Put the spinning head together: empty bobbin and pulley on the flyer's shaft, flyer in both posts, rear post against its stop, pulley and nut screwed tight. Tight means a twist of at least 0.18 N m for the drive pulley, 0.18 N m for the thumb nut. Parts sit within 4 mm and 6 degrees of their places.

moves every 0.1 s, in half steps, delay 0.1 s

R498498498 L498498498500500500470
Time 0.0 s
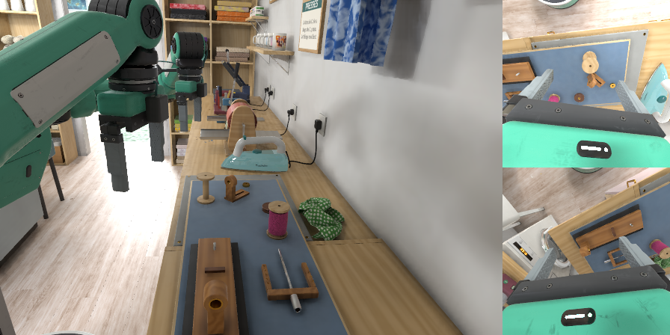C522 R458552366500600500517500599110e420536291 L459562479500600500517500599110e419547553

R498500498
R500502500500502500500e498492498 L498500498e502494502
R506504502500506500500e498484500 L498502500e498490504
R512506504500510500500e498484500 L498504500e496492502
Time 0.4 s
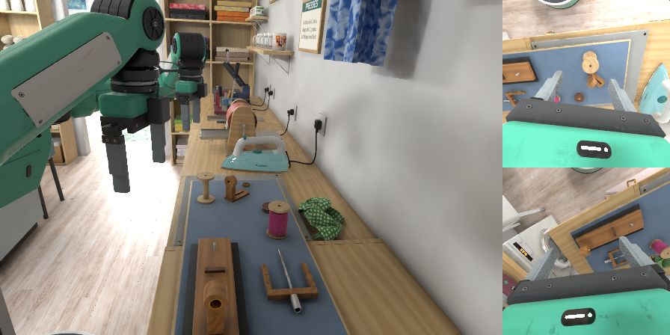C522 R459552366500600500519500598110e420534291 L459562479500600500517500599080e418545553

R518512508500512500500e502484506 L500506498500502500500e498494502
R526516508500516498500e502478508 L500510498e496494502
R532520510500520498500e502474510 L502512502500502500500e496496506
R536524513502522500500e506472516 L502514502500504500500e492498502
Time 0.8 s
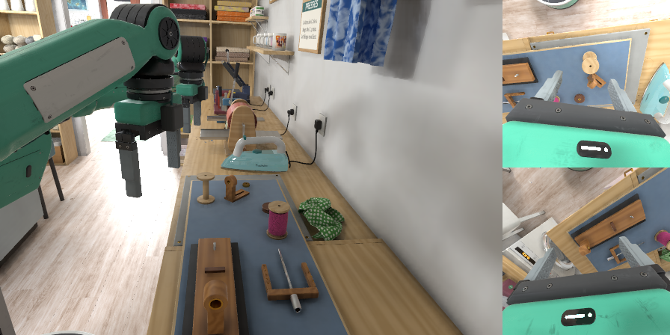C522 R465556369500600499531501595110e420529292 L459565479499600500518500598080e417544554

R542526515502526500500e508472520 L502516502e496500502
R548530515500528498500e512476526 L504520500500504498500e498504502
R550532517500530498500e518494530 L504520500500504498500
R550532519500530498500e523506536 L502520500
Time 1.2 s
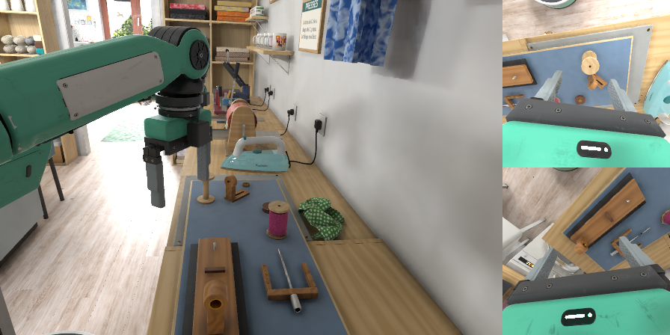C522 R476563372500600500550500586110e423525298 L461569480500600500521500598080e415545555

R550532519500530500500 L502520500500504500500
R550530521500530498500 L504518500
R550530521500530498500 L504518500500504500500
R548530519502530498500 L502520500
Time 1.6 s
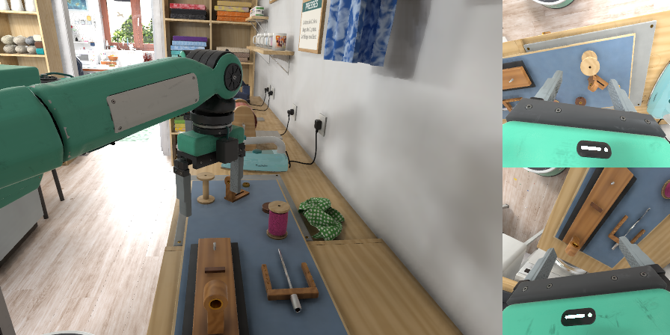C522 R488570377499600500569501572110e428527307 L462574480500600500524500597080e415546556

R548532519502530498500 L502520502500502500500
R548532521500530498500 L504518502500504500500
R548532523500530498500 L504518502500504500500
R550532521500530500500 L504518500500504498500
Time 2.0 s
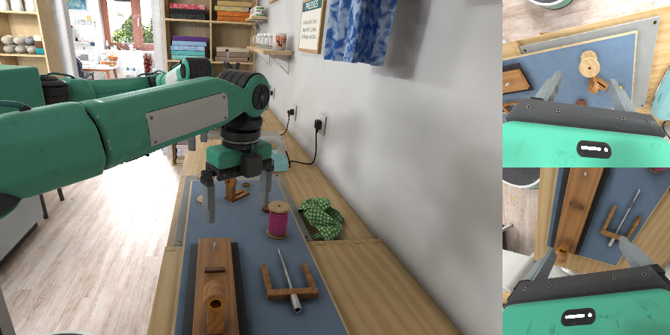C522 R499578382500600500584500554110e433531317 L463579481499600500526501597080e414547556

R552530519500530500500 L504518500500504498500
R552530517500530498500 L504520500
R552530519500530498500 L504520500500504500500
R552530521500530498500 L504518500
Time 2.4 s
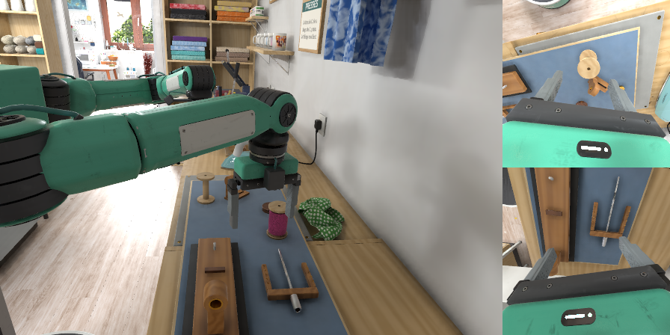C522 R512585386499600500594501533110e437535330 L465584482500600500529500596080e413549556

R548532519500530498500 L502518500500504500500
R544536517500528498500 L502520500
R534546510500520498500 L504520500500502500500
R520556504500510498500 L504516500500504500500
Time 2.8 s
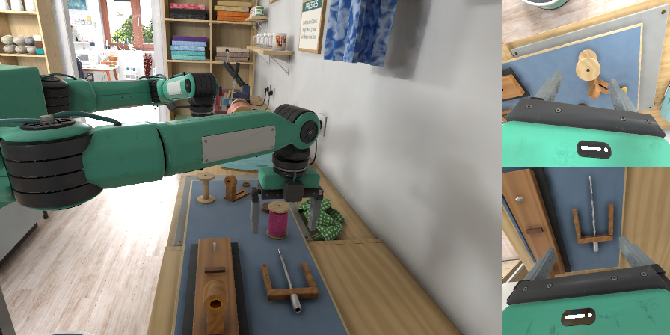C522 R522594391499600500599501513110e439540347 L466589482499600500531501595080e413550557

R510558500 L502514498
R504552496 L502512498500502498500
R500544498 L500510500
R500534498 L500506500500502500500
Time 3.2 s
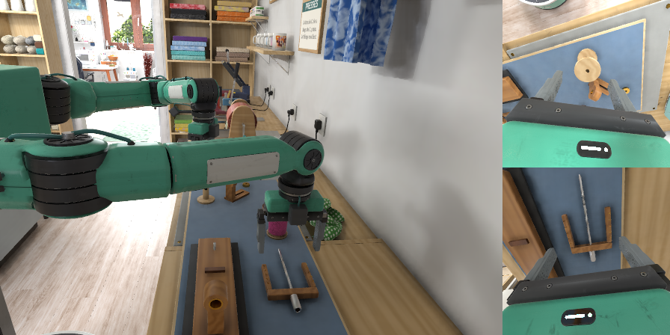C522 R524605390500600500599500512110e439545350 L467592482500600500533500594080e413551557

R500524498 L500502498
R498514496 L500502498
R496506498
hold
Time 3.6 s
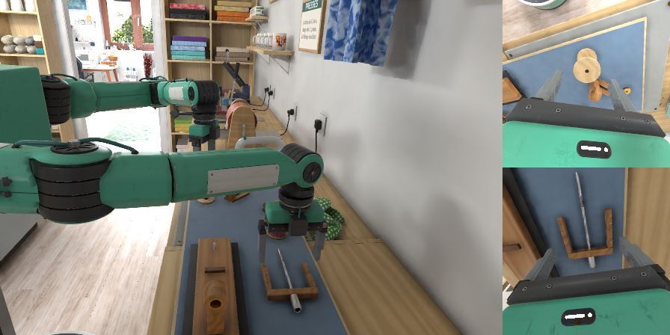C522 R525610390500600500599500512110e439549352 L468593482500600500534501594080e413552556

R494498498
hold
hold
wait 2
R492496496 L496496496
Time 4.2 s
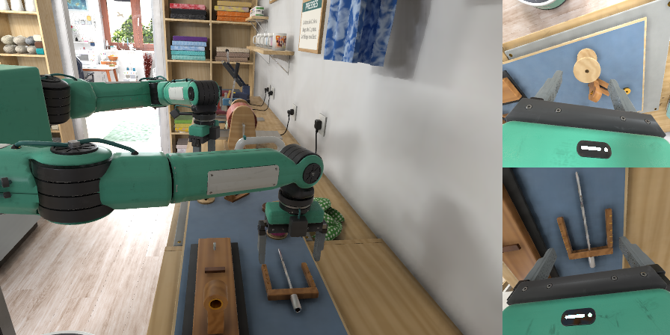C522 R525610390500600500599500512110e439549352 L468593482500600500534501594080e413552557

R490496496 L494494496
hold
hold
hold
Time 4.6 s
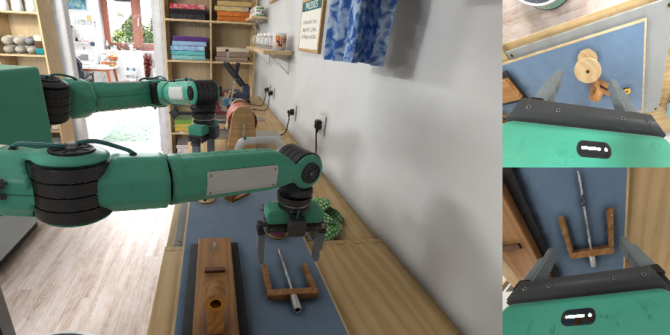C522 R524610390500600500599500512110e439549350 L467593482500600500534501594080e413551556

hold
R496500498
R496504498 L498498498
R498512498
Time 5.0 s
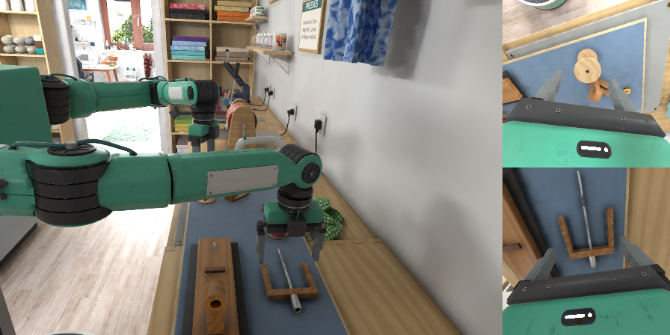C522 R524611390500600500599500512110e439549351 L467593482500600500534501594080e413551556

R498516498500502500500
R498518498
R498520498
R498520498
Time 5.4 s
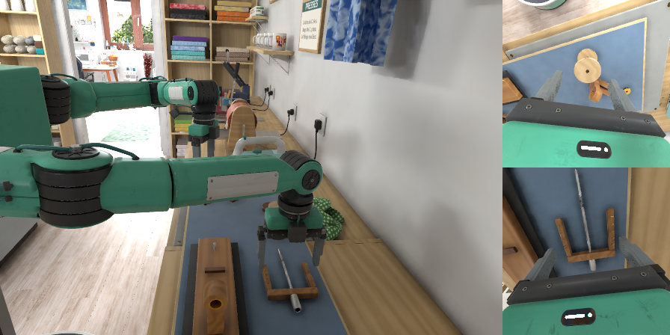C522 R525615390500600500599500511110e439552353 L467593482500600500534501594080e413551556

R498518498
R498512496500502500500
R496506498
R494502500
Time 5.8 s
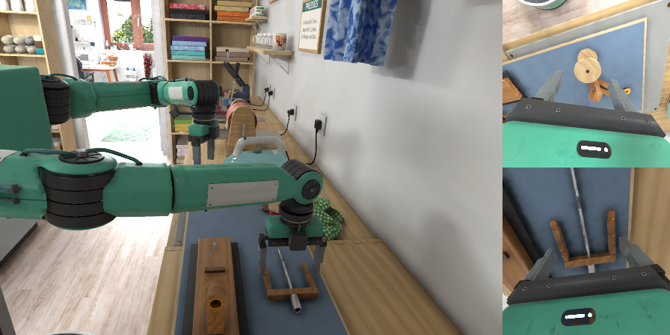C522 R525618390500600500599500510110e438554356 L467593482500600500534501594080e413551556

hold
hold
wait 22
R494500496 L496500498
R494502496 L496504498
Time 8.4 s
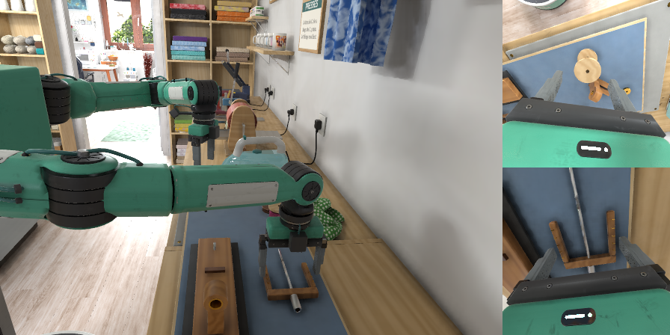C522 R525619390500600500599500510110e438554357 L467593482500600499534501594080e413552556

R494502498 L498508500
R494502498 L500508500
R494502498 L498508500
R494502498 L498510498
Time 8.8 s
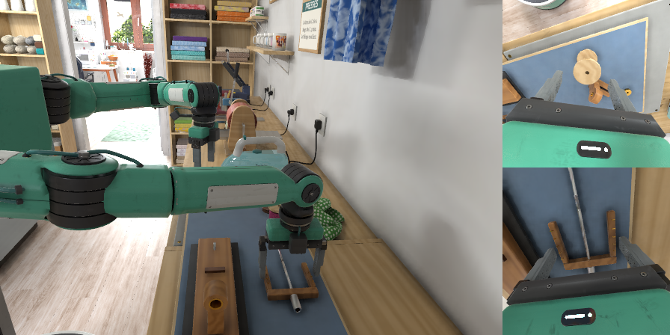C522 R526620390500600500599500510110e438555357 L467595482500600499534501594080e413552557

R494502498 L498510498
R494502498 L498508500
R494502498 L498508500
R494502498 L498508500
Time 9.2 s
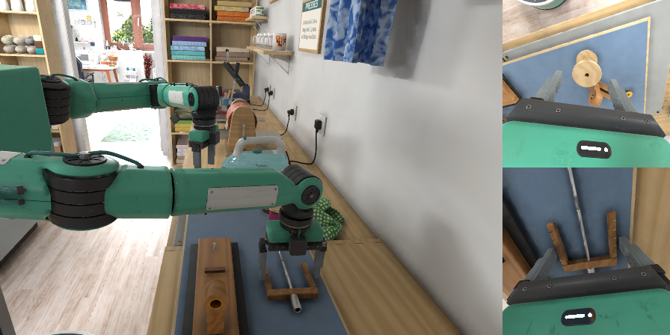C522 R526621390499600500599500510110e438555358 L467598482500600499534501594080e412553557

R494502498 L498508500
R494502498 L498510500
R492504498 L498510498
R492506498 L498510498
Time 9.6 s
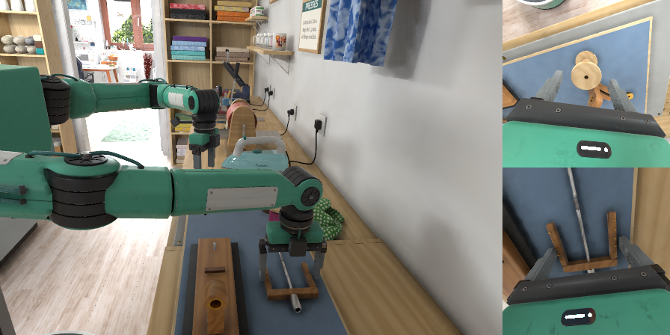C522 R526622390499600500599501510110e438555359 L467600483500600500534501594080e412553557

R494498498 L498494498
hold
hold
hold
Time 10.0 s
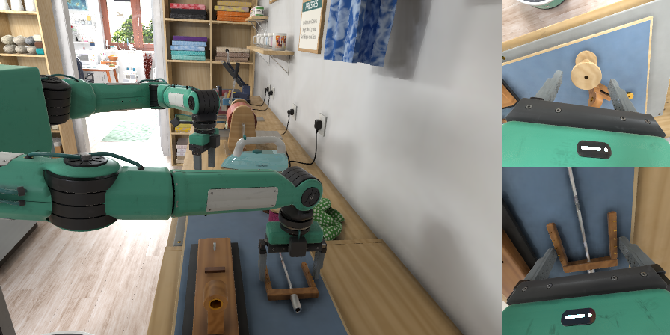C522 R525622390500600500599500510110e438556358 L467600483500600500534501594080e412553557

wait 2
L498502498
L498506498
L498510498
L500512498
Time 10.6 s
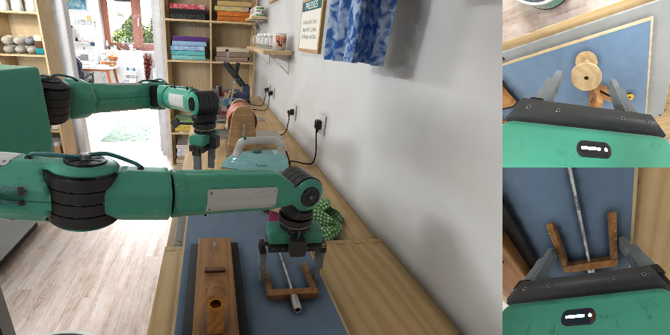C522 R525622390500600500599500510110e438556358 L468601483500600500534501594080e412554557

R494498496 L500512498
R494500498 L498512498
R494500498 L496510498
L498508498
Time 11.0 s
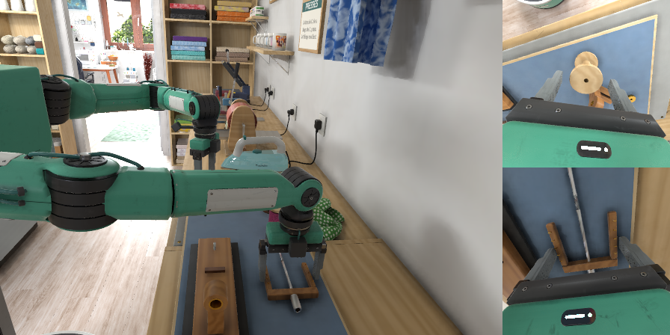C522 R526622390500600500599500510110e438556358 L468604483499600500534501594080e412555557

hold
hold
hold
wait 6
R492496498
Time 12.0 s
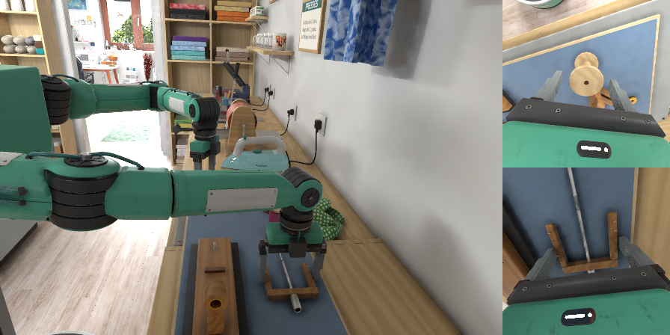C522 R526622390500600500599500510110e438556358 L468605483500600500534501594080e412555557

hold
R492498496
hold
hold
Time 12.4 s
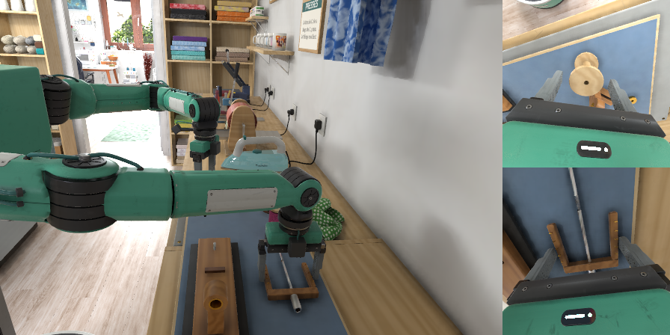C522 R525622390500600500599500510110e438556357 L468605483500600500534501594080e412555557

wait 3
R494500498
hold
R494500498
R494502498
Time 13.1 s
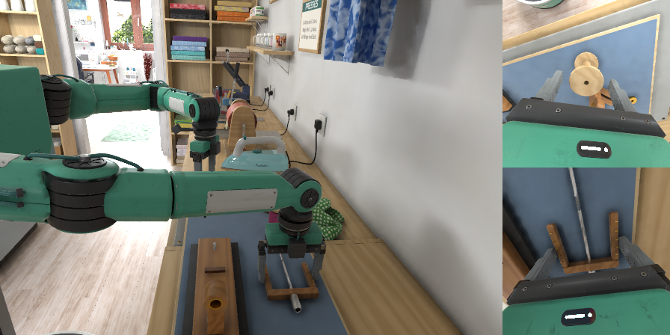C522 R525623390500600500599500510110e438556357 L468605483500600500534501594080e412555557

R494502498
R494502498
R494502498
R494502498
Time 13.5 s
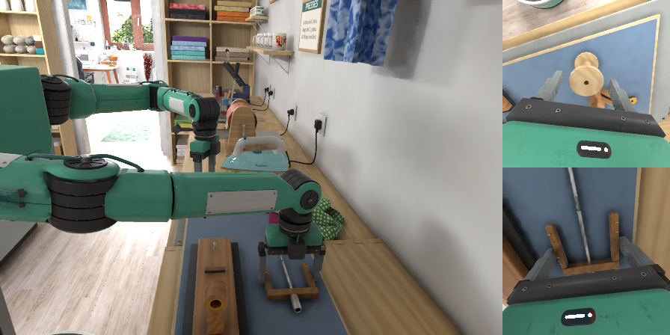C522 R525624390500600500599500510110e438557358 L468605483500600500534501594080e412555557

hold
R494500500
R494500498
hold
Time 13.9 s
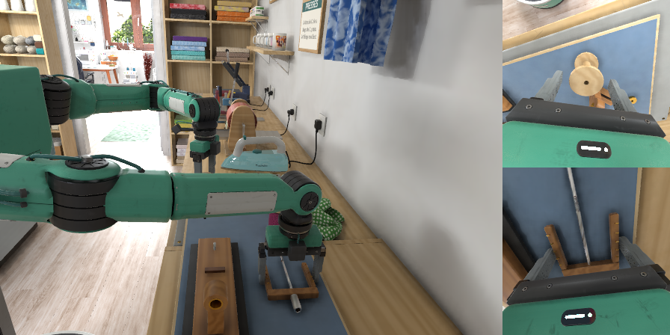C522 R525625390500600500599500510110e438557360 L468605483500600500534501594080e412555557

hold
hold
R492498498500500500460 L496498498502500500460
R492498498500500500460 L498498498500500500460
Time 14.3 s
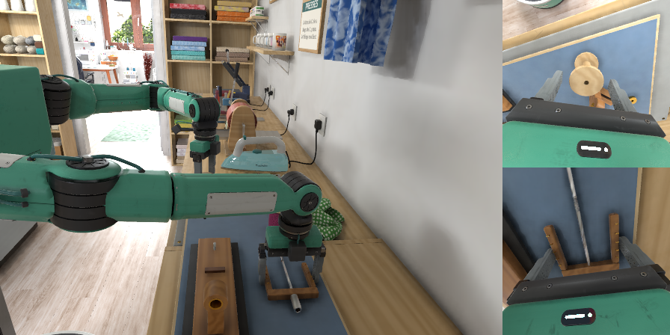C522 R525625390500600500599500510107e438557359 L468605483499600500534500594070e412555557

R492498498500500500490 L498498498500500500460
R494496498500500500490 L498498500500500500490
R494498498500500500490 L498498500500500498490
R492498498 L498498500500500498490
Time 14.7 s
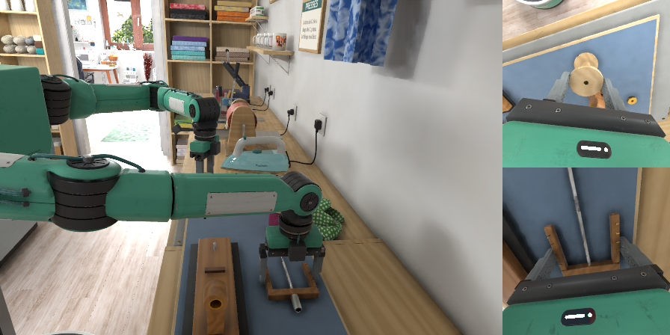C522 R526625390500600500600500510107e438557360 L468605483500600500534500594057e412555557

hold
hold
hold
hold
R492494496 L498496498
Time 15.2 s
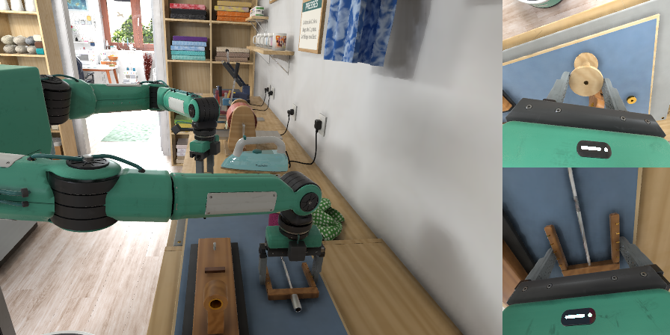C522 R525625390500600500599500510107e438557360 L468605483500600500534500594057e412555557

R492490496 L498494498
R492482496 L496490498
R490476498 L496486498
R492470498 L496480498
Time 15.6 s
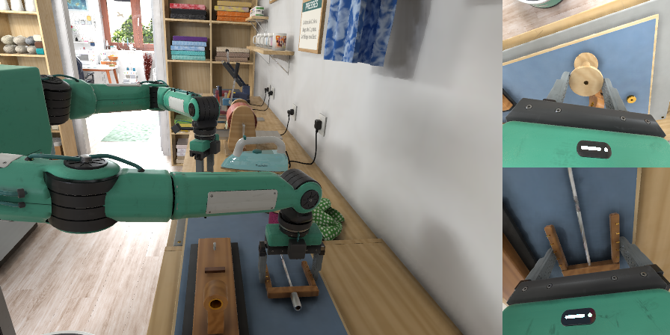C522 R525622390499600500599501510107e438555356 L468604483500600500534500594057e412555557

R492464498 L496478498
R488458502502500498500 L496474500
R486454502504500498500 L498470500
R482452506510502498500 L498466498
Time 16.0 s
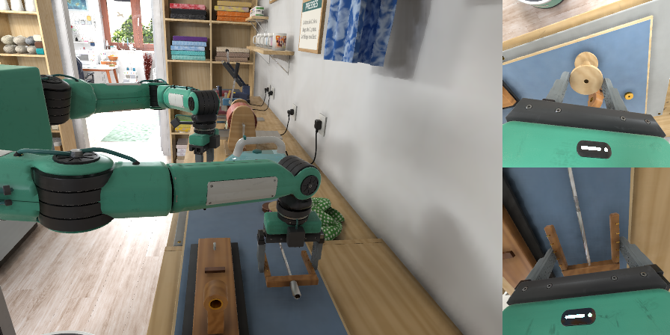C522 R524615391501600501599499510107e439552352 L468599483500600500534500594058e412554557

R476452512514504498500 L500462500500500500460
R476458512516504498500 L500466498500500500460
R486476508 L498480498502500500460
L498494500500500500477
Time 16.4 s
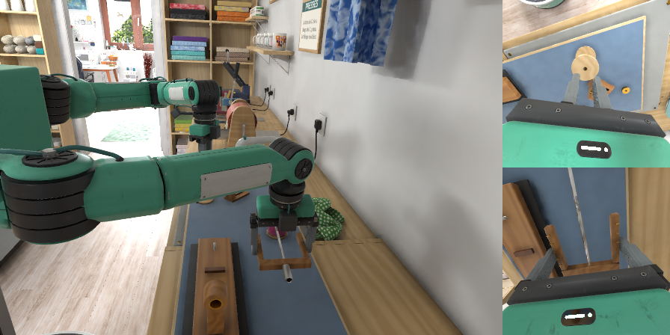C522 R520606393502599511600497508107e439548339 L468592483500600500534500594002e413552556

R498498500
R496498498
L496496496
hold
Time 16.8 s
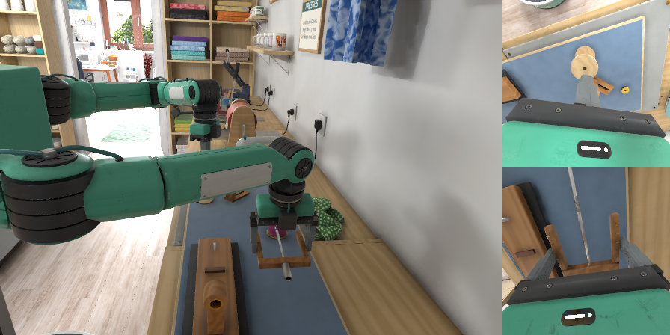C522 R520606393502599511600498508107e439548339 L468592483500600500534500594000e413552557

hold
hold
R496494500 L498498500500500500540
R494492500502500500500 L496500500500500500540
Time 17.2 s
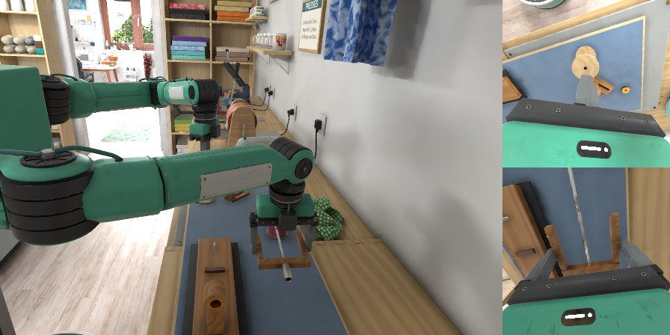C522 R520606393502599511600498508107e439548339 L468592483500600499534500594004e413552557

R490486502506502498500 L496500498500500500540
R488482504508502498500 L498500498500500500540
R488476506510502498500 L498502498500500500536
R486474510512504498500 L496504498
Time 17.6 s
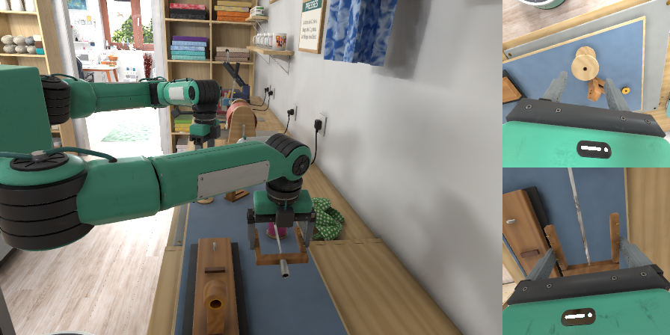C522 R518603394503599516600496506107e438547334 L468593483500600499534501594080e413552557

R482466514514506496500 L496504498
R478460518518506496500 L496504498
R476460518520506496500 L496504498
R476462522522506496500 L496506498
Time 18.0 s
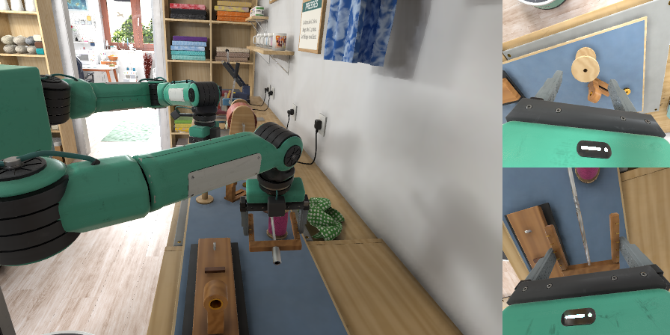C522 R514595398507596528600493501107e436546326 L468594483500600499534501594080e412553557

R474472526524506496500 L498508498
R472480528526506494500 L496510498502500500500
R470488528526508494500 L496510496
R470492528526508496500 L496508496
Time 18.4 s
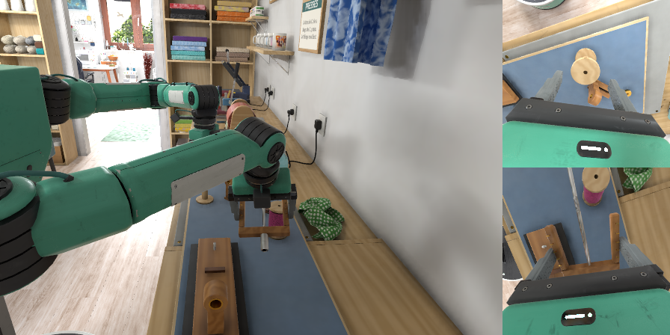C522 R509591405512588545599489493107e434550316 L468597483500600500534500594080e412553557

R472492528526506496500 L496508498
R472492530526506494500 L496510500
R472492530524508494500 L496510498
R472492530524508496500 L496508498
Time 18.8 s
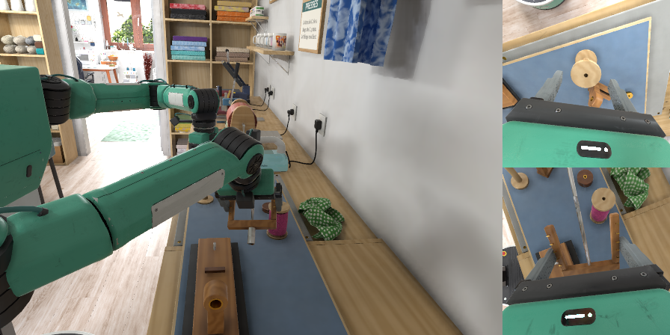C522 R503590412519578560598488486107e430556309 L467599483500600500534500594080e412554557

R472492528526506496500 L498508498
R472492526526506494500 L498510498
R472492526526508494500 L496508498
R472492528526508494500 L496508498
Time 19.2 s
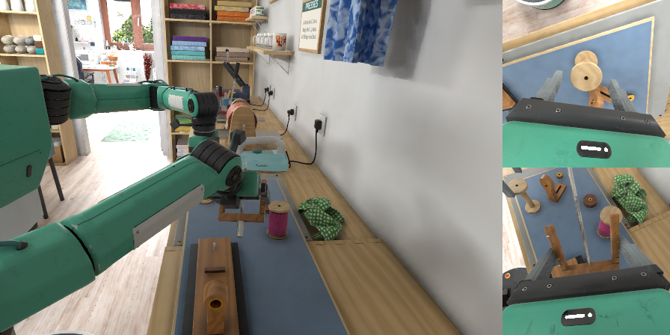C522 R497588418525564573597488478107e427564305 L467602482500600500534500594080e412555557

R470492528526506496500 L496508498
R470492526526506496500 L498508498
R474492524526508494500 L498508500
R474492524524508494500 L498510498
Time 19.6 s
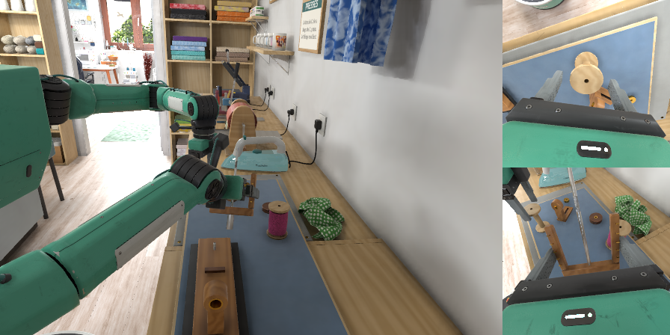C522 R492587424531548582595490470107e423572302 L467604482500600500534500594080e412555557

R472494526524506494500 L498510498
R472500526526506494500 L498508498
R472506524526508496500 L498508498
R472508524526508496500 L498508498
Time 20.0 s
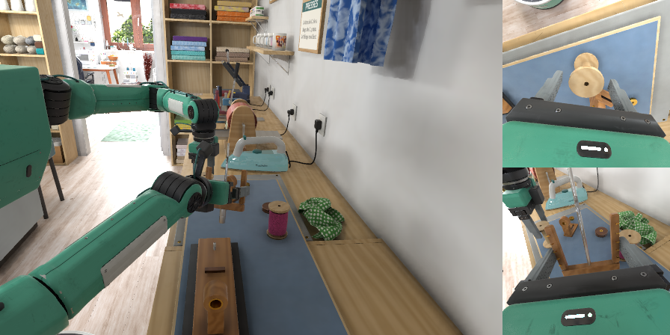C522 R486587430537530588593493463107e419582302 L467607482500600500534500594080e412556557

R474508524524506494500 L498508500
R474508522524506494500 L496508500
R474508520522506496500 L496506500
R478508514518506496500 L498506500
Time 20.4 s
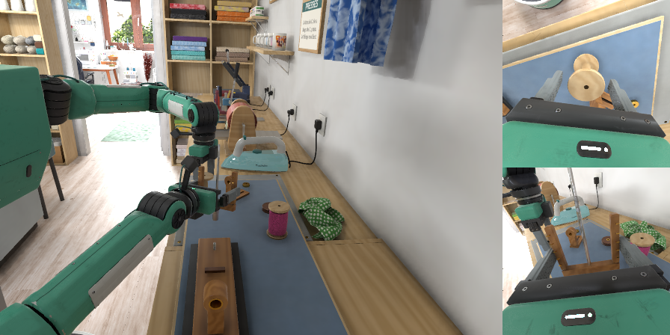C522 R481590435542513590591497458107e412598306 L467609483500600500534500594080e411557557

R482506512516504496500 L498504498
R482504512514504496500 L498504498
R486504510510504498500
R490502506508502498500 L498500498
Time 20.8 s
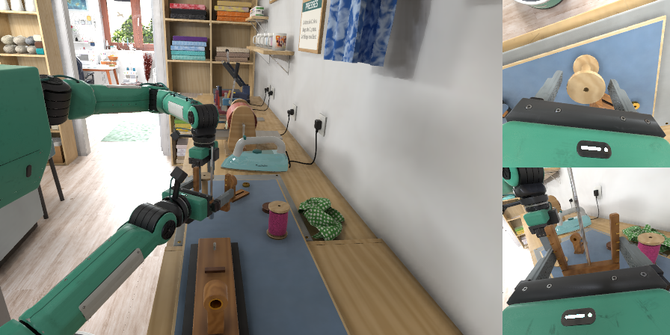C522 R478592438546503589589499454107e406609311 L467610483500600500534500594080e411557557

R492498504506502498500 L498500498
R494500502
R496498502502500500500 L498498498
hold
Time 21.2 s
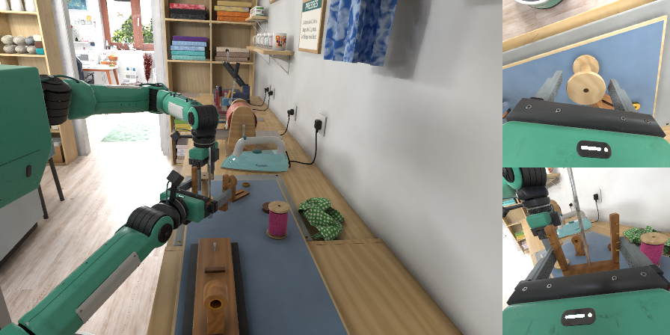C522 R477592439546500589589500454107e404612312 L467611483500600500534500594080e411557557

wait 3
R498496498
R500498498
R500498498
hold
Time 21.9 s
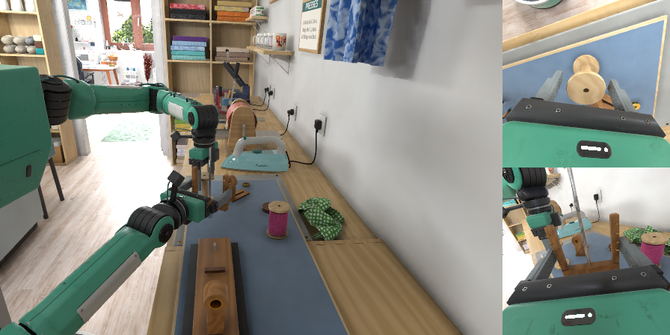C522 R477592439546500589589500454107e405611312 L467611483500600500534500594080e411557557

hold
L498498498500500498495
hold
L498498500500500500495
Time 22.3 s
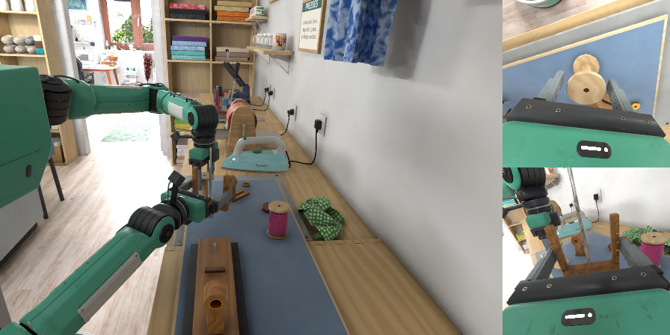C522 R477592439546500589589500454107e405611312 L467611482500600500534500594075e411557557

hold
L496498498500500500495
hold
L498498498500500500495
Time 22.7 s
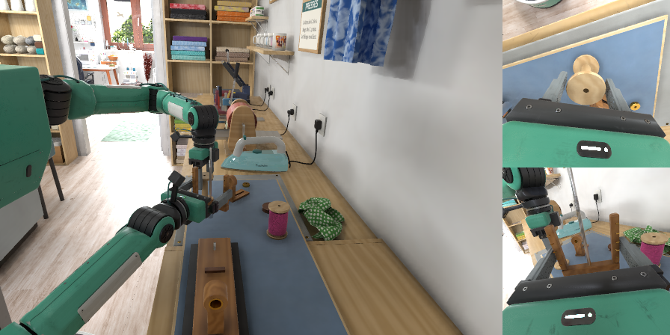C522 R478592439546500589589500454107e405611312 L467611483500600500534500594065e411557557

hold
L498496498500500500495
hold
L498498498502500500495
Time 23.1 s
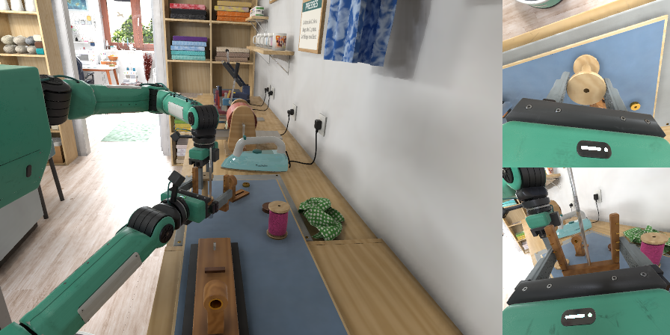C522 R478592439546500589589500454107e405611312 L467611482500600500534500594057e411557557

hold
L498498498500500500495
hold
hold
L496494500
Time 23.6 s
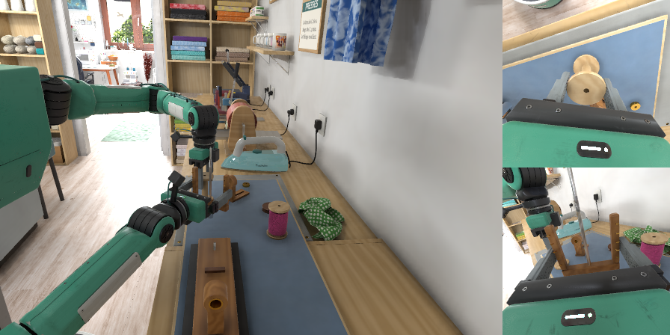C522 R477592439546500589589500454107e405611312 L467611482500600500534500594057e411557557

L496492500
L498490498
L498490498
L498490498
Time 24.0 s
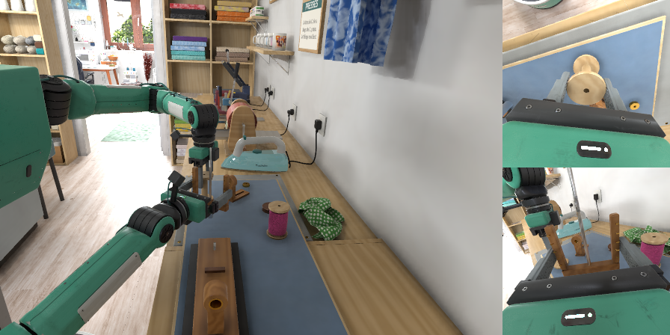C522 R477592439546500589589500454107e405611312 L467610483500600500534500594057e411557557

L498488498
L498488498
L498490498
L498492500
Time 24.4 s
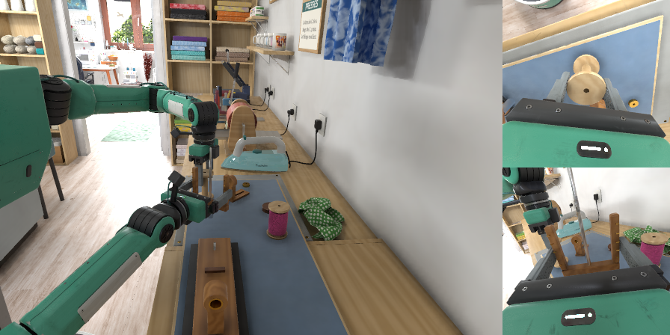C522 R477592439546500589589500454107e405611312 L467608482500600500534500594057e412557557

L498494500
hold
hold
L498494498
L496488498
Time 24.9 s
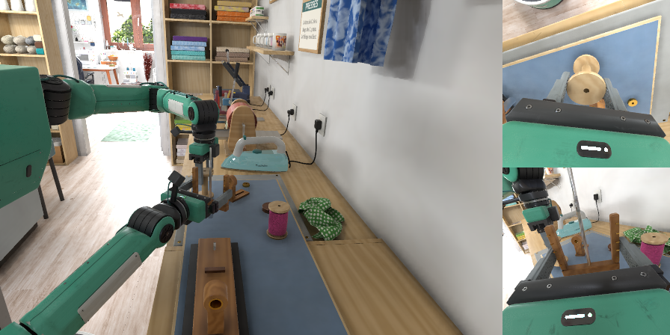C522 R478592439546500589589500454107e405611312 L467607483500600500534500594057e412556557

L496480498
L496474498
L498466496
L498458496
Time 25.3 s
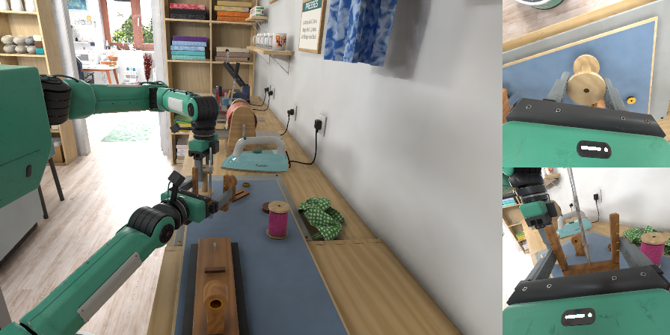C522 R477592439546500589589500454107e405611312 L467603483500600500534500594057e412555557

L496450498
L496442498e506480500
Re508490496 L496438498
L498432496
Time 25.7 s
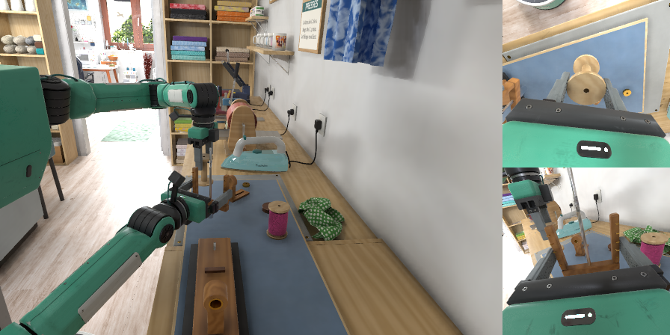C522 R477592439546500589589500454107e405611312 L467592482500600500534500594057e413551556

L500432494
L504434494
L506436490
L506434486500502500500
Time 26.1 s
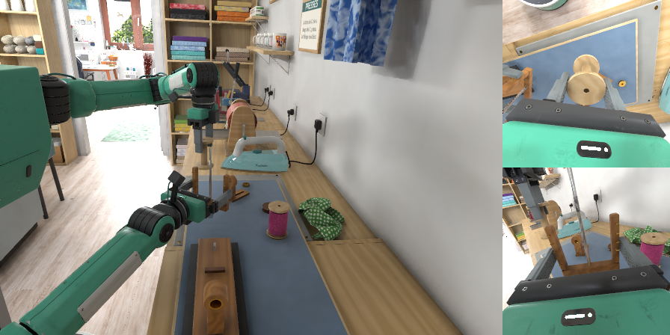C522 R478592439546500589589500454107e405611312 L468577481500600500534500594057e417548554

Re504496502 L504434484e526470480
L504434482500502498500e522452480
L508434480500502498500e520444480
L508436478500502500500e520444478
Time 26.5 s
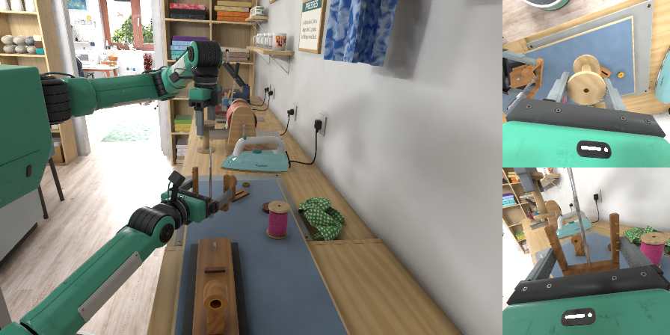C522 R478592439546500589589500454107e405611312 L470563478500600500535500594057e422538550

L508442476500502500500e516446480
L508448470500504500500e516444476
L511458462e518442470
L515466454500502498500e523446464
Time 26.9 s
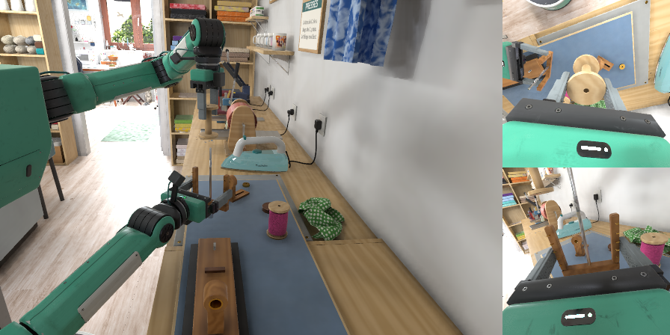C522 R477592439546500589589500454107e405611312 L472551472500600500537500593057e425526545

L517476446500502498500e531462458
L519484440500504500500e537476455
L519486442500504500500
L517486444
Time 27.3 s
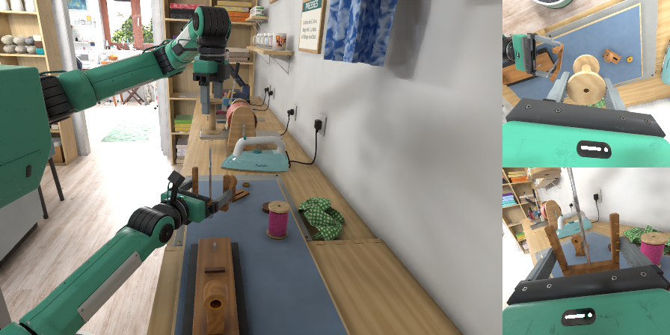C522 R478592439546500589589500454107e405611312 L477547461500600500539500592057e432519535

L513488450500502498500e525478460
L511490458500504498500e514468466
L506490468e512478472
L504490474e512488476
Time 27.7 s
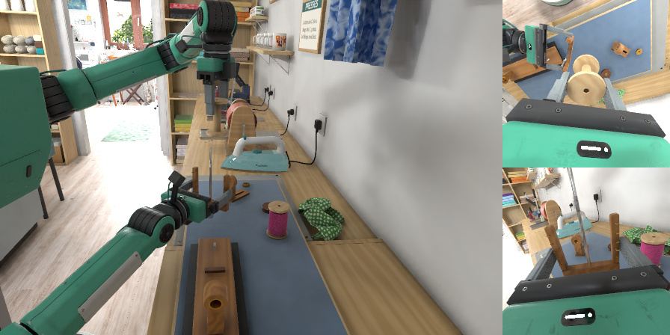C522 R477592439546500589589500454107e405611312 L480544451500600501541499591057e436513528

R498498500 L504492482
L500494488
L498496494
hold
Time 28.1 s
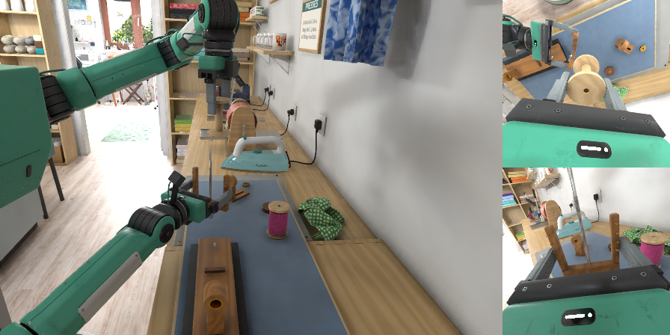C522 R478592439546500589589500454107e405611312 L481543447500600500541500591057e437512526

hold
L496500494
L492500490
L490502486
L488504482498502502500
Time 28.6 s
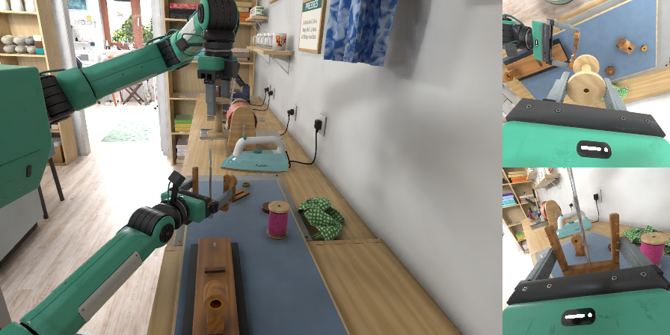C522 R478592439546500589589500454107e405611312 L481544446500600500541500591057e438512525

L488504478
L488506478
L488506478
L488508478
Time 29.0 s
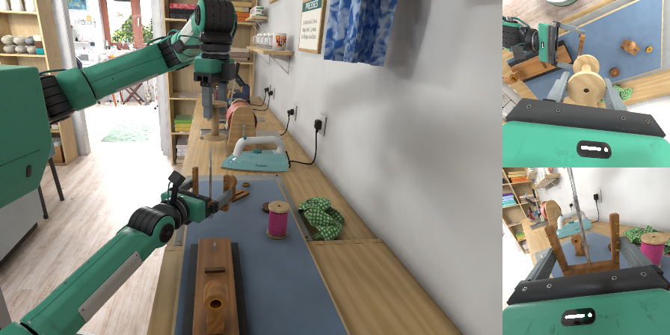C522 R478592439546500589589500454107e405611312 L479546442499600499542501591057e440513523

L488508482
L490508486
L494508490
L496506496
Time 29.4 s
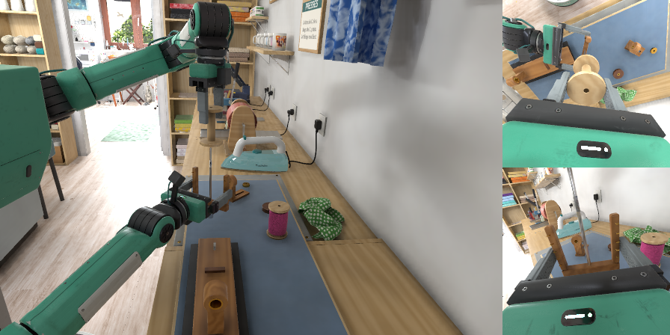C522 R478592439546500589589500454107e405611312 L477548438499600499542501591057e441513522

hold
hold
L498498498
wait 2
L496500498
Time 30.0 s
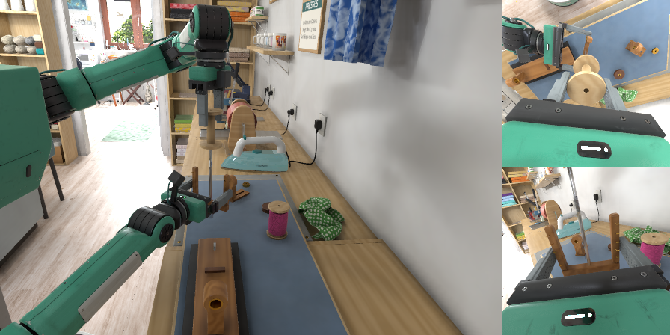C522 R478592439546500589589500454107e405611312 L478549438499600499542501591057e441514522

hold
L496502498
L496506498
L496508498
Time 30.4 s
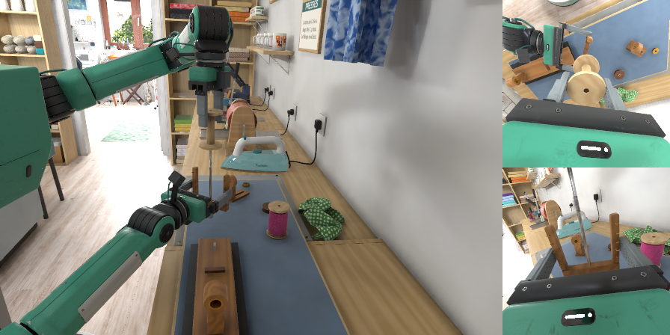C522 R478592439546500589589500454107e405611312 L477550438499600499542501591057e441514522

L498508500
L498508500
L496510498
L496510498
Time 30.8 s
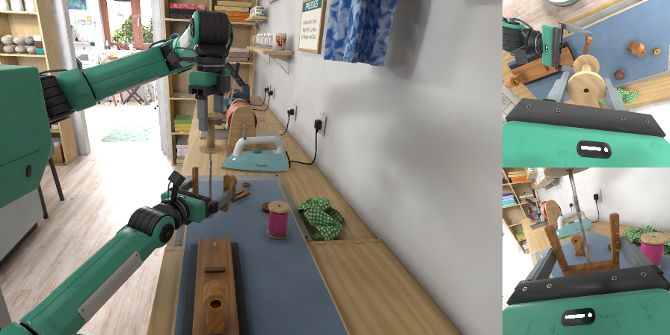C522 R478592439546500589589500454107e405611312 L477552438499600499542501591057e441515522

L496508498e500500500
L496508498
L496508498
L498508498
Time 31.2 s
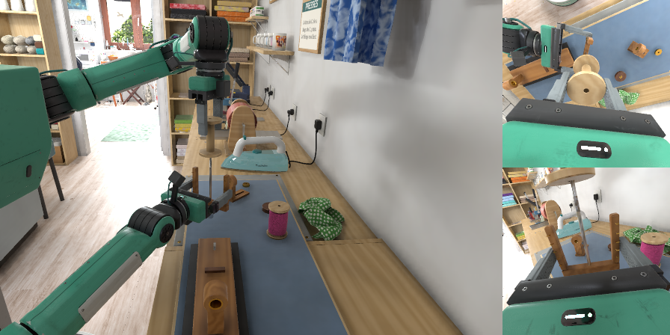C522 R478592439546500589589500454107e405611312 L477555438499600499542501591057e441516523

L498506498
L496504500
L496502500
hold
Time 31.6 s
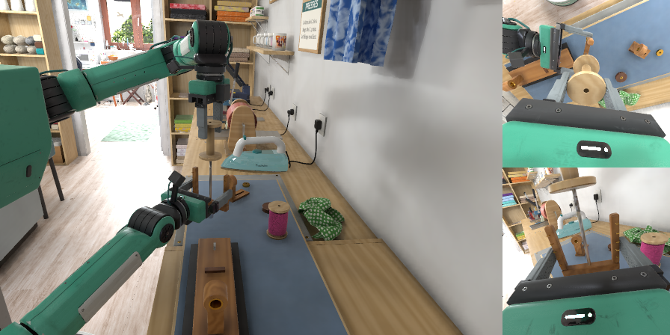C522 R478592439546500589589500454107e405611312 L477556438499600499542501591057e441516523

hold
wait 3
L498500498
L496502498
L496504498
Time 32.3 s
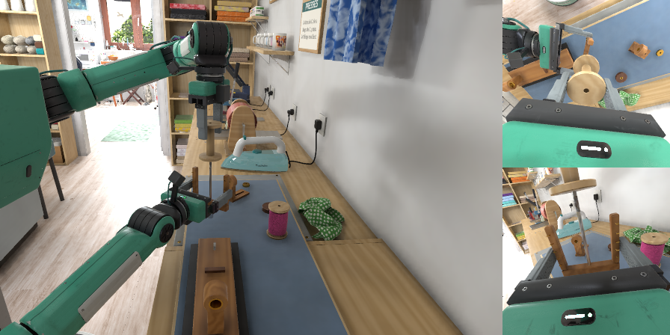C522 R478592439546500589589500454107e405611312 L477557438499600499542501591057e441517523

L496504498
L496506498
L496508498
L496510500
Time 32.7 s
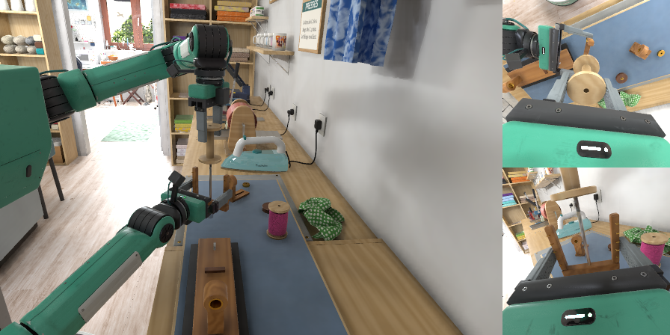C522 R478592439546500589589500454107e405611312 L477559438499600499542501591057e441518523

L496510500
L498508498
L498508498
L498508498500500500504
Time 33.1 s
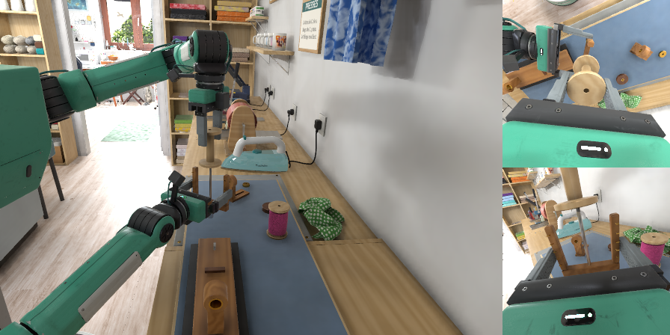C522 R478592439546500589589500454107e405611312 L477561438499600499542501591057e441519523

L498510498
L498510498
L498510498
L496508498
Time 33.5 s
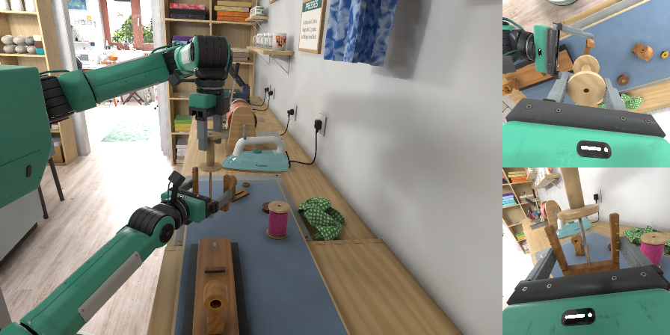C522 R478592439546500589589500454107e405611312 L477564438499600499542501591057e442520524

L496508498
L496508498
L498510498
L498510498
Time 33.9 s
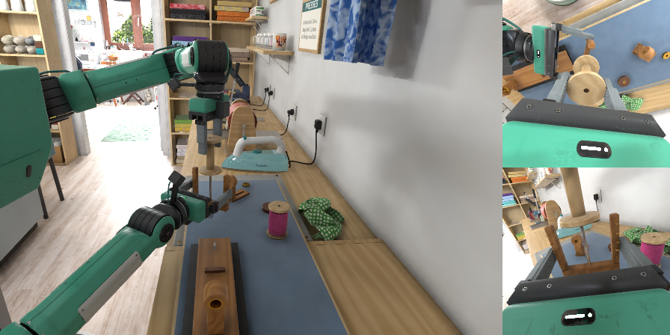C522 R478592439546500589589500454107e405611312 L477566438499600499542501591057e442521524

L496510498
L496508500
L496508500
L496508500e502500496
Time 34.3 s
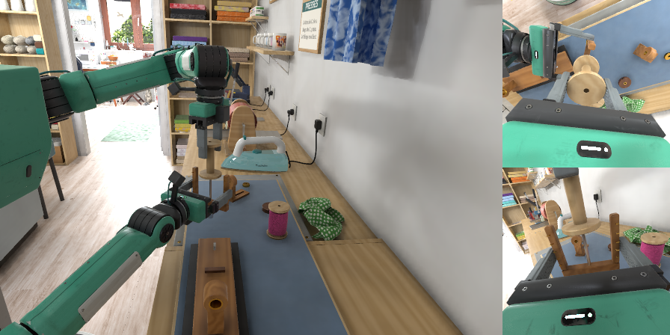C522 R478592439546500589589500454107e405611312 L477569438499600499542501591057e442523524

L498508498e502502498
L496508498e502504498
L496510498e502504498
L498508498
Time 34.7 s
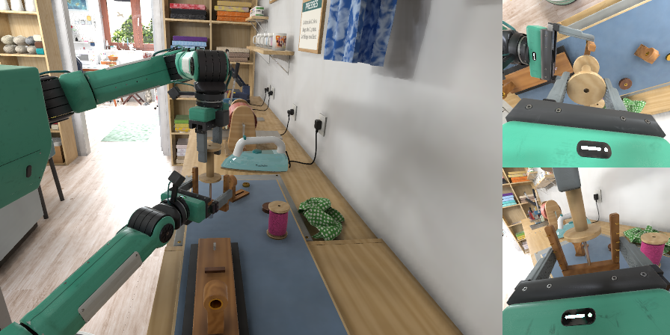C522 R478592439546500589589500454107e405611312 L477572438499600499542501591057e442523524

L498508498
L498508498
L498508498
L496510498
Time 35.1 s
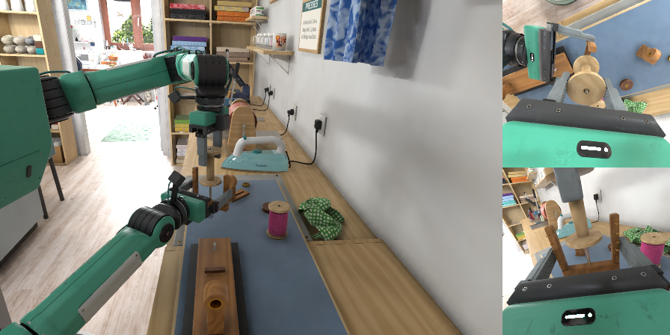C522 R478592439546500589589500454107e405611312 L477574438499600499542501591057e442524524

L496510500
L498508500
L498508498
L498510498
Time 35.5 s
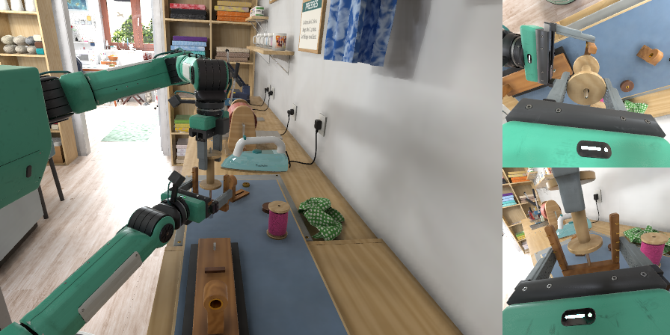C522 R478592439546500589589500454107e405611312 L477576438499600499542501591057e442525525

L496510498
L496508498
L498506498
L498508498
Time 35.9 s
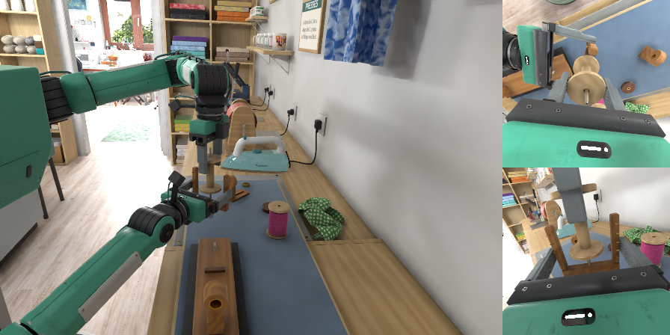C522 R478592439546500589589500454107e405611312 L477579438499600499542501591057e443526525

L498510498
L498510498
L498508498
L496508500
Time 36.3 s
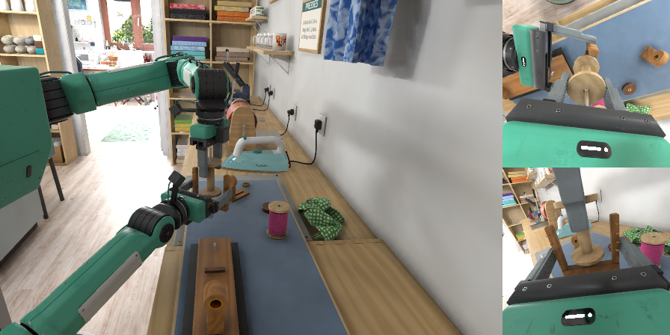C522 R478592439546500589589500454107e405611312 L477581438499600499542501591057e443527525

L496508500
L496508498
L496508498
L498508498
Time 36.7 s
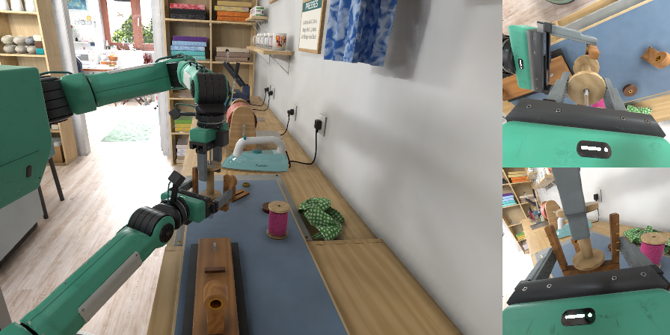C522 R478592439546500589589500454107e405611312 L477584438499600499542501591057e443529525

L498508500
L498504500
L498502500
L496502498
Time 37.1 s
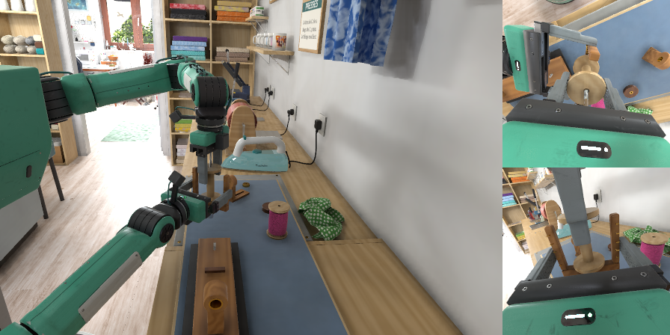C522 R478592439546500589589500454107e405611312 L477585438499600499542501591057e443529525

hold
L498500498
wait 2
L496500500500500500517
hold
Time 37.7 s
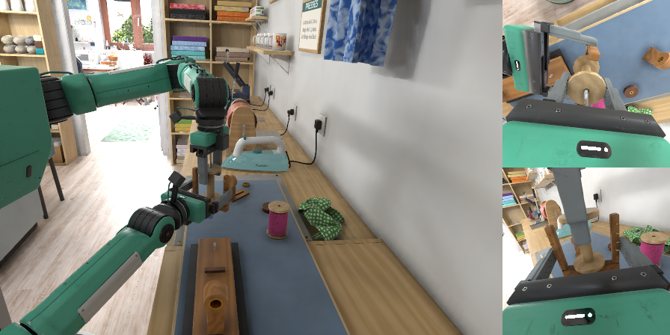C522 R478592439546500589589500454107e405611312 L477586438499600499542501591057e443529525

hold
L498500498
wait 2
L496498498
L496492498
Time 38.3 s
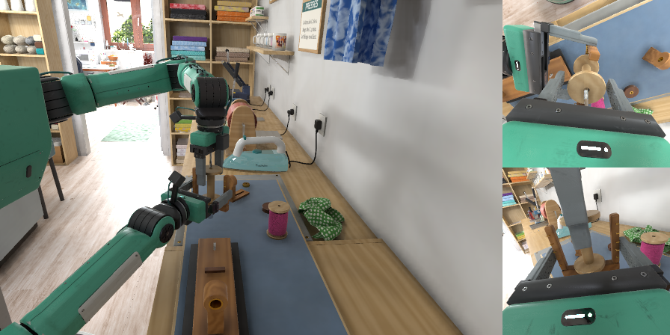C522 R478592439546501589589500454107e405611312 L477585438499600499542501591074e443529525

L498484498
L498474500e500484494
L498464500
L496456498
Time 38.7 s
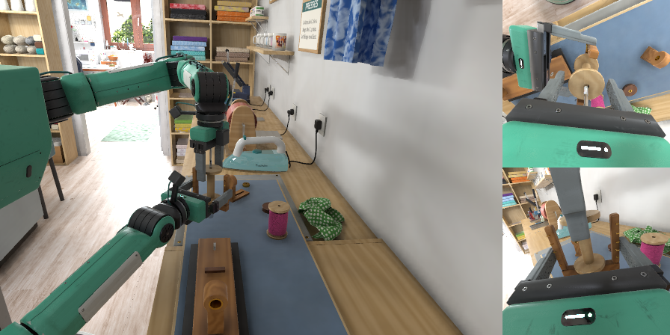C522 R478592439546500589589500454107e405611312 L477580438499600499542501591074e443526525

L496450498
L498442498
L498434498
L498428498
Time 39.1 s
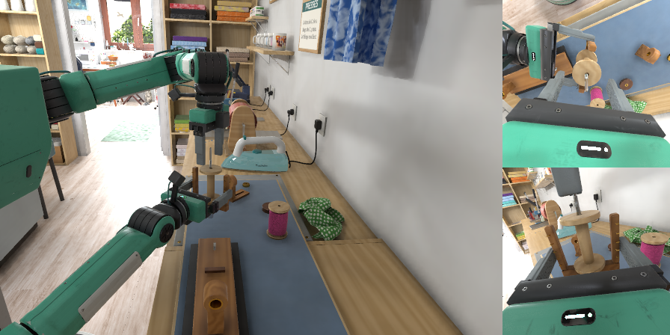C522 R478592439546500589589500454107e405611312 L477568438499600499542501591074e442522524

L502432502e496470492
L510442508e496474494
L528468522e498490498
L544492533
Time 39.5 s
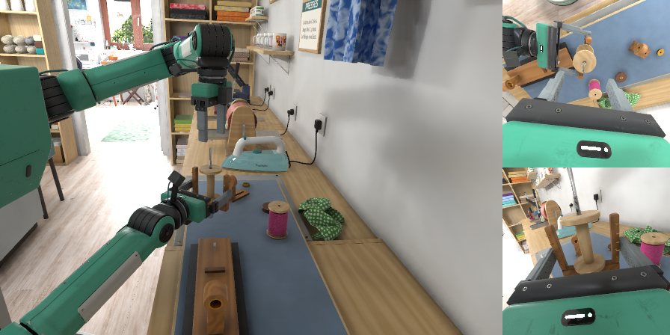C522 R477592439546500589589500454107e405611312 L480556440499600499542501591074e441517524

L553510541
L557520545
L557522545502498498500
L555520543
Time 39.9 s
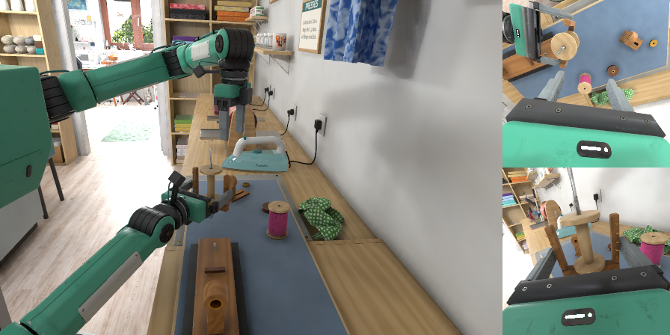C522 R478592439546500589589500454107e405611312 L493560450499600499542501591074e441521526

L555518543502500498500
L555522545e504510498
L549532541
L541540535
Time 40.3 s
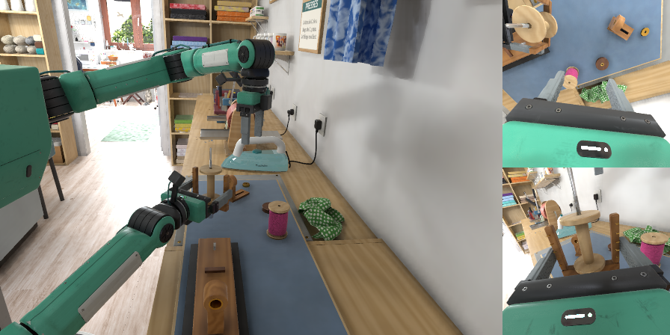C522 R478592439546500589589500454107e405611312 L506566460499600500542501591074e441524526

L534552524
L528562516
L526566516
L526566516e508526494
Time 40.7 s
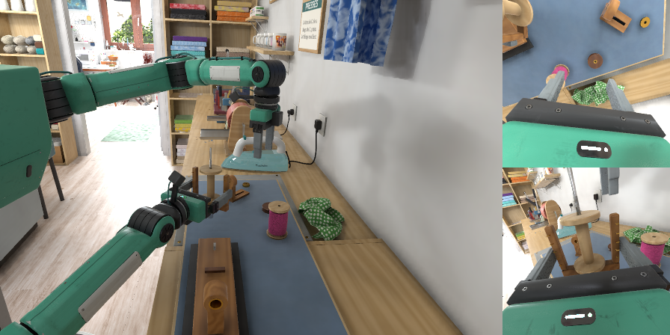C522 R478592439546500589589500454107e405611312 L513580465499600500542500591074e443530526

L526568516e508524492
L524570516
L520568514
L514566510
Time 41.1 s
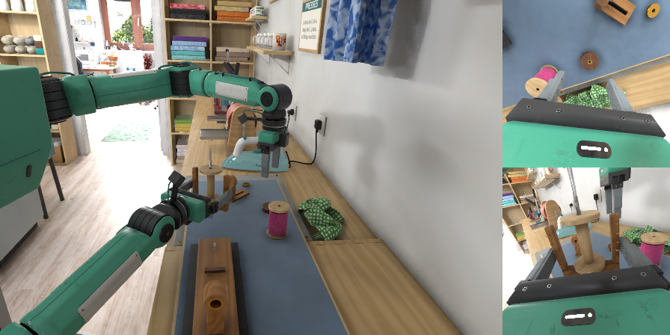C522 R478592439546500589589500454107e405611312 L519596469499600500542500591074e444536525

L506562506
L500556502500500498500
L496546500
L496540498e506516492
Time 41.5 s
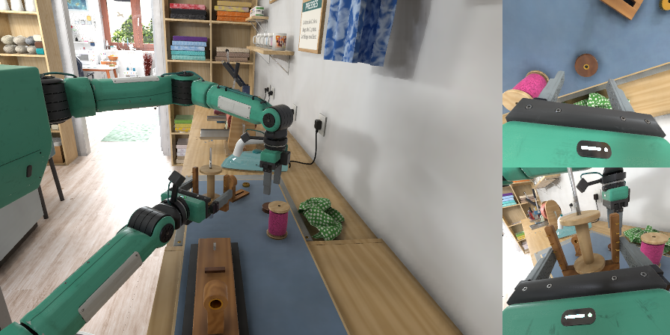C522 R478592439546500589589500454107e405611312 L520609470500600500542500591074e445543525

L498530498e506510490
L498522498e504508492
L498514498
L498506498
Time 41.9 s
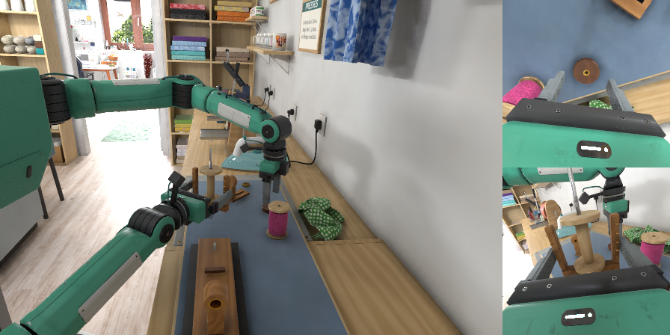C522 R478592439546500589589500454107e405611312 L520615470500600500542500591074e445544524

hold
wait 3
L498498500
L498500500
L498502498
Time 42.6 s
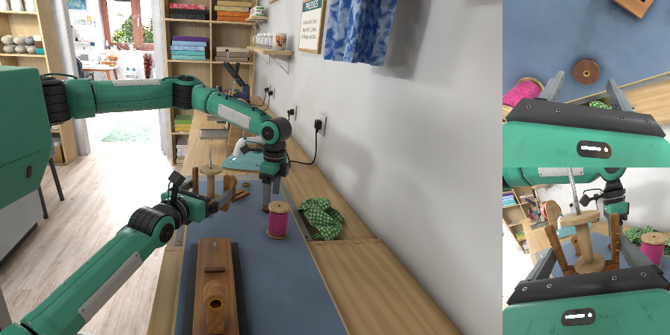C522 R478592439546500589589500454107e405611312 L520616470500600500542500591074e445544524

L498504498
L496508498
L496510498
L496510498
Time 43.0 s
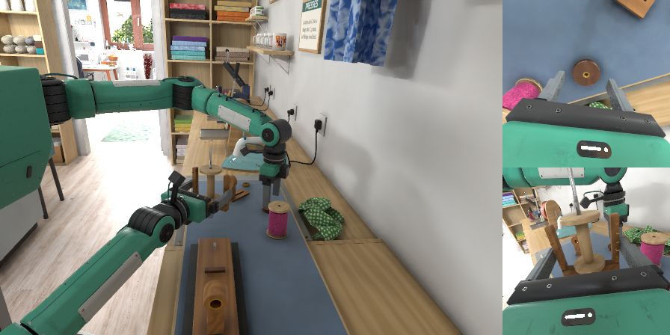C522 R478592439546500589589500454107e405611312 L520618470500600500542500591074e445546524

L496508498
L496508498
L498508498
L498508500
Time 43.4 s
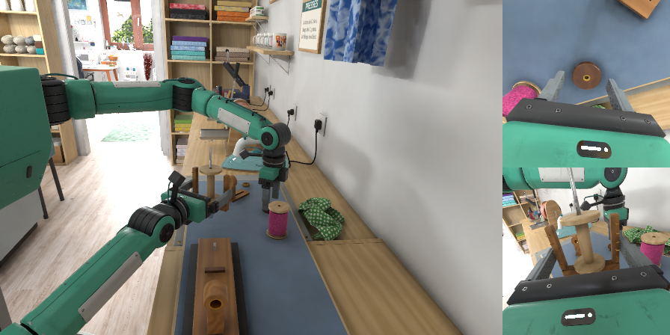C522 R478592439546500589589500454107e405611312 L520620470500600500542500591074e446547524

L498508500
L498508500
L498508500
L498508498
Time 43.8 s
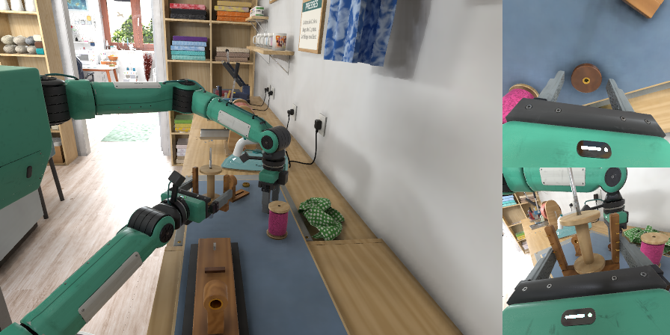C522 R478592439546500589589500454107e405611312 L520623470500600500542500591074e446548524

L498508498
L498508498
L498506498
L496504498
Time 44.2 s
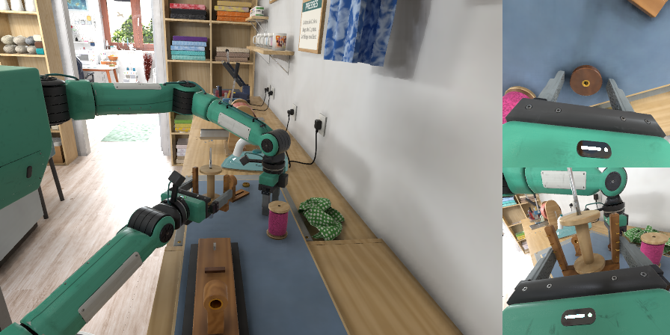C522 R478592439546500589589500454107e405611312 L520625470500600500542500591074e446549523

hold
L498498498
hold
hold
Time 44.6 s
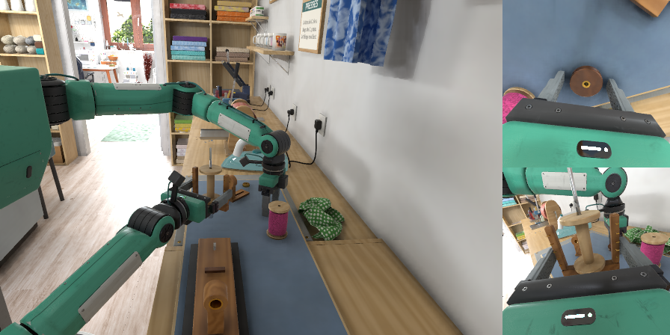C522 R478592439546500589589500454107e405611312 L520625470500600500542500591074e446549523

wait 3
L496498500500500500495
hold
L498496498500500500495
hold
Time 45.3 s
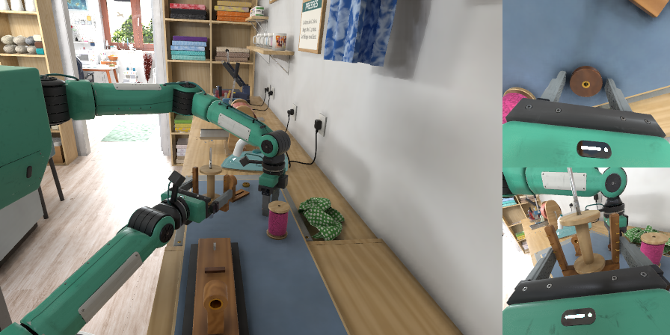C522 R478592439546500589589500454107e405611312 L520625470500600500542500591064e446549523

L498498498500500500495
hold
L496496498500500498495
hold
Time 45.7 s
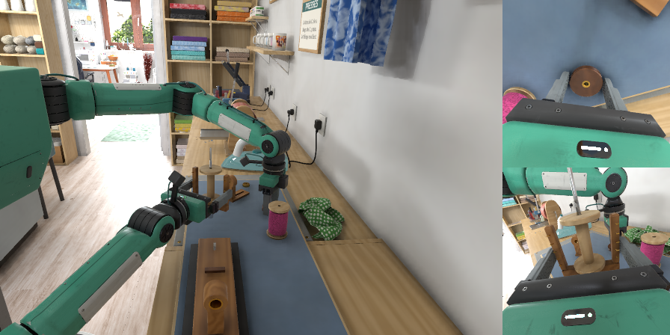C522 R478592439546500589589500454107e405611312 L520625470500600500542500591054e446549523

L498498500500500500495
hold
L498496498500500500495
L498496498500500500504
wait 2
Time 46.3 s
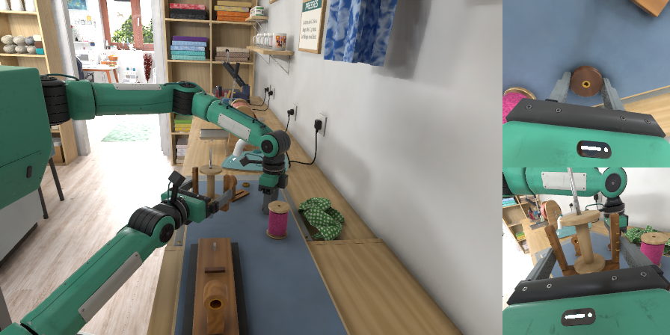C522 R478592439546500589589500454107e405611312 L520625470500600500542500591053e446549523

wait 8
L498494498
L498490498
L496482498
L496474500
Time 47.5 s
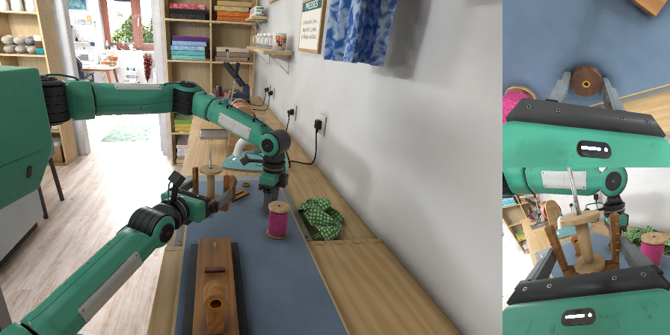C522 R478592439546500589589500454107e405611312 L520624470500600500542500591053e446549523

L496468500
L496462500
L498454498
L500446496
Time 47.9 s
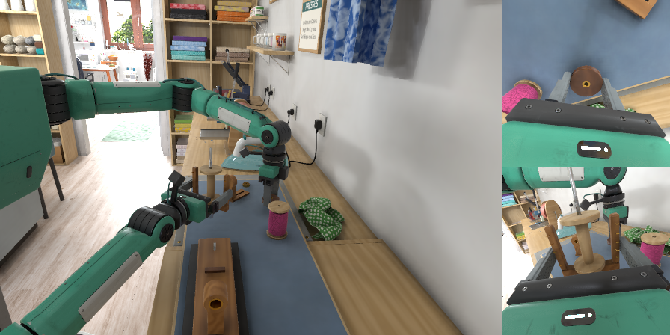C522 R478592439546500589589500454107e405611312 L520616470500600500542500591053e445546524

L498442496
L496436496e502468494
L494432496e500466496
L490430494
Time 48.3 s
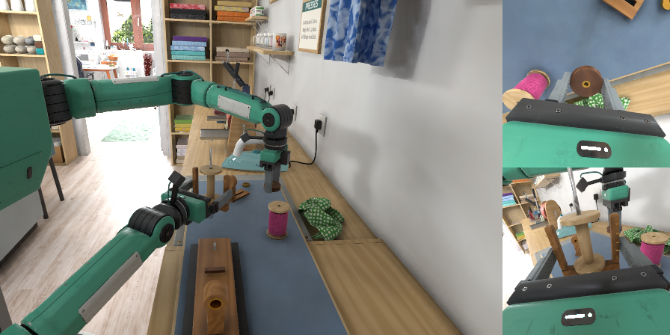C522 R478592439546500589589500454107e405612312 L520602470500600500542500591053e444539525

L486432490
L484434486
L482434484
L480434482
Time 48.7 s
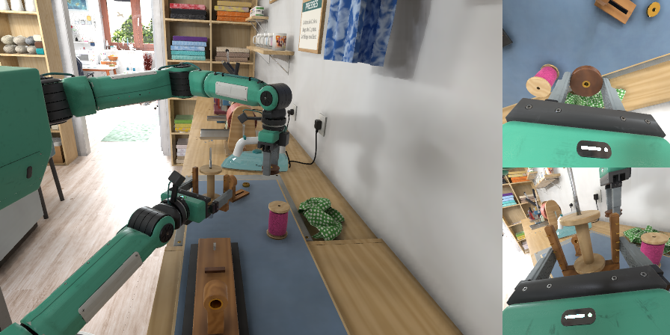C522 R478592439546500589589500454107e405612312 L517588467500600500542500591053e444534525

L478436482
L478436480e502472490
L478436478e502468488
L478436478e502468486
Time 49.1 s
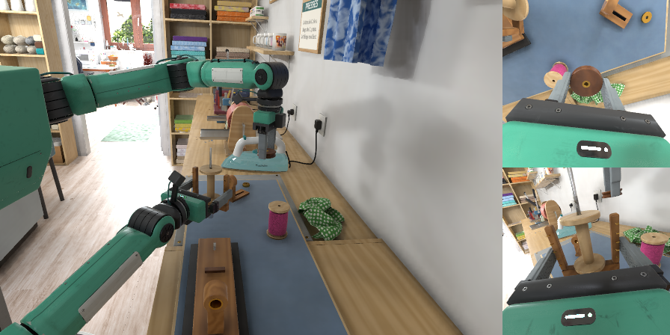C522 R478592439546500589589500454107e405611312 L513574463500600500542500591053e443528525

L476440476e502474486
L474446476
L466456472
L460466467
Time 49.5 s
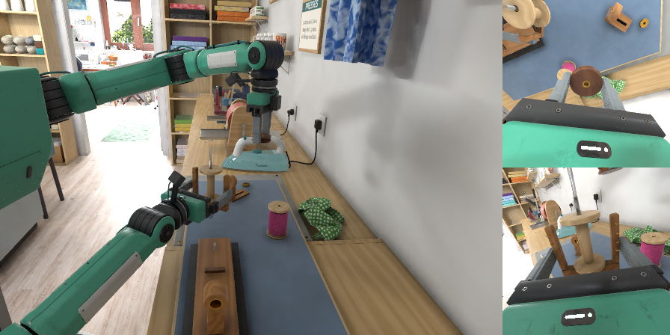C522 R478592439546500589589500454107e405611312 L508563458500600500542500591053e442523523

L455478461
L451488457
L449492455
L449496455
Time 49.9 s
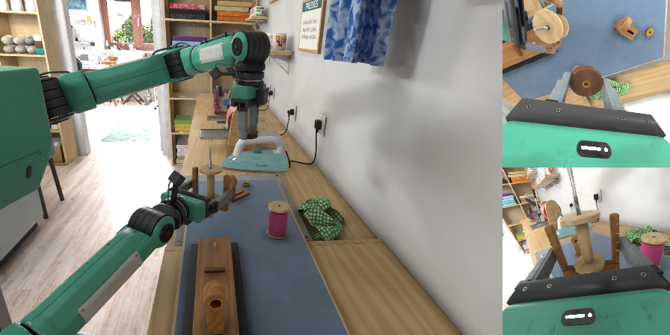C522 R478592439546500589589500454107e405611312 L499560450500600500542500591053e442521523

L453498459498500502500e504492490
L457496463
L462496467
L468496474
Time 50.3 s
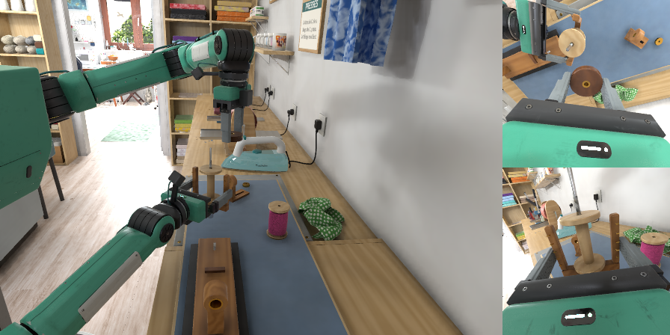C522 R478592439546500589589500454107e405611312 L489559441500600499542501591053e443519521

L474496478
L480496482
L486496488
L490496492
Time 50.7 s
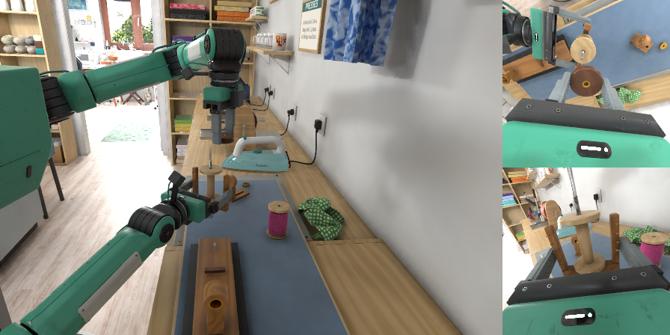C522 R478592439546500589589500454107e405611312 L485559437499600499542501591053e443519520

hold
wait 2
L496498500
L492500500
L486502500
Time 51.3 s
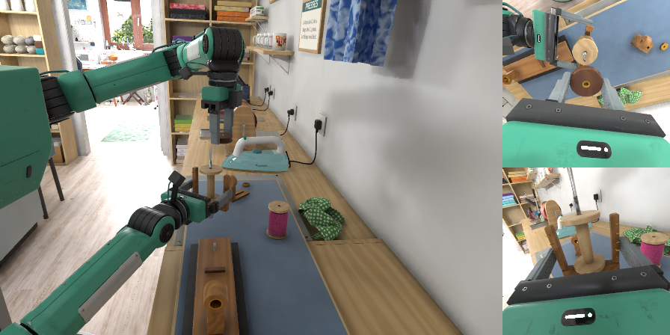C522 R478592439546500589589500454107e405611312 L484559437499600499542501591053e443519520

L484502500
L482502502
L480504502
L480504500
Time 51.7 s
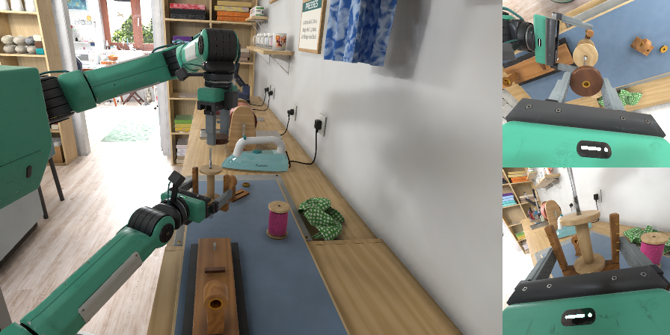C522 R478592439546500589589500454107e405611312 L481560438499600499542501591053e442519522

L480504500
L484506500
L490508500
L492506500
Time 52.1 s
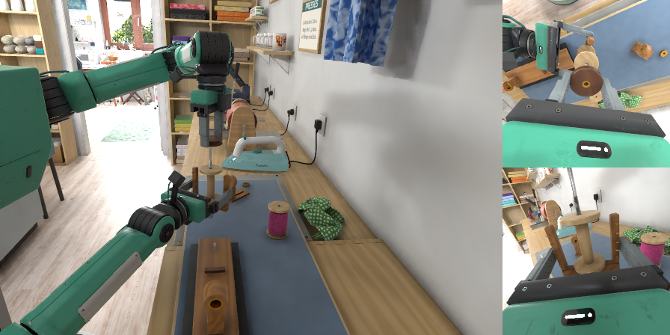C522 R478592439546500589589500454107e405611312 L478562438499600499542501591053e442520523

L496504500
hold
L496498498
hold
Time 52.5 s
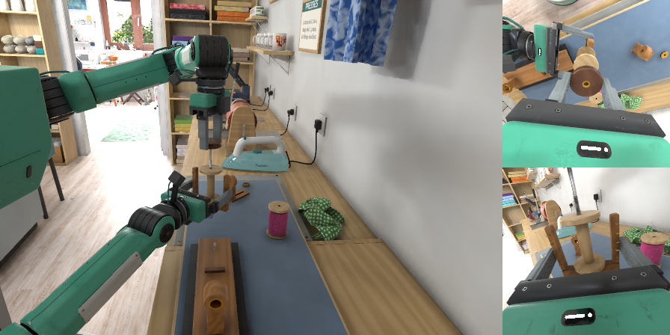C522 R478592439546500589589500454107e405611312 L477563438499600499542501591053e442521524

hold
L498498498
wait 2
L496500498
L496502498
L498504498
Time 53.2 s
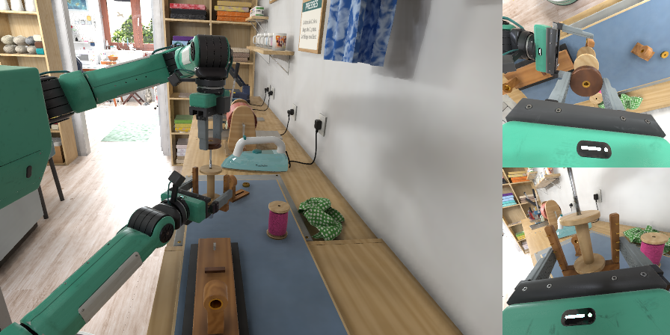C522 R478592439546500589589500454107e405611312 L477563438499600499542501591053e442521524

L498506498
L498506498
L498508498
L496508498e500500500
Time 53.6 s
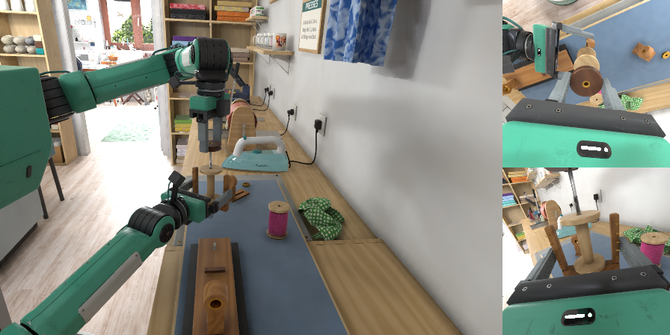C522 R478592439546500589589500454107e405611312 L477565438499600499542501591053e442522524

L496508498
L496506498
L496508498
L498508498
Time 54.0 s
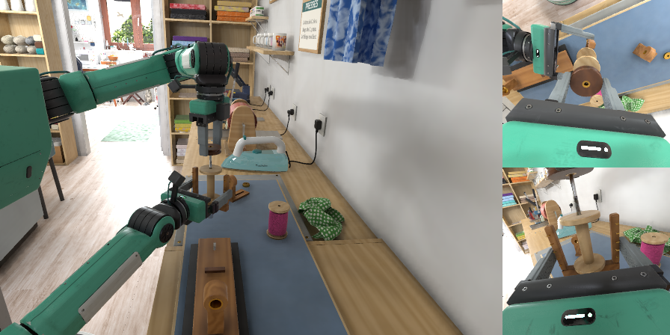C522 R478592439546500589589500454107e405611312 L477567438499600499542501591053e442522524

L496508498
L496508498
L496508498
L498508498
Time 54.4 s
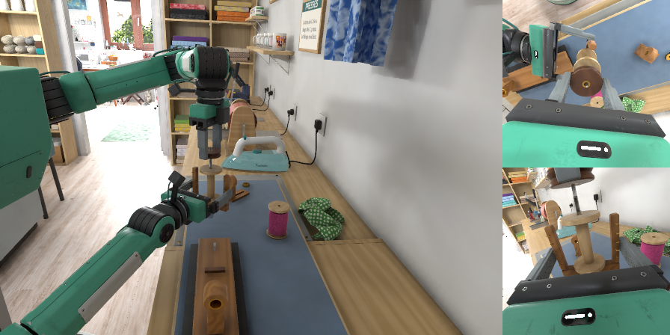C522 R478592439546500589589500454107e405611312 L477570438499600499542501591053e442523524

L498508498
L498508500
L496508500
L496508500
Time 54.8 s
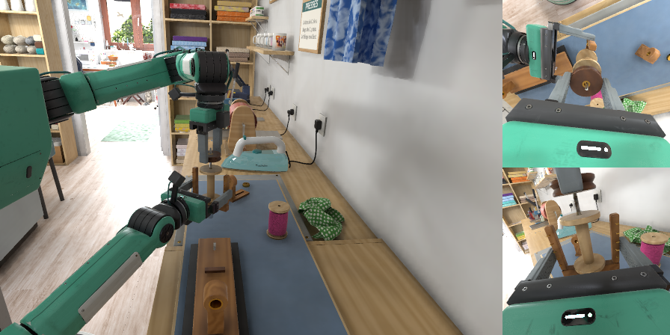C522 R478592439546500589589500454107e405611312 L477572438499600499542501591053e442524524

L498508498
L498506498
L498504500
L496504500
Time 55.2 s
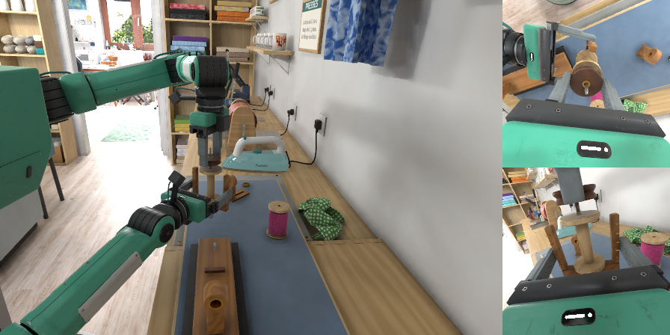C522 R478592439546500589589500454107e405611312 L477574438499600499542501591053e442525525

hold
L498500498
hold
hold
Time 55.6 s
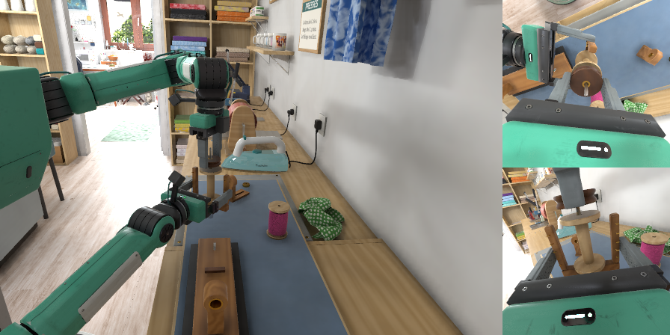C522 R478592439546500589589500454107e405611312 L477575438499600499542501591053e443526525

hold
L496498500
hold
L498500500
L498500498
L498500498
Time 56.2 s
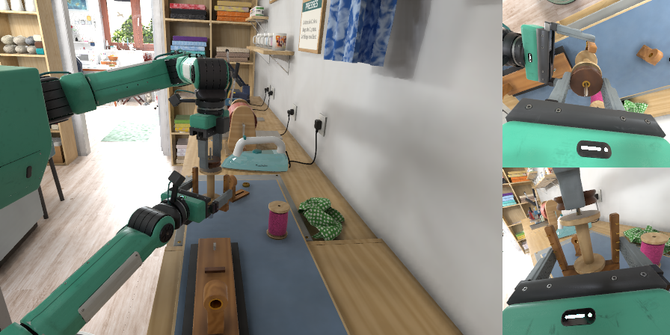C522 R478592439546501589589500454107e405611312 L477575438499600499542501591053e442526525

hold
L496500498
hold
L496500498
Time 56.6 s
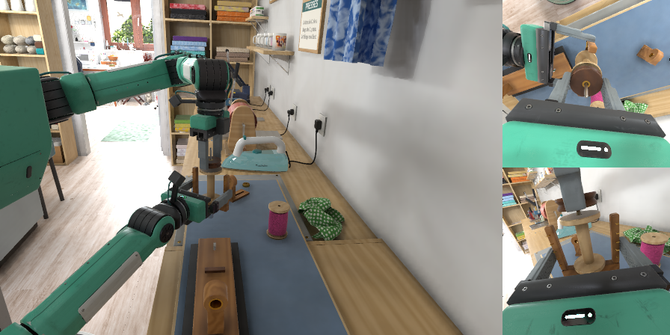C522 R478592439546500589589500454107e405611312 L477576438499600499542501591053e443526525

L496500498
L498500498
L498500498
hold
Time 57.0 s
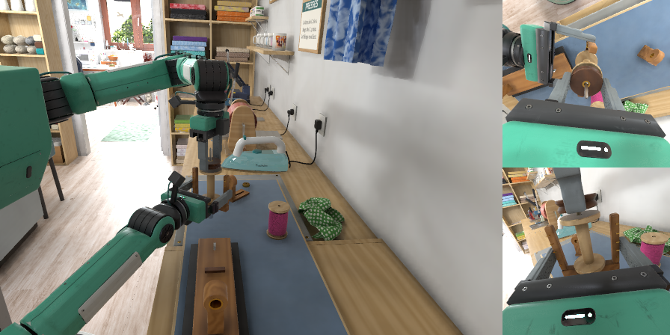C522 R478592439546500589589500454107e405611312 L477576438499600499542501591053e443526525

L496502498
hold
R498496498 L498496498
L498496500
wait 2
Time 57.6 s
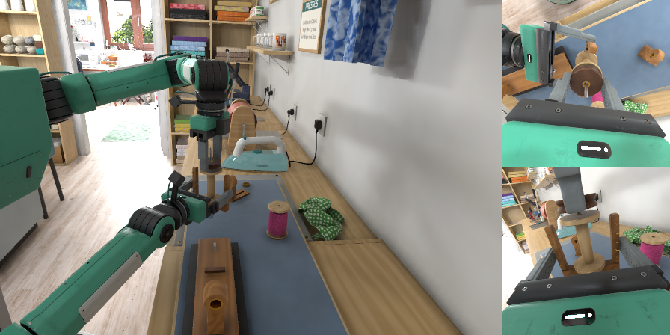C522 R478592439546500589589500454107e405611312 L477576438499600499542501591053e443526525

hold
R496498498
L496498498500500500507
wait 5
L498498500502504500500
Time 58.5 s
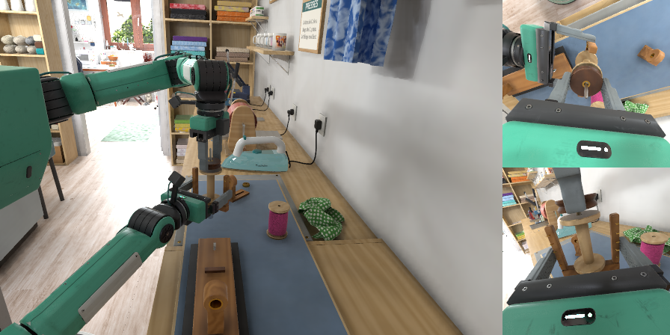C522 R478592439546500589589500454107e405611312 L477576438499600499542502591053e443526525

L498498500502516500500
L498498500500526500500
L496498500500530500500
L496498500500532500500
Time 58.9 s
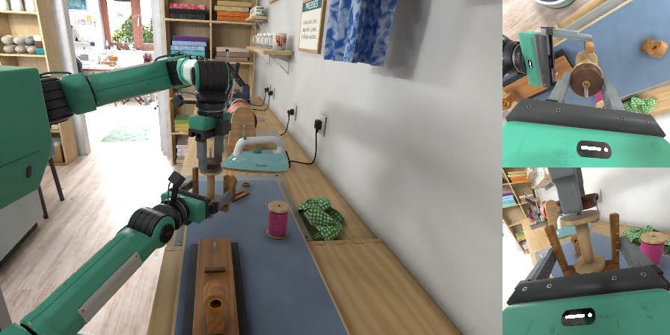C522 R478592439546500589589500454107e405611312 L477576438499600499556502583053e443527525

L496498498500530500500
L498496498500530500500
L498496498502530500500
L498498500500530498500
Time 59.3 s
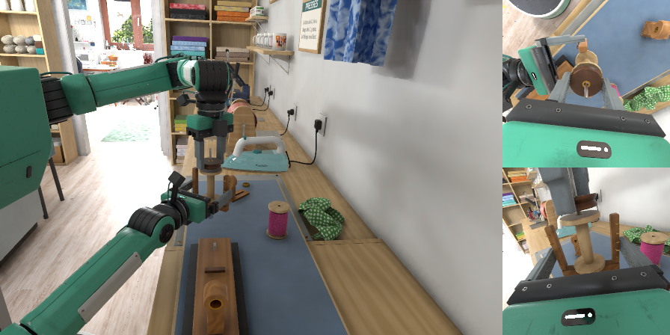C522 R478592439546500589589500454107e405611312 L477576438499600499574502567053e443528524

L496498500500530498500
L496498500500530500500
L498498498500530500500
L498498498500530500500
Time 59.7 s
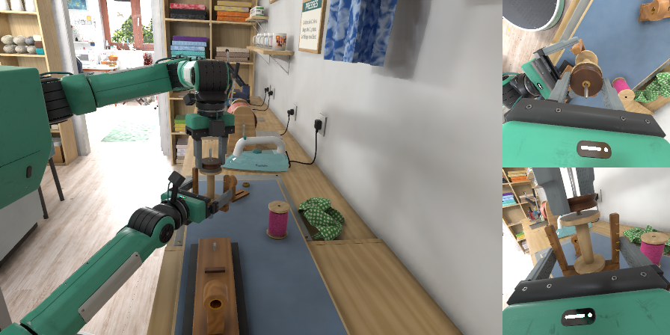C522 R478592439546501589589500454107e405611312 L477576438499600499588502548053e443530525

L496496498500530500500
L496496500500530498500
L496498500500530498500
L498498498500530500500
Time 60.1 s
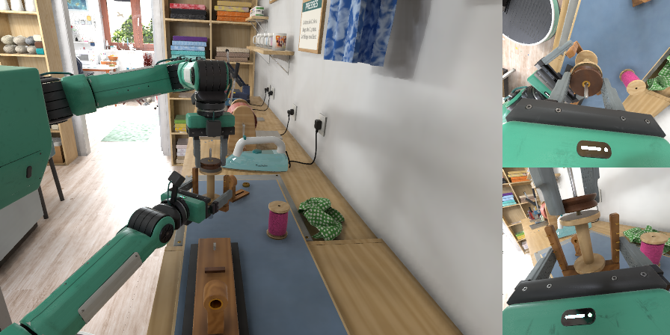C522 R478592439546500589589500454107e405611312 L477576438499600499596501526053e443531525

L498498498502530500500
L498498498500524500500
L498498498500512500500
hold
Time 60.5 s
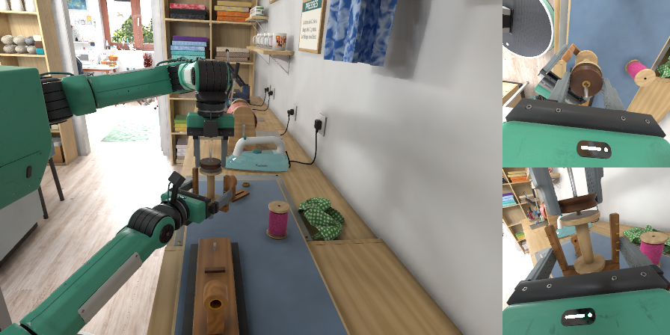C522 R478592439546501589589500454107e405611312 L477576438499600499600501510053e444532524

hold
L496496500500502500500
L496496500500528500500
L498498498500558498500
L498498498500572498500
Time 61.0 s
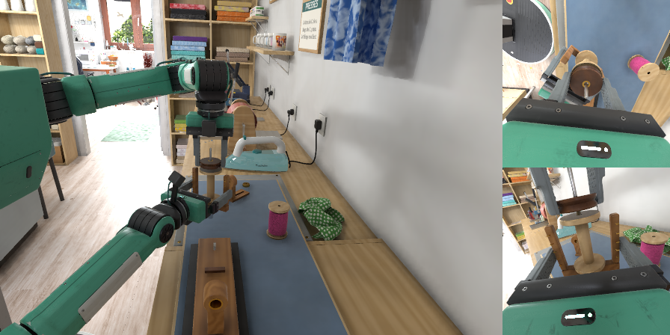C522 R478592439546500589589500454107e405611312 L477576438499600499599501487053e444533524

L498498498500576500500
L498498498500578500500
L498498498500576498500
L496496498500576498500
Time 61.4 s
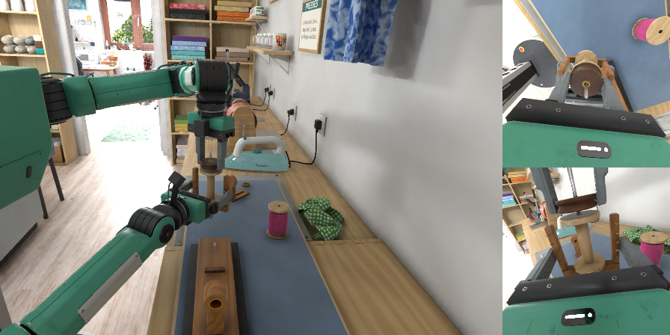C522 R478592439546500589589501454107e405611312 L477576438499600499576500434053e445535524

L496498498500578500500
L498498498500578500500
L498498498500576500500
L498498498500576498500
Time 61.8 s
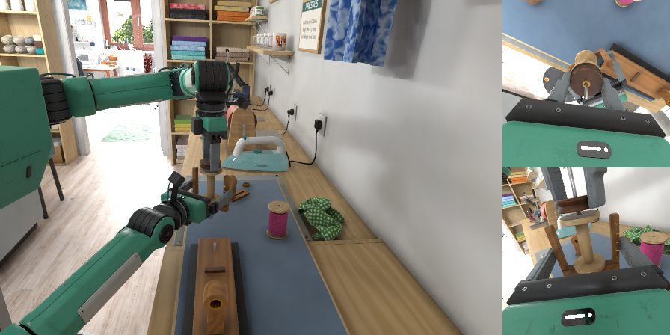C522 R478592439546500589589501454107e405612312 L477576438499600499526499403053e445538524

L496498498500576498500
L496498498500578500500
L496498498500578500500
L498498498500576500500
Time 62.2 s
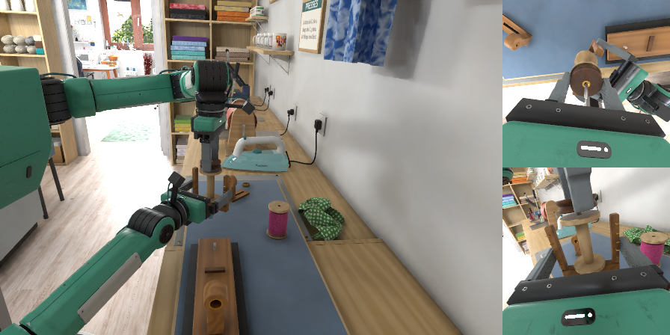C522 R478592439546500589589501454107e405612312 L477576438499600499467499405053e445540523

L496498500500576500500
L496498500500564498500
L498496500500534498500
L498498498500510500500
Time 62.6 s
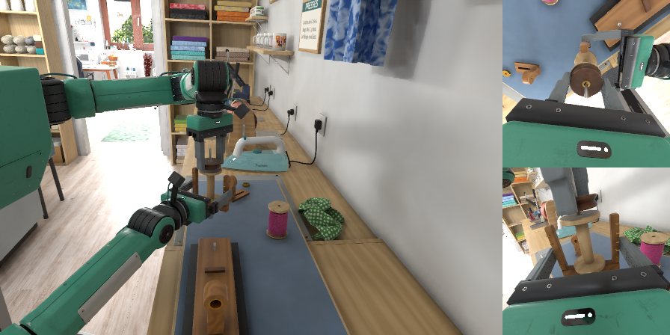C522 R478592439546500589589500454107e405611312 L477576438499600499430499428053e446541523

hold
hold
L498498498500500500514
hold
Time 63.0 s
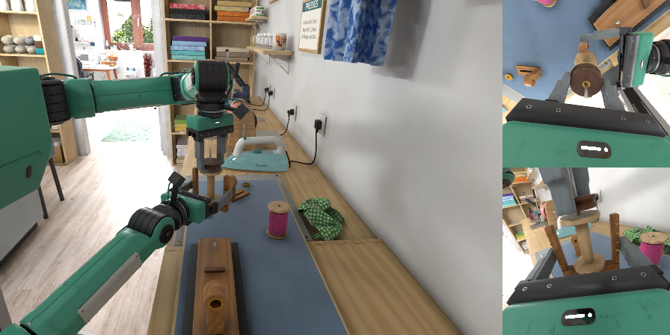C522 R478592438546500589589500454107e405611312 L477576438499600499429498429059e446541523

hold
hold
hold
L496498500500482500500
L496498500500436500500
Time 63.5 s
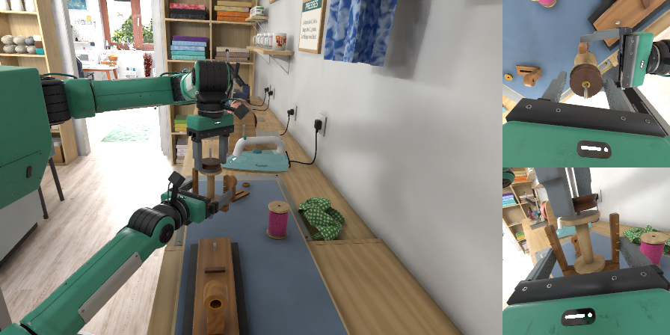C522 R478592439546500589589500454107e405611312 L477576438499600499434498425067e446541523

L496498498502398500500
L498498498502384502500
L498496498500384502500
L496498500500384500500
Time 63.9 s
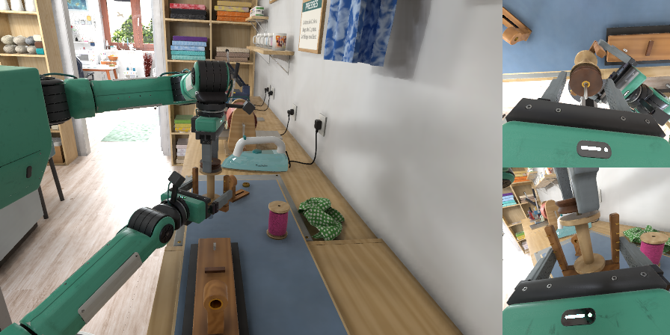C522 R478592439546500589589500454107e405611312 L477576438499600498511499401067e446542523

L496498500502382500500
L498498498502384502500
L498498498502384502500
L496498498502384502500
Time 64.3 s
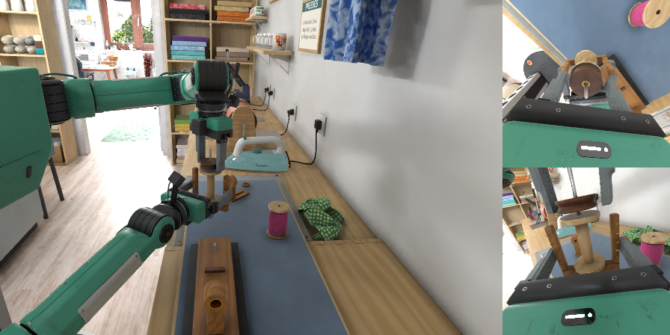C522 R478592439546500589589500454107e405611312 L477577438499600499585500447067e446541523

L496498498500384500500
L498498500500384500500
L498496500502382502500
L498496498502384502500
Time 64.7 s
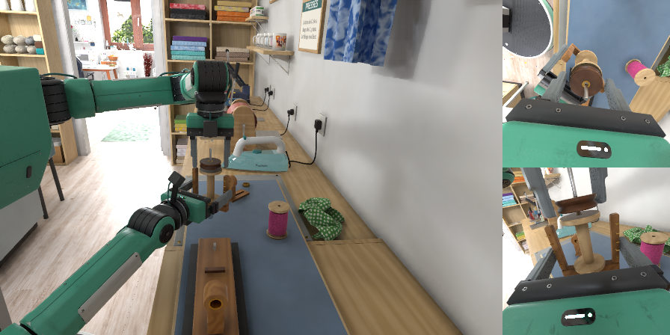C522 R478592439546500589589500454107e405611312 L477576438499600499594501533067e446541523

L498498498500402500500
L496498498500448500500
L496498498500486500500
hold
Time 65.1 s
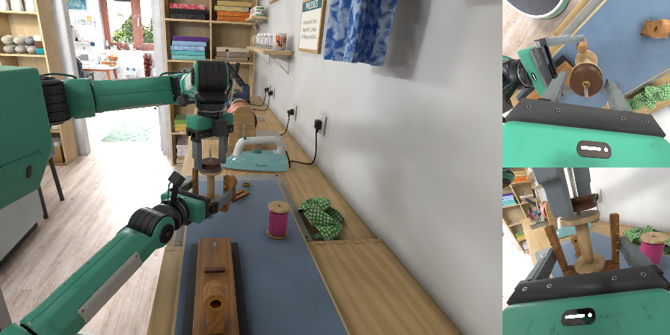C522 R478592439546500589589500454107e405611312 L477576438499600499570501571067e446541523

L498498500
hold
hold
hold
L496498498500500500497
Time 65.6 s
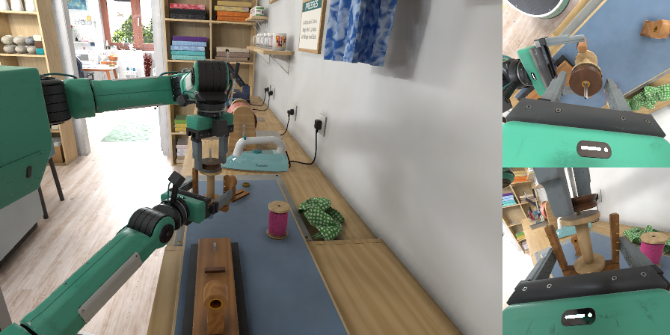C522 R478592439546500589589500454107e405611312 L477576438499600499571501571067e446541523

hold
L498498498500500500497
hold
L498498498500500500497
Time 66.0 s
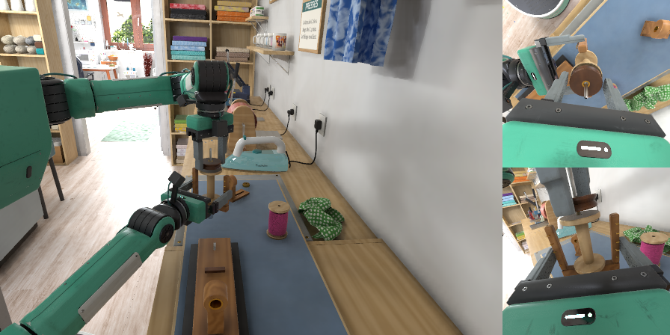C522 R478592439546500589589500454107e405611312 L477576438499600499571501571061e446541523

hold
L496498498500500500497
hold
L498498500500500500497
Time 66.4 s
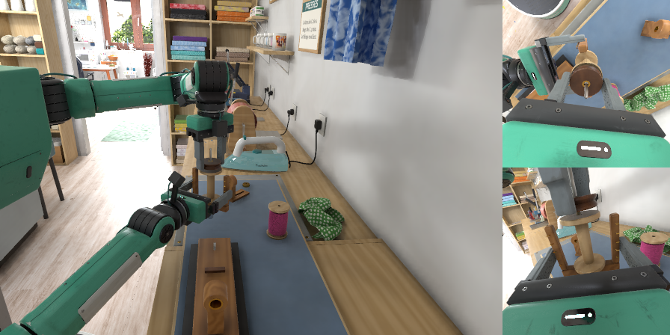C522 R478592439546500589589500454107e405611312 L477576438499600499571502571055e446541523

hold
L498498500500500500497
hold
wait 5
L496496498502512498500
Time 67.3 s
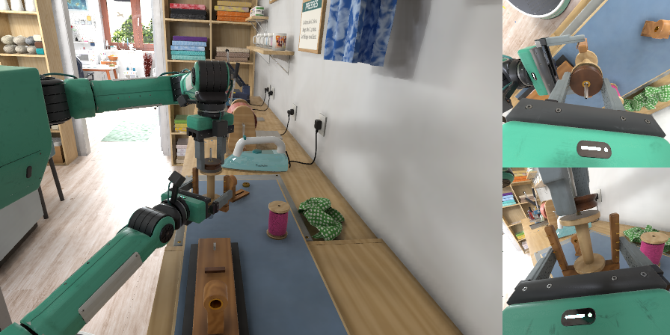C522 R478592439546501589589500454107e405611312 L477577438499600499571502571053e446541523

L496496498500540498500
L498498498500564500500
L498498498500574500500
L498498498500576498500
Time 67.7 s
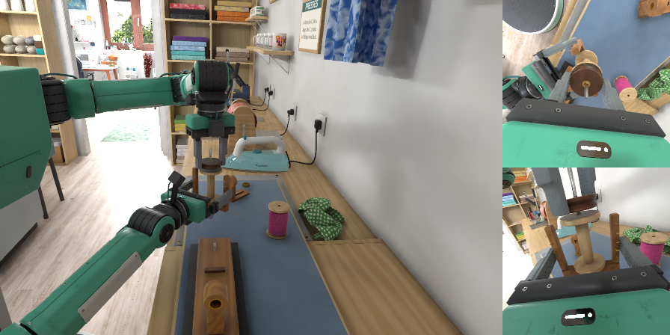C522 R478592439546500589589500454107e405611312 L477576438499600499593501535053e446543523

L498498498500574498500
L498498500500574498500
L498498500500574498500
L498498500500574498500
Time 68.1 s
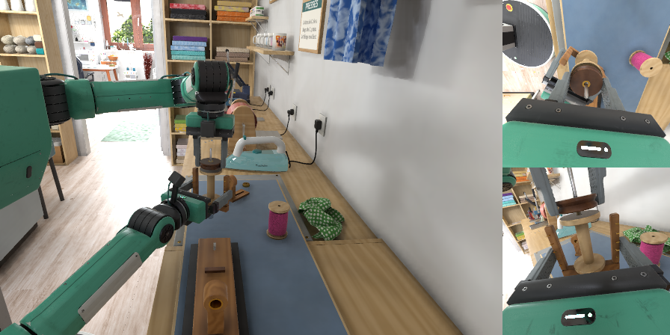C522 R478592439546500589589500454107e405611312 L477577438499600499598501479053e446544523

L496498498500574498500
L496498498500574498500
L496498498500574500500
L498498498500574500500
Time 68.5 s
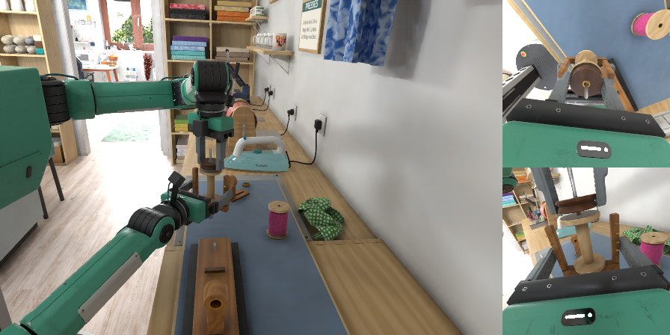C522 R478592439546500589589500454107e405611312 L477577438499600499571500429053e446546522

L498498498500574498500
L496498500500574498500
L496498500500574500500
L496498498500574500500
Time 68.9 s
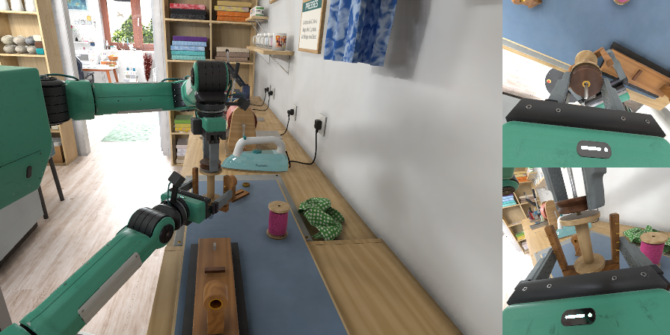C522 R478592439546500589589501454107e405611312 L477577438499600499521499402053e446547522

L496498498500574500500
L496498498500574500500
L498498500500572500500
L498498500500550500500
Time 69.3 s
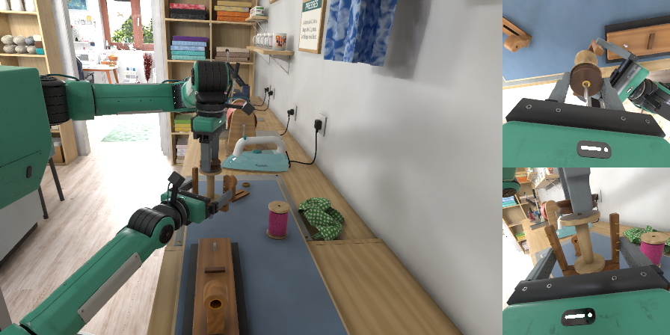C522 R478592439546500589589500454107e405611312 L477577438499600499466499406053e447548522

hold
L496498498500502500497
hold
hold
hold
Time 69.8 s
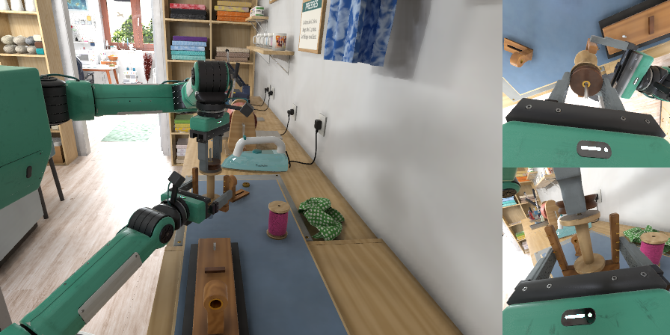C522 R478592439546500589589500454107e405611312 L477577438499600499458499409053e447549522

hold
L498498500500500500514e506540484
hold
hold
L496496498
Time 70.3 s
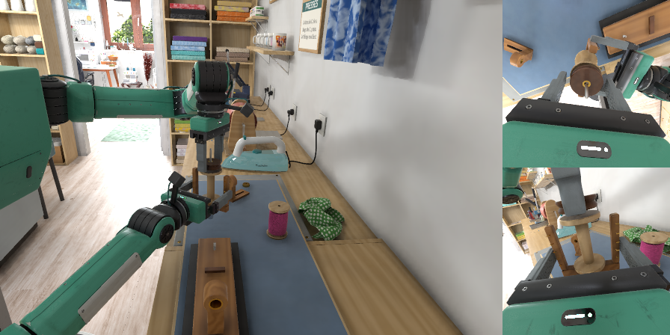C522 R478592439546500589589500454107e405611312 L477577438499600499458498409067e447554520

R496496500
hold
hold
L498498498500500500497
hold
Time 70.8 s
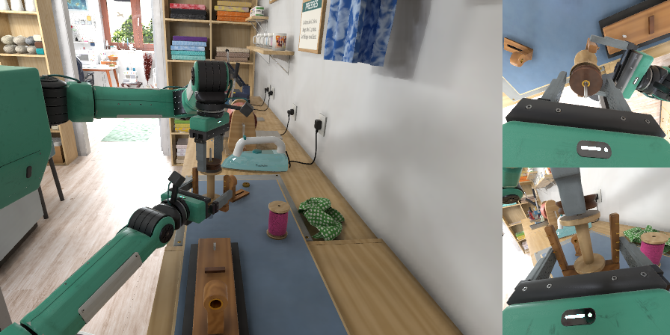C522 R478592439546500589589500454107e405611312 L477577438499600499458498409067e447554520

L498498498500500498497
hold
L496498500500500500497
hold
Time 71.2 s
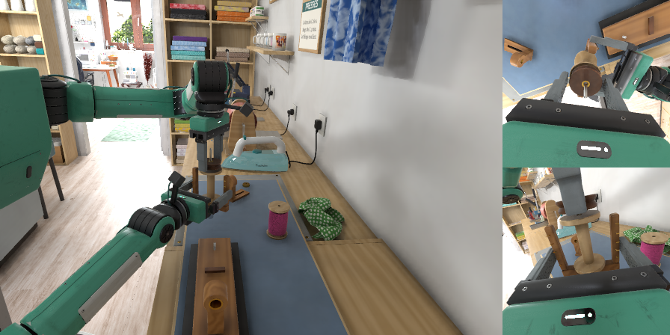C522 R478592439546500589589500454107e405611312 L477577438500600499458499409058e447554520

L498498498500500500497
L498498498
L498498498500500500497
hold
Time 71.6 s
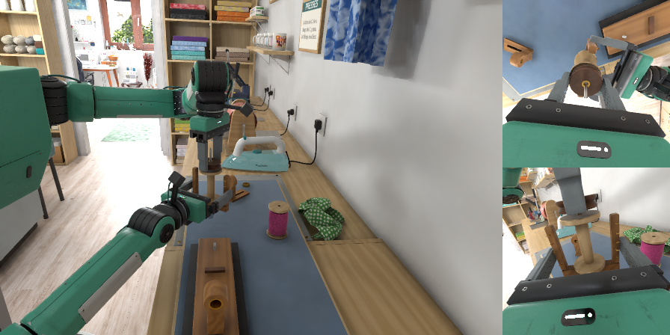C522 R478592439546500589589500454107e405611312 L477577438499600499458498409054e447554520

L496498498500500500497
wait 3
L498498498500500500497
hold
hold
L498498498500500500514
hold
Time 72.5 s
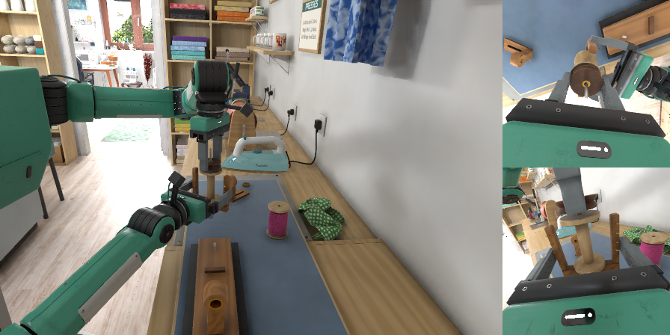C522 R478592439546500589589500454107e405611312 L477577438499600499458499409055e447554520

hold
hold
L496498500
hold
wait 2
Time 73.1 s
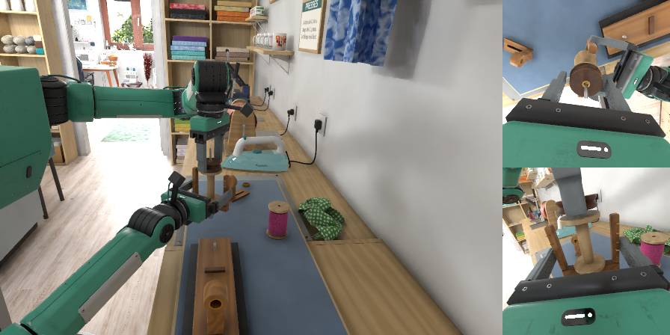C522 R478592439546500589589500454107e405611312 L477577438499600499458498409067e447554520

L498498498500482500500
L498498498500436500500
L498498498502398500500
L496498498502386502500
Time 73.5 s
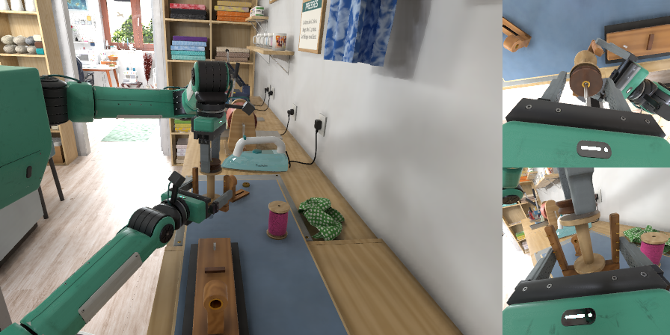C522 R478592439546500589589500454107e405611312 L477577438500600499501499400067e447554520

L496496498500384502500
L498496500502384502500
L498498500502384502500
L496498498502384500500
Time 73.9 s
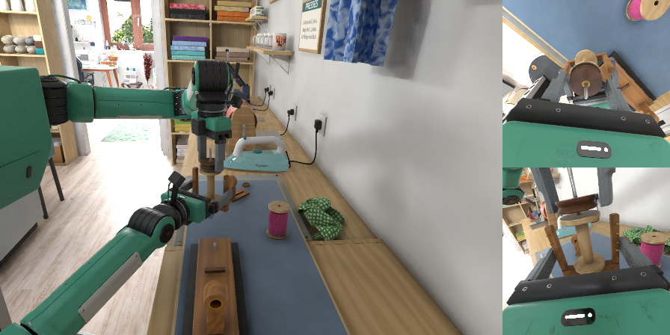C522 R478592439546500589589500454107e405611312 L477577438499600499579500438067e447555520

L496498498502382500500
L496498498500384502500
L498498500500384502500
L498498500502384502500
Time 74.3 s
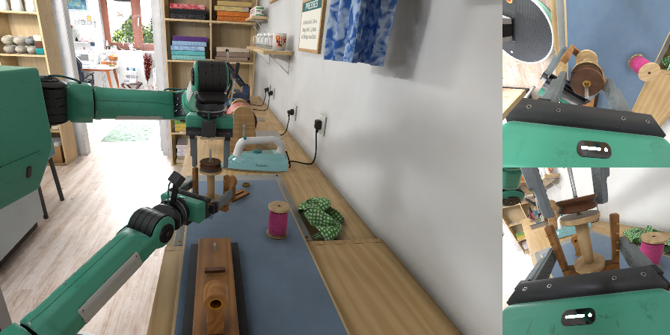C522 R478592439546500589589500454107e405611312 L477576438499600499597501523067e447555520

L496498498502384502500
L496498498502382502500
L498498498500402500500
L498498498500448500500
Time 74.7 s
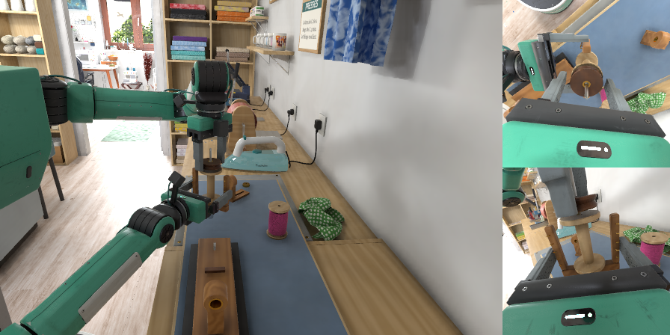C522 R478592439546500589589500454107e405611312 L477577438499600499548502588067e448556519

hold
hold
hold
hold
L498498500500500500497
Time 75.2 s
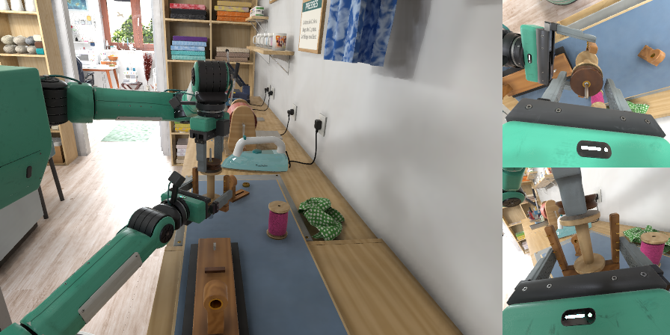C522 R478592439546500589589500454107e405611312 L477577438499600499542502591067e448556519

hold
L498498498500500500497
hold
L496498498500500498497
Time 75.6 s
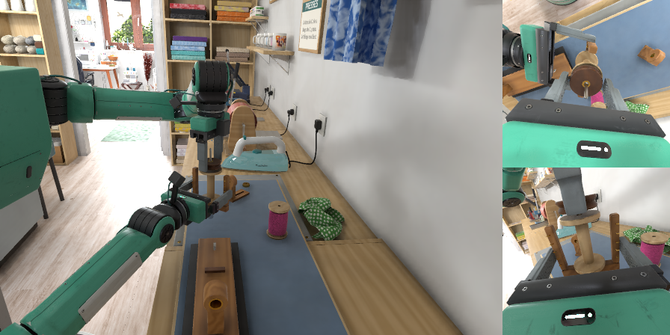C522 R478592439546500589589500454107e405611312 L477577438499600499542502591061e448556519

hold
L498498500500500500497
hold
L498498498500500500497
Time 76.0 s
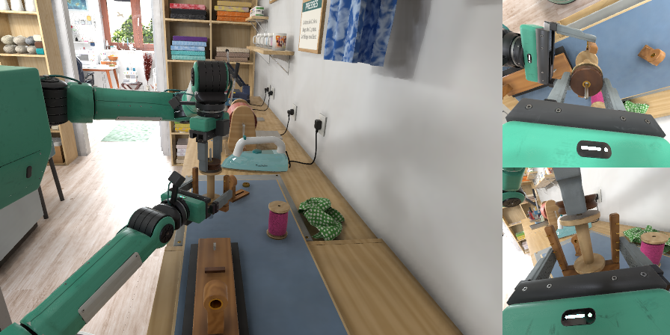C522 R478592439546500589589500454107e405611312 L477577438499600499542502591055e447556519

hold
L496498498500500500497
hold
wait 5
L498496498500504500500
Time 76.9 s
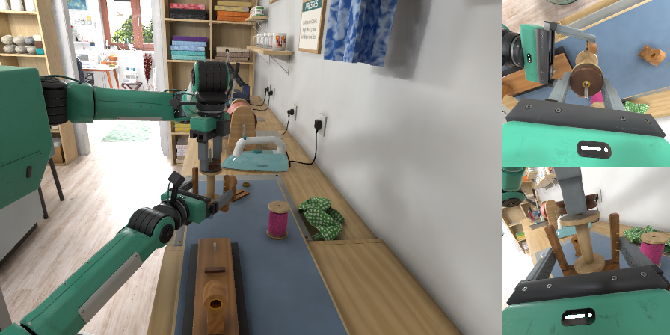C522 R478592439546500589589500454107e405611312 L477577438499600499542502591053e448556519

L498496498500516500500
L496498500500526500500
L496498500500530500500
L496498498500532500500
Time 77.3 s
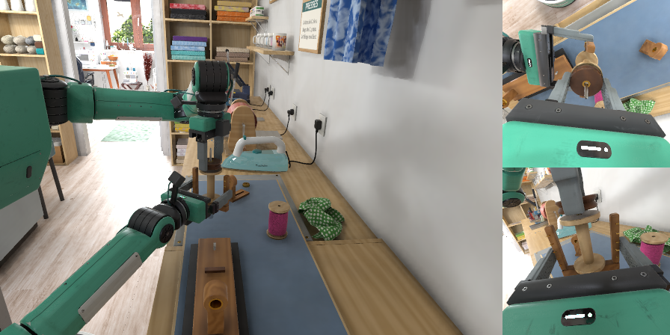C522 R478592439546500589589500454107e405611312 L477577438499600499554502584053e448556519

L498498498500530498500
L498498498500530498500
L496498498500530500500
L496498498500530500500
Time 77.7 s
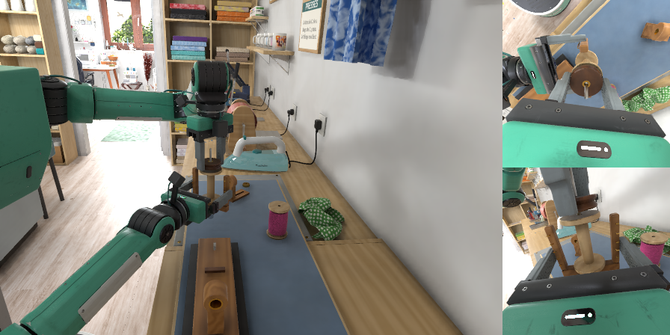C522 R478592439546500589589500454107e405611312 L477577438499600499572501569053e448556519

L498498498500530500500
L498496498500530500500
L496496500500530500500
L496498500500530498500
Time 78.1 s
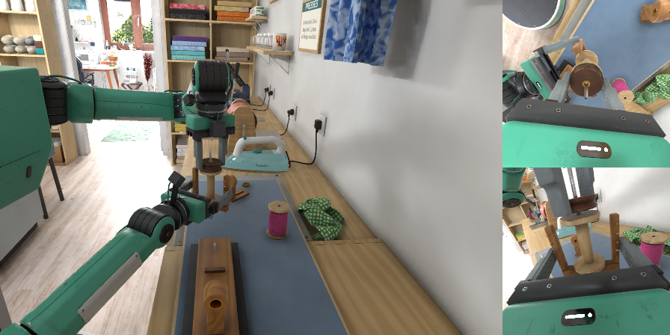C522 R478592439546500589589500454107e405611312 L477577438499600499586502550053e448557519

L496498498500530498500
L498498498500530500500
L498498498500530500500
L498498498500530500500
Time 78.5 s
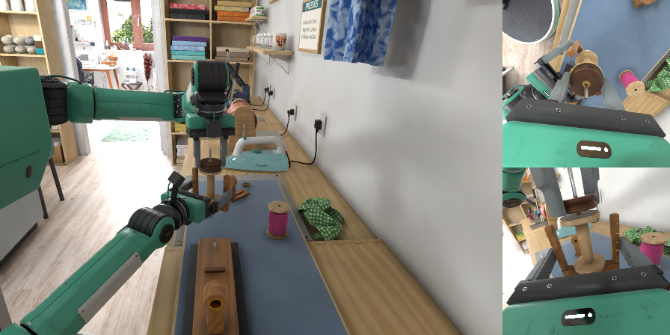C522 R478592439546500589589500454107e405611312 L477577438499600499596501529053e448557519

L496498500500530500500
L496498500500524500500
L496496498500512498500
hold
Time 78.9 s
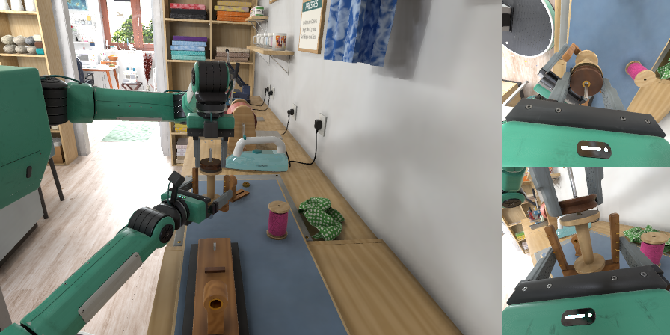C522 R478592439546500589589500454107e405611312 L477577438499600499600501510053e448557519

L498498498
hold
L498498500500512500500
L496498500500544500500
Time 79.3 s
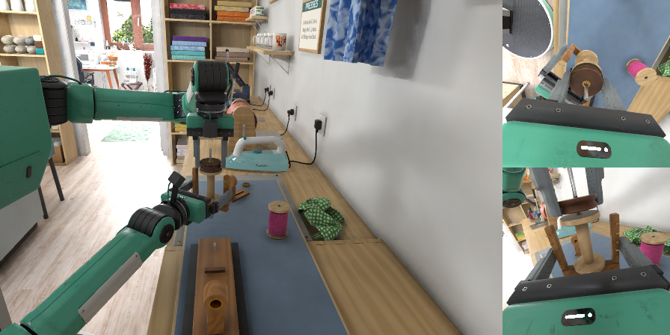C522 R478592439546500589589500454107e405611312 L477577438499600499600501508053e448557519

L496498498500568500500
L496498498500576498500
L496498498500576498500
L496498498500576498500
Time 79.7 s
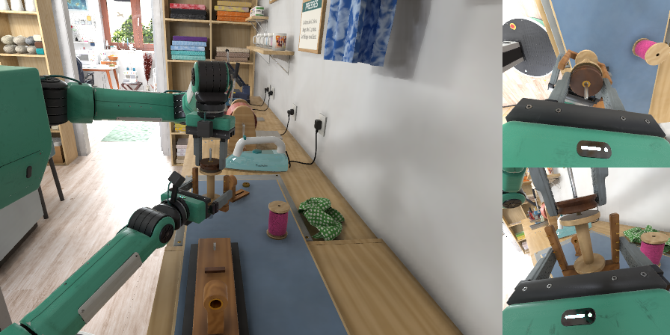C522 R478592439546500589589500454107e405611312 L477577438499600499591500459053e448557519

L498498498500576500500
L498498498500578500500
L496498500498578498500
L496498500498576498500
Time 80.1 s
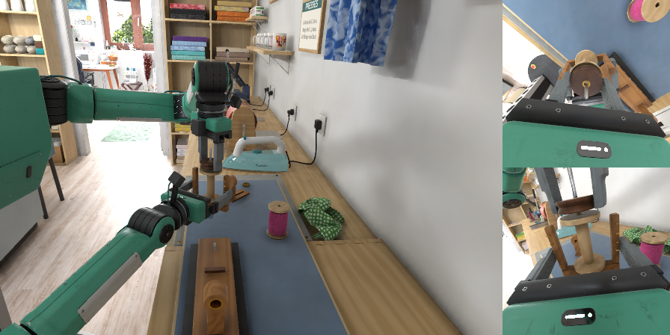C522 R478592439546500589589500454107e405611312 L477577438499600499553500415053e448557519

L496496498500576498500
L498498498500576500500
L498498498500578500500
L496498498498578498500
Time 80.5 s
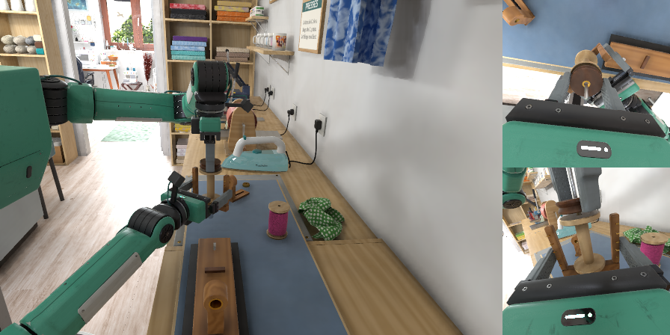C522 R478592439546500589589500454107e405611312 L477577438499600499497499400053e448557518

L496498498498576498500
L496498498500576500500
L498498498500574500500
L498498498498550500500
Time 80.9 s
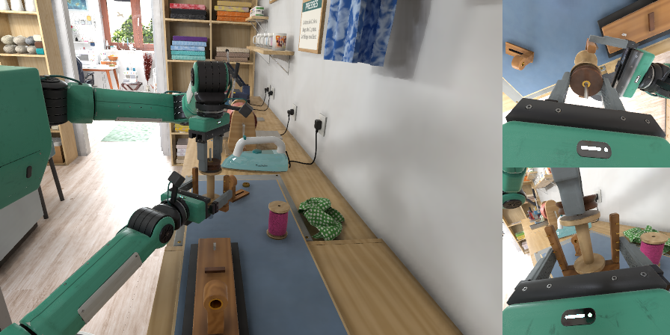C522 R478592439546500589589500454107e405611312 L477577438499600499441499419053e448558518

L498498498498520500500
hold
L496496498
L498498498500500500514
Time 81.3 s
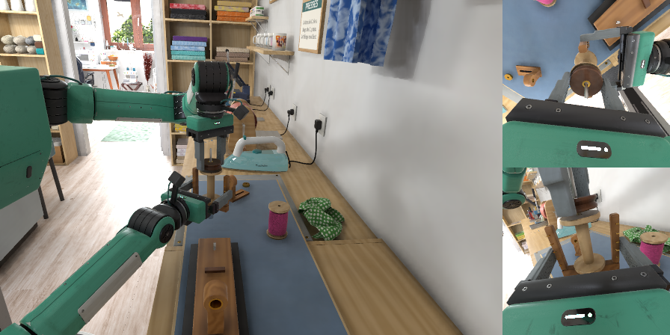C522 R478592439546500589589500454107e405611312 L477577438499600499429499429053e448558518

hold
hold
hold
hold
L496498500500482500500
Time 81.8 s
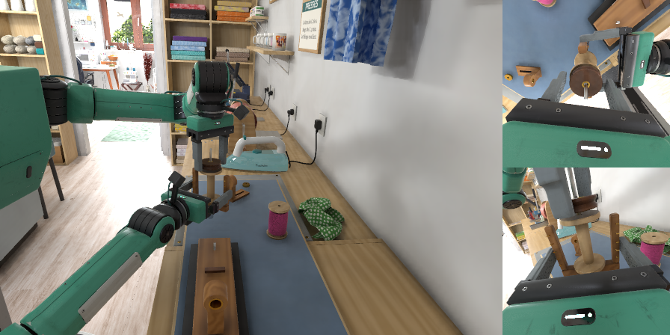C522 R478592439546500589589500454107e405611312 L477577438499600499429498429067e448558518

L496498500500436500500
L496498498502398500500
L498498498502384502500
L498498498500384502500
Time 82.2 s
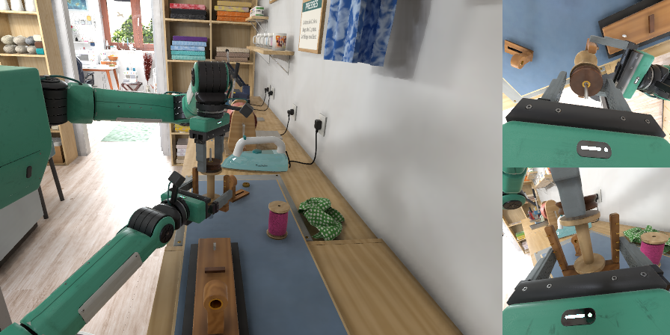C522 R478592439546500589589500454107e405611312 L477577438499600499477499403067e448559518

L498498498500384500500
L496496498502384500500
L496496498502384502500
L498498498502382502500
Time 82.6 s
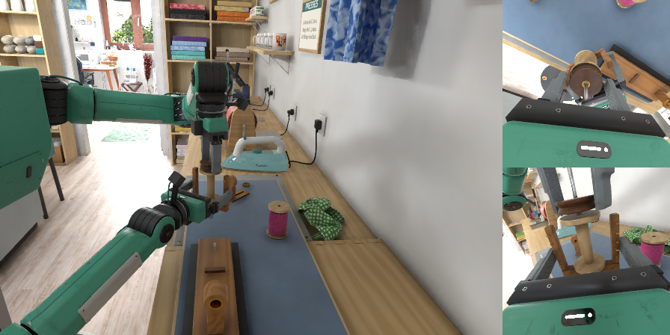C522 R478592439546500589589500454107e405611312 L477577438499600499562499421067e448560518

L498498498502382502500
L498498500500384502500
L498498500500384500500
L496498500502384500500
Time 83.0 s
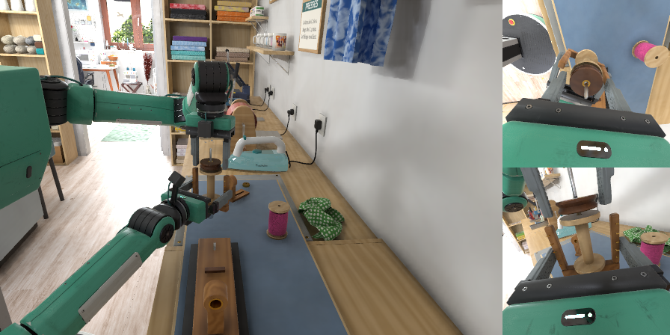C522 R478592439546500589589500454107e405611312 L477577438499600498600501499067e448561517

L496498498502384502500
L496498498500402502500
L498498498500448500500
L498498498500486500500
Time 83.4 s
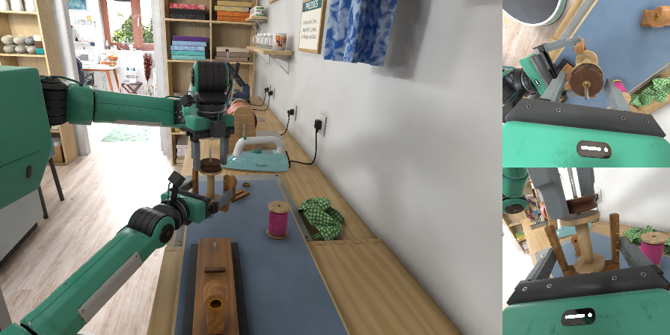C522 R478592439546500589589500454107e405611312 L477577438499600499572501569067e448562517

hold
L496498500500500500500
hold
hold
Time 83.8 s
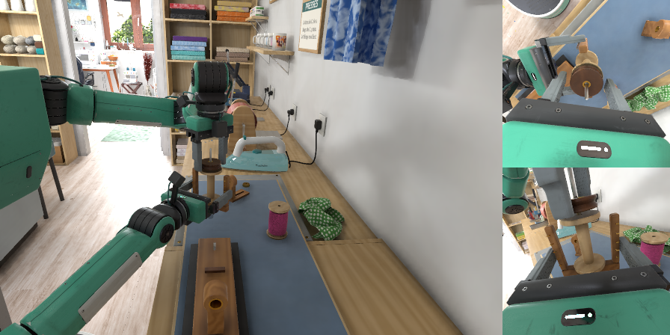C522 R478592439546500589589500454107e405611312 L477577438499600499571502571067e448562517

hold
L498498498500500500497
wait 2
L496496498500500500497
hold
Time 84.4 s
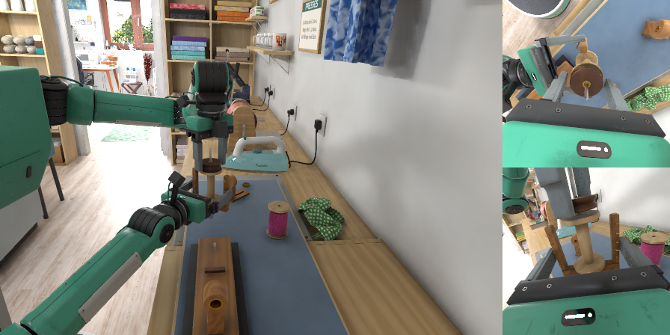C522 R478592439546500589589500454107e405611312 L477577438499600499570502571061e448562517

L498498498500500500497
hold
L498498500500500500497
hold
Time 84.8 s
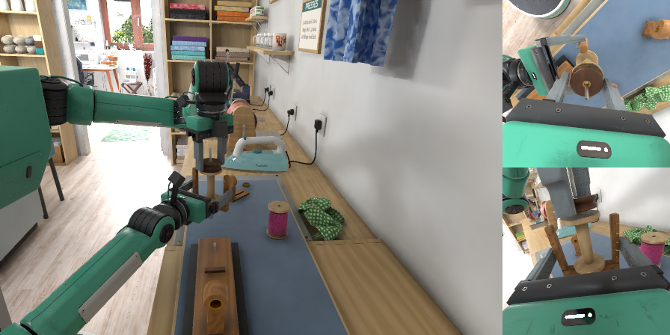C522 R478592439546500589589500454107e405611312 L477577438499600498570502571055e448562517

L496498498500500500497
L496498498
L496498498500500500497
hold
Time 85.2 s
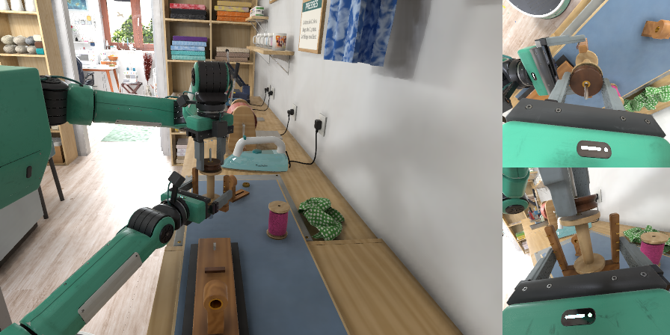C522 R478592439546500589589500454107e405611312 L477577438499600499570502571053e448562517

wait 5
L498498498500512500500
L498498498500544498500
L496498498500568498500
L496498500500576498500
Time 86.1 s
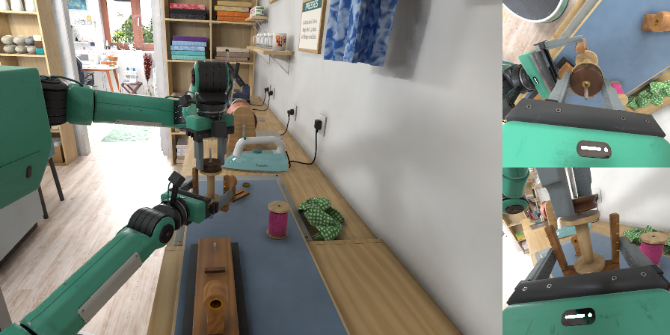C522 R478592439546500589589500454107e405611312 L477577438499600499584501554053e448562517

L498498500500578500500
L498498498500578500500
L498498498500578498500
L496498498500578498500
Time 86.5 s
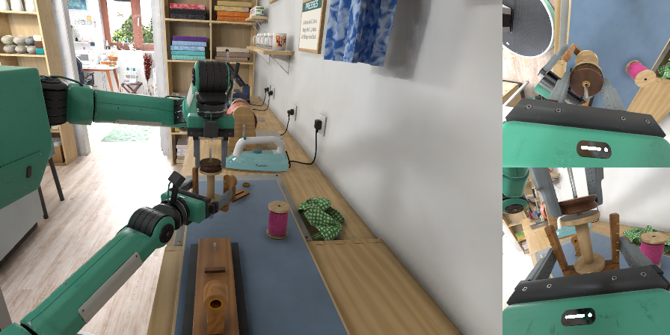C522 R478592439546500589589500454107e405611312 L477577438499600499600501497053e448561517

L496498500498578498500
L498498498498578498500
L498498498500576498500
L498498498500576498500
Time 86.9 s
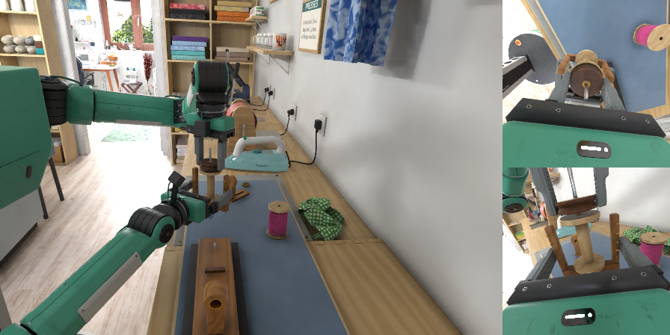C522 R478592439546500589589500454107e405611312 L477577438499600499581500441053e448561517

L498498498498578498500
L498498498498578498500
L496498498500578498500
L496498498500578498500
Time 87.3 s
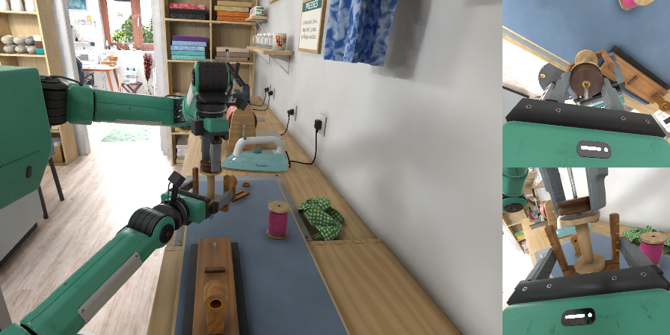C522 R478592439546500589589500454107e405611312 L477577438499600499533499406053e448561517

L498498498498578498500
L498498498498576500500
L498498498498576500500
L496498498498578498500
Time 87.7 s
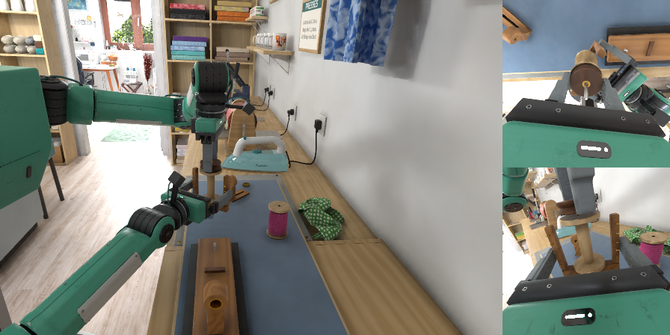C522 R478592439546500589589500454107e405611312 L477577438499600499475499403053e448560517

L496498498498578498500
L498498498498566498500
L498498498498534500500
hold
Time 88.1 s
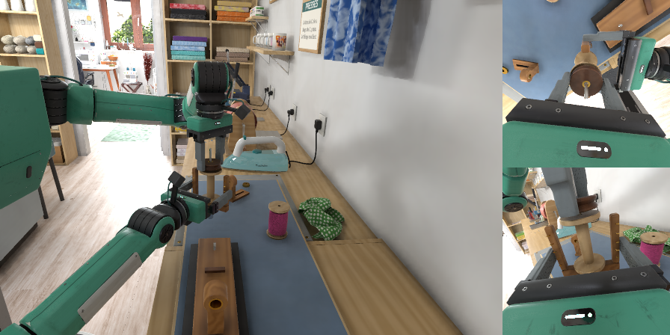C522 R478592438546500589589500454107e405611312 L477577438499600499430499428053e448560517

hold
L498498498500500500514
hold
hold
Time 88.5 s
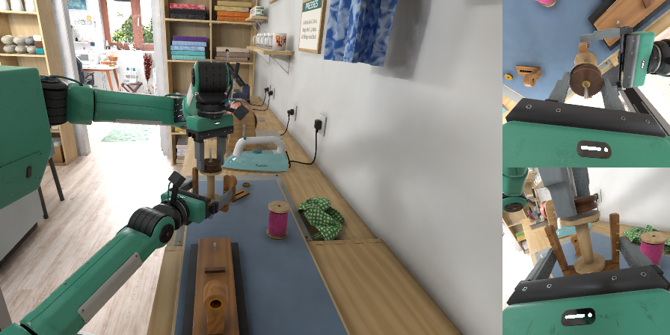C522 R478592439546500589589501454107e405611312 L477577438499600499429499429065e448560517

L496498500
hold
hold
hold
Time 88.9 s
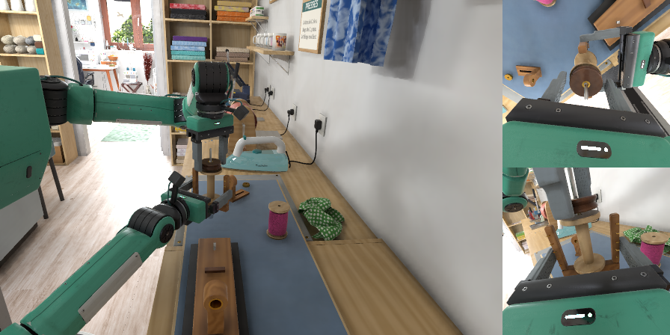C522 R478592439546500589589500454107e405611312 L477577438499600499429499429067e448560517

L498498498500482500500
L498498498500436500500
L496498498502398500500
L496498498502386502500
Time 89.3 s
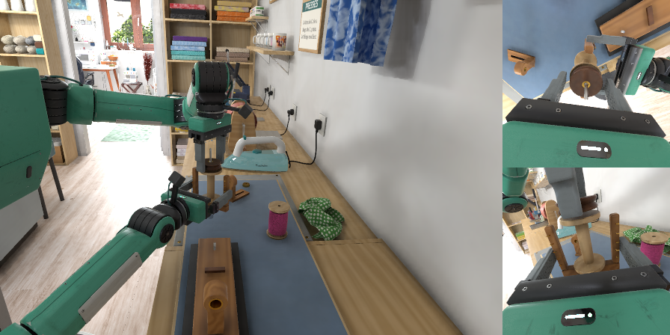C522 R478592439546500589589500454107e405611312 L477577438499600499466499406067e448561517

L498498498500384502500
L498498498502384500500
L496496498502382502500
L496496498500382502500
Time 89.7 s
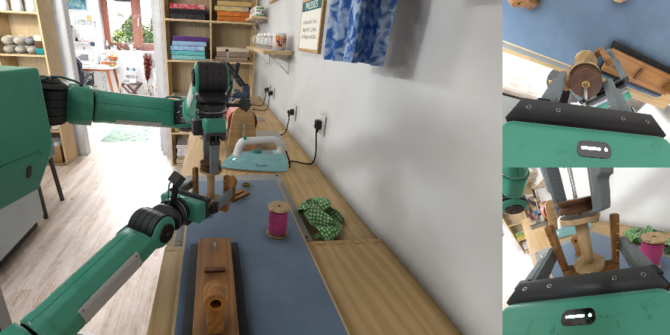C522 R478592439546500589589500454107e405611312 L477577438499600499543499410067e448562516

L496498500502384502500
L496500500502384502500
L498498498502384500500
L498498498502384500500
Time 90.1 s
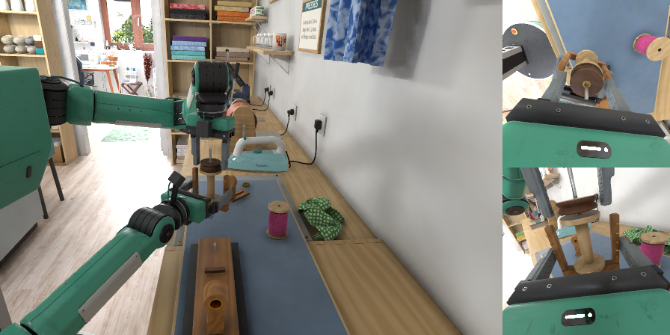C522 R478592439546500589589500454107e405611312 L477577438499600499599501488067e448563516

L498498498500384502500
L496498498500384502500
L496498498502402502500
L498498498502448500500
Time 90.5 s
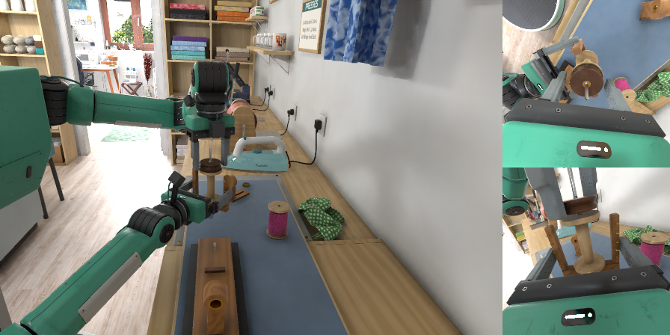C522 R478592439546500589589500454107e405611312 L477577438499600499575502566067e448563516

L498498500500484500500
hold
hold
hold
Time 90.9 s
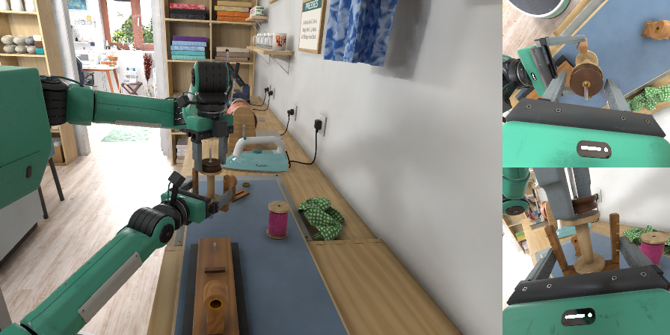C522 R478592439546500589589500454107e405611312 L477577438499600499570502571067e448563516

L496498498500502500497
hold
L498498498500500500497
hold
L498498498500500500497
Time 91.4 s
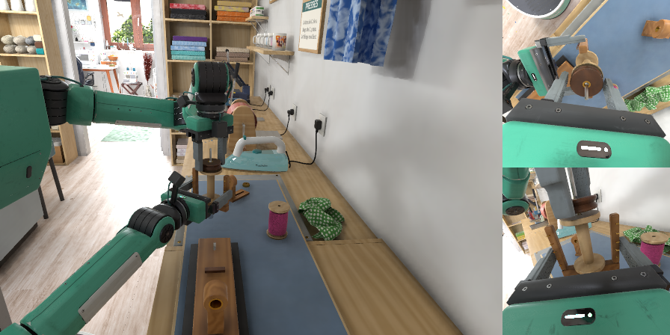C522 R478592439546500589589500454107e405611312 L477577438499600499571502571061e448563516

hold
L496496500500500498497
hold
L498498498500500500497
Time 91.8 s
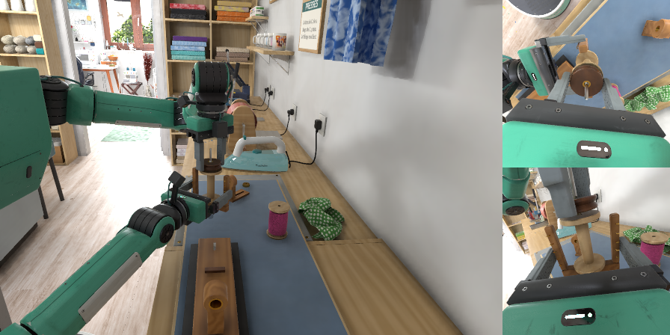C522 R478592439546500589589500454107e405611312 L477577438499600498571502571055e448563516

hold
L496498498500500500497
L496498498
hold
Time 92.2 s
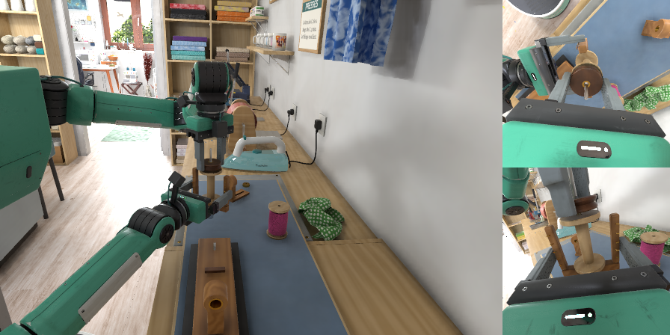C522 R478592439546500589589500454107e405611312 L477577438499600499571501571053e448563516

L498498498500500500497
hold
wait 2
L496498498500512500500
L496498498500542500500
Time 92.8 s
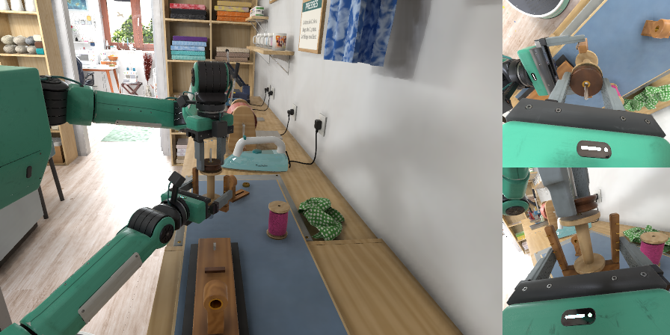C522 R478592439546500589589501454107e405611312 L477577438499600499573501568053e448563516

L496498498500568500500
L498498498500576500500
L498498500498578498500
L496498500498578498500
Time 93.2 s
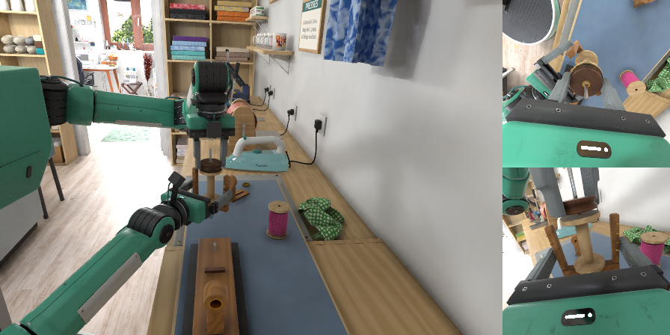C522 R478592439546500589589500454107e405611312 L477577438499600499598501519053e448562516

L496498500500578500500
L496498498500578500500
L498498498500578498500
L498498498500578498500
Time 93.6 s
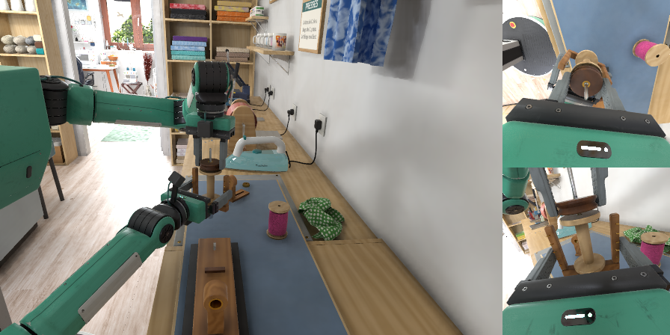C522 R478592439546500589589500454107e405611312 L477577438499600499592500460053e448562517

L498498500498576500500
L498498500498576500500
L498498500500578498500
L496498498500578498500
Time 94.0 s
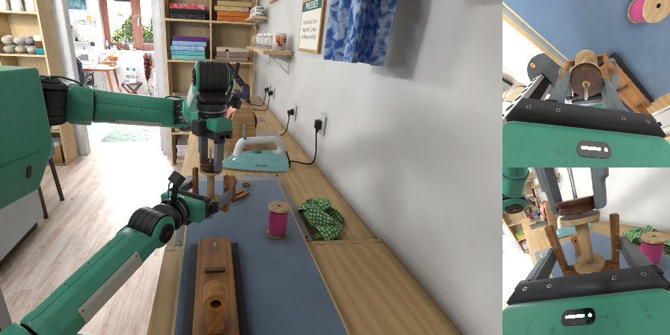C522 R478592439546501589589500454107e405611312 L477577438499600499560500420053e448562517

L496498498500578498500
L498498498498578498500
L498498500498576498500
L498498500500578498500
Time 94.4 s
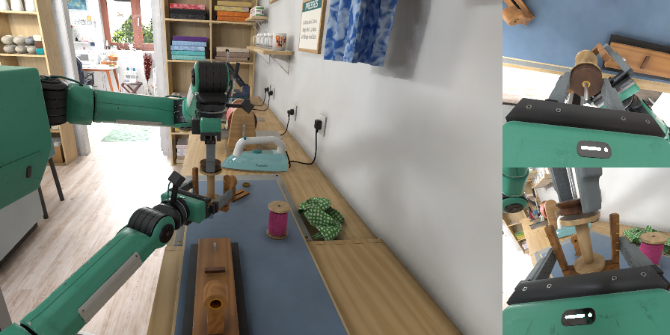C522 R478592439546501589589500454107e405611312 L477577438499600499497499400053e448561517

L498498498500578500500
L498498498498578500500
L498498498498576498500
L498498500498564498500
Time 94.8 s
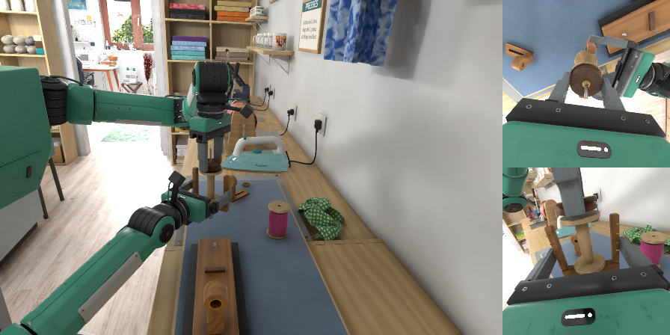C522 R478592439546501589589500454107e405611312 L477577438499600499441499419053e448561517

L496498500500534500500
L496498498500510500500
L498498498
hold
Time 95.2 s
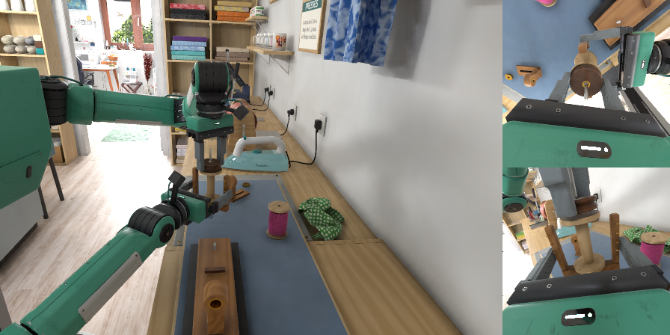C522 R478592439546501589589500454107e405611312 L477577438499600499429499429053e448561517

L496498498500500500515
hold
hold
L498498500
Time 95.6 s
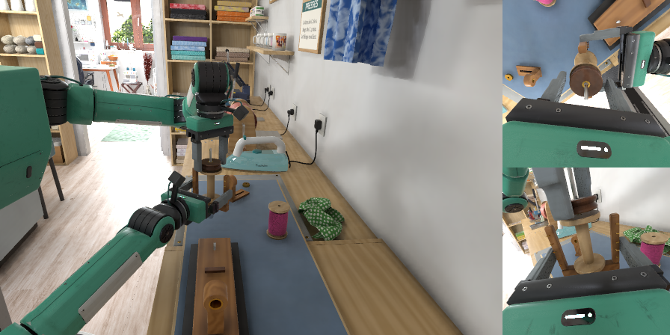C522 R478592439546500589589500454107e405611312 L477577438499600499429499430068e448561517

hold
hold
L498498498500496500500
L496498498500460500500
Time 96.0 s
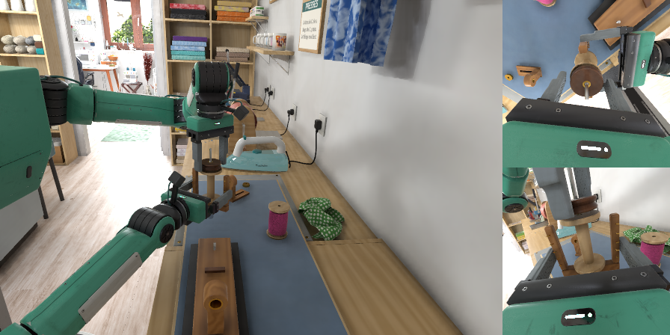C522 R478592439546500589589500454107e405611312 L477577438499600499430499429068e448561517

L496498498502414500500
L498498498502390500500
L498496498500384502500
L496496498500384502500
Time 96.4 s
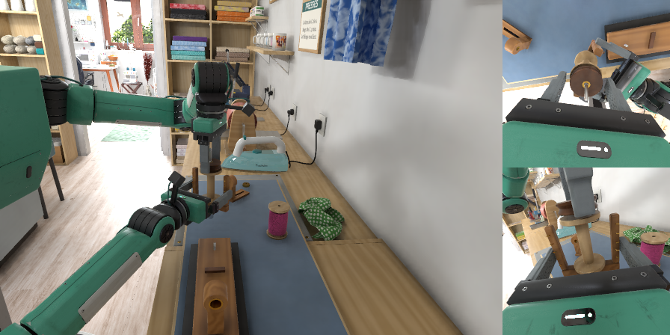C522 R478592439546500589589500454107e405611312 L477577438499600499499499400068e448562517

L496498498502382502500
L496498498502382502500
L498498498502384502500
L498498500502384500500
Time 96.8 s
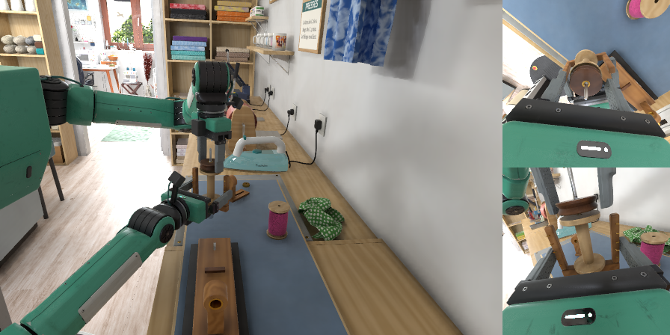C522 R478592439546500589589500454107e405611312 L477577438499600499577500437068e448563516

L496498500502384500500
L496498498500384502500
L498498498500382502500
L498498498502382502500
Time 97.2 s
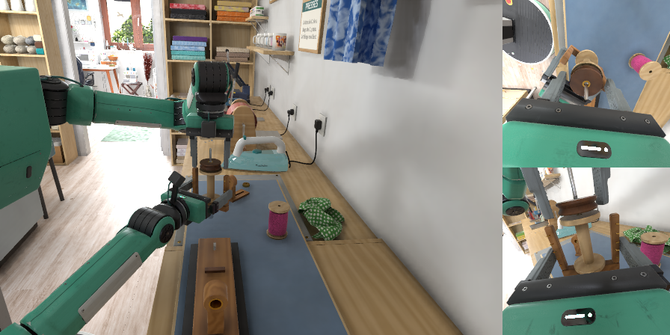C522 R478592439546500589589500454107e405611312 L477577438499600498598501522068e448563516

L498498500502388502500
L496498500500424500500
L496498498500470500500
L498498498
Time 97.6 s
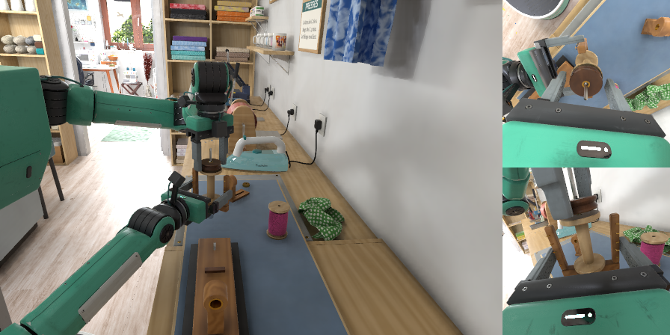C522 R478592439546500589589500454107e405611312 L477577438499600498571502571068e448563516

hold
hold
L496498500500500500497
hold
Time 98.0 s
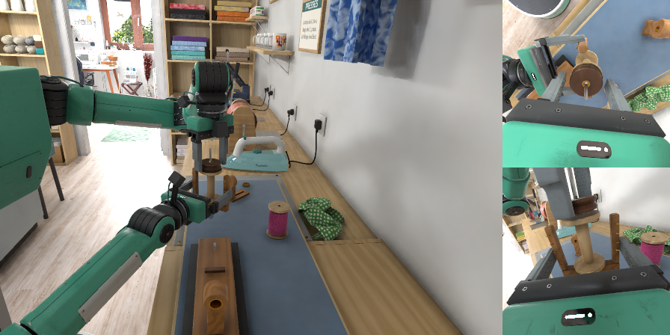C522 R478592439546500589589500454107e405611312 L477577438499600498571502571067e448563516

L498498498500500500497
L498498498500500500497
L498498498500500500497
L496498498500500500497
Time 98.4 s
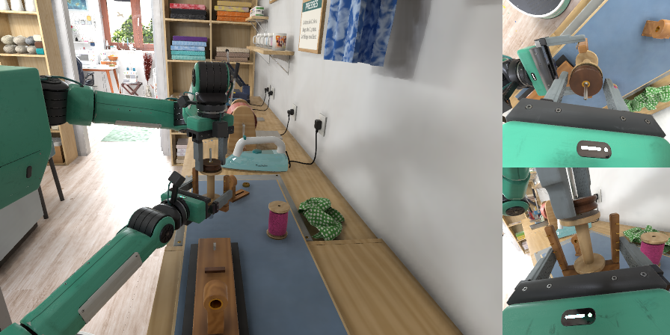C522 R478592439546500589589500454107e405611312 L477577438499600498571502571061e448563516

L496496498500502498497
L498496500500502498497
L498498500500500500497
L498498498500498500497
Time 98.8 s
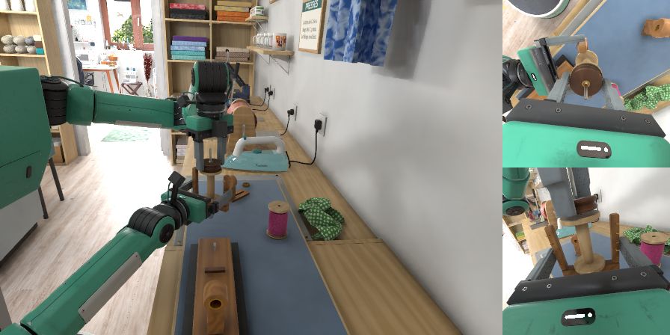C522 R478592439546500589589500454107e405611312 L477577438499600498571502570055e448563516

L498498498500500500497
hold
L496498500500500500497
hold
hold
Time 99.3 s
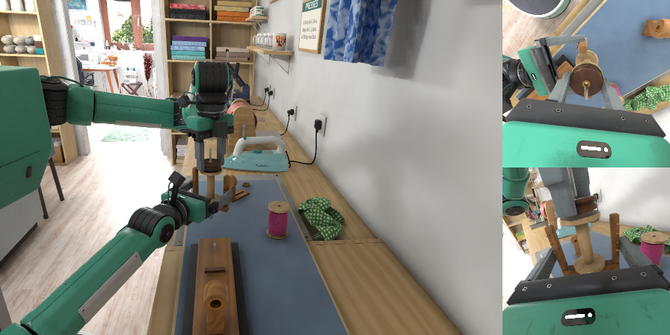C522 R478592439546501589589500454107e405611312 L477577438499600498571502570053e448563516

L498498498500500500497
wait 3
L496498498500512500500
L496498498500542500500
L498498498500568498500
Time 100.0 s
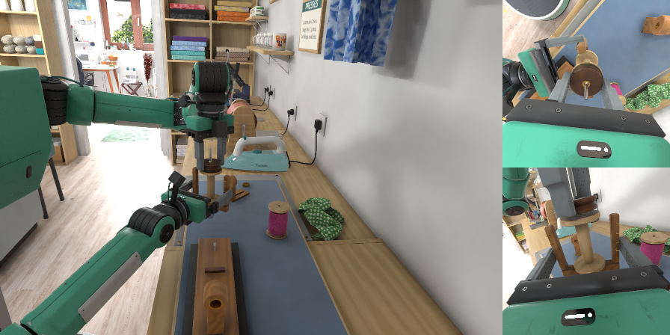C522 R478592439546500589589501454107e405611312 L477577438499600498580502559053e448563516

L498498498500578498500
L496498500500578500500
L496498500500578500500
L498498500500578498500
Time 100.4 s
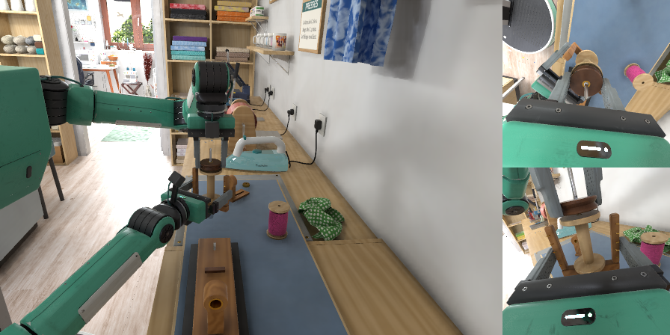C522 R478592439546500589589500454107e405611312 L477577438498600499600502504053e448563516

L498498498500576498500
L496498498500576498500
L496498498498578498500
L498498500498578500500
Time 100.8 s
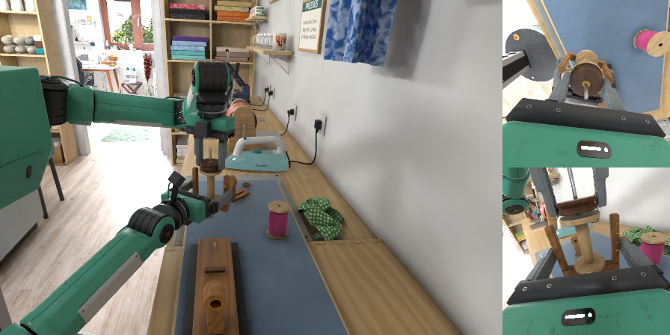C522 R478592439546500589589500454107e405611312 L477577438499600499585500447053e448562517

L498498500500578498500
L498498498500578498500
L496498498500576498500
L496498500498576498500
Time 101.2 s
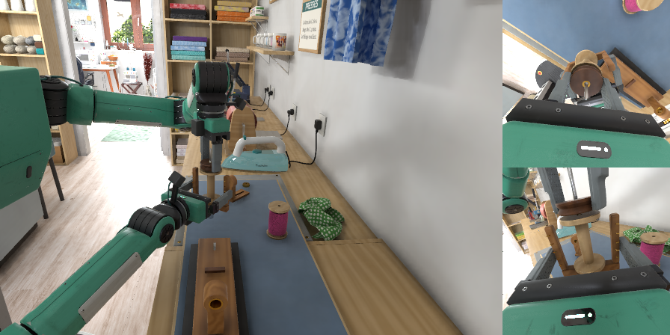C522 R478592439546500589589500454107e405611312 L477577438499600499540500408053e448562517

L498498500498578498500
L498498500500578498500
L498498498500578500500
L496498498500578500500
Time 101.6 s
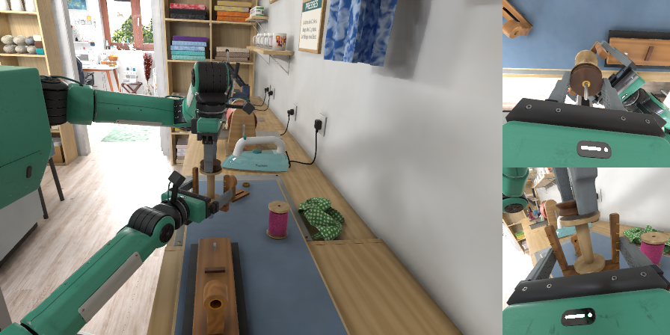C522 R478592439546501589589500454107e405611312 L477577438499600499481499402053e448561517

L496498498498578498500
L498498500498576498500
L498498500500564500500
L498498500500534500500
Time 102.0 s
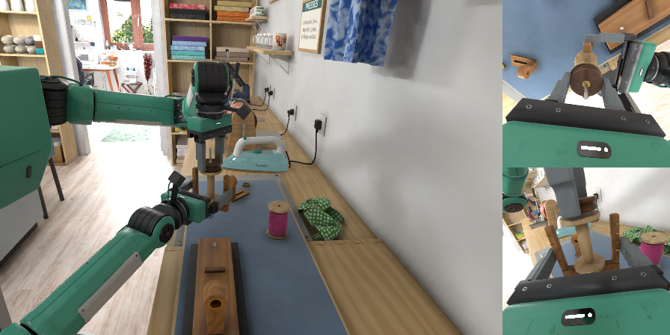C522 R478592439546501589589500454107e405611312 L477577438499600500432499426053e448561517

hold
hold
L496498498500500500515
hold
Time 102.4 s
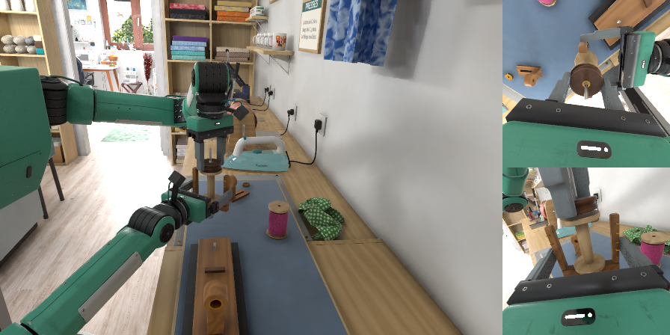C522 R478592439546501589589500454107e405611312 L477577438499600499429499429059e448561517

L498498498
hold
hold
L496498500500496500500
L496498500500460500500
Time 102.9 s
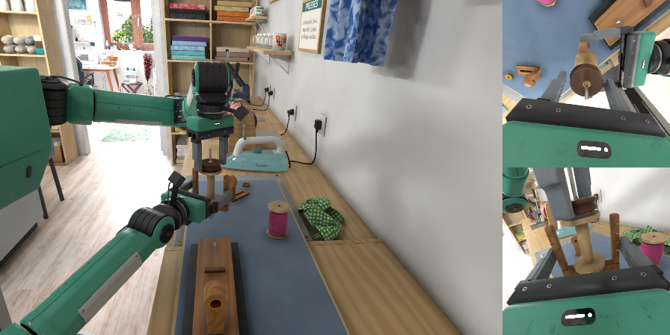C522 R478592439546500589589500454107e405611312 L477577438499600499429499429068e448561517

L498498498502414500500
L498498498502390500500
L498498498500384502500
L496498498500382502500
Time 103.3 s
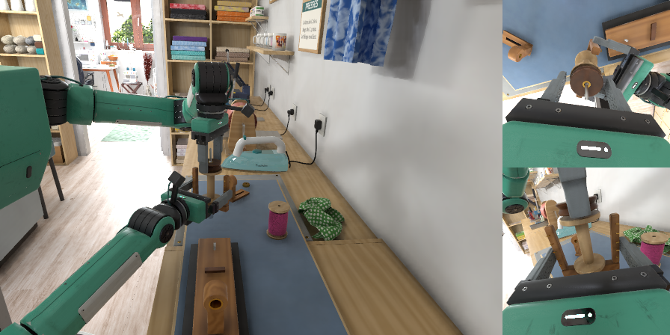C522 R478592439546500589589500454107e405611312 L477577438499600499488499401068e448562517

L496498498502382502500
L498498498502384502500
L498498498502384502500
L496498498502384500500
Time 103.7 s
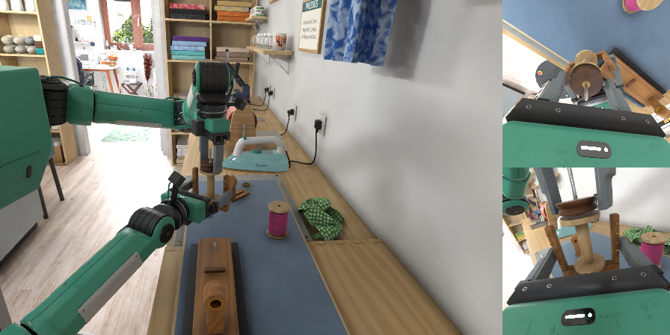C522 R478592439546500589589500454107e405611312 L477577438498600499570500429068e448563516

L496498498502384500500
L496498500500384502500
L498498500500384502500
L498498498502384502500
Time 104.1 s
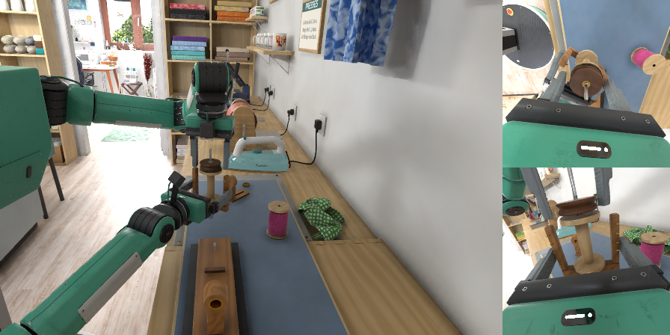C522 R478592439546500589589500454107e405611312 L477577438499600498599502510068e448564516

L498496498502386502500
L498496498500424500500
L498498500500472500500
L496498500500494500500
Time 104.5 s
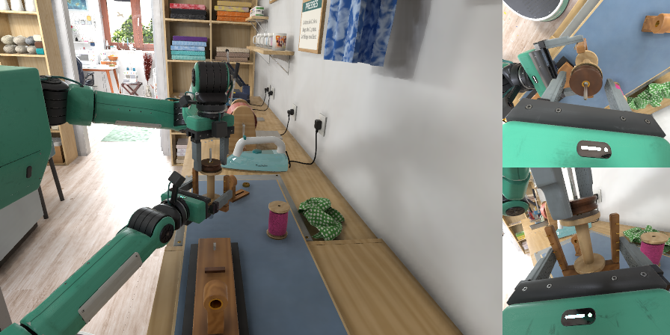C522 R478592439546500589589500454107e405611312 L477577438499600498571502570068e448564516

hold
hold
L498498498500502500497
hold
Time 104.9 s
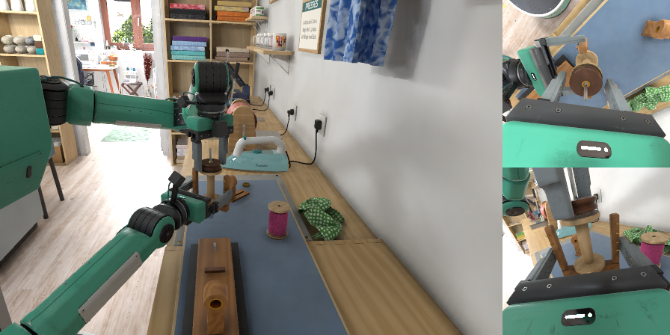C522 R478592439546500589589500454107e405611312 L477577438499600498571502571068e448564516

L496498498500500500497
L496498498500500500497
L498498498500500500497
L498498498500500500497
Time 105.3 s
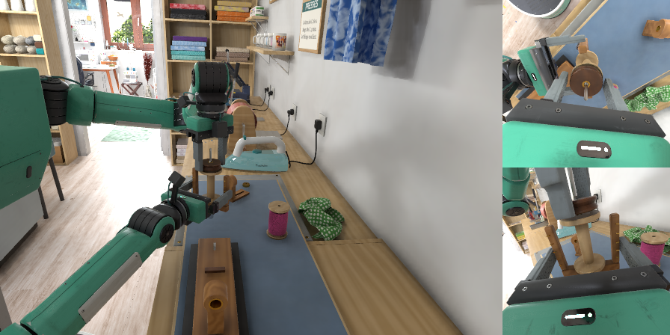C522 R478592439546500589589500454107e405611312 L477577438499600498571502570061e448564516

L498498500500500500497
L496498500500500500497
L496496498500500498497
L498496498502500498497
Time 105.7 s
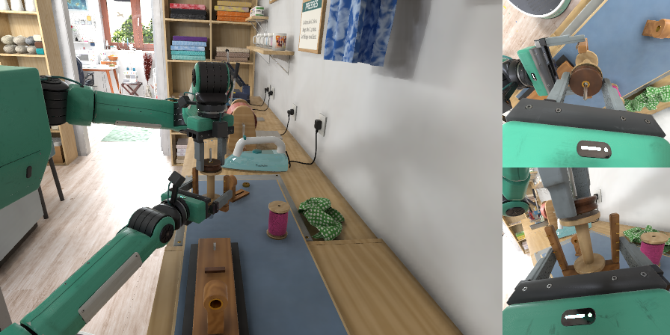C522 R478592439546500589589500454107e405611312 L477577438499600498571502570055e448564516

L498498498502500500497
hold
L498498500500500500497
hold
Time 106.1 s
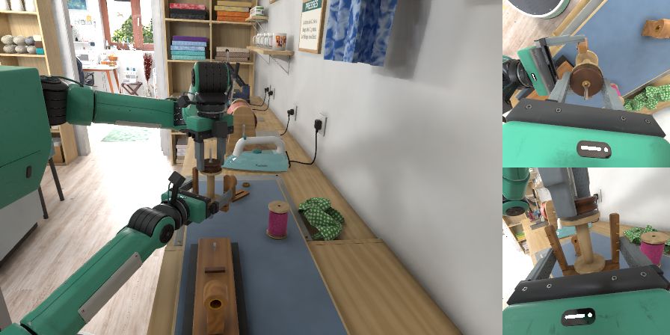C522 R478592439546500589589501454107e405611312 L477577438499600498571502570053e448563516

hold
L496498498500500500497
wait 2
L498498498500502500500
L498498500500526500500
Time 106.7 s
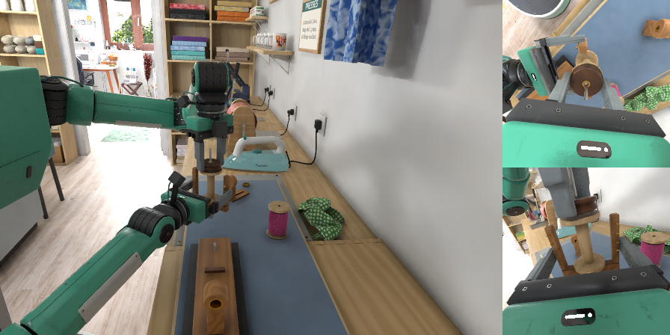C522 R478592439546500589589500454107e405611312 L477577438499600498571502570053e448563516

L496498500500558500500
L496498500500574498500
L496498498500578498500
L498498498500578500500
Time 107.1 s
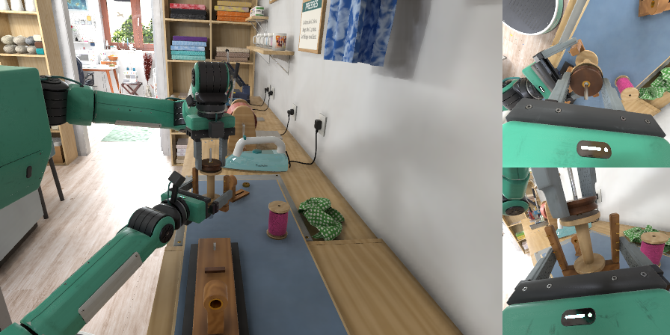C522 R478592439546500589589500454107e405611312 L477577438499600498594501533053e448563516

L498498498500578500500
L498498500498578498500
L496498500498576498500
L496498500500576500500
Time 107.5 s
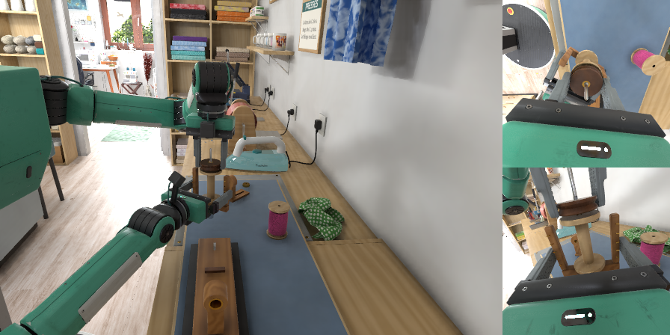C522 R478592439546501589589500454107e405611312 L477577438499600498597501474053e448563517

L498498498500578500500
L498498498500578498500
L498498500500578498500
L496498500500578498500
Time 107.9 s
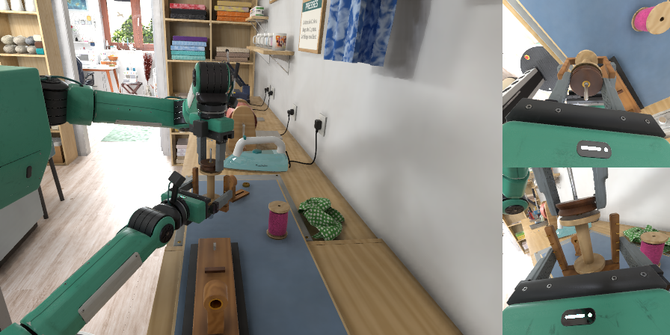C522 R478592439546500589589500454107e405611312 L477577438499600499565500424053e448562517

L498498500498576498500
L498498498500578500500
L498498498500578500500
L496498498500578498500
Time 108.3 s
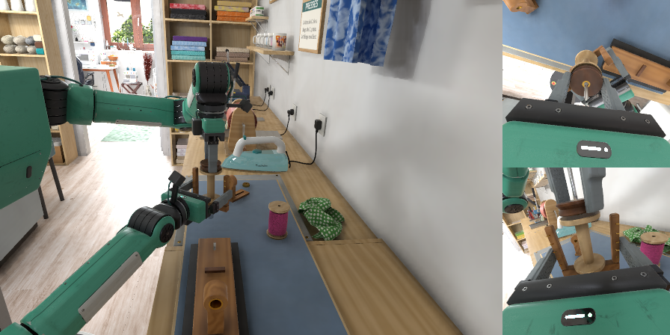C522 R478592439546500589589500454107e405611312 L477577438498600500511500401053e448562516

L496498500498578498500
L498498500498576500500
L498498498500576500500
L498498498500576498500
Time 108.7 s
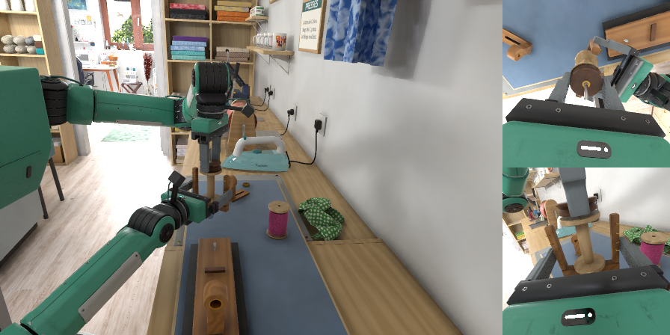C522 R478592439546501589589500454107e405611312 L477577438499600499454499411053e448561517

L496498498498552498500
hold
L498498500500502500500
L498498498
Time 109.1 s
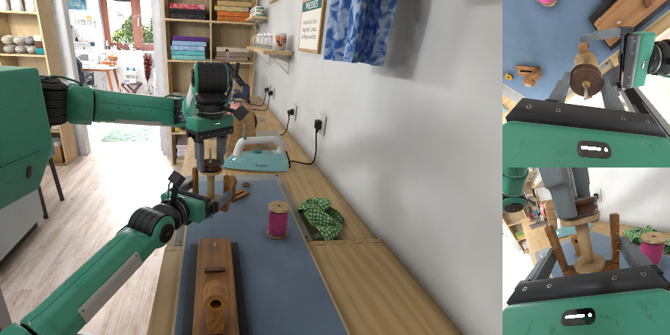C522 R478592439546501589589500454107e405611312 L477577438499600499429499429053e448561517

L498498498500500500515
hold
hold
hold
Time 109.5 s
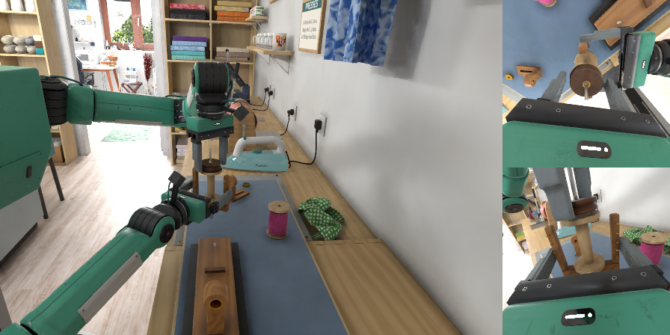C522 R478592439546500589589500454107e405611312 L477577438499600500429499429068e448561517

hold
L496498498500482500500
L496498498500436500500
L496498500502398500500
L498498500502384502500
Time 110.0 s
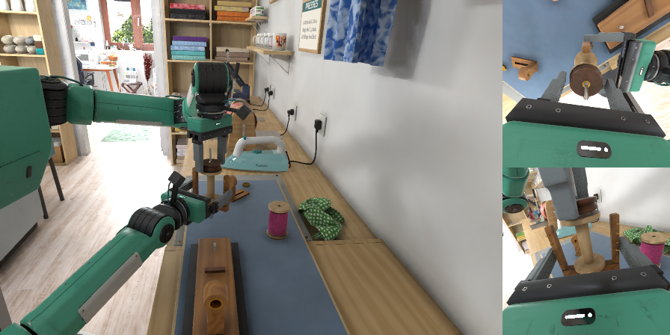C522 R478592439546500589589500454107e405611312 L477577438499600499456499410068e448562517

L498498498500384502500
L496498498502384502500
L496498498502382502500
L496498498502384500500
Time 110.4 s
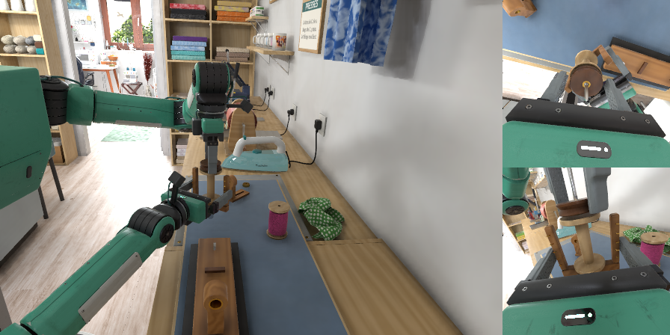C522 R478592439546500589589500454107e405611312 L477577438498600499543500410068e448563516

L496498498502384500500
L498498498502384502500
L498498498500384502500
L498498498500382500500
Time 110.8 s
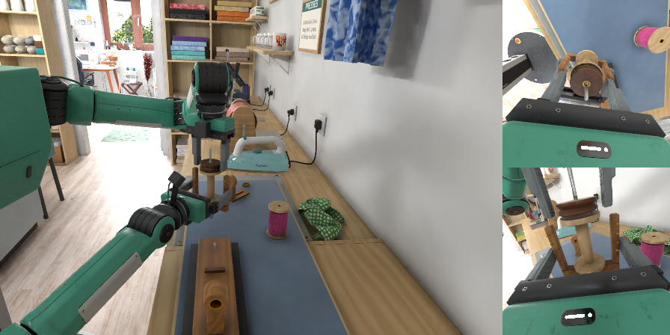C522 R478592439546500589589500454107e405611312 L477577438498600499597501477068e448563516

L498498500502382502500
L496496498502384502500
L496496498500402500500
L498498498500448500500
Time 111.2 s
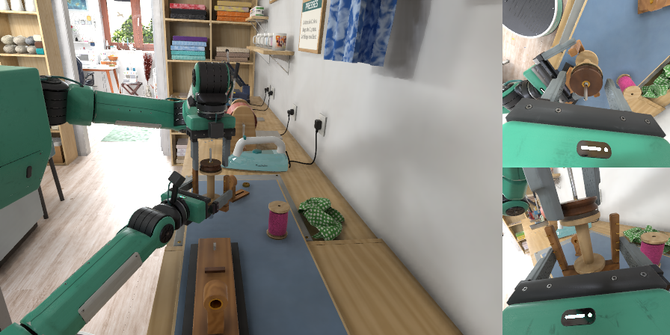C522 R478592439546500589589500454107e405611312 L477577438499600498580502560068e448564516

L498498500
hold
hold
hold
L498498498500500500497
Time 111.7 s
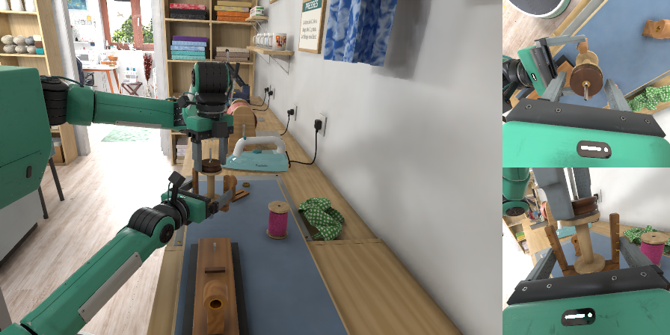C522 R478592439546500589589500454107e405611312 L477577438499600498571502571068e448564516

hold
L496498498500500500497
hold
L498498500500500500497
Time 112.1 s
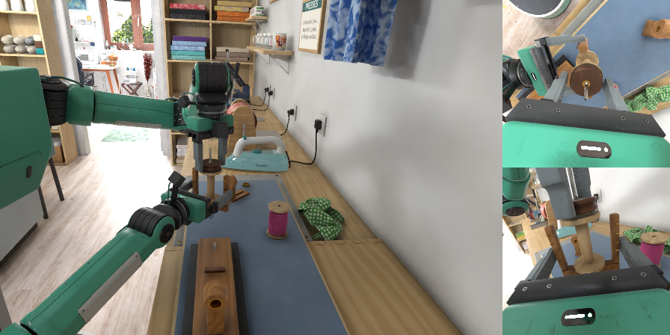C522 R478592439546500589589500454107e405611312 L477577438499600498571502571062e448564516

L498498500
L498498498500500500497
L496498498
L496498498500500500497
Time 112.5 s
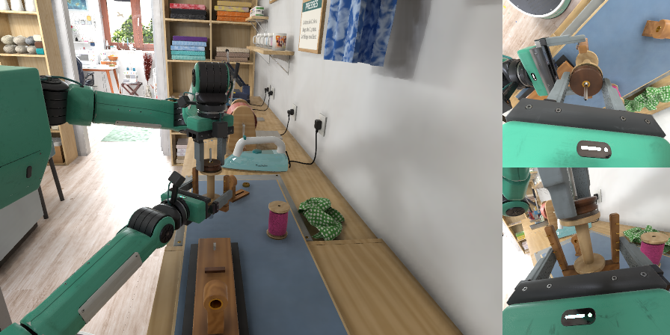C522 R478592439546500589589500454107e405611312 L477577438499600498571503571056e448564516

hold
L498498500500500500497
hold
L498498498500500498497
hold
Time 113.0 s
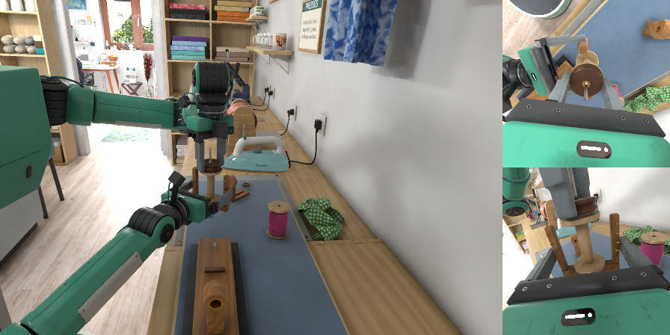C522 R478592439546500589589500454107e405611312 L477577438499600498571502571053e448564516

hold
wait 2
L496498500500512500500
L496498500500542500500
L496498498500568498500
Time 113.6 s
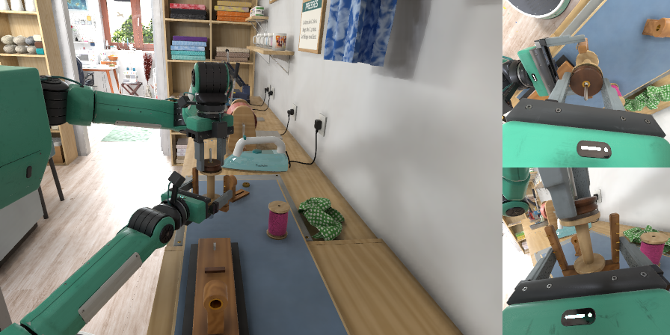C522 R478592439546500589589500454107e405611312 L477577438499600498576502565053e448564516

L498498498500578498500
L498498498500578500500
L498498500500576498500
L496498500500578498500
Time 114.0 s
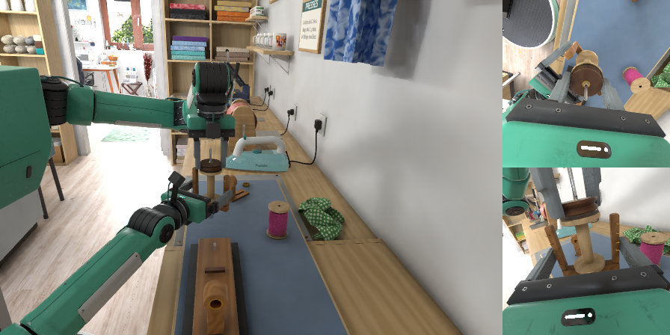C522 R478592439546500589589500454107e405611312 L477577438498600498599502512053e448563516

L496498500500578498500
L498498498500578498500
L498498498500578498500
L498498498500576498500
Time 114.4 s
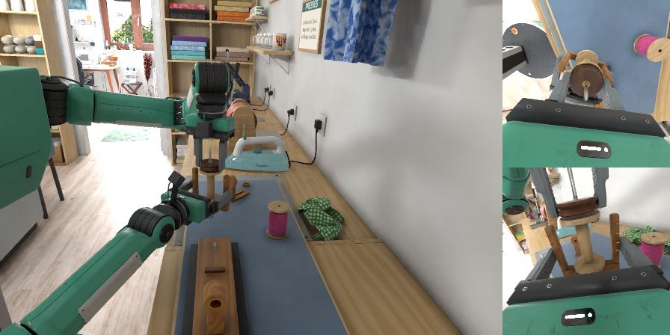C522 R478592439546500589589500454107e405611312 L477577438498600499588501453053e448562516

L498498500498576498500
L498498500498578498500
L496498500500578498500
L496498498500578498500
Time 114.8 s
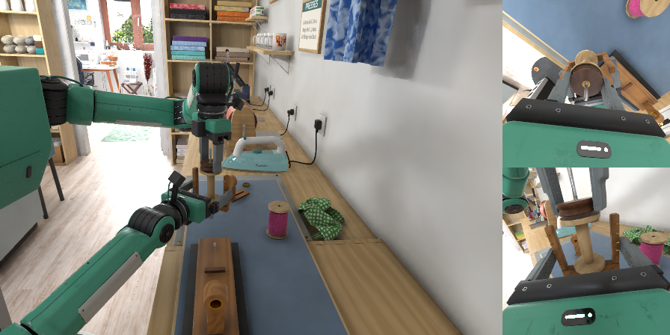C522 R478592439546501589589500454107e405611312 L477577438498600499547500412053e448562517

L498498498498578498500
L498498498498576498500
L498496500500576498500
L498498500500578498500
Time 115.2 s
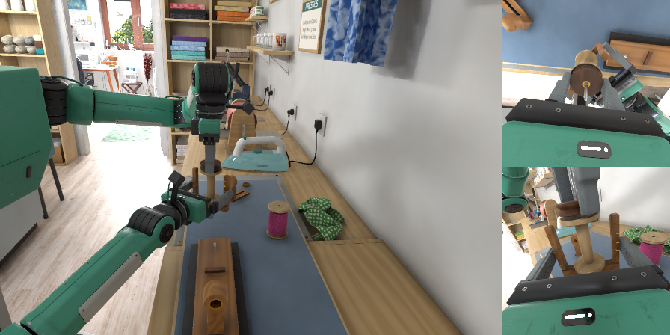C522 R478592439546501589589500454107e405612312 L477577438499600500490500401053e448561517

L496498498500494500500
L496498498500458500497
L498498498
hold
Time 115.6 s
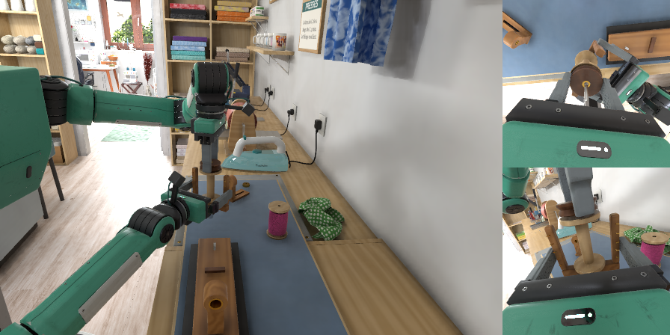C522 R478592439546500589589500454107e405611312 L477577438499600500485500401052e448562517

hold
L498498498500500500516
hold
hold
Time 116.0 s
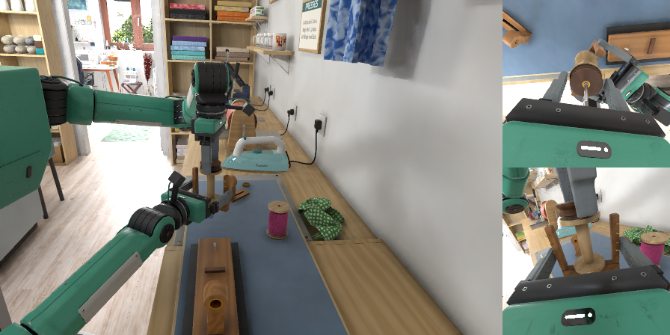C522 R478592439546500589589500454107e405611312 L477577438499600500485499401068e448562516

hold
L496498500
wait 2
L498498498500496500500
L498498498500462500500
L496498498502420500500
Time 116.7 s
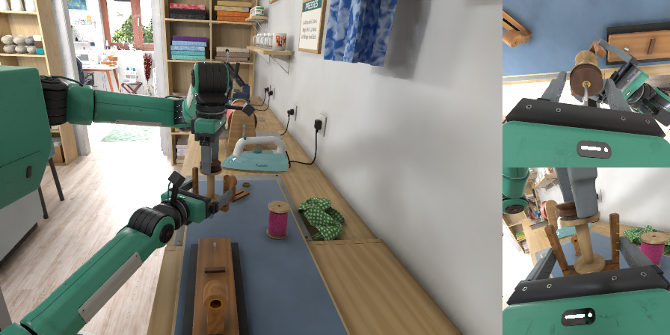C522 R478592439546500589589500454107e405611312 L477577438499600500490499400068e448562517

L496496498502396500500
L498496498500392502500
L498498500500394502500
L496500500502428500500
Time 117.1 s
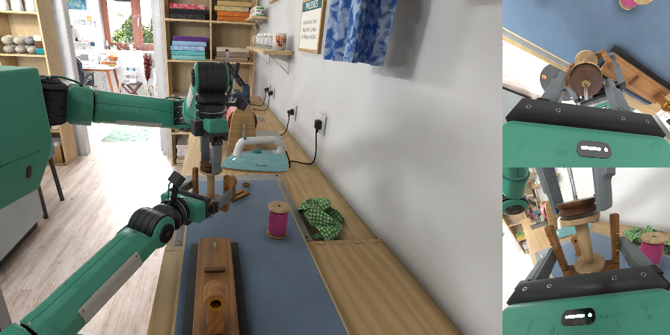C522 R478592439546500589589500454107e405611312 L477577438498600499563500422068e448563516

L496498500502474500500
L498496498500496500500
L498498498
hold
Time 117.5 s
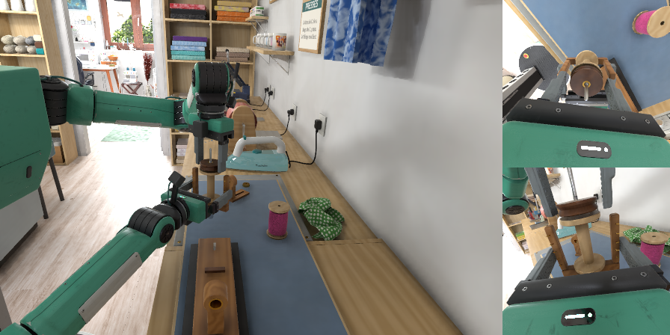C522 R478592439546500589589500454107e405611312 L477577438499600499578501438068e448563516

hold
L496498498500500500497
hold
L498498498500500500497
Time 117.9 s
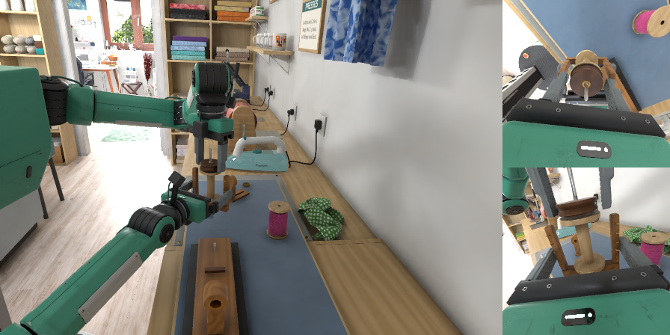C522 R478592439546500589589500454107e405611312 L477577438498600499578501438065e448563516

hold
L498498500500500500497
hold
L496496498500500500497
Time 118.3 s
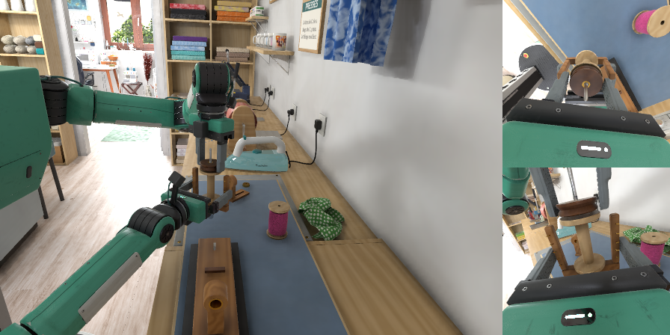C522 R478592439546500589589500454107e405611312 L477577438498600499578501438059e448563516

hold
L498498498500500500497
hold
L496498500500500500497
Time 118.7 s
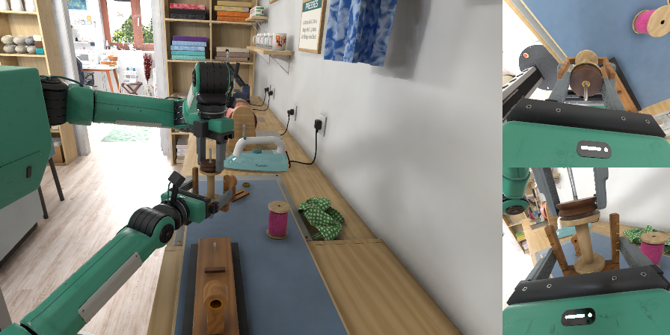C522 R478592439546500589589500454107e405611312 L477577438498600499578501438053e448563516

hold
L496498498500500498497
L498498498
hold
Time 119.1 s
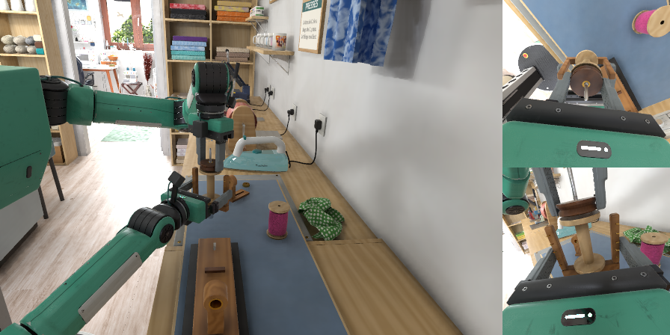C522 R478592439546500589589500454107e405611312 L477577438499600499578500438052e448563516

hold
L498498500500500500500
hold
L496498498
hold
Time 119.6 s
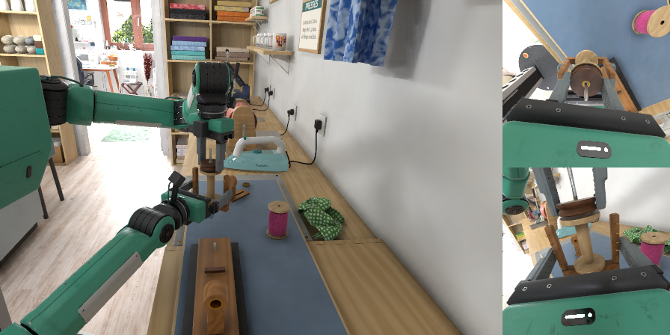C522 R478592439546500589589500454107e405611312 L477577438498600499578501438052e448563516

hold
hold
L498498500500504500500
L498498500500512500500
L498498498500518500500
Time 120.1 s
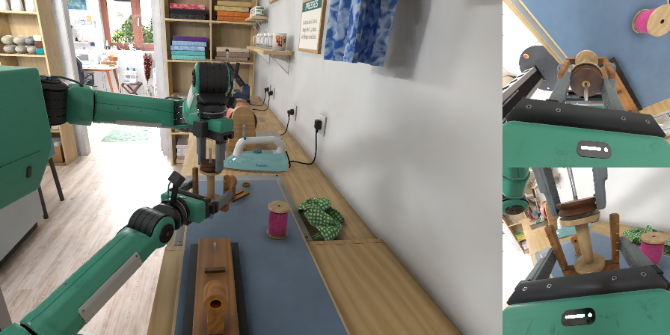C522 R478592439546500589589500454107e405612312 L477577438498600499576501435052e448563516

L496498498500522500500
L496498498500522500500
L496498500500522498500
L498498500500520498500
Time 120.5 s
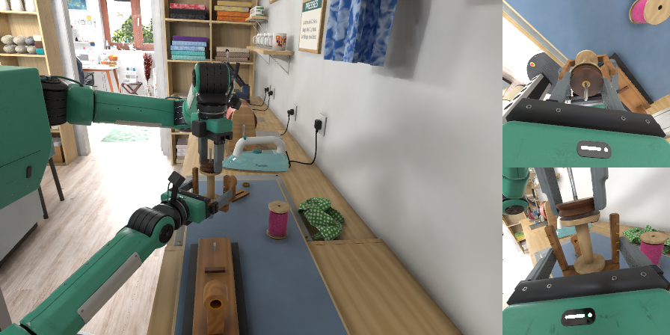C522 R478592439547500588588500453107e405612312 L477577438499600499564500423052e448562516

L498498500500514500500
L498498498500510500500
L496498498500508500500
L496498498500508500500
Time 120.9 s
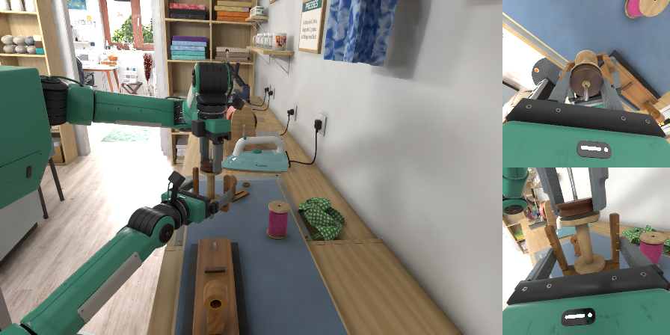C522 R478592439547500588588500453107e405612312 L477577438499600499558500419052e448562516

L496498500500508500500
L498498500500508500500
L498498498502508500500
L498498498502510500500
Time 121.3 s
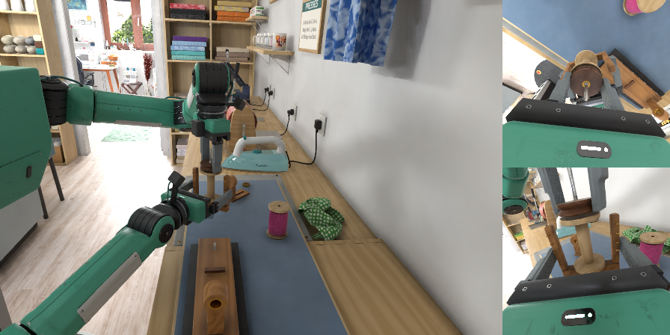C522 R478592439547500588588500453107e405612313 L477577438499600500554500416052e448562516

L496498498500498500500
L496498500
hold
hold
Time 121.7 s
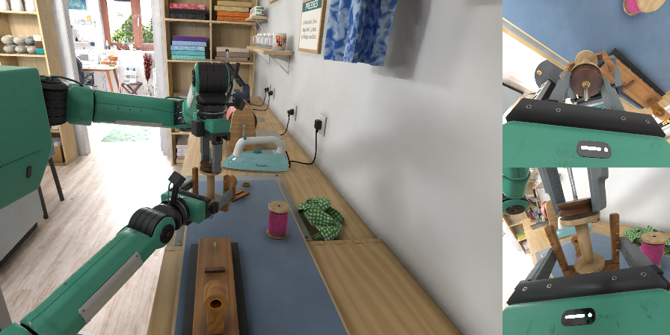C522 R478592439546500589589500454107e406611312 L477577438499600499555500416052e448562516

hold
L498498498500500500516
hold
hold
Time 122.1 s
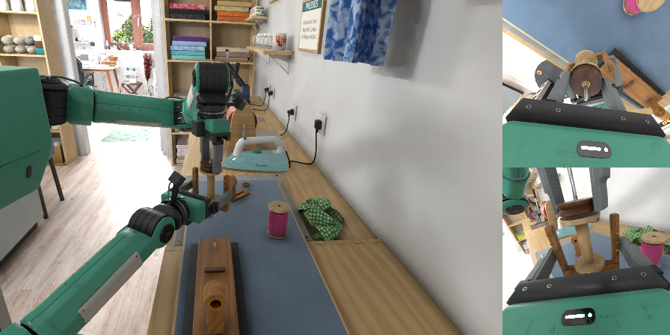C522 R478592439546500589589500454107e405611312 L477577438499600499554500416068e448562516

hold
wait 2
L496498500500498500500
L496498500500496500500
hold
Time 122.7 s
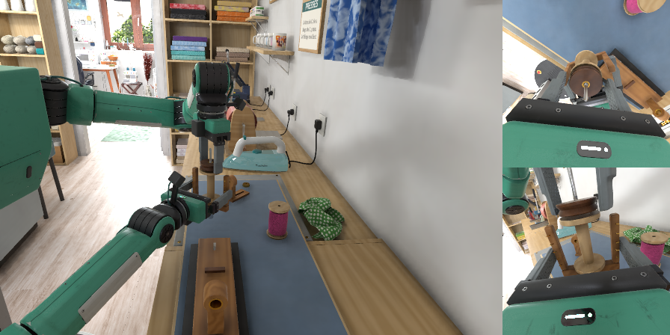C522 R478592439546500589589500454107e405611312 L477577438498600499556500417068e448562516

hold
L496498498
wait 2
L498496498500500500493
hold
L498498498500500498493
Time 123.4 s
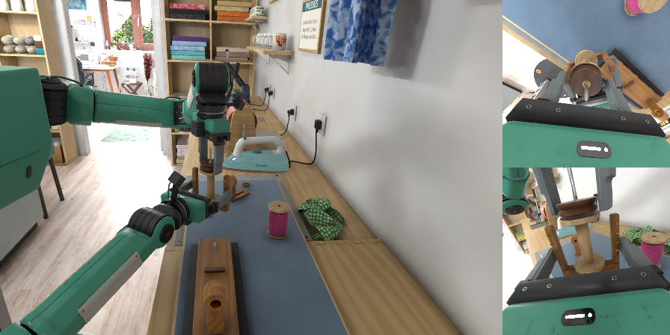C522 R478592439546500589589500454107e405611312 L477577438498600499556500417061e448562516

hold
L496498500500500500493
hold
hold
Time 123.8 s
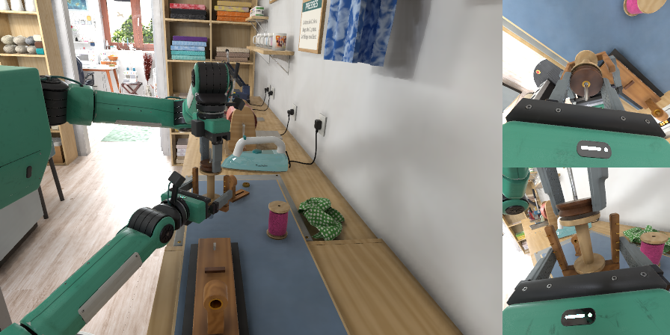C522 R478592439546500589589500454107e405611312 L477577438499600499556500417052e448562516

hold
L496498498500500500493
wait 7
L498498498500504500500
L498498498500512500500
L496498500500520500500
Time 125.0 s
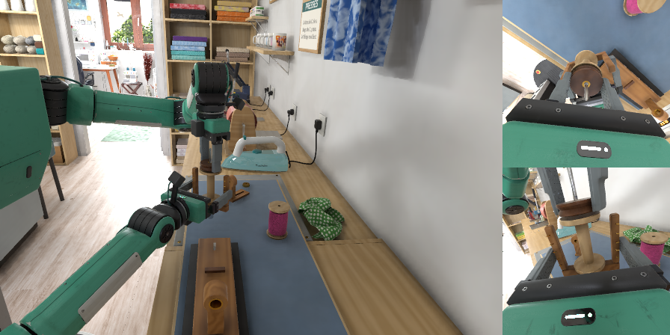C522 R478592438547500588588500453107e404612312 L477577438499600499555500416052e448562516

L496498500500520500500
L498498498500496500500
hold
hold
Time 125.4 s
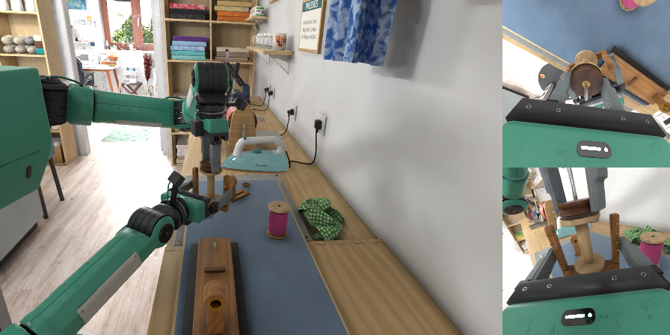C522 R478592439546500589589501454107e406610311 L477577438499600499550500414052e448562516

hold
hold
L498498498500496500516
L498498498
L498498498500498498500
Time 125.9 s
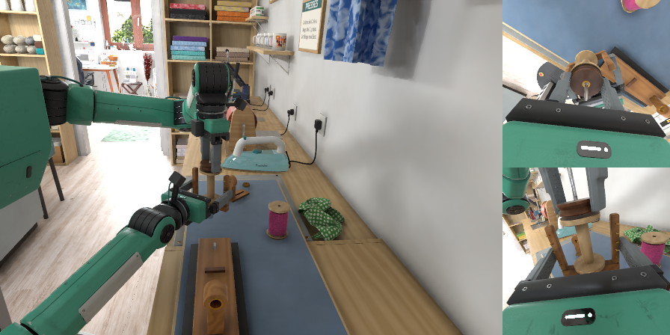C522 R478592439546500589589501454107e405611312 L477577438499600499551500414062e448562516

hold
hold
hold
L498496498
L498492498e502488500
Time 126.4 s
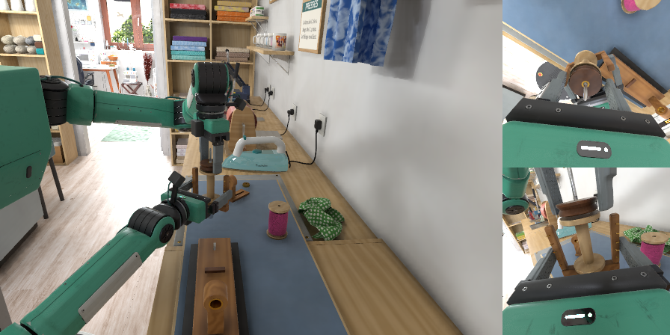C522 R478592439546500589589500454107e405611312 L477577438499600499552500414068e448562516

L498486500e502482502
L498480500e502474504
L498476498e502464506
L498470500e502454506
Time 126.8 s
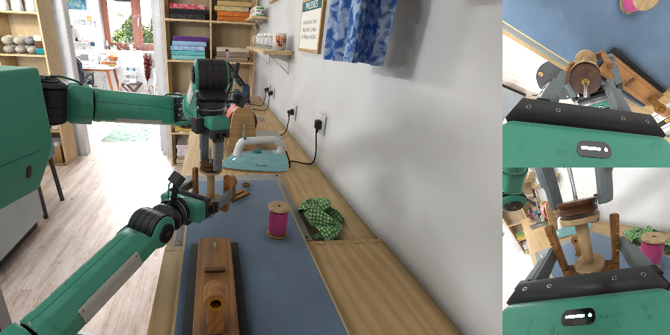C522 R478592439546500589589500454107e405611312 L477574438499600499552500414068e448556517

L498464500e502452504
L498456500e500450506
Re504492498 L498448500e500446502
L498446500e498444502
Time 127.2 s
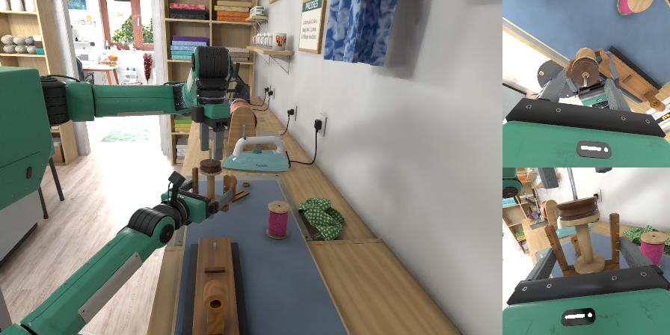C522 R478592439546500589589500454107e405611312 L478566438499600499552500414068e448544519

L500448504498500502500e494446506
L502454510498498504500e492454508
L504472524496496506500e484464522
L505490536492494510500e475476536
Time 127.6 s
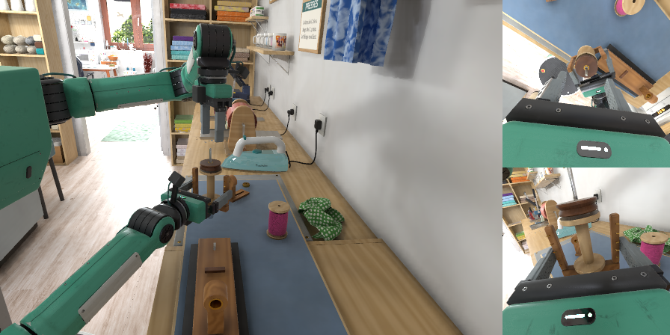C522 R478592439546500589589500454107e405611312 L478556440497600498552500415068e446534522

L509504546490492512500e469482544
L511510552488490514500e467488546
L511512554488490516500e469502544
L509514552490490514500
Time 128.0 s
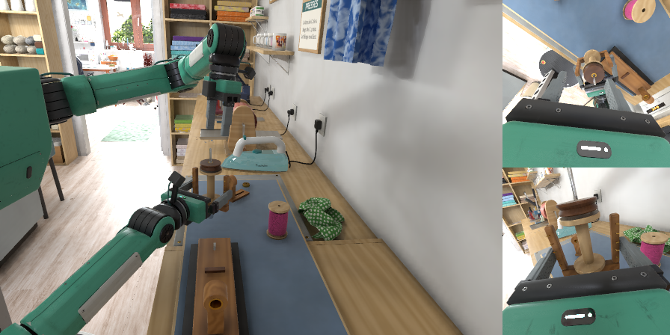C522 R478592439546500589589500454107e405611312 L481557451488599489558498419068e438531532

L509516550490490514500
R498496496498500500500 L511516552488490516500
R498494492496498500500 L513514552488490516500
R496490492494498502500 L511514552490492514500
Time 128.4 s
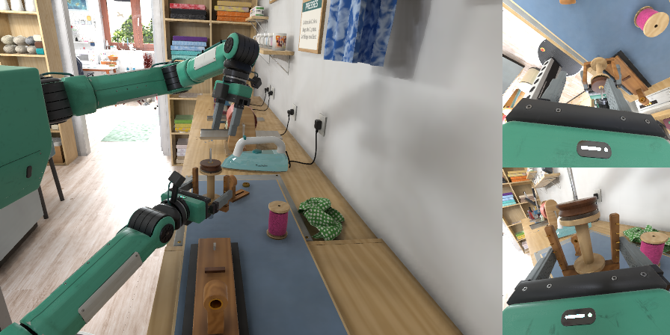C522 R478592438546502589589500454107e406610311 L484561463477595479564498424068e434537539

R496490490490498502500 L511512550490492514500
R498488486488496502500 L509512550490490514500e486508516
R500486484486494502500 L509520544490492512500
R500482482484494502500 L509528538490492510500
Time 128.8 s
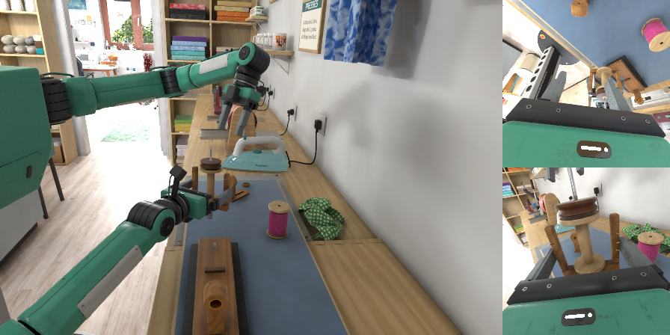C522 R478590436544510589590498456107e410602306 L487565475469590469570499428068e430540543

R498480480482494504500 L510540528492494510500
R498480476480494504500 L510548522494496508500
R498480474476494504500 L506552518494496506500
R498478472476492504500 L504552518494496506500
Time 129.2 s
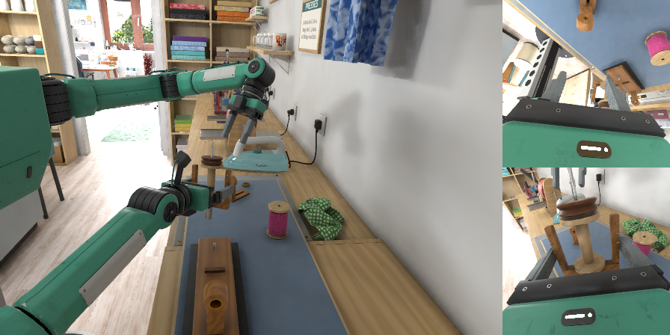C522 R478587432539524589592494461107e416589300 L490575481464585462573500431068e428545545

R498482472476492506500 L504552518494498506500
R500488470474492506500 L506550518494498504500
R502494468474492504500e516440488 L504550518494496504500e498516498
R502500468476492504500 L504546516494496506500e500514498
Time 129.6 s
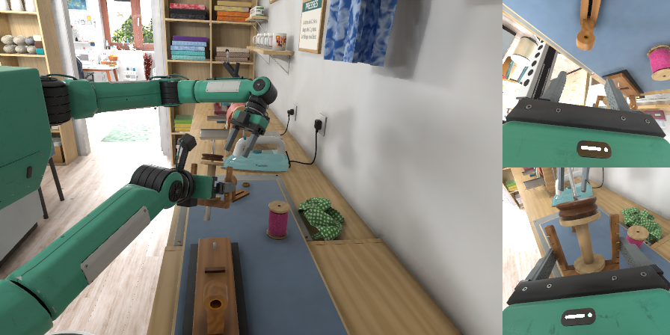C522 R479584426533540585594491467107e419577297 L491585485462582458574500432068e427549546

R502500468476492506500 L504540514496498504500
R502500468474492506500 L502534510496498504500
R503500466474494504500 L502528510496498504500
R502498468474494504500 L500522508498498502500
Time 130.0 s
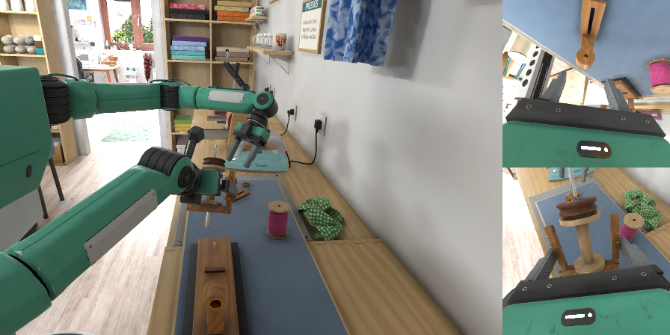C522 R480585418526560576596489476107e422565296 L493596489459578453575500434068e427553546

R502500468474492506500 L500518506498498502500
R503502466474492506500 L500516504
R503502466476492504500 L498510502
R502500466476492504500 L498504500500500500500
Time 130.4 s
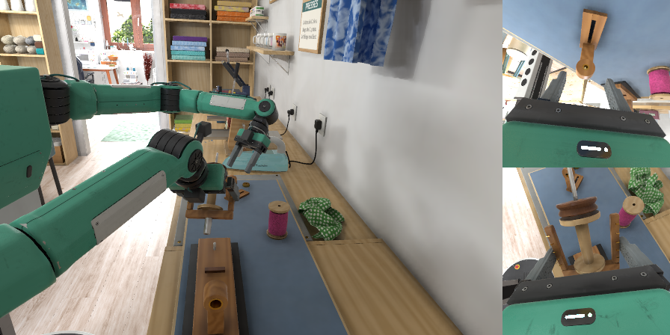C522 R481586411519575564598489484107e424557297 L493600490458577451576500435068e427554546

R505498466474494504500 L498500500
R505498466474492504500
R502498466474492506500
R500498466474494506500
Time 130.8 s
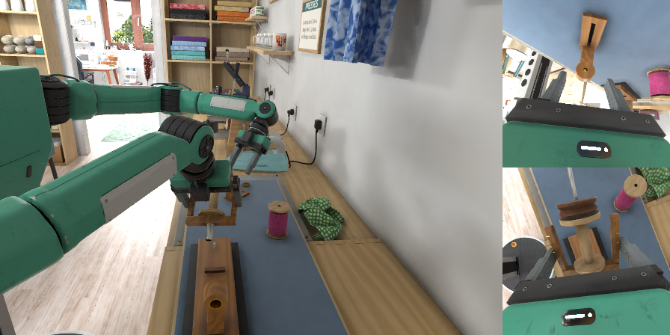C522 R483586404513586549599490492107e426549299 L493601490458577451576500435068e427555546

R501498464476494504500
R503498464476492504500
R503498464474492506500
R503498466474492506500
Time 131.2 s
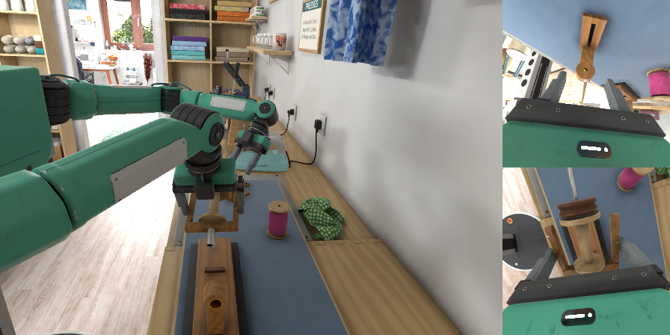C522 R483586397508594534600492499107e427545301 L493601490458577451576500435068e427555546

R502496468476492504500
R500496468478494504500
R500494470480496502500
R502496474482496502500
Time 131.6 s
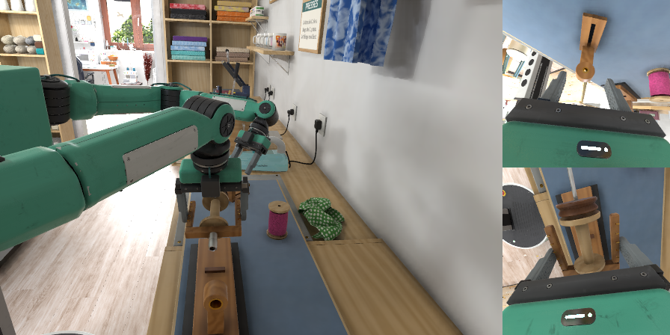C522 R485586390502599515600497506107e429538306 L493601490458577451576500435068e427555546

R502496480486494502500
R502496482488496502500
R500496484490498502500
R498496488492498502500
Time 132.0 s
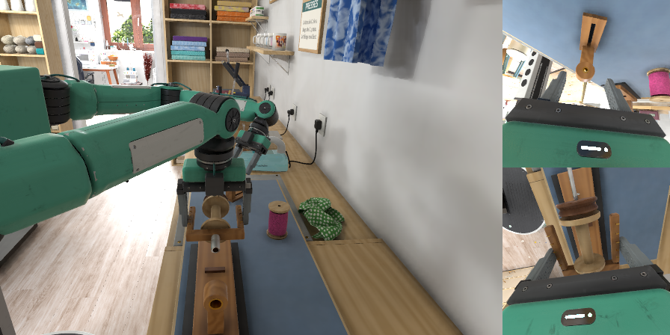C522 R486586385500600504600499509107e430536308 L493601490458577451576500435068e427555546

R498498492494498502500
R498498494
hold
hold
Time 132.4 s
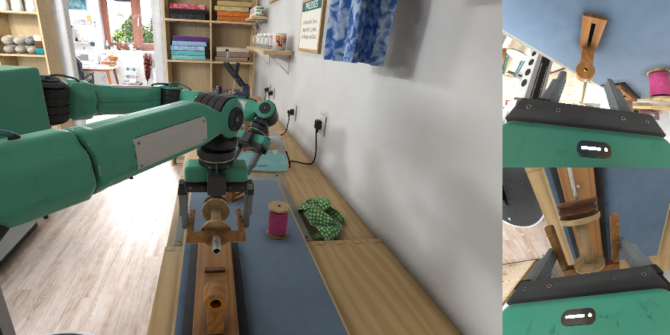C522 R486586384499600500599501510107e430535309 L493601490458577451576500435068e427555546

hold
hold
hold
R498500498 L496500498
R498502498 L496502496
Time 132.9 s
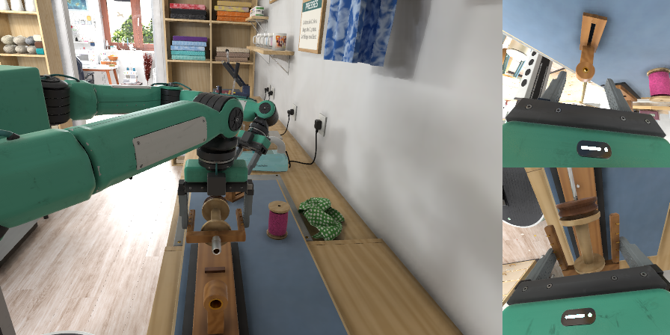C522 R486586384499600500599501510107e430535309 L493601490458577451576500435068e427555546

R496506498 L494504494
R496512498 L492506492
R496516498 L490508492
R496518498 L488508492
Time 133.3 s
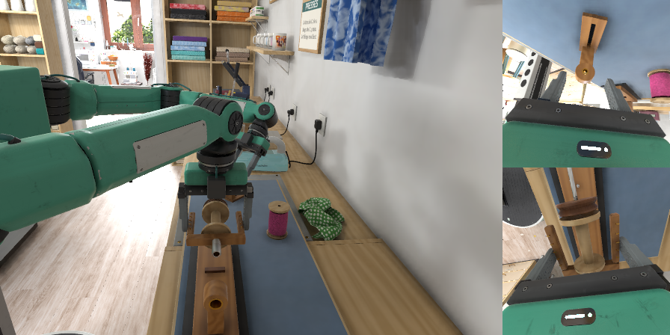C522 R486589384499600500599501510107e430537309 L493603489458577451576500435068e426555546

R498518498 L488508490
R498518496 L490508488
R498518496 L490510488
R498520496 L488512488
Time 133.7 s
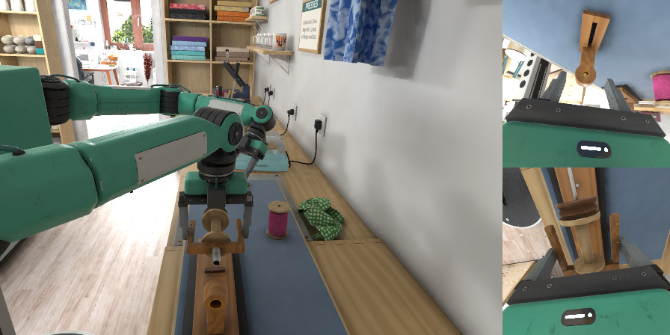C522 R486593384499600500599501510107e430539308 L491605487458577451576500435068e426556546

R498522498 L488512490
R496522498 L488510490
R496520496 L488510490e502500498
R498518492 L488512490e502500498
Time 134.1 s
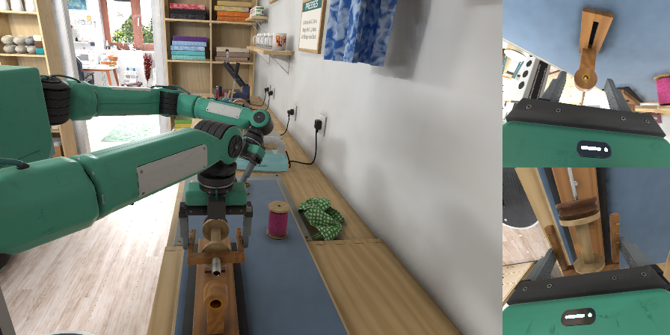C522 R486599383499600500599501510107e430542308 L489609485458577451576500435068e425557547

R500514490 L492510492
R500508490 L492508494
R498504492 L494504494
R496502494 L494500496
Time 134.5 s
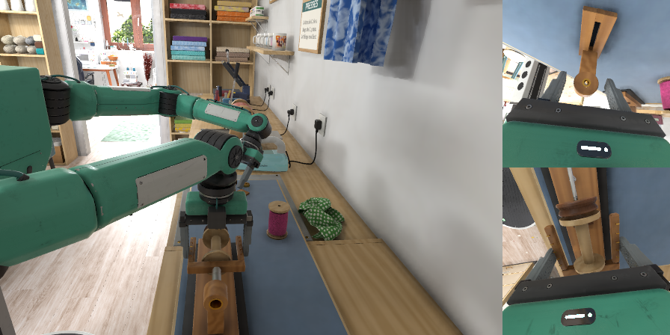C522 R486602382499600500599501510107e430544307 L487611484458577451576500435068e425557547

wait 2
L498498498
hold
L498498498500500500460
R498496496 L498498498500500500460
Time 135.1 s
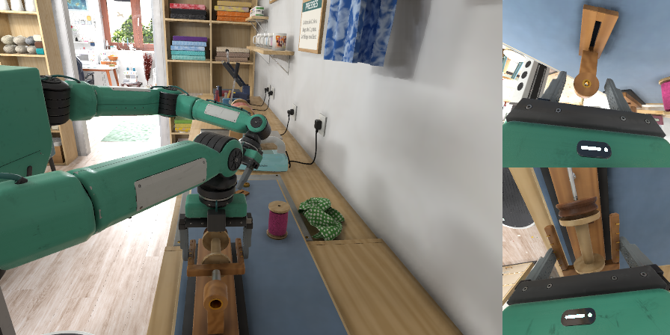C522 R486603381499600500599501510107e430544307 L487611484458577451576500435068e425558547

R496496494 L496498498500500500460
R496496492 L496498498500500500460
R498498490 L498498500500500500490
R498498490 L498498500500500500490
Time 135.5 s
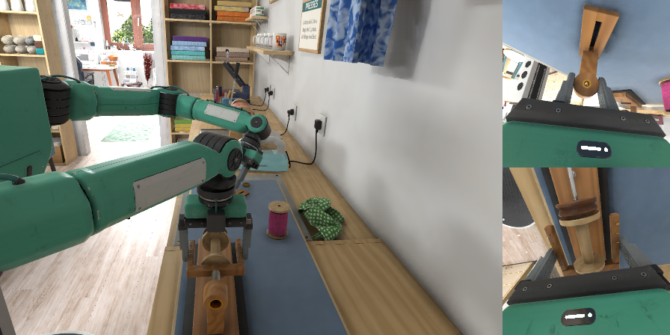C522 R486602380499600500599501510107e429544306 L487611484458577451576500435039e425558547

R498496492 L498498498500500500490
R498496492
R498496490
R498498498
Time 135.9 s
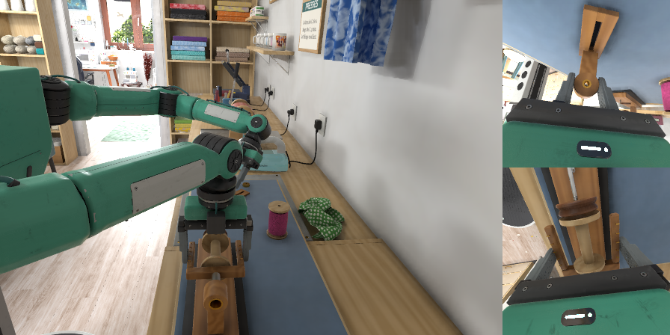C522 R486602379499600500599501510107e429544305 L487611484458576451576500435039e425558547

R498498500
hold
hold
hold
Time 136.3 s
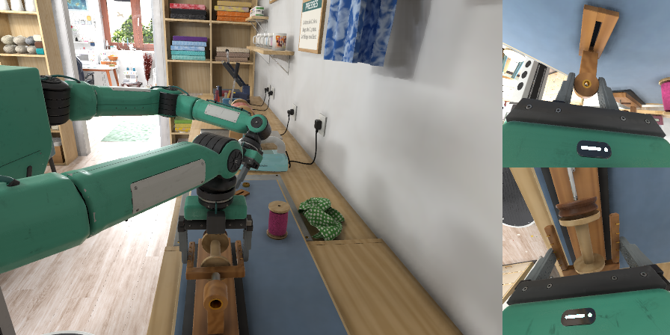C522 R486602379499600500599501510107e429544305 L487611484458577451576500435039e425558547

hold
hold
R498498498
R498498496
hold
R498498494
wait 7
R498498494
hold
hold
hold
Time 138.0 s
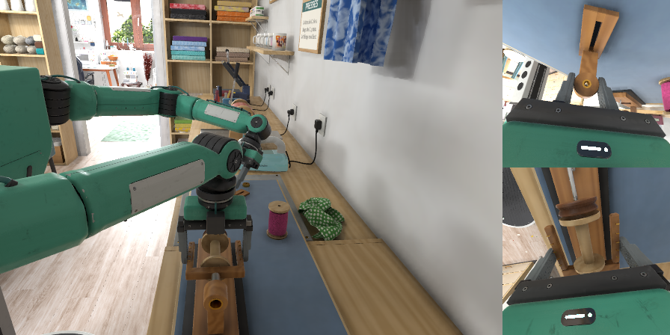C522 R486602378499600500599501510107e429544304 L487611484458577451576500435039e425558547

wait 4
R498498498
hold
R498498496
R498496494
R498496494
R498498494
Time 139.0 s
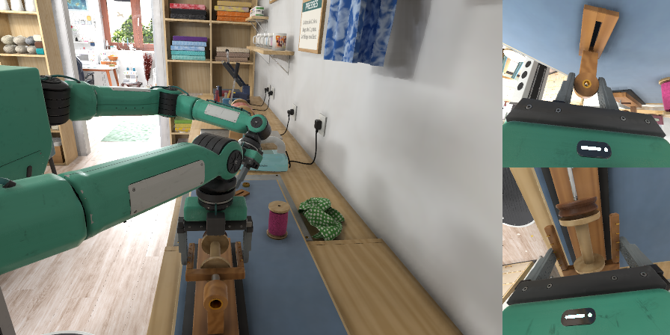C522 R486602377499600500599501510107e428544304 L487611484458577451576500435039e425558547

R498498492
R500498490
R500498490
R498498490
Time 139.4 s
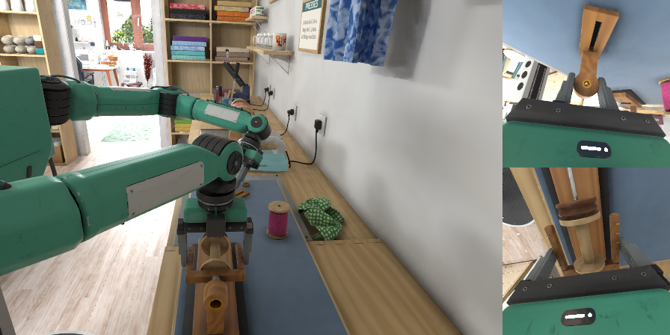C522 R486602376499600500600501510107e428544303 L487611484458577451576500435039e425558547

R498498490
R498498488
R498498488
R498498490
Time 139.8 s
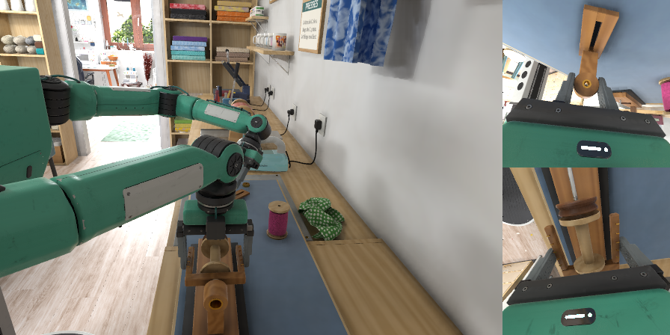C522 R486602374499600500599501510107e427544301 L487611484458577451576500435039e425558547

R500498492
R500498492
R498498492
R498498494
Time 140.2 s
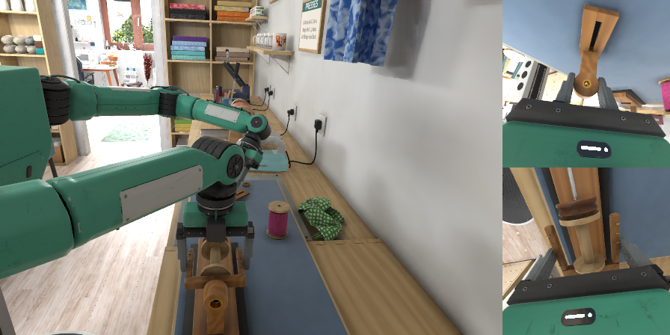C522 R487602373499600500599501510107e427544301 L487611484458576451576500435039e425558547

R498498494
R500498494
hold
R498498496
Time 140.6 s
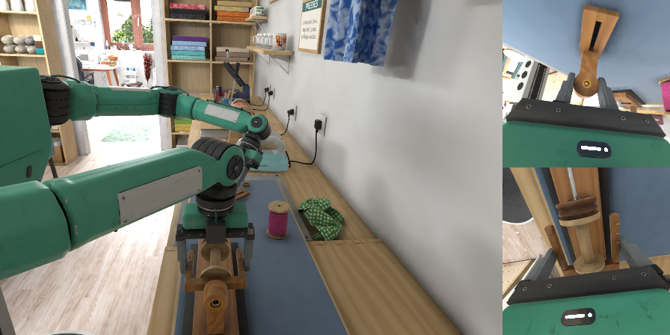C522 R487602372499600500599501510107e427544300 L487611484458576451576500435039e425558547

R498498494
hold
R498498496
hold
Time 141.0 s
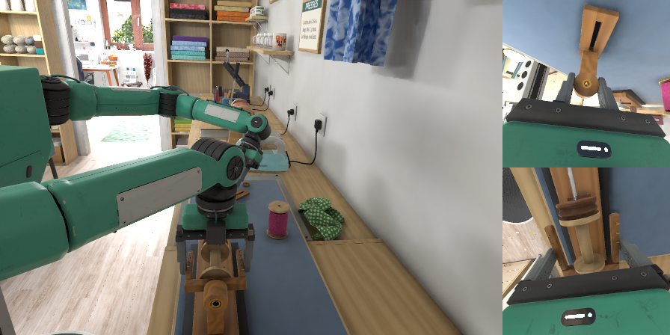C522 R487602371499600500599501510107e426544300 L487611484458576451576500435039e425558547

R498498496
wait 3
L498494498
L498490498
L498482498
L498476500
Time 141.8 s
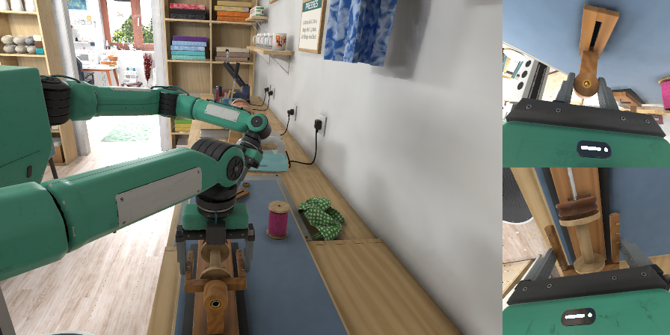C522 R487602371499600500599501510107e426544300 L487610484458576451576500435039e425557547

L498470500
L498464498
L498456498
L496452496
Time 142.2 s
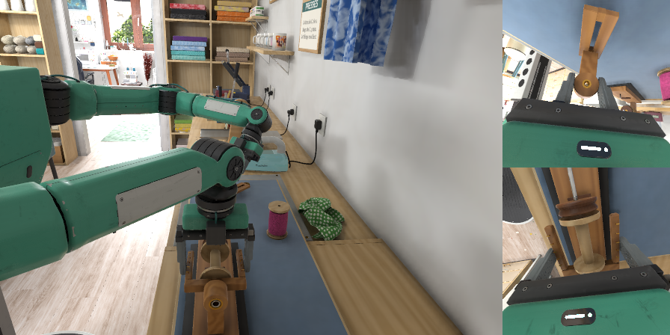C522 R487602371499600500599501510107e426544300 L487602484458577451576500435039e424555548

L496452490500498500500
L494456480500494500500
L495466466500488500500
L495478454500484500500e504488498
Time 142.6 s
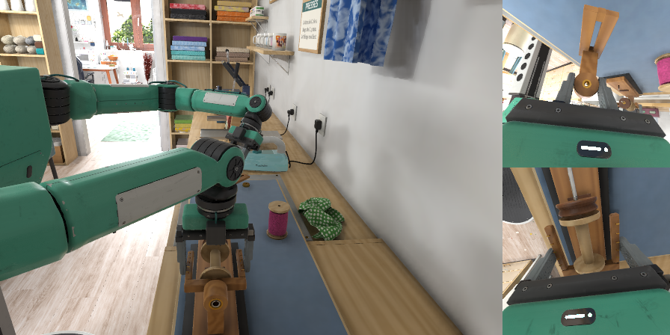C522 R487602371499600500599501510107e426544300 L487594480461577449579500439039e424553548

L495488444500480500500
L495494440500478500500
L493496438500478500500
L491496438500476500500
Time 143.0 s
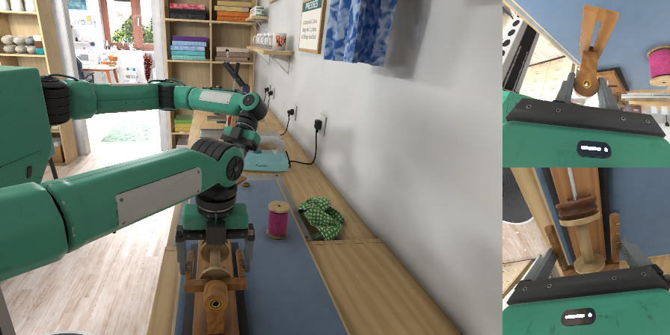C522 R487602371499600500599501510107e426544300 L486592467469577444588501452039e424552548

L493496438500476500500
L495498438498478500500
L493498436498478500500
L493496434500476498500e512494490
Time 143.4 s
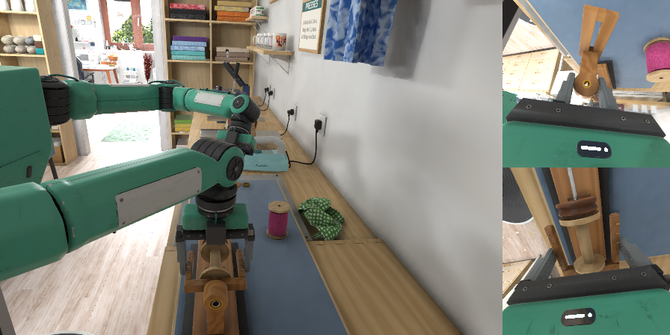C522 R487602371499600500599501510107e426544300 L485593453479576439595501469039e425553547

L493494436500478498500
L491496438500478500500
L491498440500476500500
L491498442500478500500
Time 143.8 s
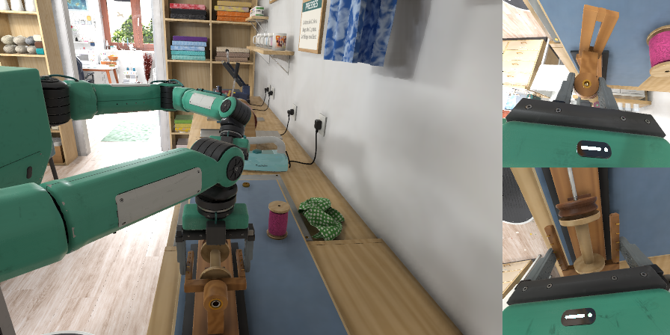C522 R487602371499600500599501510107e426544300 L484592441489577437599501484039e427552546

L491498440500478500500
L491496440500478500500
L491498440500480500500e524488476
L493500438500482500500
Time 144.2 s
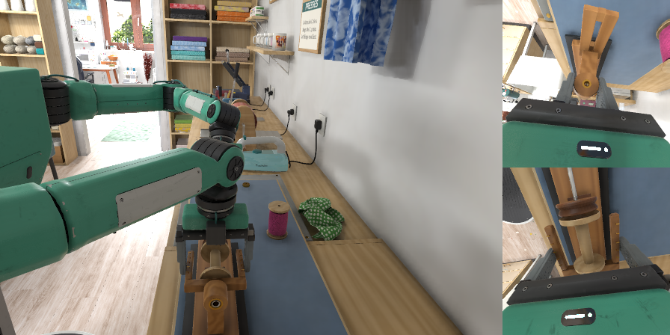C522 R487602371499600500599501510107e426544300 L482592427501577436600501503039e432551541

L497502438500486498500
L499506440500492498500
L501506444500496500500
L501508448
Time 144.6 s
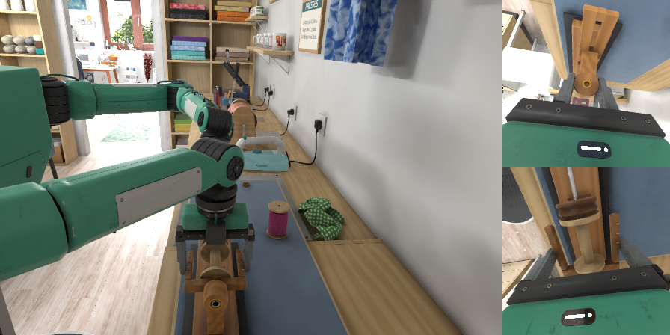C522 R487602371499600500599501510107e426544300 L482594414506577436600501510039e439551533

L501508454
L501506462
L500504472
L498504478e512496482
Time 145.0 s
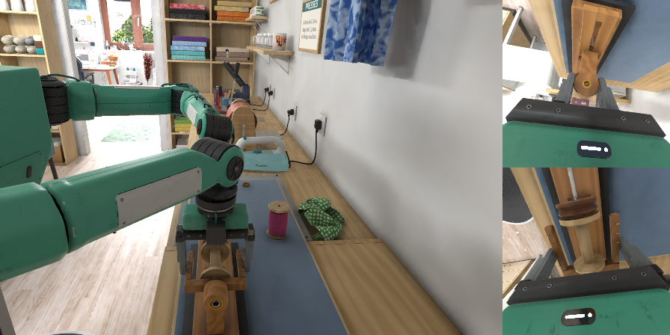C522 R487602371499600500599501510107e426544300 L483596405506577436599501510039e444552526

L498502484e510496484
L498500490
hold
hold
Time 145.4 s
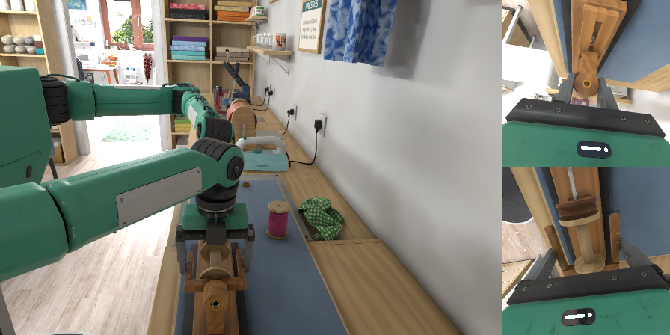C522 R487602371499600500599501510107e426544300 L483596403506577436599501510039e445551525

hold
L498498498
L498498496
L498500494
L498502492
L498502492
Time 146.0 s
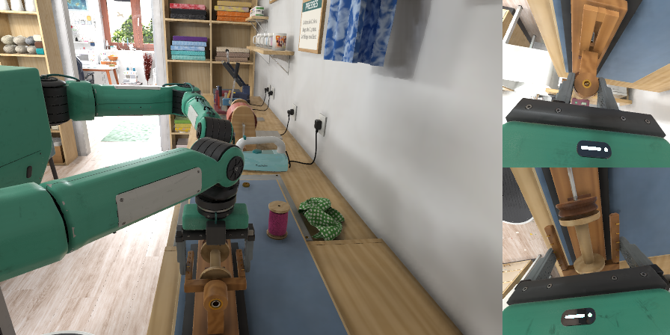C522 R487602371499600500599501510107e426544300 L483597403506577436599501510039e445551524

L498502492
L498504492
L498506494
L498506496
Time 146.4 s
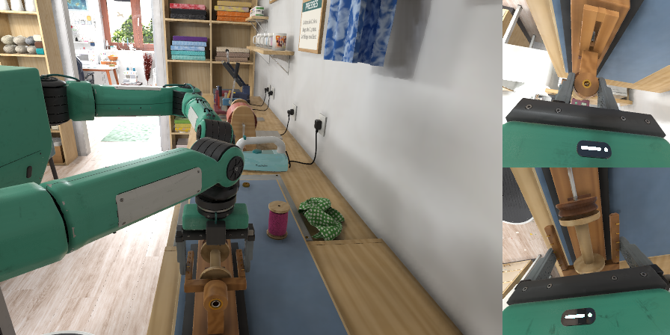C522 R487602371499600500599501510107e426544300 L483598401506577436599501510039e446552523

L498506498
L498508500
L498508500
L498508498
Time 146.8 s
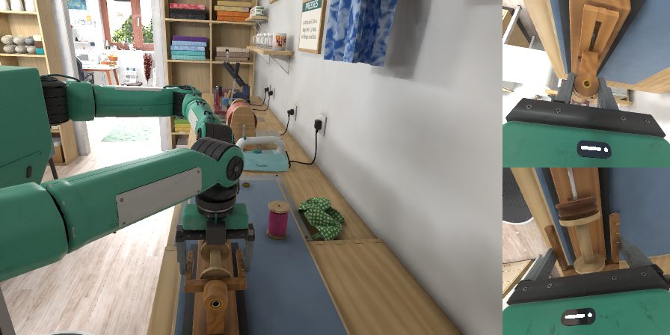C522 R487602371499600500599501510107e426544300 L484600401506577436599501510039e446553523

L498508498
L498506498
L496504498
L496504498
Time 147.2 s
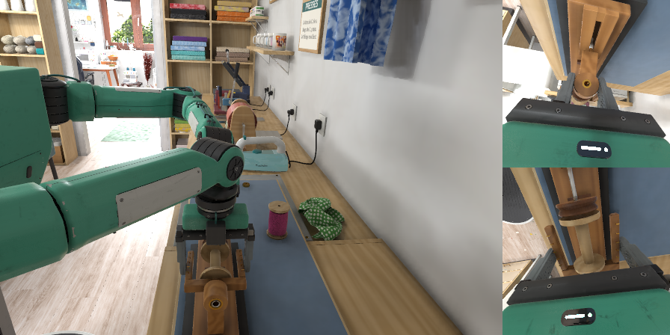C522 R487602371499600500599501510107e426544300 L484602401506577436599501510039e446554522

L498504500
L498502500
L498502500
hold
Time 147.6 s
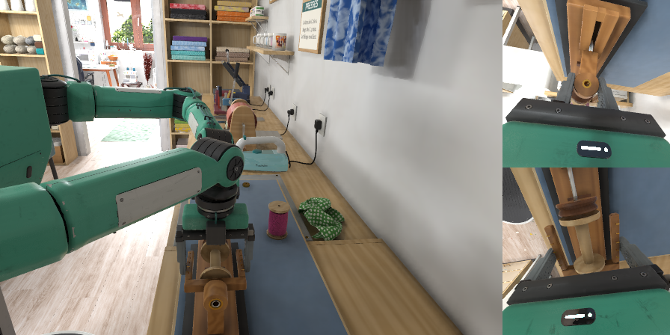C522 R487602371499600500599501510107e426544300 L484603401506577436599501510039e446555523

L498502498
hold
L498502498
hold
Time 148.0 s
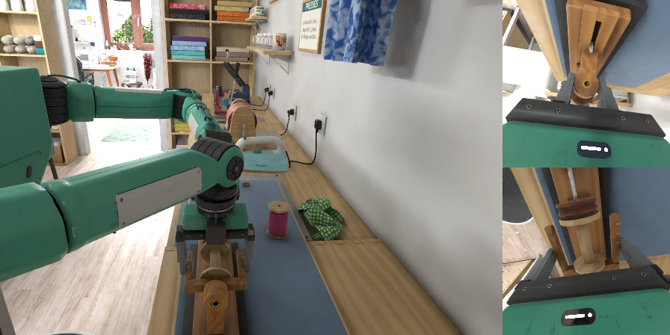C522 R487602371499600500599501510107e426544300 L484604401506577436599501510039e446555522

L498500500
L498502500
hold
R498498498500500500500 L498498498
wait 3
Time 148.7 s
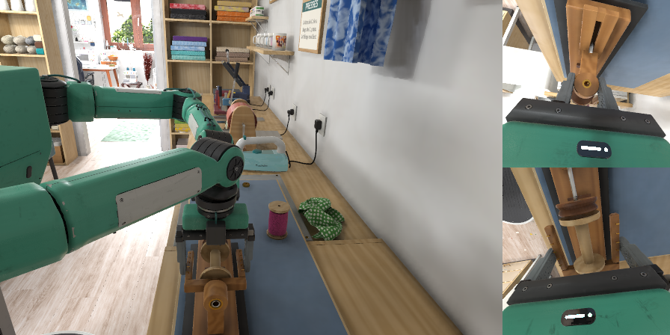C522 R487602371499600500599501510107e426544300 L484604401506577436599501510039e446555522

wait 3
L498498498
L498498496
L498498494
L498498492
L498498492
L496498492
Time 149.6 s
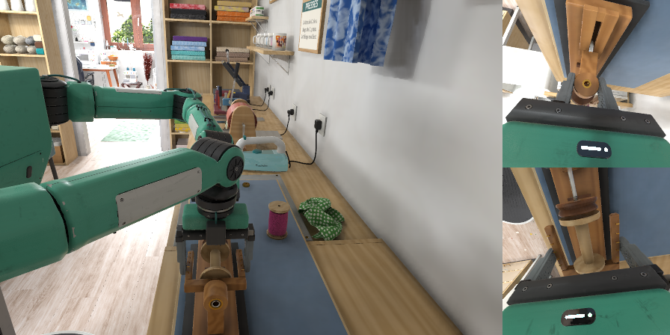C522 R487602371499600500599501510107e426544300 L484604400506577436599501510039e446555521

L498498494
L498498494
L498498492
L498498492
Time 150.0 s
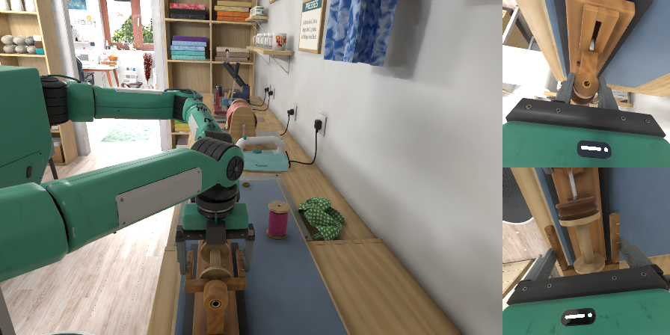C522 R487602371499600500599501510107e426544300 L484604399506577436599501510039e447555520

L498498494
L498498496
L498496494
L498496494
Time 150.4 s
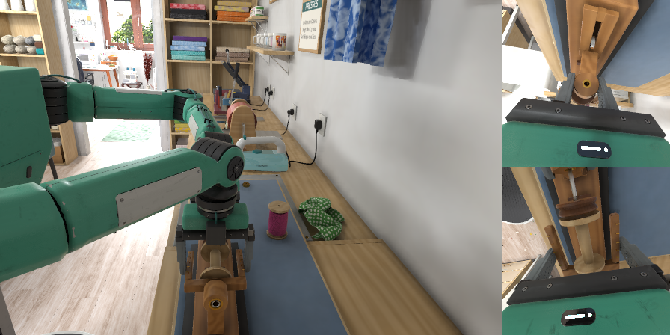C522 R487602371499600500599501510107e426544300 L484604398506577436599501510039e448555519

L498498492
L498498492
L500498492
L500498490
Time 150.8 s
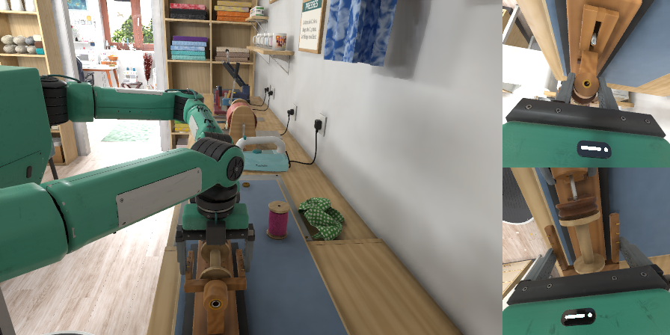C522 R487602371499600501599501510107e426544300 L484604396506577436599501510039e448555518

L498498490
L498498490
L498498490
L498498490
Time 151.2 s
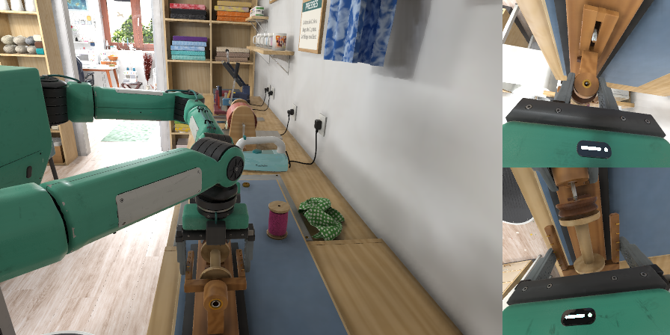C522 R487602371499600501599501510107e426544300 L484604394506577436599501510039e449556516

L498498492
L498498492
L498498492
hold
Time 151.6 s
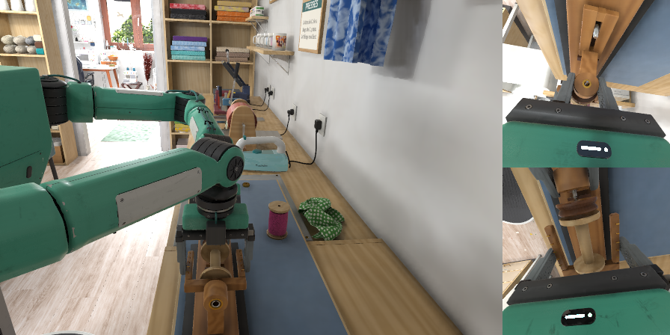C522 R487602371499600500599501510107e426544300 L484604392506577436599501510039e450556515

L498498496
hold
hold
L498498498
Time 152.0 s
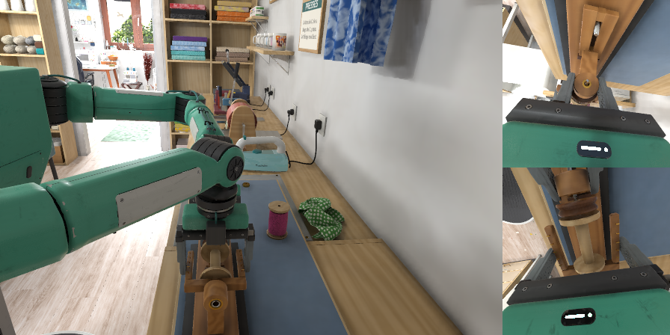C522 R487602371499600500599501510107e426544300 L484604392506577436599501510039e450556514

L498498496
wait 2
L498498498
hold
L498498496
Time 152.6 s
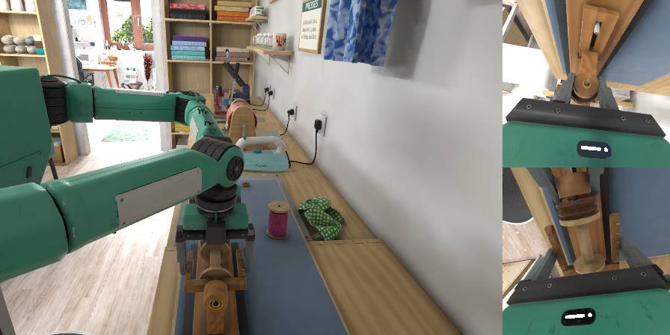C522 R487602371499600500599501510107e426544300 L485604391506577436599501510039e450556514

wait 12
L498498496
hold
hold
L498498494
hold
hold
hold
hold
hold
hold
hold
hold
hold
R498500496
hold
hold
hold
hold
L498498494498500500500
hold
L498498494498500498500
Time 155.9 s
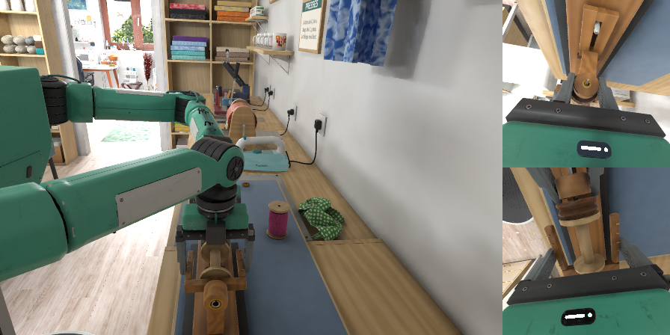C522 R487602371499600500599501510107e426544300 L485604391506577436599501510039e450556514

L496498494
L496498494498500500500
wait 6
R498498498 L498498498500500500500
hold
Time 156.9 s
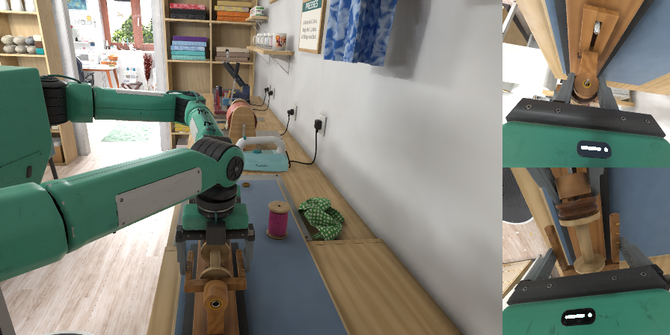C522 R487602371499600500599501510107e426544300 L485604391506576436599500510039e450556514

hold
hold
L498498498
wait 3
R498498498500500500514 L498498498500500500514
L498498496500500500509
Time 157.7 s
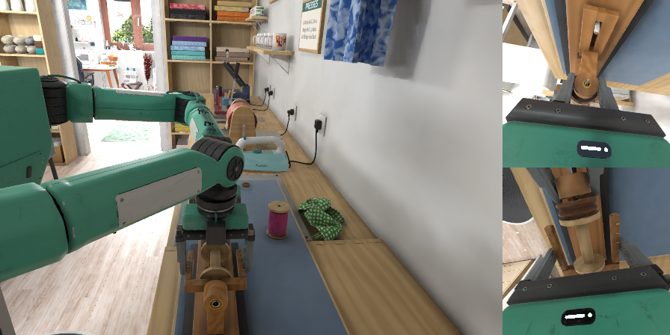C522 R487602371499600500599501510107e426544300 L485604391506576436599501510051e450556514

R498500498 L498498496498500500500
L496498496
hold
R496498500
hold
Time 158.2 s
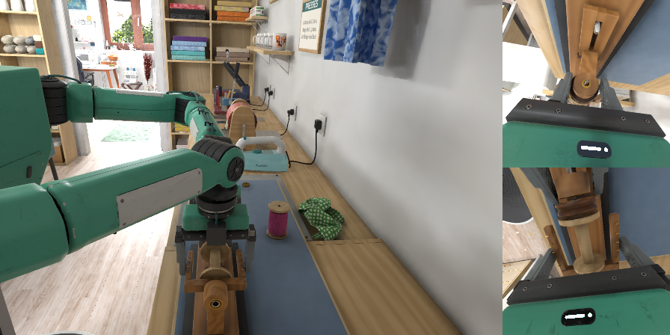C522 R487602371499600500599501510110e426544300 L485604391506576435599501510048e450556514

R498498500
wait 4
L496496498
R498496500 L496494500
R498492498 L496490504
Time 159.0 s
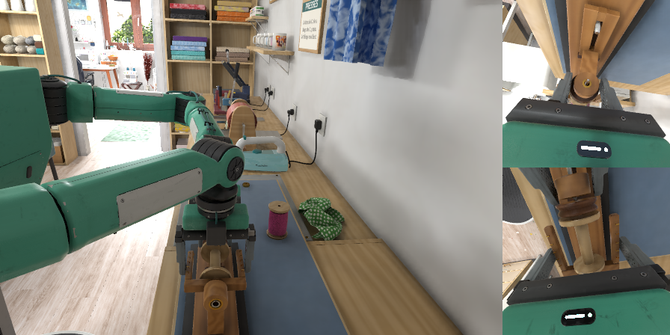C522 R487602371499600500599501510110e426544300 L484603391506576435599501510048e450556514

R498490498 L498486510
R496488500 L498482514
R496486500 L496478518
R498484500 L496472522
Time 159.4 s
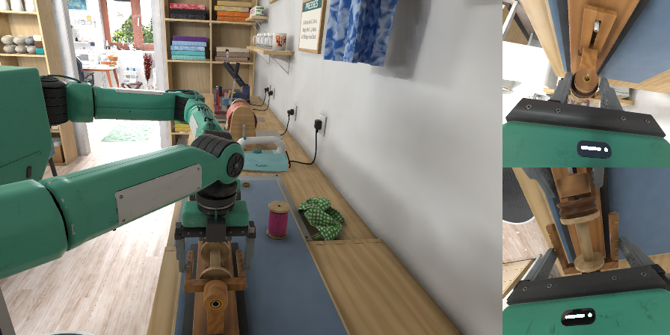C522 R487600371499600500599501510110e426543300 L484601393506576435599501510048e449555516

R498480500 L496468524
R498476500 L496468526
R498474500 L496466532502498500500
R498472500 L497470538502496502500
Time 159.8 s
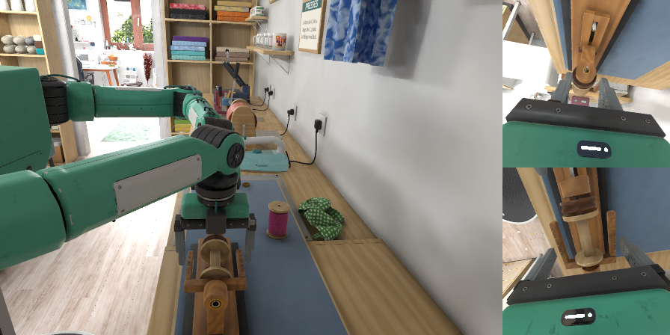C522 R487595371499600500599501510110e426541300 L484593400507576435599501511048e446552523

R498470500 L501480544504492504500e484480530
R498468500 L505490554508488504500e484482526
R498466498 L507496560512484506500e482490528
R498466496 L509500564512482508500e480488530
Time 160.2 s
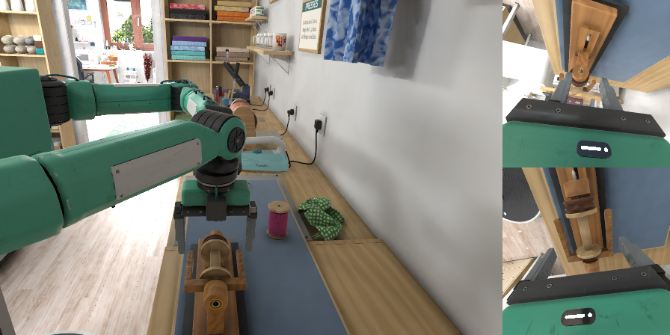C522 R487589371499600500599501510110e426537300 L485591412509580440598503520048e441548530

R494470494500498500500 L509504566512482508500e480486530
R492472490 L509502564512480508500
R488474488500498500500 L509502564512480508500
R484478484500496498500 L509502564512482508500
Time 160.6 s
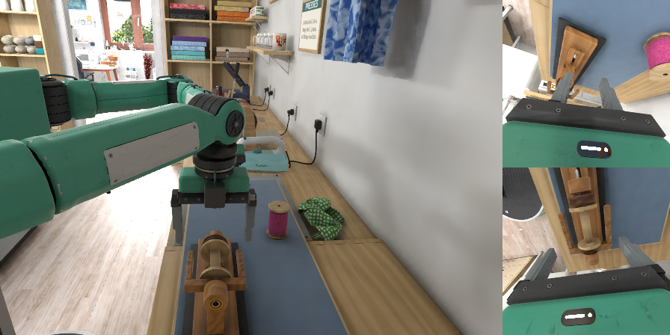C522 R486583369499600500599501512110e425535299 L488591427513585449593507535048e436546537

R482482482500494500500 L507506566512482508500
R480486480500494500500 L509504566512480508500
R478488478500494500500 L511502566512480508500e484486516
R478488476500494500500 L509502566512482508500
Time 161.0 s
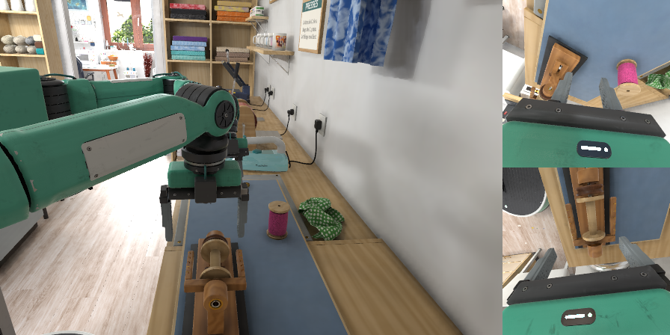C522 R482580365500600500599500516110e422533294 L490593442513590459587510549048e431544542

R478486476500494500500 L507502568512482508500
R476486478500494500500 L507502568514482508500
R476488478500494500500 L507502568514480508500
R478488476500494500500 L507504564512480508500
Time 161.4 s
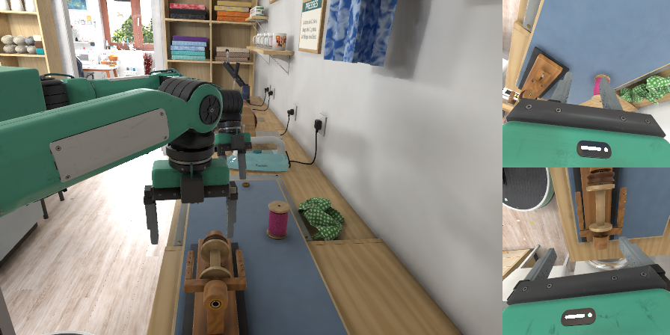C522 R477577360500600500598500521110e418533289 L493594457513594469578510562048e426543547

R478486476500494500500 L507504564512480508500
R478486476500492502500 L507502564512482508500e490490508
R478488474500492502500 L507502566512482508500
R476488476500494500500 L507502566512480508500
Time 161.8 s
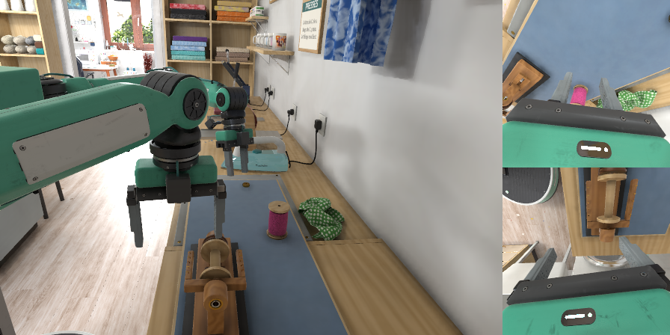C522 R473574355499600500596501526110e414532284 L495595472510597479567509573048e423541550

R474490476500494500500 L505502566512480508500
R474490476500494500500 L507500566512482508500
R476488476500494500500 L509502566514482508500
R476486478500494500500 L509502566514480508500
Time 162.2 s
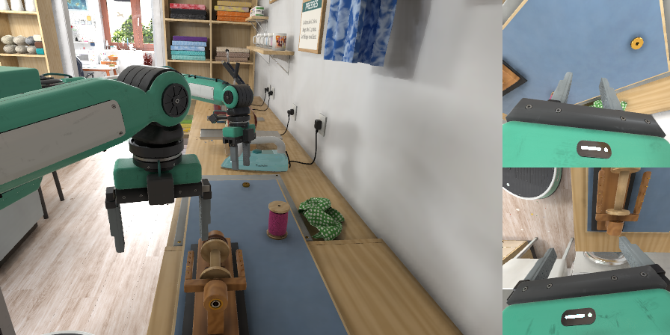C522 R468572350499600500595500531110e409532279 L497596487506599489555506583048e420542552

R478486478500494500500 L509502564512480508500
R478486476500494500500 L507506562510482508500e500496500
R478488476500492500500 L505512556510484506500e502492498
R478488476500494500500 L503522546508486504500e500502500
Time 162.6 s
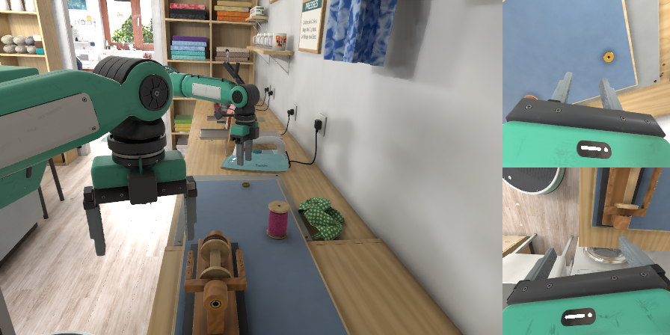C522 R464570345500600500593500536110e404531274 L499598501501600498543502590048e419541552

R478488478500494500500 L504532532506490502500
R480488480500494500500 L504540524502494502500
R482492482 L502544518500496500500
R486492484500496502500 L500542514500496498500
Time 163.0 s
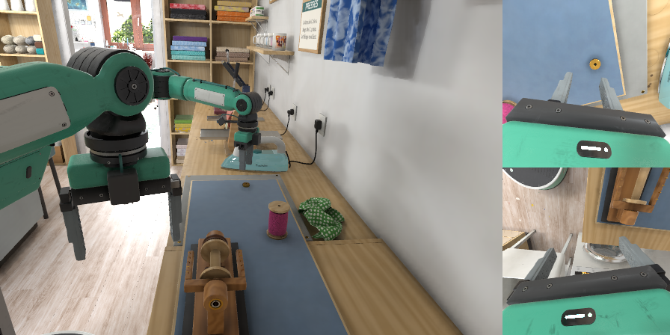C522 R460568340500600500592500539110e400531271 L500607507499600500537501593048e419544553

R486492486 L498534512502496500500
R488494488500496500500 L498528510502496500500
R488494490e490492494 L498526508
R490496492500498500500e494496496 L500520508500498500500
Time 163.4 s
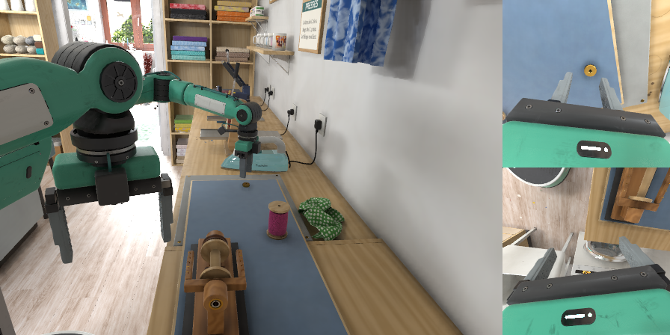C522 R458566338499600500591501542110e398530269 L500614510499600500535500594048e418546553

R492496494e496502496 L500514506
R494498494e498502498 L498508502
R496496496 L498504500500498498500
L498500500
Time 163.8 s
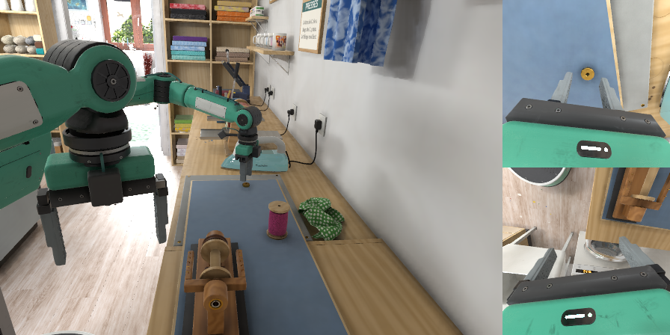C522 R457566337499600500591501542110e397530268 L500617511500600500534500594048e418547553

hold
hold
L498498498500500500492
hold
L500500498
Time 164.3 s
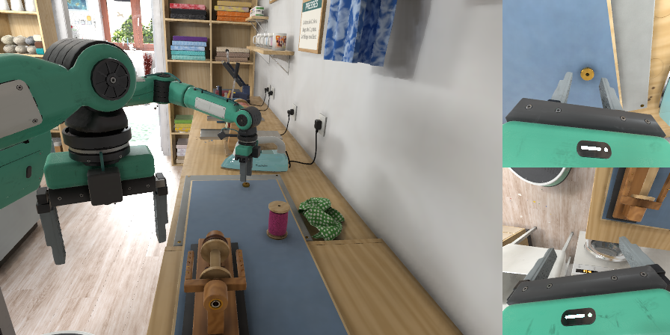C522 R457566337499600500591501542110e397530268 L500617511500600500533500594040e418547553

L500504500
L500506500
L500506500
L500508500
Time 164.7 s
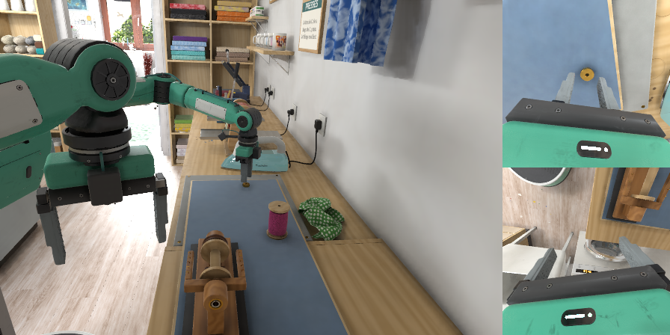C522 R457566337499600500591501542110e397530268 L501618511500600500533500594040e419547553

L498508500
L498508500
L500508500
L500508500
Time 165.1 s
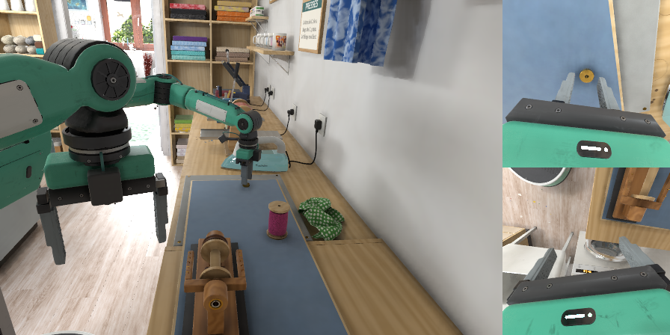C522 R457566337499600500591501542110e397530268 L501621512500600500534500594040e419548552

L498508500
L498508500
L498508500
L498508500
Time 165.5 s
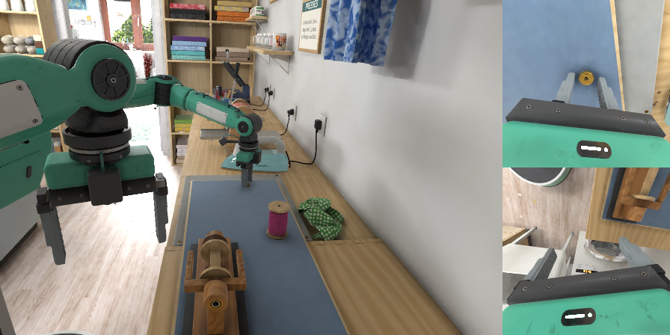C522 R457566337499600500591501542110e397530268 L501623512500600500534500594040e419549552

L498506498
L498504498
hold
hold
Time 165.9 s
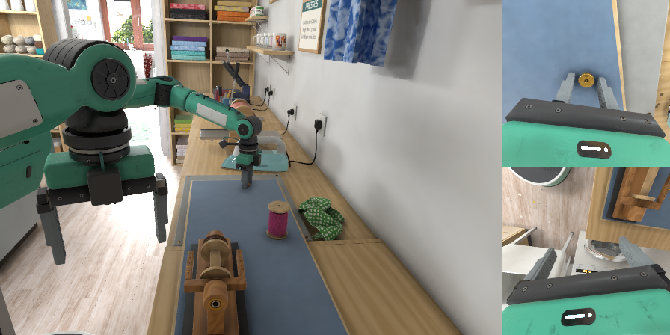C522 R457566337499600500591501542110e397530268 L501625512500600500533500594040e420549552

L498498498
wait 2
L496498500500500500495
hold
L498496498500500500495
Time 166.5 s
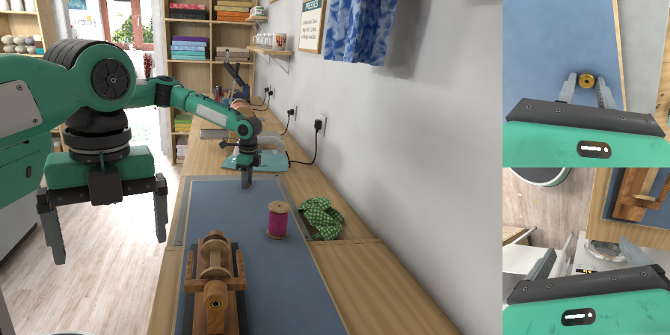C522 R457566337499600500591501542110e397530268 L501625512500600500534500594035e420549552

hold
L498498498500500500495
L498498500
L498498500500500500495
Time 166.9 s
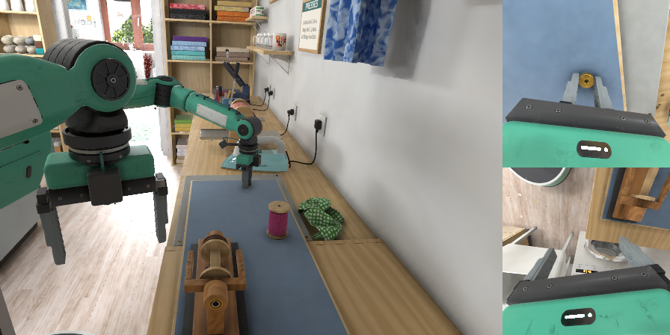C522 R457566337499600500591501542110e397530268 L501625511499600500534500594025e420549552

hold
L498498498500500500495
hold
L498498500500500500504
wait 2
L496496498
L496492498
L498486498
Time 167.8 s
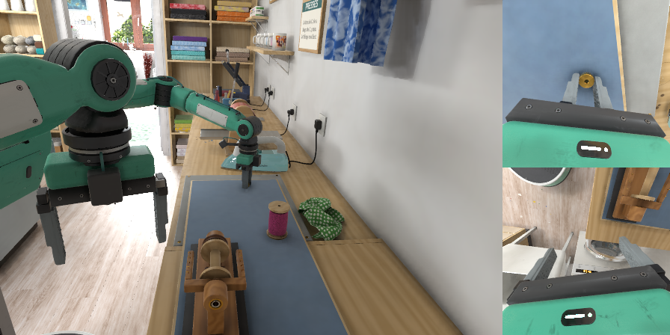C522 R457566337499600500591501542110e397530268 L501625511499600500534500594025e420549552

L500482500e506490496
L498476500
L498468498
L496464498
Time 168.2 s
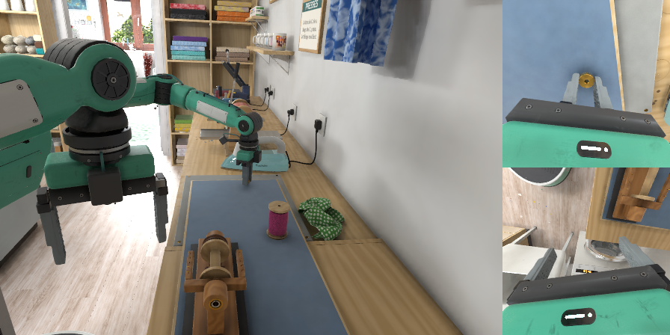C522 R457566337499600500591501542110e397530268 L501620511499600500534500594025e419547552

L498458500
L498452498
L496450494
L496452488500498500500
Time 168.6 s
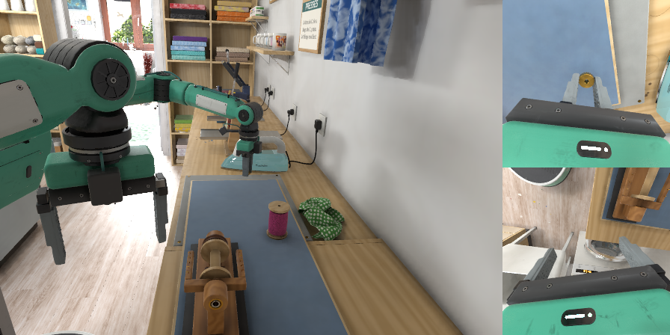C522 R457566337499600500591501542110e397530268 L501610511499600500533500594025e418545553

L496456480500496500500
L495470464500492500500
L491484448500490500500e520490484
L489494438500488500500e522490482
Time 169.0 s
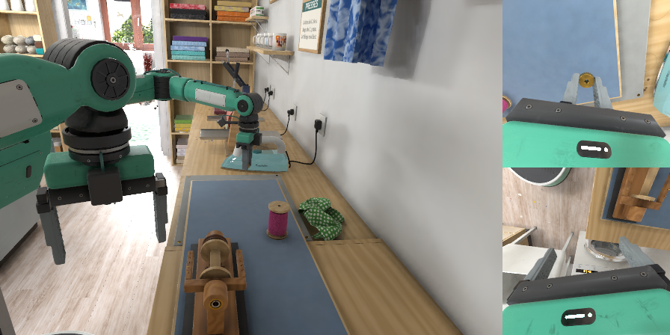C522 R457566337499600500591501542110e397530268 L500604504499600500528500596025e420543552

L489498434500486500500
L489498432500486500500
L489498434500486500500
L489498436500486500500
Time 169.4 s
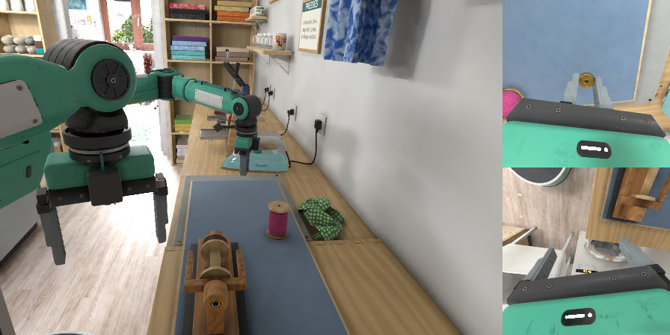C522 R457566337499600500591501542110e397530268 L498604489499600500517500598025e426542547

L489496436500486500500
L489496438500486500500e528494472
L489498436498486500500e530490468
L489498434498486500500e528496470
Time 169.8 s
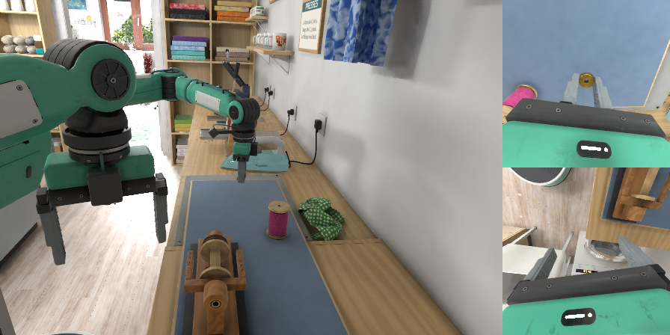C522 R457566337499600500591501542110e397530268 L496604475499600500507500600025e432541542

L489498436500486500500
L487498438500486500500
L487498436500486500500
L487498436500486500500
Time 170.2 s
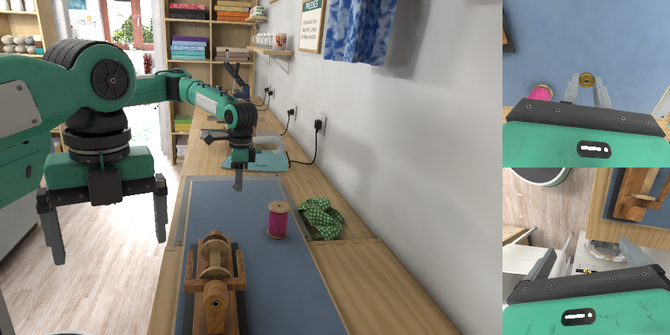C522 R457566337499600500591501542110e397530268 L494604461499600500495500600025e438541534

L487500434500486500500
L489498434500486498500e531496456
L489498436500486498500e529494456
L487498436498484500500e529500454
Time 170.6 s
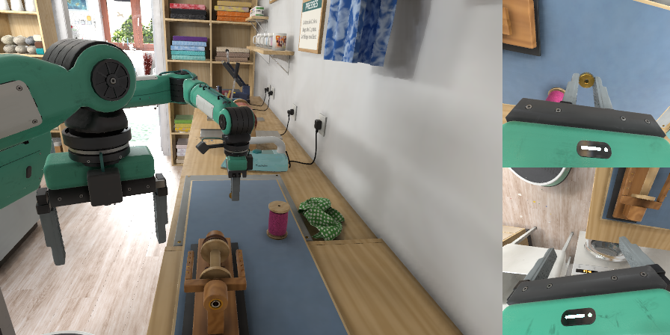C522 R457566337499600500591501542110e397530268 L492604446500600500484500599025e444541526

L489498436498484500500e529498450
L489498436500486500500
L487498436500486500500
L487498438500486500500
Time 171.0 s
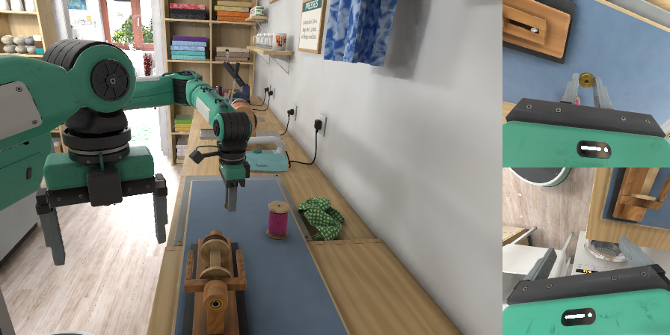C522 R457566337499600500591501542110e397531269 L490604431499600500473500596025e450540515

L489500442500488500500
L491504446498490498500
L491508450498490498500
L491510458500492500500
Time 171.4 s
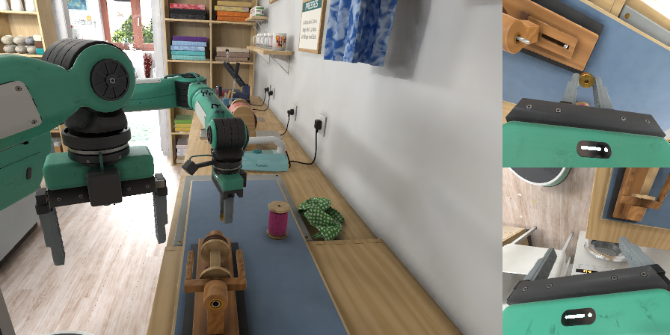C522 R457566337499600500591501542110e397531269 L488606419500600500464500593025e454541506

L491512464500494500500
L492512470500494500500e510504468
L492508476500496500500e508498472
L494506482e506502478
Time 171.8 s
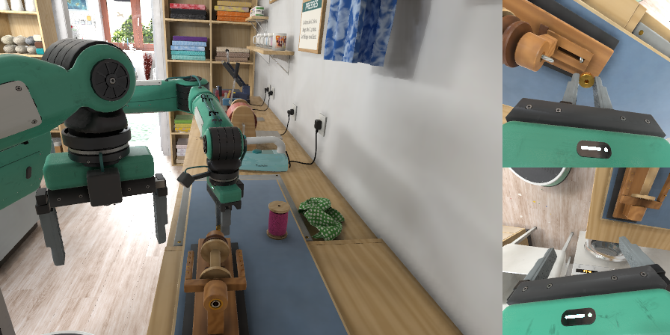C522 R457566337499600500591501543110e397530268 L487608412499600500460500592025e456542499

L496506486498498500500
L496502490
L496500494500498500500
hold
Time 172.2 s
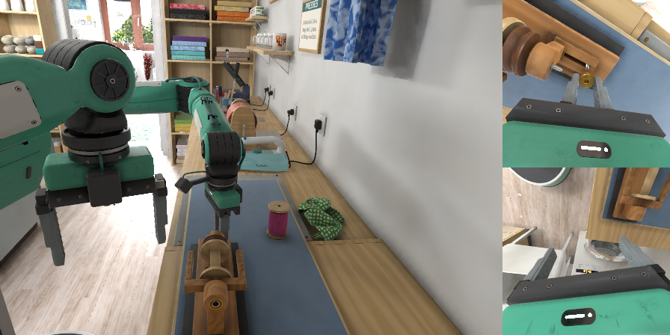C522 R457566337499600500591501542110e397530268 L486609409499600500459500591025e457542497

hold
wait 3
L498500504
hold
hold
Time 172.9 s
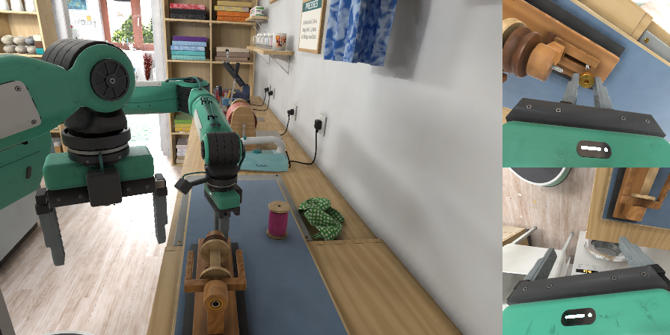C522 R457566337499600500591501542110e397530268 L486610409499600500459500591025e457543497

hold
L496498500
hold
L492500498
L490502496
L490502496
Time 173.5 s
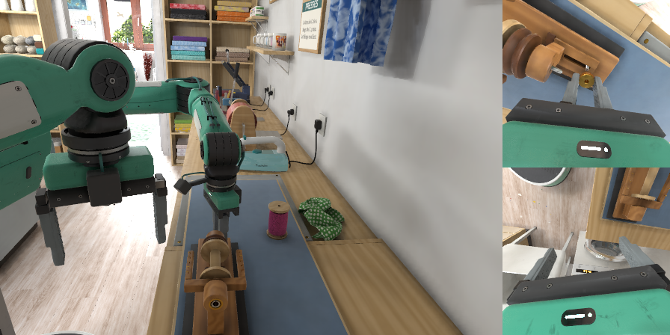C522 R457566337499600500591501542110e397530268 L485610409499600500459500591025e457543497

L490504498
L492504498
L494504498
L496504498
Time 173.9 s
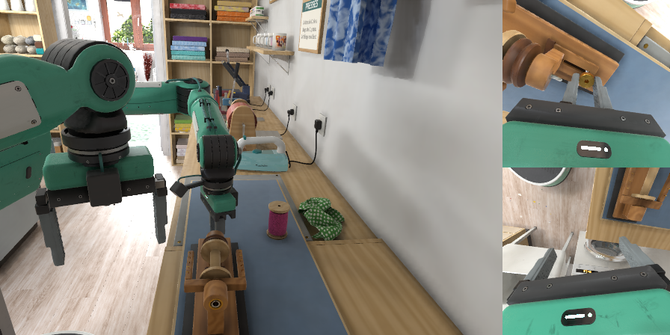C522 R457566337499600500591501542110e397530268 L484611408499600500459500591025e457543496

L498504500
hold
hold
hold
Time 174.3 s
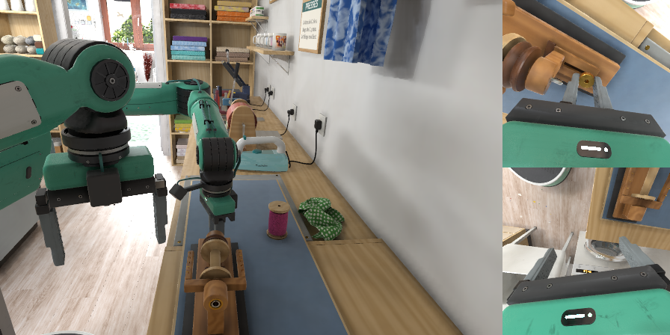C522 R457566337499600500591501542110e397530268 L484612407499600500459500591025e457544496

L498498502
L498500502
hold
L498500502
L498500502
L496500502
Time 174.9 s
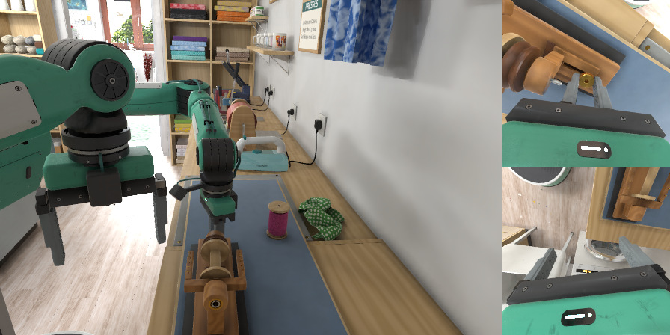C522 R457566337499600500591501542110e397530268 L484613408499600500459500591025e457544496

hold
L498502500
hold
L498498502
hold
L500498500
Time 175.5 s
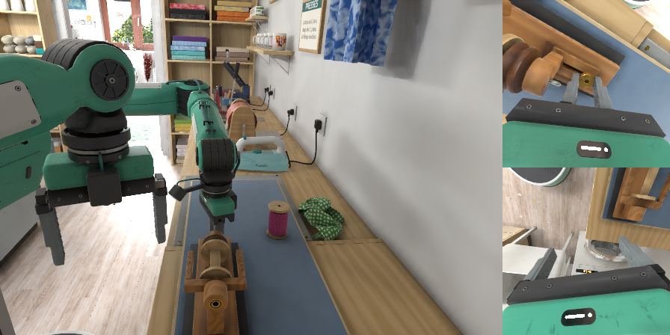C522 R457566337499600500591501542110e397530268 L483613408499600500459500591025e457544496

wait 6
L498498500
hold
L498500502
hold
L498500502
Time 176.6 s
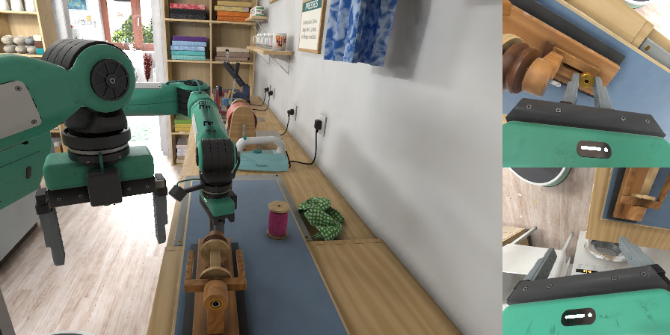C522 R457566337499600500591501542110e397530268 L483613408499600500459500591025e457545496

L498500502
L498502502
hold
L498500502
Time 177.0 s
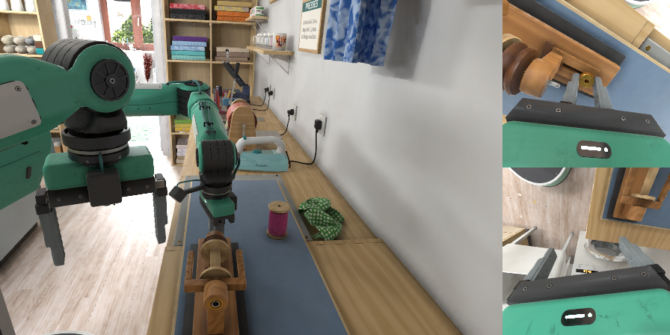C522 R457566337499600500591501542110e397530268 L483614408499600500459500591025e457545496

L498500500
hold
hold
L498500502
hold
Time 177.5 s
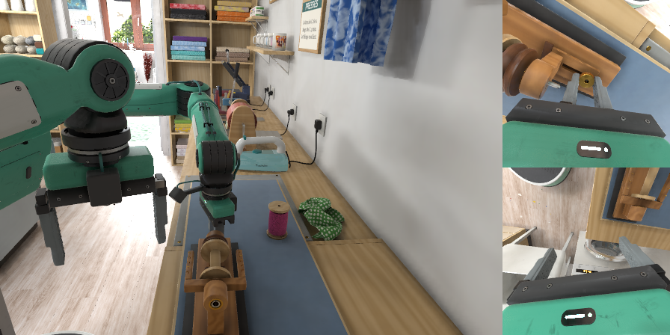C522 R457566337499600500591501542110e397530268 L483614408499600500459500591025e457545496

L498502502
hold
L498500502
hold
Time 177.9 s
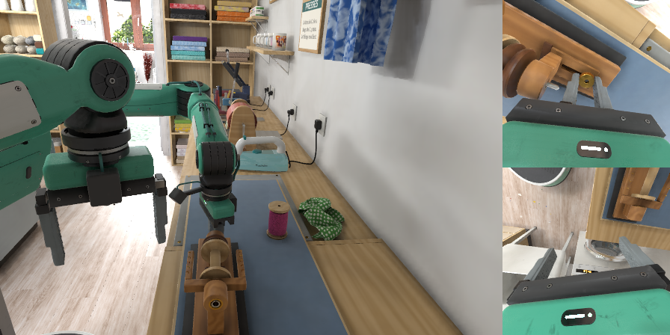C522 R457566337499600500591501542110e397530268 L483615408499600500459500591025e457545496

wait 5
L498498500500510500507
L498498500500526500500
L498498500500548498500
L498498500500566500500
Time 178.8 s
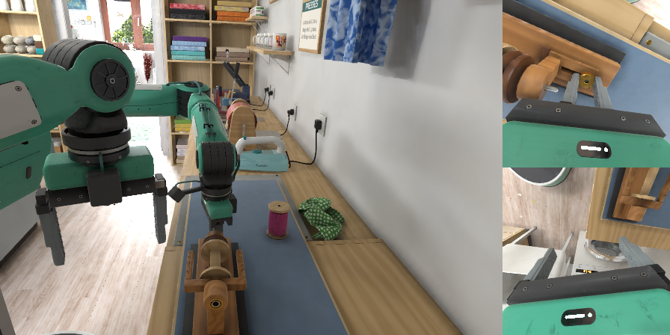C522 R457566337499600500591501542110e397530268 L483615408500600500478500598025e457546496

L498498500500582500500e502502496
L496498502500594500500
L496498502500598500500e502502498
L496498502500598500500
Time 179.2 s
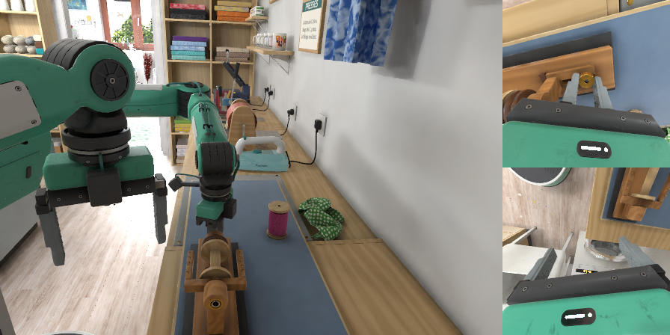C522 R457566336499600500591501542110e397530268 L483615407500600500545500589025e457546496

L496498502500598500500e502502496
L498498504500598500500
L498498504500598500500e502502498
L498500504500598500500
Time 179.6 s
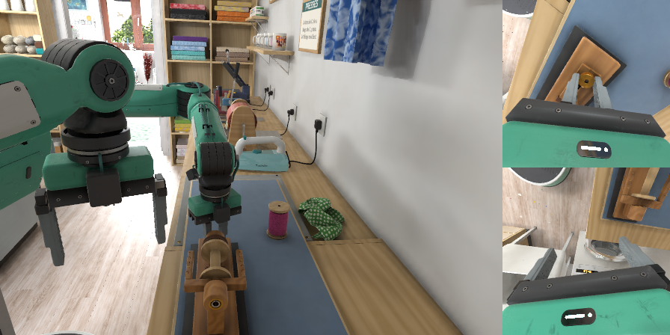C522 R457566336499600500591501542110e397530268 L483615407500600500594500534025e457546496

L498500504500600500500e502500498
L500500506500598500500
L500500506500598500500
L500500506500598500500e502502498
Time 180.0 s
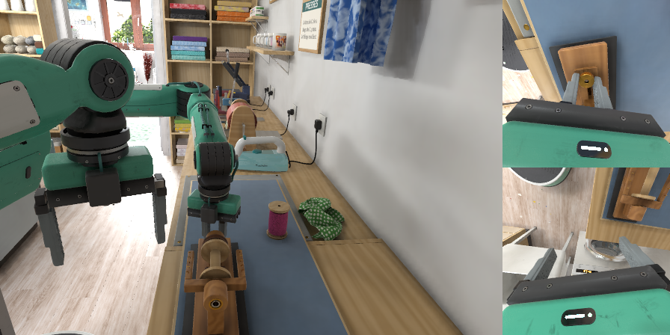C522 R457566336499600500591501542110e397530268 L482615407500600500592500460025e457546496

L502500506500598500500
L502498504500598500500e502500496
L502498504500598498500
L502500504500598498500
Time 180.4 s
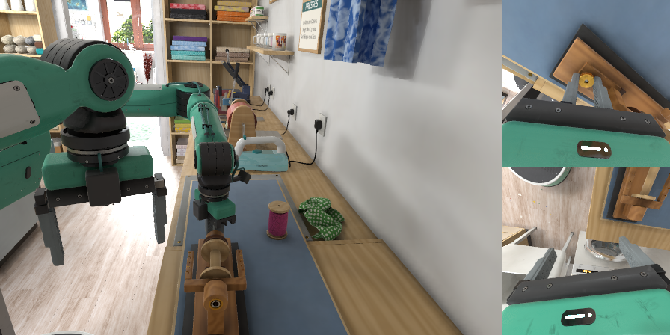C522 R457566337499600500591501543110e397530268 L482615407499600500539500408025e457546496

L504500504500600498500e502500498
L504500504500598498500
L504500502500588498500
L504500502500576500500e500502500
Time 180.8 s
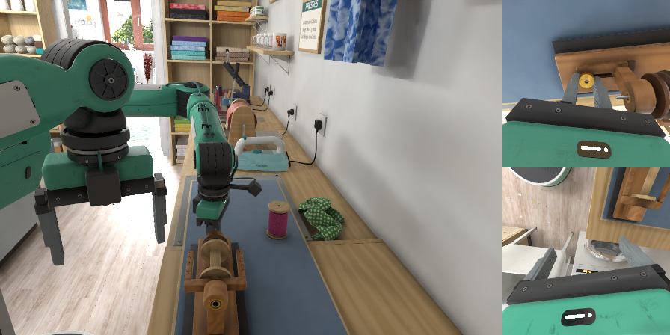C522 R457566337499600500591501542110e397530269 L482615408499600501467500406025e457546496

L504500502498554500500
L502500500498532498500
L502500500500514498500
L502500500500504498500
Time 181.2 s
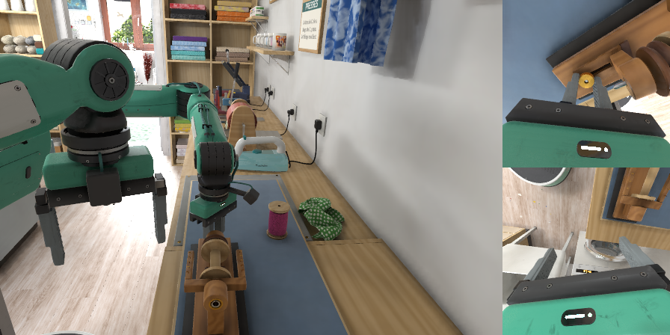C522 R457566337499600500591501543110e397530269 L482615408499600500442500419025e457546496

hold
hold
L498498500500500500500
hold
hold
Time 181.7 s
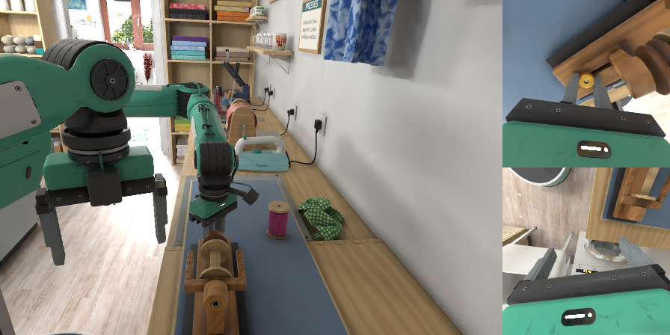C522 R457566337499600500591501542110e397530268 L482615408499600501441500419025e457546496

hold
hold
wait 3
L498498502500500500514
L498498502500500500506
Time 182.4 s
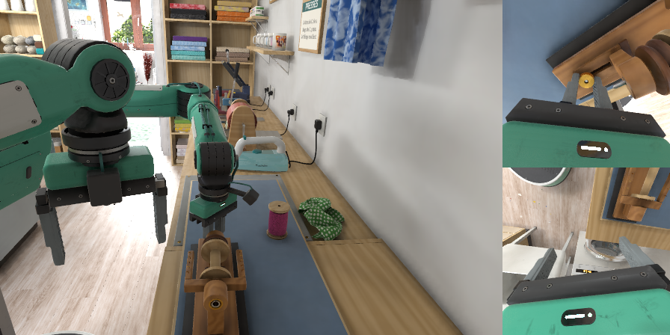C522 R457566337499600500591501542110e397530268 L482615408499600500441500419038e457546496

L498498502500500500497
hold
L498498502500500500496
hold
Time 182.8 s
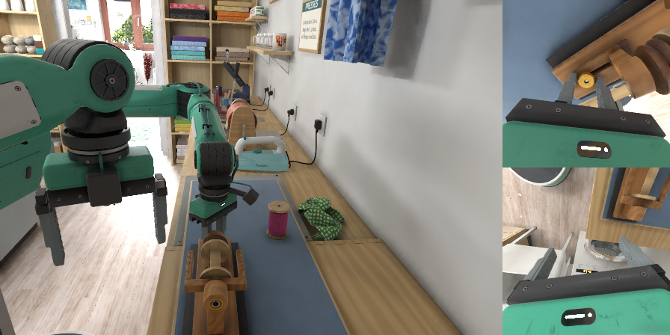C522 R457566337499600500591501542110e397530268 L482615408499600501441500419031e457546496

hold
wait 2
L500500500498488498500
L504500500498474498500
L502500502500452500500
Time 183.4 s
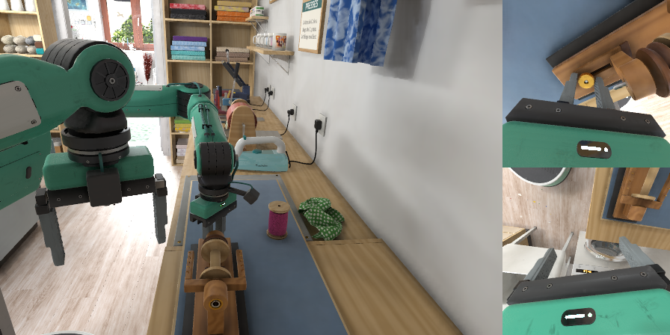C522 R457566337499600500591501542110e397530268 L482615408500600500446500416031e457547497

L500498502500432500500
L498498500500416500500e502496494
L498498500502408500500
L498498500502404500500
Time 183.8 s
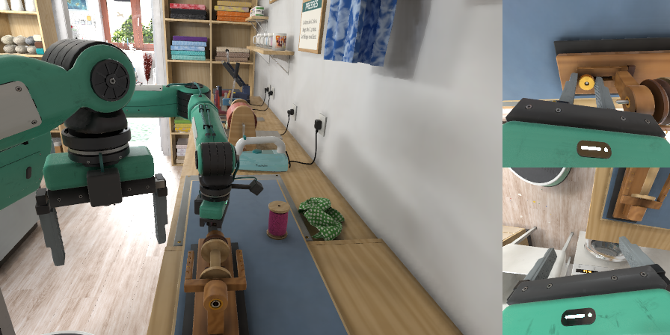C522 R457566337499600500591501542110e397530268 L483615408500600500508500400031e457546496

L498498502500402500500
L498498502500400498500e500502500
L498498502500402498500
L498498502500402500500e502500494
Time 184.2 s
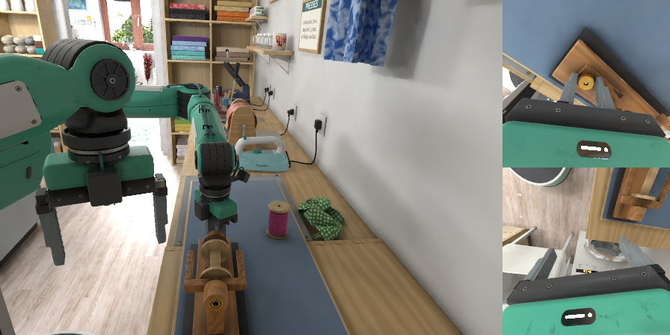C522 R457566337499600500591501542110e397530268 L483615408500600500574500433031e457547496

L498500502500402500500
L498498500500402500500
L498496502500402500500e502500496
L498498502500402500500
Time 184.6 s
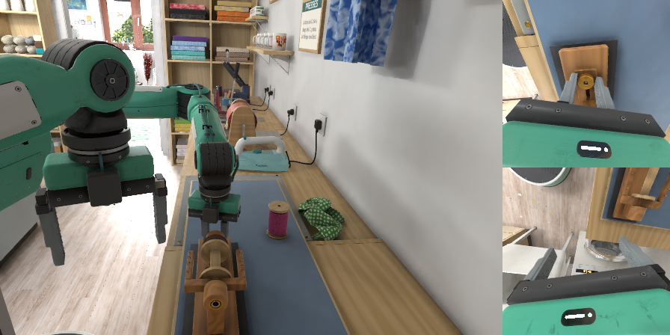C522 R457566337499600500591501542110e397531269 L483615408500600500600500502031e457547496

L496498500500402500500
L496498502500402500500e502500496
L498498502500402500500
L498498502500402500500
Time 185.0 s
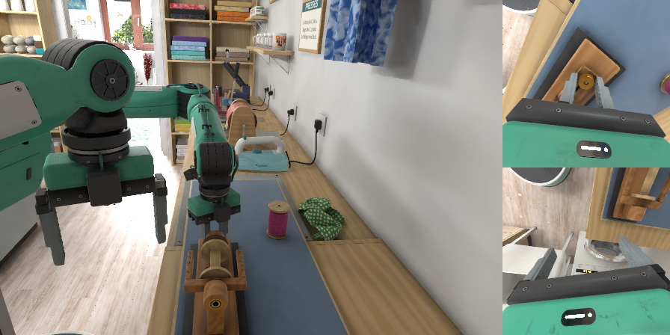C522 R457566337499600500591501542110e397531269 L483615408500600500571500571031e457547496

L498500502500402500500
L498498500500400500500e502498496
L498498500500402500500
L500498500500412500500
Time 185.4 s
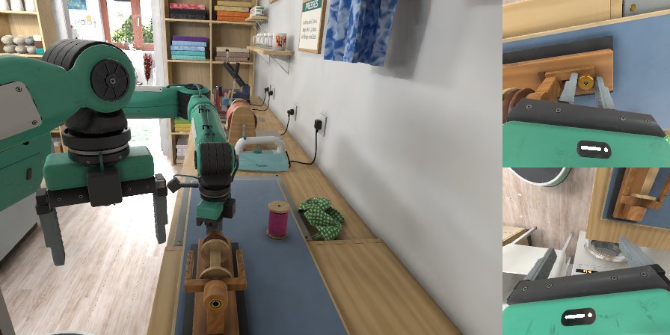C522 R457566337499600500591501542110e397531269 L483615408500600500503500600031e457547496

L498500502500424500500
L498500502500446500500
L498498502500468500500
L498496500500484498500
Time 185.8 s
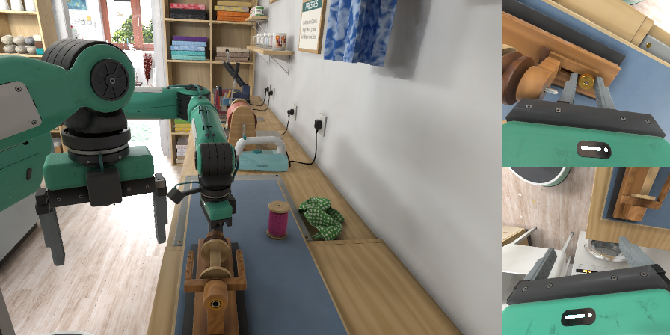C522 R457566337499600500591501542110e397531269 L483615408499600500461499592031e457548496

hold
L498498502
hold
hold
hold
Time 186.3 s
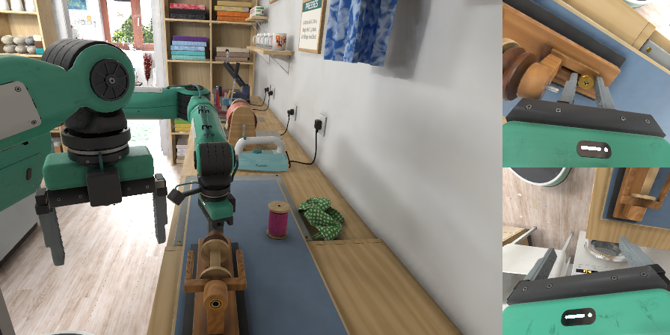C522 R457566337499600500591501542110e397531269 L483615408500600500459500591031e457548496

L498498500500500500497
hold
L498498502498500500497
hold
L498498502500500500497
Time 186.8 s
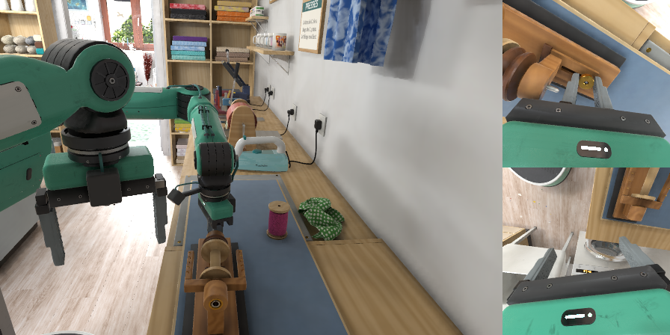C522 R457566337499600500591501542110e397531269 L483615408500600500459500591026e457548497

hold
hold
L498498502500500500497
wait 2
L498498502500510500500
L498498502500526500500
L500500502500548500500
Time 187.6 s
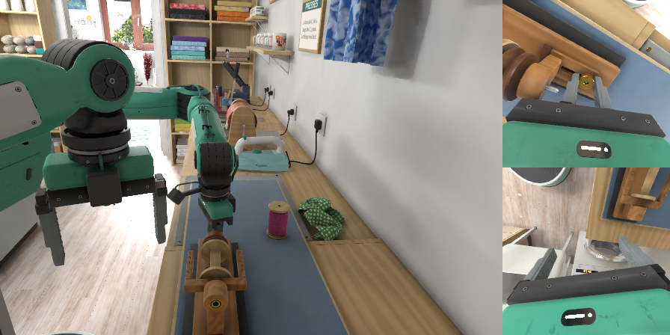C522 R457566337499600500591501542110e397531269 L483615408500600500464500593025e457548497

L500498502500568500500
L500498502500582500500e502500492
L500498502500592500500
L500498502500598500500e502496494
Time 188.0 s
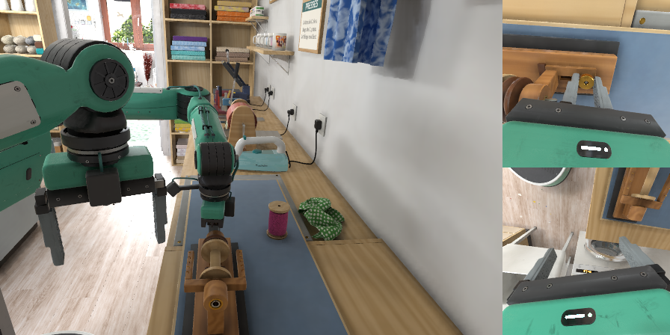C522 R457566337499600500591501542110e397531269 L483615408499600500518500598025e457549496

L500498502500600500500
L500498502500598498500
L500498502500598498500e500498500
L500500502500598500500
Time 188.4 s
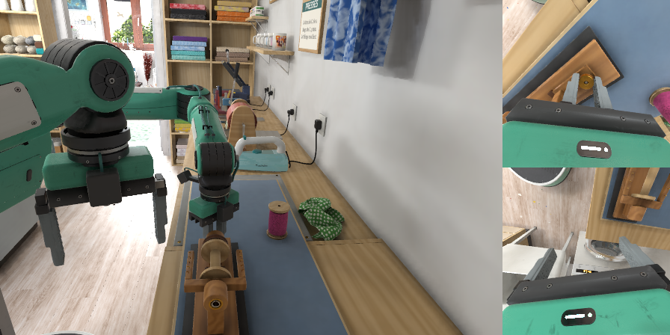C522 R457566337499600500591501542110e397531269 L483615408500600500581500559025e457548496

L498500502500598500500
L498500502500600500500e500498500
L498500502500600500500
L498500502500598500500
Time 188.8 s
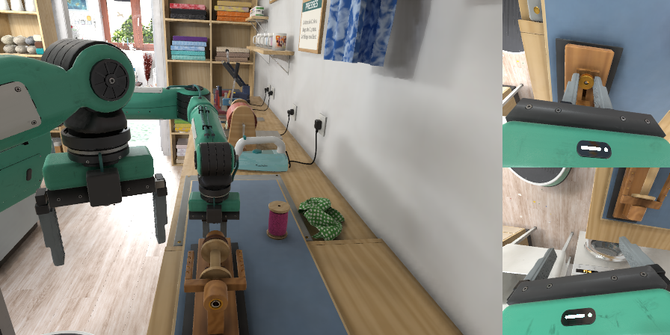C522 R457566337499600500591501542110e397531269 L483615408500600500599500486025e457548496

L498498502500598500500
L498498502500598500500e502496496
L498498502500598500500
L498500502500598500500
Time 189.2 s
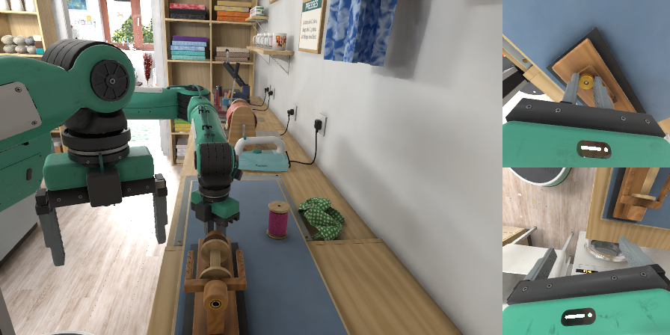C522 R457566337499600500591501542110e397531269 L483615408500600501563500422025e457548496

L498498502500598500500e500500500
L498498502500598500500
L498500502500596500500
L500500502500588500500e500500500
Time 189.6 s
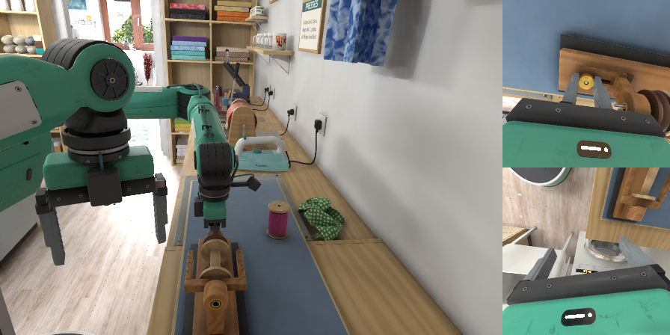C522 R457566337499600500591501542110e397531269 L483615408500600500493500400025e457548496

L500500502500578502500
L500500502500556500500
L500500502500532500500
L500498502500514500500
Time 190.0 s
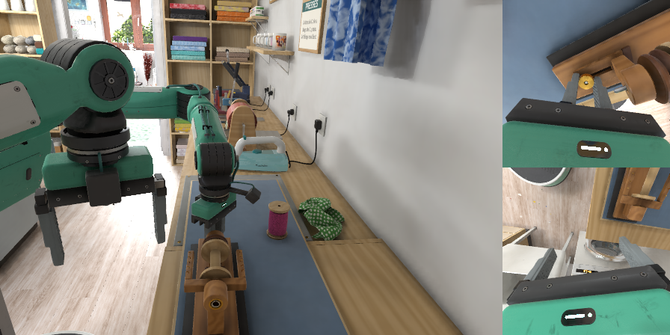C522 R457566337499600500591501542110e397531269 L483615408500600500445500417025e457548496

hold
hold
L500498502500500500506
hold
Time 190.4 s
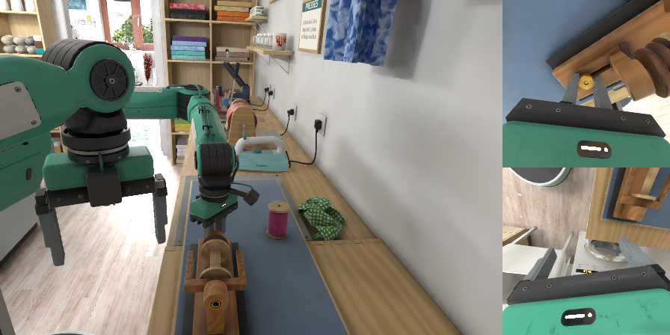C522 R457566337499600500591501542110e397531269 L483615408500600500441500419025e457548496

hold
hold
hold
hold
L498500502500490500500
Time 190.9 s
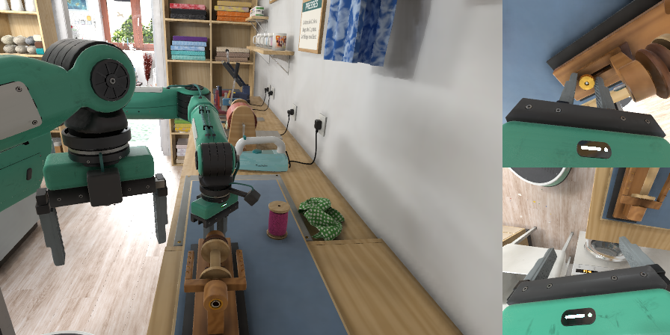C522 R457566337499600500591501543110e397531269 L483615408500600500441500419031e457548496

L498500502500474500500
L498498502500452498500
L496496500500432498500e500498500
L496498500500418500500
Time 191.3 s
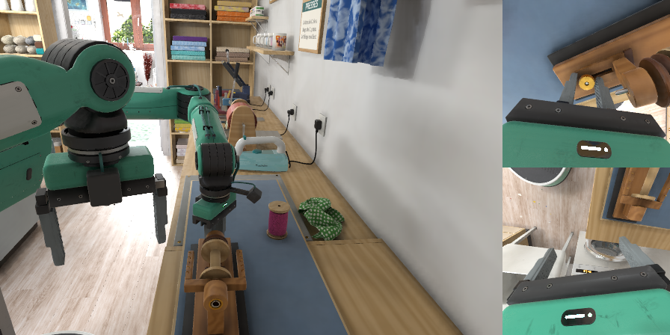C522 R457566337499600500591501542110e397531269 L483615408500600500466501406031e457548496

L498498500500408500500e502498496
L498500502500402500500
L498498502500402500500
L498498502500402500500e500500500
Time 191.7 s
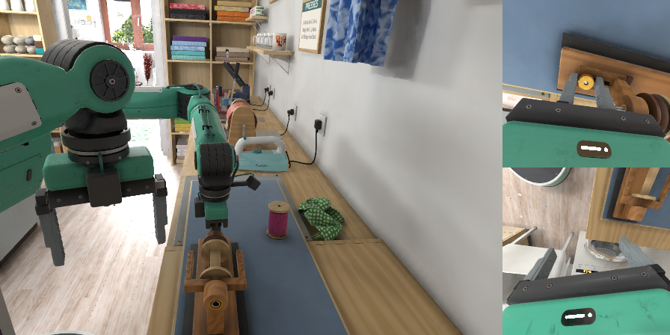C522 R457566337499600500591501542110e397531269 L483615408500600500535500406031e457548496

L498498502500400500500
L498498500500400500500
L498500500500402500500e502502494
L498498500500402500500
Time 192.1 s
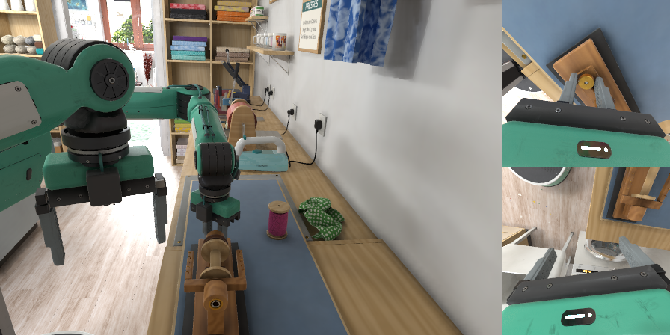C522 R457566337499600500591501542110e397531269 L483615407499600500590501457031e457548496

L498498502500402500500
L498500504500402500500
L498498502500402500500e502498496
L500496500500402500500
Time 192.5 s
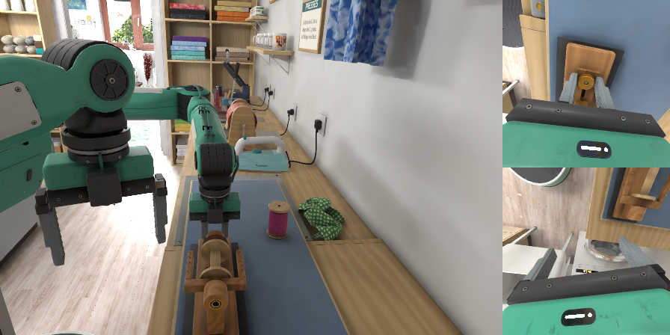C522 R457566337499600500591501542110e397531269 L483615408500600500595500530031e457548497

L500496500500402500500
L498500502500400500500
L498498502500400500500e502498496
L498498502500402500500
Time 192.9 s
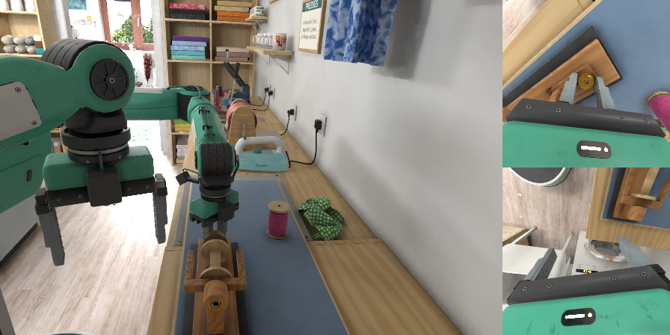C522 R457566337499600500591501542110e397531269 L483615408500600500548500588031e457548497

L498498502500404500500
L498500502500412500500
L498498502500424500500e500502498
L498498502500446500500
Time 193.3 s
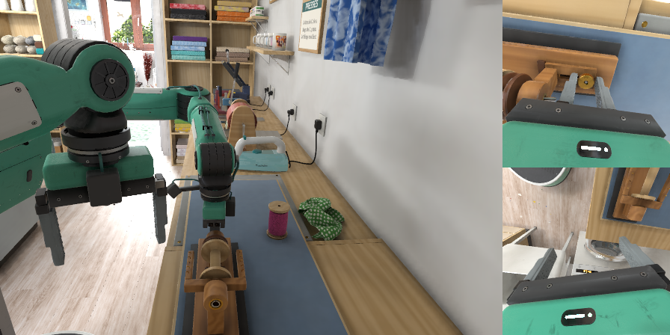C522 R457566337499600500591501542110e397531269 L483615408500600500487500599031e457549497

L498498500500466500500
L496500500500484500500
L498498502
hold
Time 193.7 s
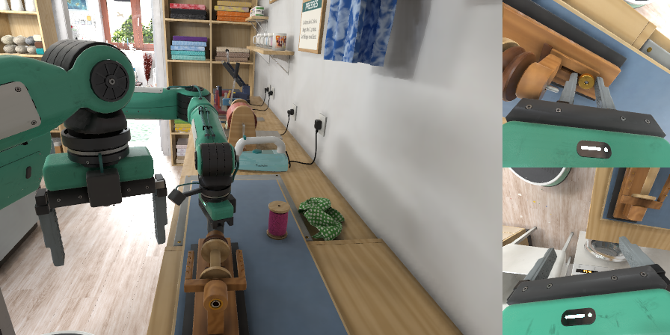C522 R457566337499600500591501542110e397530268 L483615408500600500459500591031e457549497

hold
L498498500500500500497
hold
L498498502500500500497
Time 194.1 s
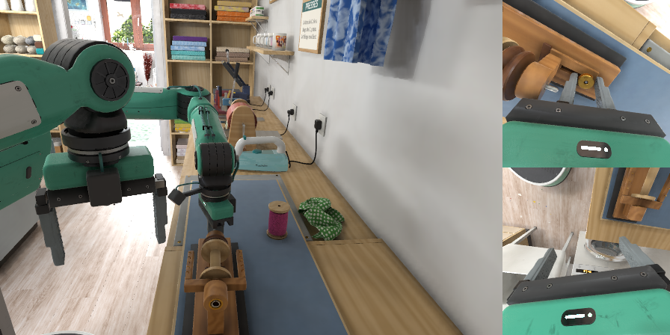C522 R457566337499600500591501542110e397530268 L483615408500600500459500591028e457549496

hold
L498498502500500500497
hold
hold
L498498502500500500497
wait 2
L498498502500512500500
L498498502500526500500
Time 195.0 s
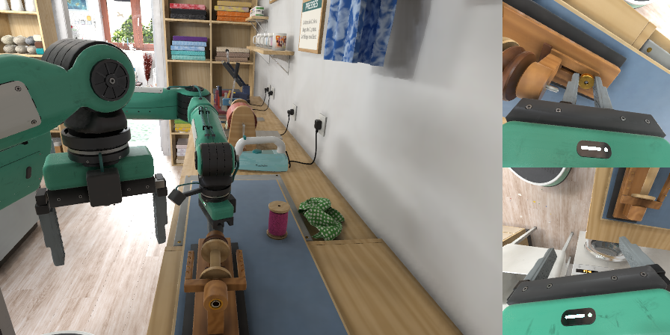C522 R457566337499600500591501542110e397530268 L483615408500600500460500592025e457549496

L500498502500546500500
L500498502500566500500
L498498502500584500500e502496494
L498498502500594500500
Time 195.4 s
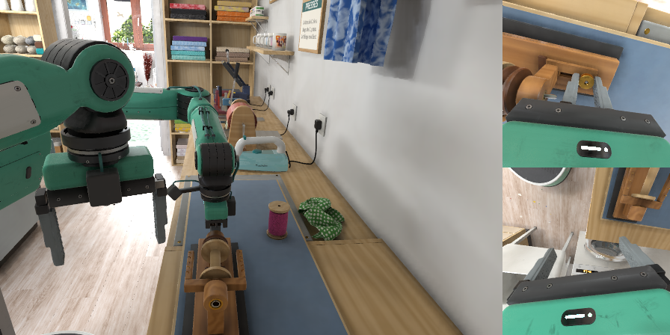C522 R457566337499600500591501542110e397531269 L483615408499600500500500600025e457549496

L498498502500598500500
L498498502500598500500e500500498
L498498502500598500500
L498496504500598500500
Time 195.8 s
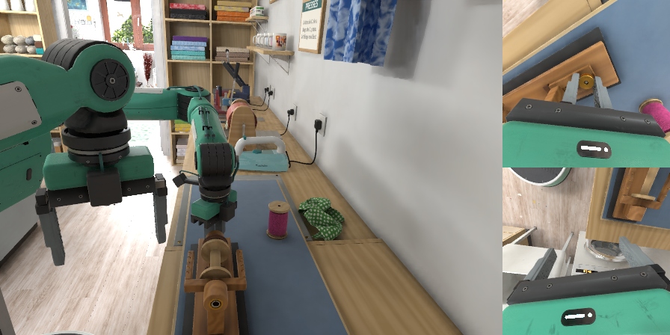C522 R457566337499600500591501542110e397530268 L483615407500600500569500573025e457549496

L498498504500598500500e500500500
L498498504500600500500
L498498504500598500500e500498500
L498498504500598500500
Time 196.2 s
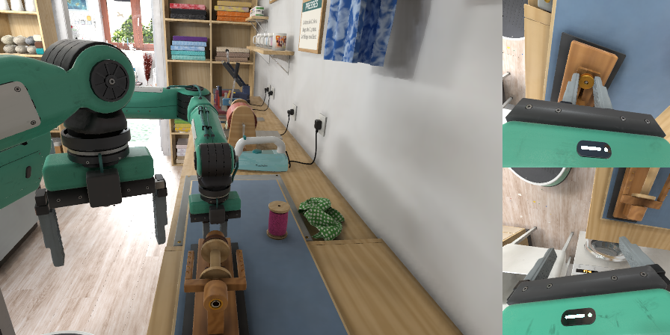C522 R457566336499600500591501542110e397530268 L483615407500600500600500505025e457548496

L498498504500598500500
L498498504500598500500e502496494
L498496502500598500500
L498496502500598500500
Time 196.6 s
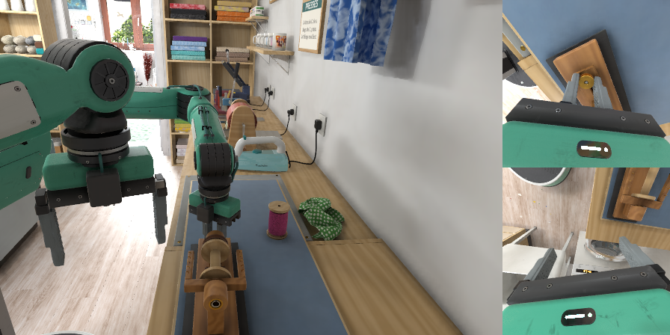C522 R457566337499600500591501542110e397531269 L483615407500600500577500436025e457548496

L500496502500598500500e500500498
L500496502500598500500
L500496504500598500500
Re504504504 L500496504500598500500e500498498
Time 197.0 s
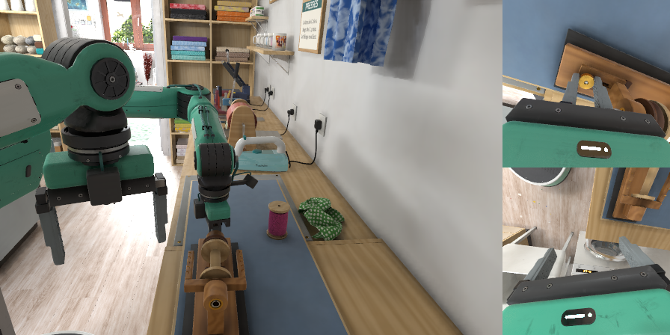C522 R457566337499600500591501543110e397530268 L482615407500600500511500401025e457548496

L500496502500590500500
L500496502500576500500
L500496502498554500500
L500496502498532500500e500498500
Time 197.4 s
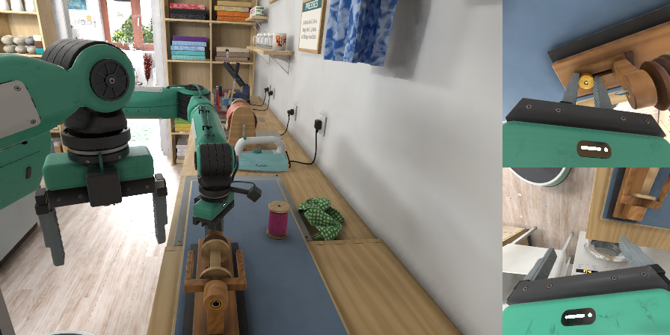C522 R457566337499600500591501542110e397530268 L482615408500600500450500413025e457548496

L500496502500516498500
hold
hold
L500496502500498500506
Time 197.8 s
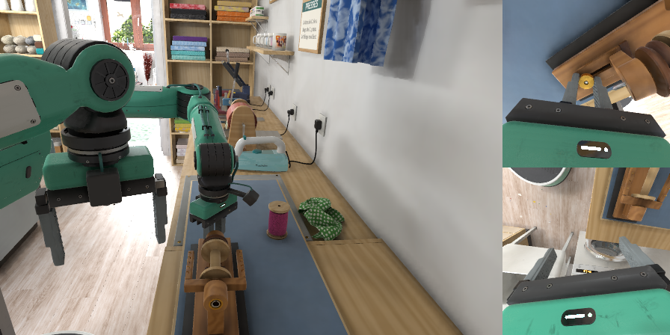C522 R457566337499600500591501543110e397530268 L482615408500600500441500419025e457548496

hold
hold
hold
hold
hold
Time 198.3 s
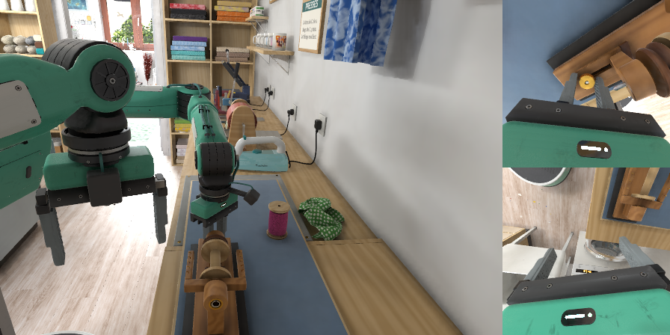C522 R457566337499600500591501542110e397530268 L483615408500600500442500419031e457547496

L498500500500490500500
L498500500500476500500
L498498502500454500500
L498498502500432500500e500500500
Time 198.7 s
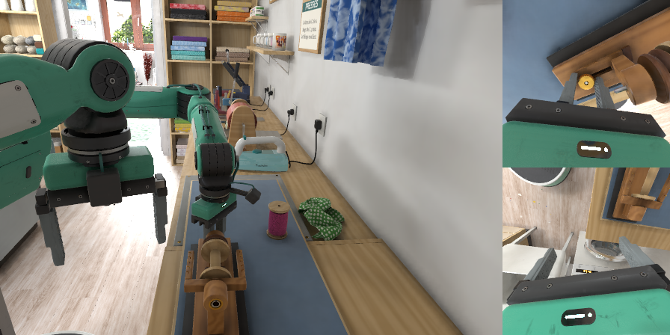C522 R457566337499600500591501542110e397530268 L483615408500600500459500409031e457548496

L498498502500416500500
L498498502500406500500
L498498502500402498500e500500500
L498498500500402498500
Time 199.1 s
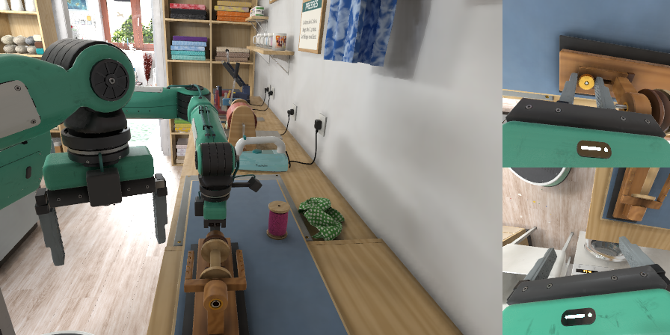C522 R457566337499600500591501542110e397530268 L483615408500600500527500404031e457548497

L498498500500402500500
L498500500500402500500e502502492
L498500500500402500500
L498498500500402500500
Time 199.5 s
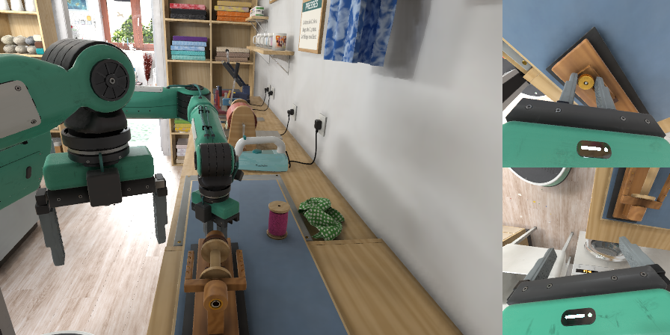C522 R457566337499600500591501542110e397530268 L483615407500600500585500448031e457548496

L498498502500400500500e500500500
L496498502500402500500
L496498502500402500500
L498500502500402500500e500502500
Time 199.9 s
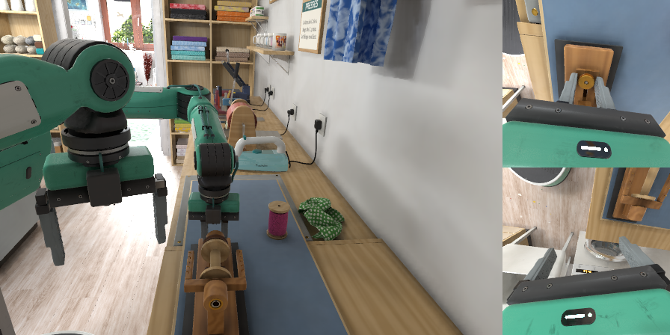C522 R457566337499600500591501542110e397530268 L483615407500600500598500521031e457549496

L498500502500402500500
L498498502500402500500
L498498502500402500500
L498498500500402500500e500502498
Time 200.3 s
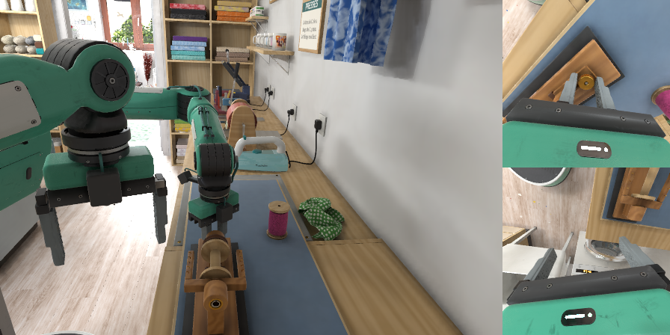C522 R457566337499600500591501542110e397530269 L483615408500600500557500583031e457549497

L498498500500400500500
L498498502500402500500e502500494
L498498502500412500500
L500496502500424500500
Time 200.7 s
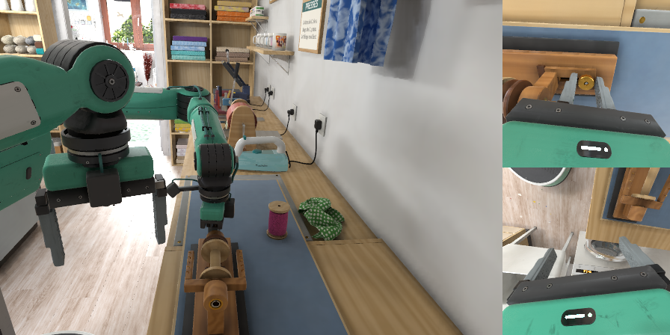C522 R457566337499600500591501542110e397531269 L483616408499600500487500599031e457549496

L500496502500446500500
L498500502500468500500
L498498502500484500500
hold
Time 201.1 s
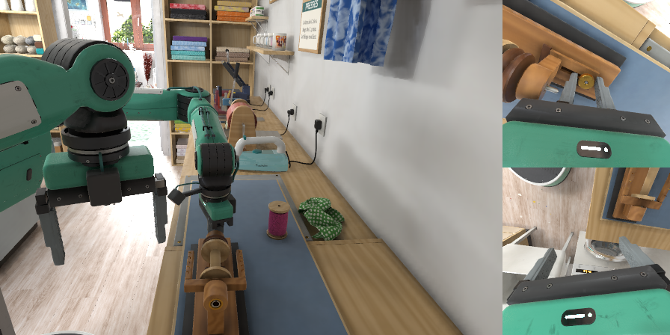C522 R457566337499600500591501542110e397531269 L483615408499600500459499591031e457550496

hold
hold
L498498500500500498497
hold
L498500502500502500497
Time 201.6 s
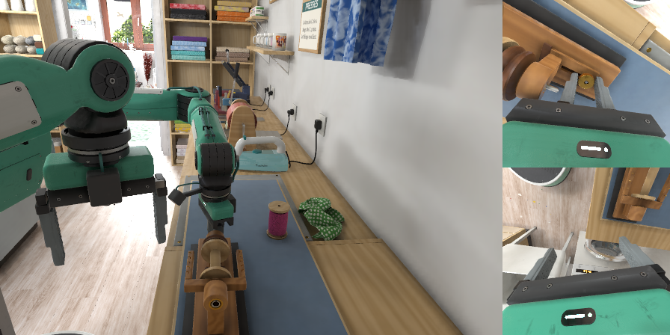C522 R457566337499600500591501542110e397531269 L483615408500600500459500591028e457550496

L498500502
L498500502500500500497
hold
hold
L498498502500500500497
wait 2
L498498502500510500500
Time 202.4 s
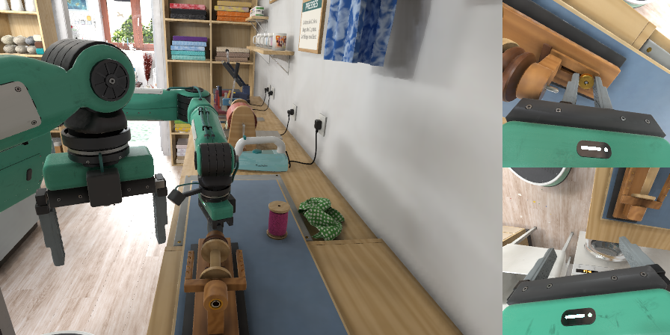C522 R457566337499600500591501542110e397531269 L483615408500600500459500591025e457550496

L498498502500524500500
L498498502500546500500
L498500502500568500500
L498500502500584500500e500498500
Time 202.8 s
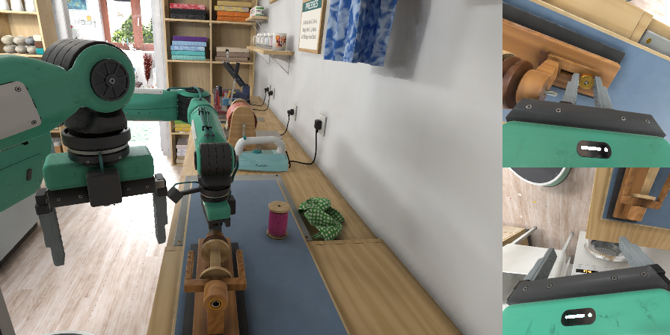C522 R457566337499600500591501542110e397531269 L483615408500600500485500599025e457550497

L498500502500594500500
L498500502500598500500
L498500502500598500500e500502498
L498498502500598500500
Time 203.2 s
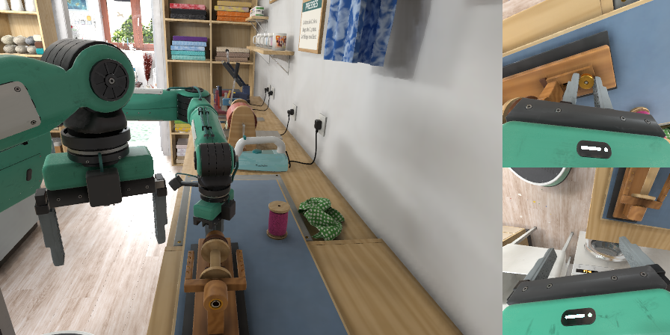C522 R457566337499600500591501542110e397530269 L483615407500600500554500584025e457550497

L498498502500598500500
L498500502500598502500e502498494
L498500502500600502500
L498500502500600500500
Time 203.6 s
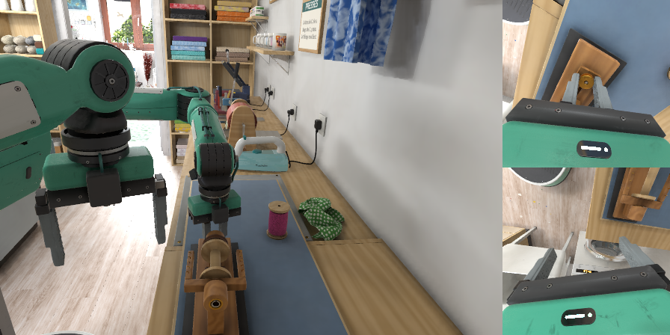C522 R457566337499600500591501542110e397531269 L483615407500600500597500525025e457549496

L498500502500598500500e500498500
L498500502500598500500
L498500502500598500500
L498500502500598500500e500498500
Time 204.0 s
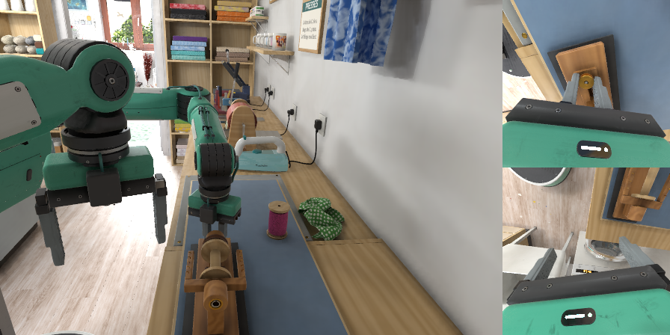C522 R457566337499600500591501542110e397531269 L483615407500600500587501451025e457549496

L498500502500598500500
L498500502500598500500
L500500502498600500500
L500498502498598500500e500502500
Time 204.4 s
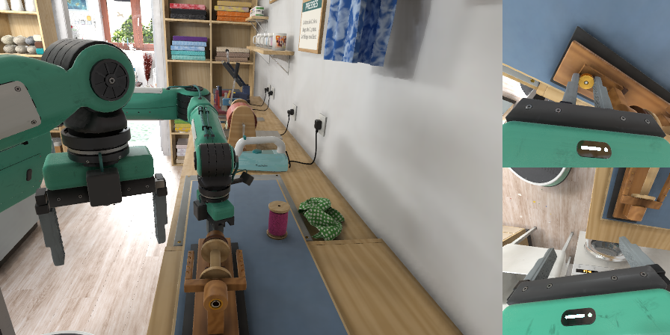C522 R457566337499600500591501542110e397531269 L483615407500600500530500405025e457549497

L500498502500596500500
L500498502500590500500
L500498502500578500500e502498494
L500498502500554500500
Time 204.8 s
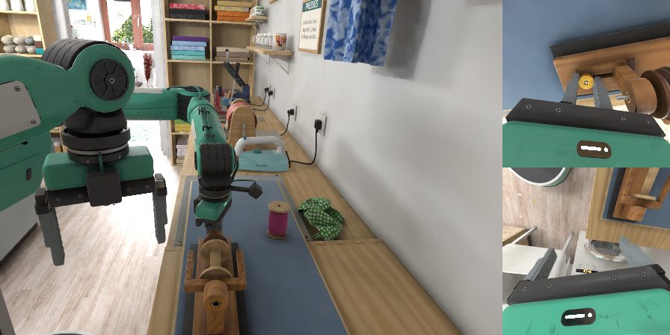C522 R457566337499600500591501542110e397531269 L483615408500600500461500408025e457549496

L500498502500532500500
L500498502498516498500
hold
L500498502500500500500
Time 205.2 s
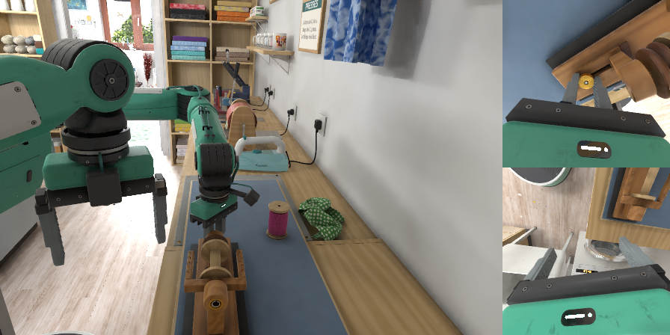C522 R457566337499600500591501543110e397531269 L483615408500600500441500419025e457549497

hold
L500498502500498500506
hold
hold
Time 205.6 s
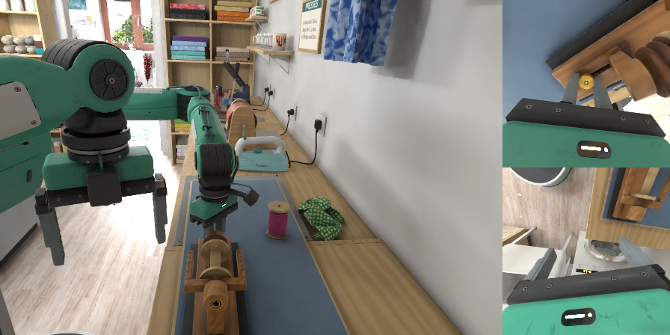C522 R457566337499600500591501542110e397531269 L483615408500600500441500419031e457549497

hold
hold
hold
L498498500500488500500
L498498502500474500500
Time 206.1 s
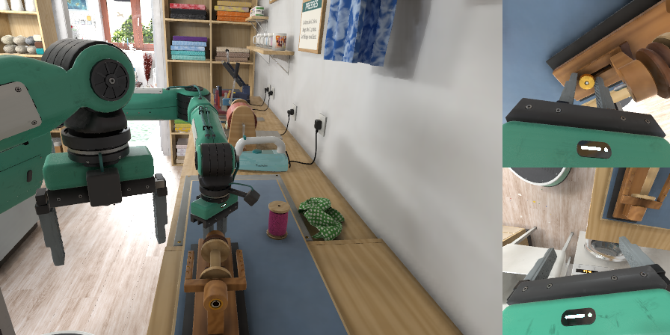C522 R457566337499600500591501542110e397531269 L483615408500600500444500417031e457549496

L496500502500454500500
L496498502500434498500e500496500
L498498502500416498500
L500496502500406500500
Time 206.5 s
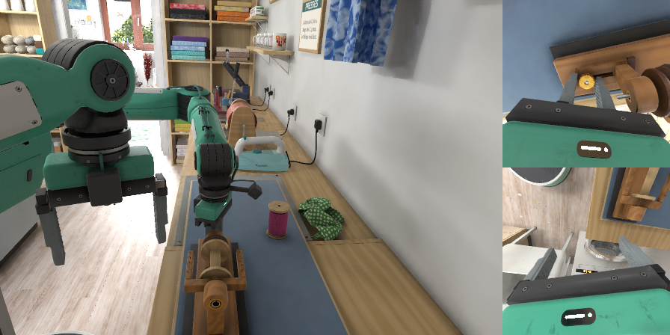C522 R457566337499600500591501542110e397531269 L483615408500600500489500401031e457548497

L498500502500402500500e502502494
L498498500500402500500
L498498500500402500500
L498498500500402500500
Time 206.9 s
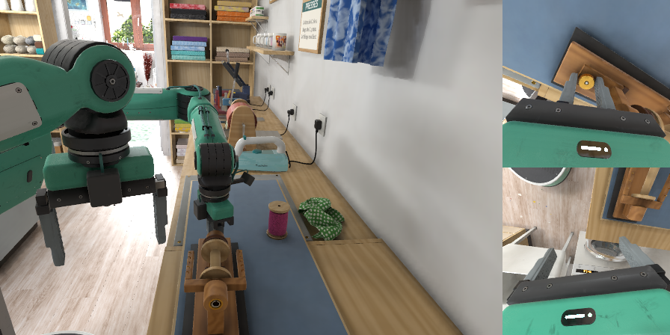C522 R457566337499600500591501542110e397531269 L483615408500600500560500420031e457549497

L498498502500402500500e502498494
L500498502500402500500
L500498500500402500500
L498500500500400500500
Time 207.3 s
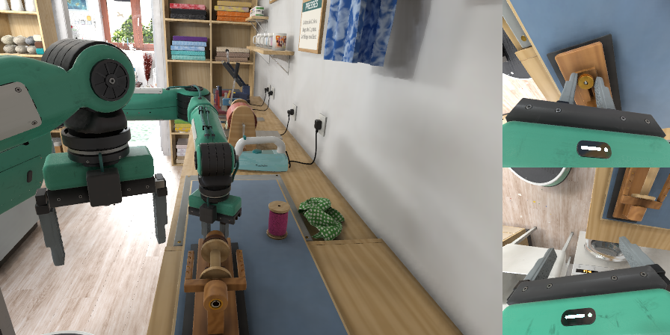C522 R457566337499600500591501542110e397531269 L483615408500600500599500483031e457549497

L498498502500400500500e500502498
L498498502500402500500
L496498502500402500500e502500494
L496500502500402500500
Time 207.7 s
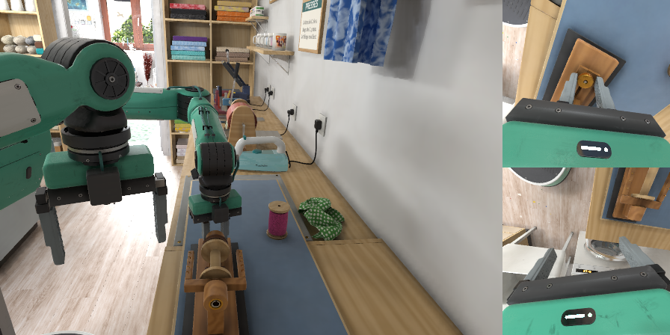C522 R457566337499600500591501542110e397531269 L483616408500600500583500556031e457549497

L498496500500402500500
L500496502500402500500e500500498
L498498502500402500500
L498498502500404500500
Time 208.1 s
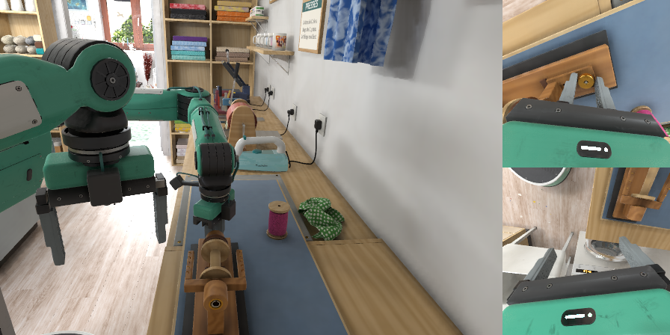C522 R457566337499600500591501542110e397530269 L483615408500600500522500598031e457549497

L496502502500412500500e502504494
L498498500500422500500
L498498500500444500500
L498496500500468500500
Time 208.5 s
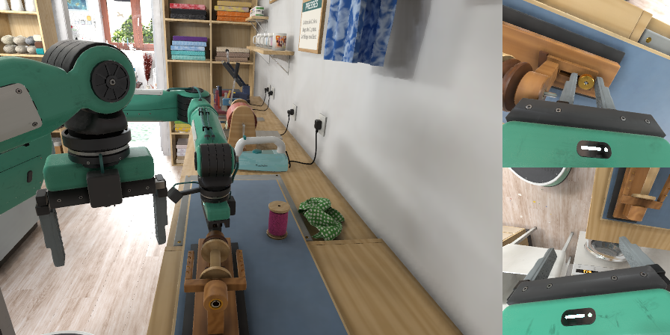C522 R457566337499600500591501542110e397531269 L483615407500600500465500594031e457550496

L498498502500486500500
hold
hold
hold
L498498502500500500497
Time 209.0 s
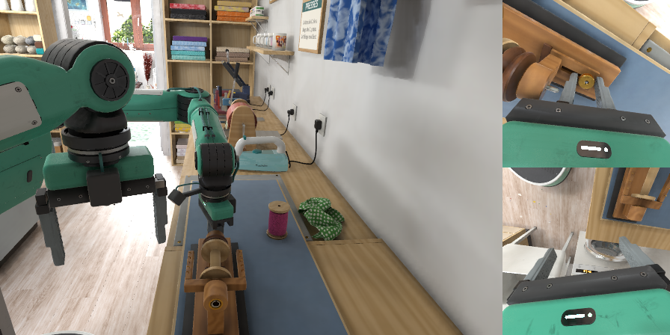C522 R457566337499600500591501542110e397531269 L483615408499600500459499591031e457550496

hold
L498498502498500500497
hold
L498498500500500498497
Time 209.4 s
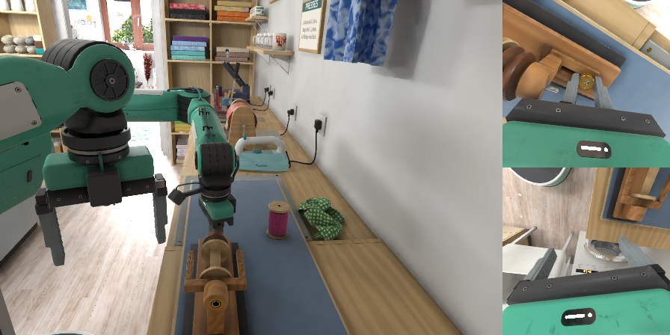C522 R457566337499600500591501542110e397531269 L483615408499600500459500591026e457550497

hold
L498498500500500500500
hold
L498498502500500500497
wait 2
L498498500500510500500
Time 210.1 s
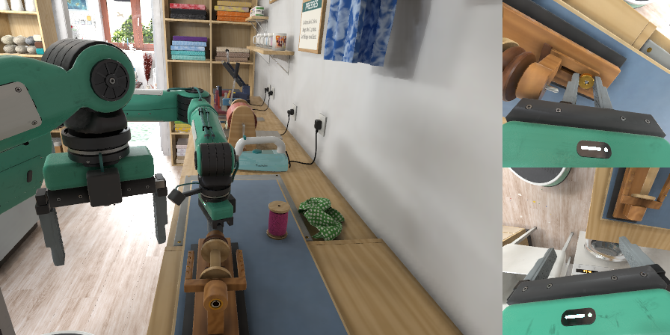C522 R457566337499600500591501542110e397531269 L483615408500600500459500591025e457550497

L498498500500526500500
L498500502500548500500
L498500502500566500500
L498500502500582500500e502498494
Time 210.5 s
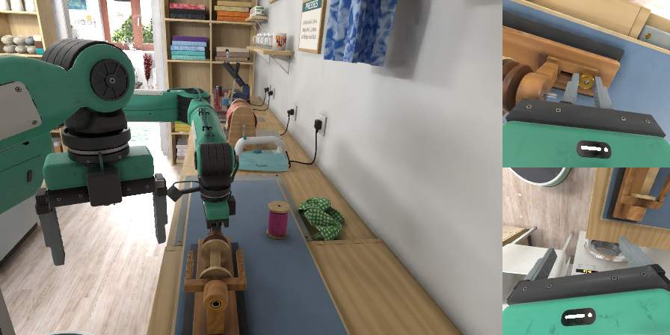C522 R457566337499600500591501542110e397531269 L483615408500600500492500600025e457551497

L498500502500594500500
L498498502500598500500
L498498502500598500500e500500498
L498498502500598500500
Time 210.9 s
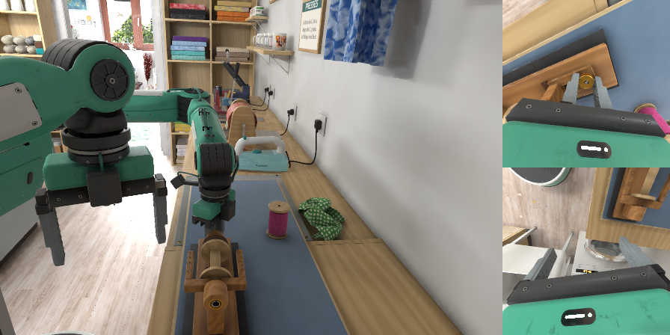C522 R457566337499600500591501543110e397531269 L483615407500600500561500579025e457550497

L498498502500600500500
Re504504504 L498498502500600500500e500498496
L498498502500598500500
L498498502500598500500
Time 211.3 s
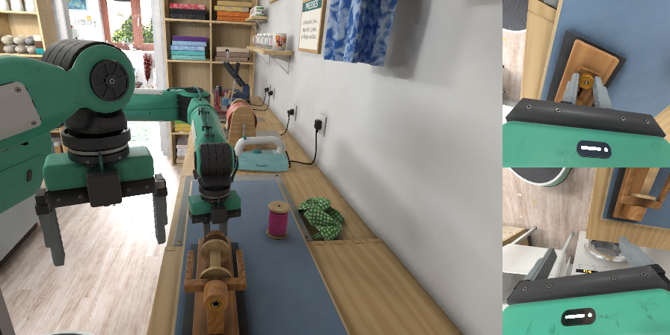C522 R457566337499600500591501542110e397531269 L483615407500600500599500515025e457550497

L498498502500598500500e502500494
L498498502500598500500
L498498502500598500500
L498498502500598500500e500500498
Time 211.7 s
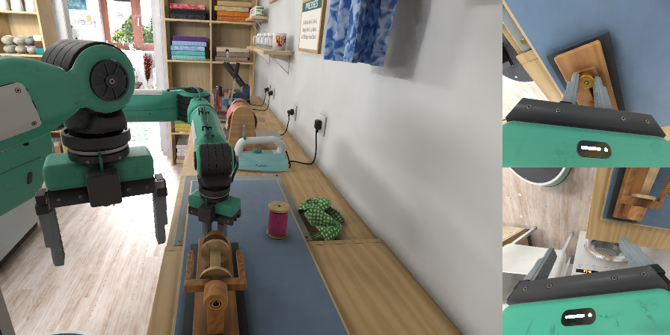C522 R457566337499600500591501543110e397531269 L483615407500600500582500443025e457550497

L498498502500598500500
L500498502500600500500
Re504504504 L500498502500600500500e500498496
L500498502500598500500
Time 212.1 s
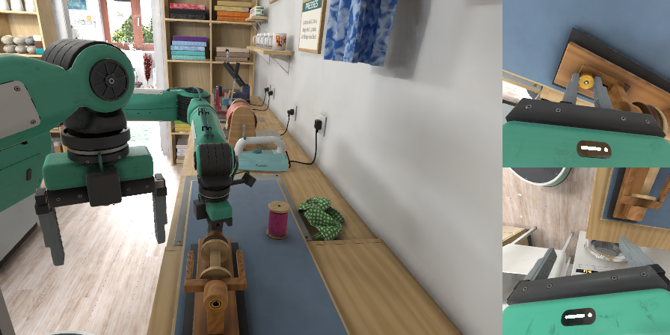C522 R457566337499600500591501542110e397530269 L483615407500600500520500402025e457550496

L500498502500596500500
L500498502500588500500
L500498502500576500500e500498500
L500498502498556500500
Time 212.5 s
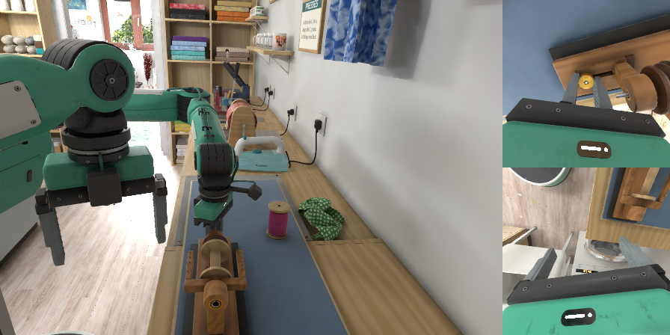C522 R457566337499600500591501542110e397531269 L483615408500600500455500411025e457550496

L500498502500534500500
L500498502500516500500
hold
hold
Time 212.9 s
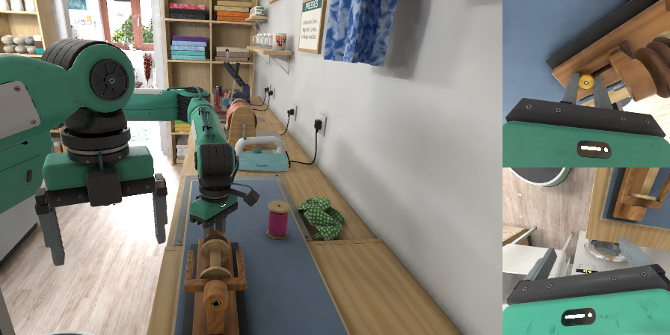C522 R457566337499600500591501542110e397531269 L483615408499600500441500419025e457550496

L500498502500498498506
hold
hold
hold
hold
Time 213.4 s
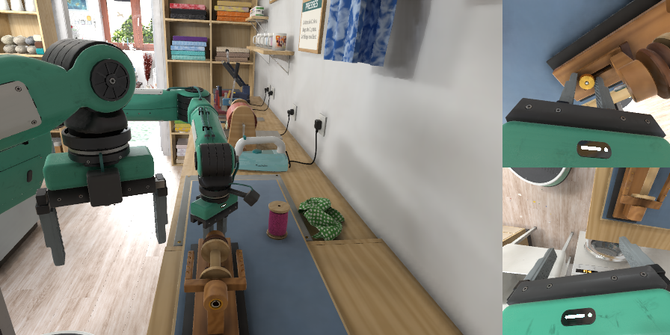C522 R457566337499600500591501542110e397531269 L483615408500600500442500419031e457550496

hold
L498498502500490500500
L498498502500474500500
L498498500500452500500e502498496
L498498500500432500500
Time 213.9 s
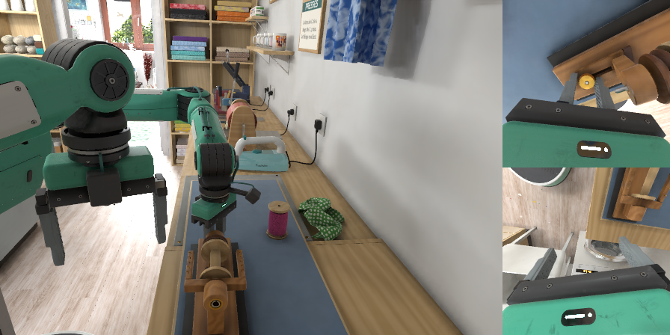C522 R457566337499600500591501542110e397531269 L483615408500600500459500409031e457549496

L496498500500418500500
L496500502500408500500e500500500
L498500502500402500500
L498498502500400500500
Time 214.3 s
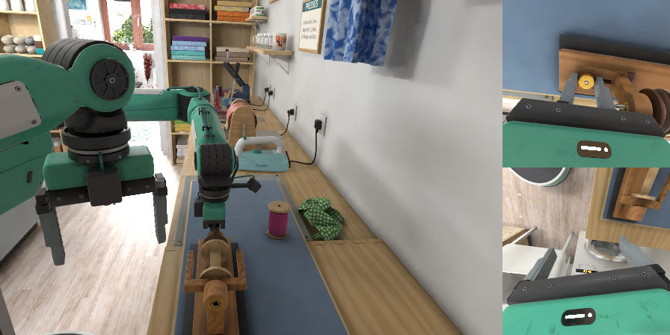C522 R457566337499600500591501543110e397531269 L483615408500600500527500404031e457549496

L498498502500402500500
L500498502500402498500e500498500
L498498502500402500500
L498498500500402500500
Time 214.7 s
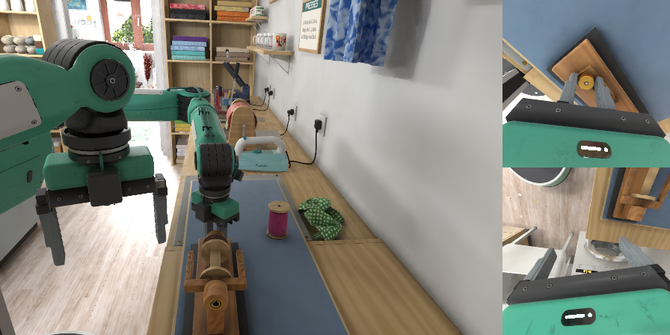C522 R457566337499600500591501542110e397531269 L483615408500600500585500448031e457550497

L498498500500400500500e502504492
L498498502500400500500
L498498502500402500500
L498500502500402500500e502498494
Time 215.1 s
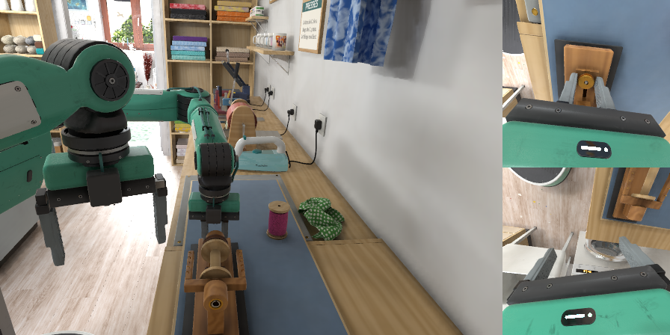C522 R457566337499600500591501542110e397531269 L483615408500600500598500521031e457551497

L498498500500402500500
L498496500500402500500
L498498502500402500500
L498500502500402500500e500504498
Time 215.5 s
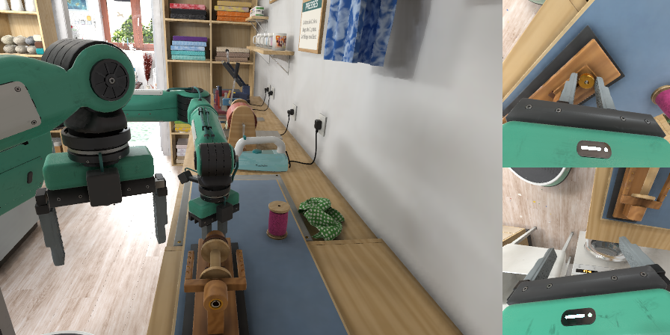C522 R457566337499600500591501542110e397531269 L483615408500600500556500583031e457551497

Re506504502 L498498502500402500500
L498500500500402500500e502498494
L498500500500412500500
L500494500500424500500
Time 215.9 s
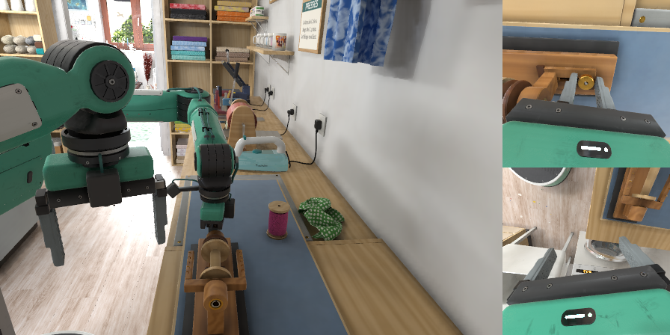C522 R457566337499600500591501542110e397532269 L483615407500600500487500599031e457550496

L498496502500446500500
L498500502500468500500
L498500502500484500500
hold
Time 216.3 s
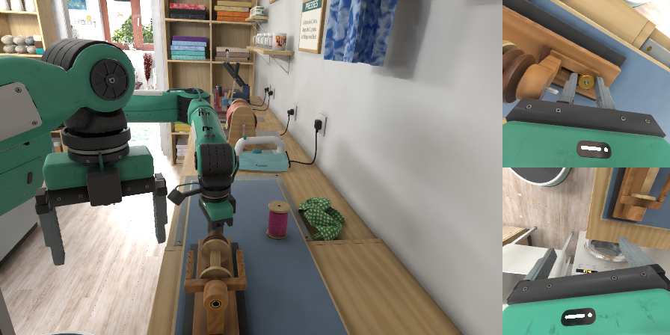C522 R457566337499600500591501543110e397532269 L483615408499600500459499591031e457551496

hold
L498498500500500500497
hold
L498498502498500498497
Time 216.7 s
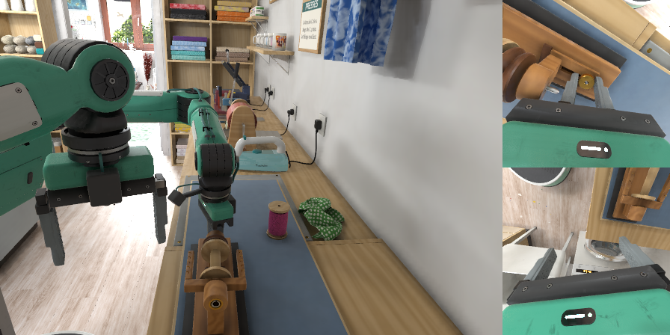C522 R457566337499600500591501542110e397532269 L483615407499600500459499591028e457551496

hold
L498498502500500500497
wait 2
L498498500500500500497
hold
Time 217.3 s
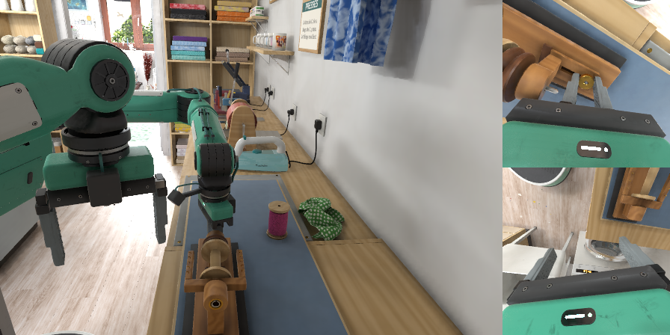C522 R457566337499600500591501542110e397532269 L483615408500600500459500591025e457551497

hold
L500498500500512500500
L500498502500526500500
L498498502500546500500
L498498502500568500500
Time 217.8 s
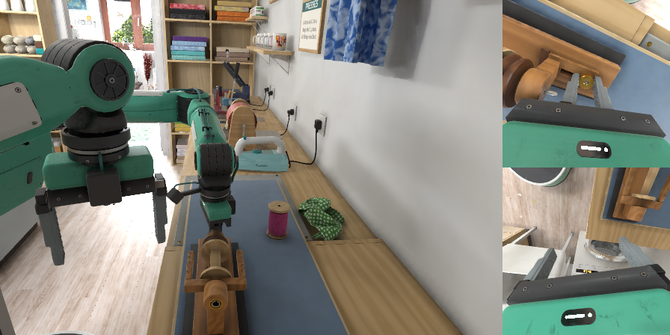C522 R457566337499600500591501542110e397532269 L483615408500600500478500598025e457551497

L498498502500584500500e502496494
L498498502500594500500
L498498502500598500500
L498498502500598500500e502498496
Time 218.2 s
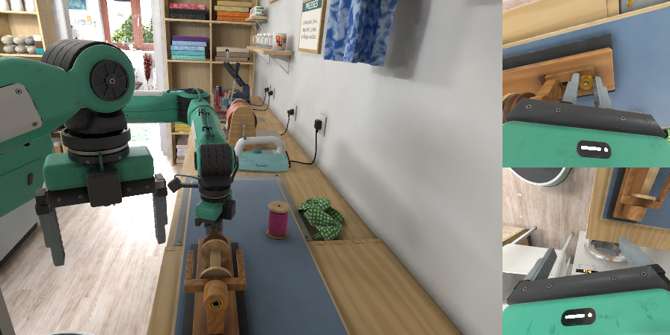C522 R457566337499600500591501542110e397532269 L483615408500600500537500593025e457551497

L498498502500598500500
L498498500500598500500
L498498500500598500500
L498498500500598500500e500498496
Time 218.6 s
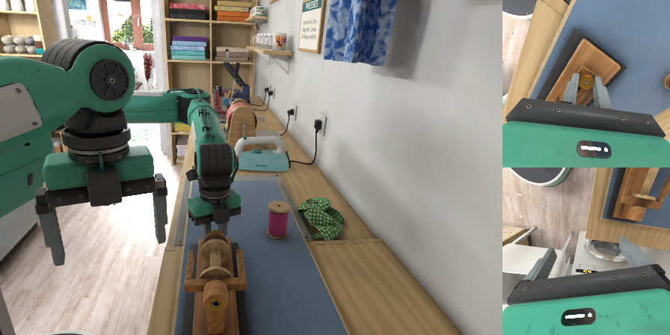C522 R457566337499600500591501543110e397532269 L483616408500600500594500534025e457551497

L498498500498598500500
L498498500498600500500
L498498502500600500500e502502494
L498498502500598500500
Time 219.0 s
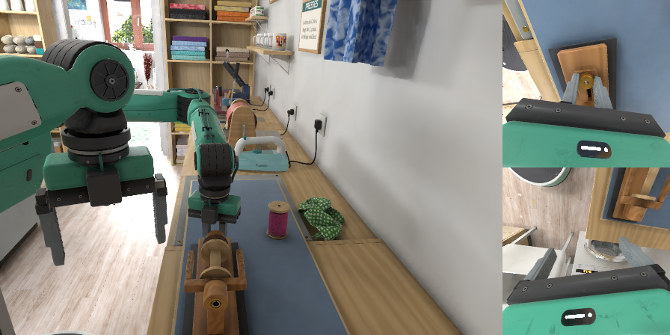C522 R457566337499600500591501542110e397532269 L483616408500600500591500459025e457551497

L498498502500598500500
L498498502500598500500e502496494
L498498502500598500500
L498498502500598500500
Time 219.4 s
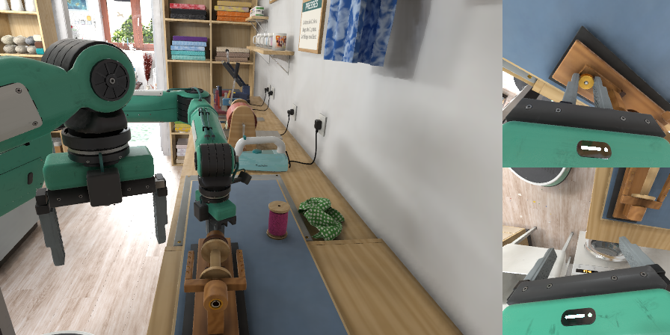C522 R457566337499600500591501542110e397532269 L483616408500600500539500408025e457550497

L498498502500598500500e502498496
L498498502500598500500
L498498502500590500500
L498498502500576500500
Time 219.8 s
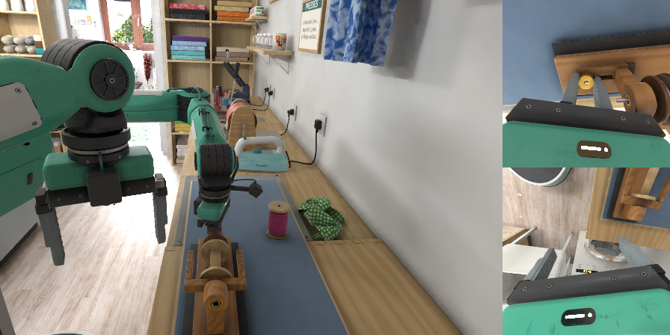C522 R457566337499600500591501542110e397532269 L483616408500600500467500406025e457550496

L498498502500554500500
L498498502500532500500
L498498502500516500500
hold
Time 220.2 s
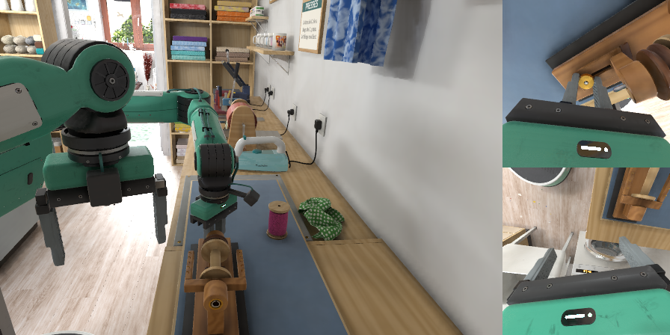C522 R457566337499600500591501542110e397532269 L483616408500600500442500419025e457551497

hold
L498498502500500500506
hold
hold
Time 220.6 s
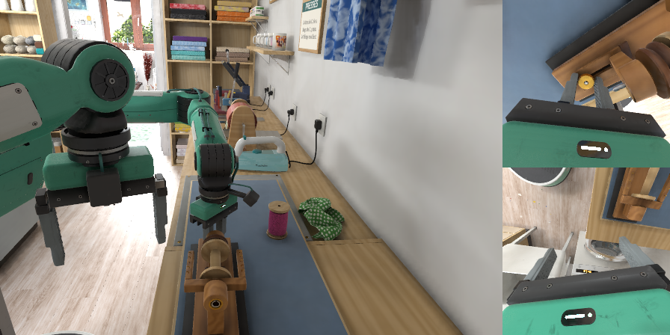C522 R457566337499600500591501542110e397532269 L483616408500600500441500419031e457551497

hold
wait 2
L498498500500488500500e502494496
L498498500500474500500
L498498502500454500500
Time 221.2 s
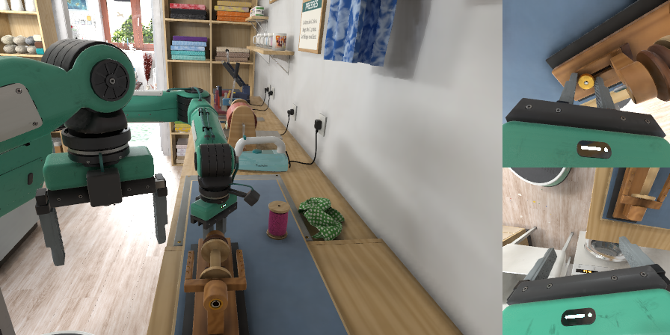C522 R457566337499600500591501542110e397532269 L483616407500600500449500414031e457550496

L498498502500432500500
L498498502500416500500
L498498500500406500500e500496500
L498498500500402498500
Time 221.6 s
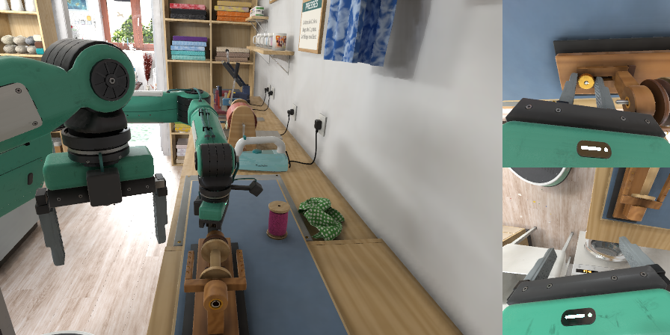C522 R457566337499600500591501543110e397532269 L483616407499600500508500400031e457550496

L498498502500402498500
L498500502500402500500
L498498502500402500500e500502500
L498498502500402500500
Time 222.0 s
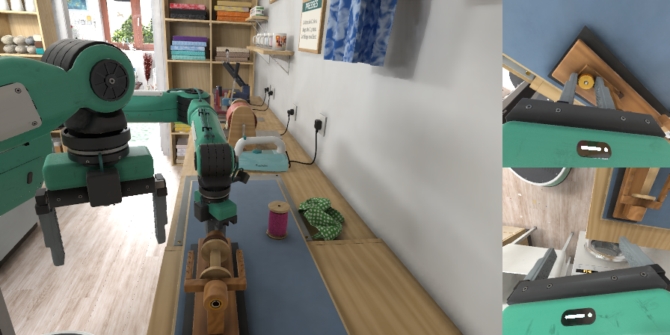C522 R457566337499600500591501542110e397532269 L483616407500600500574500433031e457551497

L498496502500402500500e500500500
L498498502500402500500
L498498502500402500500e502500494
L498498502500402500500
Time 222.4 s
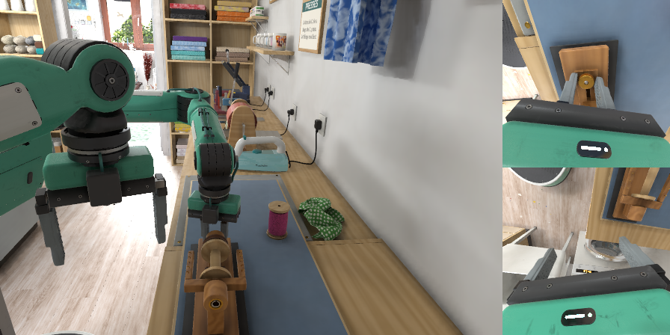C522 R457566337499600500591501542110e397532269 L483616408500600500600500502031e457551497

L498498502500402500500
L498500502500400500500e502500496
L498500502500400500500
L498496500500402500500
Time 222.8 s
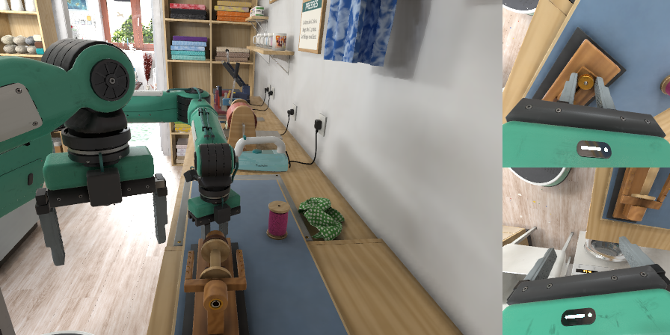C522 R457566337499600500591501543110e397533269 L483616408500600500571500571031e457551497

L498498500500402500500
L498498502500402500500e500500496
L498498502500404500500
L498498502500412500500
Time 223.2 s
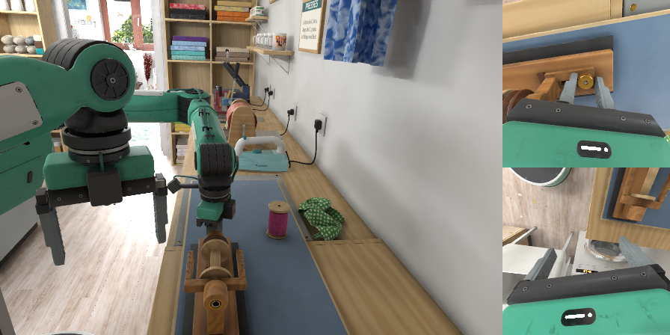C522 R457566337499600500591501542110e397531269 L483615408500600500503500600031e457551497

L496502500500424500500e500506500
L500498500500444498500
L498498502500466500500
hold
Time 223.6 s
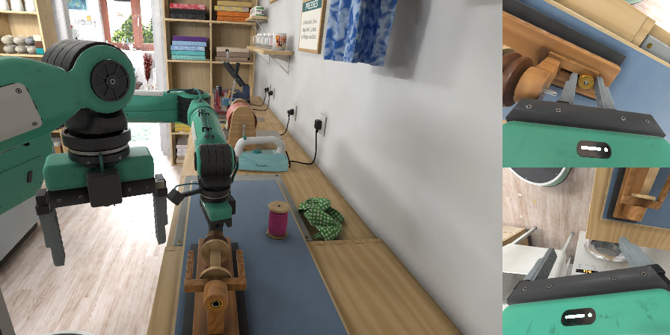C522 R457566337499600500591501542110e397532269 L483616408500600500460499592031e457551497

L498498502500496500500
hold
hold
L498498500498502500497
hold
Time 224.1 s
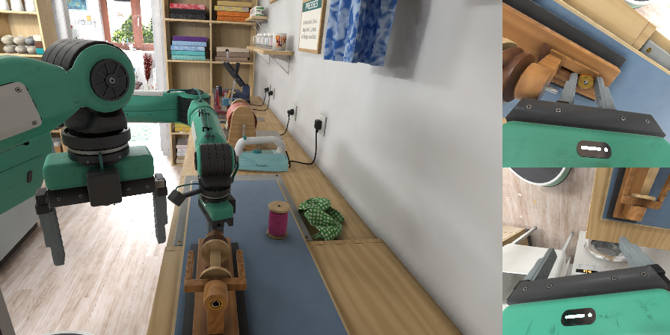C522 R457566337499600500591501542110e397532269 L483616408500600500459500591031e457551497

L498498502500500500500
L498498502500500500497
hold
L496498502500500500497
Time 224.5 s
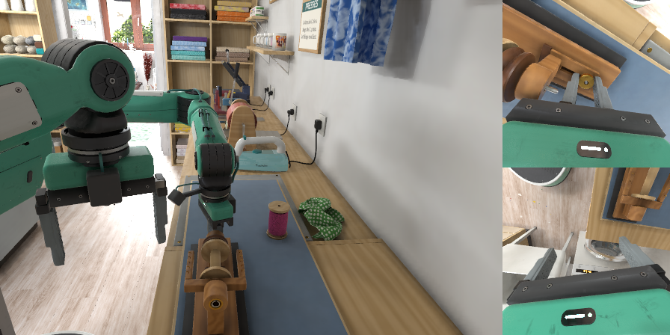C522 R457566337499600500591501542110e397532269 L483615408499600500459500591025e457552497

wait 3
L498498502500500500497
hold
hold
L496498502500510500500
L496498502500524500500
Re502502502 L496498502500546500500e502496496
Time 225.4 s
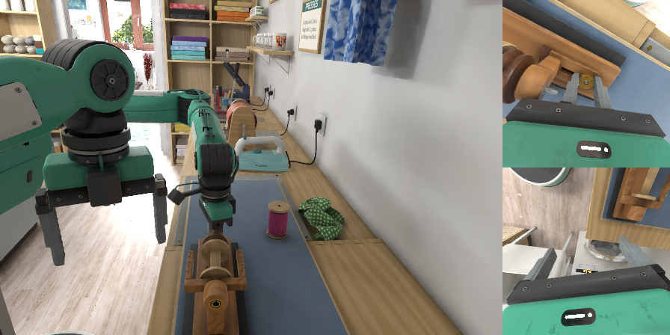C522 R457566337499600500591501542110e397532269 L483615408499600500464500593025e457552497

L496500502500564500500
L496500502500558500500
R498498502 L498498502500490500500
hold
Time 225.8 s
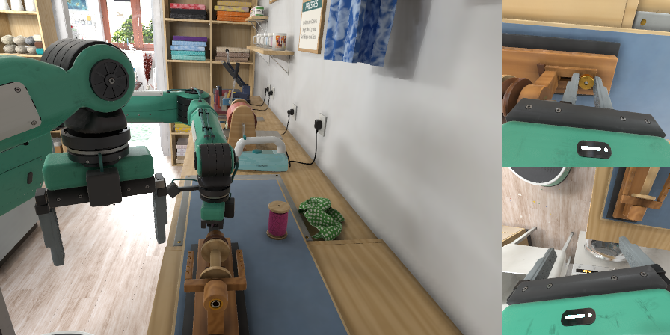C522 R457566337499600500591501543110e397532269 L482615408499600500491500600026e457551497

hold
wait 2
L500498502500500500492
hold
hold
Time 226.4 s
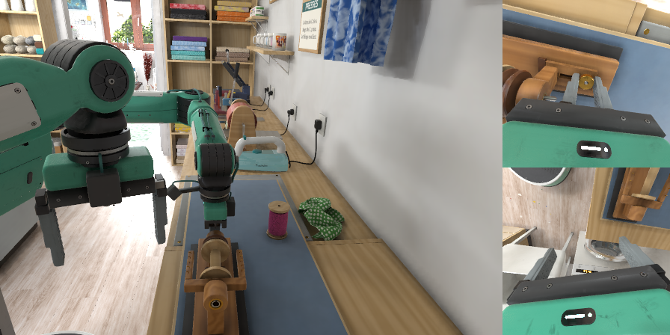C522 R457566337499600500591501542110e397532269 L482615408499600500486500599025e457552497

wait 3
L500498502500502498500
hold
hold
L500498502500502500500
hold
hold
L500498502500504498500
hold
hold
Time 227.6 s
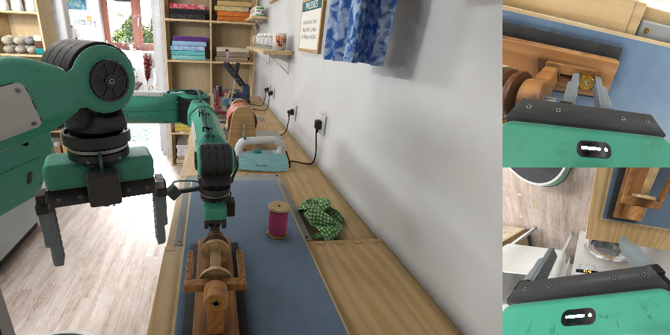C522 R457566337499600500591501542110e397532269 L482615408499600500488500599025e457552497

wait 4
L500498502500502500500
hold
hold
L500498502500502500500
hold
hold
L500498502500502498500
hold
hold
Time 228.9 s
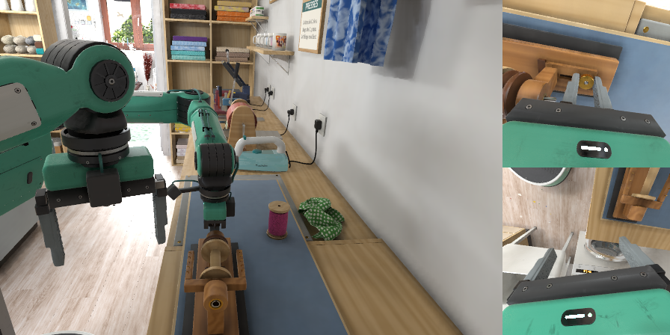C522 R457566337499600500591501542110e397532269 L482615408499600500489500599025e457552497

L500498502500502500500
hold
L500498504500504500500
hold
hold
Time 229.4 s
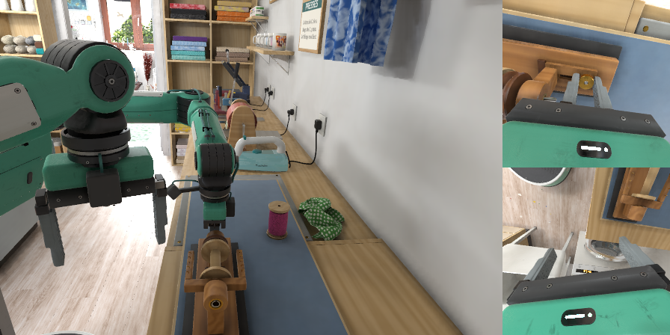C522 R457566337499600500591501542110e397532269 L482615408499600500491500600025e457552497

L500498502
hold
L500498502500502498500
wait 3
L500498502500502500500
hold
hold
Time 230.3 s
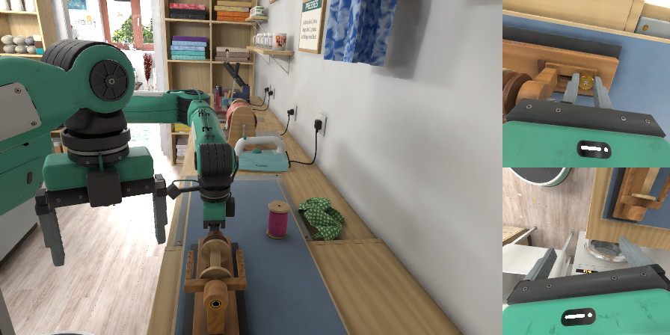C522 R457566337499600500591501542110e397532269 L482615408499600500492500600025e457552497

L500498502500504500500
hold
hold
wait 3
L498498502500502498500
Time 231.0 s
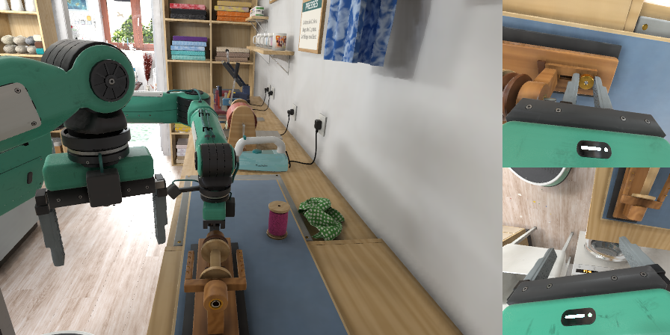C522 R457566337499600500591501542110e397532269 L482615408499600500493500600025e457552497

hold
L500498502
L500498502500502500500
L498498502500504500500
hold
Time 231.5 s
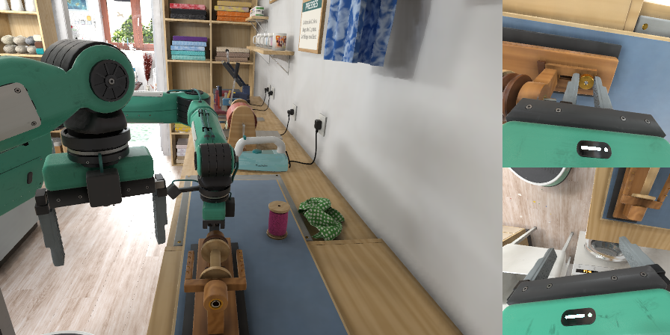C522 R457566337499600500591501542110e397532269 L483615408499600500494500600025e457552497

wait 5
L500498502500502500500
hold
hold
L500498500500504500500
hold
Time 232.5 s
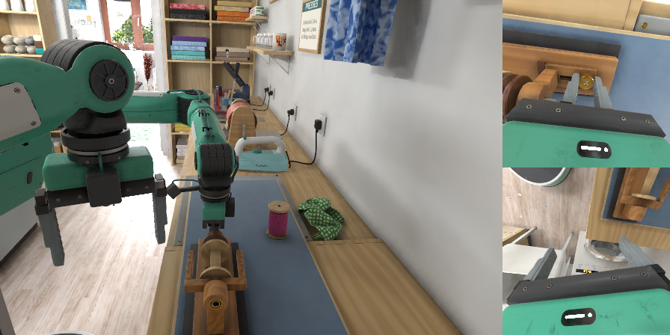C522 R457566337499600500591501542110e397532269 L483615408499600500495500600025e457552497

hold
hold
L500498502
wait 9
L500498502500504498500
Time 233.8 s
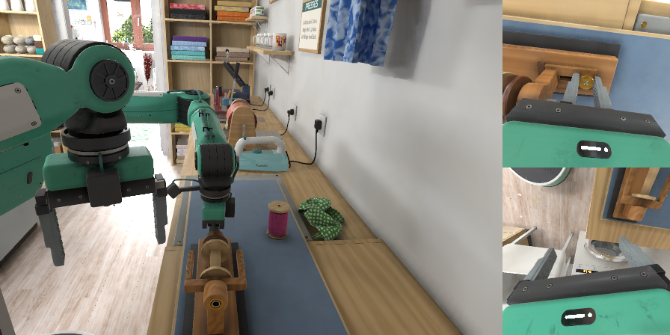C522 R457566337499600500591501542110e397532269 L483615408499600500496500600025e457552497

hold
L500498502500506498500
hold
L500498502500504500500
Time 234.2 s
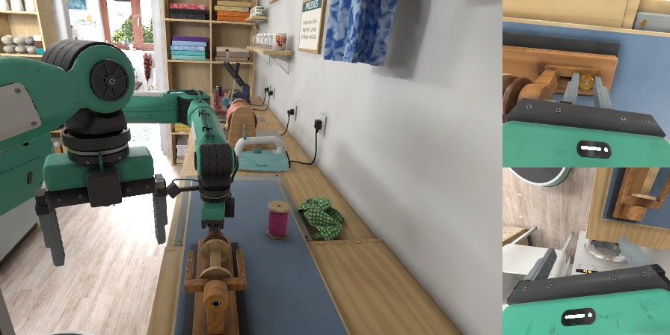C522 R457566337499600500591501542110e397532269 L483615408499600500499500600025e457552497

L500498502500504500500
hold
L500498502500504498500
hold
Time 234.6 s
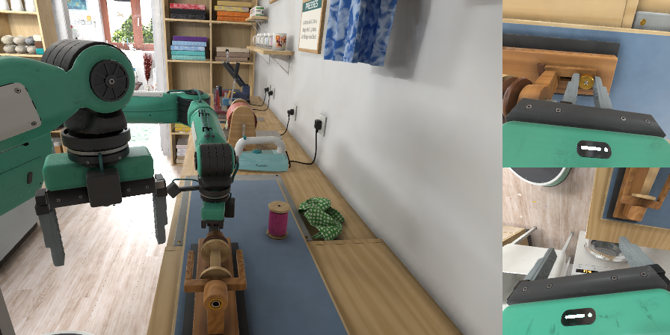C522 R457566337499600500591501542110e397532269 L483615408499600500500500600025e457552497

L500498502500504500500e500496500
Le502492498
L500498502500504500500
hold
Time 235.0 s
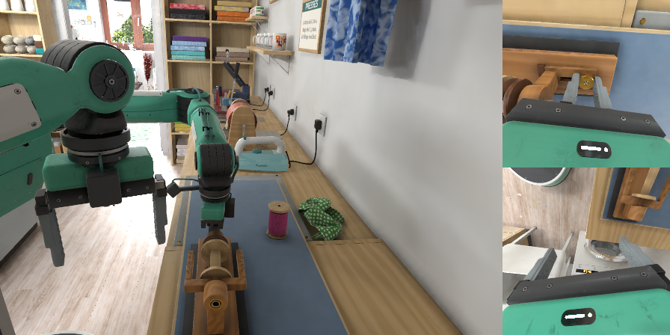C522 R457566337499600500591501543110e397533269 L483615408499600500501500600025e457551497

hold
L500498502500504498500
hold
L500498502500504500500
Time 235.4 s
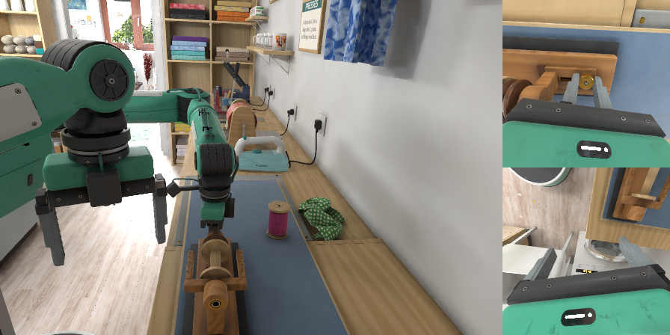C522 R457566337499600500591501543110e397532269 L483615408499600500503500600025e457551497

L500498502500506500500
hold
L498498502500498500500
hold
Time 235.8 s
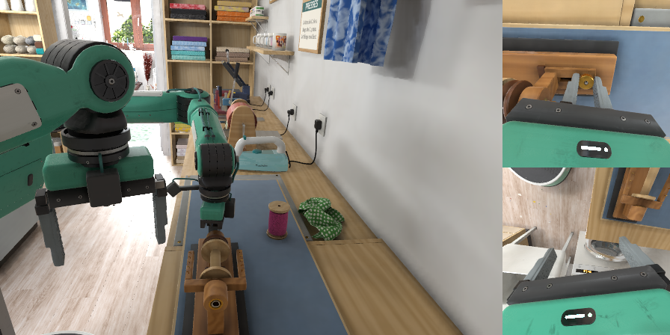C522 R457566337499600500591501542110e397532269 L483615408499600500504500600025e457551497

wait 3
L498498502500500500500
L498498502500502500500
hold
L498498502500504500500
hold
hold
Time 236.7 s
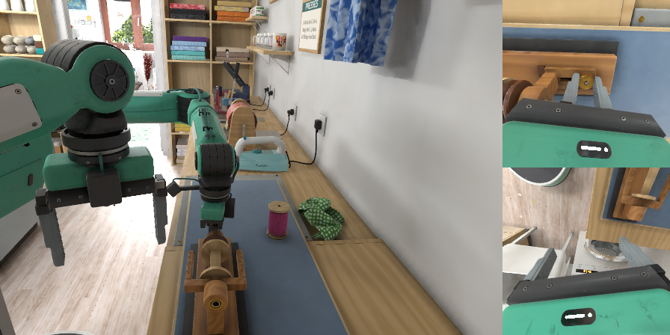C522 R457566337499600500591501542110e397532269 L483615408499600500504500600025e457551497

hold
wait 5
L498498502500504500500
hold
L498498502500504500500
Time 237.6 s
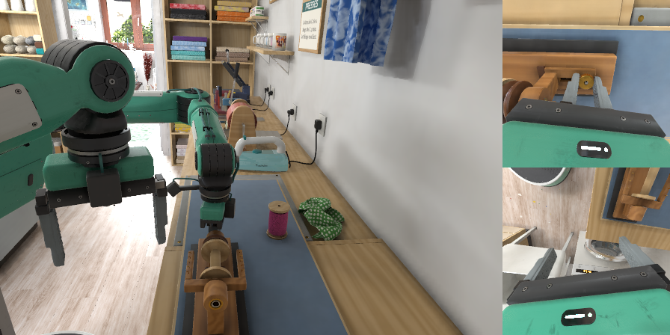C522 R457566337499600500591501542110e397532269 L483615408499600500506500600025e457551497

hold
L498498502500504500500
L498498502500506500500
hold
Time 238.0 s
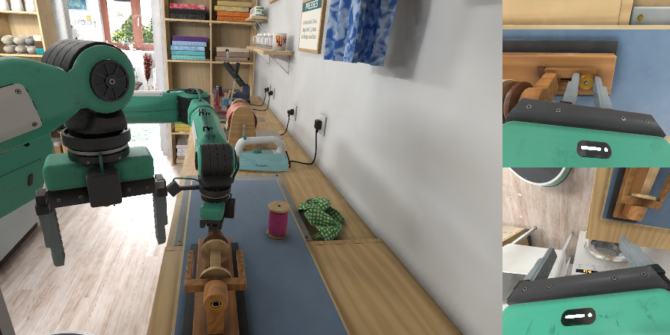C522 R457566337499600500591501542110e397532269 L483615408499600500507500600025e457551497

hold
hold
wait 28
L498498502500502500500
L498498502500504500500
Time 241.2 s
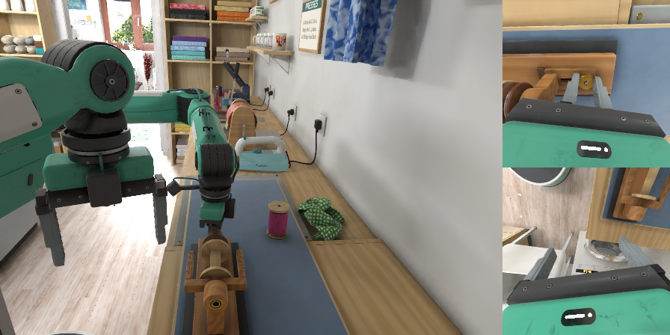C522 R457566337499600500591501542110e397532269 L483615408499600500509500600025e457551497

L498498502500506500500
L498498502500506498500
L498498500500506498500
L498498500500506500500
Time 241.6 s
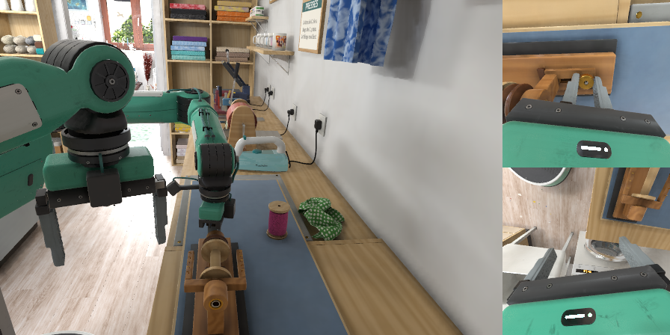C522 R457566337499600500591501543110e397532269 L483615408499600500511500599025e457551497

L498498500500506500500
L498498500500506500500
L498498502500506500500
L498498502500506500500
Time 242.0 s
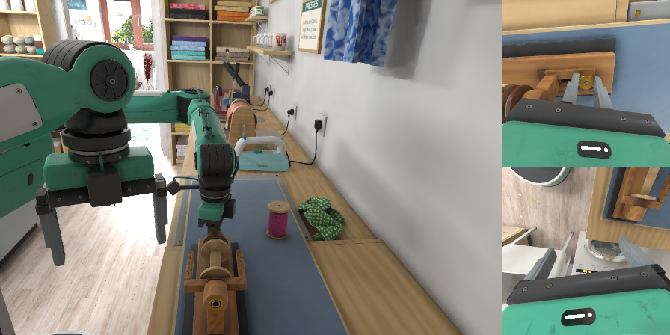C522 R457566337499600500591501543110e397532269 L483615408499600500514500599025e457551496

hold
hold
hold
hold
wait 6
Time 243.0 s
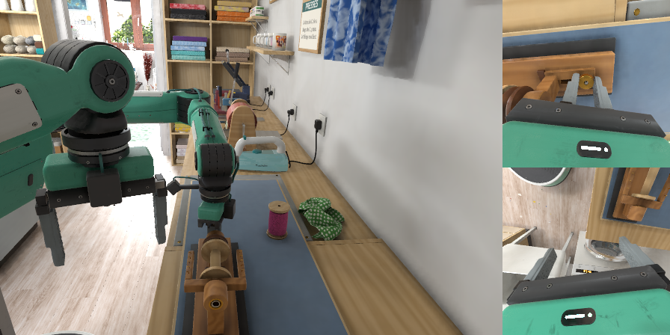C522 R457566337499600500591501542110e397532269 L483615408499600500515500599025e457551496

hold
hold
L498498500500502500515
L498498500500502500508
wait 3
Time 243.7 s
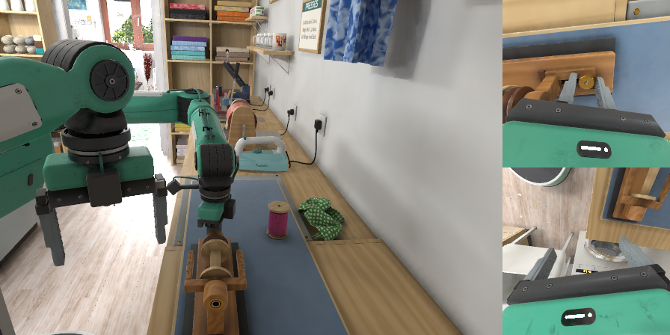C522 R457566337499600500591501542110e397532269 L483615407499600500516500599033e457551496

hold
L498494502
L498488502
L500480502
L500470502
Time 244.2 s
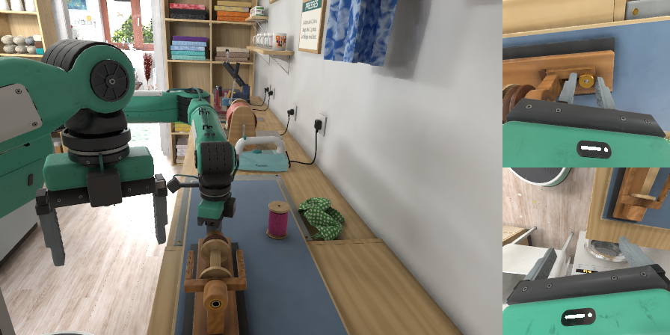C522 R457566337499600500591501542110e397532269 L483613407499600500516500599033e457550496

L500458502
L498450502
L498442504e498470500
L498438506e498466502
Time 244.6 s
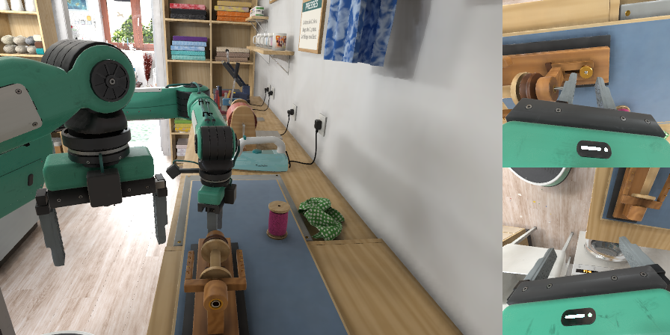C522 R457566337499600500591501542110e397533269 L483603408499600500516500599033e457545497

L496438512e496472508
L494446520e494476516
L489458536
L487462550
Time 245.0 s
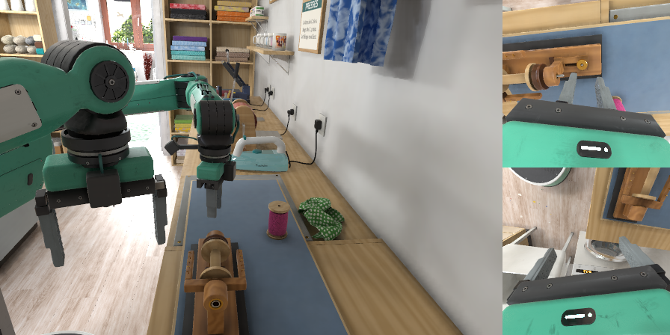C522 R457566336499600500591501542110e397532269 L482591412499600500516500599033e455539501

L485468556
L485468556500502500500
L485468558
L485468558
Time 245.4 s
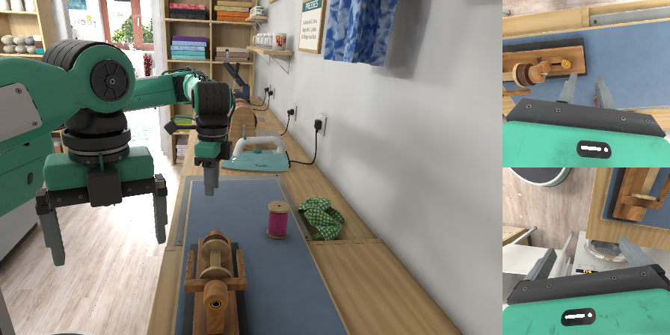C522 R457566337499600500591501542110e397532269 L479584425499600500517500599033e450537513

L485468558500500500500
L487470558e473488544
L487470558e471488546
L485470556500502500500e471494544
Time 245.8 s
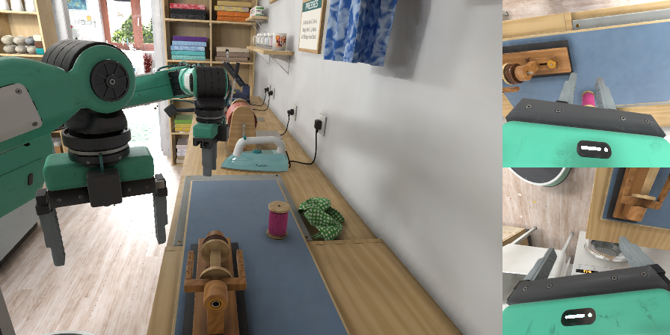C522 R457566337499600500591501543110e397532269 L476578437500600500517500599033e444535524

L487470552
L489472546
L489478536
L492484528
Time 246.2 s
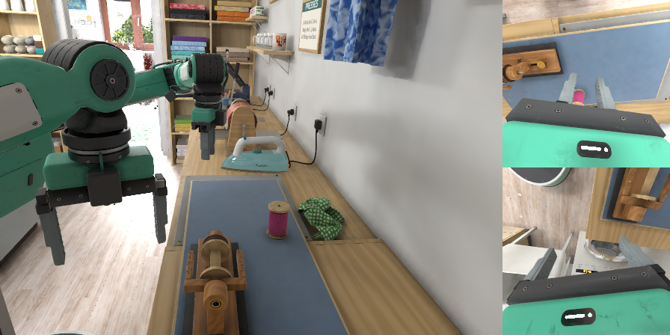C522 R457566337499600500591501543110e397532269 L474572448500600499518501598033e438534532

L494488520
L496492512
hold
hold
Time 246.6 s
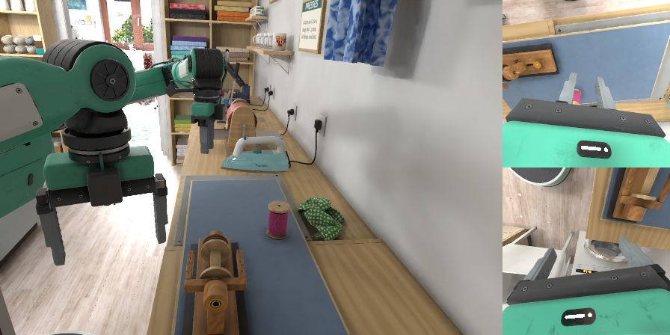C522 R457566337499600500591501542110e397532269 L474571451500600500518500598033e436534534

hold
hold
hold
hold
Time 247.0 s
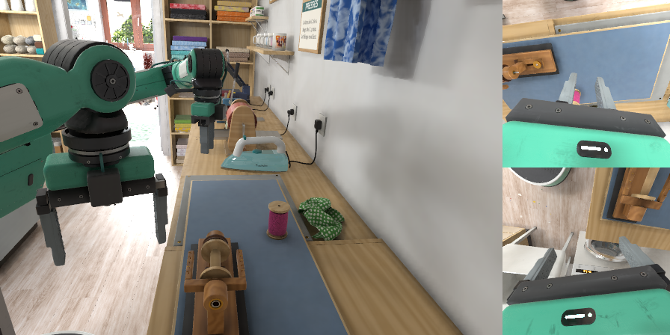C522 R457566337499600500591501542110e397532269 L474571450500600500518500598033e436534534

hold
hold
hold
hold
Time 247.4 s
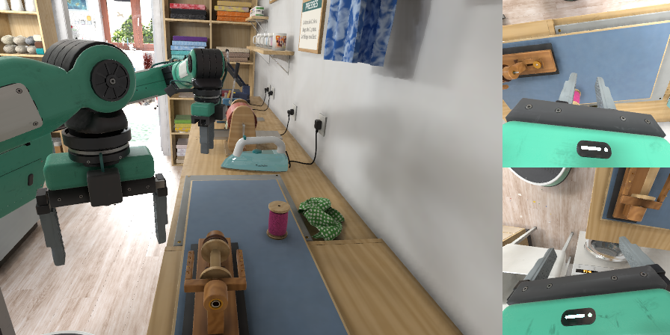C522 R457566337499600500591501543110e397532269 L474571450500600500518500598033e436534534

done
